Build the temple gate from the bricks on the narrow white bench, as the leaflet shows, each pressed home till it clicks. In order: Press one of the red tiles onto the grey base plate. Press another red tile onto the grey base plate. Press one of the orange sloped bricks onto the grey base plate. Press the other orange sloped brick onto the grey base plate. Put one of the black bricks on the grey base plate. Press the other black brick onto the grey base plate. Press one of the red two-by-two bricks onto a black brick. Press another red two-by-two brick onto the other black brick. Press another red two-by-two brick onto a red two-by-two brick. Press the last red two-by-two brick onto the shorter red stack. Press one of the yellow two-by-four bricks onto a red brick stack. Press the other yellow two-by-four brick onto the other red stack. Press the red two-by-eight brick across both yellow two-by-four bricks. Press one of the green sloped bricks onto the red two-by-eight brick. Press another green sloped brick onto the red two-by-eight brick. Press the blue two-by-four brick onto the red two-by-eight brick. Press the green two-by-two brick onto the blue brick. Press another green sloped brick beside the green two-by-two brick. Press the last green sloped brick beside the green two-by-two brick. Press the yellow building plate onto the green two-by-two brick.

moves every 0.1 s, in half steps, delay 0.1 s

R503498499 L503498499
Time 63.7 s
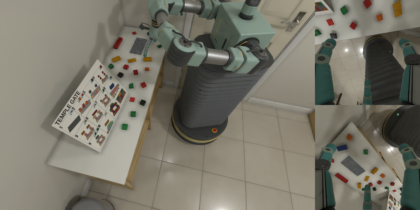C559 R527659542500600500513500401142t500418647i571541647m429541647e513612475 L503660443500600500487500599142t500582647i571459647m429459647e526606376

B503502502
B510506506
R500496496 B520511511
B530516515
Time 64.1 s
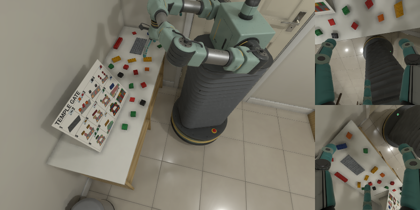C559 R522659538500600499514499401142t500418647i571541647m429541647e508612470 L500659439500600499486501599142t500582647i571459647m429459647e523606372

B537520520
B543524523
B546526525
B547527526
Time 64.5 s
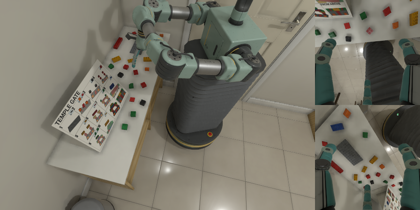C559 R499659518501600500521500402142t500418647i571541647m429541647e491612450 L483660417500600500479500598142t500582647i571459647m429459647e512607354

B545526525
B542524523
L506496501 B536520520
B528515515
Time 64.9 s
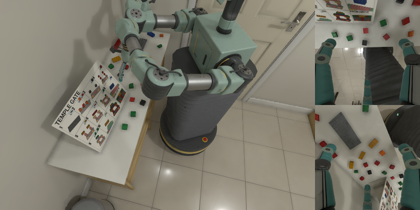C559 R478659497500600500528500404142t500418647i571541647m429541647e474612429 L469660395500600500472500596142t500582647i571459647m429459647e502606334

B519510510
B509505505
hold
hold
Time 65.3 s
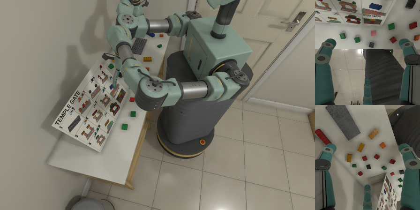C559 R472659491500600500530500404142t500418647i571541647m429541647e470611423 L466660389500600500470500595142t500582647i571459647m429459647e500606328

hold
hold
hold
hold
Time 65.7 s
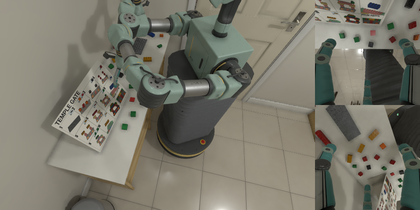C559 R472659492500600500530500404142t500418647i571541647m429541647e470612423 L466660390500600500470500596142t500582647i571459647m429459647e500606329

hold
hold
hold
hold
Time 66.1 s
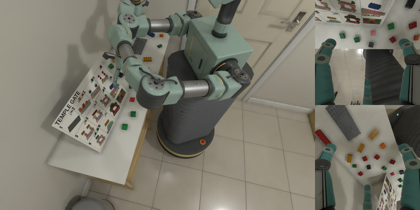C559 R473659492500600500530500404142t500418647i571541647m429541647e470612423 L466660390500600500470500596142t500582647i571459647m429459647e500606329

hold
hold
R504496500
R507496504501504498500
R512494508504508497500
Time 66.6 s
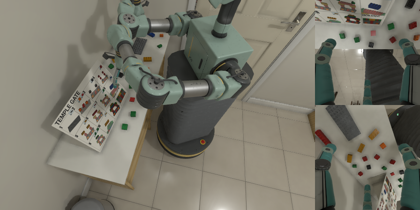C559 R473659492500600500530500404142t500418647i571541647m429541647e470612423 L466660390500600500470500595142t500582647i571459647m429459647e500606329

R515490514505514496500
R521486520507522495500e490522515
R528484528510528494500e486530520
R536482532512534490500e483538525
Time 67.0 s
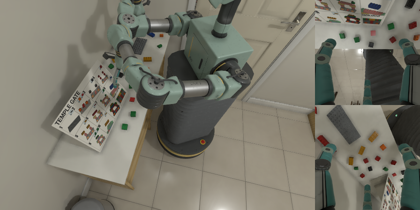C559 R475658494503600503521502402142t500418647i571541647m429541647e469614426 L466660390500600500470500596142t500582647i571459647m429459647e500606329

R540476536514540489500e482538531
R546472537517546488500e482540536
R552466540522552489500e481546537
R557462538524558488500e481550542
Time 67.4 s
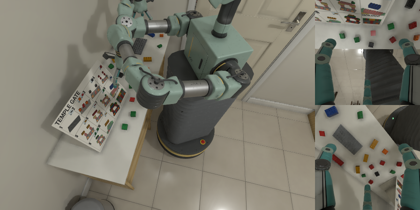C559 R482654501511599510497510401142t500418647i571541647m429541647e465620432 L466660390500600500470500596142t500582647i571459647m429459647e500606329

R560456537529562488500e482554549
R562450533533568488500e481564551
R562446527539572489500e485568555
R563440521546576490500e488572559
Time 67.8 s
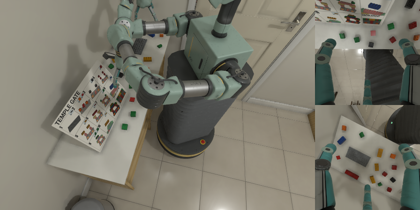C559 R492647508523595521463528412142t500418647i571541647m429541647e462629441 L466660390500600500470500596142t500582647i571459647m429459647e500606329

R562438511552580490500e493574566
R559434503557582493500e496576570
R556432492564584494500e501574572
R549432482571584498500e506576577
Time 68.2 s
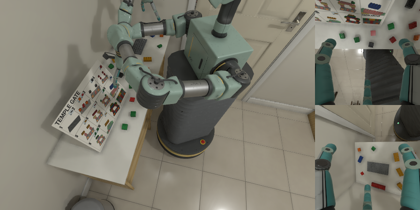C559 R502636511540585534431552451142t500418647i571541647m429541647e461641453 L466660390500600500470500596142t500582647i571459647m429459647e500606329

R544432471579582500500e511574580
R537432458585582501500e515568577
R532432442590580503500e517556573
R528432427594580505500e517544572
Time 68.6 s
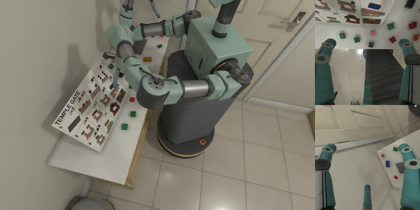C559 R509624506560566545422560516142t500418647i571541647m429541647e462653467 L466660390500600500470500596142t500582647i571459647m429459647e500606328

R526434410597582504500e517528572
R522436390598584505500e516510571
R520442371597588504500
R514450353594596505500
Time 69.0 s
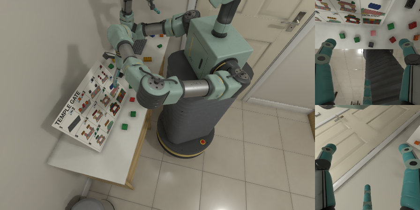C559 R514613490580542543443529577142t500418647i571541647m429541647e465655480 L466660390500600500470500595142t500582647i571459647m429459647e500606328

R505464336589604505500
R486480329584612507500e516444591
R461502330577620508500e524434598
R429524343570626508500e537430608
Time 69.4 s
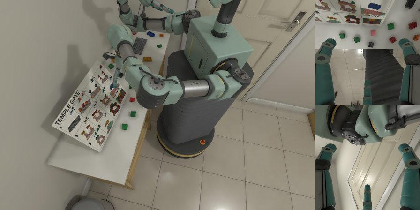C559 R514607462595531509498479598142t500418647i571541647m429541647e467646495 L466660390500600500470500596142t500582647i571459647m429459647e500607328

R398544370563628512500e548428612
R377560406558624518500e554428606
R371570450555614524500e559426600
R380574489554598530500e560430584
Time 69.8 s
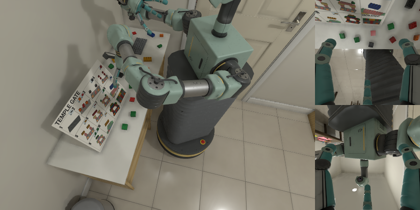C559 R497616440579545458561448560142t500418647i571541647m429541647e475634513 L466660390500600500470500596142t500582647i571459647m429459647e500606328

R401572522557582533500e555432568
R431562543559564534500e551432555
R459552555559548534500e544438542
R481540560556536531500e537446532
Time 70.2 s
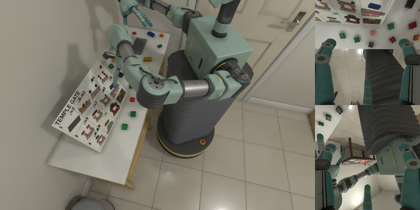C559 R480630443546573449587451508142t500418647i571541647m429541647e484623524 L466660390500600500470500596142t500582647i571459647m429459647e500606328

R493532562552528526500e531452523
R501524561548524524500e529458519
R504516558545522523500e524462514
R506512555541522521500e521466511
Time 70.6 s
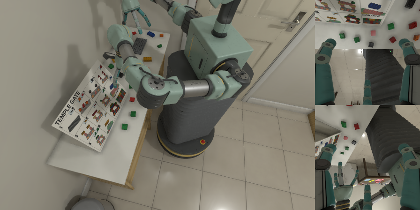C559 R477636454525591467592467480142t500418647i571541647m429541647e490616528 L466660390500600500470500596142t500582647i571459647m429459647e500606328

R508508551536522518500e521470511
R508506547532520516500e521474511
R506502541528518516500
R505502538524518514500
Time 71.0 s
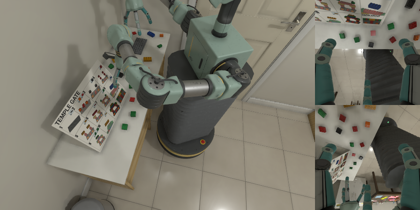C559 R477638463512598485591483463142t500418647i571541647m429541647e494611531 L466660390500600500470500596142t500582647i571459647m429459647e500606328

R505500534520516513500
R506500528517514511500
R506498523513512509500
R505498516512510508500e511488505
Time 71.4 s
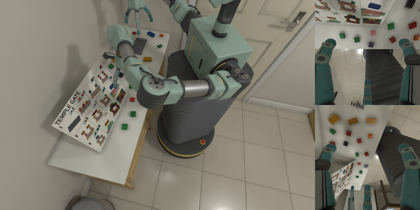C559 R477639470503600495588495453142t500418647i571541647m429541647e496610532 L466660390500600500470500596142t500582647i571459647m429459647e500606328

R505498512
R504498506505504503500
hold
hold
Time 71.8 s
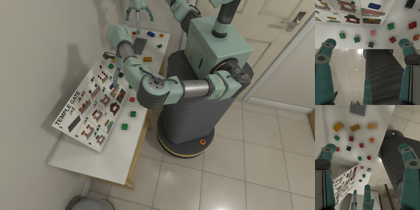C559 R477639472501600500586499449142t500418647i571541647m429541647e498608533 L466660390500600500470500596142t500582647i571459647m429459647e500606328

R503496499
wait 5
R505496498
R506496496
hold
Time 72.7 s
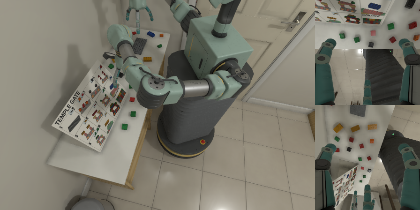C559 R477639472501600500586499449142t500418647i571541647m429541647e498608533 L466660390500600500470500596142t500582647i571459647m429459647e500606328

hold
R504496497
hold
hold
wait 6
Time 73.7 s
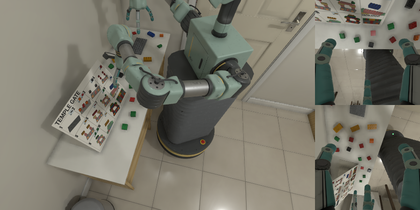C559 R478639472501600500586499449142t500418647i571541647m429541647e498608533 L466660390500600500470500596142t500582647i571459647m429459647e500606328

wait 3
Rt500506500i495497500m505497500 L499508462t500494500i495503500m505503500
Rt500512500i490494500m510494500 L498520425t500488500i489506500m511506500
Rt500511500i490494500m510494500 L498530394t500489500i490506500m510506500
Rt500509499i491495499m509495499 L503534385t500491500i491505500m509505500
Rt500506500i491495500m509495500 L508536383t500494500i490506500m510506500
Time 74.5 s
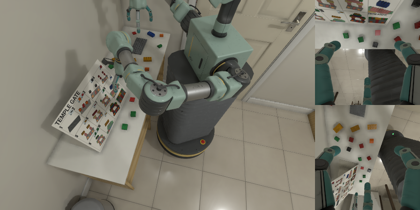C559 R478639472501600500586499449123t500430647i560535647m440535647e497608533 L465664378500600500470500596124t500570647i560465647m440465647e505609317

Rt500505500i490495500m510494500 L512540383t500495500i490506500m510506500
Rt500506500i490494500m510494500 L520542382t500495500i491505500m509505500
Rt500507500i490494500m510494500 L523544379t500493500i490506500m510506500
Rt500508500i490494500m510494500 L529544376t500492500i490506500m510506500
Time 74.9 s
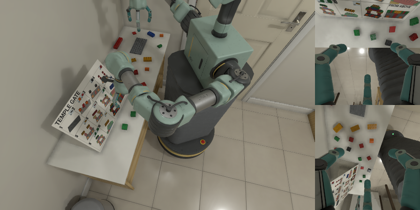C559 R478639472501600500586499449100t500438647i549528647m451528647e498608533 L468671358500600500470500596102t500563647i549472647m451472647e514613301

Rt500508500i490494499m510494499 L536546372t500492500i490506500m510506500
Rt500508500i490494495m510494495 L546552373t500491500i490506500m510506500e579542415
R503500495502496501500t500508500i490494490m510494490 L554556375t500491500i489506500m511506500
R498518472499478502500t500509500i490494487m510494487 L562560379t500492500i489506500m511506500
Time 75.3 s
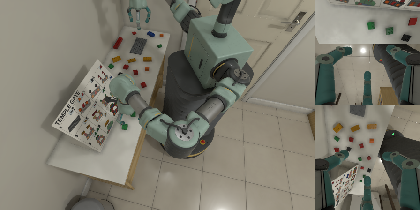C559 R478639472501600500586499449074t500448647i536521644m464521644e498608533 L474679337500600500470500596076t500552647i537479647m463479647e527620287

R494536445499456502500t500511495i496498494m504498494 L565562385t500489500i489506500m511506500
R489550425500434500500t500512491i497498495m503498495 L570566392t500488500i489506500m511506500
R486556417500422500500t500512488 L574570399t500488500i489507500m511507500
R487558419500416500500t500510493i496498497m504498497 L582576405t500487500i495503500m505503500
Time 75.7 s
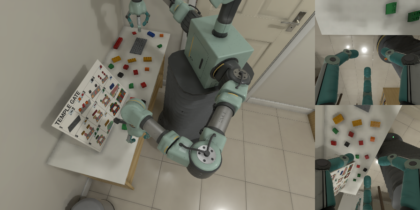C559 R476645463500600500596500474053t500462640i528516634m472516634e490609526 L485690318500600500470500596047t500539647i524486647m476486647e544626276

R489558425497414501500t500511499i487493494m513493494 L589580413t500487499i494503499m506503499
R491556430497414501500t500498501i500501500m500501500 L593588426t500487499i496502499m504502499
R490554432497414501500t500499497i502501501m498501501 L596594439t500496499i493504498m507504498
R491552435499412502500t500497497i507504503m493504503 L595604454t500489495i481511491m519511491
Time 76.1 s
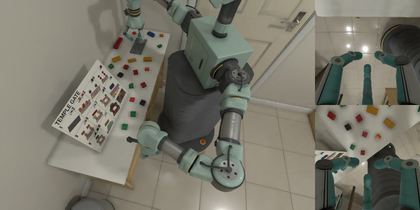C559 R474655450500600500597500524039t500469636i522513631m478513631e481611517 L500705303500600500470500596026t500523646i518490646m482490646e562633269

R489552438499412502500 L593614471t500498500i499501500m501501500
R490550441499414502500t500500499 L586622490t500489496i490506494m510506494
R491550444498414499500t500500499 L579628509t500503503i509495504m491495504
R491548444498414499500 L569632524t500502502
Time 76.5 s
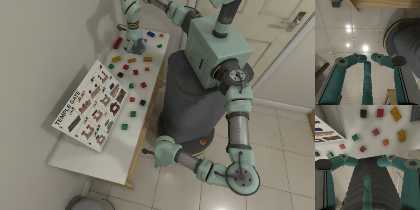C559 R472664439500600500573500569047t500468633i527516633m473516633e474613508 L515725299500600500470500596006t500515643i508496642m493496642e573641268

R491548444497414501500 L559634534t500504503
R491546444497414501500 L550630539
R491546446499412502500 L543628540e475568519
R490546448499412502500 L544626542e473570522
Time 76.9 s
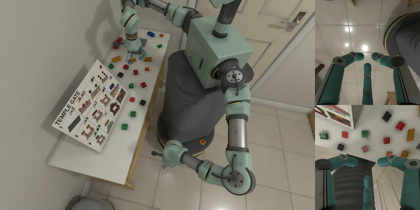C559 R471673429501600499530500595047t500468633i528516633m472516633e469615499 L524748304500600500470500596021t500519647i516491646m484491646e572652270

R490548448499412502500 L546628541
R491550446498414499500 L545628539
R490550445498414499500 L545630534
R491554444500414500500 L546628528
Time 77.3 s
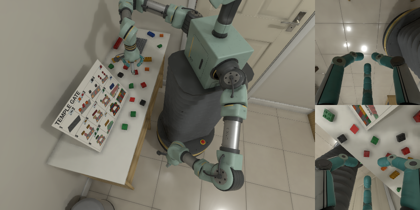C559 R469681420501600500478500598047t500468633i528516633m472516633e465617489 L532770311501600500470500596021t500519647i516491646m484491646e568666275

R491558444499414502500 L550626521
R491562444499412502500 L552622513
R488568444497414501500 L553620507
R484576447497414501500 L555616506
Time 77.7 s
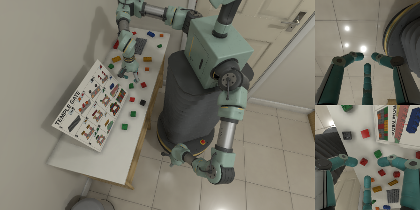C559 R467692410501600500433500575047t500468633i528516633m472516633e461621478 L540792314501600500470500595021t500519647i516491646m484491646e569680283

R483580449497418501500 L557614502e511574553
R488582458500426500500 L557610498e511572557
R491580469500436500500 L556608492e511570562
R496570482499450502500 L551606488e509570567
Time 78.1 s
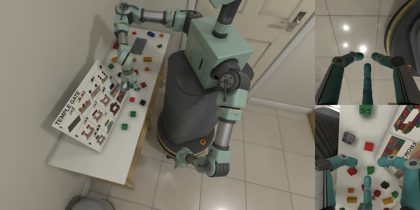C559 R464706401501600500407501536047t500468633i528516633m472516633e460627468 L549812314501600500470500596021t500519647i516491646m484491646e571692292

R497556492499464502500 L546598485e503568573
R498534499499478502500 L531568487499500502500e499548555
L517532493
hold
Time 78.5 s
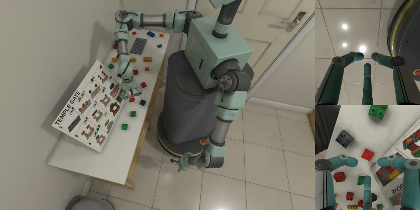C559 R464715399501600500401501516047t500468633i528516633m472516633e460632465 L556828312500600500470500596021t500519647i516491646m484491646e571701302

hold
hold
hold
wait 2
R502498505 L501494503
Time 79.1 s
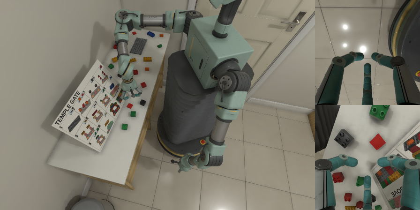C559 R464715399500600500401500516047t500468633i528516633m472516633e460632465 L556829312500600500470500595021t500519647i516491646m484491646e572702302

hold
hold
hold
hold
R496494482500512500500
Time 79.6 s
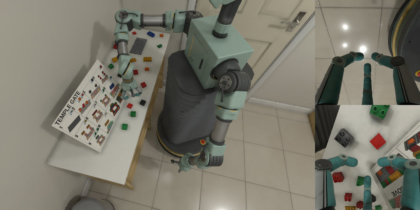C559 R464715400500600500401500516047t500468633i528516633m472516633e460632466 L556828312500600500470500595021t500519647i516491646m484491646e572701302

R491490464500524500500
R488490449500534500500
R486494448499538502500
R490500454499534502500
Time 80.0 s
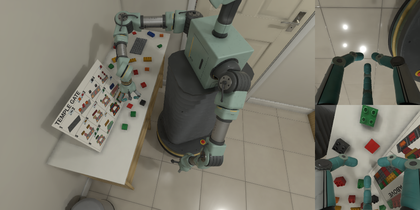C559 R462714393501600500405500532047t500468633i528516633m472516633e460633459 L556828312500600500470500595021t500519647i516491646m484491646e572701302

R492504462497526501500
R497504479498516499500
R498500490
hold
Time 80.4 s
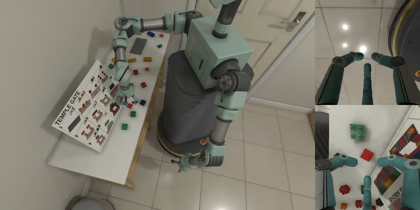C559 R461715387501600500410501543047t500468633i528516633m472516633e460634455 L556828312500600500470500595021t500519647i516491646m484491646e572701302

hold
hold
R501522503501500503500
R500546504
R500560504501500503500
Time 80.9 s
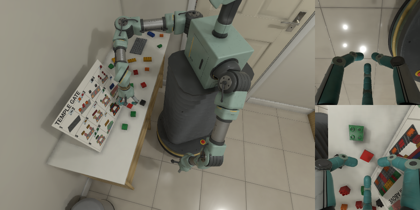C559 R460718387500600500410500543047t500468633i528516633m472516633e460636454 L556828312500600500470500595021t500519647i516491646m484491646e572701302

R499554502
R501542503
R502532501
R504522502
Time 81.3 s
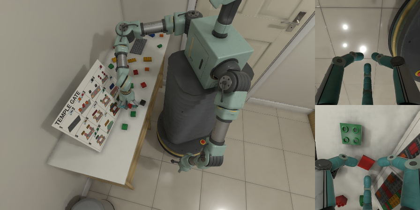C559 R460727388499600500410499543047t500468633i528516633m472516633e461642453 L556828312500600500470500595021t500519647i516491646m484491646e572701302

R504514502
hold
hold
hold
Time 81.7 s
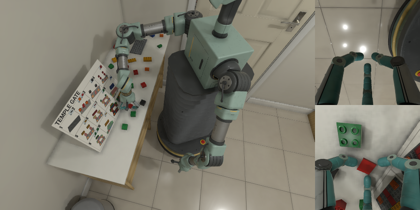C559 R460729388499600500410499543047t500468633i528516633m472516633e461643453 L556828312500600500470500595021t500519647i516491646m484491646e572701302

Rt500504500i496497500m504498500
hold
Ri495497500m505497500
Rt500506500i495498500m504497500
Rt500506500i495498500m504497500
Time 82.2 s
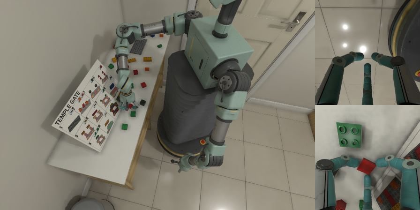C559 R460729388499600500410499543038t500472633i523513633m477514633e461643453 L556828312500600500470500595021t500519647i516491646m484491646e572701302

Ri495497500m505497500
Rt500499499i498499498m502499498
Rt500499499i498498498m503499498
R501498503
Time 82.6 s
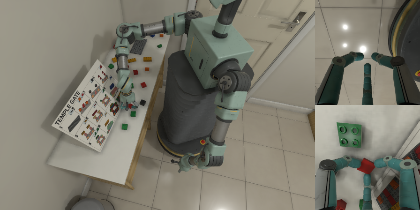C559 R460729388499600500410499543034t500475632i522512633m478512633e461643453 L556828312500600500470500595021t500519647i516491646m484491646e572701302

R501492503i498499499
R502486501m502500499
R502480501
R502472501t500502500i497499499m502499499
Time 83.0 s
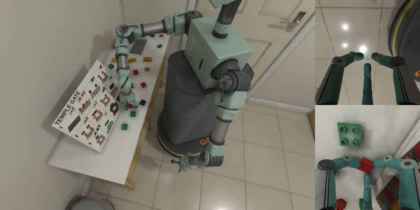C559 R460727387499600500410499543033t500475632i521512633m479512632e461642453 L556828312500600500470500595021t500519647i516491646m484491646e572701302

R502466501
R502460501
R502458501
R501464503
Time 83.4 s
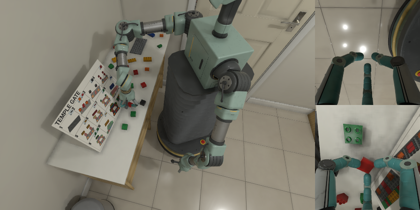C559 R460721387499600500410499543033t500475633i521512633m479512632e460638454 L556828312500600500470500595021t500519647i516491646m484491646e572701302

hold
hold
hold
hold
R510490530500506500500
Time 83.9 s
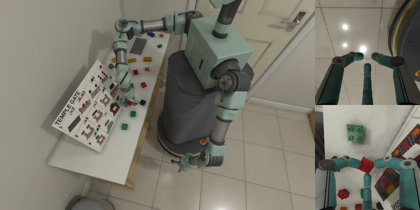C559 R460719387499600500410499543033t500475633i521512633m479512632e460637454 L556828312500600500470500595021t500519647i516491646m484491646e572701302

R518484561500512500500
R529476602500522500500
R536474633498530499500
R536476655498538499500
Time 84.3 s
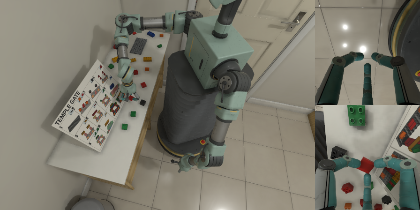C559 R464716401499600500415499552033t500475633i521512633m479512632e460634468 L556828312500600500470500595021t500519647i516491646m484491646e572701302

R531480664500542500500
R526486666500546500500
R520490663500548500500
R519494662500550500500
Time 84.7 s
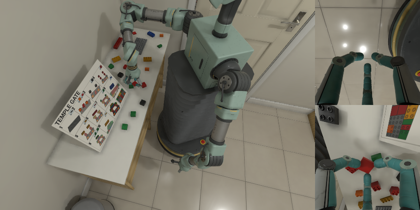C559 R468714429499600499431500573033t500475633i521512633m479512632e466633496 L556828312500600500470500595021t500519647i516491646m484491646e572701302

R518496664500552500500
R517502666500552500500
R515506665500552500500
R512508666500552500500
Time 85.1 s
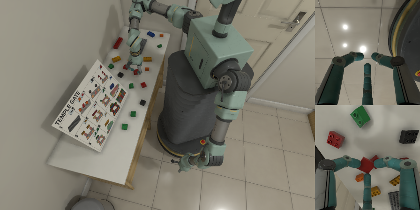C559 R470714457498600499456500590033t500475633i521512633m479512632e483633523 L556828312500600500470500595021t500519647i516491646m484491646e572701302

R508508666500550500500
R505510666500550500500
R503510667500548500500
R501512666500546500500
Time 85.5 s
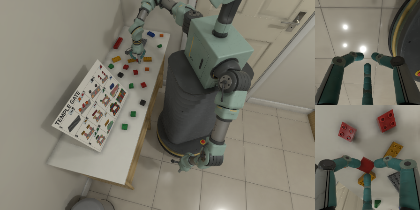C559 R470716485498600499485501599033t500475633i521512633m479512632e507633542 L556828312500600500470500595021t500519647i516491646m484491646e572701302

R499516665500544500500
R497518665500540500500
R495516659500536500500
R496516644500530500500e558500514
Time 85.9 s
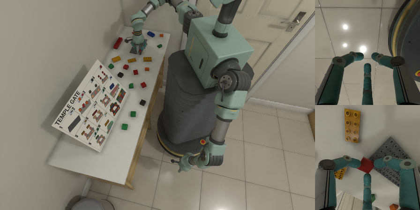C559 R469719513499600498509502600033t500475633i521512633m479512632e524633549 L556828312500600500470500595021t500519647i516491646m484491646e572701302

R496516623500524500500e540504509
R498514593502518501500
R498512566502512501500
R499506538
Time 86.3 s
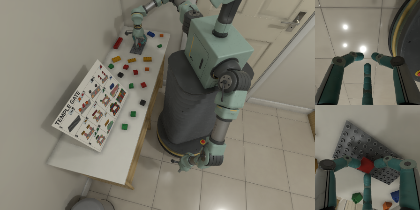C559 R468722531498600498521502598033t500475633i521512633m479512632e530633551 L556828312500600500470500595021t500519647i516491646m484491646e572701302

hold
R502498505
hold
hold
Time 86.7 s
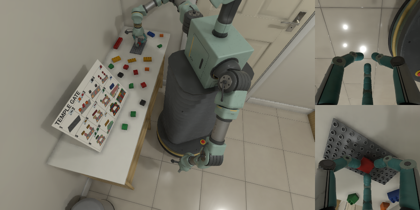C559 R467723534498600499522502598033t500475633i521512633m479512632e530633551 L556828312500600500470500595021t500519647i516491646m484491646e572701302

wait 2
R502496496
R503496495
hold
R502496496
hold
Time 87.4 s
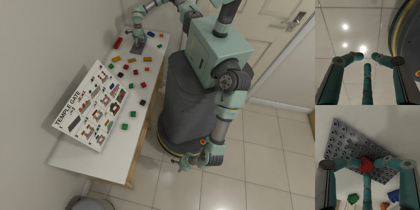C559 R467723533498600499522502598033t500475633i521512633m479512632e530633551 L556828312500600500470500595021t500519647i516491646m484491646e572701302

hold
R498504499500502500500
R498510499
R498512499
R499508497
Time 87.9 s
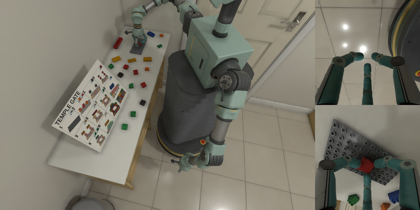C559 R467724533498600499523502597033t500475633i521512633m479512632e529633551 L556828312500600500470500595021t500519647i516491646m484491646e572701302

R501506498
R501504498
R501504498
R503504499
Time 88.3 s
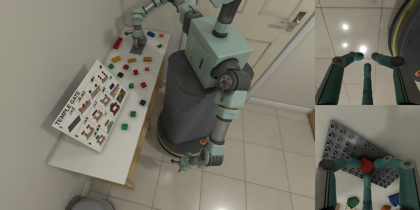C559 R467725533498600499523502597033t500475633i521512633m479512632e528634550 L556828312500600500470500595021t500519647i516491646m484491646e572701302

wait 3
R502500501
R502496501
hold
hold
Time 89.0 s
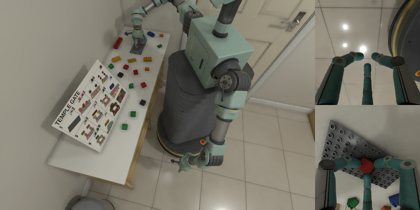C559 R467726533498600499523502597033t500475633i521512633m479512632e528634550 L556828312500600500470500595021t500519647i516491646m484491646e572701302

R504500500
R504502500t500502499i498498499m503500500
R504504500
R504506500
hold
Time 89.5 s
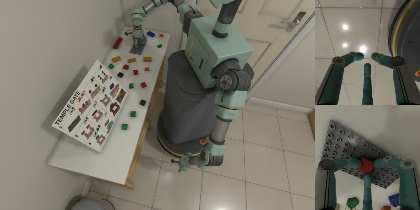C559 R467726533498600499523502597033t500476632i522512633m479513632e528634550 L556828312500600500470500595021t500519647i516491646m484491646e572701302

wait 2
Rt500501500i499499500m501499500
R504502502t500500501i499500500m501500500
Rt500498500i501501500m499501500
R504500502t500497500i503502500m497502500
R502496501t500495500i504502500m496502500
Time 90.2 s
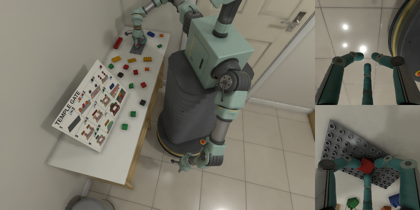C559 R467726533498600499523502597036t500474632i523513633m478513632e528634550 L556828312500600500470500595021t500519647i516491646m484491646e572701302

R501488498t500495500i505503500m496502500
R501482498i503502500
R502482496t500507501i495498500m503498501
R501486494501500498500t500510501i489494500m510494501
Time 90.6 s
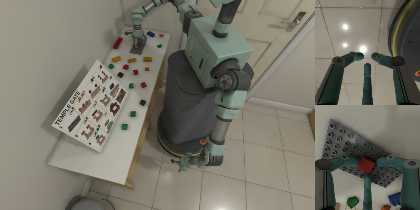C559 R467724534498600499523502597042t500471632i526515633m475515632e528633551 L556828312500600500470500595021t500519647i516491646m484491646e572701302

R499492488502500496500t500510500i489494500m510494500
Rt500510500i489494500m511493500
R499500493t500508500i495497500m505497500
R501502498t500508500i495497500m505497500
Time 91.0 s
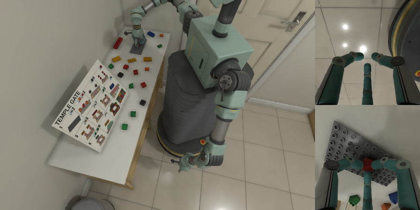C559 R466724532500600500523500597015t500484633i514508633m487508633e527633550 L556828312500600500470500595021t500519647i516491646m484491646e572701302

Rt500502499i496498499m504498499
R502506501t500499499i499499499m501499499
R503510499t500502498i496498497m505497497
R503516499t500503500i497498500m503498500
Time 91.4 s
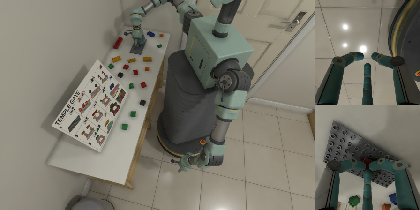C559 R466725532500600500523500597008t500487632i510506632m490506632e526633550 L556828312500600500470500595021t500519647i516491646m484491646e572701302

R504520497t500504501i497498501m503498501
R503522499t500503502i498499502m502499502
R504524500t500503501i497499501m503498501
R504524502501500498500t500503502i497498502
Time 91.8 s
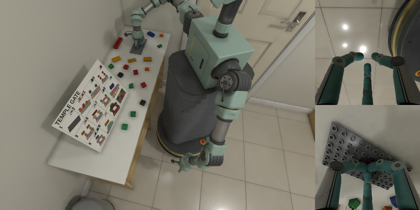C559 R466726532499600500523501597001t500492631i507505631m493504631e525633550 L556828312500600500470500595021t500519647i516491646m484491646e572701302

R505522503
R504502505t500503501
R504482505t500493501i505501501m494503501
R505468503t500483501i514507501m486507501
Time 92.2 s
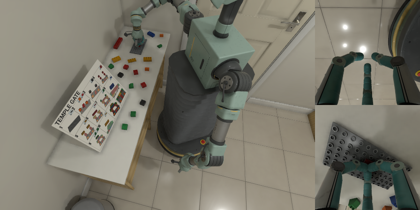C559 R466726532500600500523500597001t500492633i507505633m493504633e526633550 L556828312500600500470500595021t500519647i516491646m484491646e572701302

R503456499t500494500i506503500m497502500
R504454497t500493500i507504500m494504500
R504460497t500490500i510506500m490506500
R503474499t500485501i512507500m486508500
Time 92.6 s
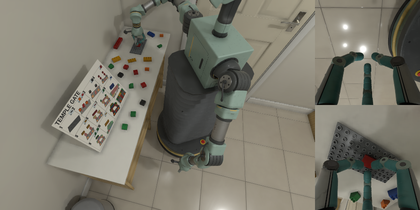C559 R466719532500600500523500597025t500479633i518510633m483510632e529633551 L556828312500600500470500595021t500519647i516491646m484491646e572701302

R501486498
Rt500495500
hold
Rt500500499
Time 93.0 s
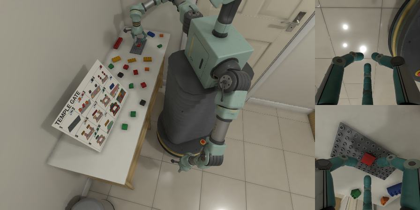C559 R466718532500600500523500597047t500468633i527516633m473516633e529633551 L556828312500600500470500595021t500519647i516491646m484491646e572701302

hold
R498494513500494500500
R493488537500486500500
R483486572500470500500
R477488607499454502500e496502498
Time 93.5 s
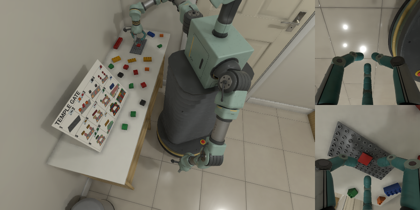C559 R465717537500600500516500599047t500468633i527516633m472516633e529632551 L556828312500600500470500595021t500519647i516491646m484491646e572701302

R472490630499440502500e481506493
R468490638500432500500
R466490633502432501500
R466492620502440501500
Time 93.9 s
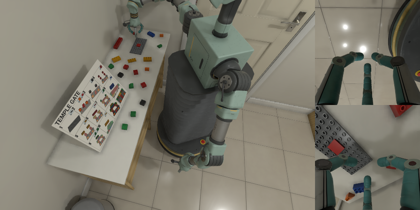C559 R459716560500600499480501598047t500468633i527516633m472516633e524633549 L556828312500600500470500595021t500519647i516491646m484491646e572701302

R471492597502456501500
R477492571502470501500
R485494546504482502500
R493496523
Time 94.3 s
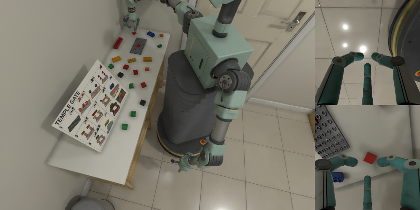C559 R454715574500600499459501591047t500468633i527516633m472516633e515634546 L556828312500600500470500595021t500519647i516491646m484491646e572701302

R498496508502496501500
hold
hold
hold
R504520502500496500500
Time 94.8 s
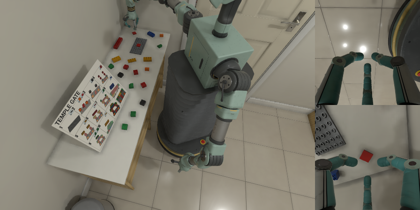C559 R453715575500600500458500591047t500468633i527516633m472516633e514634545 L556828312500600500470500595021t500519647i516491646m484491646e572701302

R507544504500494500500
R508556502
R507552499
R505540498502498501500
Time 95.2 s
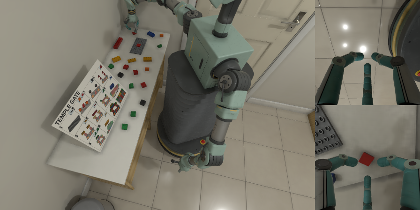C559 R454724575500600500455501589047t500468633i527516633m472516633e511636544 L556828312500600500470500595021t500519647i516491646m484491646e572701302

R504532500
R503520499
R503512499
R501504498
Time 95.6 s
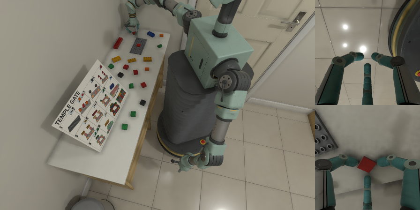C559 R454728575500600500455500589047t500468633i527516633m472516633e509638543 L556828312500600500470500595021t500519647i516491646m484491646e572701302

hold
hold
Rt500503500i496498500m503498500
Rt500504500i495497500m504498500
Rm504497500
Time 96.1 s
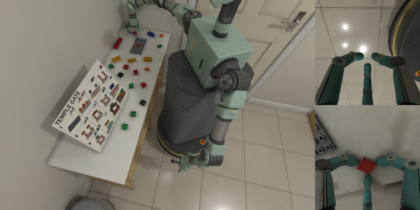C559 R454729575500600500455500589044t500470633i525515633m474515633e509638543 L556828312500600500470500595021t500519647i516491646m484491646e572701302

Rt500504500i495497500m505497500
Rt500506500i495497500m505497500
Ri495497500m505498500
Rt500501499i498499498m503499498
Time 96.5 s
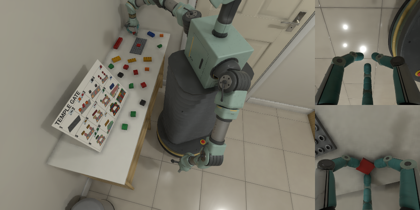C559 R454729575500600500455500589034t500474633i521512633m478513633e509638543 L556828312500600500470500595021t500519647i516491646m484491646e572701302

hold
hold
R504494497
R504488497m502499499
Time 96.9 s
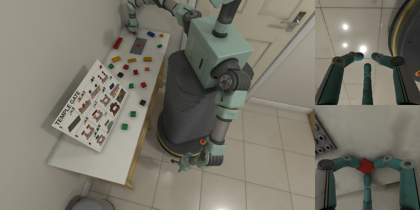C559 R454729575500600500455500589034t500474633i521512632m478513632e509638543 L556828312500600500470500595021t500519647i516491646m484491646e572701302

R503482499
R503476499
R503468499t500501499i497499499
R501460498
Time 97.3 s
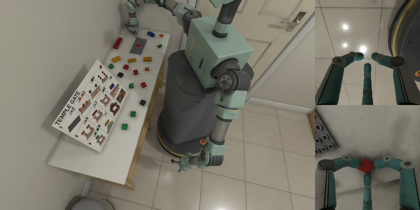C559 R454726575500600500455500589033t500474632i521512632m479512632e510637544 L556828312500600500470500595021t500519647i516491646m484491646e572701302

R503456499
R501456498t500501500m502499499
R503468499
hold
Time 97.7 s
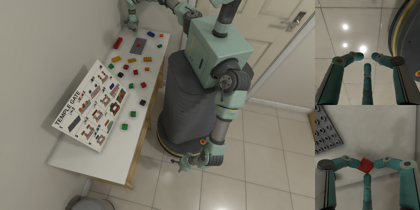C559 R454719575500600500455500589033t500474632i520512632m478512632e513635545 L556828312500600500470500595021t500519647i516491646m484491646e572701302

hold
hold
R514496471500510500500
R528496440498520499500
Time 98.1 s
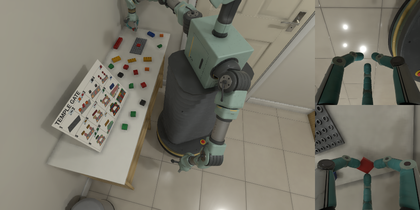C559 R455719574500600500456500590033t500474632i520512632m478512632e514635546 L556828312500600500470500595021t500519647i516491646m484491646e572701302

R548496405498536499500
R561496381498550499500e586492526
R571498365497562496500e582498519
R572502362497568496500e571502516
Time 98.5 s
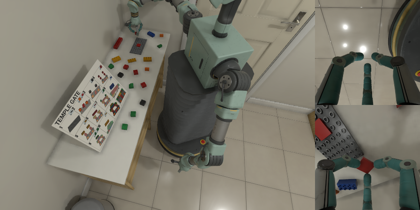C559 R464719557501600500480500598033t500474632i520512632m478512632e528633550 L556828312500600500470500595021t500519647i516491646m484491646e572701301

R565508372497562496500e551504510
R556514385497552496500
R541516406496538498500
R529514430496526498500
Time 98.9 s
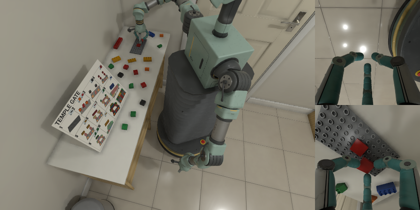C559 R474721537502600498512501599033t500474632i520512632m478512632e535633552 L556828312500600500470500595021t500519647i516491646m484491646e572701302

R517510457498514499500
hold
hold
hold
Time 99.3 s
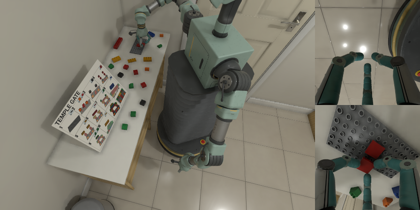C559 R476723532503600497518502598033t500474632i520512632m478512632e535633552 L556828312500600500470500595021t500519647i516491646m484491646e572701302

R503496499
Ri498498499
R501500498
R496506498
R494510499
R494510499
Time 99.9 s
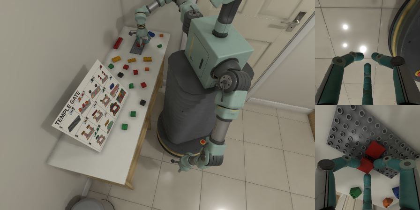C559 R475724532503600497518502598033t500474632i520511632m479512632e534633552 L556828312500600500470500595021t500519647i516491646m484491646e572701302

R496508500
hold
R503504499
R503504499
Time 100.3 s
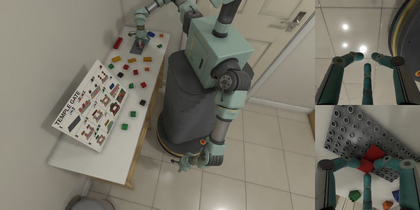C559 R474725532503600497518502598033t500474632i520511632m479512632e532633551 L556828312500600500470500595021t500519647i516491646m484491646e572701302

R503504499
R503504499
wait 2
R503500499
R503496499
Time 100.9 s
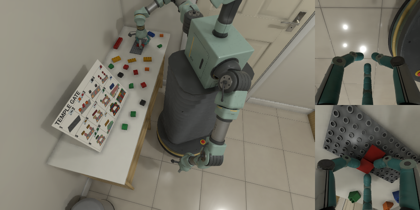C559 R474726532503600497518502598033t500474632i521511632m479512631e532633551 L556828312500600500470500595021t500519647i516491646m484491646e572701302

hold
R504496502
R504498502
R504500502
R502504501
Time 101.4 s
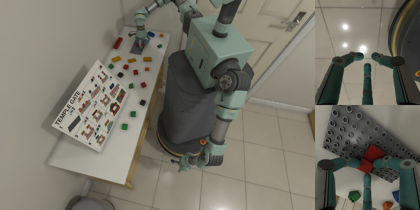C559 R475726532503600497518502598033t500474632i521511632m479512632e532633551 L556828312500600500470500595021t500519647i516491646m484491646e572701302

R503506499
hold
hold
hold
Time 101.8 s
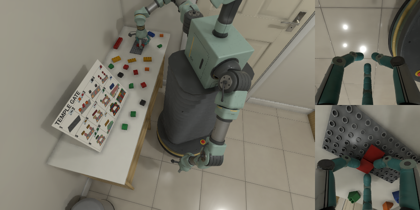C559 R475726532502600497518502598033t500474632i520511631m478512632e532633551 L556828312500600500470500595021t500519647i516491646m484491646e572701302

Rt500504498i495497498m506498498
R502502501t500505498i494497498m506497498
R502500501t500502499i498499499m502499499
R502498501t500499500i501500500m499500500
Rt500497500i502501500m498501500
R503496499t500496500i503502500m497502500
R503490499t500496500i504503500m496502500
R501484498i504503501
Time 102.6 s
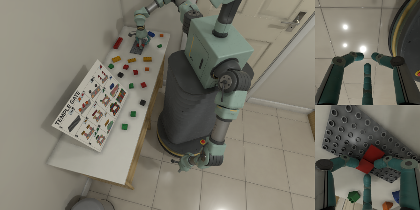C559 R475726532503600497518502598040t500470632i523513631m476514632e532633551 L556828312500600500470500595021t500519647i516491646m484491646e572701302

R501482498i504502501m498501500
R501484498t500502501i498499502m503499501
R503488495503500504500t500510501i491495501m510495501
R501492489505498507500i490495501
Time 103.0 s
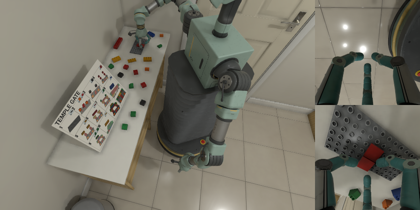C559 R474724532502600498518502598037t500472633i523513633m477513633e533633552 L556828312500600500470500595021t500519647i516491646m484491646e572701302

R501496489t500512500i489494500m511494500
Rt500509500m509495500
R502500496t500509500m505497500
R502502496t500499499m501499499
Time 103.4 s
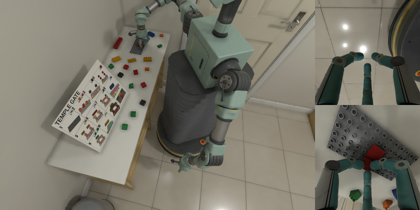C559 R474724531500600500517500599012t500486633i512507633m488507633e534633552 L556828312500600500470500595021t500519647i516491646m484491646e572701302

R501506498t500500498i494496497m506497497
R501510498t500503500i497498500m503498500
R503514499i496498500m504498500
R503518499t500504501i497498501m503498501
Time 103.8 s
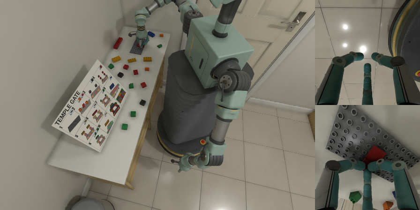C559 R474725530500600500517501599004t500488632i508505632m492505632e533633552 L556828312500600500470500595021t500519647i516491646m484491646e572701302

R504520500t500504501i496498501m504498501
R504524500t500504500
Rt500504501i497499501
R504518500t500504500
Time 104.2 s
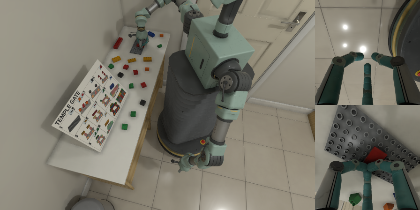C559 R474726530499600500517500599000t500492632i507504632m494504632e532633551 L556828312500600500470500595021t500519647i516491646m484491646e572701302

R506500501t500501499i497498498m502498498
R505480503t500503498i495496497m505497497e517504502
R505464503t500497499i501500498m499500498
R504452502t500498499i501500499m499500499
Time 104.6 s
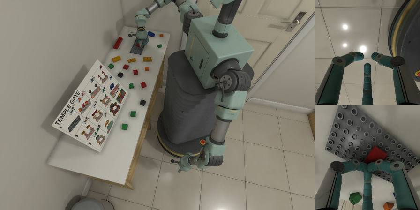C559 R474724531500600500517500599000t500492632i507504632m494504632e534634552 L556828312500600500470500595021t500519647i516491646m484491646e571701302

R504454500t500488502i511506501m489506501
R504462497t500481501i518510501m482510501
R501474498t500480500i518511501m482511501
Rt500488499
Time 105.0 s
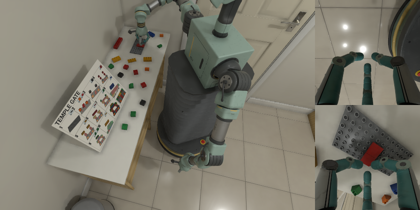C559 R474718531500600500517500599034t500473633i522512633m479512632e537633552 L556828312500600500470500595021t500519647i516491646m484491646e572701302

hold
hold
Rm499500500
hold
R500508500t500507500i492495500m507495500
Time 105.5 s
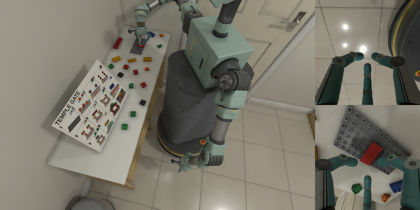C559 R474717531500600500517500599047t500468632i527516633m473516633e537633552 L556828312500600500470500595021t500519647i516491646m484491646e572701302

R496530503503502499500t500511500i489494500m510494500
R495540502i489494500m510494500
R497532501t500511500i489493499m511494500
R500516500t500509500i495497499m509495500
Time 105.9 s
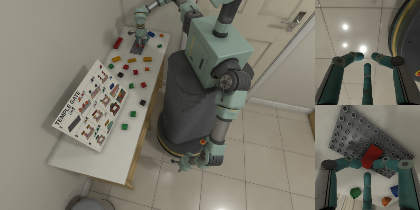C559 R473723531500600501518499598021t500480632i515509633m484509633e533633552 L556828312500600500470500595021t500519647i516491646m484491646e572701302

R503506499t500508500i495497499m505497499
R503506499t500502500i496498500m504498499
R503508499t500503500i497498500m502499500
R503514499t500501499i497498498m505497498
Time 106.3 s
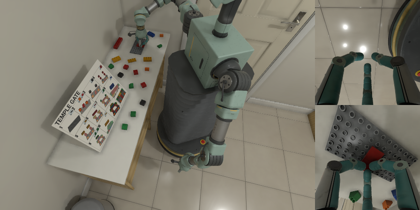C559 R473725531500600501518499598008t500487633i510506633m490506632e532633551 L556828312500600500470500595021t500519647i516491646m484491646e572701302

R503518499t500503500i497498500m502499500
R501522498t500504500i496498500m504498500
R503522499m503498501
R503526499t500503502i497498502
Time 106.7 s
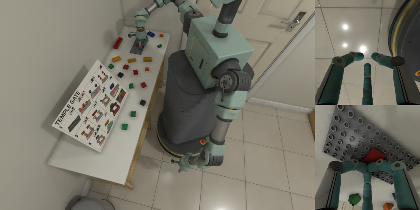C559 R473726531499600501518499598001t500492631i507505631m493504631e531633551 L556828312500600500470500595021t500519647i516491646m484491646e572701302

Rt500503502
R504514500
R504490502t500503501i497497501
R504472502t500488501i510504501m490504501
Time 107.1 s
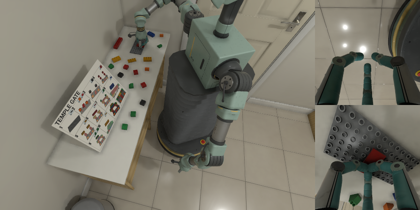C559 R473726531500600501518499598000t500493633i506505633m493505633e531633551 L556828312500600500470500595021t500519647i516491646m484491646e571701302

R504460502t500477499i520509499m483508500
R503452499t500492499i507503499m494503499e525502504
R504454500t500493500i507504500m493504500
R503466499t500491501i509505500m490506500
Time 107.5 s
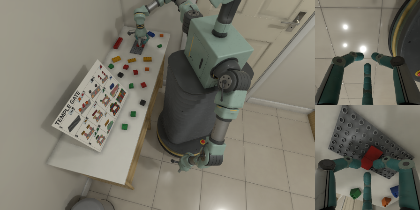C559 R473720531500600501518499598025t500479632i518510632m483510632e535633552 L556828312500600500470500595021t500519647i516491646m484491646e572701302

Rm490506500
R500490500i507504500
Rt500498499
hold
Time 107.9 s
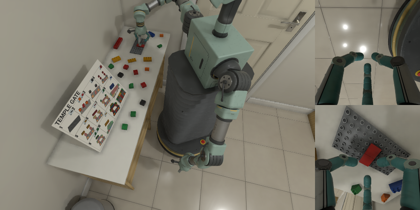C559 R473717531500600501518499598047t500468633i527515632m473515632e535633552 L556828312500600500470500595021t500519647i516491646m484491646e572701302

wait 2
Rt500494506i505503506m495503506
Rt500479514i519511514m481511514
Rt500467514i529517514m471517514
Rt500459508i533519508m467519508
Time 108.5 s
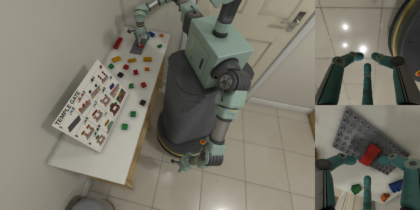C559 R473717531500600501518499598074t500455643i539522643m461522643e535633552 L556828312500600500470500595021t500519647i516491646m484491646e572701302

Rt500472502
Rt500484498i515509498m484509498
hold
Ri504503499
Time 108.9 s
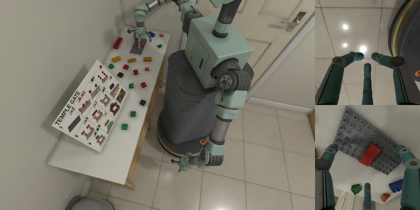C559 R473717531500600501518499598142t500420647i568539647m431539647e535633552 L556828312500600500470500595021t500519647i516491646m484491646e572701302

Rt500499500m499501500
R498498499500498500500 B500501499
R495498497 B501502496
R490496497500496500500 B502504493
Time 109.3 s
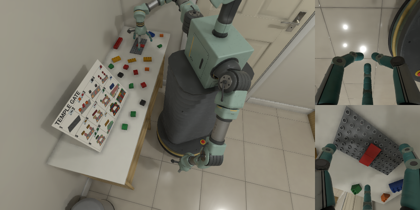C559 R473718531500600501518499598142t500418647i571541646m429541647e535633552 L556828312500600500471500596021t500519647i516491646m484491646e571701301

R486496497500496500500 B503506490
R481496497500494500500 B504508488
R477496497500492500500 B504509485
R472496497499492502500 B505511483
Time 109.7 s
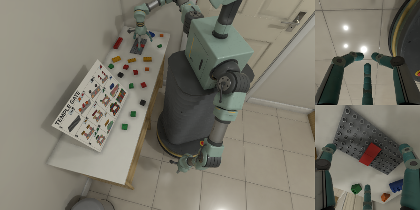C559 R474718531500600500518499598142t500418647i571541646m429541647e537633549 L552828310500600500474500596021t500519647i516491646m484491646e566701298

R468498497499490502500 B505512481
R464498495502490501500 B506512480
R462496494502490501500 B506513479
R462496496500490500500 B507514477
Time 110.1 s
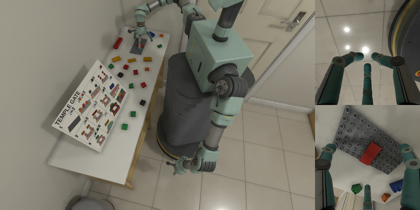C559 R474718531500600501518499598142t500418647i571541647m429541647e538633545 L546828306500600500479500598021t500519647i516491646m484491646e559701293

R462496496500488500500 B507514477
R460496495500488500500 B507514477
R459498497500488500500 B506514477
R462496496500490500500 B506514478
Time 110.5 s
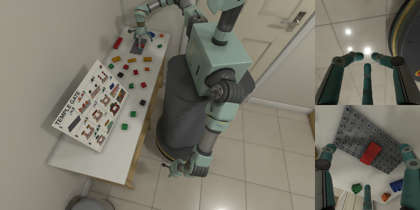C559 R474718531500600500518500598142t500418647i571541647m429541647e539633539 L537828301500600500486500599021t500519647i516491646m484491646e549701288

R463496497500490500500 B506513480
R466496496502490501500 B506512481
R468498497502490501500 B505510482
R472498497499492502500 B504509484
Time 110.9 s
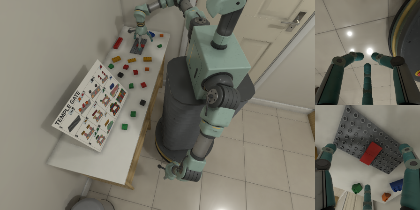C559 R474717531500600501519499598142t500418647i571541647m429541647e540633535 L529828298500600500492500600021t500519647i516491646m484491646e541701284

R478498500499494502500 B504508487
R482496500500494500500 B503506490
R486496497 B502504493
R492496498 B501503496
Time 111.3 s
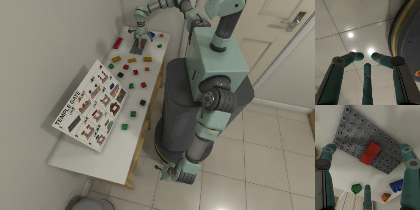C559 R474717531500600500518500598142t500418647i571541647m429541647e540633532 L525828296500600500496500600021t500519647i516491646m484491646e537701282

hold
hold
hold
R503496495500498500500t500501500i499499500
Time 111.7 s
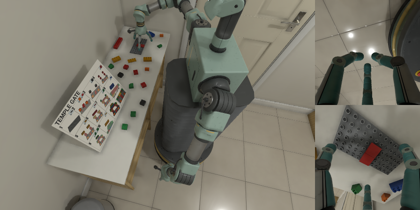C559 R474717531500600501518499598142t500418647i571541647m429541647e539633532 L524828296500600500496500600021t500519647i516491646m484491646e536701282

R506490474500490500500t500509500i492495500m508495500
R513484448500478500500t500512500i490494500m510494500
R521478414500458500500t500511500i490494500m509495500
R528476388500442500500t500508499i490495499m509495499
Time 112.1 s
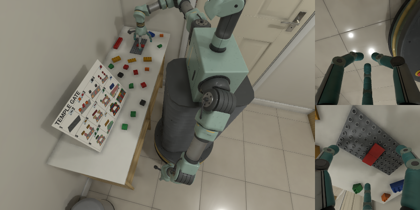C559 R475716526501600500510499599127t500428647i562536647m438536647e541633532 L524828296500600500496500600021t500519647i516491646m484491646e536701282

R529478376500428500500t500506500i490495500m509495500
R527486372500422500500t500505500i490494500m509495500
R527492372498418499500t500506500i489494500m510494500
R526496374498418499500t500507500i490494500m510494500
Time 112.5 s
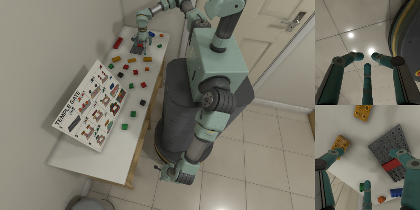C559 R479714506500600501469499595105t500436647i550529647m448530647e540633532 L524828296500600500496500600021t500519647i516491646m484491646e536701282

R527498372498420499500t500508500i490494500m510494500
R526498374498424499500t500508500i490494500m510494500e441500488
R526498383498434499500t500508500i490494500m510494500e433498482
R521496396497448501500t500508500i495497500m510494500
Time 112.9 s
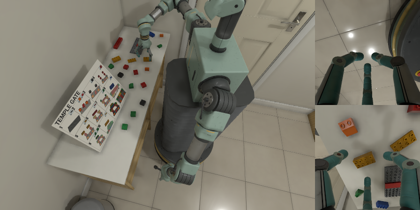C559 R484714484500600501430500571080t500446647i538522647m460523647e531633529 L524828296500600500496500600021t500519647i516491646m484491646e536701282

R517498419499464502500t500508500i496497500m505497500
R513498439500476500500t500511500i496498500m504498500
R509498464500486500500t500512500i497498500
Rt500504499i493496498m508496498
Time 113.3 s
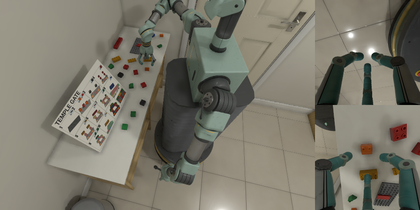C559 R487714471500600501416499554062t500458647i533519647m467519647e523633527 L524828296500600500496500600021t500519647i516491646m484491646e536701282

Rt500503500i499500500m501499500
Rt500502500
Ri502501501
hold
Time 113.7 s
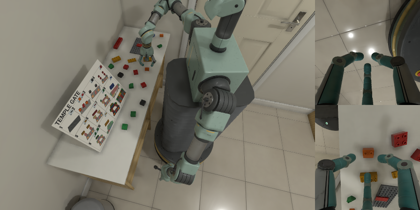C559 R487714470500600500415500553055t500463647i530518646m470517647e523633526 L524828296500600500496500600021t500519647i516491646m484491646e536701282

hold
hold
R502498501
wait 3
R499522502500498500500
R496544503
R498554504
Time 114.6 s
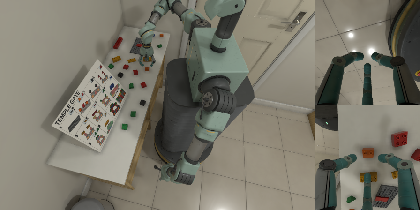C559 R487716470500600500415500552055t500464647i531518647m469518647e522635526 L524828296500600500496500600021t500519647i516491646m484491646e536701282

R501546503500498500500t500504500i496498500m504498500
R502530501t500512500i489494500m511494500
R502518501t500512500m511494500
R503508499t500512500i489494500m511494500
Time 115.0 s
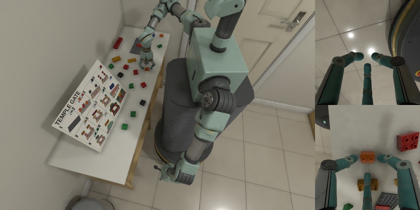C559 R486723471500600500414500551041t500471647i525515647m475514647e521637525 L524828296500600500496500600021t500519647i516491646m484491646e536701282

R503504499i494497500m505497500
Rt500507496i490493494m509495495
R502502501t500514492i481486488m517490489
Rt500520489i475482482m522488485
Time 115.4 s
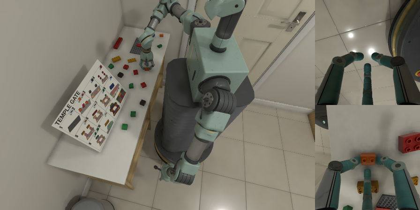C559 R486724471500600500414500551027t500476647i519515647m486508645e521638525 L524828296500600500496500600021t500519647i516491646m484491646e536701282

R500500500i479481485m515491489
Rt500521490i479478485m509495495
Ri479477485m504498500
Ri480476485m502499501
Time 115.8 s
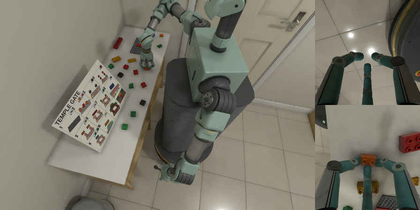C559 R486724471500600500414500551016t500478645i516515646m498501636e521638525 L524828296500600500496500600021t500519647i516491646m484491646e536701282

hold
Ri480475484m502500501
R500496500
R500486500i481473483
R503470499
R504450497t500516493i488476488m495505505
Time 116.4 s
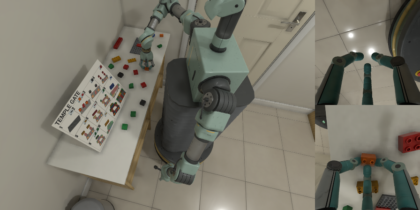C559 R486723471500600500414500551015t500477646i517515646m498501637e521637525 L524828296500600500496500600021t500519647i516491646m484491646e536701282

R504436497t500515494i489476489m493506506
R503448499t500516493i488476489
R503470499t500518492i487479489m503497497
Rt500519491i486479489m507495495
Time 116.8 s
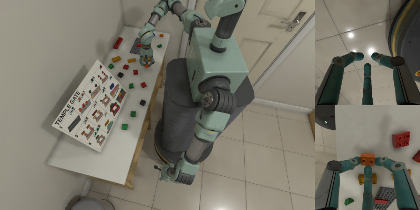C559 R486715471500600500414500551021t500476646i519513646m492506642e523634527 L524828296500600500496500600021t500519647i516491646m484491646e536701282

hold
Rt500520491i485478488
Ri485476488m499501501
R497496510500508500500t500521490i484476486m499501500
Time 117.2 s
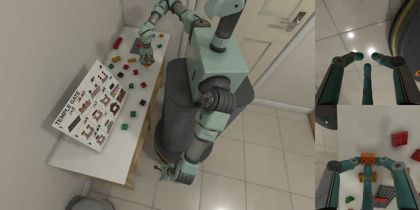C559 R486714471500600500414500551016t500476646i519513646m498501638e523634526 L524828296500600500496500600021t500519647i516491646m484491646e536701282

R492494529500524500500i484475486m500501500
R483492552498546499500i483476485m503497497
R479492568498564499500m504497497
R476492573498578499500i482476485
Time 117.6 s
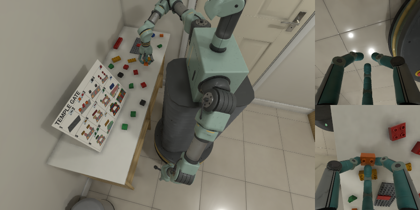C559 R484714476500600500424500565016t500476646i519513646m499501637e528634528 L524828296500600500496500600021t500519647i516491646m484491646e536701282

R477494576500586500500i483474484m500501501
R476496573500590500500i482473484
R479500572500590500500t500522489i481473483m501501501
R480502571500590500500m501501500
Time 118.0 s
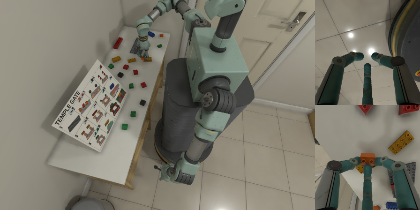C559 R480713489500600499464501593015t500476646i519513646m500501637e534634530 L524828296500600500496500600021t500519647i516491646m484491646e536701282

R484504571500590500500i481473483
R484508571500590500500
R486512571501590498500
R485516569501584498500
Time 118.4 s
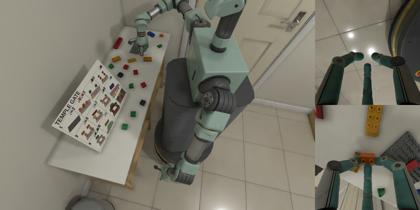C559 R476715501500600498517502599015t500476646i519513646m500501637e537634531 L524828296500600500496500600021t500519647i516491646m484491646e536701282

R487518565501574498500
R488518559500560500500
R491518549500546500500
R494514535502530501500
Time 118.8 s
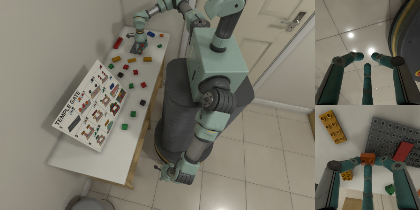C559 R474718512501600498556501583016t500476646i519513646m500501637e537635531 L524828296500600500496500600021t500519647i516491646m484491646e536701282

hold
hold
hold
R501498498500500500500
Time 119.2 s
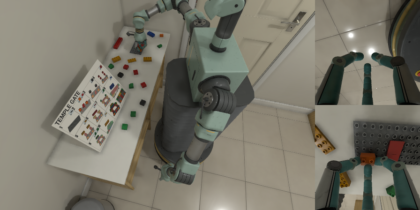C559 R473720515500600498564501577016t500476646i519513646m500501637e537635531 L524828296500600500496500600021t500519647i516491646m484491646e536701282

hold
hold
R504500497500502500500
R505502496
R505504496m500499500e491498500
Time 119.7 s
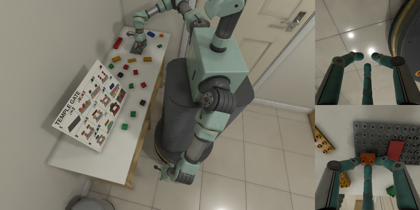C559 R473720515501600498564501577016t500476646i519513646m500501637e536635531 L524828296500600500496500600021t500519647i516491646m484491646e536701282

Re490496497
R502500496
R504500497
R503502499
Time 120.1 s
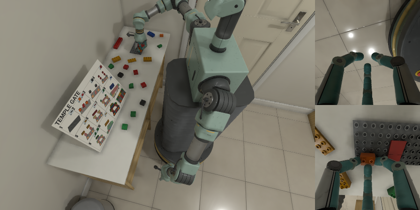C559 R473721515501600498565501576015t500476646i519513646m500501637e536635531 L524828296500600500496500600021t500519647i516491646m484491646e536701282

R503502499
hold
hold
R501506498
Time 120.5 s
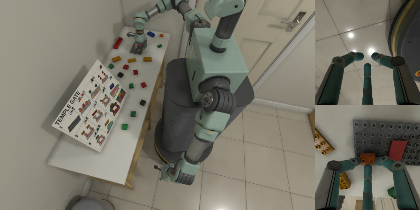C559 R473722515500600498565501576015t500476646i519513646m500501637e536635531 L524828296500600500496500600021t500519647i516491646m484491646e536701282

R501512498498500499500
R502518496
R504522497
R504518497
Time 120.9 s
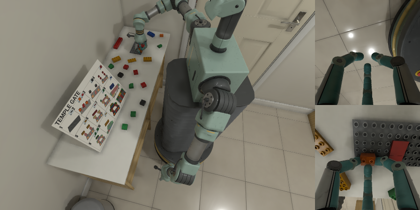C559 R473723515500600498565501576016t500477646i519513646m500501636e535635531 L524828296500600500496500600021t500519647i516491646m484491646e536701282

R504518497t500521490i475483484m503497498
hold
R503518499499500497500
hold
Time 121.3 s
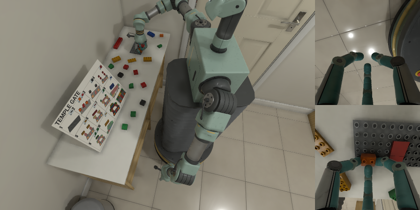C559 R473723514500600498565502576016t500478645i518515646m500503635e535635531 L524828296500600500496500600021t500519647i516491646m484491646e536701282

hold
R504508500t500519491i476482485m503496499
R504500500t500514494i482486490m502497500
R504498500t500505498i493495497m501499500
R507496499t500499500i501500500m499500500
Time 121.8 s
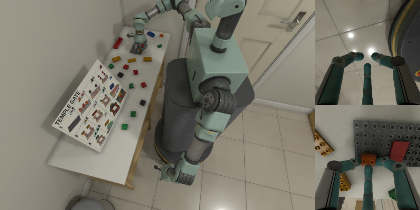C559 R473723514501600498565501576017t500478646i519515646m500503636e535635531 L524828296500600500496500600021t500519647i516491646m484491646e536701282

Rt500498500i501501500m498501500
R504496500t500497500i502501500m497502500
Rt500497500i503502500m496503501
R503494499t500490500i509503500m483509507
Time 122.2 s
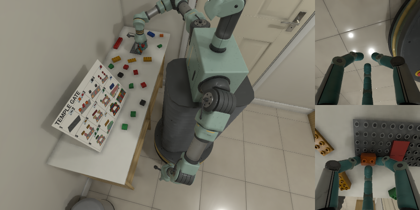C559 R473723515501600498565501576022t500474646i521516646m497504636e536635531 L524828296500600500496500600021t500519647i516491646m484491646e536701282

R503486499i511503501m479510509
R501474498t500495501i511502501m480509508
R501462498i505500501m487506505
R505456503500498500500t500503500i497497500m499500502
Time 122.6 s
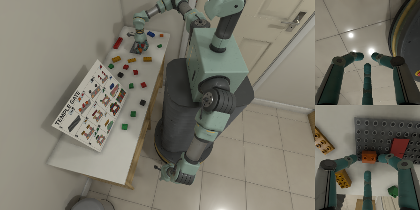C559 R473720515501600498565501576050t500466647i532518647m475515645e537634531 L524828296500600500496500600021t500519647i516491646m484491646e536701282

R529464531502492501500t500511500i489494500m508495501
R556476562502484501500t500512500i489494500
R582488595502476501500t500512500i489494500m510494500
R595494613500468500500t500512500i489494500m510494500
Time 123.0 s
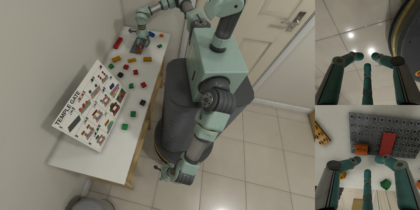C559 R480715523501600498559501581028t500478647i521512647m483510647e546633533 L524828296500600500496500600021t500519647i516491646m484491646e536701282

R605494621502464501500t500511500i489494500m504497500
R607490620502460501500t500505500i494497500m505497500
R608486618502460501500t500503500i494497500e588492495
R605484616502462501500t500504498i494497497m506496497e575494493
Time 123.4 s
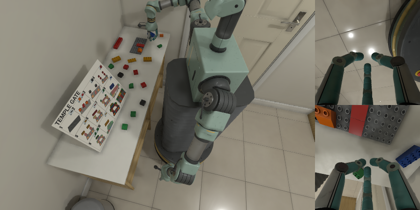C559 R498714544500600499540501592009t500487647i512507647m489506647e563631534 L524828296500600500496500600021t500519647i516491646m484491646e536701282

R596484607502468501500t500502500i497499500m501500500e561496495
R583484594502474501500i499500500e543494495
R564486573500482500500t500499501e526496497
R547490553501488498500e513498500
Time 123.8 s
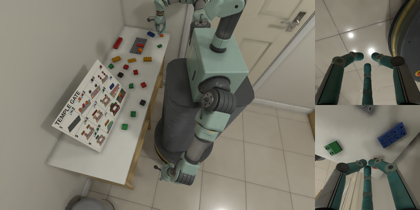C559 R512712561500600499524501597005t500489647i509506647m491506647e572630533 L524828296500600500496500600021t500519647i516491646m484491646e536701282

R528494530
hold
hold
hold
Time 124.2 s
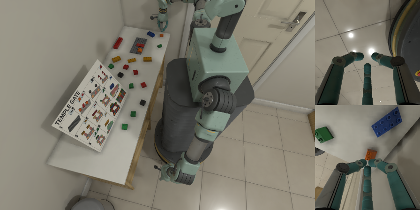C559 R515712565501600499522500598005t500489647i509506647m491506647e573630533 L524828296500600500496500600021t500519647i516491646m484491646e536701282

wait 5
R498512499501500503500t500505500i496497500m504497500
R496526500
R497536501t500505500i495497500m505497500
R497536501502502501500t500504498i495497497m505497497
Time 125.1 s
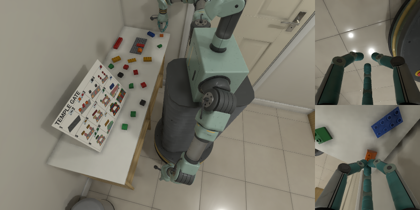C559 R514715566500600500522500598000t500492647i507504648m493504648e571631533 L524828296500600500496500600021t500519647i516491646m484491646e536701282

R500526500t500510495i488493493m512493493
R501518498t500516491i481489486m519489486
R503508499t500519489i477486483m523487483
R502506496
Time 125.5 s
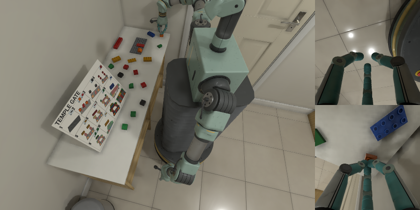C559 R514719566500600500523500597000t500494647i506504647m494503647e570632533 L524828296500600500496500600021t500519647i516491646m484491646e536701282

R494504490t500518489
R487504482
R480504474
R478502469
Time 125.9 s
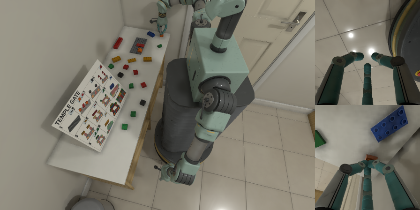C559 R513719564499600501523499597000t500494647i505504646m494504647e569631533 L524828296500600500496500600021t500519647i516491646m484491646e536701282

R476502468t500517490i479487485m522487484
R475500469t500515491i481488486m520488486
R476496472t500516490i480488485m521488485
R478494473t500517490i479487484m522487484
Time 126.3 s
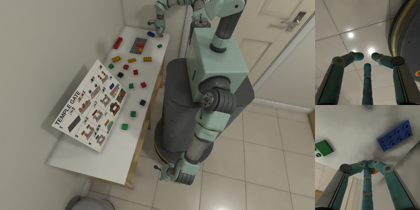C559 R508720560500600500522500597000t500494647i505504647m494504647e567632533 L524828296500600500496500600021t500519647i516491646m484491646e536701282

R485492481t500518489i478486483m522487483
R492490489t500517489i478487483
R497476496t500510493i486491489m514492489
R501462498t500503497i495496495m506496495
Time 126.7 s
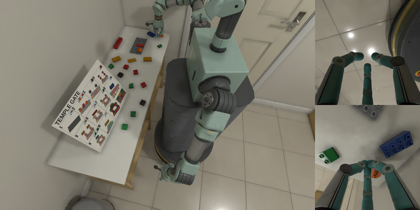C559 R506719557500600500523500597000t500494646i505504647m494504647e566631533 L524828296500600500496500600021t500519647i516491646m484491646e536701282

R501450498t500489500i509505500m491505500e516500495
R503446499t500481500i517510500m483510500
R501458498t500478501i520512501m480512501
Rt500484501
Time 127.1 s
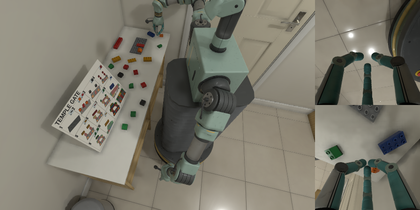C559 R506712557499600500522500597021t500480646i515509646m484509646e569631533 L524828296500600500496500600021t500519647i516491646m484491646e536701282

Rt500492500
hold
hold
Ri501500500
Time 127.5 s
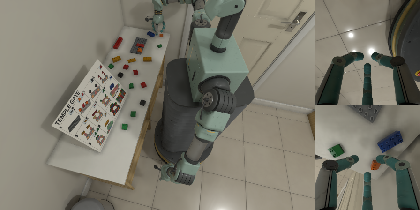C559 R506710557500600500523500597046t500469647i527516647m473516647e569631533 L524828296500600500496500600021t500519647i516491646m484491646e536701282

R513494509t500509500i492495500m508495500
R532490530500498500500t500512500i489493500m511494500
R547494544t500512500i489494500m511494500
R551504546t500512500i488493500m511493500
R538508535t500502499i496498498m504498498
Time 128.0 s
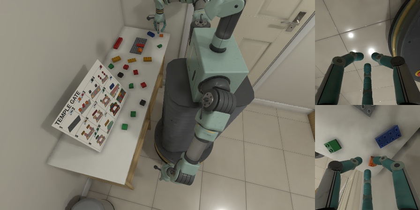C559 R510710562500600500522500598023t500481647i517510647m483510647e572630533 L524828296500600500496500600021t500519647i516491646m484491646e536701282

R523506521t500508496i489494494m511494494
Rt500503500i498499499m502499499
R504498500500500500500t500507498i492495497m508495497
Rt500510496i488493494m512493494
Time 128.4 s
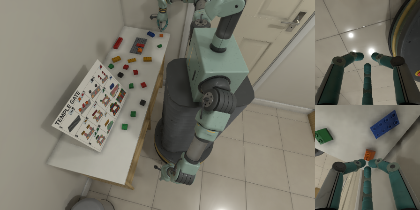C559 R514711566500600500522500598006t500488645i509505644m491506644e572630533 L524828296500600500496500600021t500519647i516491646m484491646e536701282

Rt500500501i501501502m498501502
R501498498t500500501i500500501m500500501
R501510498t500497502i503502503m497502503
R500528496t500502502i499499502m501500502
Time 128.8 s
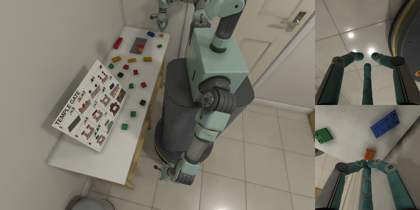C559 R514711566500600500522500598002t500490645i507504645m492504645e572630533 L524828296500600500496500600021t500519647i516491646m484491646e536701282

R500538496t500503501i498499501m502499501
R501538498t500504500i496498500m504498500
R501528498i498499499m502499499
R503520499t500508496i489494494m510494494
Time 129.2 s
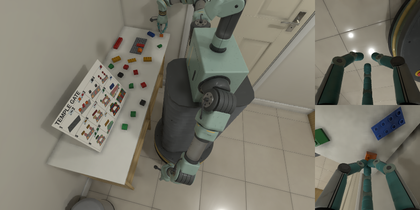C559 R514718565500600500522500598000t500492647i507504647m493504647e570631533 L524828296500600500496500600021t500519647i516491646m484491646e536701282

R503512499t500515492i482489487m518490488
R501506498t500518489i478487483m522488484
R496506491i479488484
R487506482e491508500
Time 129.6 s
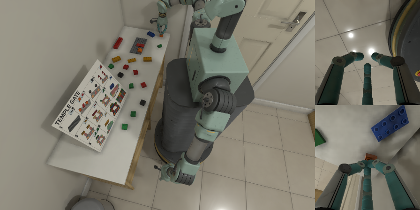C559 R514720566500600500522500598000t500494646i505503646m494503646e569632533 L524828296500600500496500600021t500519647i516491646m484491646e536701282

R480506474498500499500t500516490m520488485e488508501
R475504469
R475504469
R475504469
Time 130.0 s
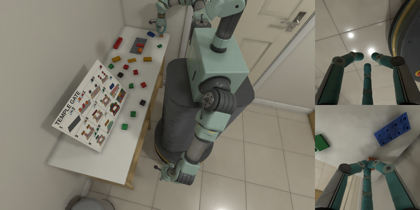C559 R511720562500600500522500598000t500494646i505503646m494503646e568632533 L524828296500600500496500600021t500519647i516491646m484491646e536701282

R476498472
R479494471
R485492477
R491490487
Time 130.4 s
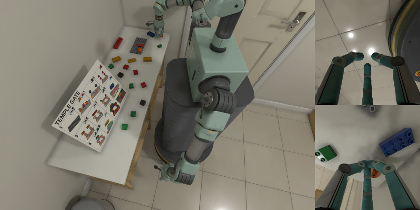C559 R506721557500600500522500598000t500494646i505503646m494503646e566632533 L524828296500600500496500600021t500519647i516491646m484491646e536701282

R498478495t500511493i485491489m515492489
R501464498t500505497i493496495m507496495
R503450499t500490500i509505500m492505500
R503442499t500481501i518510501m483510501
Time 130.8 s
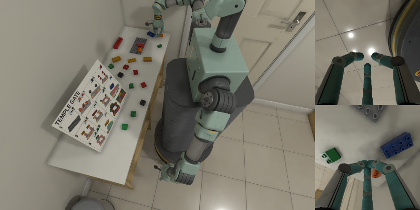C559 R506717556500600500522500598000t500493646i506504646m494503646e567632533 L524828296500600500496500600021t500519647i516491646m484491646e536701282

R503454499t500478501i521512501m480512501
R501472498t500484500
Rt500492500
hold
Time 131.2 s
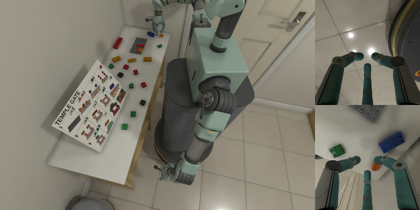C559 R506711556500600500522500598043t500470646i526515646m475515646e569631533 L524828296500600500496500600021t500519647i516491646m484491646e536701282

hold
hold
R521494520t500507500i494497500m506497500
R539492542502500501500t500513500i490494500m510494500e519504494
R550498552t500513500i490494500m510494500
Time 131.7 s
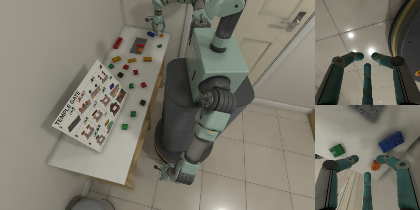C559 R507710558500600500522500598040t500472647i525515647m476514647e570631533 L524828296500600500496500600021t500519647i516491646m484491646e536701282

R547506544t500513500i490494500m510494500
R531506527t500506500i490494500m510494500
R517502511t500506500i495497500m505497500
Ri495497500m505497500
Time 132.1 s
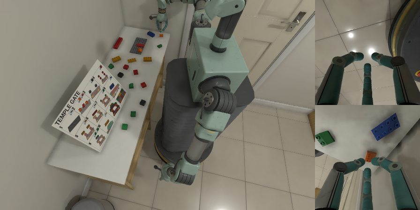C559 R514711565500600500522500598013t500486647i513508647m487507647e573631533 L524828296500600500496500600021t500519647i516491646m484491646e536701282

R503498499t500506498i495497497m505497497
Rt500501500i498499500m502499500
hold
R501506498t500504500i498499501m502499501
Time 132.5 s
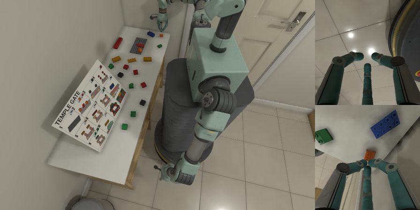C559 R514712565500600500522500598004t500490646i509505646m491505646e573631533 L524828296500600500496500600021t500519647i516491646m484491646e536701282

R501520498t500505500i496498500m504498500
R501532498t500505500i495497500m505497500
R501536498t500502500i497498500m503498500
R501532498t500506497i493495496m508495496
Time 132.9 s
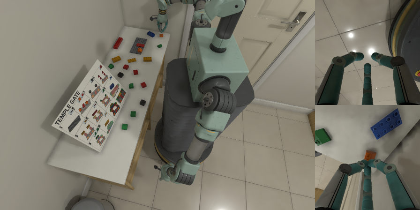C559 R514716565500600500522500598000t500493648i507505648m493505648e571632533 L524828296500600500496500600021t500519647i516491646m484491646e536701282

R501524498t500513493i485491490m516491490
R501514498t500519489i478487483m522487483
R503506499t500519489i477487483m523486483
R496506494m522487483
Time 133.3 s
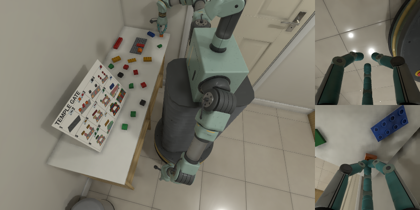C559 R514719566500600500522500598000t500495647i506504647m495504647e570632533 L524828296500600500496500600021t500519647i516491646m484491646e536701282

R488506487t500518489
R480506477
R476506472t500518489
R474504467i479486484
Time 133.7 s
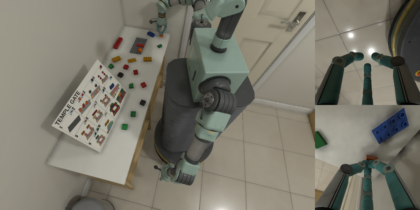C559 R512720564500600501522499598000t500495647i505504646m494504647e569632533 L524828296500600500496500600021t500519647i516491646m484491646e536701282

R473506469t500515491i483489488m519489487
R473506469t500511494i488492492m513492491
R473506469t500506497i493495496m508495495
R480504474t500507496i492494495m510494494
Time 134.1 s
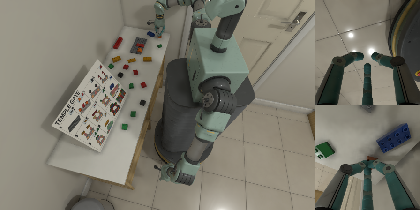C559 R507720559499600501522499598000t500495647i505505646m494504647e566632533 L524828296500600500496500600021t500519647i516491646m484491646e536701282

R488500483t500508496i491493495m511493494
R496490491t500506496i493494496m509494494
R500474496t500497499i502499499m501499497e508504497
R502456496t500494500i505501500m497501499
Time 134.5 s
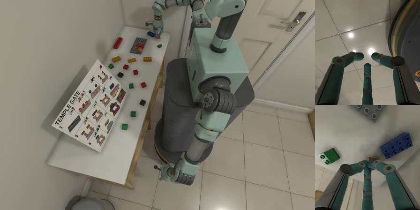C559 R505719556500600500522500598000t500494647i506505647m493504647e566632533 L524828296500600500496500600021t500519647i516491646m484491646e536701282

R504442497t500484500i514507500m487507500
R505448496t500481500i520511501m480511501
Rt500481500
Rt500489500
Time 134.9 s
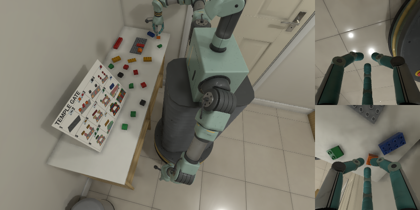C559 R505711556499600500522500598031t500476647i521512647m480511647e569632533 L524828296500600500496500600021t500519647i516491646m484491646e536701282

R503494499m496503500
hold
hold
hold
hold
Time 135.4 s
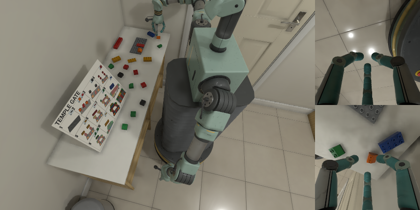C559 R505710556500600500522500598047t500469647i527516647m473516647e569632533 L524828296500600500496500600021t500519647i516491646m484491646e536701282

R500498504500514500500t500495500i504502500m496502500
R501498512501530498500
R502500514501550498500
R502502514500564500500t500499500
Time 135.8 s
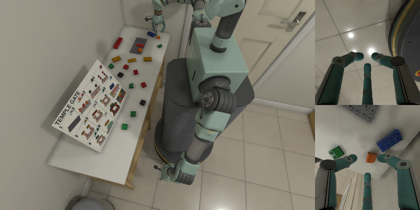C559 R505711558500600500536499593055t500464647i531517647m470518647e568632533 L524828296500600500496500600021t500519647i516491646m484491646e536701282

R503504513500572500500
R501506512500574500500e492510498
R500506509500568500500
R498506508500558500500
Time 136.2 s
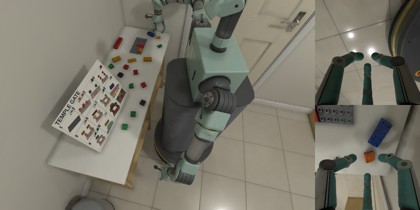C559 R505712560501600500571500571056t500464647i531518647m469518647e567633533 L524828296500600500496500600021t500519647i516491646m484491646e536701282

R500504504500544500500
R501504503501532503500
R502502501501520503500
hold
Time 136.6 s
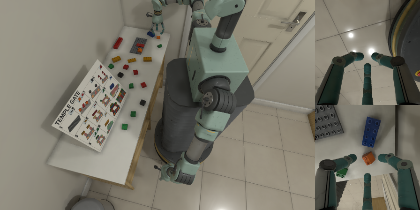C559 R505713561500600500585500553056t500464647i531518647m469518647e566633533 L524828296500600500496500600021t500519647i516491646m484491646e536701282

hold
R503496499
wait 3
R508502502
R512510508
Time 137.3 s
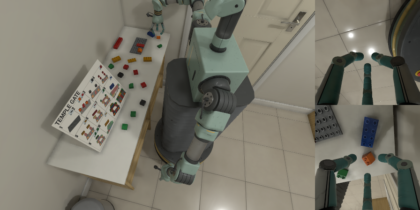C559 R505714561500600500585500552056t500464647i531518647m469518647e567633533 L524828296500600500496500600021t500519647i516491646m484491646e536701282

R515514510501500498500
R515516510
R510522507
R504526505
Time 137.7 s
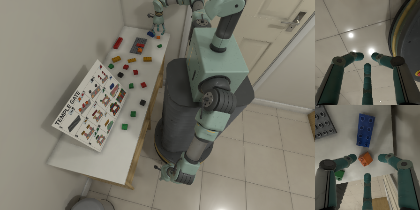C559 R507717563501600500585500552056t500464647i531518647m469518647e566633533 L524828296500600500496500600021t500519647i516491646m484491646e536701282

R502530501
R501530498t500505500i495498500m504497500
R501524498t500512500i488494500m511494500
R501516498t500512500i488494500m511494500
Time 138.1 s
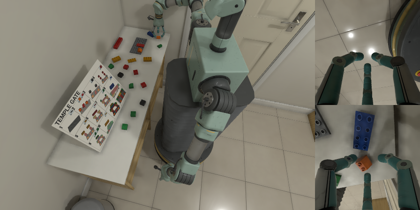C559 R507723563501600500585499552046t500469647i527516647m473515647e563634533 L524828296500600500496500600021t500519647i516491646m484491646e536701282

R501508498t500512500i488493500m512494500
Rt500505500i497498499m503498499
Rt500507496i491494494m511492494
R503502499t500515492i483490489m520486487
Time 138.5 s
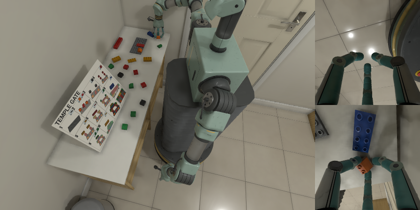C559 R507724563501600500585500552029t500476647i516510646m479514647e563634533 L524828296500600500496500600021t500519647i516491646m484491646e536701282

R503500499t500520489i478487485m526482483
Ri485491490m522481485
R504496497t500521490i491495495m521477485
Rt500519492i499500502m518478487
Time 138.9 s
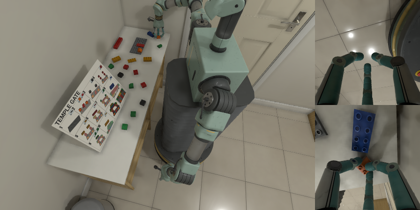C559 R507724563501600500585499552015t500478645i502501636m484516646e563634533 L524828296500600500496500600021t500519647i516491646m484491646e536701282

Rt500515494i504503505m513480490
R503498499m513479490
Rt500517492i502502503m516477487
R503496499t500516493i501502502m514477489
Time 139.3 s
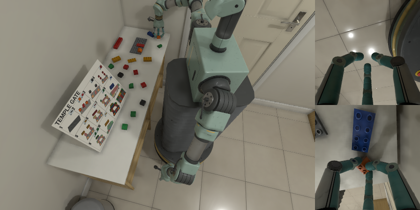C559 R507724563500600500585500552017t500477646i504502639m483515646e563634533 L524828296500600500496500600021t500519647i516491646m484491646e536701282

R503484499t500518492i498500500m515476487
R503468499t500519491i497500499m516475486
R503448499
R500436500t500520490i497499498m517474485e519500498
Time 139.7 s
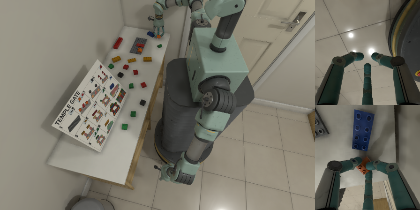C559 R508720563501600500585500552017t500477646i503503639m482514646e565633533 L524828296500600500496500600021t500519647i516491646m484491646e536701282

R500448500t500521490m518474485
hold
Rt500520490m518473484
Rt500521490
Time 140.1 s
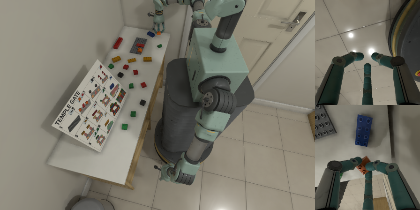C559 R507714564500600500585500552016t500477646i502502638m482514646e567633533 L524828296500600500496500600021t500519647i516491646m484491646e536701282

R503496499i498500500m519472483
Rt500522489
R496494494500508500500
R485492486500522500500i499501500m519471482
R471492478500542500500
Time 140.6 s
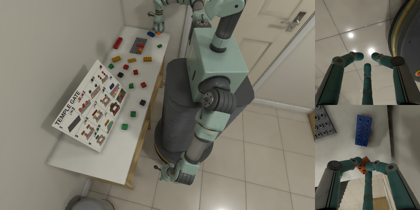C559 R507714563501600500586499550016t500477646i502502638m482514646e566633533 L524828296500600500496500600021t500519647i516491646m484491646e536701282

R463492472500560500500
R457496469502574501500i500500501
R459498470503582499500
R463502472503586499500
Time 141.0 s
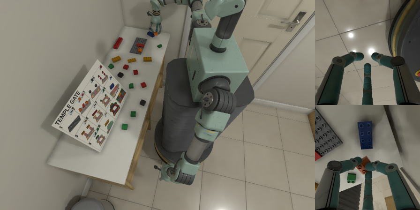C559 R501713559501600500598499518016t500477646i502503639m482513646e562633534 L524828296500600500496500600021t500519647i516491646m484491646e536701282

R463502475500588500500
R465504476500588500500i502500501
R463506475502588501500
R465508476503588499500
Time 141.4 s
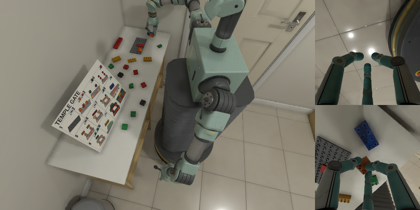C559 R494714555501600500594499467016t500477646i502503639m481513646e556633534 L524828296500600500496500600021t500519647i516491646m484491646e536701282

R463510475503588499500
R463510477502588501500
R463510475502586501500
R463508475502580501500
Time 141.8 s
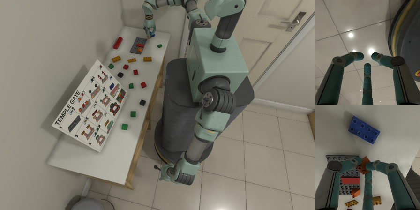C559 R488717551502600501566499425017t500477646i503503639m482513646e550633533 L524828296500600500496500600021t500519647i516491646m484491646e536701282

R465508476502570501500
R469506477502558501500
R475506483502544501500
R482504486500530500500
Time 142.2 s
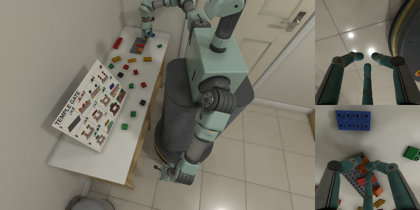C559 R482719547502600501531500405017t500477646i503503639m482513646e544634533 L524828296500600500496500600021t500519647i516491646m484491646e536701282

hold
hold
hold
hold
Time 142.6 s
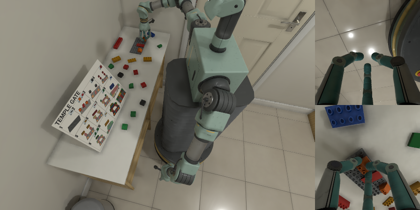C559 R480719546502600501522500402017t500477646i503503639m482513646e543634532 L524828296500600500496500600021t500519647i516491646m484491646e536701282

R502500501500498500500
R501502503499498497500t499522489i502500501m519472483
R501504503
R502504501
R502502501500498500500i491495493m520475484
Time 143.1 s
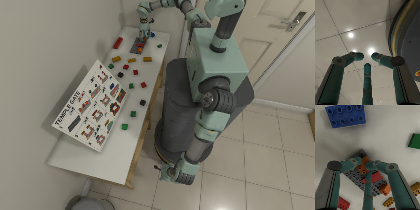C559 R480720546503600500523499403018t500477646i504503640m482513646e541634532 L524828296500600500496500600021t500519647i516491646m484491646e536701282

R503502499
R501502498t499522489i498500499m519473483
Rt499522489i503503503m519472483
R501500498
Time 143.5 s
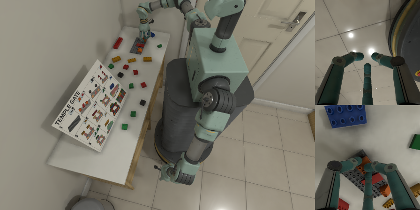C559 R480721546503600500523499403015t500477646i500500636m481514646e541634532 L524828296500600500496500600021t500519647i516491646m484491646e536701282

hold
hold
R501504498t499522489i500499500m520473483
R501510498
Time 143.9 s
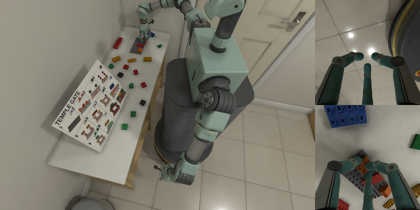C559 R480722546503600500523499403017t500477646i503503639m481514646e541634532 L524828296500600500496500600021t500519647i516491646m484491646e536701282

R501516498
R503520499
hold
R501516498
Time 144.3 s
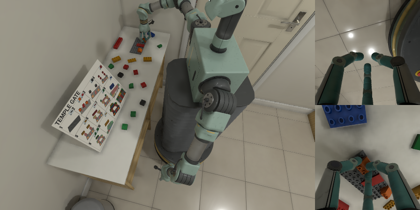C559 R480723546503600500523500403017t500477646i503503638m482513646e540635532 L524828296500600500496500600021t500519647i516491646m484491646e536701282

hold
Rt500521490i493495495m525483484
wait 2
R504506497
R504498497t500516493i494496496m518486489
R504496497t500505498i498498499m506495497
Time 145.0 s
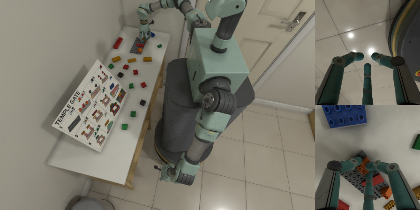C559 R480723547503600500523500403017t500477646i503503638m483515646e540635532 L524828296500600500496500600021t500519647i516491646m484491646e536701282

R503494499t500499500i501501500m499500500
Rt500498500i503501501m498500500
Rt500497500i504502501m498500500
R502494496t500496500i505503501m497501500
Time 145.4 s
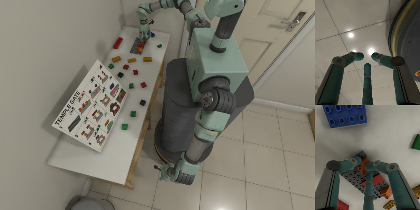C559 R480722547503600500523499403021t500475646i504503638m481517646e541635532 L524828296500600500496500600021t500519647i516491646m484491646e536701282

R502492496t500490500i517509505m491502500
R501484498t500492500i519510506m491501500
R501474498t500496500i517509506
R501462498i511506504
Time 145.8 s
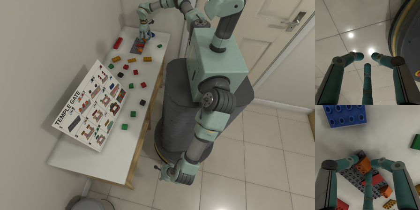C559 R480721546503600500523499403044t500466646i520512643m473518646e541634532 L524828296500600500496500600021t500519647i516491646m484491646e536701282

R501454494t500498500i508505502m497501500
R489452463500496500500i506503501
R475454425498490499500
R460462388498480499500m499500500
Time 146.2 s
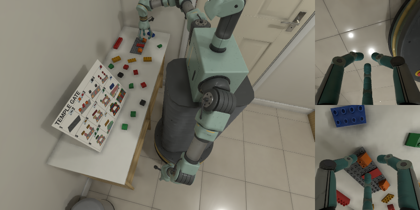C559 R479714543503600500524499403054t500465646i530517646m469518646e543633532 L524828296500600500496500600021t500519647i516491646m484491646e536701282

R449472366497474501500
R444482355497468501500
R442490354497464501500
R441498351497460501500e411496477
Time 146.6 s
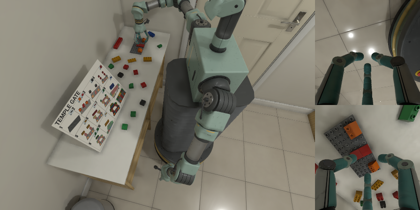C559 R470710521503600499539498408055t500464646i531518646m469518646e534633530 L524828296500600500496500600021t500519647i516491646m484491646e536701282

R439502350499458502500
R438504352498458504500
R438504352498456504500
R437506354498456504500
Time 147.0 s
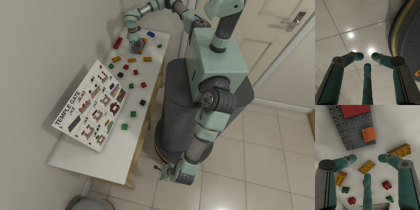C559 R460711496502600499560498420055t500464646i531518646m469518646e518633524 L524828296500600500496500600021t500519647i516491646m484491646e536701282

R437506351499456502500
R438504352501458503500
R441502356501462503500
R447498370501470503500e403498417
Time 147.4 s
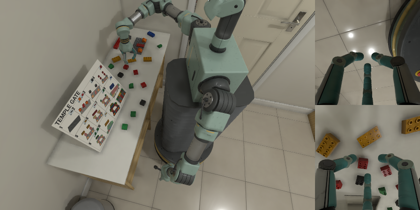C559 R449712471501600500579499438055t500464646i531518646m469518646e499634512 L524828296500600500496500600021t500519647i516491646m484491646e536701282

R456496388501476503500e420500423
R467496416501484503500e440498438
R477498439499488502500
R487500464499494502500
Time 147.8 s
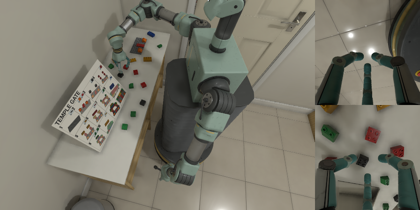C559 R442712453500600501586500450055t500464646i531518646m469518646e488634501 L524828296500600500496500600021t500519647i516491646m484491646e537701282

hold
R500498496
hold
hold
hold
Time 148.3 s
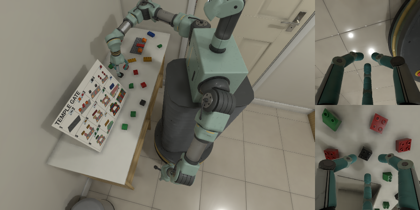C559 R441713449500600500587500451055t500464646i531518646m469518646e487634499 L524828296500600500496500600021t500519647i516491646m484491646e537701281

hold
R503498504
hold
hold
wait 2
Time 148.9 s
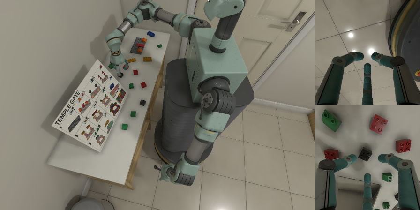C559 R441713450500600500587500451055t500464646i531518646m469518646e487634499 L524828296500600500496500600021t500519647i516491646m484491646e537701281

R498524504500496500500
R495546506
R495556506500496500500
R496546503t500503500i497498500m503498500
R499530502t500504500i496498500m504498500
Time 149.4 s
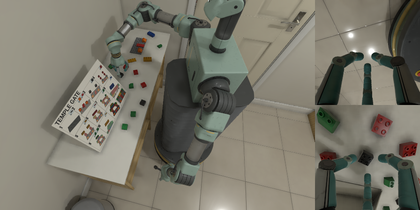C559 R440720451500600500588500453055t500464646i531518646m469518646e486639498 L524828296500600500496500600021t500519647i516491646m484491646e537701281

R502516501m504498500
R502508501t500504500i496498500m504498500
Rt500504500m503498500
Ri497498500m503498500
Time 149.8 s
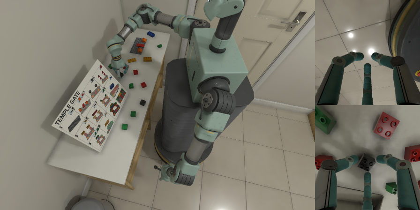C559 R440723451500600500588500453045t500469646i526515646m474516646e486640498 L524828296500600500496500600021t500519647i516491646m484491646e537701281

R502500501t500504500i497498500m503498500
Ri497498500m503498500
Rt500504500i497498500m503498500
Rt500504500i497498500m504498500
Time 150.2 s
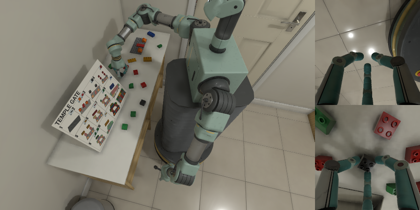C559 R439724451500600500588500453036t500474646i523513646m477513646e486641498 L524828296500600500496500600021t500519647i516491646m484491646e537701281

R502494501t500499500i500501500m500499500
R503484499t500504498i493497497m507496497
R503470499t500509496i487493494m513493494
R501450498t500513495i483490492m518490492
R500440500m517491492
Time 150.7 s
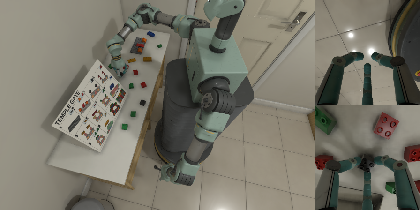C559 R440721451500600500588500453032t500476645i521512646m479512646e487638498 L524828296500600500496500600021t500519647i516491646m484491646e537701281

R500452500i483492492
Rt500507497i483494492m517494492
hold
hold
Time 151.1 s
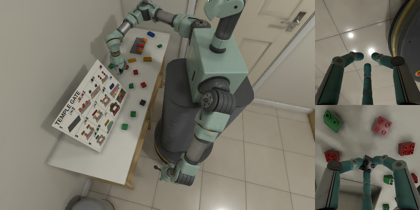C559 R439714451500600500588500453028t500480644i521510645m479510645e487635499 L524828296500600500496500600021t500519647i516491646m484491646e537701281

hold
R507492526500498500500i482495492m517495492
R511488557500496500500
R521484596498492499500
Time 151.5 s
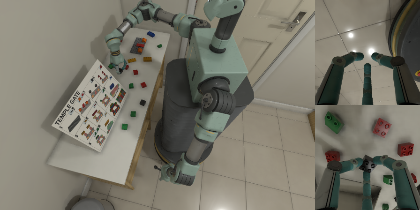C559 R440713454500600500589500454028t500480644i521510645m479510645e489634501 L524828296500600500496500600021t500519647i516491646m484491646e537701281

R530486623499488497500m518495492
R535488639499484497500i482495492
R538494645499482497500i482496492m518496492
R539502648499482497500
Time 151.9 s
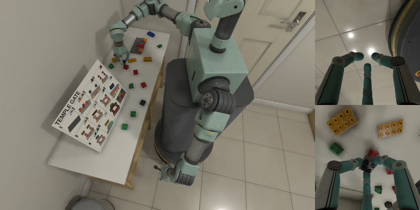C559 R444712476501600500592499462028t500480644i521511645m479510645e501633513 L524828296500600500496500600021t500519647i516491646m484491646e537701281

R541512649499482497500t500506498i481496492m519496492
R539516648501482498500
R538520642501484498500
R534524627501486498500
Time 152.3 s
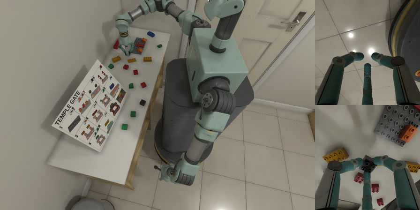C559 R450714502503600499596497471028t500480644i521511645m479511645e513633522 L524828296500600500496500600021t500519647i516491646m484491646e537701281

R530524609501490498500t500505498m519496492e530504515
R525520582501492498500
R519512559
R512506533i481496492
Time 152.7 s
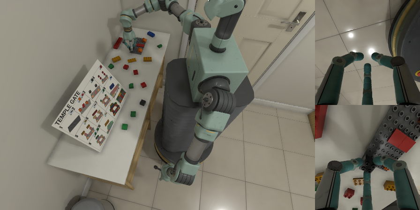C559 R454719518504600499597496476028t500480644i521511645m479511645e518634524 L524828296500600500496500600021t500519647i516491646m484491646e536701282

R506500514
Rm519497492
Rt500504498
hold
hold
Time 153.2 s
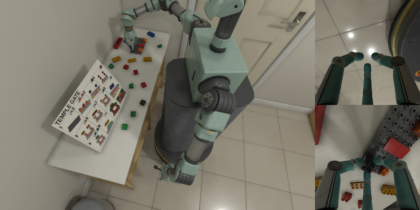C559 R455719520504600500597496476029t500480644i521511645m479511646e518634524 L524828296500600500496500600021t500519647i516491646m484491646e536701282

Ri481497493
R501496498499498502500
R502496496t500503499i480496492m520497492
R502496496i479496491
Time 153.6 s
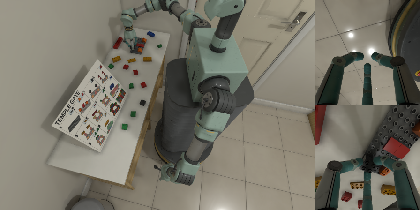C559 R455719520503600499597497477029t500480644i521512646m479511646e519634524 L524828296500600500496500600021t500519647i516491646m484491646e536701282

Ri480496491
hold
hold
R501504498i480497492
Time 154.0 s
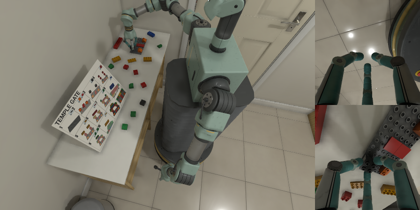C559 R455719520503600499597497477029t500480644i521512645m479511646e519634525 L524828296500600500496500600021t500519647i516491646m484491646e536701282

R501510498501498498500t500502499
R501510498
R501508498
Rm520497491
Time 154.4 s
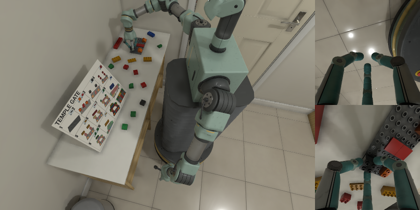C559 R455721519504600499598496478029t500480644i521512646m479511646e518635524 L524828296500600500496500600021t500519647i516491646m484491646e536701282

R503502499
R502502501
Rt500502500
hold
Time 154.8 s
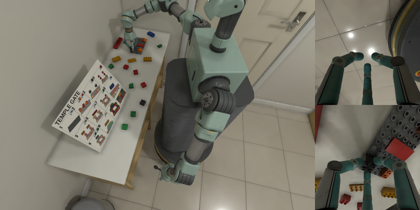C559 R455722520504600499598496478029t500480644i521512646m479512645e517635524 L524828296500600500496500600021t500519647i516491646m484491646e536701282

R503500499
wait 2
R501504498
R501510498
R501514498
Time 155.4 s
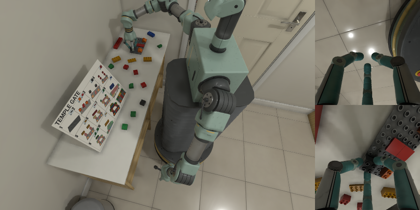C559 R455722519504600500598496478029t500480645i521512645m479512645e517635524 L524828296500600500496500600021t500519647i516491646m484491646e536701282

R500516500m520497492
R500514500
hold
hold
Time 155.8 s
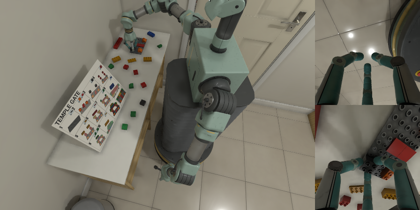C559 R454723519504600500597496478029t500481645i521512645m480512645e516636523 L524828296500600500496500600021t500519647i516491646m484491646e536701282

R503506499
R503500499t500501499i484497494m513496495
R503498499t500501500i494499499m505499499
R503498499t500499500i501500500m500501500
R503498499t500498500i502501500m499501500
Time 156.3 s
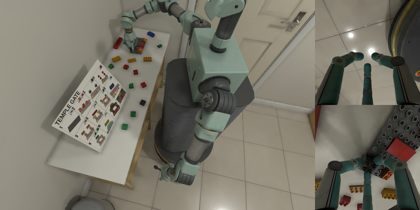C559 R454723519504600500598496478031t500480645i522512646m479512645e517636523 L524828296500600500496500600021t500519647i516491646m484491646e536701282

R503496499t500496500i502502500m498502500
Rt500495500i503502500m497502500
R503494499t500490501i507505501m493505501
R503486499t500491502i505503501m494504501
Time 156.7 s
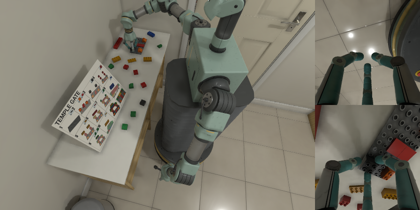C559 R455723519504600500598496478041t500474645i526515646m475515646e517636524 L524828296500600500496500600021t500519647i516491646m484491646e536701282

R501474498m496502501
R501462498t500497500
R502454492500498500500t500496500i502501500m497501500
R505454460498494499500
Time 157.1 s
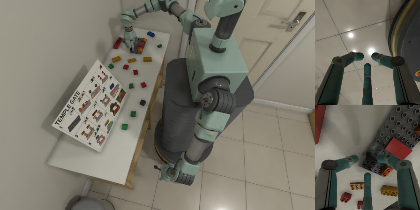C559 R454718519504600500598496478051t500467646i529517647m471517646e518634524 L524828296500600500496500600021t500519647i516491646m484491646e536701282

R509456420498488499500i502501500m498501500
R513462381499480502500
R518466359499472502500t500499500
R522472347499466502500e471486487
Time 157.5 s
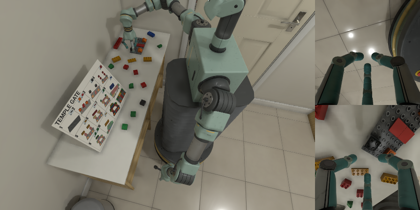C559 R456712503504600499599496488055t500464646i531518647m469518646e518632524 L524828296500600500496500600021t500519647i516491646m484491646e536701282

R524478346499460502500e460486477
R527482345499456502500
R531488345497452501500
R534492345497448501500
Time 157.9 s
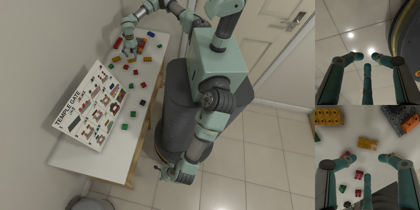C559 R461709477502600500599498513056t500464646i531518647m469518646e511630520 L524828296500600500496500600021t500519647i516491646m484491646e536701282

R534498345497446501500
R533500346497444501500
R535502347499442502500e407498422
R536502345499440502500
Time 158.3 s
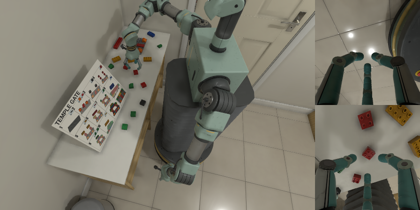C559 R467709451502600500590498545056t500464646i531518647m469518646e497630510 L524828296500600500496500600021t500519647i516491646m484491646e536701282

R539506343499440502500
R541508344499442502500
R542512346497446501500
R542512351497448501500
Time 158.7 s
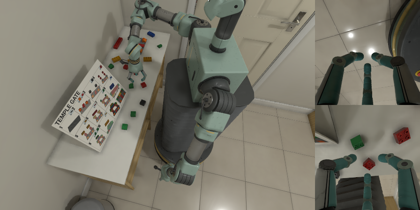C559 R473711424501600501569499572056t500464646i531518647m469518646e481631490 L524828296500600500496500600021t500519647i516491646m484491646e536701282

R541510357497452501500
R538506371499460502500
R533504391499470502500
R527502415499478502500
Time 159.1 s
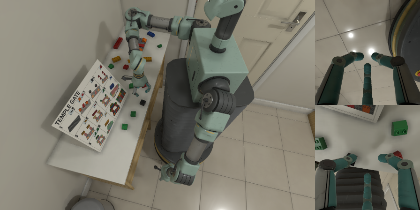C559 R480712401500600500549500587056t500464646i531518647m469518646e471634468 L524828296500600500496500600021t500519647i516491646m484491646e536701282

R520502438500486500500
R514500464
hold
hold
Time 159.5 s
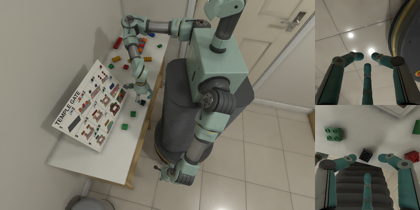C559 R482713393500600501544499590056t500464646i531518647m469518646e468634459 L524828296500600500496500600021t500519647i516491646m484491646e536701282

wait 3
R501500503
R502500505
hold
hold
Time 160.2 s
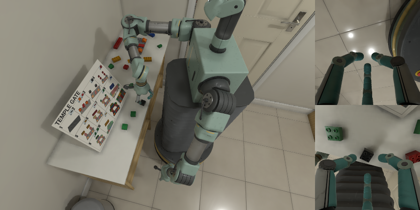C559 R482713393500600501544499590056t500464646i531518647m469518646e469635459 L524828296500600500496500600021t500519647i516491646m484491646e537701282

hold
hold
R502520501497496501500
R502542501
R503550504497496501500
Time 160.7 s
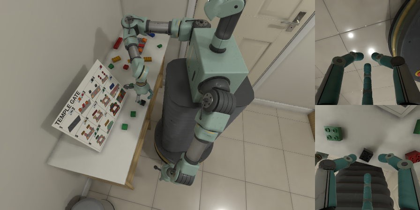C559 R482715393500600500543500590056t500464646i531518647m469518646e469637459 L524828296500600500496500600021t500519647i516491646m484491646e536701282

R503542504t500504500i496498500m503498500
R502528501t500505500m504498500
R502518501500500500500i495498500m504498500
R502510501t500505500i496498500m504498500
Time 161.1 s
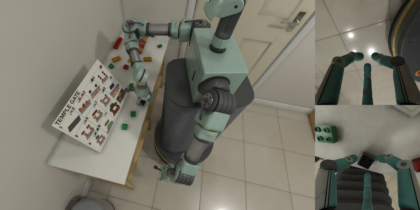C559 R483722394500600499542501591049t500468646i528516647m472516646e469641459 L524828296500600500496500600021t500519647i516491646m484491646e536701282

Rt500505500i496497500m504498500
R501502503t500505500i496497500m504498500
Rt500505500i496497500m504498500
R501502503t500505500i495498500m504498500
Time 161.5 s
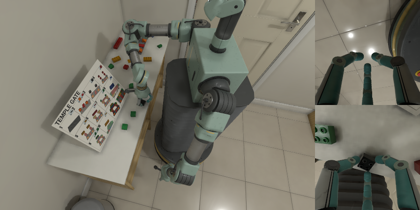C559 R483723394500600499542501591038t500474646i524513647m476514646e469642459 L524828296500600500496500600021t500519647i516491646m484491646e536701282

Rt500505500i495498500m504497500
R502500501t500502499i496498498m504498498
R504496502t500507497i489494495m511494495
R504484500t500512494i483490491m517491492
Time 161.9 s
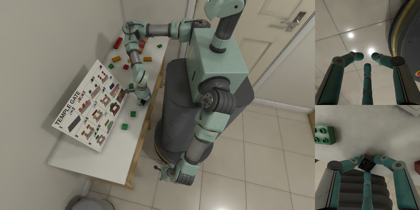C559 R482724394500600499542501591033t500476646i521512647m478513646e469642459 L524828296500600500496500600021t500519647i516491646m484491646e536701282

R503468499t500513494i482490491m517491492
R502448501t500510496i482492491m517493492
R503438504t500507497i481493491m517494492
R503450504
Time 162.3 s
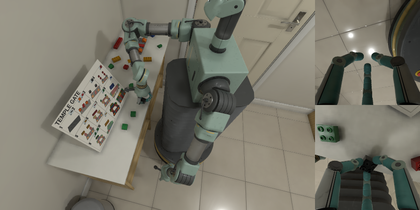C559 R483717394500600499542501591028t500481644i521510646m479510645e469637460 L524828296500600500496500600021t500519647i516491646m484491646e536701282

Ri481494491m518495492
hold
hold
hold
R497486528500504500500
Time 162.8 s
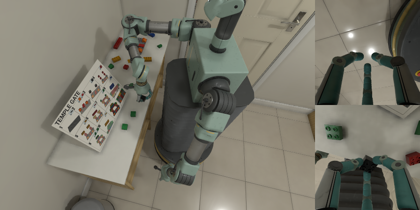C559 R483714394500600499542501591028t500481644i521510646m479511645e469635460 L524828296500600500496500600021t500519647i516491646m484491646e536701282

R493472557500510500500
R488460599500518500500i480495491m518496492
R486456630500524500500e549458633
R484458651501530498500m519496492e568458649
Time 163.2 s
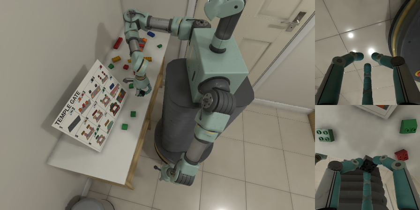C559 R480708407500600499549501587028t500481644i521510646m479511645e473631475 L524828296500600500496500600021t500519647i516491646m484491646e537701282

R481464661501536498500t500506498i480495491
R482472664501540498500
R482480664501542498500i481496492
R483486662501544498500m519496492
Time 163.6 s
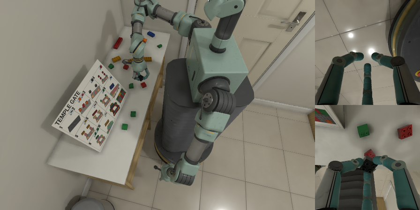C559 R476703434501600499567500574028t500481645i521510646m479511645e489626501 L524828296500600500496500600021t500519647i516491646m484491646e537701282

R481490661503544499500
R481492661503546499500t500505498i480496491
R479496660503548499500
R479502660503548499500m519496492
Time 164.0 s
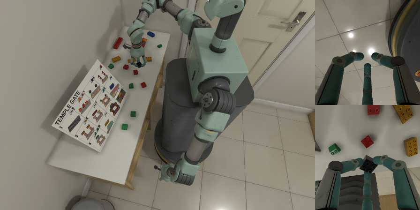C559 R472702462501600499585499553028t500481645i521511646m479511645e509626519 L524828296500600500496500600021t500519647i516491646m484491646e537701282

R481508661503548499500t500504498m519497492e592508549
R485512663503548499500e580506536
R486516664503548499500
R486520664503546499500i479496491
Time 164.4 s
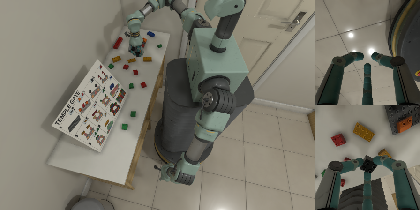C559 R468705489502600500596498527028t500481644i521511646m479512645e524627527 L524828296500600500496500600021t500519647i516491646m484491646e536701282

R485526663503544499500
R483532662503542499500t500503499
R483538662504540500500
R484538660504538500500
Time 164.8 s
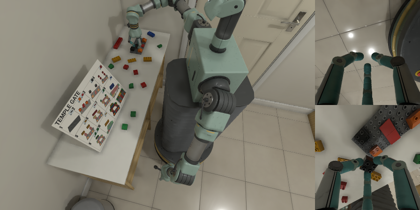C559 R465710517503600499600497502028t500481645i521511646m479512645e529630529 L524828296500600500496500600021t500519647i516491646m484491646e536701282

R486536656504534500500
R487534639503528499500
R489530620504522502500t500503499m520497492
R494524591504516502500i479497491
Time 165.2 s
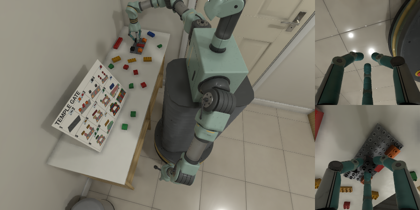C559 R462717542504600500599496484028t500481645i521511646m479512645e524633527 L524828296500600500496500600021t500519647i516491646m484491646e536701282

R498518566504510502500
R501508538502506501500t500502499
R501502516
Ri478497490
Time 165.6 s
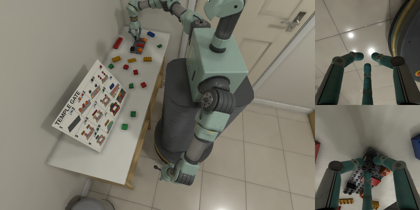C559 R461720551504600500598497479028t500481645i521511646m479512646e521636525 L524828296500600500496500600021t500519647i516491646m484491646e536701282

hold
hold
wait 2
R503496495
hold
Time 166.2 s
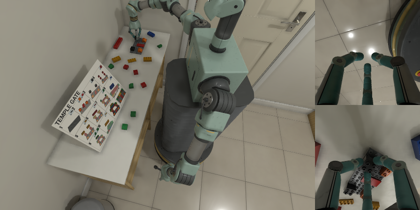C559 R461720551504600501598497479028t500481645i521511646m479512646e520636525 L524828296500600500496500600021t500519647i516491646m484491646e536701282

hold
hold
R503498499
R503500499
R503502499
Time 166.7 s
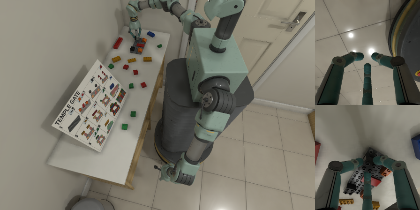C559 R461720550504600501598497479028t500481645i521511646m479512646e521636525 L524828296500600500496500600021t500519647i516491646m484491646e536701282

R503504499
hold
R503502499
R503500499499500502500
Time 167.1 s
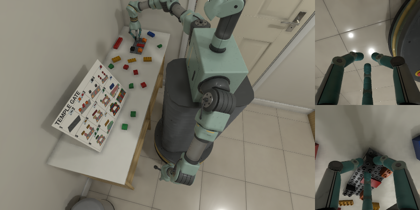C559 R462721551504600501598497479028t500481645i521511646m479512646e520636525 L524828296500600500496500600021t500519647i516491646m484491646e536701282

R503500499
R503500499
hold
R502498496
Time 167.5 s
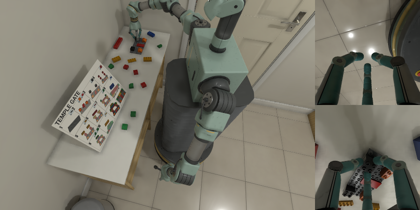C559 R462722551503600500598497479028t500481645i521511646m479512646e521637525 L524828296500600500496500600021t500519647i516491646m484491646e536701282

hold
hold
R502502496
R502506496
R504510497t500501500
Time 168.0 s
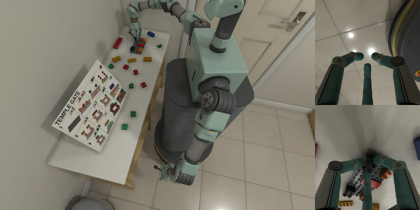C559 R462722551503600500598497479028t500481644i521511646m479512646e520637525 L524828296500600500496500600021t500519647i516491646m484491646e536701282

R504514497e487502495
Rm520497491
R501510498
Ri478497491m519497492
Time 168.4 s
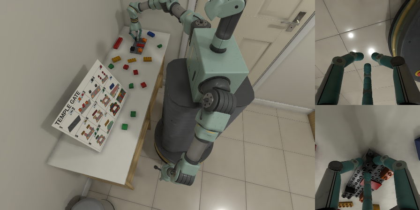C559 R462723551503600500598497479028t500480645i521511645m480512645e519636525 L524828296500600500496500600021t500519647i516491646m484491646e536701282

hold
hold
R500510500496500489500t500507497i471492486m527493487
R498512499496502482500t500508496i470492484m528492486
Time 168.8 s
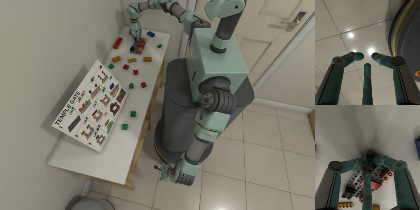C559 R462723551504600500598496479028t500481645i521511645m479512644e518637524 L524828296500600500496500600021t500519647i516491646m484491646e536701282

R498514499i471493485
R499514497498500490500t500507497i471493486m526493487
hold
R503514499
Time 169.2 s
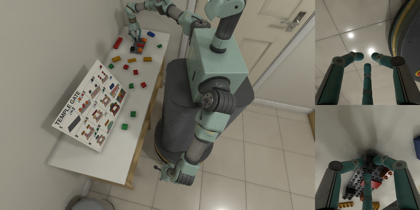C559 R461723551512599498597488479027t500482644i521511645m480512644e512639520 L524828296500600500496500600021t500519647i516491646m484491646e536701282

Rt500506498
R503516499t500513493i476487488m522487489
hold
hold
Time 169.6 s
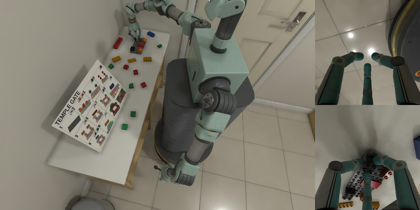C559 R461724551512599498597488478026t500483643i521510644m480510644e511639520 L524828296500600500496500600021t500519647i516491646m484491646e536701282

hold
R503506499
R503498499t500509496i481491492m517491493
R503496499t500503499i493497498m506497498
R504494497t500499500i500501500m500501500
Rt500498500i502501500m499501500
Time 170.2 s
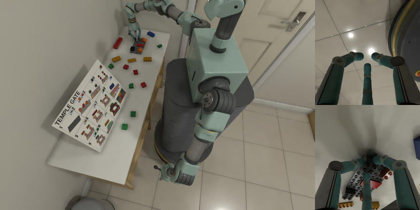C559 R461723551512599498597488479028t500482644i522510645m479510645e512638521 L524828296500600500496500600021t500519647i516491646m484491646e536701282

Rt500497500i502502500m498502500
Rt500496500i503502500m497502500
R503492499t500490502i506505501m492506501
R503484499t500489502i507507501m491507501
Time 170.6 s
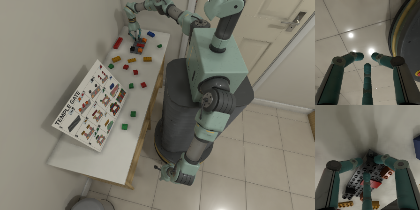C559 R461723551512599498597488479037t500476644i526512645m475513645e512638521 L524828296500600500496500600021t500519647i516491646m484491646e537701282

R503474499t500491502m495504501
R504464497t500495501i501502501m499501501
R503456490t500495501i502501501m499501501
R496448455499502502500
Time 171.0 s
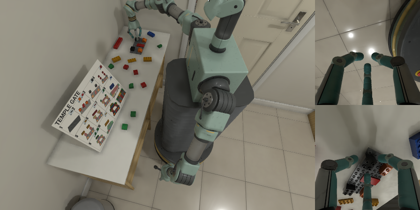C559 R461718550512599498597488479052t500467646i530517647m470517646e514635522 L524828296500600500496500600021t500519647i516491646m484491646e537701282

R489446416501504503500
R482452376502504505500
R478462354502506505500
R475472342501508507500
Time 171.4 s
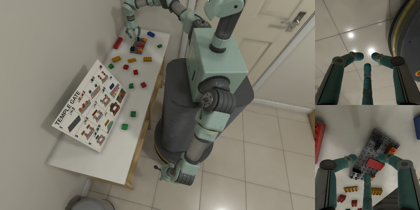C559 R459711533509600499597491476055t500464647i531518647m469518646e520630525 L524828296500600500496500600021t500519647i516491646m484491646e537701282

R473482336501508507500
R473494332503510508500
R473506332503510508500
R471510333501510507500e437498466
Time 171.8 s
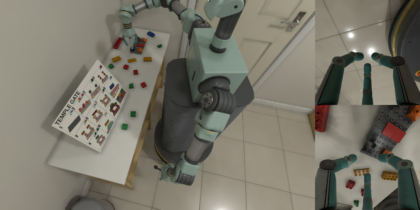C559 R454710505505600500596495471055t500464647i531518647m469518646e516629523 L524828296500600500496500600021t500519647i516491646m484491646e536701282

R471510337499508506500
R474508352499506506500
R480508371500506504500
R486508399500504504500
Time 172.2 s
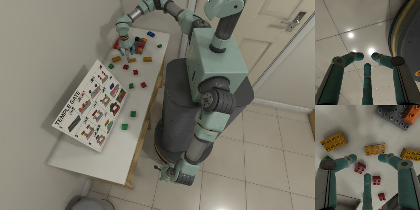C559 R450712480501600501595499467055t500464647i531518647m469518646e504629516 L524828296500600500496500600021t500519647i516491646m484491646e536701282

R491506426
R495502457
hold
hold
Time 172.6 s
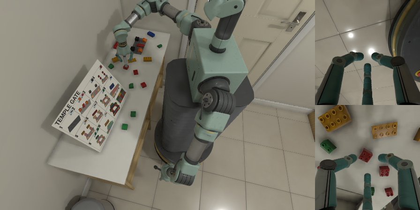C559 R448713470500600501594500466055t500464647i531518647m469518646e499630512 L524828296500600500496500600021t500519647i516491646m484491646e537701282

R503498499
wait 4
R502498501
R501498503
hold
R502498501
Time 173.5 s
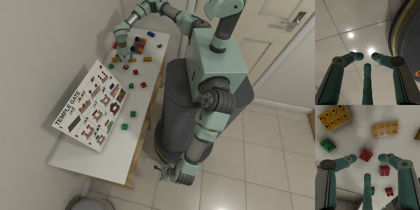C559 R448713470500600500594500466055t500464647i531518647m469518646e499630512 L524828296500600500496500600021t500519647i516491646m484491646e537701282

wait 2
R500522500499504502500
R500544500499506502500
R500552500
R500544500t500505500i496498500m503498500
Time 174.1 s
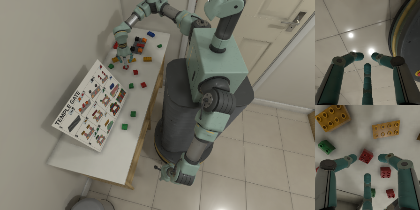C559 R448718470500600500593500464055t500464647i531518647m469518646e499633512 L524828296500600500496500600021t500519647i516491646m484491646e537701282

R501528498i495498500m504498500
R502516501t500506500i495497500m504498500
R502508501t500505500i495497500m504498500
Rt500505500i495497500m504498500
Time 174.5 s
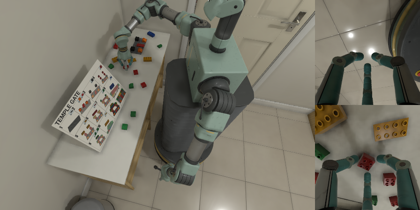C559 R448723470500600500593500464045t500470647i527515647m473516646e498636511 L524828296500600500496500600021t500519647i516491646m484491646e537701282

Rt500505500i495497500m504498500
R501498498t500505500i495497500m504498500
Rt500505500i495497500m504497500
R503498499t500501499i498499499m501499499
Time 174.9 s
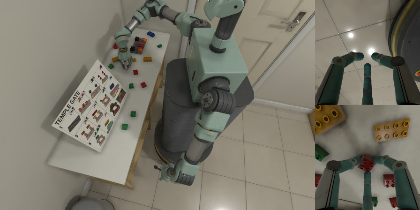C559 R448724470500600500593500464035t500476647i522512647m476514647e498636511 L524828296500600500496500600021t500519647i516491646m484491646e537701282

Rt500506497i491495496m508495497
R502494501t500511495i485492492m515492493
R502482501t500514494i482490490m519490491
R503466499t500511495
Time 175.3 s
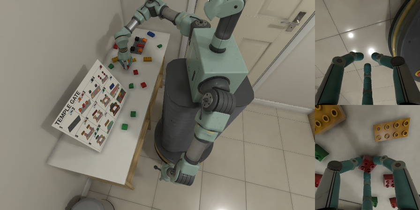C559 R448723470500600500593500464030t500479645i520510646m478512646e498636511 L524828296500600500496500600021t500519647i516491646m484491646e537701282

R505448498i482492492m518492492
R505438498t500510496
R503448499i482493492
Rm518493492
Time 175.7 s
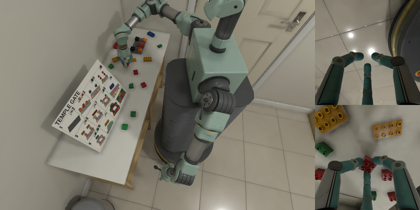C559 R448715470499600500593501464029t500480645i520510646m478512646e500631513 L524828296500600500496500600021t500519647i516491646m484491646e537701282

hold
R503496499
hold
hold
R506490528500498500500
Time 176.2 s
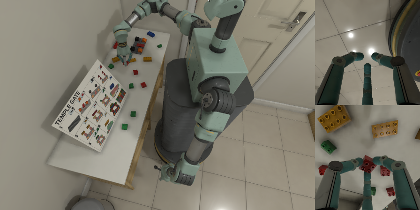C559 R448713470500600500593500464029t500480645i520511646m478512646e500631513 L524828296500600500496500600021t500519647i516491646m484491646e537701282

R511484562501496498500
R518480606501492498500t500509496i481493491m519493491
R522484637501488498500e564484542
R526494657499484497500
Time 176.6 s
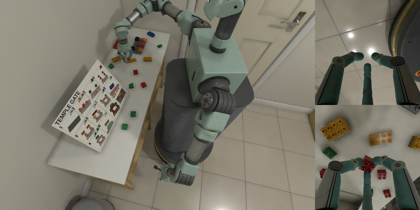C559 R450711482500600500594500467029t500480645i520511646m478512646e508629518 L524828296500600500496500600021t500519647i516491646m484491646e537701282

R524504660499482497500
R524512647502484496500
R523514626502488496500i481494491m520494491
R520512598503492499500
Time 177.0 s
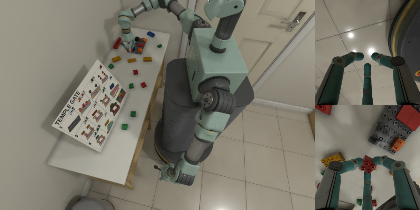C559 R453712508502600500597498476029t500480645i520511646m478512646e517630524 L524828296500600500496500600021t500519647i516491646m484491646e537701281

R516508571502494501500
R510504539
hold
R503498504
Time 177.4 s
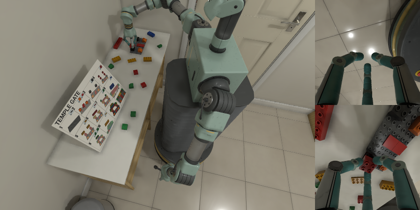C559 R455714520502600500598498479029t500480645i520511646m478513646e520631525 L524828296500600500496500600021t500519647i516491646m484491646e537701281

hold
hold
Rt500508497i480495491
hold
hold
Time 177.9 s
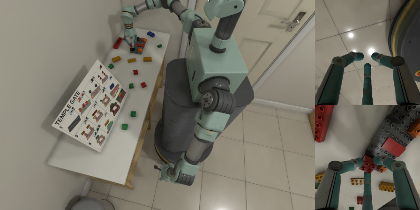C559 R455714520502600501598498479029t500480645i520511646m478513646e520631525 L524828296500600500496500600021t500519647i516491646m484491646e536701281

R502496496
hold
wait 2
R502502496
R502506496500502500500t500507497i480495491m520494491
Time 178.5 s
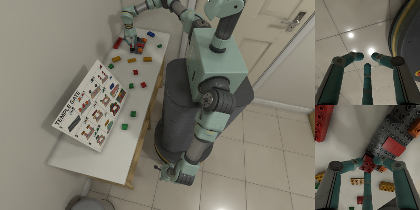C559 R455714520502600501598498479029t500481645i520511646m478513646e520631525 L524828296500600500496500600021t500519647i516491646m484491646e537701281

R502508496
R503506499
R502504501
R502502501
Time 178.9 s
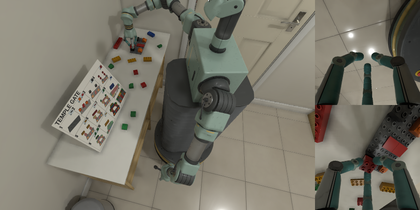C559 R455716519502600501598498478029t500480645i520511646m478513646e519631525 L524828296500600500496500600021t500519647i516491646m484491646e537701281

R501502498
hold
R501500498t500506498i480496491m520495491
hold
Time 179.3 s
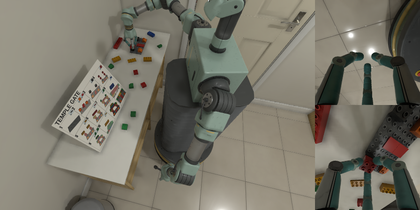C559 R455717520502600501598498478029t500481645i520512646m478513646e519632525 L524828296500600500496500600021t500519647i516491646m484491646e536701281

hold
R501502498i479495491
R503506499t500505498
R501510498
R501514498i479495491
R501516498
hold
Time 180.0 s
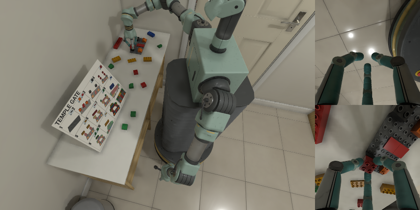C559 R455718520502600501598498478029t500481645i520512646m478513645e518632524 L524828296500600500496500600021t500519647i516491646m484491646e536701282

hold
Ri479496491
Rt500504499
Rm520495492
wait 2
R503504499
R503498499t500503499i485495494m515495495
R503496499t500501499i494499498m505499498
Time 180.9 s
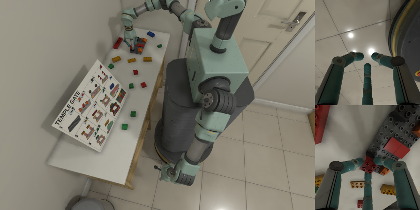C559 R455718520502600501598498478029t500481645i520512646m479514645e518632524 L524828296500600500496500600021t500519647i516491646m484491646e536701282

R503496499t500499500i501500500m500501500
R503494499t500498500i501501500m499501500
Rt500497500i502502500m498501500
R503494499t500496500i503502500m497502500
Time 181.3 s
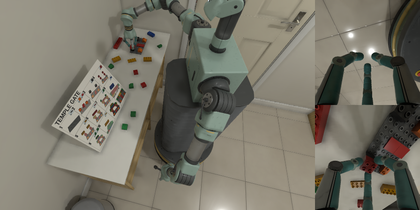C559 R455718520502600501598498478034t500479646i523513646m476515646e519632525 L524828296500600500496500600021t500519647i516491646m484491646e537701281

R503492499t500489500i507505500m492504500
R503484499t500490501i506503500m493504501
R502474496t500492501m496501501
R502464496m500499501
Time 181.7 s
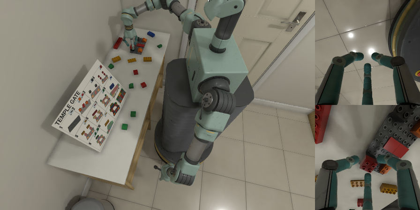C559 R455716520502600501598498478051t500468646i529517646m470518646e519631525 L524828296500600500496500600021t500519647i516491646m484491646e537701281

R502456492500498500500t500496500i502501500m499500500
R504456462500494500500
R508460423500486500500
R514472384500478500500
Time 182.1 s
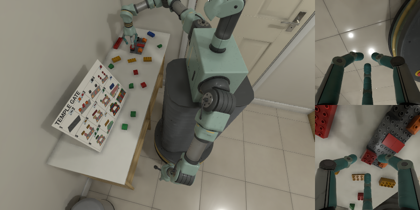C559 R455709514502600501598498482055t500464646i531518646m469518646e520629525 L524828296500600500496500600021t500519647i516491646m484491646e537701281

R520484360499470502500e479484489
R524502346497464501500
R527514345497462501500
R529522346497462501500
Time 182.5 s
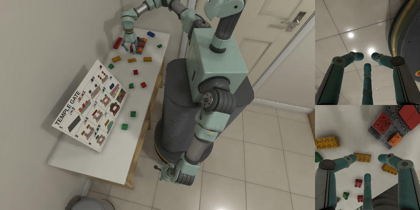C559 R459709490501600501600499501056t500464646i531518646m469518646e516627523 L524828296500600500496500600021t500519647i516491646m484491646e536701281

R530522353499466502500
R529518367499470502500
R528512384497476501500
R524508409497484501500
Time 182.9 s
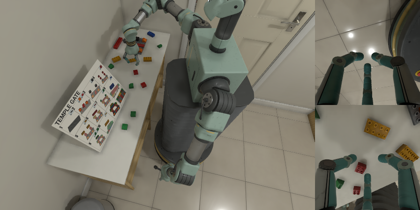C559 R464712467500600501598500519056t500464646i531518646m469518646e506629517 L524828296500600500496500600021t500519647i516491646m484491646e536701282

R518506433498490499500
R511502461
hold
hold
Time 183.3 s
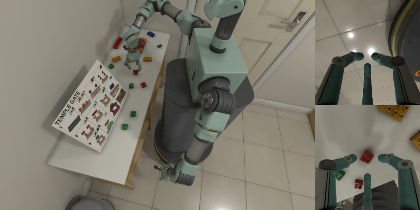C559 R466713458501600500597499524056t500464646i531518646m469518646e501630514 L524828296500600500496500600021t500519647i516491646m484491646e537701282

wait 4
R502498501
hold
hold
R505522503501500503500
R510544503
R510552503
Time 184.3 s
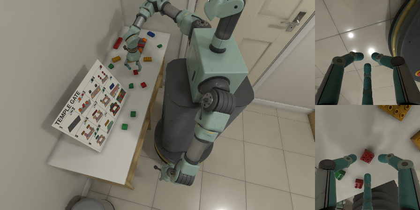C559 R466715458500600500597500524056t500464646i531518646m469518646e501632514 L524828296500600500496500600021t500519647i516491646m484491646e537701281

R506542501499500502500t500504500i497498500m503498500
R504528500i496498500m504498500
R503516499t500504500m504498500
R503508499t500504500i496498500m504498500
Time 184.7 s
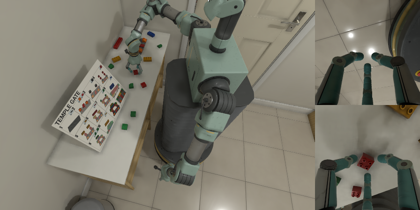C559 R467723459500600500597500524049t500468646i528516646m471517646e501635513 L524828296500600500496500600021t500519647i516491646m484491646e537701282

Rt500504500i497498500m504498500
Rt500504500i497498500m504498500
R501500498t500504500i497498500m504498500
Rt500504500i497498500m504497500
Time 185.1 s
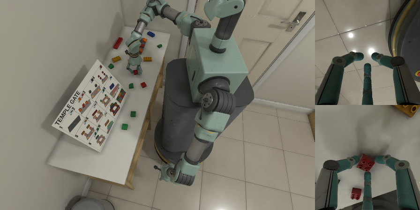C559 R467724459499600500597501524040t500472646i524514646m476514646e501636513 L524828296500600500496500600021t500519647i516491646m484491646e537701281

Rt500504500i497498500m504497500
Rt500504500i501500500m501499500
R503494499t500504499i494497498m506497498
R502484501t500508496i487493494m512493494e498488499
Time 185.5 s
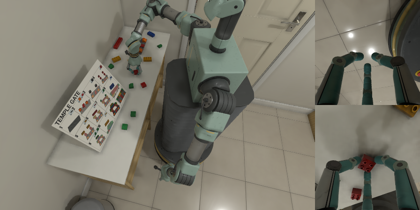C559 R467724458499600500597501524035t500476647i524513647m478513647e501636513 L524828296500600500496500600021t500519647i516491646m484491646e537701281

R502468501t500511495i481490491m518490491e498478499
R502448501
R504438502i484494493
R502448501i483496493m518494492
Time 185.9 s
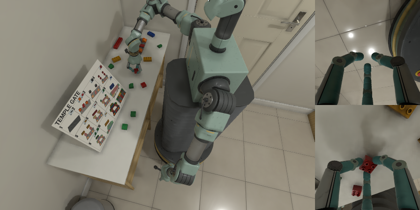C559 R467718459499600500597501523028t500481644i521509645m479510646e502631514 L524828296500600500496500600021t500519647i516491646m484491646e536701282

hold
Rt500506497
Ri483496493m519495491
hold
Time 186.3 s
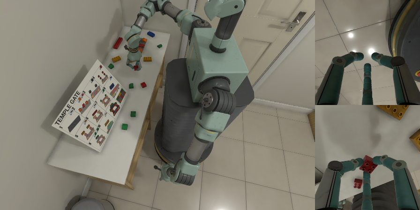C559 R467714459499600500597501524027t500481644i521510645m479510646e502629514 L524828296500600500496500600021t500519647i516491646m484491646e536701282

Ri482497493
R503496513
R503494538500502500500
R505490574500506500500t500505498m520496491
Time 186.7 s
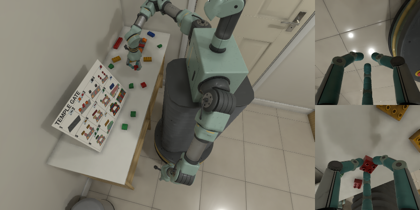C559 R467713461500600500597500523027t500481644i521510645m479510645e504629516 L524828296500600500496500600021t500519647i516491646m484491646e536701282

R506486608500512500500i481497492
R507482632499516497500
R508482643499520497500i482498493m519496492
R508480648499522497500t500504499
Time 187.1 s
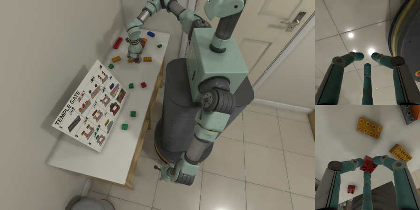C559 R467711481500600499599500515027t500481644i521510645m479511646e518629524 L524828296500600500496500600021t500519647i516491646m484491646e537701282

R510482649499524497500i481498493
R508482648502524496500
R504484646502526496500i481497492
R500488646502526496500t500503499i480497492e528498507
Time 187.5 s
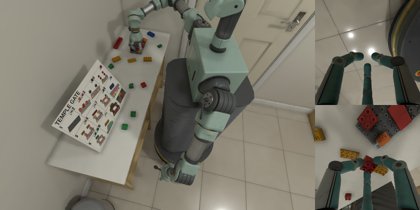C559 R468709506502600499600498501028t500482644i521511645m479511646e530630529 L524828296500600500496500600021t500519647i516491646m484491646e536701282

R493496647502526496500e507496499
R489504645502524496500e488496496
R487514639501522498500m520497491
R487518628501518498500t500502499
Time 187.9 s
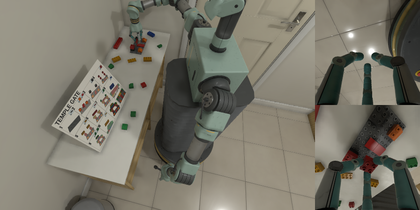C559 R466709531504600498599495486028t500481645i521511645m479511646e530629529 L524828296500600500496500600021t500519647i516491646m484491646e536701282

R487522614503514499500i480498492
R487522592503510499500i481498492
R489518571502508501500
R493512546
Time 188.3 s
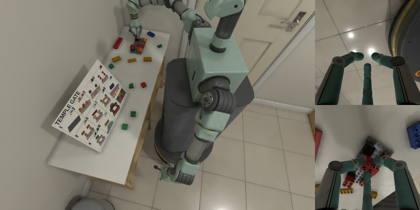C559 R463714548505600498598494479028t500481644i521511645m479511646e523632526 L524828296500600500496500600021t500519647i516491646m484491646e536701282

R495504522502502501500i480498492m521497491
Rt500501499
R500496500
R503496499502500501500
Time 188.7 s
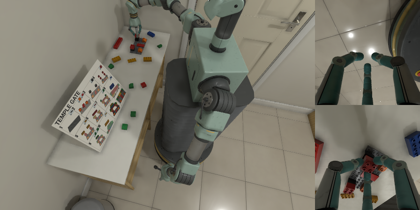C559 R462715551505600498598495478028t500481644i521511645m479512646e520633525 L524828296500600500496500600021t500519647i516491646m484491646e536701282

hold
hold
R499500497t500501500
R497504496500502500500
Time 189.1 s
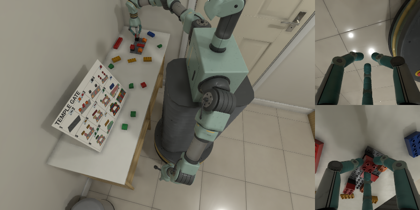C559 R462715552505600499598495478028t500481644i521511645m479512646e521633525 L524828296500600500496500600021t500519647i516491646m484491646e536701282

R498506495
R500504496
R502502496
R502502496
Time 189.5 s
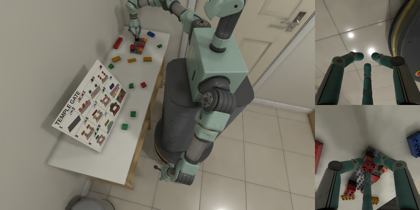C559 R461716551505600498597495478028t500481645i521511645m479512646e520633525 L524828296500600500496500600021t500519647i516491646m484491646e536701282

R502502496
hold
R501500498
hold
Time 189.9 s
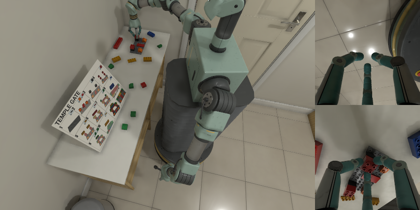C559 R461717551505600498597495478028t500481644i521511645m479512646e519634525 L524828296500600500496500600021t500519647i516491646m484491646e536701282

hold
hold
R504504497
R504508497
R502514496
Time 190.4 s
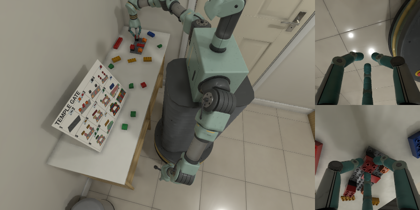C559 R461717551505600499597495478028t500481644i521511645m479512646e519634525 L524828296500600500496500600021t500519647i516491646m484491646e536701282

R502516496
R502514496
R501512498
R501512498
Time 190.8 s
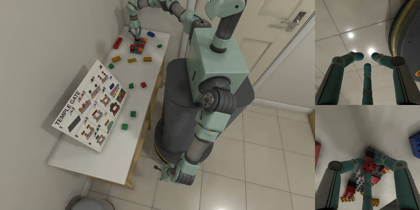C559 R462718551505600499597495477028t500481644i522511645m480512645e519634524 L524828296500600500496500600021t500519647i516491646m484491646e536701282

hold
Rm519497492
hold
hold
R500512500496500487500t500506497i471493486m527492486
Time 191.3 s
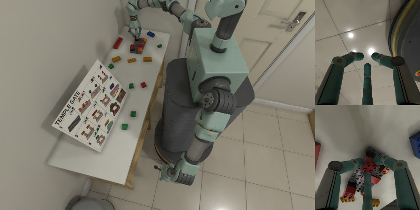C559 R461718551505600499597495478028t500481644i522512645m480512644e518635524 L524828296500600500496500600021t500519647i516491646m484491646e536701282

R499514502492500476500t500507497i470492485m528491485
R498516499493500478500i472494486m527492486
R498516499i472494487m526493487
Rt500512494i477488489m522487489
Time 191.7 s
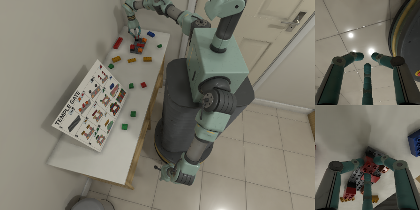C559 R461719551516599495596484477027t500483644i522511644m481512644e508638518 L524828296500600500496500600021t500519647i516491646m484491646e536701282

R503516499
hold
Rt500510495i476490488m522490489
R504512497t500508496m523491488
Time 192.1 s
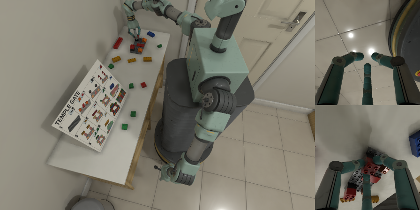C559 R461720551516599495596484478024t500485642i522509644m480509644e508639518 L524828296500600500496500600021t500519647i516491646m484491646e536701282

Ri475491488
hold
R505510498
Rt500507497m523492488
hold
R505508498
R505502498m524493488
R505500498t500504499i486496495m513496495
R505498498t500501500i499500500m501500500
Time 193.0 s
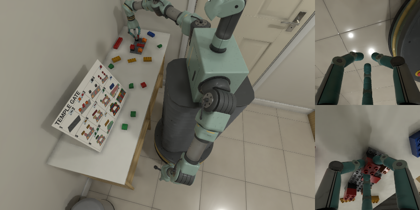C559 R461720551516599495596484478024t500485642i522509644m481509644e508638518 L524828296500600500496500600021t500519647i516491646m484491646e536701282

Rt500499500i501501500m499501500
Rt500497500i502501500m498501500
R505498498t500496500i502501500m498502500
Rt500490501i505504500m494504500
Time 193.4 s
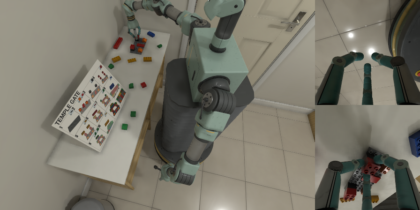C559 R461720551516599495596483478029t500483642i524510645m478510645e508638518 L524828296500600500496500600021t500519647i516491646m484491646e536701282

R504488497t500488503i506506501m493506501
R502478496t500489503i503505501m495505501
R501468498t500493502i501503501m497503501
R501458498t500496501m499502501
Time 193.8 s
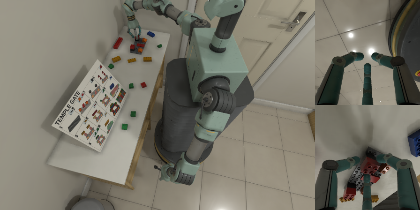C559 R461718551516599495596483478047t500470645i529516646m472515645e509637519 L524828296500600500496500600021t500519647i516491646m484491646e536701282

R491452482501504498500t500495501i502502501m497502501
R473446455503514499500
R454448418506526501500
R441450391507538504500
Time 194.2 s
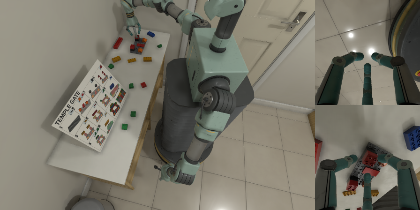C559 R458711547516599495595483473054t500465646i530518647m469517646e510631520 L524828296500600500496500600021t500519647i516491646m484491646e536701282

R435458373509546505500
R432464365509554505500e466472478
R432474360509558505500
R435484359509562505500
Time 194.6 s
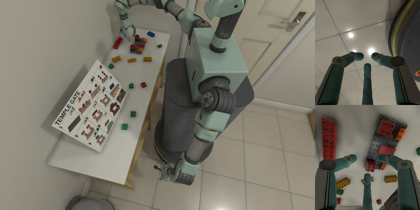C559 R447705526513599497585488448055t500464646i531518647m469518647e506626517 L524828296500600500496500600021t500519647i516491646m484491646e536701282

R436494357508566506500
R436504357506566505500
R436510357506568505500
R438516356506566505500
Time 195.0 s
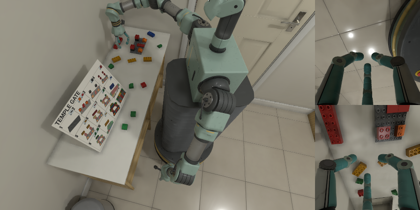C559 R436704502509600498560493420055t500464646i531518647m469518647e497626510 L524828296500600500496500600021t500519647i516491646m484491646e536701282

R440518357505566507500
R445520357505562507500
R445520360504558506500
R445520362504554506500
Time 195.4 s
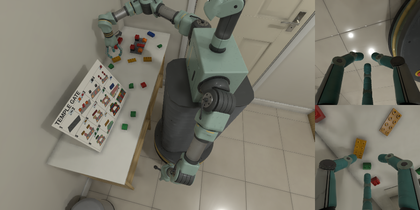C559 R426708478504600499526498404055t500464646i531518647m469518647e486629498 L524828296500600500496500600021t500519647i516491646m484491646e537701282

R446522372502548505500
R452520386502538505500
R461516409500528504500
R472512432500518504500
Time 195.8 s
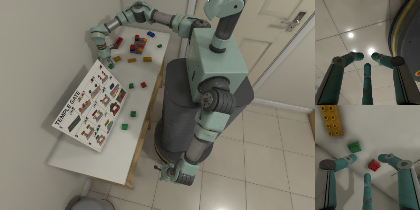C559 R417712456502600500500500400055t500464646i531518647m469518647e477633484 L524828296500600500496500600021t500519647i516491646m484491646e537701282

R482506455501512503500
hold
hold
hold
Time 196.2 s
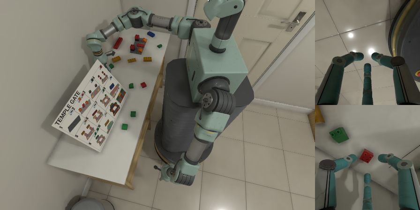C559 R413713449500600500493500400055t500464646i531518647m469518647e474635479 L524828296500600500496500600021t500519647i516491646m484491646e537701282

R503498499
hold
R503502499
R502524501
R500546500499502502500
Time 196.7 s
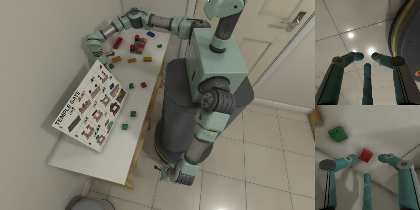C559 R413714448500600500493500400055t500464646i531518647m469518647e474635478 L524828296500600500496500600021t500519647i516491646m484491646e537701282

R500554500
R500544500t500504500i496498500m504498500
R502528501i495497500
R502516501t500504500m504498500
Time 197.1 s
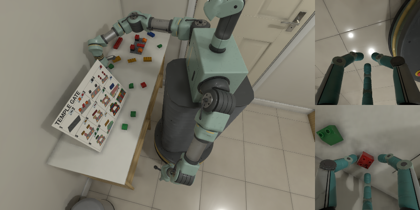C559 R413722448500600500492500400049t500467646i528516647m471516647e474641477 L524828296500600500496500600021t500519647i516491646m484491646e537701282

Rt500504500i495497500m504498500
Rt500504500i495497500m504498500
R502500501t500504500i495497500m504498500
Rt500504500i495497500m504498500
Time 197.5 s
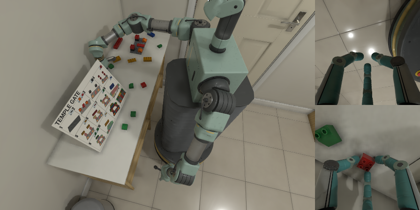C559 R413724448500600500492500400039t500472646i523513647m476514647e474642476 L524828296500600500496500600021t500519647i516491646m484491646e537701282

Rt500504500i495497500m504498500
Rt500500501i498499499m501499500
Rt500505498i492496496m507496497
R502496501t500511495i486492492m514492493
R502484501t500514494i482490491m518490491
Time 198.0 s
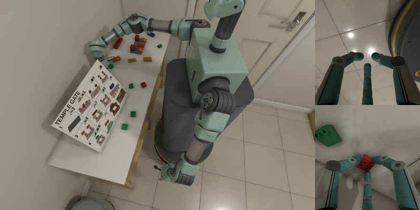C559 R413724448500600500492500400034t500474647i520512646m477513647e474642476 L524828296500600500496500600021t500519647i516491646m484491646e537701282

R504468500t500511495i486492493m515492493
R503446499t500508497i488494495m512493495
R503436499
R500448500
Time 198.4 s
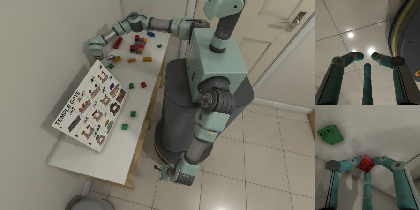C559 R413718448500600500492500400033t500475646i520511646m477512646e474637478 L524828296500600500496500600021t500519647i516491646m484491646e537701282

hold
hold
hold
hold
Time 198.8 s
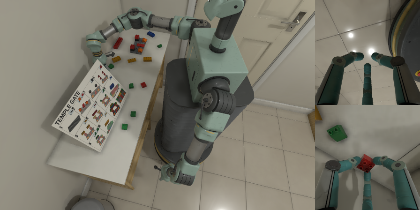C559 R412714448500600500492500400033t500475646i520511646m477512646e474635478 L524828296500600500496500600021t500519647i516491646m484491646e537701282

R519492521
R534488544500502500500
R554486579
R570488601
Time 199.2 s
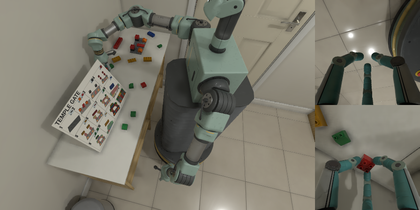C559 R417713454500600500491500400033t500475646i520511646m477512646e478634485 L524828296500600500496500600021t500519647i516491646m484491646e537701282

R581486619500504500500e573476609
R587484625
R590482627500506500500
R590482627
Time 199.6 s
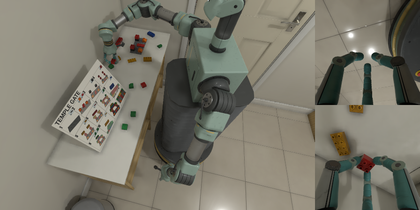C559 R430710475499600500489500401033t500475646i520511646m477512646e491630505 L524828296500600500496500600021t500519647i516491646m484491646e537701282

R586484627500504500500
R581486627500504500500
R578490625500504500500
R574492619500504500500i489495496m513494495
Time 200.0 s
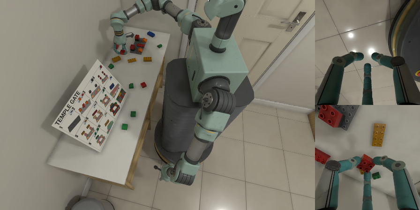C559 R443708497499600500487500401033t500475646i520511646m477512646e509629519 L524828296500600500496500600021t500519647i516491646m484491646e537701282

R566496608500504500500
R558500594
R543504574
R533506555501502498500
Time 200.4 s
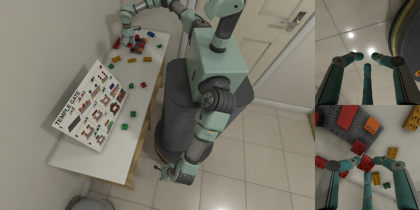C559 R453709514498600499485499401033t500475646i520511646m478513646e521630526 L524828296500600500496500600021t500519647i516491646m484491646e536701282

R518504531
R511500514
hold
R503496499502500501500
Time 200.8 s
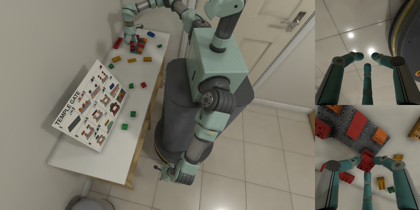C559 R455710519499600500485500401033t500475646i520511646m478513646e523630527 L524828296500600500496500600021t500519647i516491646m484491646e536701282

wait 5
R502496496
hold
hold
hold
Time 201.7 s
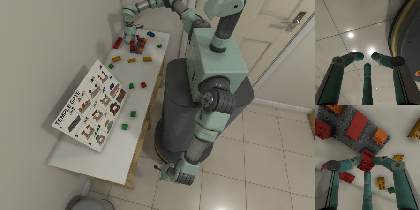C559 R455709519499600500485500401033t500475646i520511646m478513646e523630527 L524828296500600500496500600021t500519647i516491646m484491646e536701282

R504502497498502499500i488495495
R505506496
R506508496
R504506497
R504504497
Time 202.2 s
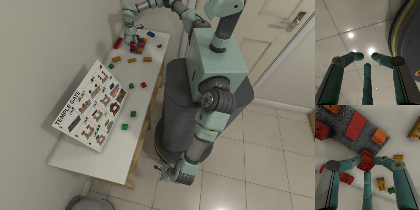C559 R456711518499600500484499401033t500475646i520511646m478513646e523631527 L524828296500600500496500600021t500519647i516491646m484491646e536701282

R501502498
R501502498
R501502498
hold
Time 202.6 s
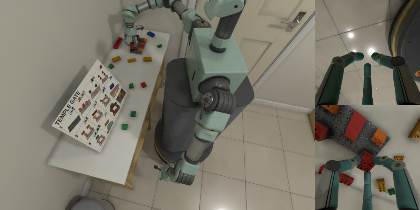C559 R456712518499600500484499401033t500475646i520511646m478513646e523631526 L524828296500600500496500600021t500519647i516491646m484491646e536701282

R504500497
Rt500510496i486495494m514492493
Rt500511495i484494493m516491492
R503500499t500512495i483493492m518490491
Ri483492492
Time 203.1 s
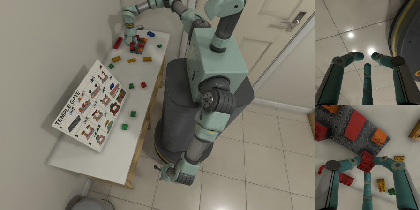C559 R456712518499600500484500401033t500475645i519512646m478513646e523631526 L524828296500600500496500600021t500519647i516491646m484491646e536701282

R503498499
R503494499
hold
R504494502t500510497i486494494m516491493
Rt500507498i488495496m513493495
R502498501
hold
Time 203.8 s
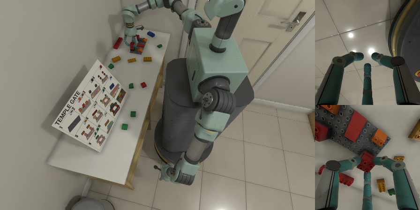C559 R456712518499600500484499401033t500475646i519512646m477513646e523631527 L524828296500600500496500600021t500519647i516491646m484491646e536701282

R501502498
hold
Rt500509497i487495495m515493494
Rt500510496i486494494m516492493
Rt500512495i484493492m518491491
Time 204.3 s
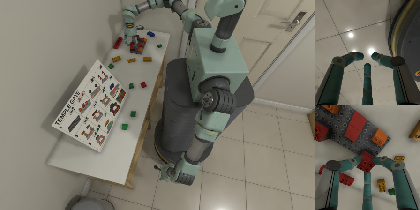C559 R456712518499600500484499401033t500475646i519512647m477513646e523631527 L524828296500600500496500600021t500519647i516491646m484491646e536701282

Ri483492492m519490491
hold
R503500499m518491492
R503502499t500510496i485494493m517492493
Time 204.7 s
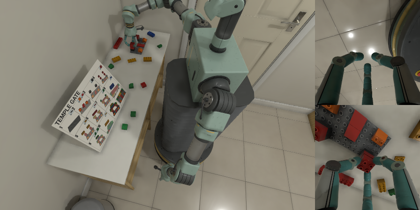C559 R456712518499600500484499401032t500475646i519511646m478513646e523631526 L524828296500600500496500600021t500519647i516491646m484491646e536701282

R503508499t500512495i483493492m518491491
R503512499
R503516499m518490491
R503516499m518490492
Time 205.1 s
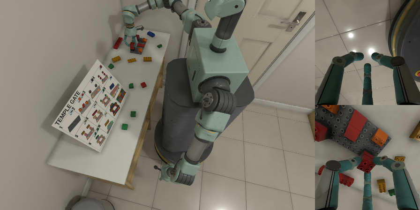C559 R456713518499600500484500401032t500476645i519512646m478513646e523631526 L524828296500600500496500600021t500519647i516491646m484491646e536701282

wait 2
R503506499
R503502499t500509497i487495495m514493495
R503500499t500503499i495498498m505497498
R504500500t500499500i501500500m499500500
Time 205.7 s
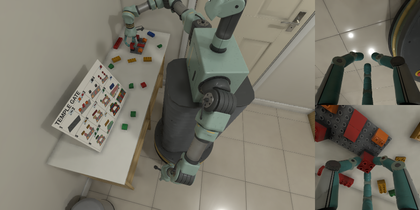C559 R456713518499600500484499401033t500475645i520511646m478513646e523632526 L524828296500600500496500600021t500519647i516491646m484491646e536701282

Rt500498500i501501500m498501500
R503498499t500497500i502502500m498501500
Rt500496500i503502500m497502500
R503492499t500495500i508505500m495503500
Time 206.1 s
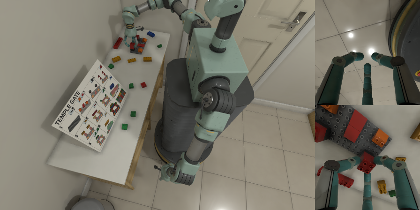C559 R456714519499600499484499401038t500472645i522513646m475514646e523632526 L524828296500600500496500600021t500519647i516491646m484491646e536701282

R502484496t500495500i507504500m496502500
R502474496t500497501
R502462496t500498501
R505456491t500497501i503501501m498502501
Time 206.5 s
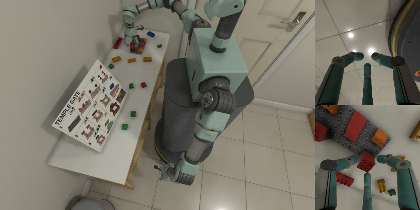C559 R456711518499600499484499401050t500467646i529517646m471516646e523631527 L524828296500600500496500600021t500519647i516491646m484491646e536701282

R514452460499494502500i502501500e508482502
R524454422500488500500i502501500e510480503
R536464381500478500500t500499500e502486501
R544474356500472500500t500499500e491490495
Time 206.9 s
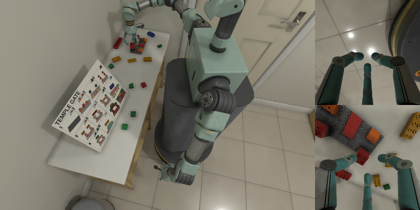C559 R458704511499600499488499401055t500465647i531518647m469518647e526628528 L524828296500600500496500600021t500519647i516491646m484491646e536701282

R548488343500466500500e474490489
R548500340500464500500e457494483
R547508342501462498500
R544516343499460497500
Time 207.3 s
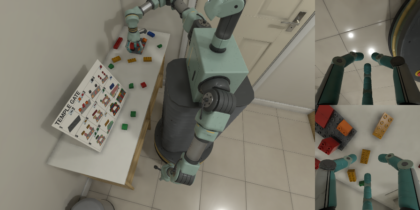C559 R466703485499600500507500400056t500464647i531518647m469518647e520627525 L524828296500600500496500600021t500519647i516491646m484491646e536701282

R544524343498460499500
R546528344498460499500
R546530344498462499500e389514423
R545530346498466499500e383518412
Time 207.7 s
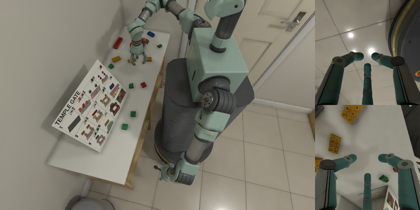C559 R474707458500600500530500405056t500464647i531518646m469518647e504628516 L524828296500600500496500600021t500519647i516491646m484491646e536701282

R542528360498472499500e392522403
R538522376498478499500
R531518404498484499500
R522512430498490499500
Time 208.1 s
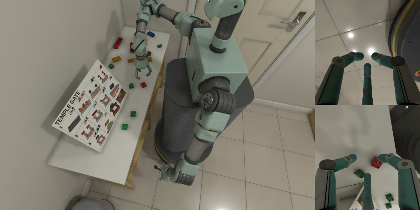C559 R480712435500600500545500411056t500464647i531518647m469518647e487632500 L524828296500600500496500600021t500519647i516491646m484491646e536701282

R514506460500494500500
hold
hold
hold
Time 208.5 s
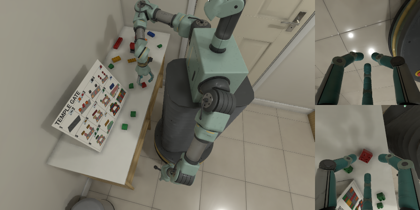C559 R483713428500600500549500413056t500464647i531518647m469518647e484634495 L524828296500600500496500600021t500519647i516491646m484491646e537701282

hold
hold
hold
R501500503
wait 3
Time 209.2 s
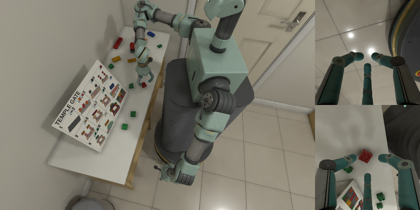C559 R483713428500600500549500413056t500464647i531518647m469518647e484634495 L524828296500600500496500600021t500519647i516491646m484491646e537701282

R500522500499500502500
R496542498
R496552498
R499544502t500504500i496498500m504497500
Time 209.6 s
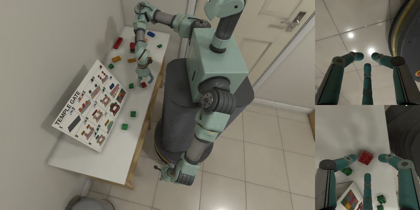C559 R482719428500600500549500413056t500464647i531518647m469518647e484638495 L524828296500600500496500600021t500519647i516491646m484491646e536701282

R501530503t500505500m505497500
R502518501t500505500i496498500
Rt500505500i496498500m505497500
R503504499t500505500i496498500m505497500
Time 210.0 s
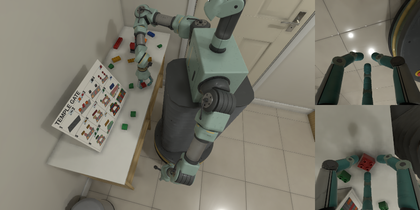C559 R482723428500600500549500413045t500470647i527516646m474515647e484641494 L524828296500600500496500600021t500519647i516491646m484491646e536701282

Rt500505500i496498500m505497500
R502502501t500505500i496498500m505497500
Rt500505500i496497500m505497500
Rt500501500i499499500m502499499
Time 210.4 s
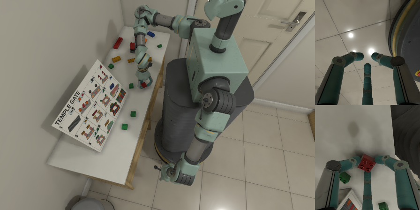C559 R482724428500600500549500413035t500475647i524514647m479512648e484641494 L524828296500600500496500600021t500519647i516491646m484491646e536701282

Rt500506498i492495497m509495496
R503496499t500511495i485492493m515492492
R502484501t500514494i481490491m519490490
R502468501e497474501
R502448501i482492492
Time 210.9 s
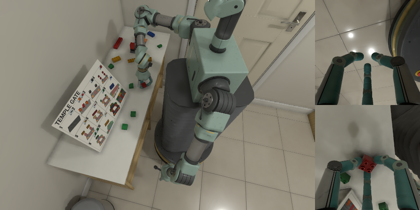C559 R482723428500600500549500413030t500478645i522512646m480510646e484640495 L524828296500600500496500600021t500519647i516491646m484491646e537701282

R502438501t500510495
R503450499
Rt500510496i482493492m518492491
R504490502
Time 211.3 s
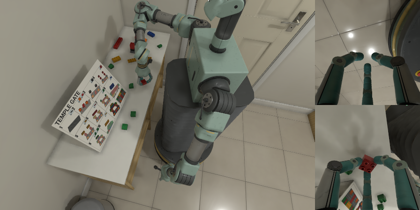C559 R482714428500600500549500413030t500479645i522512646m480511646e484634495 L524828296500600500496500600021t500519647i516491646m484491646e537701282

hold
hold
hold
R500494527500502500500
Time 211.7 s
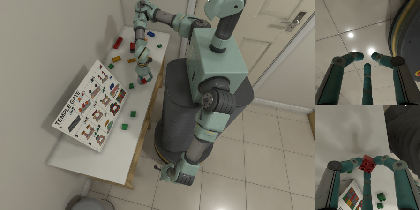C559 R482714428500600500549500413030t500479645i522512646m480511646e484634495 L524828296500600500496500600021t500519647i516491646m484491646e537701282

R496488556500506500500
R492484595500512500500i481493491m519493491
R489484622500518500500e595478600
R490482643500522500500e617476604
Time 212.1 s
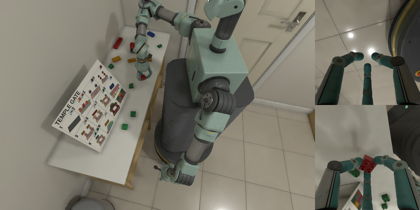C559 R480712441500600500544500410030t500479645i522512646m480511646e494632507 L524828296500600500496500600021t500519647i516491646m484491646e537701282

R491480655500524500500e629478599
R494480658500528500500e634488586
R495482656500530500500e631494573
R494484654500530500500e621500557
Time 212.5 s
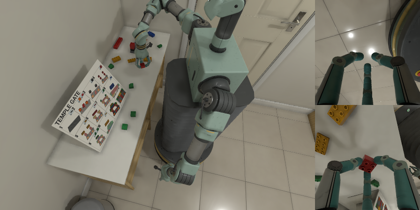C559 R478709468500600499529499404030t500479645i522512646m480511646e516629523 L524828296500600500496500600021t500519647i516491646m484491646e537701282

R493484651500532500500t500509496i481494491m520494491e610504545
R494486654501532498500e595506530
R491486655501532498500e580506523
R488488656501532498500e560504515
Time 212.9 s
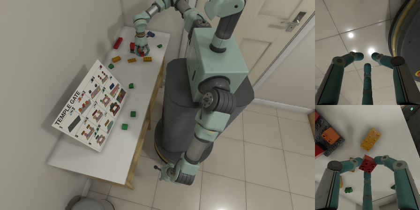C559 R476707494500600498511498401030t500479645i522512646m480511646e534630530 L524828296500600500496500600021t500519647i516491646m484491646e536701282

R482490655500532500500
R475494655500530500500
R470498655500528500500
R467504654502526501500t500508497i480494491m519494491
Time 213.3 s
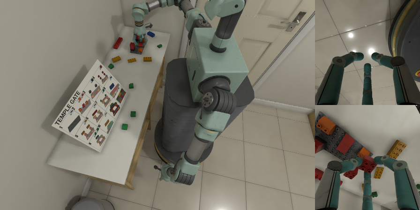C559 R472706520501600497493497400030t500479645i522512646m480511646e539630532 L524828296500600500496500600021t500519647i516491646m484491646e536701282

R464508646502524501500
R466510629502520501500
R468512607503516499500
R473512580503512499500
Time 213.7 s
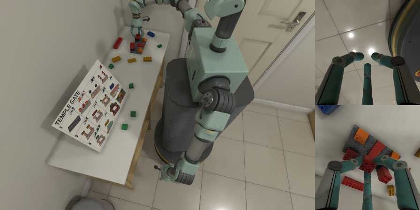C559 R465709543501600497480497402030t500479645i522513646m480511646e531631530 L524828296500600500496500600021t500519647i516491646m484491646e536701282

R477510558
R488504532502504501500
R495500513
hold
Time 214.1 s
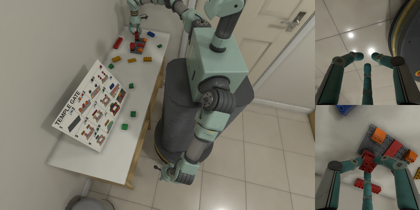C559 R462710551501600497477498403030t500479645i522513646m480511646e525632527 L524828296500600500496500600021t500519647i516491646m484491646e536701282

hold
R503496499t500507497i479495491m520494491
hold
R503498499
R505502498501502503500i480495491m520495491
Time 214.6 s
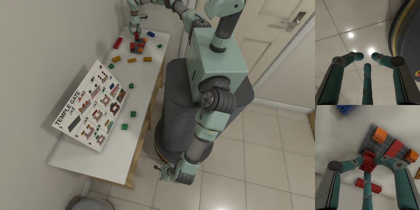C559 R462710551501600498477498403030t500479645i522513646m480511646e525632527 L524828296500600500496500600021t500519647i516491646m484491646e536701282

R506504496
R506504496
R505502496500502500500t500506498m521495491
R504502497
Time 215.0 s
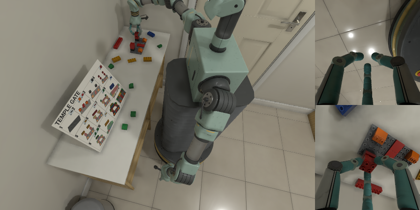C559 R463712551500600498476498403030t500479645i522513646m480512646e526632528 L524828296500600500496500600021t500519647i516491646m484491646e536701282

R504502497
R503502499
R501502498
hold
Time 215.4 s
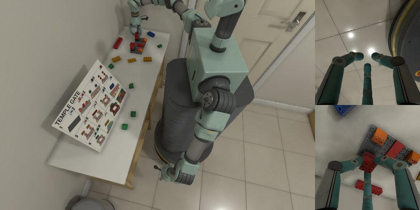C559 R463712551500600498475498403030t500479645i522513646m480512646e526633528 L524828296500600500496500600021t500519647i516491646m484491646e536701282

hold
hold
R503504499t500505498
R503510499e492498498
R503514499
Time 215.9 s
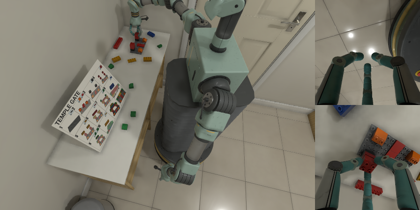C559 R463713551500600498475498403030t500480645i522513645m480512646e525633527 L524828296500600500496500600021t500519647i516491646m484491646e536701282

R503516499
R503514499
Rm521495491
R503512499
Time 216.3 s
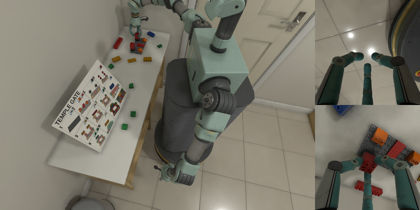C559 R463714551499600498475498403030t500479645i522513645m481512646e525632527 L524828296500600500496500600021t500519647i516491646m484491646e536701282

Ri479496492
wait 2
R502512501491498500500t500510496i471491486m528491485
R504514502486498502500t500511495i470490484m529491484
R504514502486498502500i471491485m528491485
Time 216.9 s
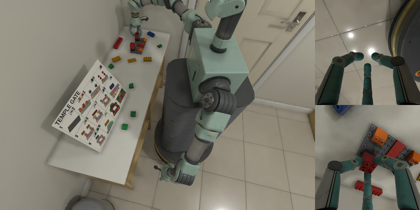C559 R463714551499600494476494403029t500480645i522513645m481511645e524633527 L524828296500600500496500600021t500519647i516491646m484491646e536701282

R504514500i472492486m527492486
R503516499
R504516497
R504518497t500515493i476486488m524486487
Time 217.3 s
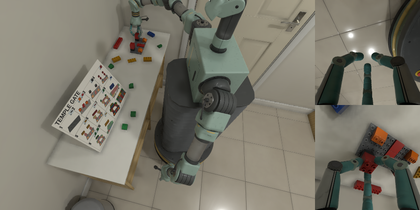C559 R463714551498600491476490403029t500480644i522513645m481511645e523634527 L524828296500600500496500600021t500519647i516491646m484491646e536701282

hold
hold
hold
hold
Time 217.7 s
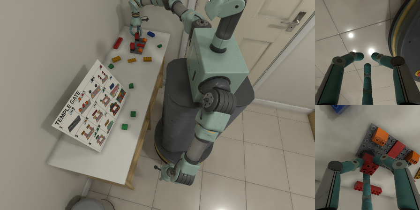C559 R463715551498600491476491403026t500482643i522509645m480508645e523634527 L524828296500600500496500600021t500519647i516491646m484491646e536701282

R504508497
R504504497t500510496i482492492m519492491
R502502496t500503499i494497498m507497498
Rt500499500i501500500m499500500
R502500496t500498500i501501500m498501500
Rt500497500i502502500m498502500
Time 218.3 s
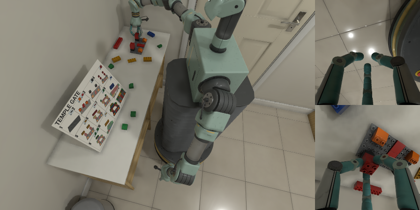C559 R463715551499600491476491403029t500480644i524510645m479508645e523634527 L524828296500600500496500600021t500519647i516491646m484491646e536701282

Rt500496500i503503500m497503500
R504492497t500491502i506506501m493506501
R504482497t500490502m494506501
R504472497t500492502i502504501m495505501
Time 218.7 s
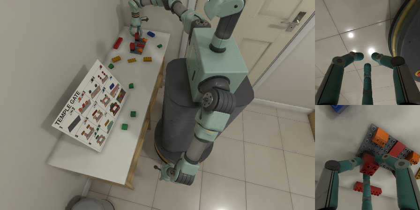C559 R463715551499600491477491403041t500474645i528514646m474512646e524633527 L524828296500600500496500600021t500519647i516491646m484491646e536701282

R504462497t500495501
R501454494t500494501i503503501m496503501
R486438475500490500500t500487500i510506500m489507500
R465426449502478501500t500487500i511506500m489507500
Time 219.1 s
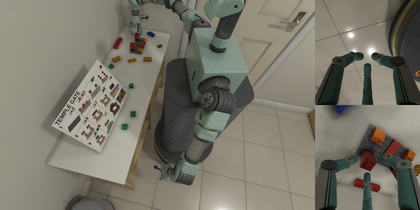C559 R463709551499600491477491403054t500465646i531518647m470517647e525631527 L524828296500600500496500600021t500519647i516491646m484491646e536701282

R447428415505464503500t500491500
R436444387505456503500
R433474367508448502500
R433500358508444502500
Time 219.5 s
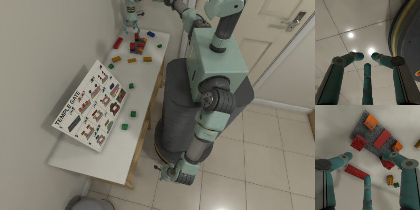C559 R454699536499600493497493400076t500454646i540523646m460523647e521627526 L524828296500600500496500600021t500519647i516491646m484491646e536701282

R432524356508442502500e429494464
R431538357505442503500e415500455
R430546364504446502500
R432548369504450502500
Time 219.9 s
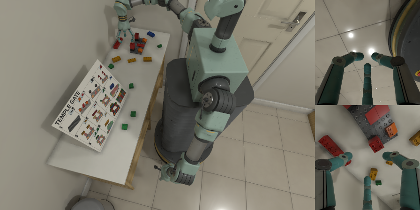C559 R442703512500600497531497405076t500454646i540523646m460523647e508626519 L524828296500600500496500600021t500519647i516491646m484491646e536701282

R435544384504460502500
R442538401504468502500
R453530425502478501500
R466522447502486501500
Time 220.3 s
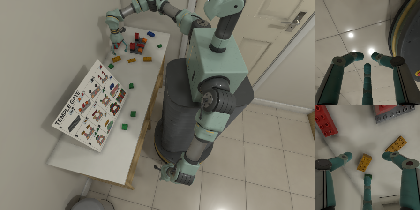C559 R431711493500600500552500415076t500454646i540523646m460523647e495629509 L524828296500600500496500600021t500519647i516491646m484491646e536701282

R482512469
R494504486
hold
hold
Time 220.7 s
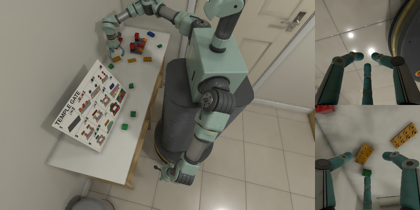C559 R428713488500600500556500417076t500454646i540523646m460523647e492631506 L524828296500600500496500600021t500519647i516491646m484491646e537701282

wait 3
R503496499
hold
hold
R501522503
R499548506
R501558507
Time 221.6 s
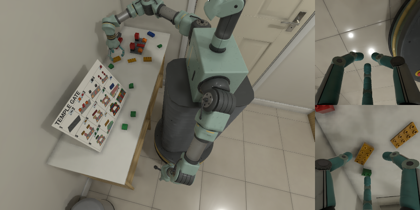C559 R428715488500600500556500417076t500454646i540523646m460523647e492633505 L524828296500600500496500600021t500519647i516491646m484491646e537701282

R500548504t500504500i496498500m504498500
R501530503t500505500
R503518499t500505500i496498500m504498500
Rt500505500i496498500m504498500
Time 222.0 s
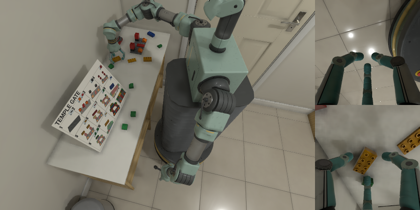C559 R428723489500600500556500417070t500457646i537521646m463521647e491637504 L524828296500600500496500600021t500519647i516491646m484491646e537701282

R503502499t500505500i496498500m504497500
Rt500505500i496498500m505497500
Rt500505500i496498500m505497500
Rt500505500i496498500m505498500
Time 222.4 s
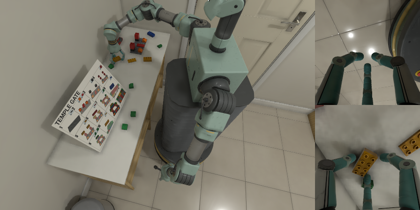C559 R428724489500600500556500417059t500463647i533519646m467519647e491637504 L524828296500600500496500600021t500519647i516491646m484491646e537701282

R503498499t500505500i496498500m505497500
Rt500505500i496498500m505497500
R502498501t500505500i496498500m505497500
Rt500505500i496498500m505497500
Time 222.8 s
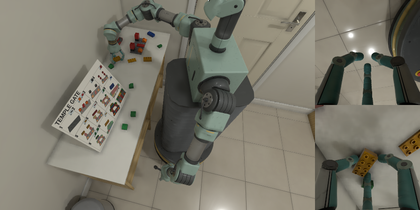C559 R428725489500600500556500417047t500470647i529517646m473516647e491637504 L524828296500600500496500600021t500519647i516491646m484491646e537701282

Rt500499500i496497500m501500500
R503496499t500499500i496497500
R503494499i496497500
R504482502i496497500
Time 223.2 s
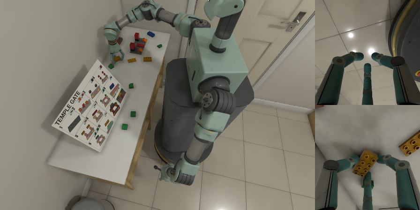C559 R428724489500600500556500417044t500469647i525515647m475515647e491637504 L524828296500600500496500600021t500519647i516491646m484491646e537701282

R504468502t500501500i499499500m501499500
R502448501t500510497i491494496m511493496
R502438501t500518493i482488490m521487490
R502450501t500524489i476484485m525484485
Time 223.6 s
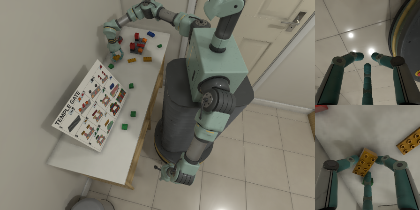C559 R428719489500600500556500417036t500470647i520513646m479514646e492633505 L524828296500600500496500600021t500519647i516491646m484491646e537701282

Ri483485489m517485489
Rt500526488i491485493m507485494
Rt500524490i497484496m501484497
Ri498483496
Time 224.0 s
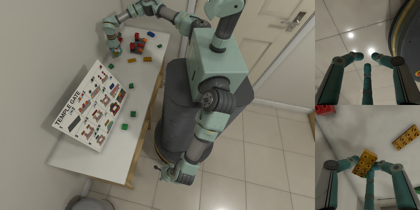C559 R428715490500600500556500417023t500471646i508512641m493513641e493632506 L524828296500600500496500600021t500519647i516491646m484491646e537701282

Ri498482495m500483496
R509488509500494500500i490486491m510486491
R522474527502484501500
R543458553501468503500
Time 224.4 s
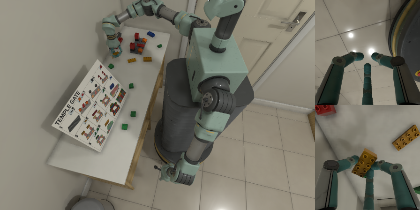C559 R428714490500600500557500418022t500470647i507512641m492512641e494631507 L524828296500600500496500600021t500519647i516491646m484491646e537701282

R562446576502448505500
R581446588504432506500
R598452590505422507500
R605470585506426505500
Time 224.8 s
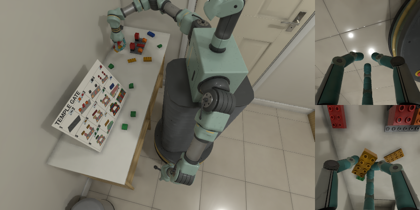C559 R438706503496600501579504439022t500471647i507512641m493512641e509626519 L524828296500600500496500600021t500519647i516491646m484491646e537701282

R601488576505436503500
R585504561505452503500
R565512544504466502500
R544510529502480501500
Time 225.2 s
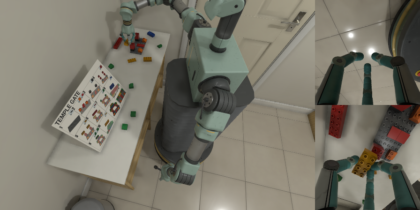C559 R454704516493600502595507471022t500471647i507512641m493512641e526627528 L524828296500600500496500600021t500519647i516491646m484491646e536701282

hold
hold
R503498499
hold
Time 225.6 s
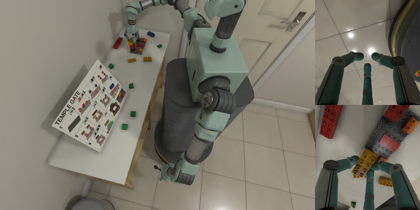C559 R458706519493600502597508477022t500471647i507512641m493512641e529628529 L524828296500600500496500600021t500519647i516491646m484491646e536701282

hold
R504502497500498500500
R505506498
R504506497
R504504497
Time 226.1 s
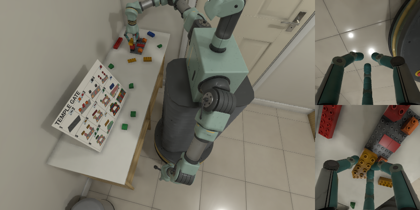C559 R458707519493600502597507478022t500471647i507512641m493512641e529628529 L524828296500600500496500600021t500519647i516491646m484491646e536701282

R504504497
hold
R504502497
R503502499
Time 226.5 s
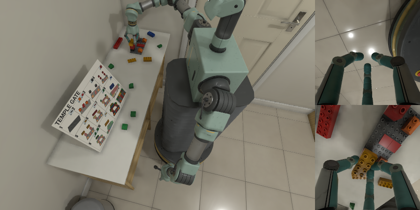C559 R458708519493600502597507478022t500471647i507512641m493512641e529628529 L524828296500600500496500600021t500519647i516491646m484491646e536701282

hold
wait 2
R503502499
R503506499
R503512499
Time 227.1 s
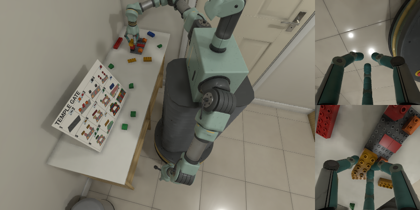C559 R458708519493600502597508478022t500471647i507512641m493512641e529628529 L524828296500600500496500600021t500519647i516491646m484491646e536701282

R503516499
R503516499
hold
hold
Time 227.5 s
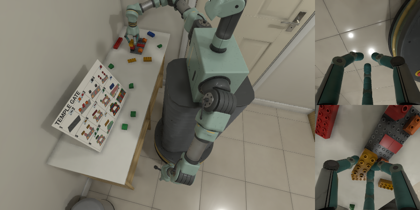C559 R458709519492600502597508478022t500471647i506512640m494512640e529629529 L524828296500600500496500600021t500519647i516491646m484491646e536701282

hold
R503512499497500496500t500528487i487483488m513484489
R503512499493498496500t500529486i485483487m514483488
R503514499i485482487
Rt500529486
R505516498m514482487
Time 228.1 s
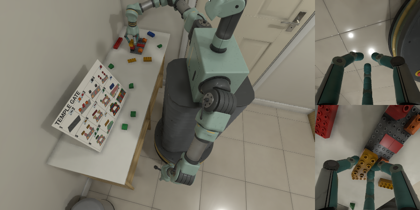C559 R458709519493600500597507478022t500471646i506513640m494513640e528629529 L524828296500600500496500600021t500519647i516491646m484491646e536701282

R504516500499500497500
R504518500
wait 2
R504508500
R504498500t500528487i485484488m515484488e493494496
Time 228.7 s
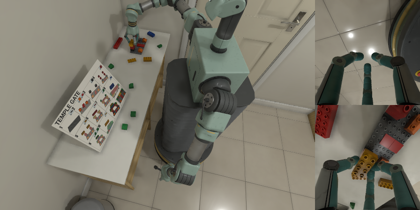C559 R458710519493600500597507478022t500472646i506513640m494513640e528629528 L524828296500600500496500600021t500519647i516491646m484491646e536701282

R504494500t500520492i493489494m507489494e496490498
R504494497t500504498i510499503m490499503
R504494497t500491501i524507506m476507506
R504494497t500490501i528508506m473508506
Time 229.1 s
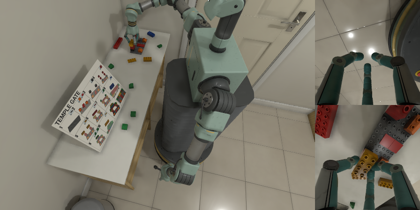C559 R458709519494600499597506478031t500469646i513515643m486515643e528628528 L524828296500600500496500600021t500519647i516491646m484491646e536701282

R504494497t500490501i527507504m474507504
R503492499t500496500i511502501m489502501
R503484499i502499500m498499500
R503474499t500501500
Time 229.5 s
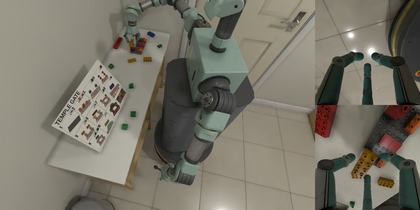C559 R458708519494600499597506478064t500461647i535520647m464520647e528628529 L524828296500600500496500600021t500519647i516491646m484491646e536701282

R502464496
R503456490500504500500t500496500i503502500m497502500
R517450466498522499500t500492500i506504500m494504500
R534450437499546497500
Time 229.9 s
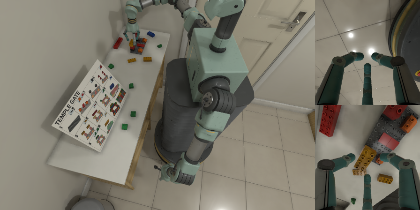C559 R459702517494600499597506475068t500458647i536521647m463521647e530626529 L524828296500600500496500600021t500519647i516491646m484491646e536701282

R552462416497568496500
R561480410498582495500
R564504418498590495500
R567522431498594495500
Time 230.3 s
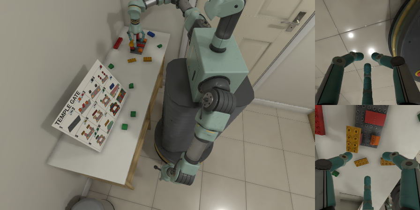C559 R468698503496600501577503436076t500454647i540523647m460523647e534627530 L524828296500600500496500600021t500519647i516491646m484491646e536701282

R566538441497594496500
R566548450497592496500
R563554456497584496500
R558552460497574496500
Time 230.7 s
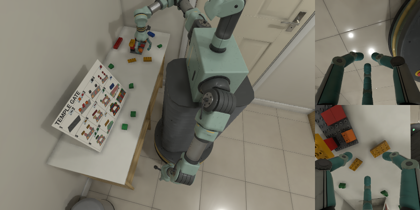C559 R479706495499600501534501406076t500454647i540523647m460523647e537630531 L524828296500600500496500600021t500519647i516491646m484491646e536701282

R550546467499558497500
R540538475499542497500
R526524484
R513510491500510500500
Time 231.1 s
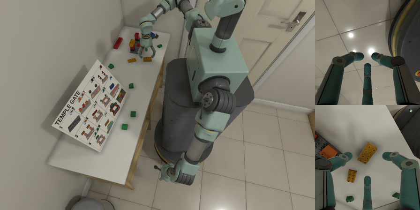C559 R486713490501600501506501400076t500454647i540523647m460523647e538632531 L524828296500600500496500600021t500519647i516491646m484491646e536701282

hold
R503498499500502500500
hold
hold
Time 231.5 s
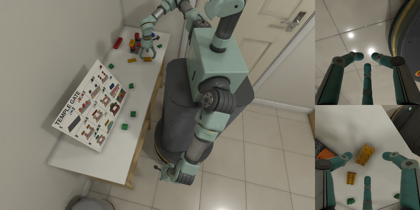C559 R487714490501600501504501400076t500454647i540523647m460523647e538632531 L524828296500600500496500600021t500519647i516491646m484491646e536701282

R500520500
R499540502497500501500e483502498
R499550502e479502496
R499542502t500504500i496498500m504498500
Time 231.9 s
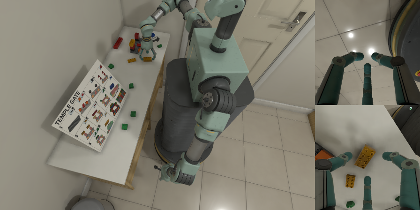C559 R486719490501600500504500400076t500454647i540523647m460523647e536632531 L524828296500600500496500600021t500519647i516491646m484491646e536701282

R500528500t500505500i496497500m504497500
R503516499t500505500i496497500m504497500
R503506499t500505500i495497500m505497500
R503502499t500505500i495497500m505498500
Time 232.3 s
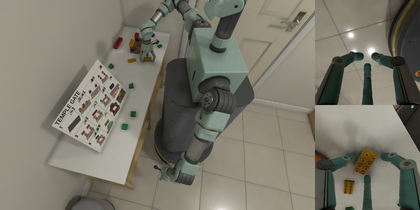C559 R486723490501600499504499400065t500459647i535520647m465520647e535633531 L524828296500600500496500600021t500519647i516491646m484491646e536701282

Rt500505500i495497500m505498500
Rt500505500i495497500m505497500
R500500500t500506500i495497500m505497500
Rt500506500i495497500m505497500
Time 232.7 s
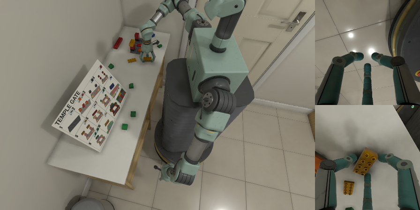C559 R486724490500600499504499400052t500466647i529517647m471517647e535633531 L524828296500600500496500600021t500519647i516491646m484491646e536701282

Rt500506500i495497500m505497500
R503496499t500506500i495497500m505497500
Rt500501500i498499500m505497500
Ri500500499m505496499
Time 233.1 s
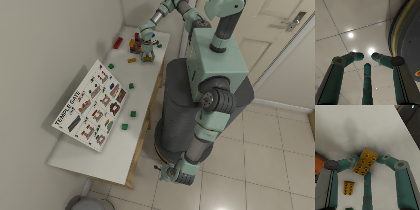C559 R486724490500600499504499400042t500470647i525515647m476515647e535633531 L524828296500600500496500600021t500519647i516491646m484491646e536701282

Rt500500499m505496499
R501494498t500507498i493496498m505496498
R501484498t500516494i483489493m513491493
R501468498t500524491i475484487m521487488
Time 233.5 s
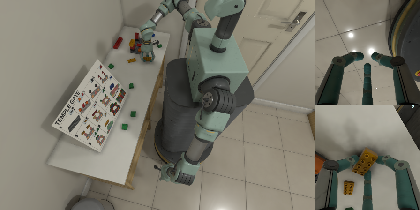C559 R486723490500600499504499400035t500471647i520514645m481513646e535633531 L524828296500600500496500600021t500519647i516491646m484491646e536701282

R501450498t500525489i479484487m521485487
R503438499t500524490i484486489m517485489
R503452499i490486492m510486491
R503472499
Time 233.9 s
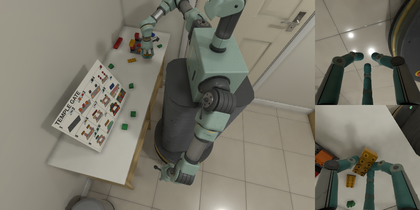C559 R486715490500600499504499400022t500471647i507512641m494512641e538632531 L524828296500600500496500600021t500519647i516491646m484491646e536701282

hold
hold
hold
R497486523502490501500
R493474553501476503500
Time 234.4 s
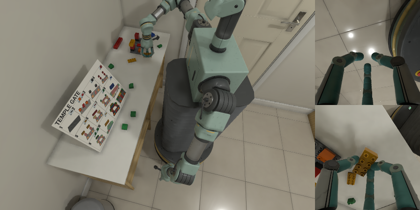C559 R486714490500600499505499400022t500471647i507512641m494512641e539632532 L524828296500600500496500600021t500519647i516491646m484491646e536701282

R487460588501454503500
R481452609502436505500
R473448619503424504500
R469450619504416505500
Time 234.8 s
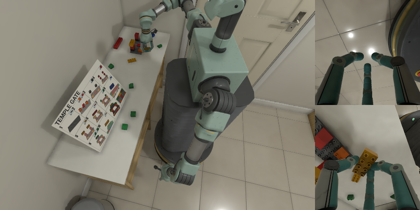C559 R483708505498600500531500405022t500471647i507512641m494512641e548632533 L524828296500600500496500600021t500519647i516491646m484491646e536701282

R463460618504412505500
R458472618506410505500
R455486620506412505500
R452496621508414506500
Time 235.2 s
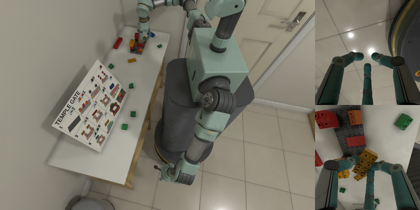C559 R476702525496600500573503432022t500471647i507512641m494512641e547631533 L524828296500600500496500600021t500519647i516491646m484491646e536701282

R454506613507426504500
R456512599507438504500
R464516576505456503500e443488489 Le497500501
R472514555505470503500
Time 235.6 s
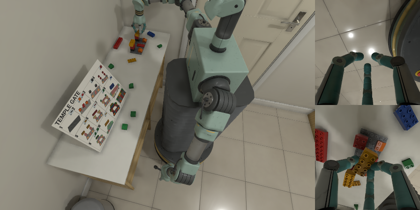C559 R468704544494600500595506468022t500471647i506512641m494512641e538630531 L524828296500600500496500600021t500519647i516491646m484491646e536701282

R484506532
hold
R501498503502498501500
hold
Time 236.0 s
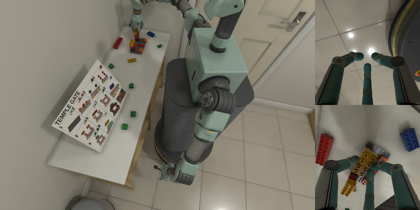C559 R464705550493600501597508477022t500471647i506512641m494512641e535629531 L524828296500600500496500600021t500519647i516491646m484491646e536701282

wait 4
R502496496
hold
hold
hold
R504500497500498500500
R506504496
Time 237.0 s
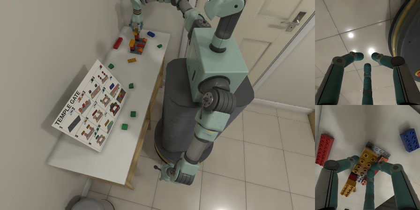C559 R464705550492600502597508478022t500471647i506512641m494512641e535629531 L524828296500600500496500600021t500519647i516491646m484491646e536701282

R506504496
R505504498
hold
R504502500
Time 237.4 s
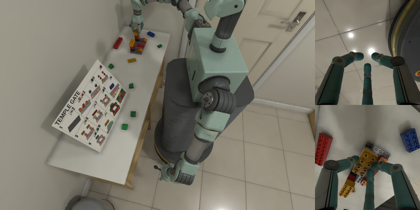C559 R465707550493600502597508478022t500471647i506512641m494512641e535630531 L524828296500600500496500600021t500519647i516491646m484491646e536701282

hold
R504502497
hold
hold
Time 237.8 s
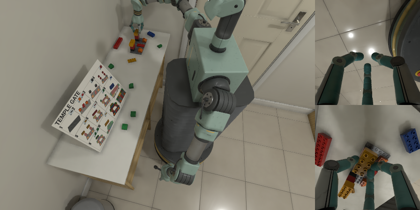C559 R465708550493600502597508478022t500471647i506512641m494512641e535630531 L524828296500600500496500600021t500519647i516491646m484491646e536701282

hold
R501496498
R501494498
hold
hold
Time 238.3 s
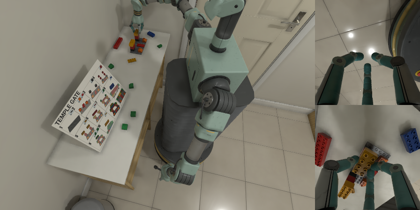C559 R465707550493600502597508478022t500471647i506512641m494512641e535630531 L524828296500600500496500600021t500519647i516491646m484491646e536701282

R501496498
R501498498
R501500498
R503502499
hold
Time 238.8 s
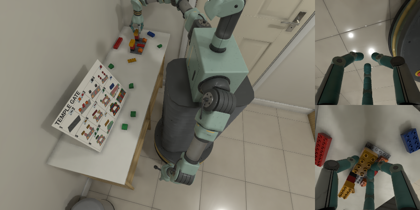C559 R465708550493600502597508478022t500471647i506512641m494512641e535630531 L524828296500600500496500600021t500519647i516491646m484491646e536701282

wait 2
R503502499
R503506499
R504512497
R504516497
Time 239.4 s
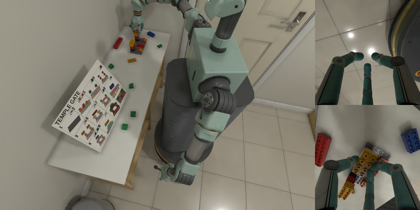C559 R465708550492600502597508478022t500471647i506512641m494512640e535630531 L524828296500600500496500600021t500519647i516491646m484491646e536701282

R503516499
R503512499
hold
hold
R503506499t500523490i493487494m507487494
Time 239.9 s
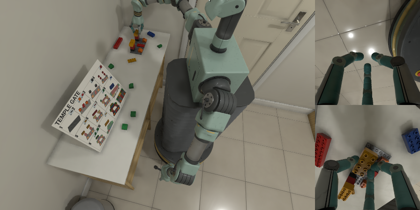C559 R465709549492600502597508478022t500471647i506512640m494512640e535630531 L524828296500600500496500600021t500519647i516491646m484491646e536701282

R503502499t500522491i493489495m507489495
R503498499501498498500t500515494i500493498m500493498
Rt500501498i514501504m486501504
R504496497t500492500i524507506m476507506
Rt500490500i526508506m474509506
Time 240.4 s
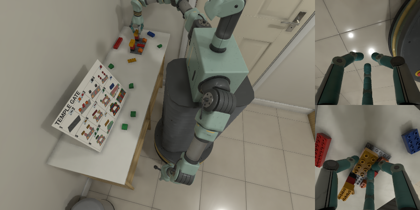C559 R465709550492600502597508479034t500469646i517515644m484515644e535630531 L524828296500600500496500600021t500519647i516491646m484491646e536701282

R504494497t500491501i522506503m478506503
R504492497t500496501i509502501m491502501
R503484499t500500501i502499500m498499500
R503474499t500501500i498499500
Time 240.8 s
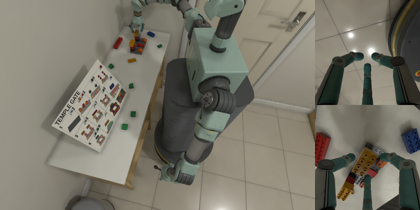C559 R465708549493600502597508479064t500461647i535520647m465520647e535630531 L524828296500600500496500600021t500519647i516491646m484491646e536701282

R503462499
R496456495500504500500t500505500i496498500m504498500
R464462486498518504500t500513500i489494500m510494500
R424474477498536508500t500513500i489494500m510494500
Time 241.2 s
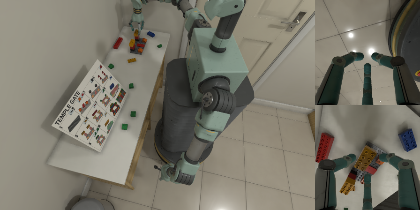C559 R464702549492600502597508476053t500467647i530517647m470518647e535629531 L524828296500600500496500600021t500519647i516491646m484491646e536701282

R394488466496558512500t500513500i489494500m511494500
R380498462495574515500t500513500i489493500m511494500
R380510462493580519500t500513500i489493500m511494500
R389522466492580521500t500506499i489494499m511493499
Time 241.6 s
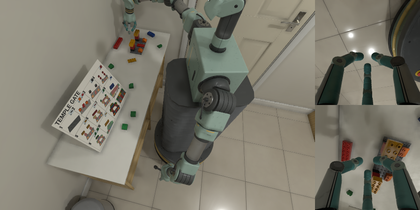C559 R444702543486599503580514441021t500484647i517509647m483510647e520628525 L524828296500600500496500600021t500519647i516491646m484491646e536701282

R401532470491572518500t500505499i494497499m505497499
R413536474492562516500i496498500m505497500
R430536478494546512500t500505498i495497497m504498497
R450530484495532509500t500501500i499499500m502499500
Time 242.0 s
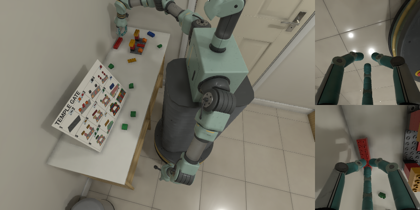C559 R428708539478598505551516415006t500489646i510506646m490506646e508633518 L524828296500600500496500600021t500519647i516491646m484491646e536701282

R471518490t500504498i493496496m506496497
R489508495498508504500t500499501i501501501m499500501
Rt500504498i494497497m505497497
Rt500498502i503502502m498501502
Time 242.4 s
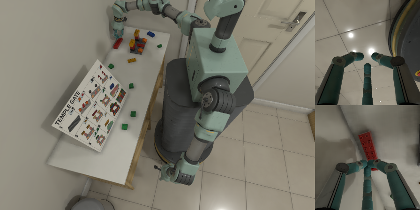C559 R424711538477597505544515411001t500491645i507504645m492504645e504635516 L524828296500600500496500600021t500519647i516491646m484491646e536701282

Rt500498501
hold
R501504498t500505500i496498500m504498500
R499520497t500505500
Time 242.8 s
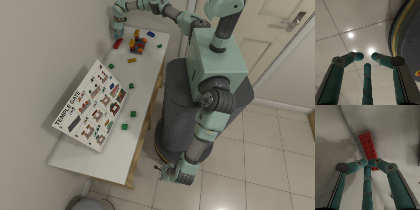C559 R424711538476597505544516411004t500490647i509505647m491505647e504635516 L524828296500600500496500600021t500519647i516491646m484491646e536701282

R500532496t500505500i495497500m505497500
R500538496t500503499i496498498m504498498
R502532496t500509495i489493493m512493493
R502524496t500515491i481489487m519489487
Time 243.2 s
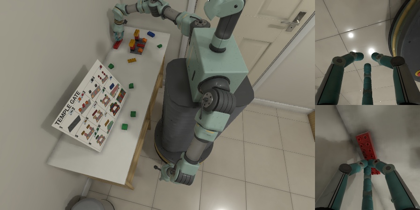C559 R424717537476597505544515411000t500493647i506504647m494504647e502639514 L524828296500600500496500600021t500519647i516491646m484491646e536701282

R504516497t500519489i477487483m523487483
R502510496
R511504496
R524504492e518490514
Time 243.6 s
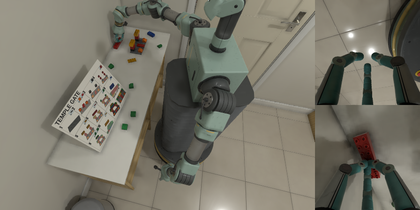C559 R424719537476597506544516412000t500494647i505503646m494503647e502640514 L524828296500600500496500600021t500519647i516491646m484491646e536701282

R538504488
R545502487
R539500489
R528498494
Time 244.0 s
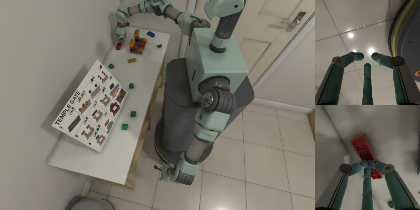C559 R430720536476597506544516412000t500494647i505503646m494503647e509637519 L524828296500600500496500600021t500519647i516491646m484491646e536701282

R515488497t500515490i482489486m520489485
R507472499t500502496i495496494m507496493
R503454499t500496499i503501499m498501498
R504440497t500484500i514508500m486508500
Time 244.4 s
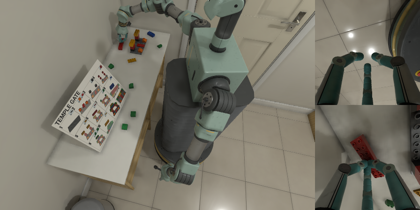C559 R431717535476597505544516412000t500492645i507503645m493503645e511635520 L524828296500600500496500600021t500519647i516491646m484491646e536701282

R504446497t500479501i521512501m480512501
R504464497t500480501i518511501m482511501
hold
hold
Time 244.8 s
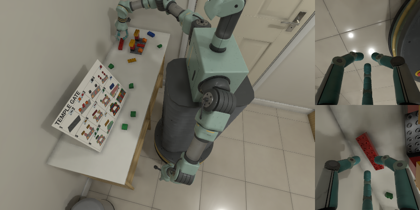C559 R432710535476597505544516411043t500469647i526515646m475514646e512632521 L524828296500600500496500600021t500519647i516491646m484491646e536701282

Rt500499500
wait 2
R506496501 B500500501
R511496505 B499499504
R518496509502502501500 B499498507
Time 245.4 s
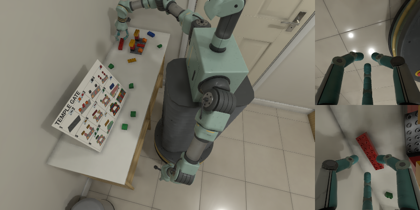C559 R431710535476597505544516412047t500468647i527516646m473516646e512632521 L525828296500600500496500600021t500519647i516491646m484491646e537701282

R523496512502504501500 B499496510
R529496517500506500500 B498496513
R536498523500508500500 B497495516
R541496525500510500500 B497494518
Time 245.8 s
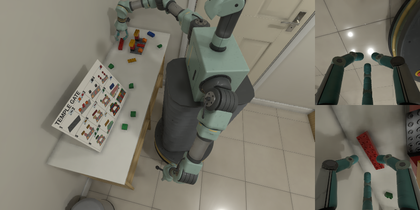C559 R431710535476597505545516412047t500468647i527516646m473516646e512632523 L529828296500600500492500600021t500519647i516491646m484491646e542701283

R546496528500510500500 B497494519
R547496531500510500500 B497494521
R551496533500510500500 B497493522
R553496533500512500500 B497493523
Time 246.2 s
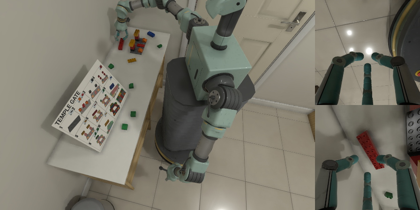C559 R430710534476597506545516412047t500468647i527516646m473516646e512632526 L536828297500600500486500599021t500519647i516491646m484491646e549701284

R556498535500512500500 B497493523
R555496533500512500500 B497492523
R553496533500512500500 B497493522
R551496533500510500500 B497493521
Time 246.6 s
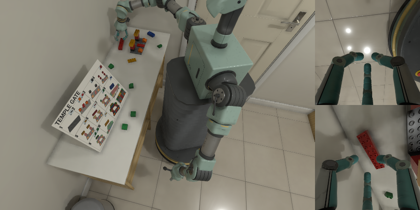C559 R430710535476597505545516412047t500468647i527516646m473516646e512632530 L543828298500600500479500598021t500519647i516491646m484491646e558701286

R550496530500510500500 B497494520
R545496527500510500500 B497494518
R541496525500508500500 B497495516
R536496523500508500500 B498496514
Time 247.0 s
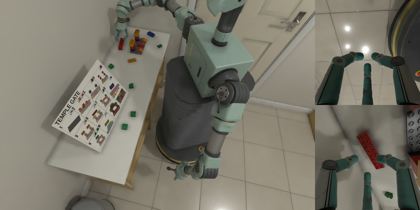C559 R431710535476597506545516412047t500468647i527516646m473516646e512632532 L550828299500600500474500596021t500519647i516491646m484491646e565701288

R529498517 B498497511
R521496511500504500500 B499497508
R516496508 B499498505
R511496505500502500500
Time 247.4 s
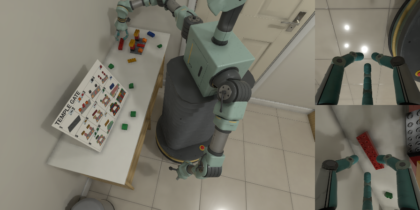C559 R431710535476597505545516412047t500468647i527516646m473516646e513632534 L553828300500600500471500596021t500519647i516491646m484491646e568701289

hold
hold
hold
hold
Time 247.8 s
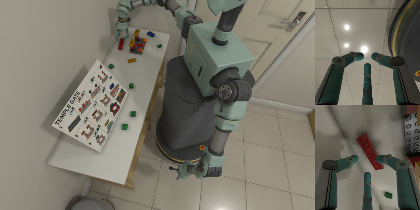C559 R432710536476597506544516412047t500468647i527516646m473516646e514632534 L553828300500600500471500596021t500519647i516491646m484491646e568701289

R504494500502486496500t500492500i507504500m493504500
R507490499505470491500t500485500i513508500m487508500
R508492497507450486500t500487500i512507500
R508500497509436482500
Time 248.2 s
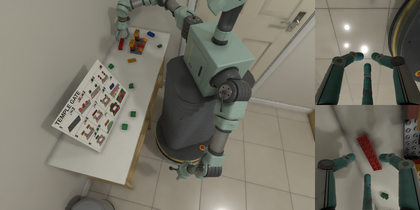C559 R432709536479598504557516419070t500456647i537522647m463522646e513632534 L553828300500600500471500596021t500519647i516491646m484491646e568701289

R507508499509426482500
R504512500509424482500
R503512499506428483500
R501512498505438487500
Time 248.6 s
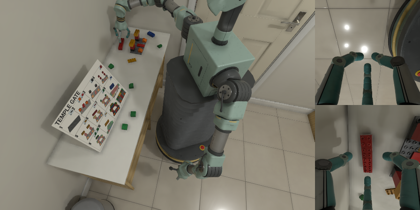C559 R433712536488599503587511451076t500454647i540523646m460523646e508632531 L553828300500600500471500596021t500519647i516491646m484491646e568701289

R501510498503452490500
R503508499501464494500
R503504499500478496500
hold
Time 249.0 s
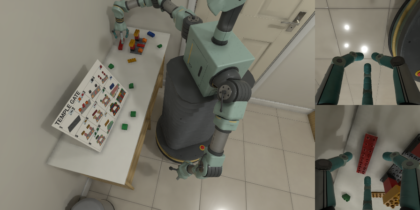C559 R433714536493600501596507474076t500454647i540523646m460523646e505633530 L553828300500600500471500596021t500519647i516491646m484491646e568701289

hold
hold
hold
R501500498502490501500
R500506496502478501500
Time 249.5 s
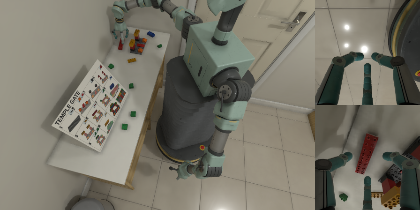C559 R433714536493600501597507476076t500454647i540523646m460523646e504633529 L553828300500600500471500596021t500519647i516491646m484491646e568701289

R498510495502468501500
R500514496502468501500
R500520496502476501500
R502526496
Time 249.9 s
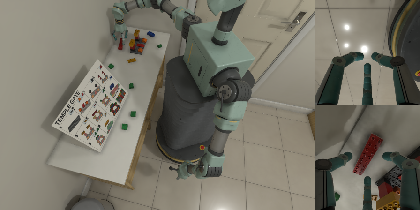C559 R433717535493600501600507494076t500454647i540523646m460523646e503634529 L553828300500600500471500596021t500519647i516491646m484491646e568701289

R502530496
R504530497t500504500i497498500m503498500
R504522497t500505500i496497500m504497500
R503514499t500505500
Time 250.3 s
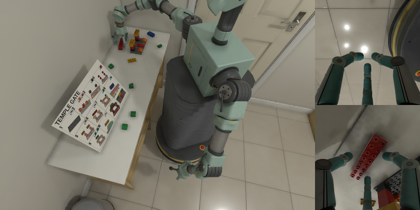C559 R433722535493600501600507496071t500457647i538522646m462522646e502636528 L553828300500600500471500596021t500519647i516491646m484491646e568701289

Rt500505500i496498500m504498500
R502502501t500505500i496498500m504498500
Rt500505500i496498500m504498500
Rt500505500i496498500m504498500
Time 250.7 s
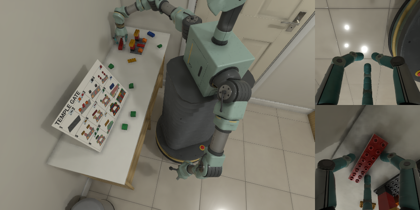C559 R433724535493600501600507495061t500463647i534520647m466520646e501636528 L553828300500600500471500596021t500519647i516491646m484491646e568701289

R501498498t500505500i496498500m504498500
Rt500505500i496498500m504498500
Rt500505500i496497500m504498500
Rt500505500i496497500m504498500
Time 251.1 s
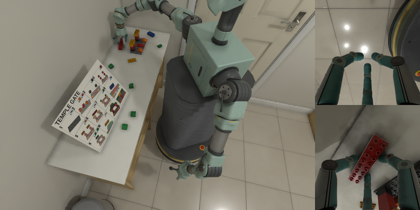C559 R433724535493600501600507496050t500469647i529517646m471517646e501636527 L553828300500600500471500596021t500519647i516491646m484491646e568701289

Rt500505500i496498500m504498500
Rt500501500i499499500m504497500
Ri501500500
R503494499i501500500m504497500
R503482499m504497500
R503466499m501498500
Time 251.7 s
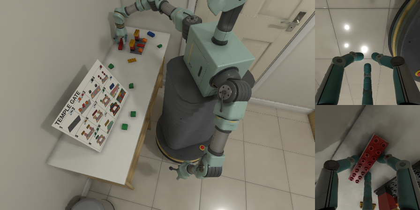C559 R433724535493600501600507496045t500470647i528516647m475515647e501636528 L553828300500600500471500596021t500519647i516491646m484491646e568701289

R503446499t500510496i490494496m509494496
R504436500t500518493i479488491m518488491
R504448500t500524489i474484486m525484485
Ri482485490m518484488
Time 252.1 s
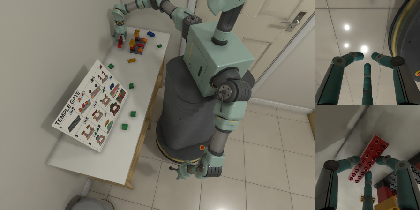C559 R433716535493600501600508496031t500472646i517514643m485514644e504633529 L553828300500600500471500596021t500519647i516491646m484491646e568701289

R503488499t500526488i493486495m510484492
Rt500524490i491487494m509486493
hold
hold
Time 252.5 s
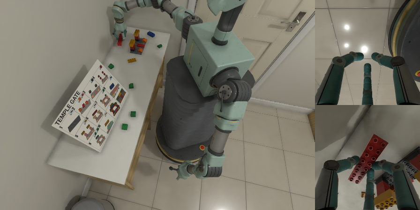C559 R433714535493600501600507496024t500472646i509513641m492513641e504633529 L553828300500600500471500596021t500519647i516491646m484491646e568701289

R516472499500504500500
R534446499500508500500
R567420496500514500500
R595412490500520500500i494486494m507485493
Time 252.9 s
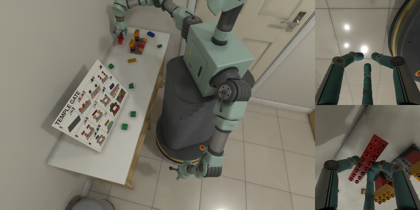C559 R438707535493600501599507492023t500472646i508513641m493513641e511632533 L553828300500600500471500596021t500519647i516491646m484491646e568701289

R612436487500522500500
R614468488501520498500e608516530 Le497502501
R596494493501516498500
R572504496
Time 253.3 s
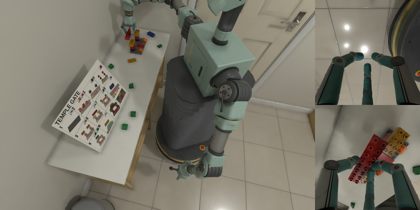C559 R456699534493600503598508480023t500472646i508513641m493513641e530633539 L553828300500600500471500596021t500519647i516491646m484491646e568701289

R544504498
R523500498498502499500
Ri494485494m506484493
hold
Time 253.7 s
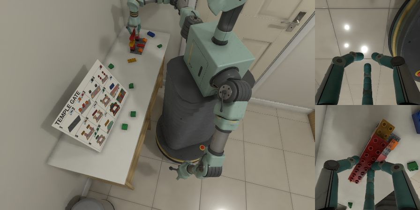C559 R461700534493600502597507478023t500471646i508513641m493513641e535634540 L553828300500600500471500596021t500519647i516491646m484491646e568701289

hold
R503500499
R504504497502500501500
R504506497
R504504497i495484493m506483493
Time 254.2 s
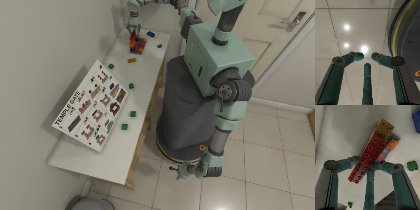C559 R461701534493600503597507478023t500471646i508513641m493513641e535635540 L553828300500600500471500596021t500519647i516491646m484491646e568701289

R503502499
R503502499
hold
R501500498
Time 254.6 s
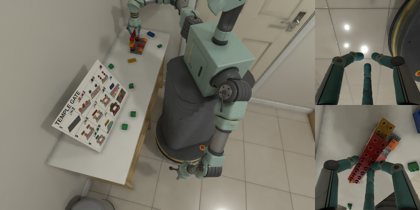C559 R461702534493600503597507478023t500471647i508513641m493513641e535635540 L553828300500600500471500596021t500519647i516491646m484491646e568701289

R501500498
Rm504483493
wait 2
R503506499
R503512499
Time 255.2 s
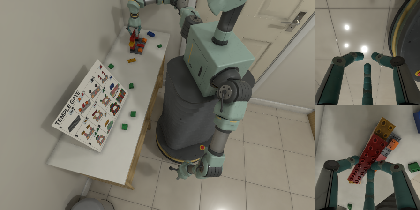C559 R461703534493600503597507478023t500471647i508512641m493513641e535635540 L553828300500600500471500596021t500519647i516491646m484491646e568701289

R503520499t500525489i496484494m504483494
R502526501
R502526501i493488494m508487493
R502526501
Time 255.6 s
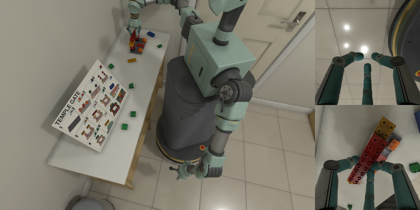C559 R461704534492600503597509478022t500471646i508513640m494513640e534635540 L553828300500600500471500596021t500519647i516491646m484491646e568701289

hold
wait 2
R504508502t500523491m505486495
R504502502t500517494i496491497m505493497
R504500502t500506498i499497499m501496499
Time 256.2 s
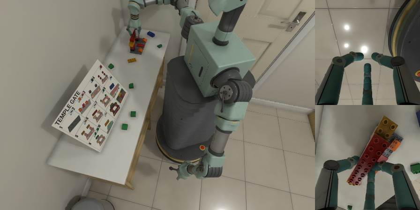C559 R461705533492600503597508478022t500472646i507514640m495514639e534635540 L553828300500600500471500596021t500519647i516491646m484491646e568701289

R504498500t500499500i501500500m499500500
Rt500498500i502501500m498501500
R504498500t500497500i503501500m497501500
Rt500496500i503502500m497502500
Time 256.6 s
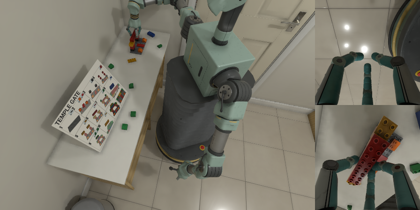C559 R461705534493600503597508478027t500469646i509515640m493515640e534634540 L553828300500600500471500596021t500519647i516491646m484491646e568701289

R503490499t500490500i517505504m481505504
R503468499t500492500i519504505m479504505
R501448498t500497500i517503505m481503505
R501450498i510501503m489501503
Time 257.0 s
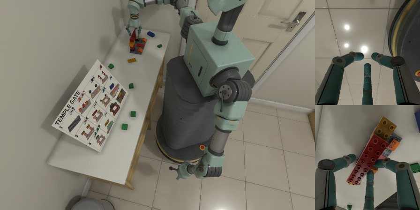C559 R461702534493600503597507478051t500460646i524519644m476518644e535634540 L553828300500600500471500596021t500519647i516491646m484491646e568701289

R498464490501500498500t500504500i500497502m499497502
R486480457497500492500t500511500i492493501m508493501
R472488423496500487500t500512500
R475494426496500487500t500512500i490493500m510494500
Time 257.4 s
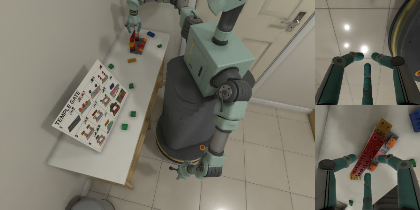C559 R460697530495600502597505478045t500468646i525515647m474515647e530633539 L553828300500600500471500596021t500519647i516491646m484491646e568701289

R487498455t500512500i489494500m510494500
R498500486t500512500i489494500m510494500
R504502497t500512500i495497500m509495500
R503506499t500505500i495497500m505497500
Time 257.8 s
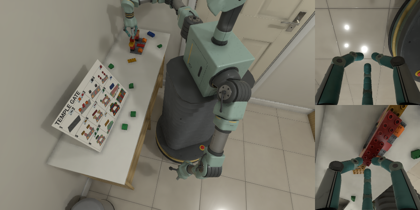C559 R457697523500600501597500478017t500483647i514508647m486508647e526632538 L553828300500600500471500596021t500519647i516491646m484491646e568701289

R503512499t500505500i495497500m505497500
R501516498t500505500m505497500
R501518498i494497499m505497499
R503520499t500505500i495497500m505497500
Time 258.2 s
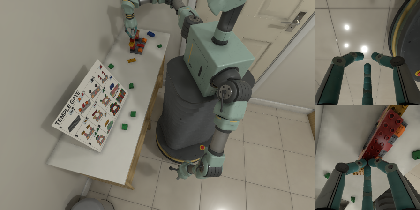C559 R457698523500600501597500478002t500491647i508505647m492505647e525632538 L553828300500600500471500596021t500519647i516491646m484491646e568701289

R503526499t500504500
Rt500506497i492496496m508495496
R502524501t500514492i483491489m516490489
R503506504t500518489i477488483m522487483
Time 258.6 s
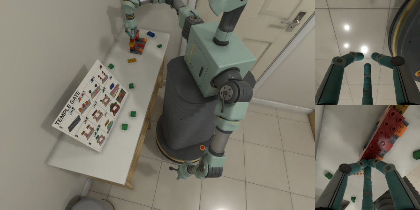C559 R457699522499600501597501478000t500493646i507503647m495504646e525632538 L553828300500600500471500596021t500519647i516491646m484491646e568701289

R504484505i478488484m520487485
R504468505t500507495i487493490m511492491
R505454503t500502498i495497496m504497497
R506454501t500487500i510506500m489505500
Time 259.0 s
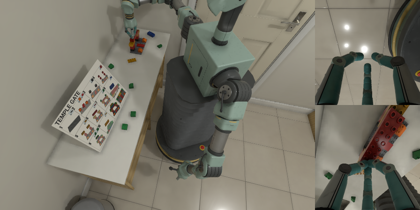C559 R457697523500600501597500478000t500493646i506503646m495504646e526632538 L552828300500600500471500596021t500519647i516491646m484491646e568701289

R505460498t500481501i518511501m481511501
R503474499t500479501i523514501m475514501
Rt500481501e499504497
Rt500488500
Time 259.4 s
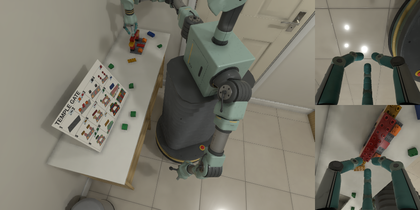C559 R458691523500600501597500478039t500473647i524514647m476514647e526631538 L553828300500600500471500596021t500519647i516491646m484491646e568701289

Rm496502500
hold
Ri501501500
R506502523t500509500i492496500m507496500
R512510564t500512500i489494500m510494500
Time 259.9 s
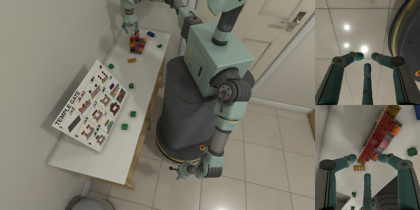C559 R457691523500600501597500478055t500464647i531518647m469518647e526632538 L553828300500600500471500596021t500519647i516491646m484491646e568701289

R521518605497500501500t500512500i489494500m510494500
R527524628t500512500i489494500m511494500e529508504
R526522612t500512500i489494500m511494500e523508503
R517514569t500511500i490494500m511494500e511508501
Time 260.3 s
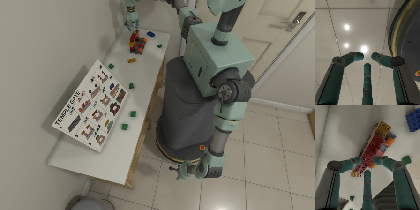C559 R460694540500600499597500478025t500480647i518510647m481511647e531633539 L553828300500600500471500596021t500519647i516491646m484491646e568701289

R509508527t500505498i494496497m506496497
R504504505t500503500i497498500m503498500
R503506499t500504498i494496497m505497497
R502508501t500510495i487493493m512493493
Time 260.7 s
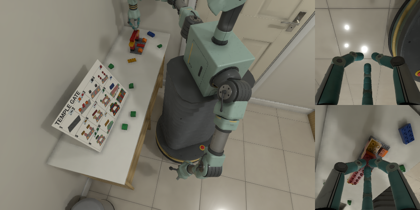C559 R461696546500600499598500478008t500488646i510506646m489506646e531633539 L553828300500600500471500596021t500519647i516491646m484491646e568701289

R502514501t500504501i497498501m503498501
R502520501t500501502i499500502
R503522499t500502502i499499502m501500503
R505524498t500499501i497498500m503498501
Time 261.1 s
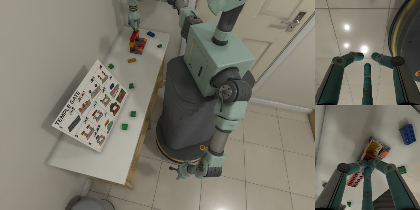C559 R461699546499600500598500478000t500493646i507504647m493504646e531634539 L553828300500600500471500596021t500519647i516491646m484491646e568701289

R505524498t500503499i495497497m504497498
R505526498t500510495i486492491m512493492
R504512500t500516491i479488485m519489486
R504486500t500516491i477487483m520487485
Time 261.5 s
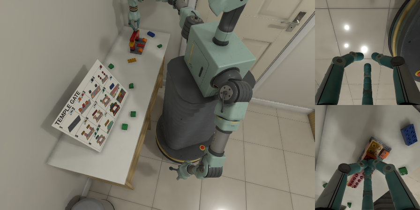C559 R461699546498600500597502478000t500494645i506504647m495505646e531634539 L553828300500600500471500596021t500519647i516491646m484491646e568701289

R505468503t500512493i481489486m516489488
R504454502t500498498i497498494m502498495
R504450500t500494500i504502498m496502499
R505456496t500483501i515509500m485509501
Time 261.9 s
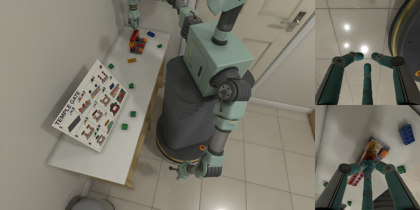C559 R461695546500600499598500478000t500492645i506504645m494504645e531633539 L553828300500600500471500596021t500519647i516491646m484491646e568701289

R504468497t500478502i521512502m479512503
Rt500477501i521512502m479512502
hold
hold
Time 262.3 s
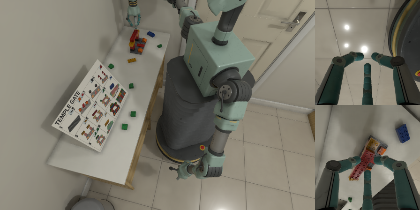C559 R461690546500600500598500478046t500468647i527515647m473516647e532632539 L553828300500600500471500596021t500519647i516491646m484491646e568701289

R504496497
hold
R505496494
R508498475500498500500
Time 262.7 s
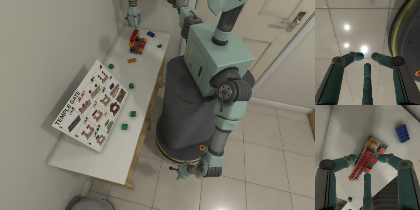C559 R461690546500600500598500478055t500464647i531518647m469518647e532632539 L553828300500600500471500596021t500519647i516491646m484491646e568701289

R514500446
R518504411500494500500e520510501
R522508381500492500500e511512501
R521516361500490500500e498510499
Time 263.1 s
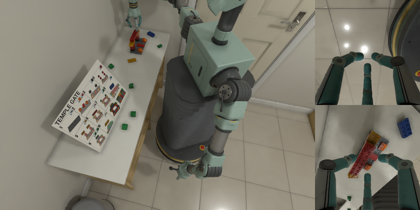C559 R463691536500600500598500480056t500464647i531518647m469518647e534633540 L553828300500600500471500596021t500519647i516491646m484491646e568701289

R520522351500488500500e486506497
R514526348500488500500
R507528349500486500500
R501528348498486499500
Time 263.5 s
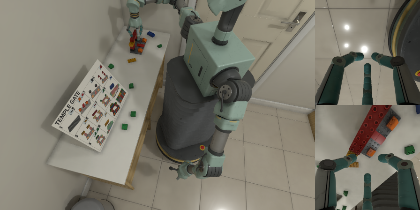C559 R466695512500600501599500487056t500464647i531518647m469518647e530634539 L553828300500600500471500596021t500519647i516491646m484491646e568701289

R496528348497484501500
R495528347497484501500
R492528348497484501500
R490530347498486499500
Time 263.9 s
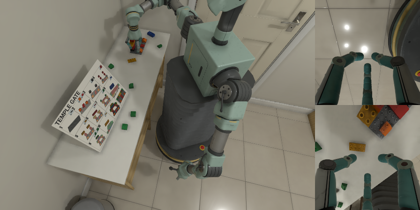C559 R466700486500600501600500496056t500464647i531518647m469518647e513631534 L553828300500600500471500596021t500519647i516491646m484491646e568701289

R486530347498486499500e360490427
R481532347500486500500e359494411
R478532350499486502500e362500396
R476532353499488502500e374508386
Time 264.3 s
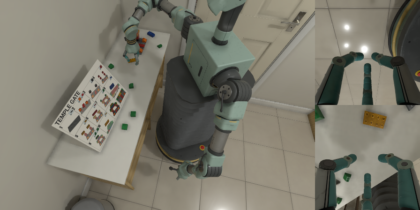C559 R463706460500600501600500504056t500464647i531518647m469518647e489630519 L553828300500600500471500596021t500519647i516491646m484491646e568701290

R476530358499488502500
R478526372
R482520390498492499500
R486516417
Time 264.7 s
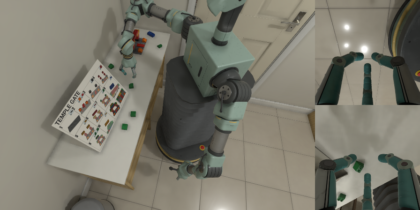C559 R459712437500600501599500510056t500464647i531518647m469518647e472633500 L553828300500600500471500596021t500519647i516491646m484491646e568701289

R491510439
R496506464499498502500
hold
hold
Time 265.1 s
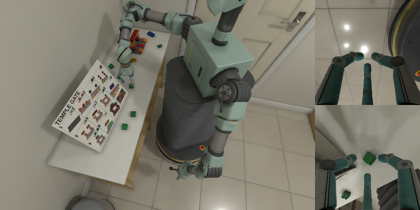C559 R457714426500600501599500513056t500464647i531518647m469518647e468634492 L553828300500600500471500596021t500519647i516491646m484491646e568701289

hold
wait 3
R501498503
R500498504
hold
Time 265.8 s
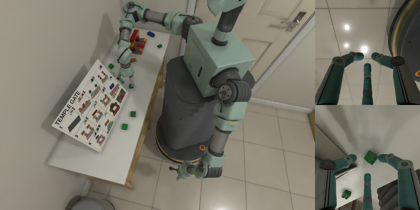C559 R457714426500600500599500513056t500464647i531518647m469518647e468634493 L553828300500600500471500596021t500519647i516491646m484491646e568701289

hold
R502498501
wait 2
R503520499
R504540500498502499500
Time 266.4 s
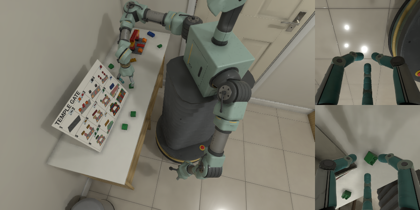C559 R457714426500600500599500513056t500464647i531518647m469518647e468635493 L553828300500600500471500596021t500519647i516491646m484491646e568701289

R504548500
R504540502t500504500i496498500m504498500
R502528501t500512500i489494500m511494500
R504518502500500500500t500512500m511494500
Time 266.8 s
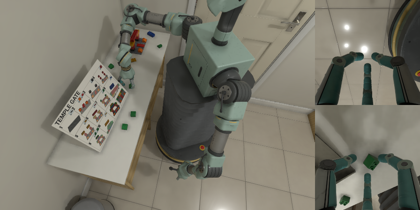C559 R458722426500600500599500512051t500466647i529517647m471517647e468640492 L553828300500600500471500596021t500519647i516491646m484491646e568701289

Rt500512500i489494500m511493500
Ri494497500m506496500
R500500500t500503498i493496496m507496496
Rt500508495i484492491m516492491
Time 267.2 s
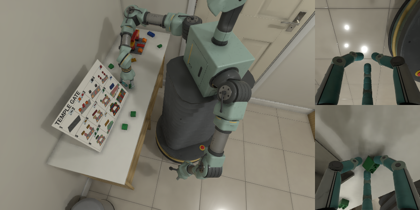C559 R458723426500600500599500512030t500480647i522512648m478511648e468640492 L553828300500600500471500596021t500519647i516491646m484491646e568701289

R500502500t500514491i475487484m525487484
Rt500514492i474489485m526489485
Rt500508496i475492487m525492486
Rt500502499i475494487m526494486
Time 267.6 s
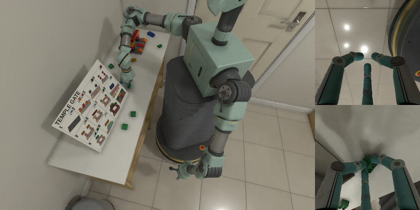C559 R457724426500600500599500512017t500492639i521504644m479504645e468641492 L553828300500600500471500596021t500519647i516491646m484491646e568701289

Rt500500501
Ri474494487
hold
R502494501i474495487
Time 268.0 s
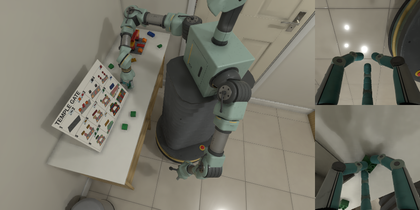C559 R458724426500600500599500512017t500492639i521504644m479504644e468641492 L553828300500600500471500596021t500519647i516491646m484491646e568701289

R502484501m527495486
R501468503
R499450502
R499438502i473496486
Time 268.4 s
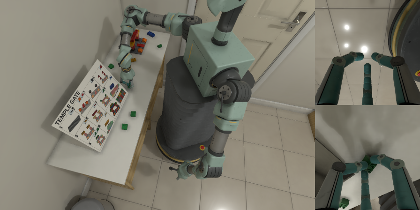C559 R458721427500600500599500512017t500492639i521504644m479504645e468638493 L553828300500600500471500596021t500519647i516491646m484491646e568701289

R502450501
hold
Rm528495485
Ri473496486m528496485
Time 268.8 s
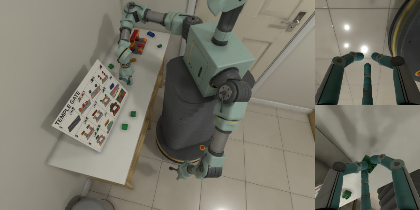C559 R457714427500600500599500512017t500492639i520504644m479504645e469635493 L553828300500600500471500596021t500519647i516491646m484491646e568701289

Rt500499501
hold
R502492514500496500500i472497486
R500484540500488500500
R500474576500476500500e538470562
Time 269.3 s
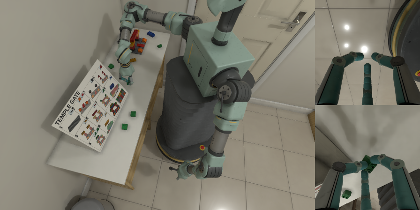C559 R457713428500600500599500513018t500491640i520504644m479504644e470634495 L553828300500600500471500596021t500519647i516491646m484491646e568701289

R498468611500462500500
R495464634497448501500
R495464650498438499500m529496485
R499466657500430500500i472497485
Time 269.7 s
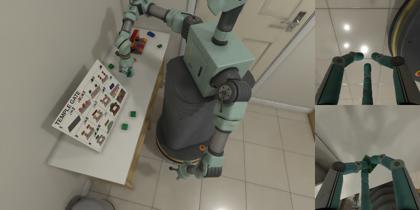C559 R456708446500600499593500535018t500491640i520504644m479504644e482628512 L553828300500600500471500596021t500519647i516491646m484491646e568701289

R500468659500424500500
R503474658499420502500t500499500
R500478659499420502500
R501478657499424502500
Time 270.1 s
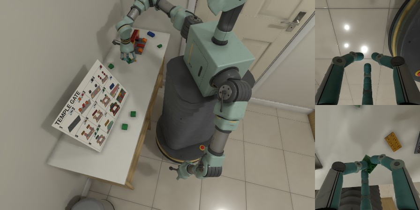C559 R455704473500600498570501572018t500491640i520505644m479504644e502628528 L553828300500600500471500596021t500519647i516491646m484491646e568701289

R501476657499428502500t500499501m529497485
R500478646500438500500
R501484631500448500500
R501490604502462501500
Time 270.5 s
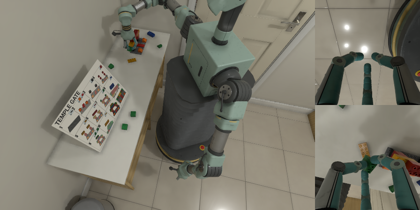C559 R454700499500600497536502593018t500490640i520504644m479504644e516631535 L553828300500600500471500596021t500519647i516491646m484491646e568701289

R502496580502474501500
R503498551502484501500
R502498528
hold
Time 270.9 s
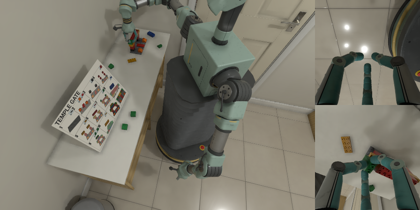C559 R454700513501600497522502598019t500490641i520505644m479504644e520632536 L553828300500600500471500596021t500519647i516491646m484491646e568701289

hold
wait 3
R502496496
R503494495
hold
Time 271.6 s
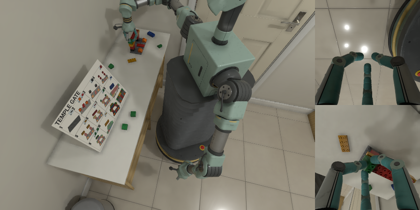C559 R454700513500600498521502598019t500490641i520505644m479504644e520632536 L553828300500600500471500596021t500519647i516491646m484491646e568701289

hold
Rm529498485
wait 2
R504504505500498500500
R505508507t500499500i472498485
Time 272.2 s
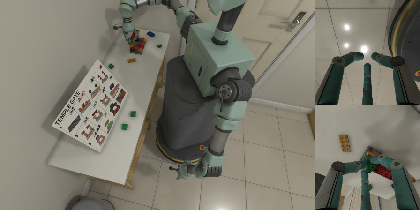C559 R454700513500600498521502598019t500490641i520504644m479504644e520632536 L553828300500600500471500596021t500519647i516491646m484491646e568701289

R506510510
R504506506502498501500i472498486
R504502505t500505497i476493488m525493487
R504500502
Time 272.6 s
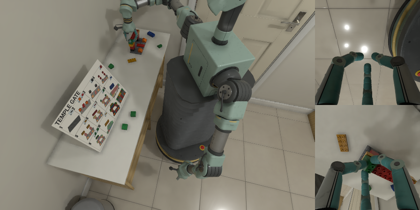C559 R454702514500600498520502598019t500489641i520505644m479504644e521632537 L553828300500600500471500596021t500519647i516491646m484491646e568701289

R502502501m525494487
Rt500502499i475494487
Ri475495487m526495487
Rt500501500
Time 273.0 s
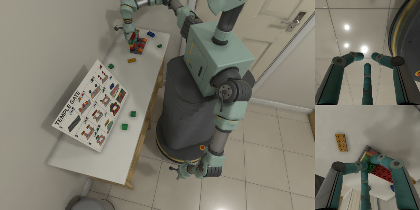C559 R455702515500600498520502598017t500492639i520503644m479503644e521633537 L553828300500600500471500596021t500519647i516491646m484491646e568701289

hold
R503500499
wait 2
R503504499i474495487
R503510499
R504516502m527496486
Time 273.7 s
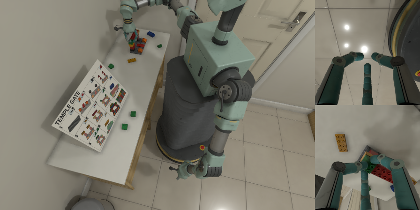C559 R455703515500600498520502598017t500492639i520504644m479503644e521633537 L553828300500600500471500596021t500519647i516491646m484491646e568701289

R504520502
R504518502t500500501
Rt500499501i474495486
R504516502t500501500i476493487m525494487
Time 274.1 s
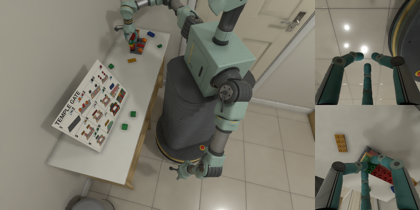C559 R455704515500600498520502598017t500493638i520504644m479504644e521632537 L553828300500600500471500596021t500519647i516491646m484491646e568701290

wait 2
R504508502
R504502502i482494491m518494491
R502500501t500501500i493498498m507498498
R503498499t500499500i500501500m500501500
Rt500498500i501501500m499502500
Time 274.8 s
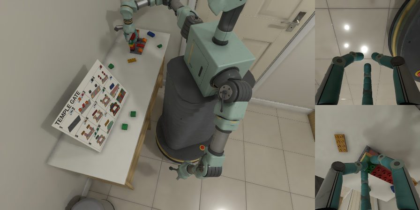C559 R454703515500600498520502598018t500492638i521504644m478503644e521633537 L553828300500600500471500596021t500519647i516491646m484491646e568701289

Rt500497500i502502500m498502500
R504496500t500496500i503502500m497502500
R504494500t500485505i508509501m493508501
R504484500t500482507i507510502m495510502
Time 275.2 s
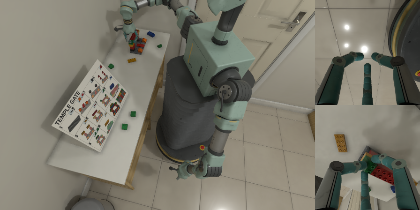C559 R455704515500600498520501598025t500488638i524506644m475506645e521633537 L553828300500600500471500596021t500519647i516491646m484491646e568701289

R504476497t500483507i504508502
R504466497t500490504i501504501m499505501
R497460492500496500500t500492501i502503500m498504500
R478458464500478500500t500495500
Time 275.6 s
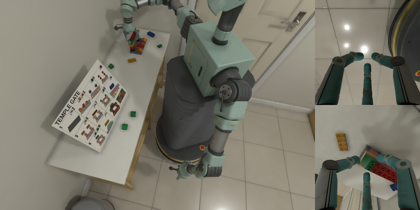C559 R455700515500600498520501598048t500469646i529515646m471515646e521632537 L553828300500600500471500596021t500519647i516491646m484491646e568701289

R457462431500456500500t500496500i502502500m498502500
R437474407499432502500
R428486403499418502500e399466456 Le498500499
R425502408501410503500
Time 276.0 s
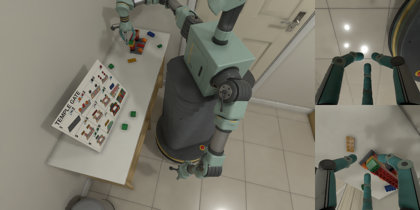C559 R447695504500600498493502600055t500464646i531517646m469518646e509629532 L553828300500600500471500596021t500519647i516491646m484491646e568701289

R428514416501408503500
R433530424501406503500
R435542429502406501500
R432550430502408501500
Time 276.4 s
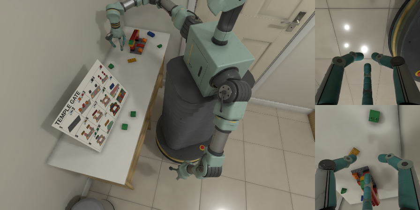C559 R435698489501600499442501581055t500464646i531518646m469518646e493625522 L553828300500600500471500596021t500519647i516491646m484491646e568701289

R431556429499410502500
R435556429499418502500
R441552434499428502500
R453542442501446503500
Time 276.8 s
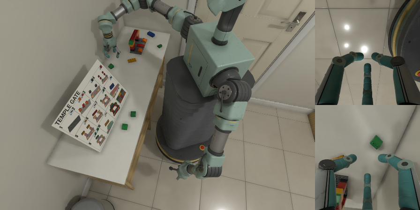C559 R423708477501600500409501542055t500464646i531518646m469518646e480627510 L553828300500600500471500596021t500519647i516491646m484491646e568701289

R465532455501462503500
R479518471
R491506487500490500500
hold
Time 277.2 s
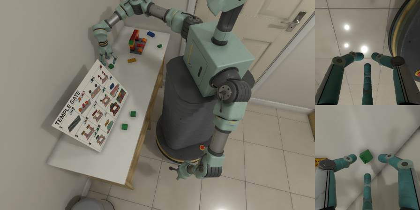C559 R417714470500600500402500522055t500464646i531518646m469518646e475629503 L553828300500600500471500596021t500519647i516491646m484491646e568701289

hold
R502498501
hold
R500510500499502502500
R500534500
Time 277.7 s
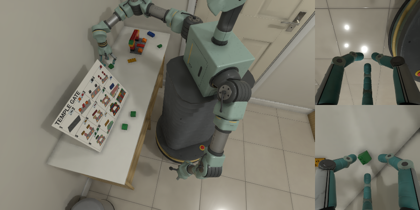C559 R417714470501600500402501521055t500464646i531518646m469518646e474630503 L553828300500600500471500596021t500519647i516491646m484491646e568701289

R500550500
R500550500
R500536500t500507500i493496500m507496500
R503522499t500511500i490495500m510494500
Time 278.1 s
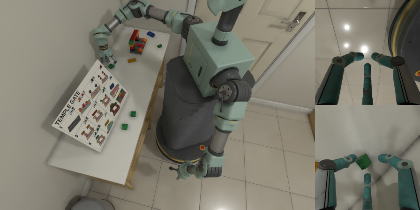C559 R417722470500600500402500522055t500464646i531518646m469518646e473634501 L553828300500600500471500596021t500519647i516491646m484491646e568701289

R503512499t500511500i490494500m510494500
R504506500t500511500i490494500m510494500
Rt500506500m505497500
Rt500506497i492496496m510494495
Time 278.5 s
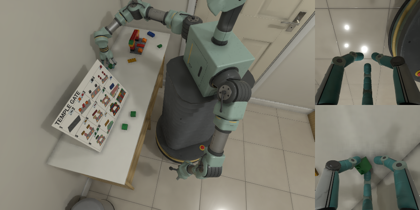C559 R417724470500600500402500522032t500475647i519511647m478513648e473635501 L553828300500600500471500596021t500519647i516491646m484491646e568701289

R502502501t500513493i485492490m519487488
Rt500519490i480489486m525483483
Ri485491490m521482485
R503498499t500521491i492495496m520478486
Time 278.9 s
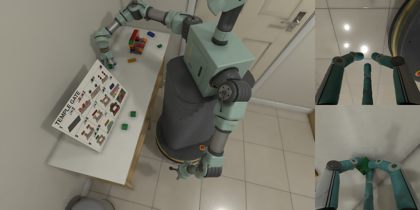C559 R417725470500600500402500522017t500477645i504503637m484516645e473635501 L553828300500600500471500596021t500519647i516491646m484491646e568701289

Rt500521490i496498499
Rm519477485
Rm520475484
R502498501
R502490501i497498500m519474484
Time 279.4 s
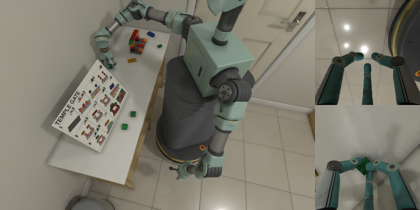C559 R417724470500600500402500522016t500478646i503502637m484515646e473635501 L553828300500600500471500596021t500519647i516491646m484491646e568701289

R502476501
R503458499i497499500m518473484
R504438497
R505440496
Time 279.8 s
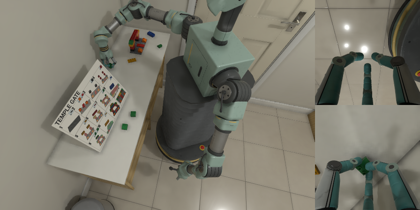C559 R417720470500600500402500522016t500477646i502502638m482514646e474632502 L553828300500600500471500596021t500519647i516491646m484491646e568701289

R504458497i499501500m519473483
hold
Rm519472483
hold
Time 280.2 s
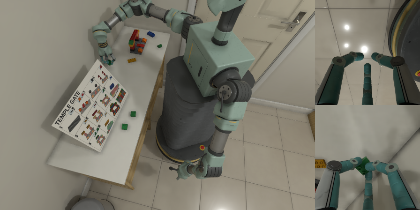C559 R417714470500600500402500522016t500477646i502502638m482514646e474630503 L553828300500600500471500596021t500519647i516491646m484491646e568701289

Ri500502501m518471482
R505496503500502500500
R516490522500514500500
R529482548502530501500
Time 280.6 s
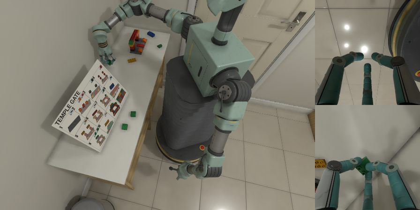C559 R418714470500600500403500524017t500477646i502503638m482514646e475630504 L553828300500600500471500596021t500519647i516491646m484491646e568701289

R544474581501552503500
R554468601499568502500i501501501
R557462609500580500500
R555462609500586500500
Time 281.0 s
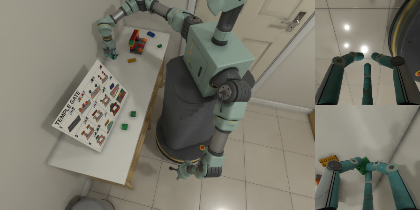C559 R425709486499600500417499556017t500477646i502504638m482514646e486628516 L553828300500600500471500596021t500519647i516491646m484491646e568701289

R549462601500588500500
R547466598500590500500
R542466593501590498500
R541466592503590499500
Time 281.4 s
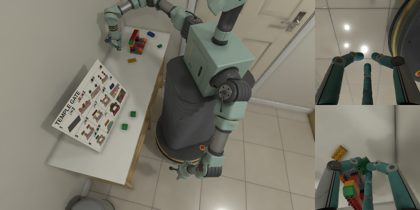C559 R433704503499600500457500590017t500477646i503504639m482514646e498628526 L553828300500600500471500596021t500519647i516491646m484491646e568701289

R538466593503588499500i501499501
R538468593502588501500
R536468592502588501500
R537468591502590501500
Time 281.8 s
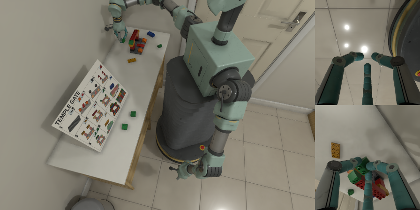C559 R438699520500600501508499600018t500477646i504504640m482514646e507629531 L553828300500600500471500596021t500519647i516491646m484491646e568701289

R540470590502590501500
R541472591502590501500
R547474593502588501500
R553476599502588501500
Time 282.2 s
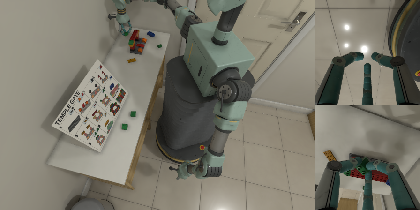C559 R445694535500600502557499582018t500477646i504503640m482514646e515631535 L553828300500600500471500596021t500519647i516491646m484491646e568701289

R560482602502588501500
R568490600502584501500e546520515 Le496500500
R572510584503576499500e552526513
R571528563503564499500
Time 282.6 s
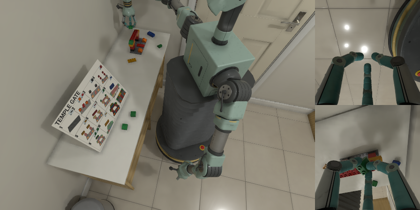C559 R455693553500600502590499545018t500477646i504503640m482514646e524634538 L553828300500600500471500596021t500519647i516491646m484491646e567701289

R560540537503548499500
R544540520502532501500
R524526506502518501500
hold
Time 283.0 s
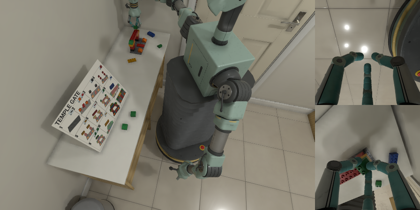C559 R463700558501600503597498523018t500477646i504503640m482514646e531637539 L553828300500600500471500596021t500519647i516491646m484491646e567701289

hold
R503498499
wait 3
R505500494500498500500
R507502490500496500500
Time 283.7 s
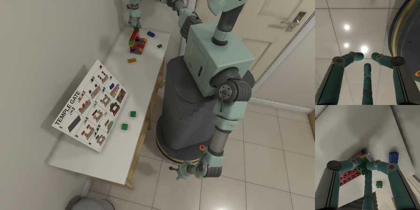C559 R463700558501600503598498522018t500477646i504503640m482514646e531637539 L553828300500600500471500596021t500519647i516491646m484491646e567701289

R506504488t499521490i501499500m519473483
R505504491
R503502495
R502502496
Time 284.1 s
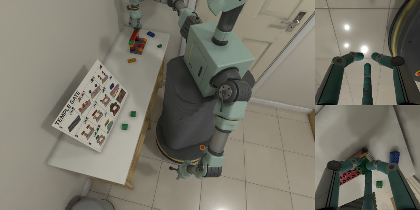C559 R464702556501600503597498523018t500477646i504503640m482514646e532637539 L553828300500600500471500596021t500519647i516491646m484491646e567701289

R502502496
R504502497
hold
hold
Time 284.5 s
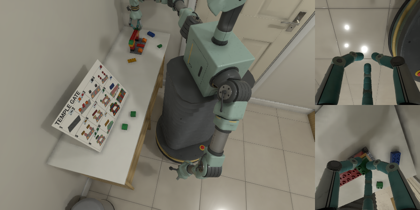C559 R464702556501600503597498523018t500477646i505503640m482514646e532638539 L553828300500600500471500596021t500519647i516491646m484491646e567701289

R503498499
R503496499
Rt499521490i497499498
R502494496i492495493m520475484
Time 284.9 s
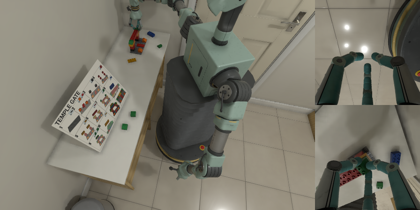C559 R464703556501600503597498523018t500477646i505503640m482514646e532638539 L553828300500600500471500596021t500519647i516491646m484491646e567701289

R502496496
R502498496t499521490i500501501m519473484
R504500497t499521490i504504504m519472483
R504502497
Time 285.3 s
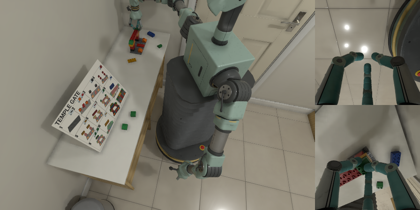C559 R464703556501600503597498523015t500477646i500500636m482514646e532637539 L553828300500600500471500596021t500519647i516491646m484491646e567701289

hold
Rt499521490i501500501m519473483
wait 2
R503506499
R503510499
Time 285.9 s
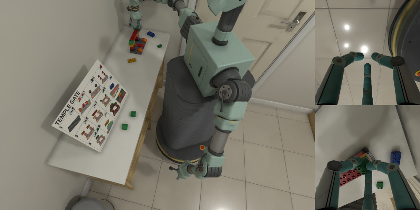C559 R464703556501600503597498523018t500477646i504503639m482514646e532638539 L553828300500600500471500596021t500519647i516491646m484491646e567701289

R503516499
R504520500
R504518500
Rt500520490i493495495m524483484
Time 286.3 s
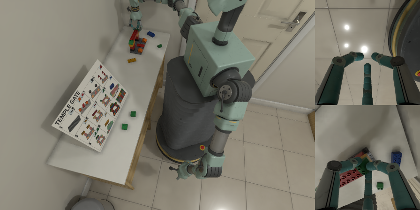C559 R464704556500600503597499523018t500477646i504503638m482514646e532638539 L553828300500600500471500596021t500519647i516491646m484491646e567701289

hold
R504516500
hold
hold
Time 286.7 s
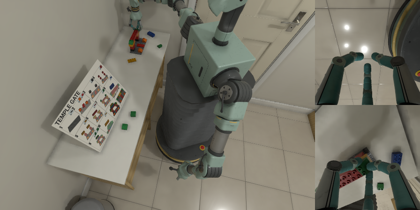C559 R464704556500600503597499523018t500478645i504504638m483516645e531637539 L553828300500600500471500596021t500519647i516491646m484491646e567701289

R506510501
R506506501t500515494i495495497m518486490
R506504501t500505498i498498499m506495497
R504504500t500499500i501500500m499500500
R504502500t500498500i502501500m498501500
Rt500497500i504502501m497501500
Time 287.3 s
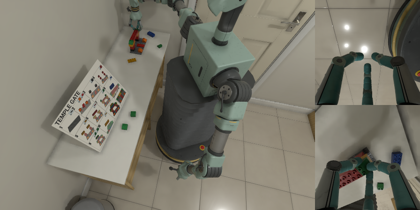C559 R464704556501600503597498523020t500476645i504504637m482517646e532637539 L553828300500600500471500596021t500519647i516491646m484491646e567701289

Rt500497500i505503502m497501500
R503494499t500491500i518510506m492501500
R503484499t500490501i520510507m492500501
R503474499t500495501i517508506m493500501
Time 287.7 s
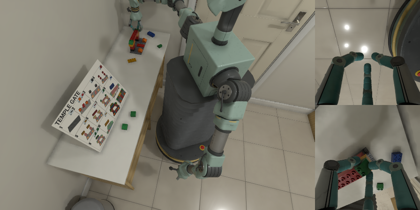C559 R464704556501600503597498523036t500469646i515510641m477518646e532637539 L553828300500600500471500596021t500519647i516491646m484491646e567701289

R504464497m496499501e500502500
R507454499500496500500t500497500i508504502m494502500
R528446503500478500500t500488500i514507501m488506500
R552444508500458500500t500488500i512507501m489506500
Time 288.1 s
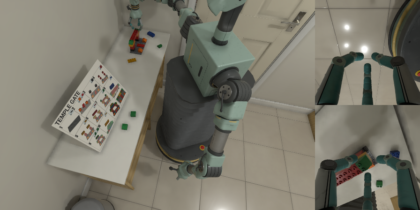C559 R464698556501600503597498525054t500464646i529517646m470518647e534637540 L553828300500600500471500596021t500519647i516491646m484491646e567701289

R569458515500436500500
R574478522500424500500i504502500e567502505
R567504523499416497500e557504502
R556522522499414497500e549504500
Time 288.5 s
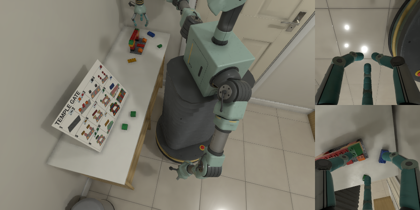C559 R475693559500600503582498558075t500454646i540523647m461523647e545638541 L553828300500600500471500596021t500519647i516491646m484491646e567701289

R544534520499412497500e536500500
R537538519499412497500e530498499
R536540518498414499500e525500499
R534540517498414499500e521502499
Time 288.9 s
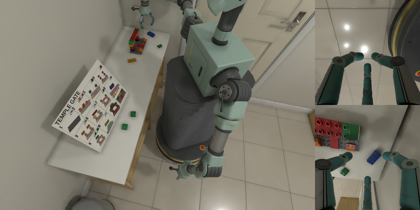C559 R482699563500600503542498591076t500454646i540523647m460523647e550638541 L553828300500600500471500596021t500519647i516491646m484491646e567701289

R532544516498416499500e516504499
R529546517498418499500e512504499
R528544516498426499500e510508498
R527542514498436499500
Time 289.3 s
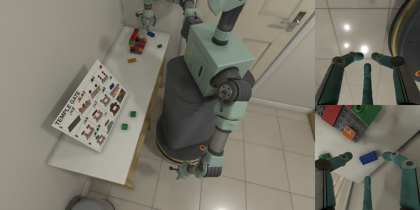C559 R487707566500600501495499600076t500454646i540523647m460523647e553639541 L553828300500600500471500596021t500519647i516491646m484491646e567701289

R524534510498450499500
R521528508498464499500
R513516505500478500500
hold
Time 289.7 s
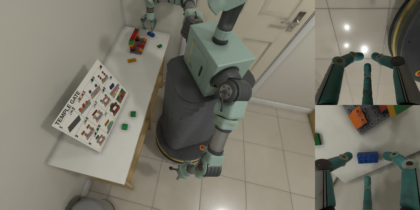C559 R491713568500600500467500594076t500454646i540523647m460523647e554639540 L553828300500600500471500596021t500519647i516491646m484491646e567701290

hold
hold
R497522496
R494544495499500502500
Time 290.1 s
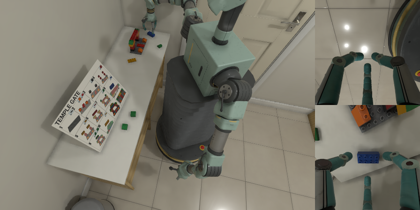C559 R491714568500600500464500593076t500454646i540523647m460523647e554640540 L553828300500600500471500596021t500519647i516491646m484491646e567701290

R494550495
R499540497t500504500i496498500m503498500e489522499
R501526498t500505500m504497500
R501514498500500500500t500505500i495498500m504497500
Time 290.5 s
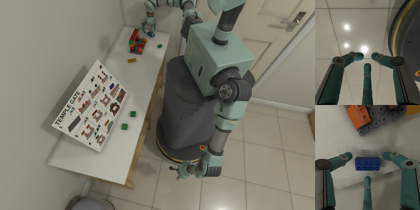C559 R490722568500600500464500593073t500456646i539522647m461523647e552643540 L553828300500600500471500596021t500519647i516491646m484491646e567701289

R500506500t500505500i495498500m504497500
R500502500t500505500i496497500m504497500
Rt500505500i496497500m504498500
Rt500505500i496497500m505498500
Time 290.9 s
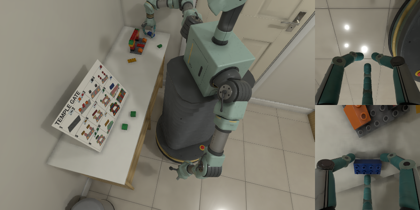C559 R490724568500600500464500593061t500462646i534519647m466519647e551643540 L553828300500600500471500596021t500519647i516491646m484491646e567701289

R503498499t500505500i495497500m505498500
Rt500505500i495498500m504497500
Rt500505500i495498500m504497500
Rt500505500i495497500m504497500
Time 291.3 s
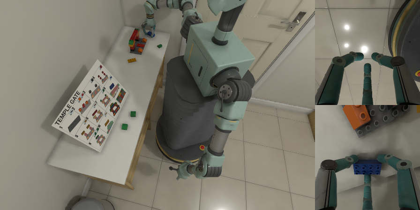C559 R490724568500600500464500593049t500468646i528516647m471517647e551643540 L553828300500600500471500596021t500519647i516491646m484491646e567701289

Rt500505500i496497500m505498500
Rt500505500i495497500m501500500
Rt500499500i495497500
R502494501i495497500
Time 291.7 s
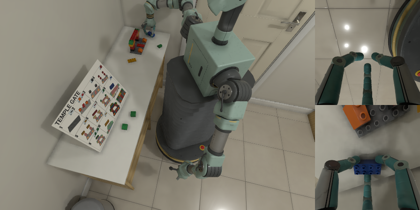C559 R490724568500600500464500593041t500473647i524513647m473516647e551643540 L553828300500600500471500596021t500519647i516491646m484491646e567701289

R502482501i494497500
R500468500i494497499
R501448498t500504499i495498498m506497498
R503438499t500510497i490495495m512493496
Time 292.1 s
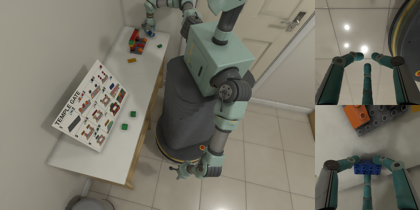C559 R490721568500600500464500593039t500471647i520510647m472516647e552641540 L553828300500600500471500596021t500519647i516491646m484491646e567701289

R503450499t500514495i485493491m518489492e508486502
R503470499i485494492m518489492
Rt500509497m520489492
Rt500506498i489502497m519489492
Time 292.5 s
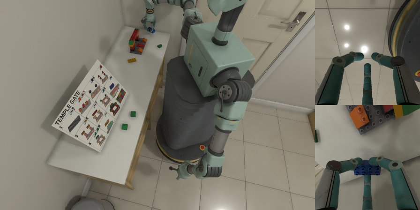C559 R490714568500600500464500593027t500480644i514501642m473516647e553640541 L553828300500600500471500596021t500519647i516491646m484491646e567701289

Ri490505498m519488492
Ri490506498m518487492
R496486489500508500500i490507498
R488464471500520500500i489508498m518486492
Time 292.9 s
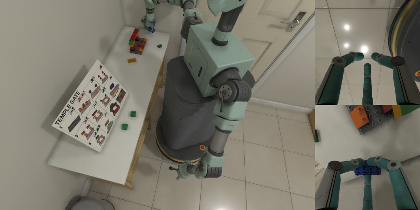C559 R490714568500600500464500593026t500481644i513501642m473517647e553639541 L553828300500600500471500596021t500519647i516491646m484491646e567701289

R473438451498538499500
R460418433497560496500i490508498e481484502
R445412423497578496500i490508498e468488502
R433418419497588496500e450490501
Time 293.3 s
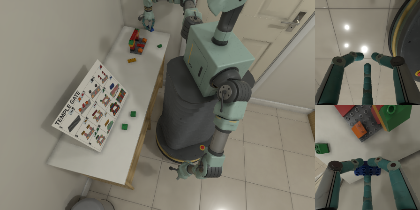C559 R485704560501600499488501599026t500482644i512502643m472516647e551637541 L553828300500600500471500596021t500519647i516491646m484491646e567701289

R421436422498592495500i490509498m520485490e428492500
R410458425498592495500e410492497
R406478430498586495500t500505498i491499496m521488492e401492492
R406494434498578495500e401488488
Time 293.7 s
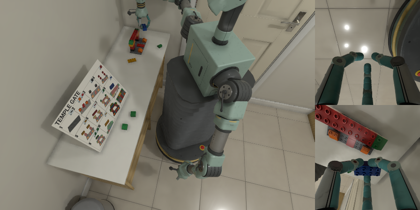C559 R471694546502600497540502592026t500482644i511503643m470516647e538636540 L553828300500600500471500596021t500519647i516491646m484491646e567701289

R420502441500562496500e415488486
R438506450499544497500
R459506466500528500500
R480502481
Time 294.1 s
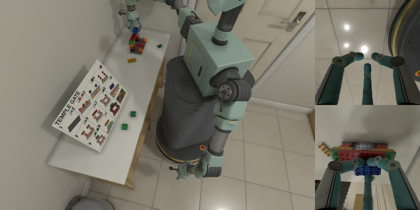C559 R458695537504600495569500573026t500482644i512500642m473517647e525634538 L553828300500600500471500596021t500519647i516491646m484491646e567701289

Ri490503496m518486492
hold
hold
R503502499501500498500
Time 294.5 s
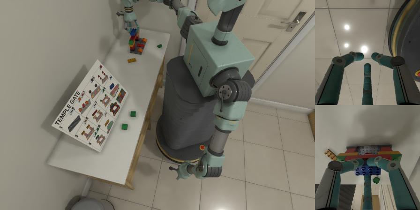C559 R456696535504600495572501570026t500482644i512500642m472516647e524633538 L553828300500600500471500596021t500519647i516491646m484491646e567701289

R504508497501498494500
R504510497
R503506499
R503504499
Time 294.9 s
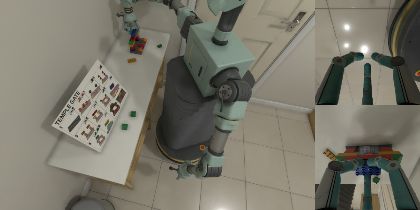C559 R456697535506600496571499570026t500482644i512500642m472516647e523633537 L553828300500600500471500596021t500519647i516491646m484491646e567701289

R503502499
R504502497i490504497m518486492
R504502497
hold
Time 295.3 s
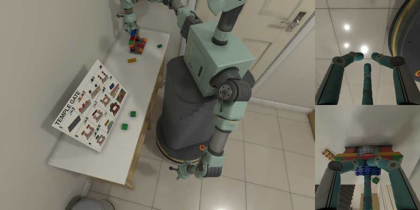C559 R456698535506600496571499570026t500482644i512500642m472516647e523633537 L553828300500600500471500596021t500519647i516491646m484491646e567701289

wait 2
R504508497
R505516498i490505498m518485492
R505522498
R505528498
hold
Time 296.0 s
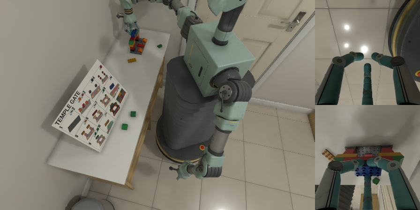C559 R456699535506600495571499570025t500483643i511500642m472516647e522633537 L553828300500600500471500596021t500519647i516491646m484491646e567701289

R506518501
R506512501
Ri492507499
hold
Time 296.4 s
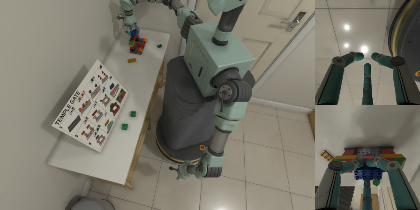C559 R456701535506600495571499570024t500483643i510500641m471515647e522633537 L553828300500600500471500596021t500519647i516491646m484491646e567701289

hold
R507504499
R507502499
R507500499i492508500
hold
hold
R504502500
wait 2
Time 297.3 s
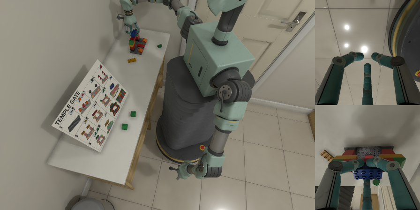C559 R456701535506600496571499570024t500483643i510500642m471515647e523633537 L553828300500600500471500596021t500519647i516491646m484491646e567701289

R504500500i492509499m520486491
R504496500
R507496499
R507498499
hold
R505500498
R504502497
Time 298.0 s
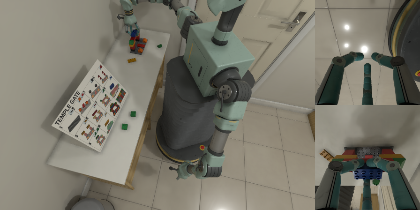C559 R457701535506600496571499570024t500483643i510500642m470515647e523633537 L553828300500600500471500596021t500519647i516491646m484491646e567701289

R504504497
hold
Ri492509499m521487491
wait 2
R505508498
R505512498
R505520498
R505526498
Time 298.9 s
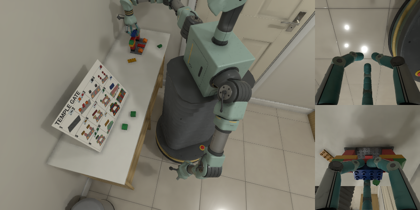C559 R457701535506600496571499570024t500484643i510501641m471516647e523633537 L553828300500600500471500596021t500519647i516491646m484491646e567701289

R505528498t500502499i494501498m522489491
hold
hold
Ri496503503m521489492
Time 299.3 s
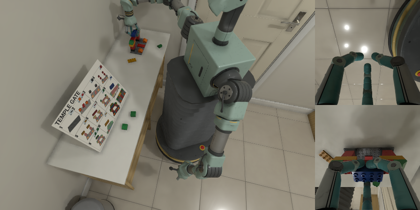C559 R457703535506600496571499570022t500484642i508499636m471515647e523633537 L553828300500600500471500596021t500519647i516491646m484491646e567701289

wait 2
R505510498
R504504500
R504502500
hold
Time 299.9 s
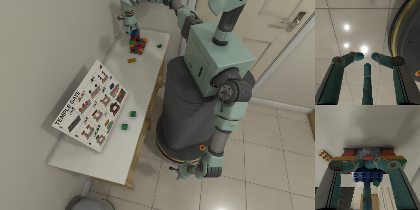C559 R457702535506600495571499570022t500484643i508498637m470516647e523633537 L553828300500600500471500596021t500519647i516491646m484491646e567701289

Rm522489492
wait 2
R504500497
R504498497
R505496498
R507498499
hold
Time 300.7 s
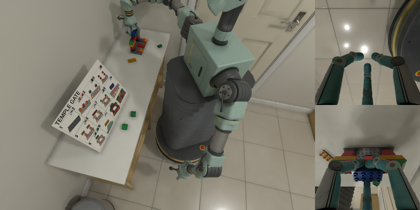C559 R457702535506600495571499570023t500483643i508498638m470515647e523633537 L553828300500600500471500596021t500519647i516491646m484491646e567701289

R505500498
R504502497
R504504497i495505501
hold
Rm521489492
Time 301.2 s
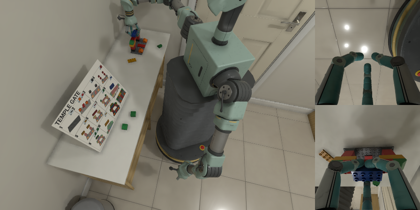C559 R457702535506600496571499570023t500483643i508497637m471515647e524633538 L553828300500600500471500596021t500519647i516491646m484491646e567701289

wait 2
R505510498
R505516498m521488492
R505524498
R505530498i496505503m522489492
R505532498
Ri497506504
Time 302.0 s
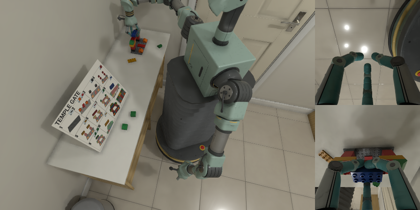C559 R457703535506600496571499570022t500484642i507497635m471515647e523633537 L553828300500600500471500596021t500519647i516491646m484491646e567701289

hold
hold
R507526499i498506506
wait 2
R507512499
R507502499
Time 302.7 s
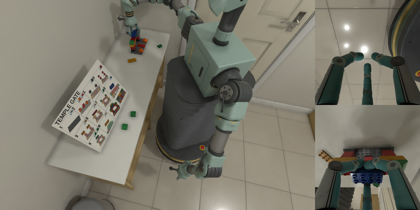C559 R457703535506600495572499570022t500484642i507497634m471516647e523633537 L553828300500600500471500596021t500519647i516491646m484491646e567701289

R505500498
hold
Rm522489491
hold
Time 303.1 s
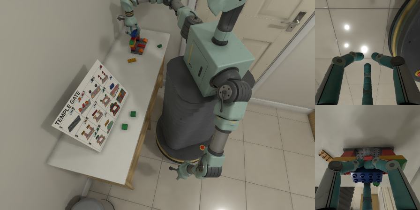C559 R458703535506600495571499570022t500483643i507496635m471516648e523633537 L553828300500600500471500596021t500519647i516491646m484491646e567701289

hold
R505498498
R505494498
R505492498i497506504
hold
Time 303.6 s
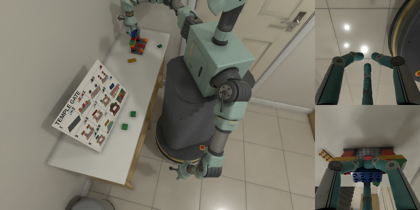C559 R458702535506600495571499570023t500483643i507496636m471516648e524633538 L553828300500600500471500596021t500519647i516491646m484491646e567701289

Ri497506502m521488491
Ri496506501
Ri495506501
hold
R501496498t500503499i495506500
R501492498
R501492498501500498500i494506500
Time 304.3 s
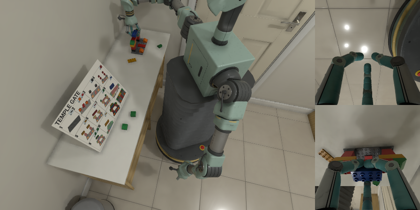C559 R458702535506600496571499570023t500483643i507496638m471516648e524633538 L553828300500600500471500596021t500519647i516491646m484491646e567701289

R501494498m520487492
hold
R503500499i493505499
hold
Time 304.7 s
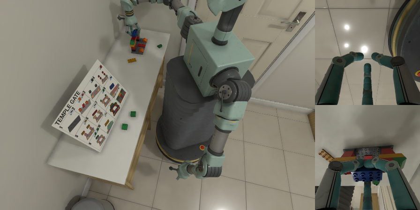C559 R458702535507600496571498570023t500483643i508496638m471516648e524633537 L553828300500600500471500596021t500519647i516491646m484491646e567701289

R503500499t500502499
Rm519486492
hold
Ri492505499
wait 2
R504496497i492505498
R504494497
hold
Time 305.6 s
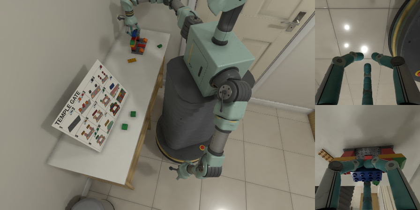C559 R458702535507600496571498570023t500483643i507496637m471516648e523633537 L553828300500600500471500596021t500519647i516491646m484491646e567701289

R505496498
hold
R505498498m519487492
R503500499i491505497
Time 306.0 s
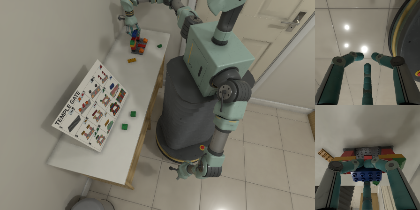C559 R458702535507600496571498570023t500483643i507496637m471515648e524633538 L553828300500600500471500596021t500519647i516491646m484491646e567701289

hold
R501500498
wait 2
R503498499
R503496499
hold
R505496498
R505498498
R505500498
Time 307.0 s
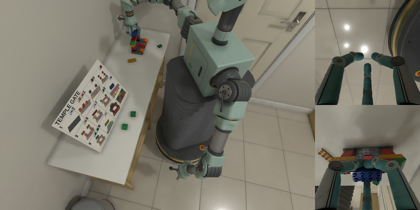C559 R459702534507600496571498570023t500483643i507496637m471515648e524633538 L553828300500600500471500596021t500519647i516491646m484491646e567701289

R505502498t500502500
hold
R504504500
Rt500502499
hold
R503502499m519488493
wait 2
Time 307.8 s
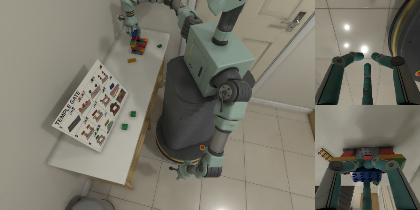C559 R459702534507600496571498570023t500483643i507495636m471515648e524633538 L553828300500600500471500596021t500519647i516491646m484491646e567701289

R503496499
R503492499
R503492499
hold
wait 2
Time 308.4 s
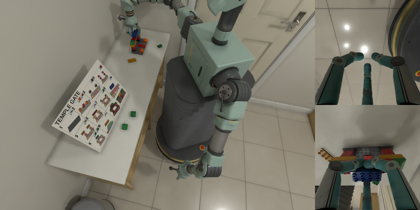C559 R459702534507600496571498570023t500483643i507496637m470515648e524633538 L553828300500600500471500596021t500519647i516491646m484491646e567701289

R503494499499500502500
hold
R503494499
R504492497500500500500
hold
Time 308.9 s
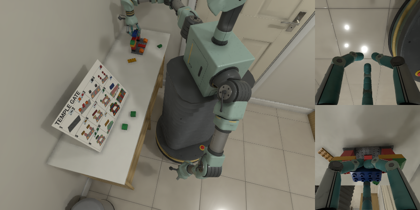C559 R459702535507600495571498570023t500483643i507496637m470515648e525633538 L553828300500600500471500596021t500519647i516491646m484491646e567701289

hold
R503498499i492505498
R503500499
hold
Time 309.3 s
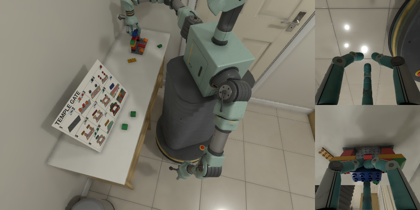C559 R459702534507600495571498570023t500483643i507496637m470515648e525633538 L553828300500600500471500596021t500519647i516491646m484491646e567701289

hold
hold
R504504497
R504512497
R504518497
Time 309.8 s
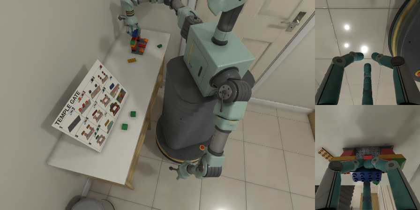C559 R459702534507600495571498570023t500483643i507496637m470515648e525633538 L553828300500600500471500596021t500519647i516491646m484491646e567701289

R504522500t500501500
R504522500
R504522500t500503498i498507505m522489491
Ri499508506
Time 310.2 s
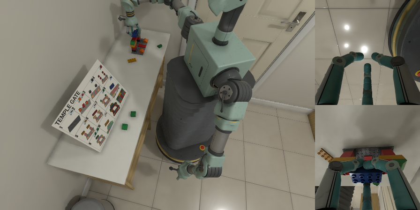C559 R459703534507600495571498570023t500483644i506495634m470515648e524633538 L553828300500600500471500596021t500519647i516491646m484491646e567701289

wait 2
R503508499
R503500499
R503498499
Rt500503499
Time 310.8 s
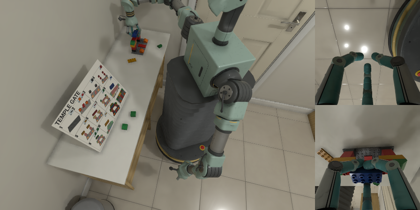C559 R459703534507600495572498570022t500483643i506495635m471515648e524633538 L553828300500600500471500596021t500519647i516491646m484491646e567701289

hold
hold
R503498499i498507504
R503494499
R503486499
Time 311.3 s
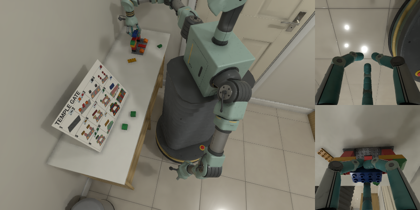C559 R459703534507600495571498570023t500483643i506495636m471516648e524633538 L553828300500600500471500596021t500519647i516491646m484491646e567701289

R503480499
R503480499i496507502
Ri493505499m519486492
Ri492505498
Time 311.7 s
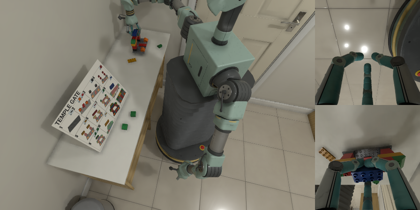C559 R459700534507600496571498570023t500483643i509496639m472517648e525633538 L553828300500600500471500596021t500519647i516491646m484491646e567701289

Ri491505498
Rt500502499
hold
Ri491505497
R501498498
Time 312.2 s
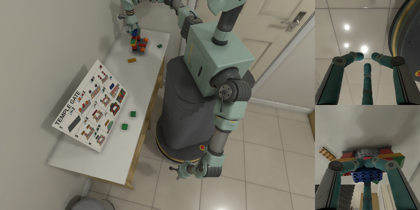C559 R459700534507600495571498570023t500483643i508495638m471516648e525633538 L553828300500600500471500596021t500519647i516491646m484491646e567701289

R501502498
R501506498i491505497
R503508499
R503506499i490505497
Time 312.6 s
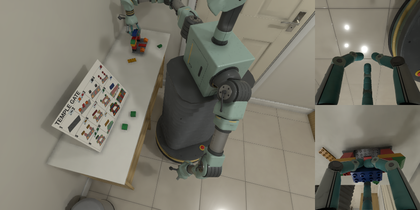C559 R459701534507600495571498570023t500483643i508495638m471516648e525633538 L553828300500600500471500596021t500519647i516491646m484491646e567701289

R504504497
R504498497i490505497
Rm519487492
R503498499t500501500
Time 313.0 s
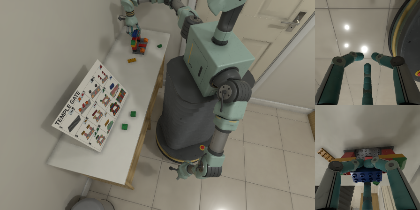C559 R459702534507600496571498570023t500483643i508495638m471516648e525633538 L553828300500600500471500596021t500519647i516491646m484491646e567701289

hold
Ri490505497
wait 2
R503500499
R503502499i493502497m515489494
Rt500501500i497502499m506496498
Rt500499500i501501500m500501500
Rt500498500i502502501m499501500
R501500498t500496500i504502501m498501500
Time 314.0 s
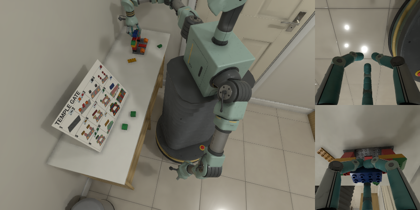C559 R459703534507600495571498570025t500483643i508495637m469517648e525633538 L553828300500600500471500596021t500519647i516491646m484491646e567701289

R501498498500500500500t500495500i504503501m497501499
Rt500486502i517514506m492505499
Rt500478503i525521508m487508499
Rt500481502i523520507m491506499
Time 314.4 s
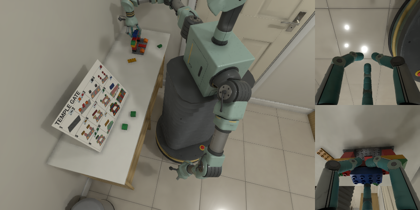C559 R459703534507600495571498570042t500472645i518503641m464520647e524633538 L553828300500600500471500596021t500519647i516491646m484491646e567701289

Rt500488501i516514503m498502499
Ri508508501m503499499
Ri504504501m503498500
Rt500499500
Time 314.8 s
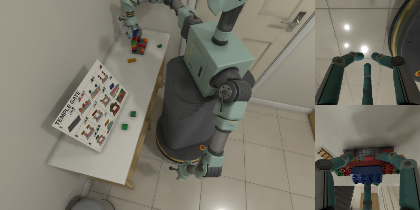C559 R459703534507600495571498570073t500456646i538521646m460524646e524633538 L553828300500600500471500596021t500519647i516491646m484491646e567701289

R505496498
R506494496
R509492496
R509488496
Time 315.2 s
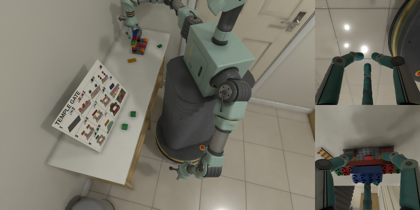C559 R460703534507600495571498570073t500455646i539522647m461523647e525633538 L553828300500600500471500596021t500519647i516491646m484491646e567701289

R508476497
R505462498
R505452498
R507448495t500503500i497499500m503498500
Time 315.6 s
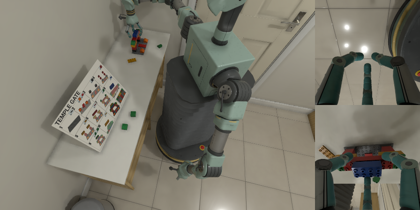C559 R460698534507600495571498570073t500455646i539522647m461522647e526633538 L553828300500600500471500596021t500519647i516491646m484491646e567701289

R508456493t500510500i495498500m509495500
R510464494t500505500
Rt500505500i496497500m505498500
R505488498t500503500i496497500m503498500
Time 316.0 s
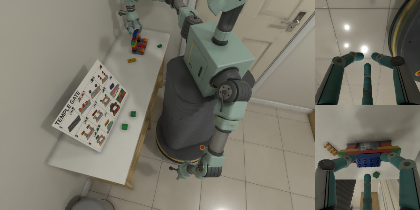C559 R462692533507600495571498570060t500462646i534520647m468518647e528632539 L553828300500600500471500596021t500519647i516491646m484491646e567701289

Rt500501500i499499500m501499500
Rt500504499i494497498m506496498
Rt500501500i497499500m501500500
Rt500504499i494497499m505497499
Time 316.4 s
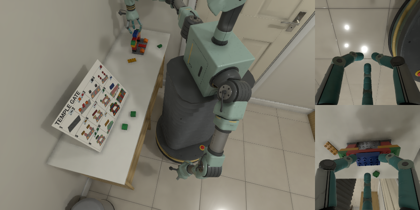C559 R462692533507600495571498570051t500466646i530517646m472516646e528632539 L553828300500600500471500596021t500519647i516491646m484491646e567701289

R505496503503500504500t500505501i496498501m504498501
R511496510507500513500t500511501i491494501m509495501
R515496514510500516500t500511501i491494501m509495501
R512498513t500512500i489494500m511494500
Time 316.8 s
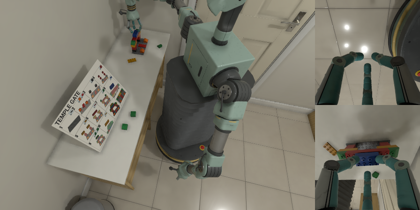C559 R463692534502600498571499570033t500476647i522513647m479512647e532633539 L553828300500600500471500596021t500519647i516491646m484491646e567701289

R506500505t500513499i488494499m511493499
R502504501t500504499i495497498m505497498
R501506498t500509496i488493494m511493494
R503508499t500504500i496498500m503498500
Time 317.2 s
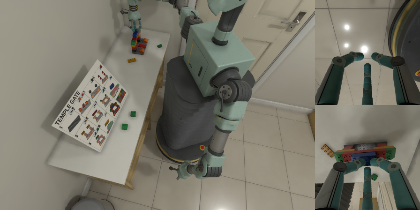C559 R463693535500600500571500570010t500486645i512507645m489506645e533633540 L553828300500600500471500596021t500519647i516491646m484491646e567701289

R503512499t500503499i496498499m504498499
R504520500t500498502i503502503m497502503
R502524501t500502501i499499502m501500502
R502528501m499501503
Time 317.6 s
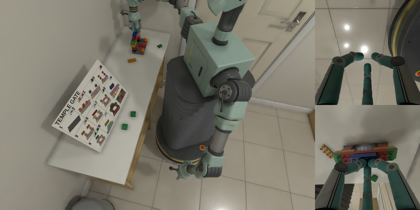C559 R463694535500600500571500570002t500490646i509505646m495504643e533633540 L553828300500600500471500596021t500519647i516491646m484491646e567701289

R502530501t500503501i497498501
Rt500504500i495498500m498501504
R501516503t500505500
R500492504i496497500m498500504e498506499
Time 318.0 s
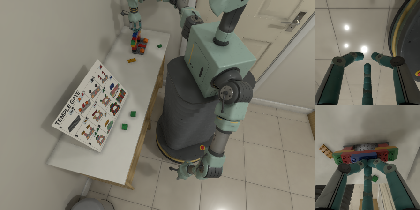C559 R463695535499600500571501570000t500492647i507505647m496504643e533633540 L553828299500600500471500596021t500519647i516491646m484491646e567701289

R498480495
R495480475m500499503
R497488462t500505497i494496496m501498499
R499498466t500510495i487492492m508494494
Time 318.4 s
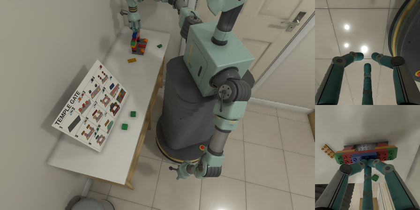C559 R462693532500600500571500570000t500493648i507504648m494505647e532634540 L552828300500600500471500596021t500519647i516491646m484491646e567701289

R501510480t500512494i486492491m510493493
R502520492t500512494i486492491m511493493
R501526498t500512493i485491490m512493492
R502530501t500513493i484490489m512492492
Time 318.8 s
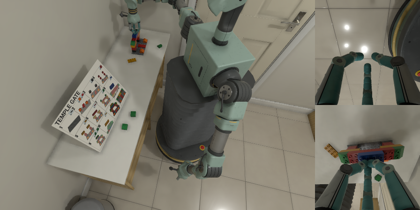C559 R462694530500600500571500570000t500494647i506504648m495504645e532634539 L553828300500600500471500596021t500519647i516491646m484491646e567701289

R501532503t500514493i482490489m512491493
R501532503t500514492i481489487m513491492
R500520504t500510495i486492492m508494497
R502494505t500507497i489494495m504496499
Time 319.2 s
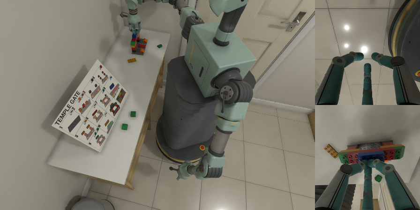C559 R462695529499600500571500570000t500494647i506504647m496504644e532634539 L553828299500600500471500596021t500519647i516491646m484491646e567701289

R502474505t500504498i494497497m503498499
R503460504t500501499i499499499m501500499
R504450500t500494499i505502499m495503500
R506452496t500486499i511506499m486507501
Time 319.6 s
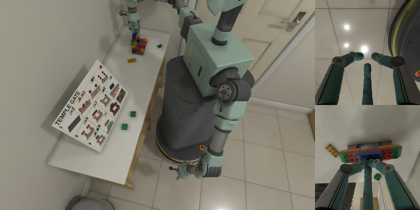C559 R462690530500600500571500570001t500492647i508505648m494506645e532633539 L552828300500600500471500596021t500519647i516491646m484491646e567701289

R504464497t500483499i517510499m478511502
Rt500476500i521512500m476513502
R500490500m484508501
Rm494503500
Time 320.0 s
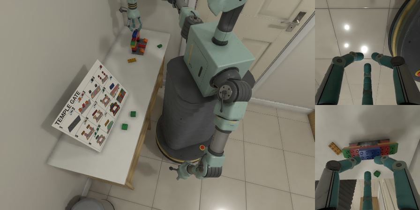C559 R462686530500600500571500570050t500467647i528516647m470518647e532632539 L553828300500600500471500596021t500519647i516491646m484491646e567701289

hold
hold
R504502471500492500500
R503508437500484500500e490504497
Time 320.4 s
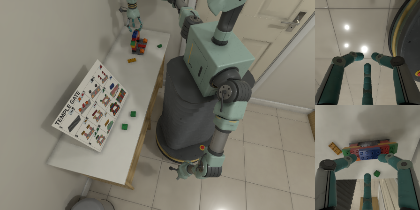C559 R462686529500600500571500571056t500464647i531518647m469518647e532632539 L553828300500600500471500596021t500519647i516491646m484491646e567701289

R505516397500470500500e482504495
R510524370502458501500e472504493
R514530353500448500500e460498491
R514534344499440502500e444494487
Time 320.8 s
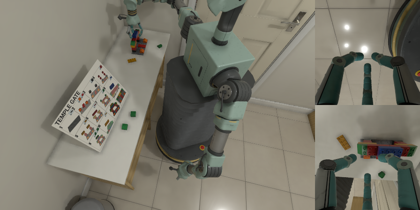C559 R463690510500600501554499584056t500464647i531518647m469518647e527633539 L553828300500600500471500596021t500519647i516491646m484491646e567701289

R515536342497434501500
R515536342497428501500
R514534341498424499500
R514532339498422499500
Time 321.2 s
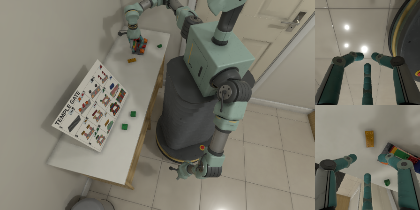C559 R466697483500600500516500599056t500464647i531518647m469518647e514631534 L553828300500600500471500596021t500519647i516491646m484491646e567701289

R514530336500420500500
R514528336497418501500e364494415
R514526335497416501500e360492395
R514524335497414501500
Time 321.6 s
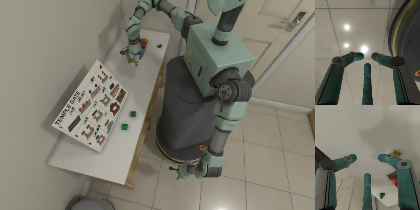C559 R468702455500600500468500595056t500464647i531518647m469518647e491630520 L553828300500600500471500596021t500519647i516491646m484491646e567701289

R513524334500416500500
R510524335500416500500
R504522334498418499500
R502522333497420501500
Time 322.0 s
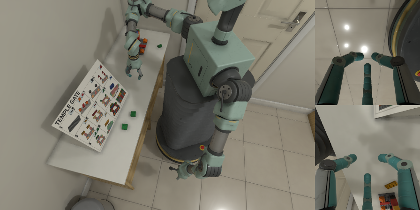C559 R470707427500600501426500568056t500464647i531518647m469518647e469630495 L553828300500600500471500596021t500519647i516491646m484491646e567701290

R500522332497426501500
R497520333497428501500
R494518335498434499500
R490514343500440500500
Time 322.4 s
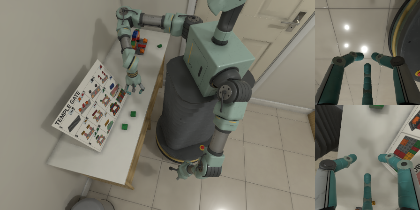C559 R469710398500600500405500531056t500464647i531518647m469518647e459632465 L553828300500600500471500596021t500519647i516491646m484491646e567701290

R489512358499450502500
R490510378497460501500
R492508406497470501500
R492504431497480501500
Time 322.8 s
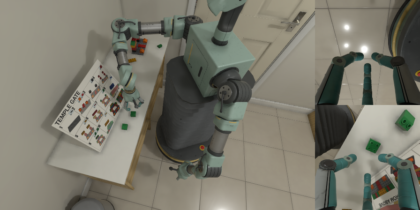C559 R468713376500600500400500505056t500464647i531518647m469518647e458632442 L553828299500600500471500596021t500519647i516491646m484491646e567701290

R496502460
hold
hold
hold
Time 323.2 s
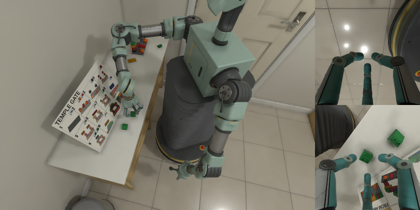C559 R467713371500600499400500500056t500464647i531518647m469518647e458633437 L553828299500600500471500596021t500519647i516491646m484491646e567701290

hold
hold
hold
R501498507
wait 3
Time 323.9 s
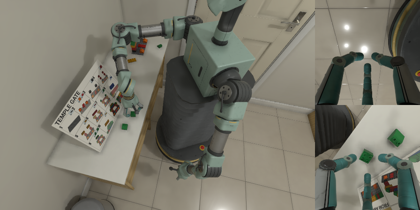C559 R467714371500600499400500501056t500464647i531518647m469518647e458633438 L553828299500600500471500596021t500519647i516491646m484491646e567701290

hold
R501522503
R501544503502498501500
R503552504
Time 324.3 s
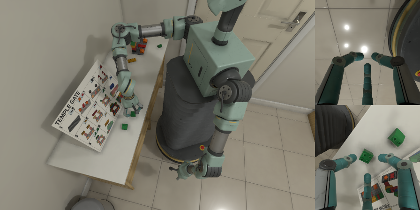C559 R467717371500600500400500500056t500464647i531518647m469518647e458635438 L553828299500600500471500596021t500519647i516491646m484491646e567701290

R503542504t500505500i495497500m504498500
R503528504500500500500m505497500
R503518504t500505500i494497500m505497500
Rt500505500i494497500m505497500
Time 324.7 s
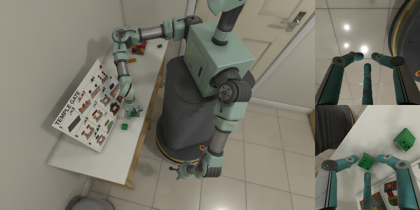C559 R467723372500600500400500500046t500469647i527515647m473516647e459639437 L553828299500600500471500596021t500519647i516491646m484491646e567701290

R502502501t500505500i494497500m505497500
R502500501t500505500i494497500m505497500
R501500503t500505500i494497500m505497500
R501500503t500501500i498498499m502499499
Rt500506497i491495495m509495496
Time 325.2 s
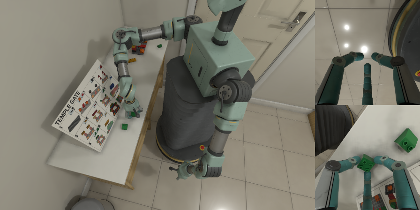C559 R467724371500600500400500500035t500474647i522512648m477513647e459639437 L553828299500600500471500596021t500519647i516491646m484491646e567701290

Rt500511495i485491492m515492493
R501496503t500515494i481490490m519489491
R501484503
R503470504t500509496i481494491m519492491
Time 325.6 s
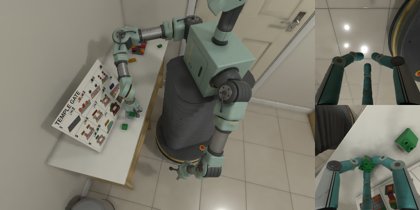C559 R467723372500600500400500500027t500481644i520509646m478509646e459639437 L553828299500600500471500596021t500519647i516491646m484491646e567701290

R502450501t500506497i480494491m520494491
R502438501
R502450501i480495491
R503470504i479495491m520495491
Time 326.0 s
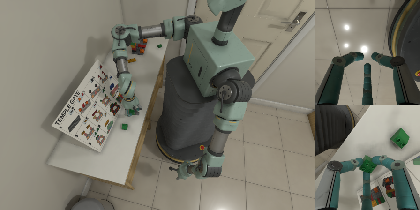C559 R467715371500600500400500500027t500480644i520509646m478510646e458633437 L553828299500600500471500596021t500519647i516491646m484491646e567701290

Rm521495491
Rt500506498i479496491
Rm520496491
hold
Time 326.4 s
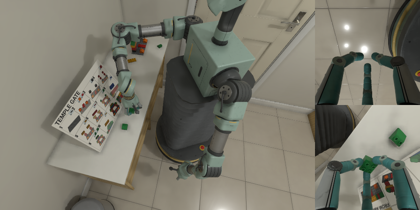C559 R467714372500600500400500500027t500481644i520510646m478510646e458632438 L553828299500600500471500596021t500519647i516491646m484491646e567701290

R501494516500508500500t500505498i479496491
R502486541500522500500m521496491
R501478577501542498500i479496491
R505470610499560497500t500504498
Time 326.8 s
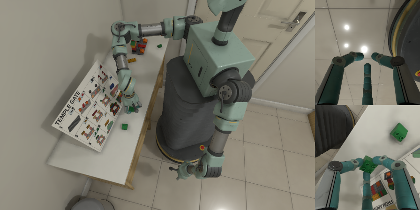C559 R467712377500600500401500511027t500481644i520510646m478511646e458632443 L553828299500600500471500596021t500519647i516491646m484491646e567701290

R506468633499574497500i479497491
R506466642499584497500
R504466641501588498500t500503499
R503464636502588496500m522497490
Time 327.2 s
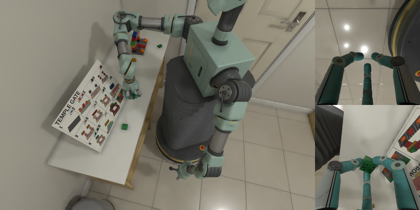C559 R467707400501600499416502554027t500481644i520510646m478511646e459630468 L553828300500600500471500596021t500519647i516491646m484491646e567701290

R501464631504588497500
R502466629504588497500i478497491
R505468628504588497500t500502499
R505468626504588497500
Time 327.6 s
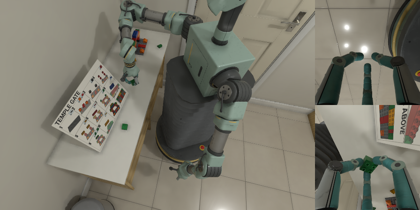C559 R467702422503600499454502589028t500481644i520510646m479511646e467629491 L553828300500600500471500596021t500519647i516491646m484491646e567701290

R505470623504588497500
R503470623504588497500i478498490
R501470622504588497500t500501500m522497490
R501470622504586497500
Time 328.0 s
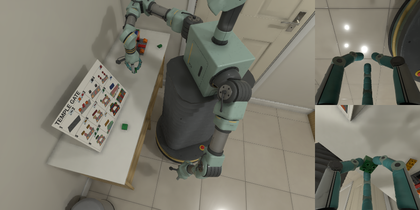C559 R467697443504600499505501600028t500481644i520511646m479511646e481629511 L553828300500600500471500596021t500519647i516491646m484491646e567701290

R499470625504586497500
R500472632506588496500
R499474639506588496500
R501474640506588496500
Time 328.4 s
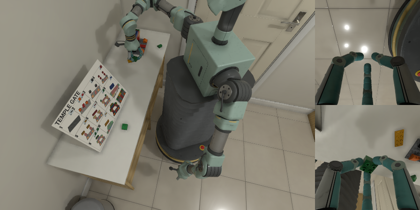C559 R466692465505600499554498584028t500481645i520511646m479511646e499629526 L553828300500600500471500596021t500519647i516491646m484491646e567701290

R499476643506588496500
R498478649506586496500
R495482655506584496500
R495484656508582497500
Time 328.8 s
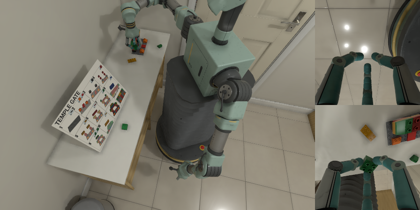C559 R465689490507600499588495547028t500481645i520511646m479511646e516630535 L553828300500600500471500596021t500519647i516491646m484491646e567701290

R493490656508576497500e562510518
R490496652507570499500e546510510
R491502641505560498500e531510509
R492506626505548498500e518504505
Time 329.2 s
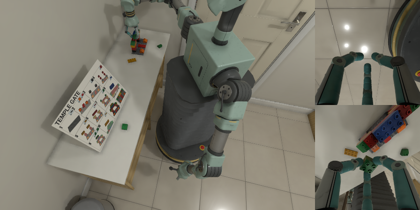C559 R463688516508600498600492506028t500481645i520511646m479511646e525631538 L553828300500600500471500596021t500519647i516491646m484491646e567701289

R493508602505536498500e509502500
R495510576504526500500e500502500
R497508550504516500500
Ri478497490
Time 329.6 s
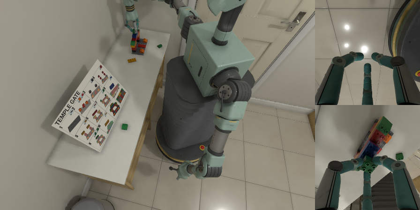C559 R461690531509600499599491488028t500481645i520511646m479511646e527632538 L553828300500600500471500596021t500519647i516491646m484491646e567701289

R500498509502502501500
hold
hold
hold
hold
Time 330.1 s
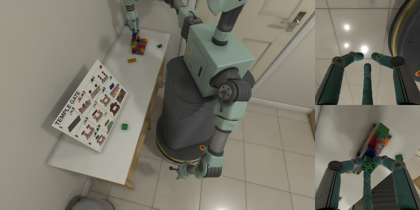C559 R461691533508600499599492487028t500481645i520510646m479511646e526632538 L553828300500600500471500596021t500519647i516491646m484491646e567701289

hold
R504496497
R503496495
R503496495t500501500
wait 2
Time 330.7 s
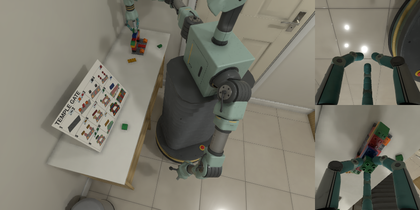C559 R461690532508600499599492487028t500480645i520510646m479511646e526632538 L553828300500600500471500596021t500519647i516491646m484491646e567701289

hold
R501502498501500503500
R501508498
R500510500501500503500
R502508501501500503500
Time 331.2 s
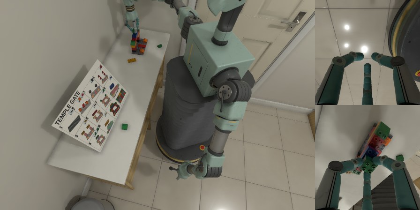C559 R461692532507600500599493487028t500480645i520510646m479511646e527632538 L553828300500600500471500596021t500519647i516491646m484491646e567701289

R503504499
R503502499
R503502499
R501502498
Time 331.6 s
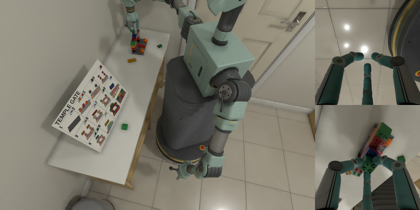C559 R461693532506600500599494486028t500480645i520510646m479511646e527632538 L553828300500600500471500596021t500519647i516491646m484491646e567701289

hold
hold
hold
R503506499
R503510499
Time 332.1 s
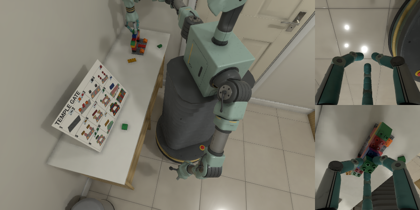C559 R461693532507600500599494486028t500480645i520511646m479511646e527632538 L553828300500600500471500596021t500519647i516491646m484491646e567701289

R503516499
R501518498
R500516500
Rm521497492
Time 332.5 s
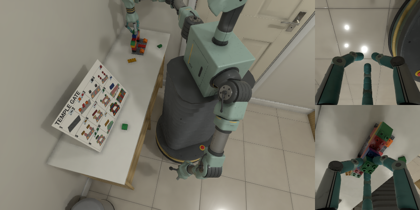C559 R461694532506600500599494486028t500480645i521511645m480511645e527632538 L553828300500600500471500596021t500519647i516491646m484491646e567701289

hold
Rt500508496i481491493m516491494
hold
Ri481491492
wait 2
R501508503t500509495i478490490m519491491
R501504503t500507496i483492493m515493494
R499502502t500503499i494497498m505498498
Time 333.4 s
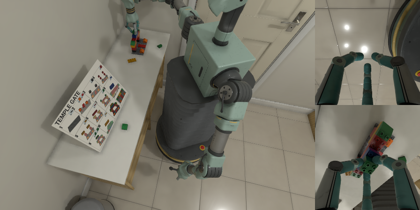C559 R461695532507600500599493486027t500481644i521509645m479509644e526632538 L553828300500600500471500596021t500519647i516491646m484491646e567701289

R500500500t500499500i501501500m500501500
Rt500498500i502502500m498501500
R504500500t500497500i503502500m497502500
Rt500496500i503502500m497502500
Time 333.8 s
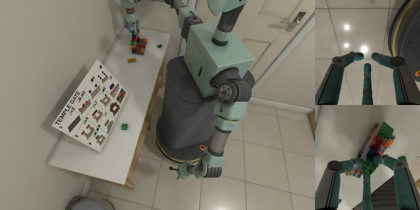C559 R460695532507600500599493486031t500479644i523510645m478511644e527632538 L553828300500600500471500596021t500519647i516491646m484491646e567701289

R504494500t500490502i507506502m492506502
R504474500t500490502i509507503m491507503
R504456500i509508502m490508503
R503454499t500496500i502503500m497503501
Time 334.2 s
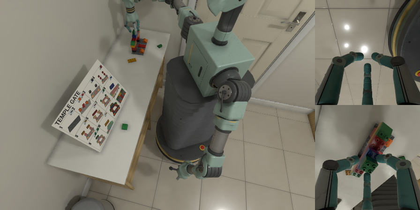C559 R461692532507600500599494486052t500468646i531517647m469517647e527632538 L553828300500600500471500596021t500519647i516491646m484491646e567701289

R504466497t500504500i495498500m504498500
R505480496501500507500t500511500i490494500m511494500
R505490494500500513500t500511500i490494500m511494500
R505494496500500513500t500512500i489494500m511494500
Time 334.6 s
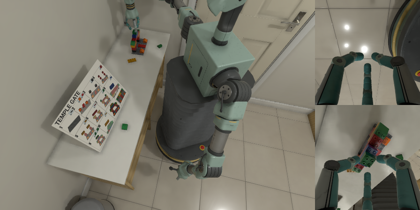C559 R461688532503600500599497486036t500477646i524514647m476514647e529632539 L553828300500600500471500596021t500519647i516491646m484491646e567701289

R504498497t500512500i489494500m511493500
R503500499i489494500m511493500
R501504498i495497500m505497500
R501506498t500502500i495497499m505497499
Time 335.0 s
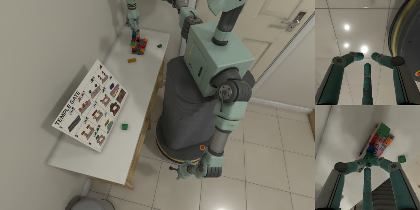C559 R461688532500600500599500487011t500488646i513507647m487507647e531632539 L553828300500600500471500596021t500519647i516491646m484491646e567701289

R503510499t500504498i495497497m506497497
R504512497t500503500i497498499m504498499
R504516497t500504500i497498500m504498500
R503518499t500498501
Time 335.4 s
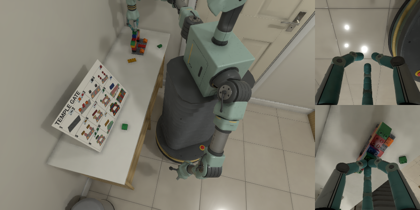C559 R461690531500600500599500486002t500491647i509505646m493504645e531632539 L553828300500600500471500596021t500519647i516491646m484491646e567701289

R504522502i497499501
R504522502i497499501m498500502
R503518504i496499500m496502502
R504502505t500502499i497499498m500500501
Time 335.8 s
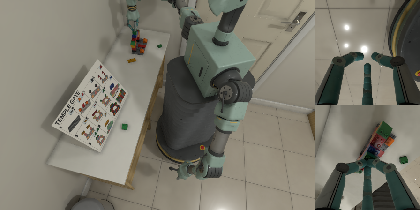C559 R461690531499600500599501486000t500490646i507502646m495503644e531632539 L553828300500600500471500596021t500519647i516491646m484491646e567701289

R504482505t500505498i494498496m503498499
R504466505t500499499i500501498m498501500
R504454502t500498500i502502500m497502501e497500496
R504454497t500487501i513508501m487508502e496502498
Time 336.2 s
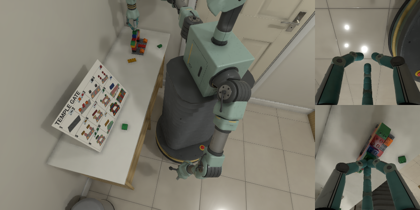C559 R461686532500600500599500487002t500489645i507504645m492504645e531632539 L552828300500600500471500596021t500519647i516491646m484491646e567701289

R503460495t500479501i520512501m480512502
Rt500478501i521513501m479513501
hold
R501494498i508505500
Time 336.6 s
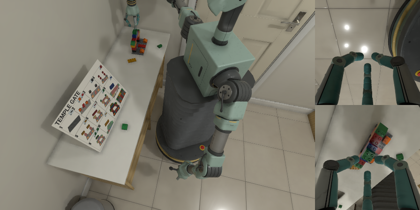C559 R461682532500600500599500486050t500466647i528516647m472517647e531632539 L553828300500600500471500596021t500519647i516491646m484491646e567701289

hold
Rm499500500
R503496499
R505500485500498500500
R509510460500496500500
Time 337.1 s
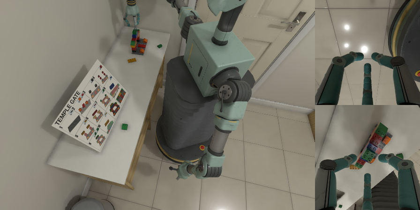C559 R461682531500600500599500487056t500464647i531518647m469518647e530632539 L553828300500600500471500596021t500519647i516491646m484491646e567701289

R513520421500490500500
R516532385500486500500
R516538358500480500500
R515540346500476500500
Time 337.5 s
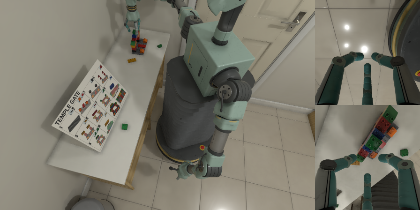C559 R463687515500600500600500494056t500464647i531518647m469518647e529632539 L553828300500600500471500596021t500519647i516491646m484491646e567701289

R514538344499472502500
R514538344497468501500
R513536343497464501500
R512536340498462499500
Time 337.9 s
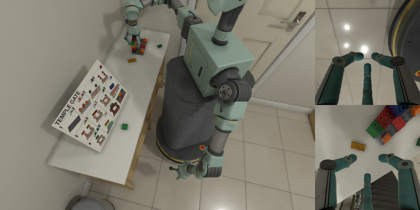C559 R465694488499600501599500512056t500464647i531518647m469518647e517631536 L553828300500600500471500596021t500519647i516491646m484491646e567701289

R511536337498460499500e374490443 Le500498500
R507536335498458499500
R503532335497456501500
R501528335498454499500
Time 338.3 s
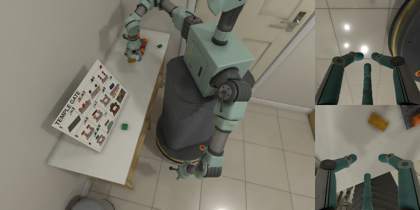C559 R467700461500600500593500536056t500464647i531518647m469518647e495630524 L553828300500600500471500596021t500519647i516491646m484491646e567701289

R498526335498452499500
R496522336500450500500
R493522342499450502500
R492522343497450501500e403510350
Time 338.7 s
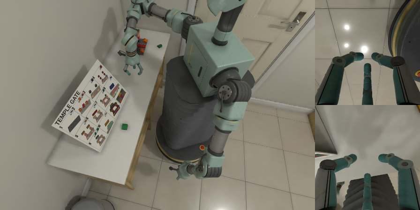C559 R466705433500600501579499561056t500464647i531518647m469518647e473632501 L553828300500600500471500596021t500519647i516491646m484491646e568701289

R492522343497450501500
R491522341497450501500
R489520340499450502500
R485516340499452502500
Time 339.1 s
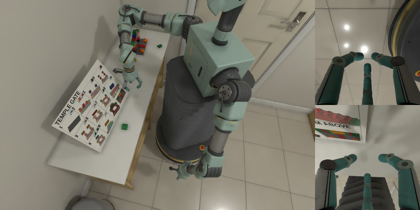C559 R465709406500600500558500581056t500464647i531518647m469518647e461633474 L553828300500600500471500596021t500519647i516491646m484491646e567701289

R481514338499454502500
R476514335497456501500
R478512336498458499500
R479508339498460499500
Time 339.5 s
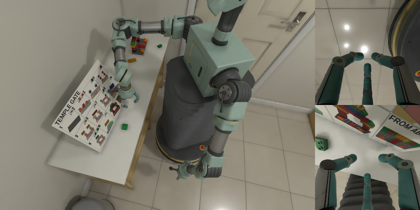C559 R461712378500600500534500594056t500464647i531518647m469518647e458635445 L553828299500600500471500596021t500519647i516491646m484491646e568701289

R481504351499464502500
R481502369499472502500
R484502395497478501500
R488502422497486501500
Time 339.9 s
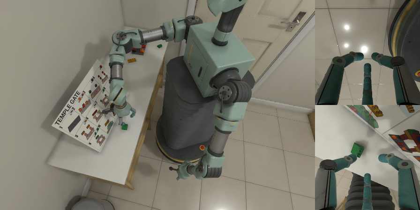C559 R458713354501600501516499599056t500464647i531518647m469518647e462636422 L553828299500600500471500596021t500519647i516491646m484491646e568701289

R494500450497490501500
hold
R499498493499498502500
hold
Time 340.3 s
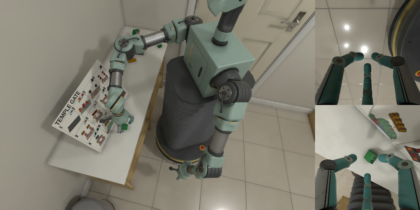C559 R457713347501600500512500599056t500464647i531518647m469518647e464636415 L553828299500600500471500596021t500519647i516491646m484491646e568701289

hold
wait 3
R502496505
R501496507
hold
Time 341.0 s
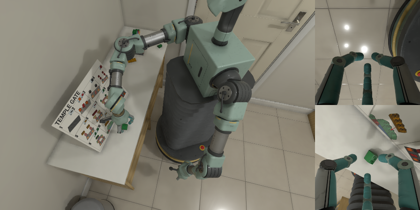C559 R457713347500600500512500599056t500464647i531518647m469518647e464636415 L553828299500600500471500596021t500519647i516491646m484491646e568701289

R502498505
hold
hold
R502520501
R500542500500502500500
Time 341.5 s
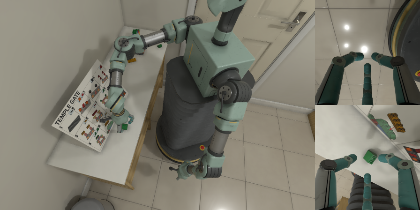C559 R457714348500600500512500599056t500464647i531518647m469518647e464637416 L553828299500600500471500596021t500519647i516491646m484491646e568701289

R500550500
R499544502t500505500i496498500m504498500
R499528502t500513500i490494500m511494500
R502516501t500513500i490494500
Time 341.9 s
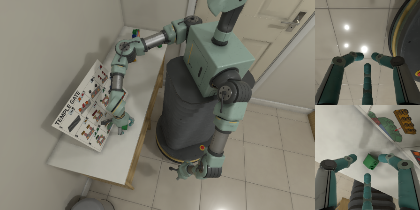C559 R457722347500600500513500599051t500467647i530517647m471517647e465642414 L553828299500600500471500596021t500519647i516491646m484491646e568701289

R500506500t500513500i489494500m511494500
R502502501t500506500i489494500m510494500
R501502503t500506499i500500499m500500499
Rt500503498i495498497m506498497
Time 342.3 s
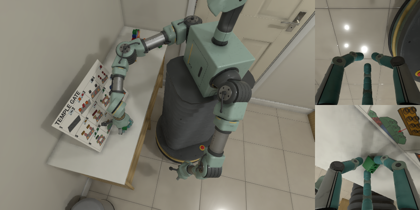C559 R457723347500600500513500599029t500481647i522511648m478511648e465643414 L553828299500600500471500596021t500519647i516491646m484491646e568701289

Rt500509495i486493492m515493492
R502500501t500514492i477488488m524488487
Rt500517491i472486484m528486483
Rt500511494
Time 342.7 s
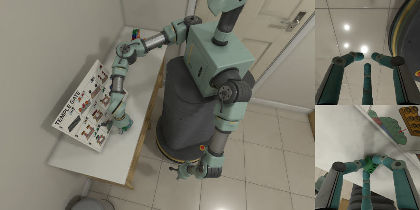C559 R456724347500600500513500599018t500492641i521506645m480505645e466643414 L553828299500600500471500596021t500519647i516491646m484491646e568701289

R501498503t500507496m528491484
Rt500506497i472491485
hold
R501496503
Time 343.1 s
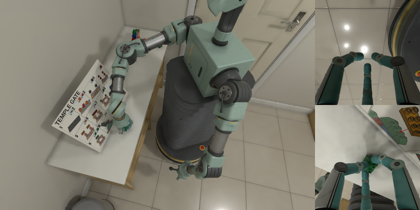C559 R456724347500600500513500599016t500494640i521506645m480505645e466643414 L553828299500600500471500596021t500519647i516491646m484491646e568701289

R501486503
R500470504
R500448504t500505497
R500436504i471492484m529492484
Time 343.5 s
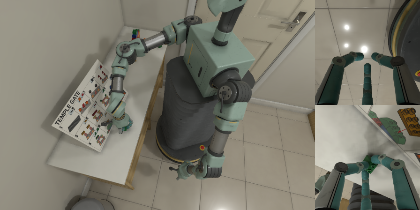C559 R456721347500600500513500599016t500495640i521505645m480505645e465641415 L553828299500600500471500596021t500519647i516491646m484491646e568701289

R501448503
R501470503
Rt500504498i471493484
hold
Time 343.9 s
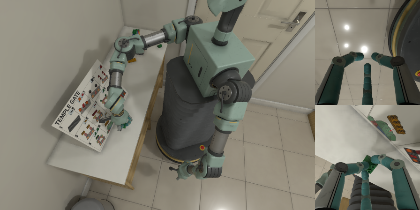C559 R456714347500600500513500599015t500495640i521505645m480505645e464636415 L553828299500600500471500596021t500519647i516491646m484491646e568701289

Rm530493483
Rt500503498
R504496518500508500500i470494484
R507494544502524501500m530494483
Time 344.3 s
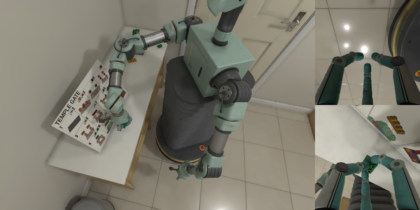C559 R456714347500600500513500599015t500495640i521505645m480505645e464636416 L553828299500600500471500596021t500519647i516491646m484491646e568701289

R513490581502546501500
R520488616503564499500
R526486643503578499500t500502499
R530482657504586500500e479506647
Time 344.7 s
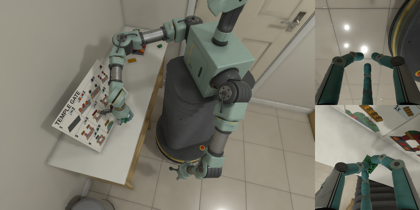C559 R458713361500600501540499592015t500495640i521505645m480505645e459635432 L553828299500600500471500596021t500519647i516491646m484491646e568701289

R533480660506588501500i469494483m531495483e489506649
R533478660506590501500e500504646
R531474659505590503500i470495484
R529468659505592503500t500501500m530495484
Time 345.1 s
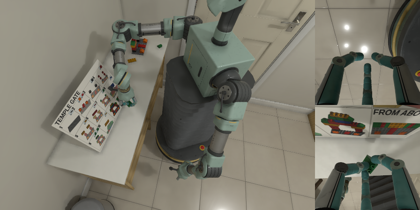C559 R463710388500600503580498560015t500495640i521505645m480505645e458636458 L553828300500600500471500596021t500519647i516491646m484491646e568701289

R528466662505592503500
R528466665505590503500i469495484m531495483
R528466667507588504500i469495483
R528464667507588504500
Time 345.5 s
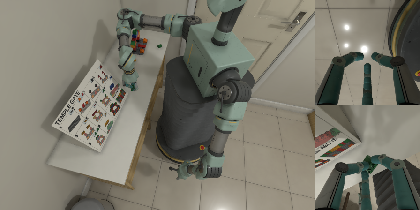C559 R467704416501600505599499511015t500495640i521505645m480505645e465634485 L553828299500600500471500596021t500519647i516491646m484491646e568701289

R525462663506586505500i469495484m531496483
R522462659506584505500
R520462660506582505500t500500501
R517460661506580505500
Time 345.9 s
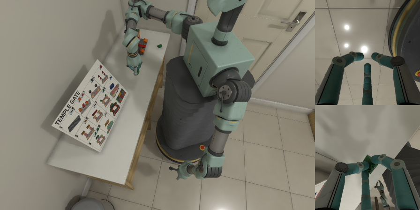C559 R470698444501600508592502461015t500495640i521506645m480505645e481632511 L553828300500600500471500596021t500519647i516491646m484491646e568701289

R514460662506576505500
R511458663505574507500
R508458661505572507500i469496483
R505458657505570507500
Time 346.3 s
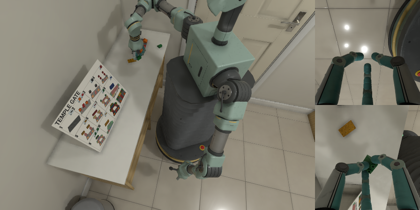C559 R471692471501599510566507425015t500495641i521506645m480505645e505630530 L553828300500600500471500596021t500519647i516491646m484491646e568701289

R503460657505566507500t500499500
R503462658505562507500
R498466663505558507500
R491470664506554505500m532497483e574506517
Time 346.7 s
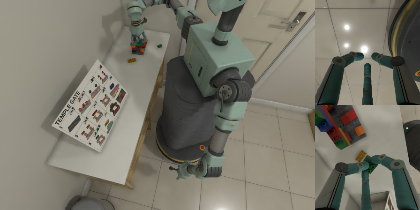C559 R471685498501599511532510406016t500495641i521506645m480505645e526630538 L553828300500600500471500596021t500519647i516491646m484491646e567701289

R483476662506552505500e554506509
R478484659506548505500t500499501e532506503
R475500647506542505500e517504502
R476520627504534505500e503504499
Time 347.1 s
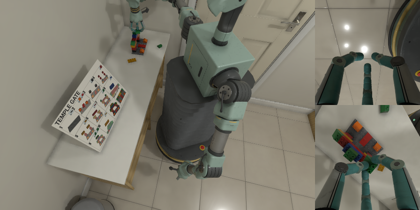C559 R467682526502599513502513401016t500494641i521506645m480505645e533631540 L553828300500600500471500596021t500519647i516491646m484491646e568701289

R481534596504526505500e496504498
R486542558503518504500e493508496
R490536529503510504500
R495522509i468496483
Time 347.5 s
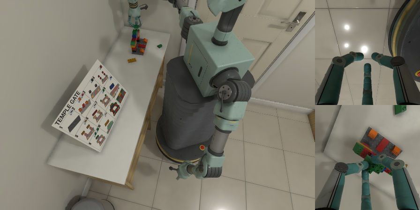C559 R464688542503599514486514402016t500494641i521506645m480505645e533632540 L553828300500600500471500596021t500519647i516491646m484491646e567701289

hold
hold
Rt500499500
hold
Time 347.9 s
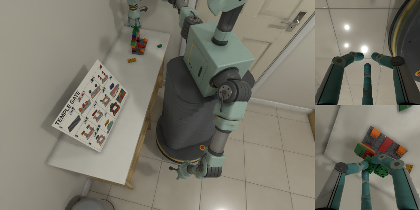C559 R463690543502599514485515402016t500494641i521506645m480505645e533633540 L553828300500600500471500596021t500519647i516491646m484491646e567701289

hold
hold
R502496496
R503496495t500508495i473491485m527491485
hold
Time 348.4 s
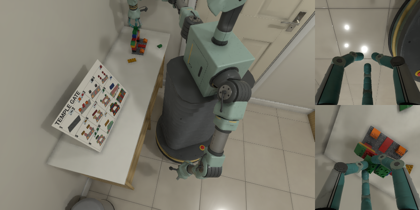C559 R463690542502599515485515402017t500493641i521506645m480505645e533633540 L553828300500600500471500596021t500519647i516491646m484491646e567701289

R502496496t500506496
Rt500504498i472492485m528492485
hold
hold
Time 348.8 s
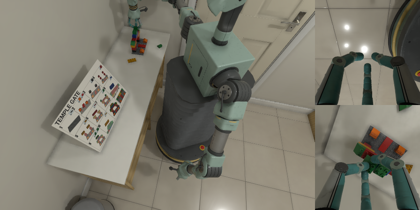C559 R463690542502599515485515402015t500496640i521505645m480504645e532633540 L553828300500600500471500596021t500519647i516491646m484491646e567701289

R501502494505498498500m528493484
R498506490508498497500
R499508488508498497500m529494484
R498506490t500503498
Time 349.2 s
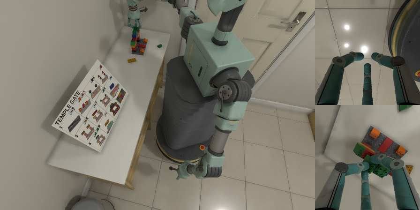C559 R463691541503598517486518403015t500496640i521505645m480504645e531632539 L553828300500600500471500596021t500519647i516491646m484491646e567701289

R501504494i471493484
R502502496
R504502497502500501500
R504502497504500500500t500503499
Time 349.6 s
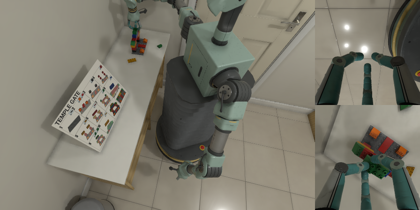C559 R463692540503598519486519403015t500496640i521505645m480504645e531632539 L553828300500600500471500596021t500519647i516491646m484491646e567701289

hold
Ri471494485m530495484
hold
Ri470494484
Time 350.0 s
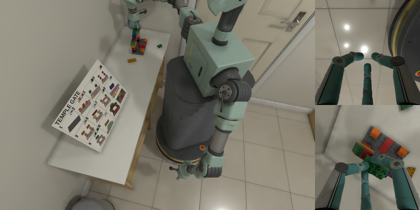C559 R463693540503598521486521403015t500496640i521505645m480504645e531632539 L553828300500600500471500596021t500519647i516491646m484491646e567701289

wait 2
R504502497504500500500t500502499
R502504496510500498500
R503506495520500497500m531495483
R501508494528500494500
R501506494535500493500
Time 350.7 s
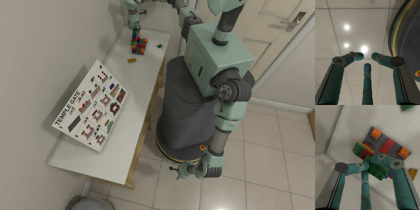C559 R463693540504596527487528405015t500496640i521505645m480504645e529632539 L553828300500600500471500596021t500519647i516491646m484491646e567701289

R501506494535500493500i470495484m530496484
R502508496527500496500t500502499
hold
hold
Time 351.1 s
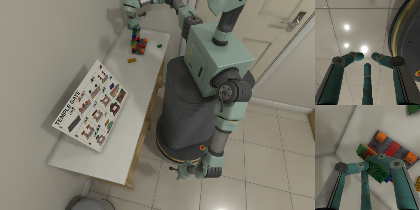C559 R463693540506590544487544411015t500495640i521504645m480503645e524632538 L553828300500600500471500596021t500519647i516491646m484491646e567701289

Rt500502499
R504506500501500498500i470496485
hold
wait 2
R502508501496500498500
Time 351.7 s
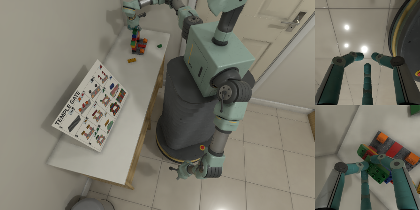C559 R463693540506589545488546412015t500494640i521504645m480503645e524632538 L553828300500600500471500596021t500519647i516491646m484491646e567701289

R504508502495500497500m531497484
R503510504495500497500
R503512504t500502500
hold
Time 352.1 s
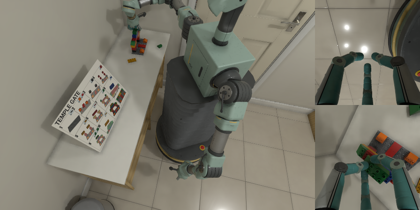C559 R463694540507590543488544411015t500494640i521504645m480503644e524632538 L553828300500600500471500596021t500519647i516491646m484491646e567701289

R504514502
hold
Rt500507496i473493486m527493486
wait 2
R504506502t500505497i474494487m525495487
R505498503t500504498i481496492m519496492
R505496503t500501500i493499498m507499498
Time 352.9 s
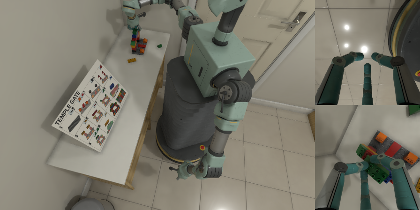C559 R463694540507590543488543411016t500494640i521503644m480502644e524632538 L553828300500600500471500596021t500519647i516491646m484491646e567701289

R504496502t500499500i501500500m499500500
R504496502t500498500i502501500m499501500
R502496501t500497500i502501499m498501499
R502494501t500496501i503502500m497502500
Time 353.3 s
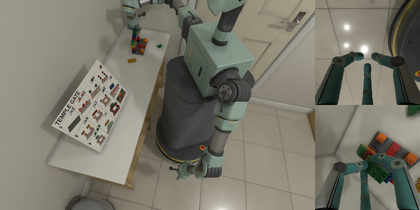C559 R463693540508590543488543411021t500492640i524504645m477503645e524631538 L553828300500600500471500596021t500519647i516491646m484491646e568701289

R503490499t500481504i509510501m490510501
R504474497t500479505i507511502m492512502
R502458496t500482504i503509501m496510501
R501458498t500491502m500506501
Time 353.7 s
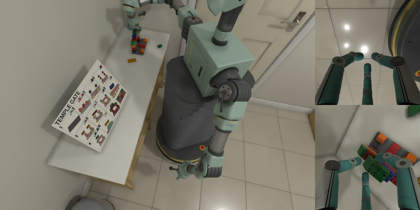C559 R463690540508590543488543411047t500471645i530514646m470514646e525631538 L553828300500600500471500596021t500519647i516491646m484491646e568701289

R501470498497500501500t500502501i496501500m505501500
R503484499483500503500t500510500i490496500m511496500
R504490497468500506500t500511500
R504492497457500510500t500511500i490495500m510494500
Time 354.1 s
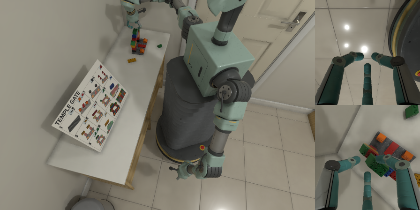C559 R463687540507593535488536407033t500477646i523513646m478513646e527631538 L553828300500600500471500596021t500519647i516491646m484491646e568701289

R503494495452500511500t500511500i490494500m510494500
R503494495452500511500t500507500i490494500m510494500
R503496495454500510500t500504500i494497500m505497500e523514503
R504498497467500508500t500503500i496498500m504498500
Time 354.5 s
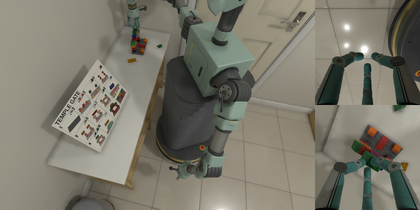C559 R463687538502600508487508401011t500487646i512507647m488507647e532632540 L553828300500600500471500596021t500519647i516491646m484491646e568701289

Rt500502499i497498498m503498498
R504502497t500508497i491494495m510494495
R504504497t500502499i497498498m504498498
R503506499t500507497i491495496m509495495
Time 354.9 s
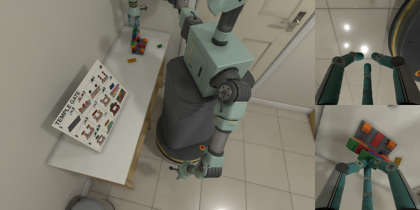C559 R463687538500600500487500401000t500492645i507504644m493504645e533633540 L553828300500600500471500596021t500519647i516491646m484491646e568701288

R501508498t500500502i501501503m499501502
R501512498t500502501i500500502m501500502
R501516498t500503501i499499502m501499502
R501516498t500504500i496498500m504498500
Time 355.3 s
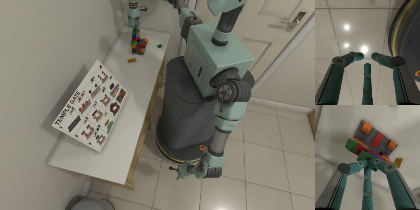C559 R463689538499600500487500401000t500492647i508504646m493504646e533633540 L553828300500600500471500596021t500519647i516491646m484491646e568701288

R504520500m503498500
R503522504t500506497i495498497m505498497
R502518505t500513493i487495492m513494492
R504500506t500519489i480491487m520490486
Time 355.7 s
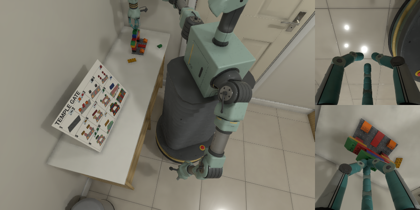C559 R462689537499600500487500401000t500492648i507502645m494502645e533633540 L553828299500600500471500596021t500519647i516491646m484491646e568701289

R504480505t500519488i479490486m521489485
R504464505t500509493i489495492m512494492
R504452502t500503497i495498497m505498497
R505454498t500488500i510506501m490506501
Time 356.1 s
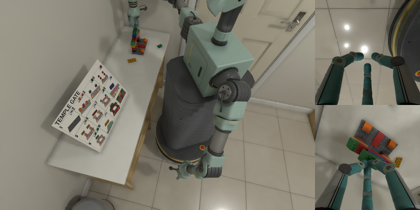C559 R463685538500600500487500401000t500492646i506503645m494503646e533633540 L552828300500600500471500596021t500519647i516491646m484491646e568701288

R504462497t500481500i518511501m481511501
R503476499t500473500i524515501m476514501
Rt500481500i518511501
hold
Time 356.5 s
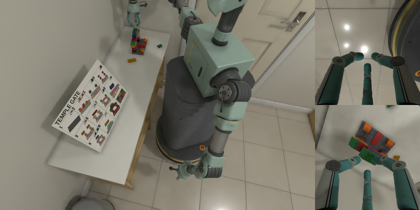C559 R463681538500600500486500401047t500467646i527516646m473515647e533632540 L553828300500600500471500596021t500519647i516491646m484491646e568701288

hold
hold
Rm499501500
R512498486500496500500
R530504464500488500500e520510501
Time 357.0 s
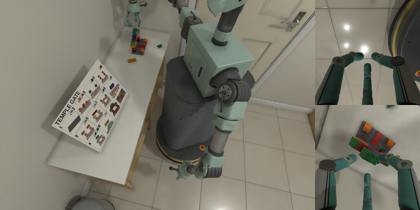C559 R463681538500600500487500401055t500464646i531518647m469518647e533632540 L553828300500600500471500596021t500519647i516491646m484491646e568701288

R555520440500476500500e543516504
R580544422500460500500e569524506
R600570427500446500500e588526504
R614590452498436499500e601528500
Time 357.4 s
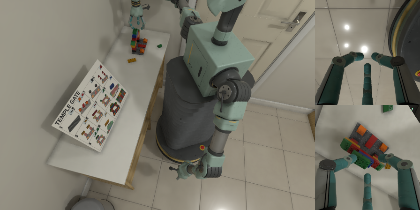C559 R472686529500600501503501400055t500464646i531518647m469518647e543635541 L553828300500600500471500596021t500519647i516491646m484491646e567701289

R620598485498432499500e613524494
R625596514498430499500e621518487
R619584531498436499500e619514482
R608570539498448499500e609506479
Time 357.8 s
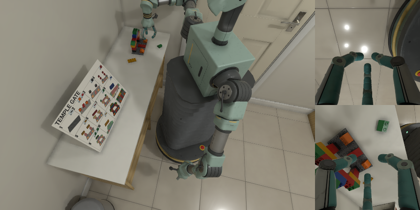C559 R492703527500600501541500409055t500464646i531518647m469518647e563639540 L553828300500600500471500596021t500519647i516491646m484491646e567701289

R589552536500462500500
R570538531500474500500
R548522520500484500500
R526510511
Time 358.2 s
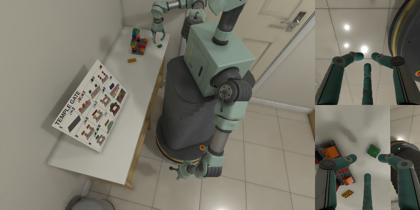C559 R506712533500600500561500420055t500464646i531518647m469518647e576639537 L553828300500600500471500596021t500519647i516491646m484491646e567701289

hold
hold
R503498499
hold
R503502499
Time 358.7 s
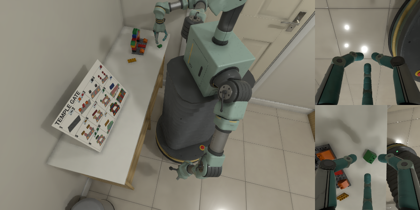C559 R508713534500600500562500422055t500464646i531518647m469518647e577638536 L553828300500600500471500596021t500519647i516491646m484491646e567701289

R500522500
R498544504
R498552504e491528500
R501546503t500504500i496498500m503498500e496528498
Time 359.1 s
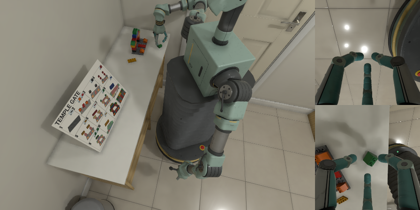C559 R508719534501600500562500422055t500464646i531518647m469518647e575641537 L553828300500600500471500596021t500519647i516491646m484491646e567701289

R503530499t500511500i489494500m510494500
R504516500t500511500m510494500
R503506499t500512500i489494500m510494500
R503502499t500511500i490494500m511494500
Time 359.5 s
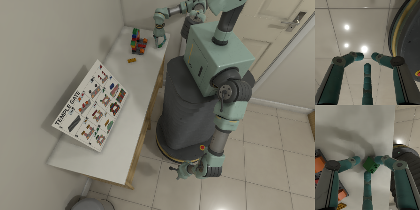C559 R508723535500600500562500422034t500476646i522512647m477513647e575644536 L553828300500600500471500596021t500519647i516491646m484491646e567701289

R501502498t500501499i496498498m504498498
Rt500504497i488494493m512494494
R502502501t500510493i478489486m521490487
R502502501t500515491i473487483m526488484
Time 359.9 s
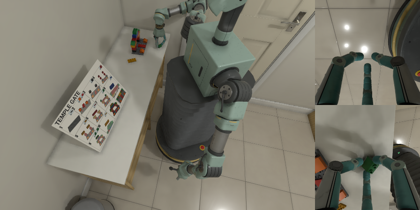C559 R508724534500600500562500422024t500484643i520507645m478508646e575644536 L553828300500600500471500596021t500519647i516491646m484491646e567701289

R502498501t500511494i474490486
Rt500504498m526493487
Rt500501500i474494486m526493487
hold
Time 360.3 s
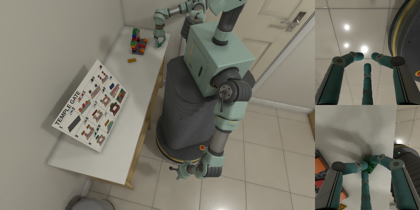C559 R508724535500600500562500422017t500492639i520503644m479504644e575644536 L553828300500600500471500596021t500519647i516491646m484491646e567701289

Rm526494487
R503494499
R503484499
R503470499m527495486
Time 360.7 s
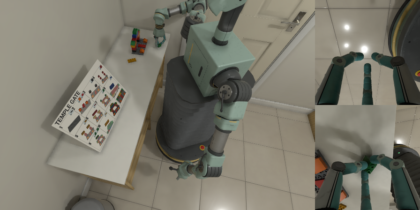C559 R508723535500600500562500422017t500492639i520503644m479504644e575643536 L553828300500600500471500596021t500519647i516491646m484491646e567701289

R503450499i473495485
R503438499
R503450499
Ri473496485m527496486
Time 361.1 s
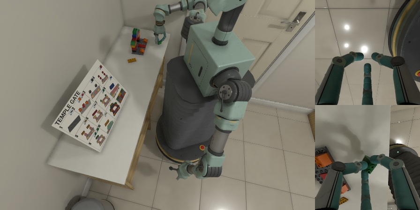C559 R508715535500600500562500422017t500492639i520503644m479504644e576639537 L553828300500600500471500596021t500519647i516491646m484491646e567701289

R500488500t500500501
Ri472496485m528496486
R502496501
hold
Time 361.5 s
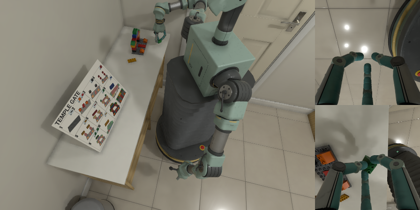C559 R508714535500600500562500422018t500491640i520503644m479505644e576638537 L553828300500600500471500596021t500519647i516491646m484491646e567701289

hold
R503498499
Rm528497486
hold
R502498501i471497485
Rt500499500
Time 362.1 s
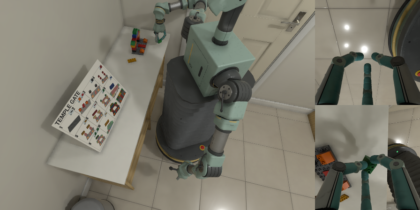C559 R508714535500600500562500422017t500492640i520503644m479505644e576638537 L553828300500600500471500596021t500519647i516491646m484491646e567701289

Ri471497484m529496485
hold
Rt500499501m528497486
R503482499500494500500i472498485e505502498
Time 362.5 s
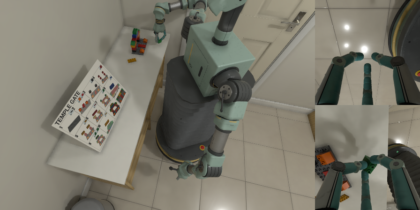C559 R508714535500600500562500422018t500491640i520503644m479505644e576638537 L553828300500600500471500596021t500519647i516491646m484491646e567701289

R503456499500484500500e507486499
R501420498499468502500
R497388501499450502500i471498485
R489366499499432502500
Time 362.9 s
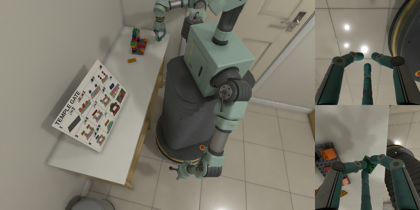C559 R508706535500600500571500429018t500490641i520503644m479505644e577633537 L553828300500600500471500596021t500519647i516491646m484491646e567701289

R480356499500422500500e487416503
R471358494500416500500e474418503
R463366493499412502500e465426502
R453376487497412501500e453428503
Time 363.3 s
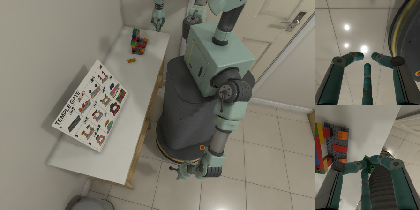C559 R504682535499600500594500467018t500490641i520503644m479505644e574619537 L553828300500600500471500596021t500519647i516491646m484491646e567701289

R442384482497412501500e439438505
R428400474499412502500e420448507
R413420469499412502500e406462508
R399446464499412502500e392480510
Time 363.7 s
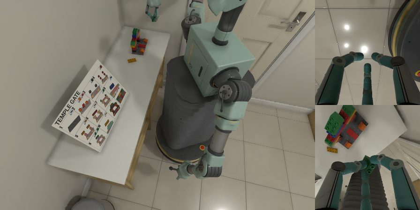C559 R494664532499600499598501518018t500490641i520503644m479505644e562609538 L553828300500600500471500596021t500519647i516491646m484491646e567701289

R388474459499412502500
R385506462498412504500t500499500
R389538466498412504500
R403572475500414504500
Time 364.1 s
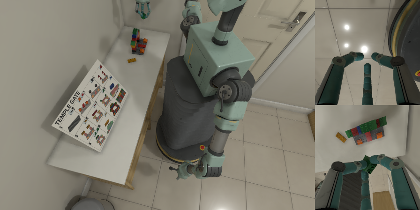C559 R475660525499600498576502565019t500490641i520503644m479505644e542610539 L553828300500600500471500596021t500519647i516491646m484491646e567701289

R420602484500416504500t500505497i475494487m525493487
R444616492500426504500
R466614496501438503500t500504498
R483596498501454503500t500502499
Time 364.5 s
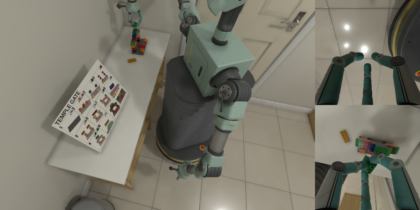C559 R461678523499600497538503592017t500492639i520503644m479504644e530617538 L553828300500600500471500596021t500519647i516491646m484491646e567701289

R495574497501468503500m526494487
R501550498499480502500
hold
R503508499t500501500
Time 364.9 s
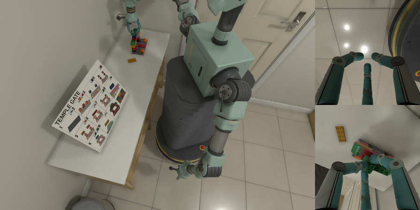C559 R460690522499600496520504598017t500492639i520503644m479504644e528619538 L553828300500600500471500596021t500519647i516491646m484491646e567701289

Rm526495487
hold
Ri474496486
R503498499499500502500
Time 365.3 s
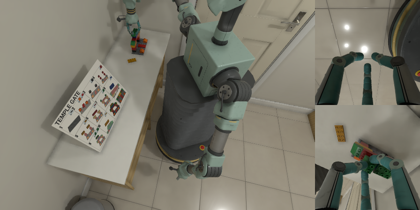C559 R460691522499600496519504598017t500492639i520502644m479504644e528619538 L553828300500600500471500596021t500519647i516491646m484491646e567701289

R504498505495500506500
R508500511488500510500
R507500513489500508500
R506500510493500505500
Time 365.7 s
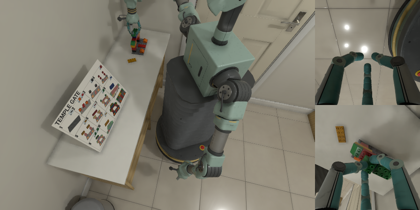C559 R460692524495600492519509598017t500492639i520502644m479504644e531618539 L553828300500600500471500596021t500519647i516491646m484491646e567701289

R503500504i473496486m527496486
R502502501
R503502499497500501500
hold
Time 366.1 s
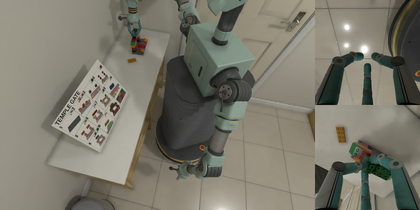C559 R460692524495599490519511598017t500492639i520502644m479504644e532618539 L553828300500600500471500596021t500519647i516491646m484491646e567701289

R503498499497500501500i473497486
hold
hold
hold
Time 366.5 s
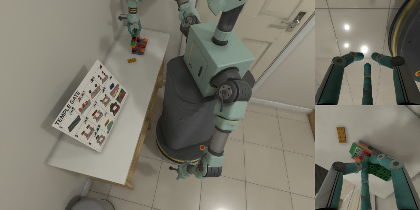C559 R460693524494599489519512597017t500492639i520503644m479504644e532618539 L553828300500600500471500596021t500519647i516491646m484491646e567701289

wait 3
Ri472497486m528496486
hold
Rt500500501
hold
hold
R503500499495500502500t500500499i472497485m528497486
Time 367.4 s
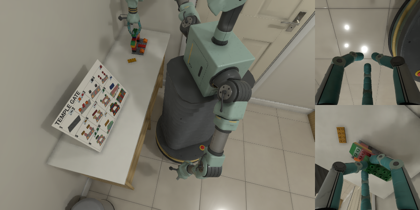C559 R460693524494599489519512597017t500492640i520503644m479504644e532618539 L553828300500600500471500596021t500519647i516491646m484491646e567701289

R502504501490500502500
R504506502480500503500
R504508502471498503500t500500501
R503506504465498507500i472498486
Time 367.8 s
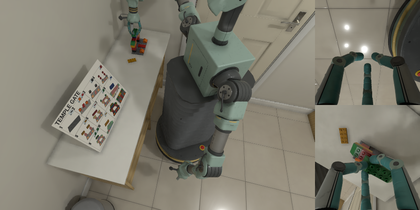C559 R460693524493598479518521596017t500491639i520503644m479504644e533618539 L553828300500600500471500596021t500519647i516491646m484491646e567701289

R504506502465500507500
R504506502473500504500
R504504500485500503500
R503504499
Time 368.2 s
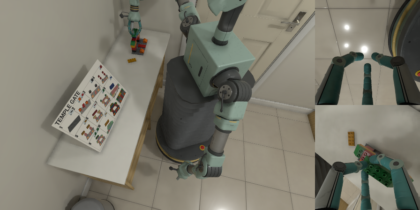C559 R460694525491593464517537591017t500491640i520502644m479504644e533619539 L553828300500600500471500596021t500519647i516491646m484491646e567701289

R503504499497500501500
hold
hold
R502506496504500493500
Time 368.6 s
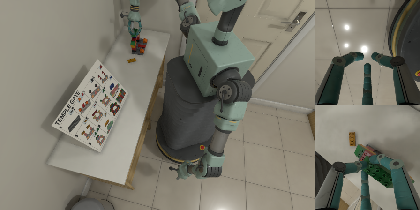C559 R460694525490592463517538591017t500491640i520502644m479504644e533619539 L553828300500600500471500596021t500519647i516491646m484491646e567701289

R500506496506500488500i472499486
R499508497
R501508498
R504510497m528498487
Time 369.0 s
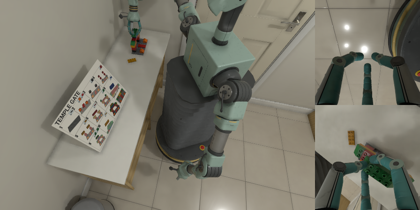C559 R460694525495594466519535592017t500491640i520502644m479504644e531620539 L553828300500600500471500596021t500519647i516491646m484491646e567701289

R504510497
hold
R503512499
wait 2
R504502497t500500499
R504496497i479496490m520495490
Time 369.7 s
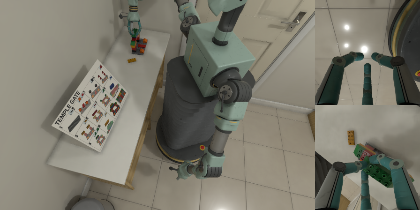C559 R460694525495594466519534592017t500491640i520502644m479504644e531620539 L553828300500600500471500596021t500519647i516491646m484491646e567701289

R503494499t500501500i492500498m508499498
R503494499t500500501i500501500m499500500
R504492497t500498501i501502500m499502500
Rt500496500i502502500m498502500e499510502
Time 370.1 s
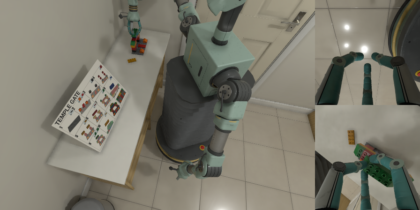C559 R460694525495594466519534592021t500490641i522502644m476504645e531620539 L553828300500600500471500596021t500519647i516491646m484491646e567701289

Rt500495500i503502500m498502500
R501492498500500500500t500484503i509509501m492509501
R501484498t500483505i507511502m494510502
R501474498t500485505i504510502m497508502
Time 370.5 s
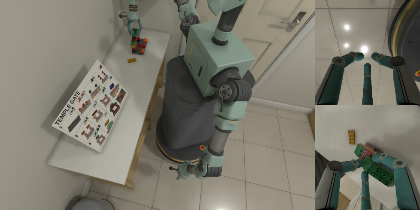C559 R460693525495594466519534592041t500476644i528510645m471512646e531621539 L553828300500600500471500596021t500519647i516491646m484491646e567701289

R503462499t500492503i501506501m500504501
R503458499t500495501
R503468499i500502500m500501500
Rm500501500
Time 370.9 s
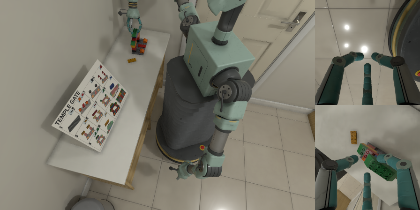C559 R460687525495594466519534592050t500467646i529516646m471516647e532620539 L553828300500600500471500596021t500519647i516491646m484491646e567701289

hold
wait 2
R503496499t500497501i502501501m498502501
Rt500486504i512507504m488507504
Rt500469504i527516504m473516504
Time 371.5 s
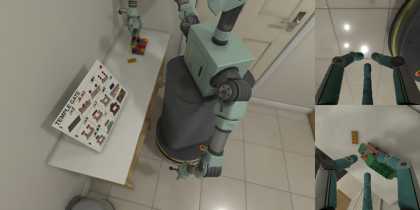C559 R460686525495594466519534592054t500465647i530517647m470518647e532620539 L553828300500600500471500596021t500519647i516491646m484491646e567701289

Rt500463500i535520500m465520499
Rt500469497i530517496m470517496
Rt500481496
Rt500489497
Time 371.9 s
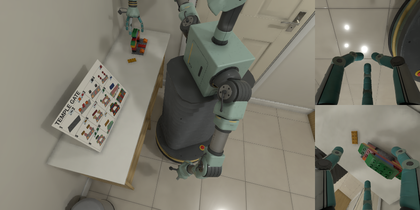C559 R460686525495594466519534592136t500424648i566538648m434538648e532619539 L553828300500600500471500596021t500519647i516491646m484491646e567701289

Ri503502499
Rt500499500
hold
R500482496501504498500t500513500i492495500m507496500
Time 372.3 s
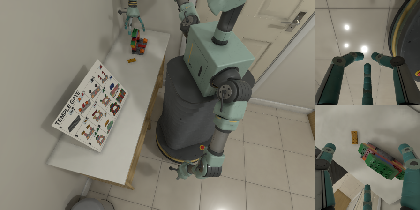C559 R460686525495594466519534592142t500417647i571541646m429541647e532619539 L553828300500600500471500596021t500519647i516491646m484491646e567701289

R499456488505510496500i489494500m510494500
R496432464507522490500t500510500i490494500m509495500
R494422428512538486500t500507499i491495499m509495499
R485444392515552483500t500506500i490494500m509495500
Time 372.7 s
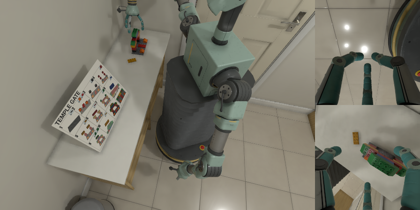C559 R459679522496595469528531591123t500430647i560535647m440535647e532618539 L553828300500600500471500596021t500519647i516491646m484491646e567701289

R473486367519562480500t500505500i490494500m509495500
R468536365521568481500t500506500i489494500m510494500
R472580378522574482500t500507500i490494500m509494500
R479612404523574485500t500508500i490494500m510494500
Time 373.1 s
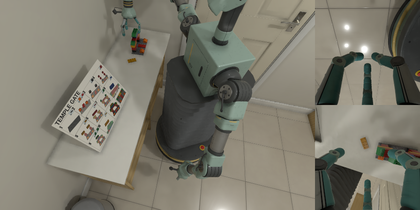C559 R455679501498598481561516578099t500438647i547527647m451528647e520626536 L553828300500600500471500596021t500519647i516491646m484491646e567701289

R486630430522572489500t500508500i490494496m510494499
R493632452520564492500t500508500i490494493m510494495
R499624470516552495500t500508500i489494488m511494490
R504604484513538497500t500508500i495497494m511494487
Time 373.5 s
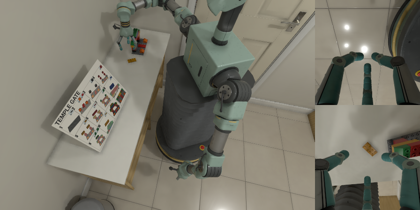C559 R453701489500600495588503548072t500448647i534520641m464520644e510637532 L553828300500600500471500596021t500519647i516491646m484491646e567701289

R504582493509526500500t500512494i496498494m504498494
R504554497506516501500t500512490i498499496m503499495
R503528499t500511488i498499497
Rt500508494i497499498m503498497
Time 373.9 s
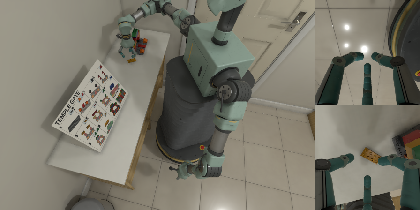C559 R453714488500600500594500534052t500463639i528516633m472516634e508642530 L553828300500600500471500596021t500519647i516491646m484491646e567701289

Rt500507501i491495496m509495496
Rt500499502i500500499m499500500
Rt500500497i502501501m498501501
R503500499t500499496
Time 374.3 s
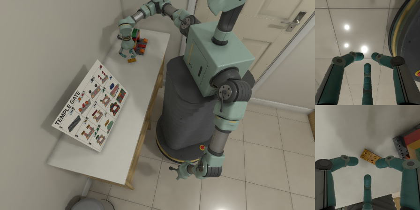C559 R453715488500600500594500534042t500468637i524514631m476514631e508642530 L553828300500600500471500596021t500519647i516491646m484491646e567701289

R504518500500502500500
R504538500500504500500t500500498
R504550502t500500499
R501550503
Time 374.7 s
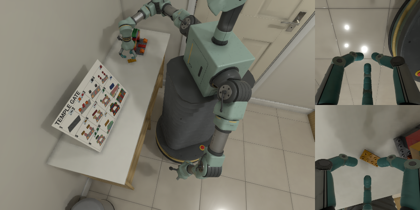C559 R453719488500600500595500533046t500468633i527516633m473515632e507644530 L553828300500600500471500596021t500519647i516491646m484491646e567701289

R499542502
R501532503
R502520501
R504512502
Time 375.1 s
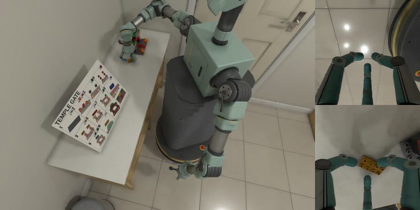C559 R453727489500600500595500532046t500468632i527516633m473516633e507647529 L553828300500600500471500596021t500519647i516491646m484491646e567701289

R503506499
hold
hold
Rt500503500i496498500m504498500
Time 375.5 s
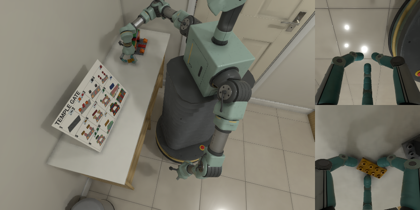C559 R453728489500600500595500532046t500468632i527516633m473516633e507648529 L553828300500600500471500596021t500519647i516491646m484491646e567701289

Rt500504500i496497500
Ri496497500m504497500
Rt500506500i496497500m504497500
Ri496498500m504497500
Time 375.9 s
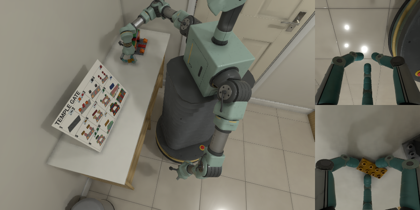C559 R453728489500600500595500532037t500472632i523513633m477513633e507648529 L553828300500600500471500596021t500519647i516491646m484491646e567701289

Rt500504500i495498500m504498500
Rt500499500i498499499m502499499
Rt500500499i496498497m504499497
hold
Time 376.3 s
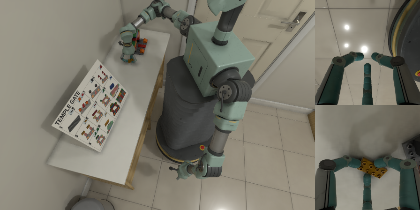C559 R453728489500600500595500532034t500475632i522512633m478512633e507648529 L553828300500600500471500596021t500519647i516491646m484491646e567701289

R500492500i496499498
R501488498m504500498
R501482498
R503476499
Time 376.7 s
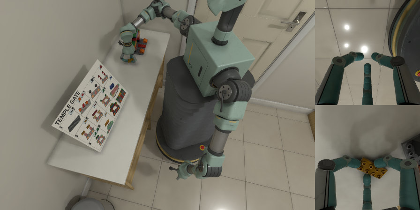C559 R453727489500600500595500532034t500475632i522512633m478512632e507647529 L553828300500600500471500596021t500519647i516491646m484491646e567701289

R501468498
R501462498
R501458498
R503458499
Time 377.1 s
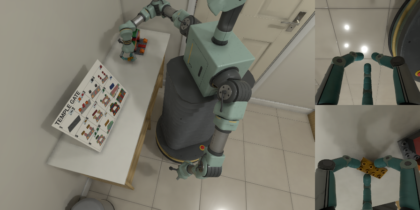C559 R453722489500600500595500532034t500475632i522512633m478512632e507645530 L553828300500600500471500596021t500519647i516491646m484491646e567701289

R503468499
hold
Ri496500498
hold
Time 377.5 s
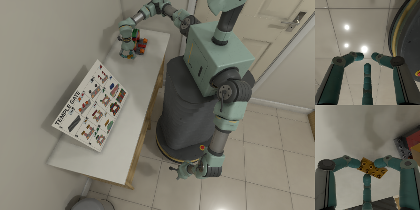C559 R453718489500600500595500532034t500475632i522512633m478512632e508643530 L553828300500600500471500596021t500519647i516491646m484491646e567701289

Ri496499498m503499499
hold
R503484499500496500500
R502460501500488500500
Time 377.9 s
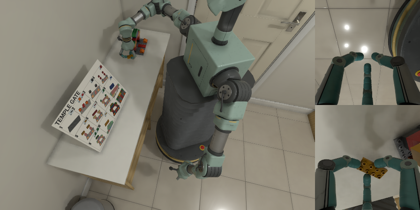C559 R453718489500600500594500533034t500475632i522512633m478512633e508643530 L553828300500600500471500596021t500519647i516491646m484491646e567701289

R501426503499476502500
R501396507499460502500
R502374519499446502500
R506366537500434500500
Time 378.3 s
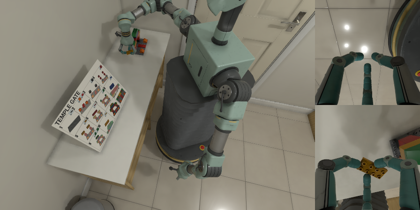C559 R452703490499600500586501551034t500475632i522512633m478512633e510638532 L553828300500600500471500596021t500519647i516491646m484491646e567701289

R512382564498426499500
R520412593497420501500i497499499
R528450617497420501500
R535482630499424502500e576444523
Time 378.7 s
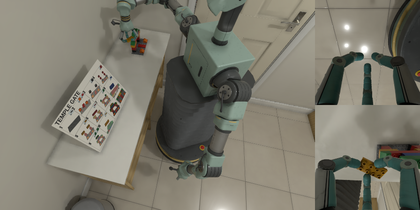C559 R455687504499600498556502583034t500475632i522512633m478512633e518628536 L553828300500600500471500596021t500519647i516491646m484491646e567701289

R535504625499434502500e566454516
R532512610499448502500e551466510
R524514589501462503500
R518514565501474503500
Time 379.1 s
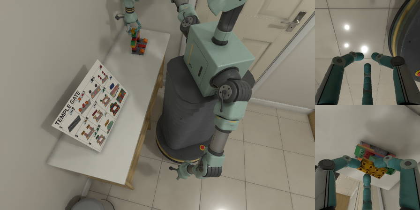C559 R459688523499600497525503597034t500475632i522512633m478512633e528621538 L553828300500600500471500596021t500519647i516491646m484491646e567701289

R514512543502484501500
hold
R505500507500496500500m504500498
hold
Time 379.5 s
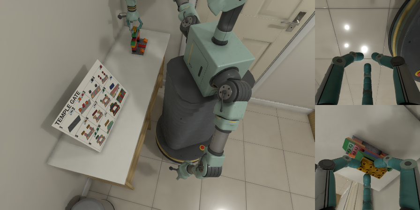C559 R461690529499600497518503598034t500475632i522512633m478512633e530619538 L553828300500600500471500596021t500519647i516491646m484491646e567701289

hold
hold
R505500498502500501500i496499498m503499499
R505504498504500502500
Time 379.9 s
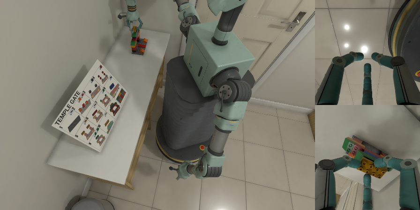C559 R461690529499600497518503598034t500475632i522512633m478512632e530619539 L553828300500600500471500596021t500519647i516491646m484491646e567701289

R505506498
R505506498
R504504500
R502504501
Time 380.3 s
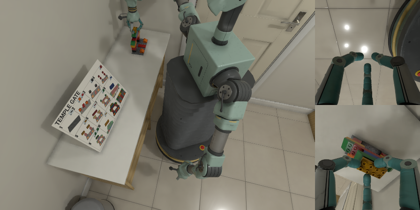C559 R461692529498600499518502598034t500475632i522512633m478512633e531619539 L553828300500600500471500596021t500519647i516491646m484491646e567701289

R502504501
R503504499
hold
hold
hold
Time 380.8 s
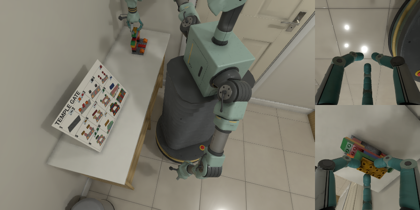C559 R461692529498600499518502598034t500475632i522512633m478512633e531619539 L553828300500600500471500596021t500519647i516491646m484491646e567701289

R503498499i498500499m502500499
R503496499i500500501m501500500
Rt500498500i501501500m499501500
R503494499t500497500i503502500m497502500
R503486499t500495500i504502500m496502500
R503478499i504503500m496502500
R503476499m497502500
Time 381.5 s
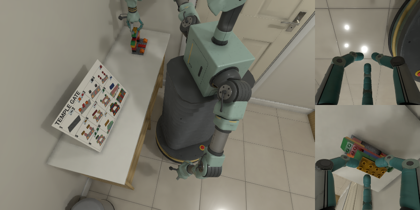C559 R461691529498600499518502598042t500470632i526514633m474514633e531619539 L553828300500600500471500596021t500519647i516491646m484491646e567701289

R503480499t500501501i495498500m505499500
R503486499501500498500t500509501i489494500m511495500
R504490500504500497500i489494500
Rt500512500i489494500m511494500
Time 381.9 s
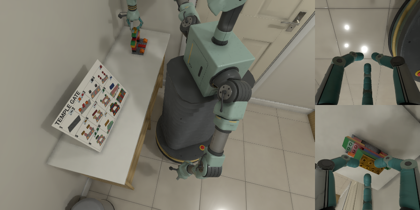C559 R461689530499600499518501598027t500477633i518510633m482511633e531618539 L553828300500600500471500596021t500519647i516491646m484491646e567701289

R505498498t500509500i495497500m506496500
R503500499t500509500i495497500m505497500
R503504499t500498500i497499499m502499499
R503508499t500501497i491495495m508496495
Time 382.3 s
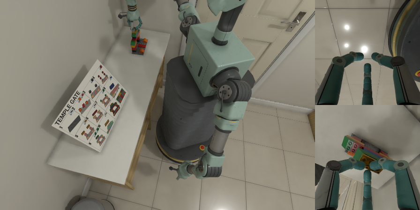C559 R462689530500600500518500598011t500486633i512506633m488507633e531618538 L553828300500600500471500596021t500519647i516491646m484491646e567701289

R504512497t500504500i495497500m505497500
R504516497t500504501m503498501
R503520499t500504501i497499502m502499502
R503526499t500504501i497499501m504498501
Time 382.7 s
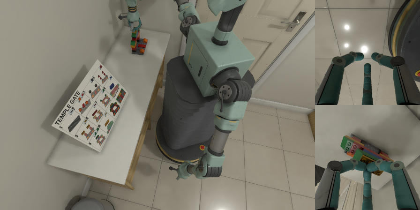C559 R462691530499600500518500598001t500489632i506503632m493504632e531619539 L553828300500600500471500596021t500519647i516491646m484491646e567701289

R503530499t500505500i497499501
R504530497t500505500
R503530499t500501499i498500500m501500500
R503526499t500505497i493497496m506497496
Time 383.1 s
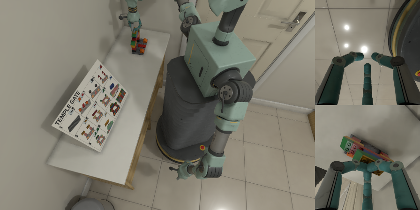C559 R462692530498600501518500598000t500492632i506503632m494504632e531619538 L553828299500600500471500596021t500519647i516491646m484491646e567701289

R503520499t500508494i488493491m511493491
R503498499t500510494i486492490m513492490
R504478502
R505474521
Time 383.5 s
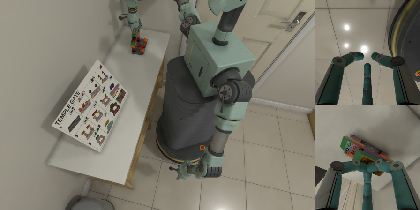C559 R462691530500600500518500598000t500493631i505503631m494503631e530619538 L553828300500600500471500596021t500519647i516491646m484491646e567701289

R508478538
R511494535
R508508520
R504520506e497512501
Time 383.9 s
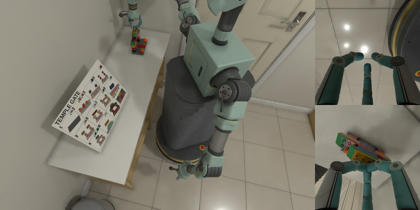C559 R463690535500600500518500598000t500493632i505503632m494503631e532617539 L553828300500600500471500596021t500519647i516491646m484491646e567701289

R502524501e493514501
R500524500e493516501
R503524499
hold
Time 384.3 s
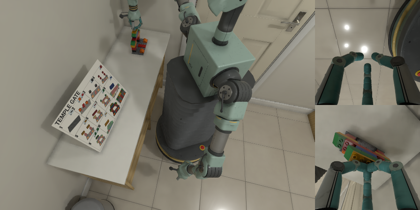C559 R463692535499600500518500598000t500493631i505503631m494503631e532619539 L553828299500600500471500596021t500519647i516491646m484491646e567701289

R503524499
hold
R503518499
R503496499
R504474500m512493491
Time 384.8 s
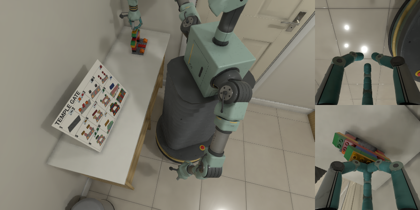C559 R463692535499600500518500598000t500493631i505503631m494503631e532619539 L553828300500600500471500596021t500519647i516491646m484491646e567701289

R504460500t500501497i495497495m505497495
R504450500t500499499i499500498m501499498
R505454498t500488501i511507501m489507501
R504462497t500480503i519512502m481512502
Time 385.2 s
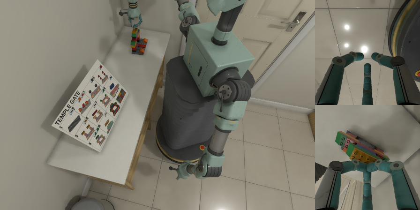C559 R463686535500600500518500598003t500489631i508504631m492504630e533617539 L553828300500600500471500596021t500519647i516491646m484491646e567701289

R503474499t500479502i520512502m480512502
hold
hold
Rm498501500
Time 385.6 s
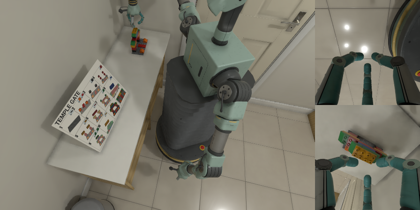C559 R463683535500600500518500598046t500469633i527515633m473516633e533616539 L553828300500600500471500596021t500519647i516491646m484491646e567701289

hold
Rt500500499
R497510487t500507499i492495500m507496500
R489532470t500511499i490494499m510494500
R485542463i489494500m510494500
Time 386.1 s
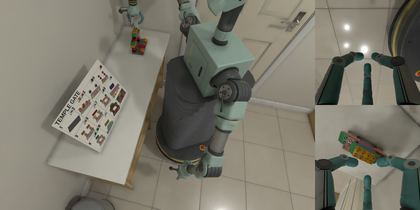C559 R462685534500600500518500598035t500474633i522513633m478513633e532617539 L553828300500600500471500596021t500519647i516491646m484491646e567701289

R489532472t500512500i489494500m511494500
R497516487t500510500i491495500m510494500
R502506496t500508500i495497499m505497499
R503506499t500502500i496498499m504498499
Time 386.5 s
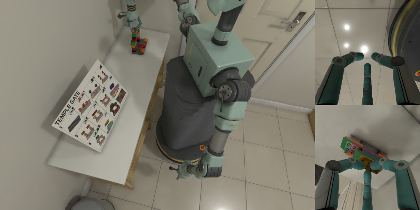C559 R461689530500600500518500598010t500487633i511507633m489507633e530619538 L553828300500600500471500596021t500519647i516491646m484491646e567701289

R503508499i499500500m501500500
R501514498t500501499i496497498m505497498
R502520496t500503500i497498500m502498500
R504524497t500504500i496498500m504498500
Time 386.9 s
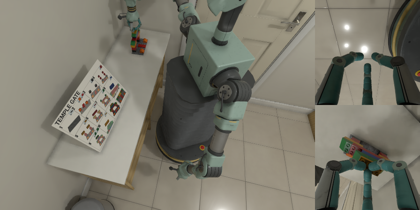C559 R460692530500600500518500598004t500489631i508505631m492505631e529620538 L553828300500600500471500596021t500519647i516491646m484491646e567701289

R504526500t500503501i497498501m503498501
R505530498t500503502
Rt500498502m503499502
hold
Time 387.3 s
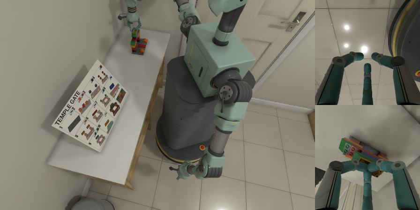C559 R460692530498600501518500598000t500492631i508505631m494504631e529620538 L553828299500600500471500596021t500519647i516491646m484491646e567701289

R505526498i497498501m503498501
R505512498
R505488496t500501500i497499499m502499499
R505468496t500499500i499500499m500500499
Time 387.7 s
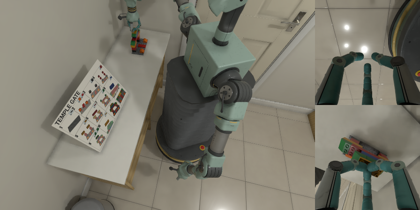C559 R460692530499600500518500598000t500490632i508504632m495502631e529619538 L553828300500600500471500596021t500519647i516491646m484491646e567701289

R505456496t500491502i507505501m492505501
R505450498t500493501i506504501m492505501
R505456498t500485501i514509501m484510501
R503466499t500484501i516509501m483510501e502502501
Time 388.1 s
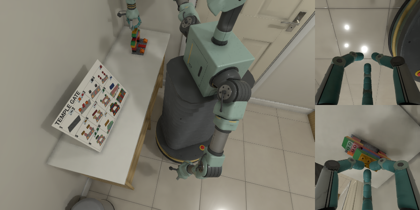C559 R461685530500600500518500598018t500481633i515508632m486508632e531618538 L553828300500600500471500596021t500519647i516491646m484491646e567701289

hold
hold
Rt500498500
Rt500500499
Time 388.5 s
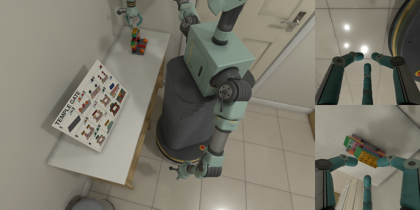C559 R461683530500600500518500598047t500468634i527516633m473516633e531618538 L553828300500600500471500596021t500519647i516491646m484491646e567701289

hold
R504492497t500499502i504503505m496503505
R509474500t500494509i508505512m491505512
R517450502t500481513i517510512m483510512
R521426504t500475510i522512508m479512508
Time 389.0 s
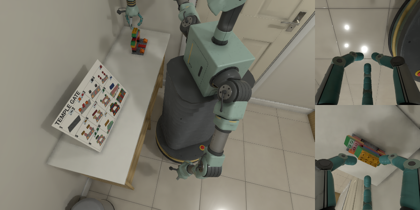C559 R461680530500600500518500598067t500460642i537521644m463521644e532617538 L553828300500600500471500596021t500519647i516491646m484491646e567701289

R522416505t500474504i521512503m479512503
R517422502
R512440504t500491500
R506464501t500496500
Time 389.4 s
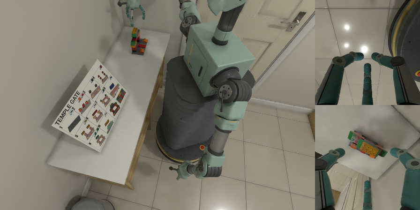C559 R464667531500600500518500598115t500435647i557533647m443533647e534612538 L553828300500600500471500596021t500519647i516491646m484491646e567701289

hold
hold
hold
hold
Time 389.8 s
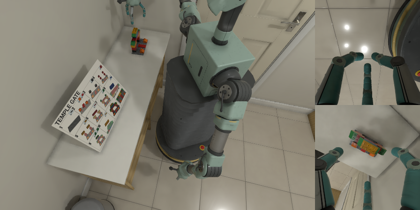C559 R464665531500600500518500598117t500433647i558533647m442533647e534612538 L553828300500600500471500596021t500519647i516491646m484491646e567701289

R503496499
hold
hold
hold
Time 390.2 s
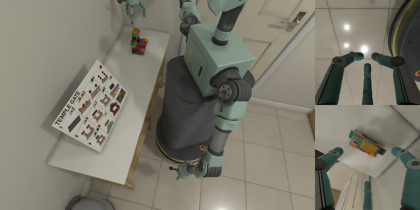C559 R464665531500600500518500598117t500433647i558533647m442533647e534612538 L553828300500600500471500596021t500519647i516491646m484491646e567701289

hold
hold
hold
hold
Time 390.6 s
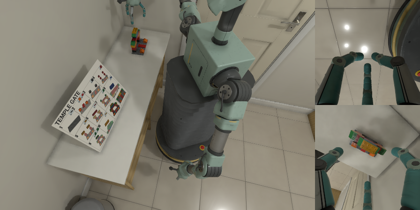C559 R464665531500600500518500598117t500433647i558533647m442533647e534612538 L553828300500600500471500596021t500519647i516491646m484491646e567701289

done
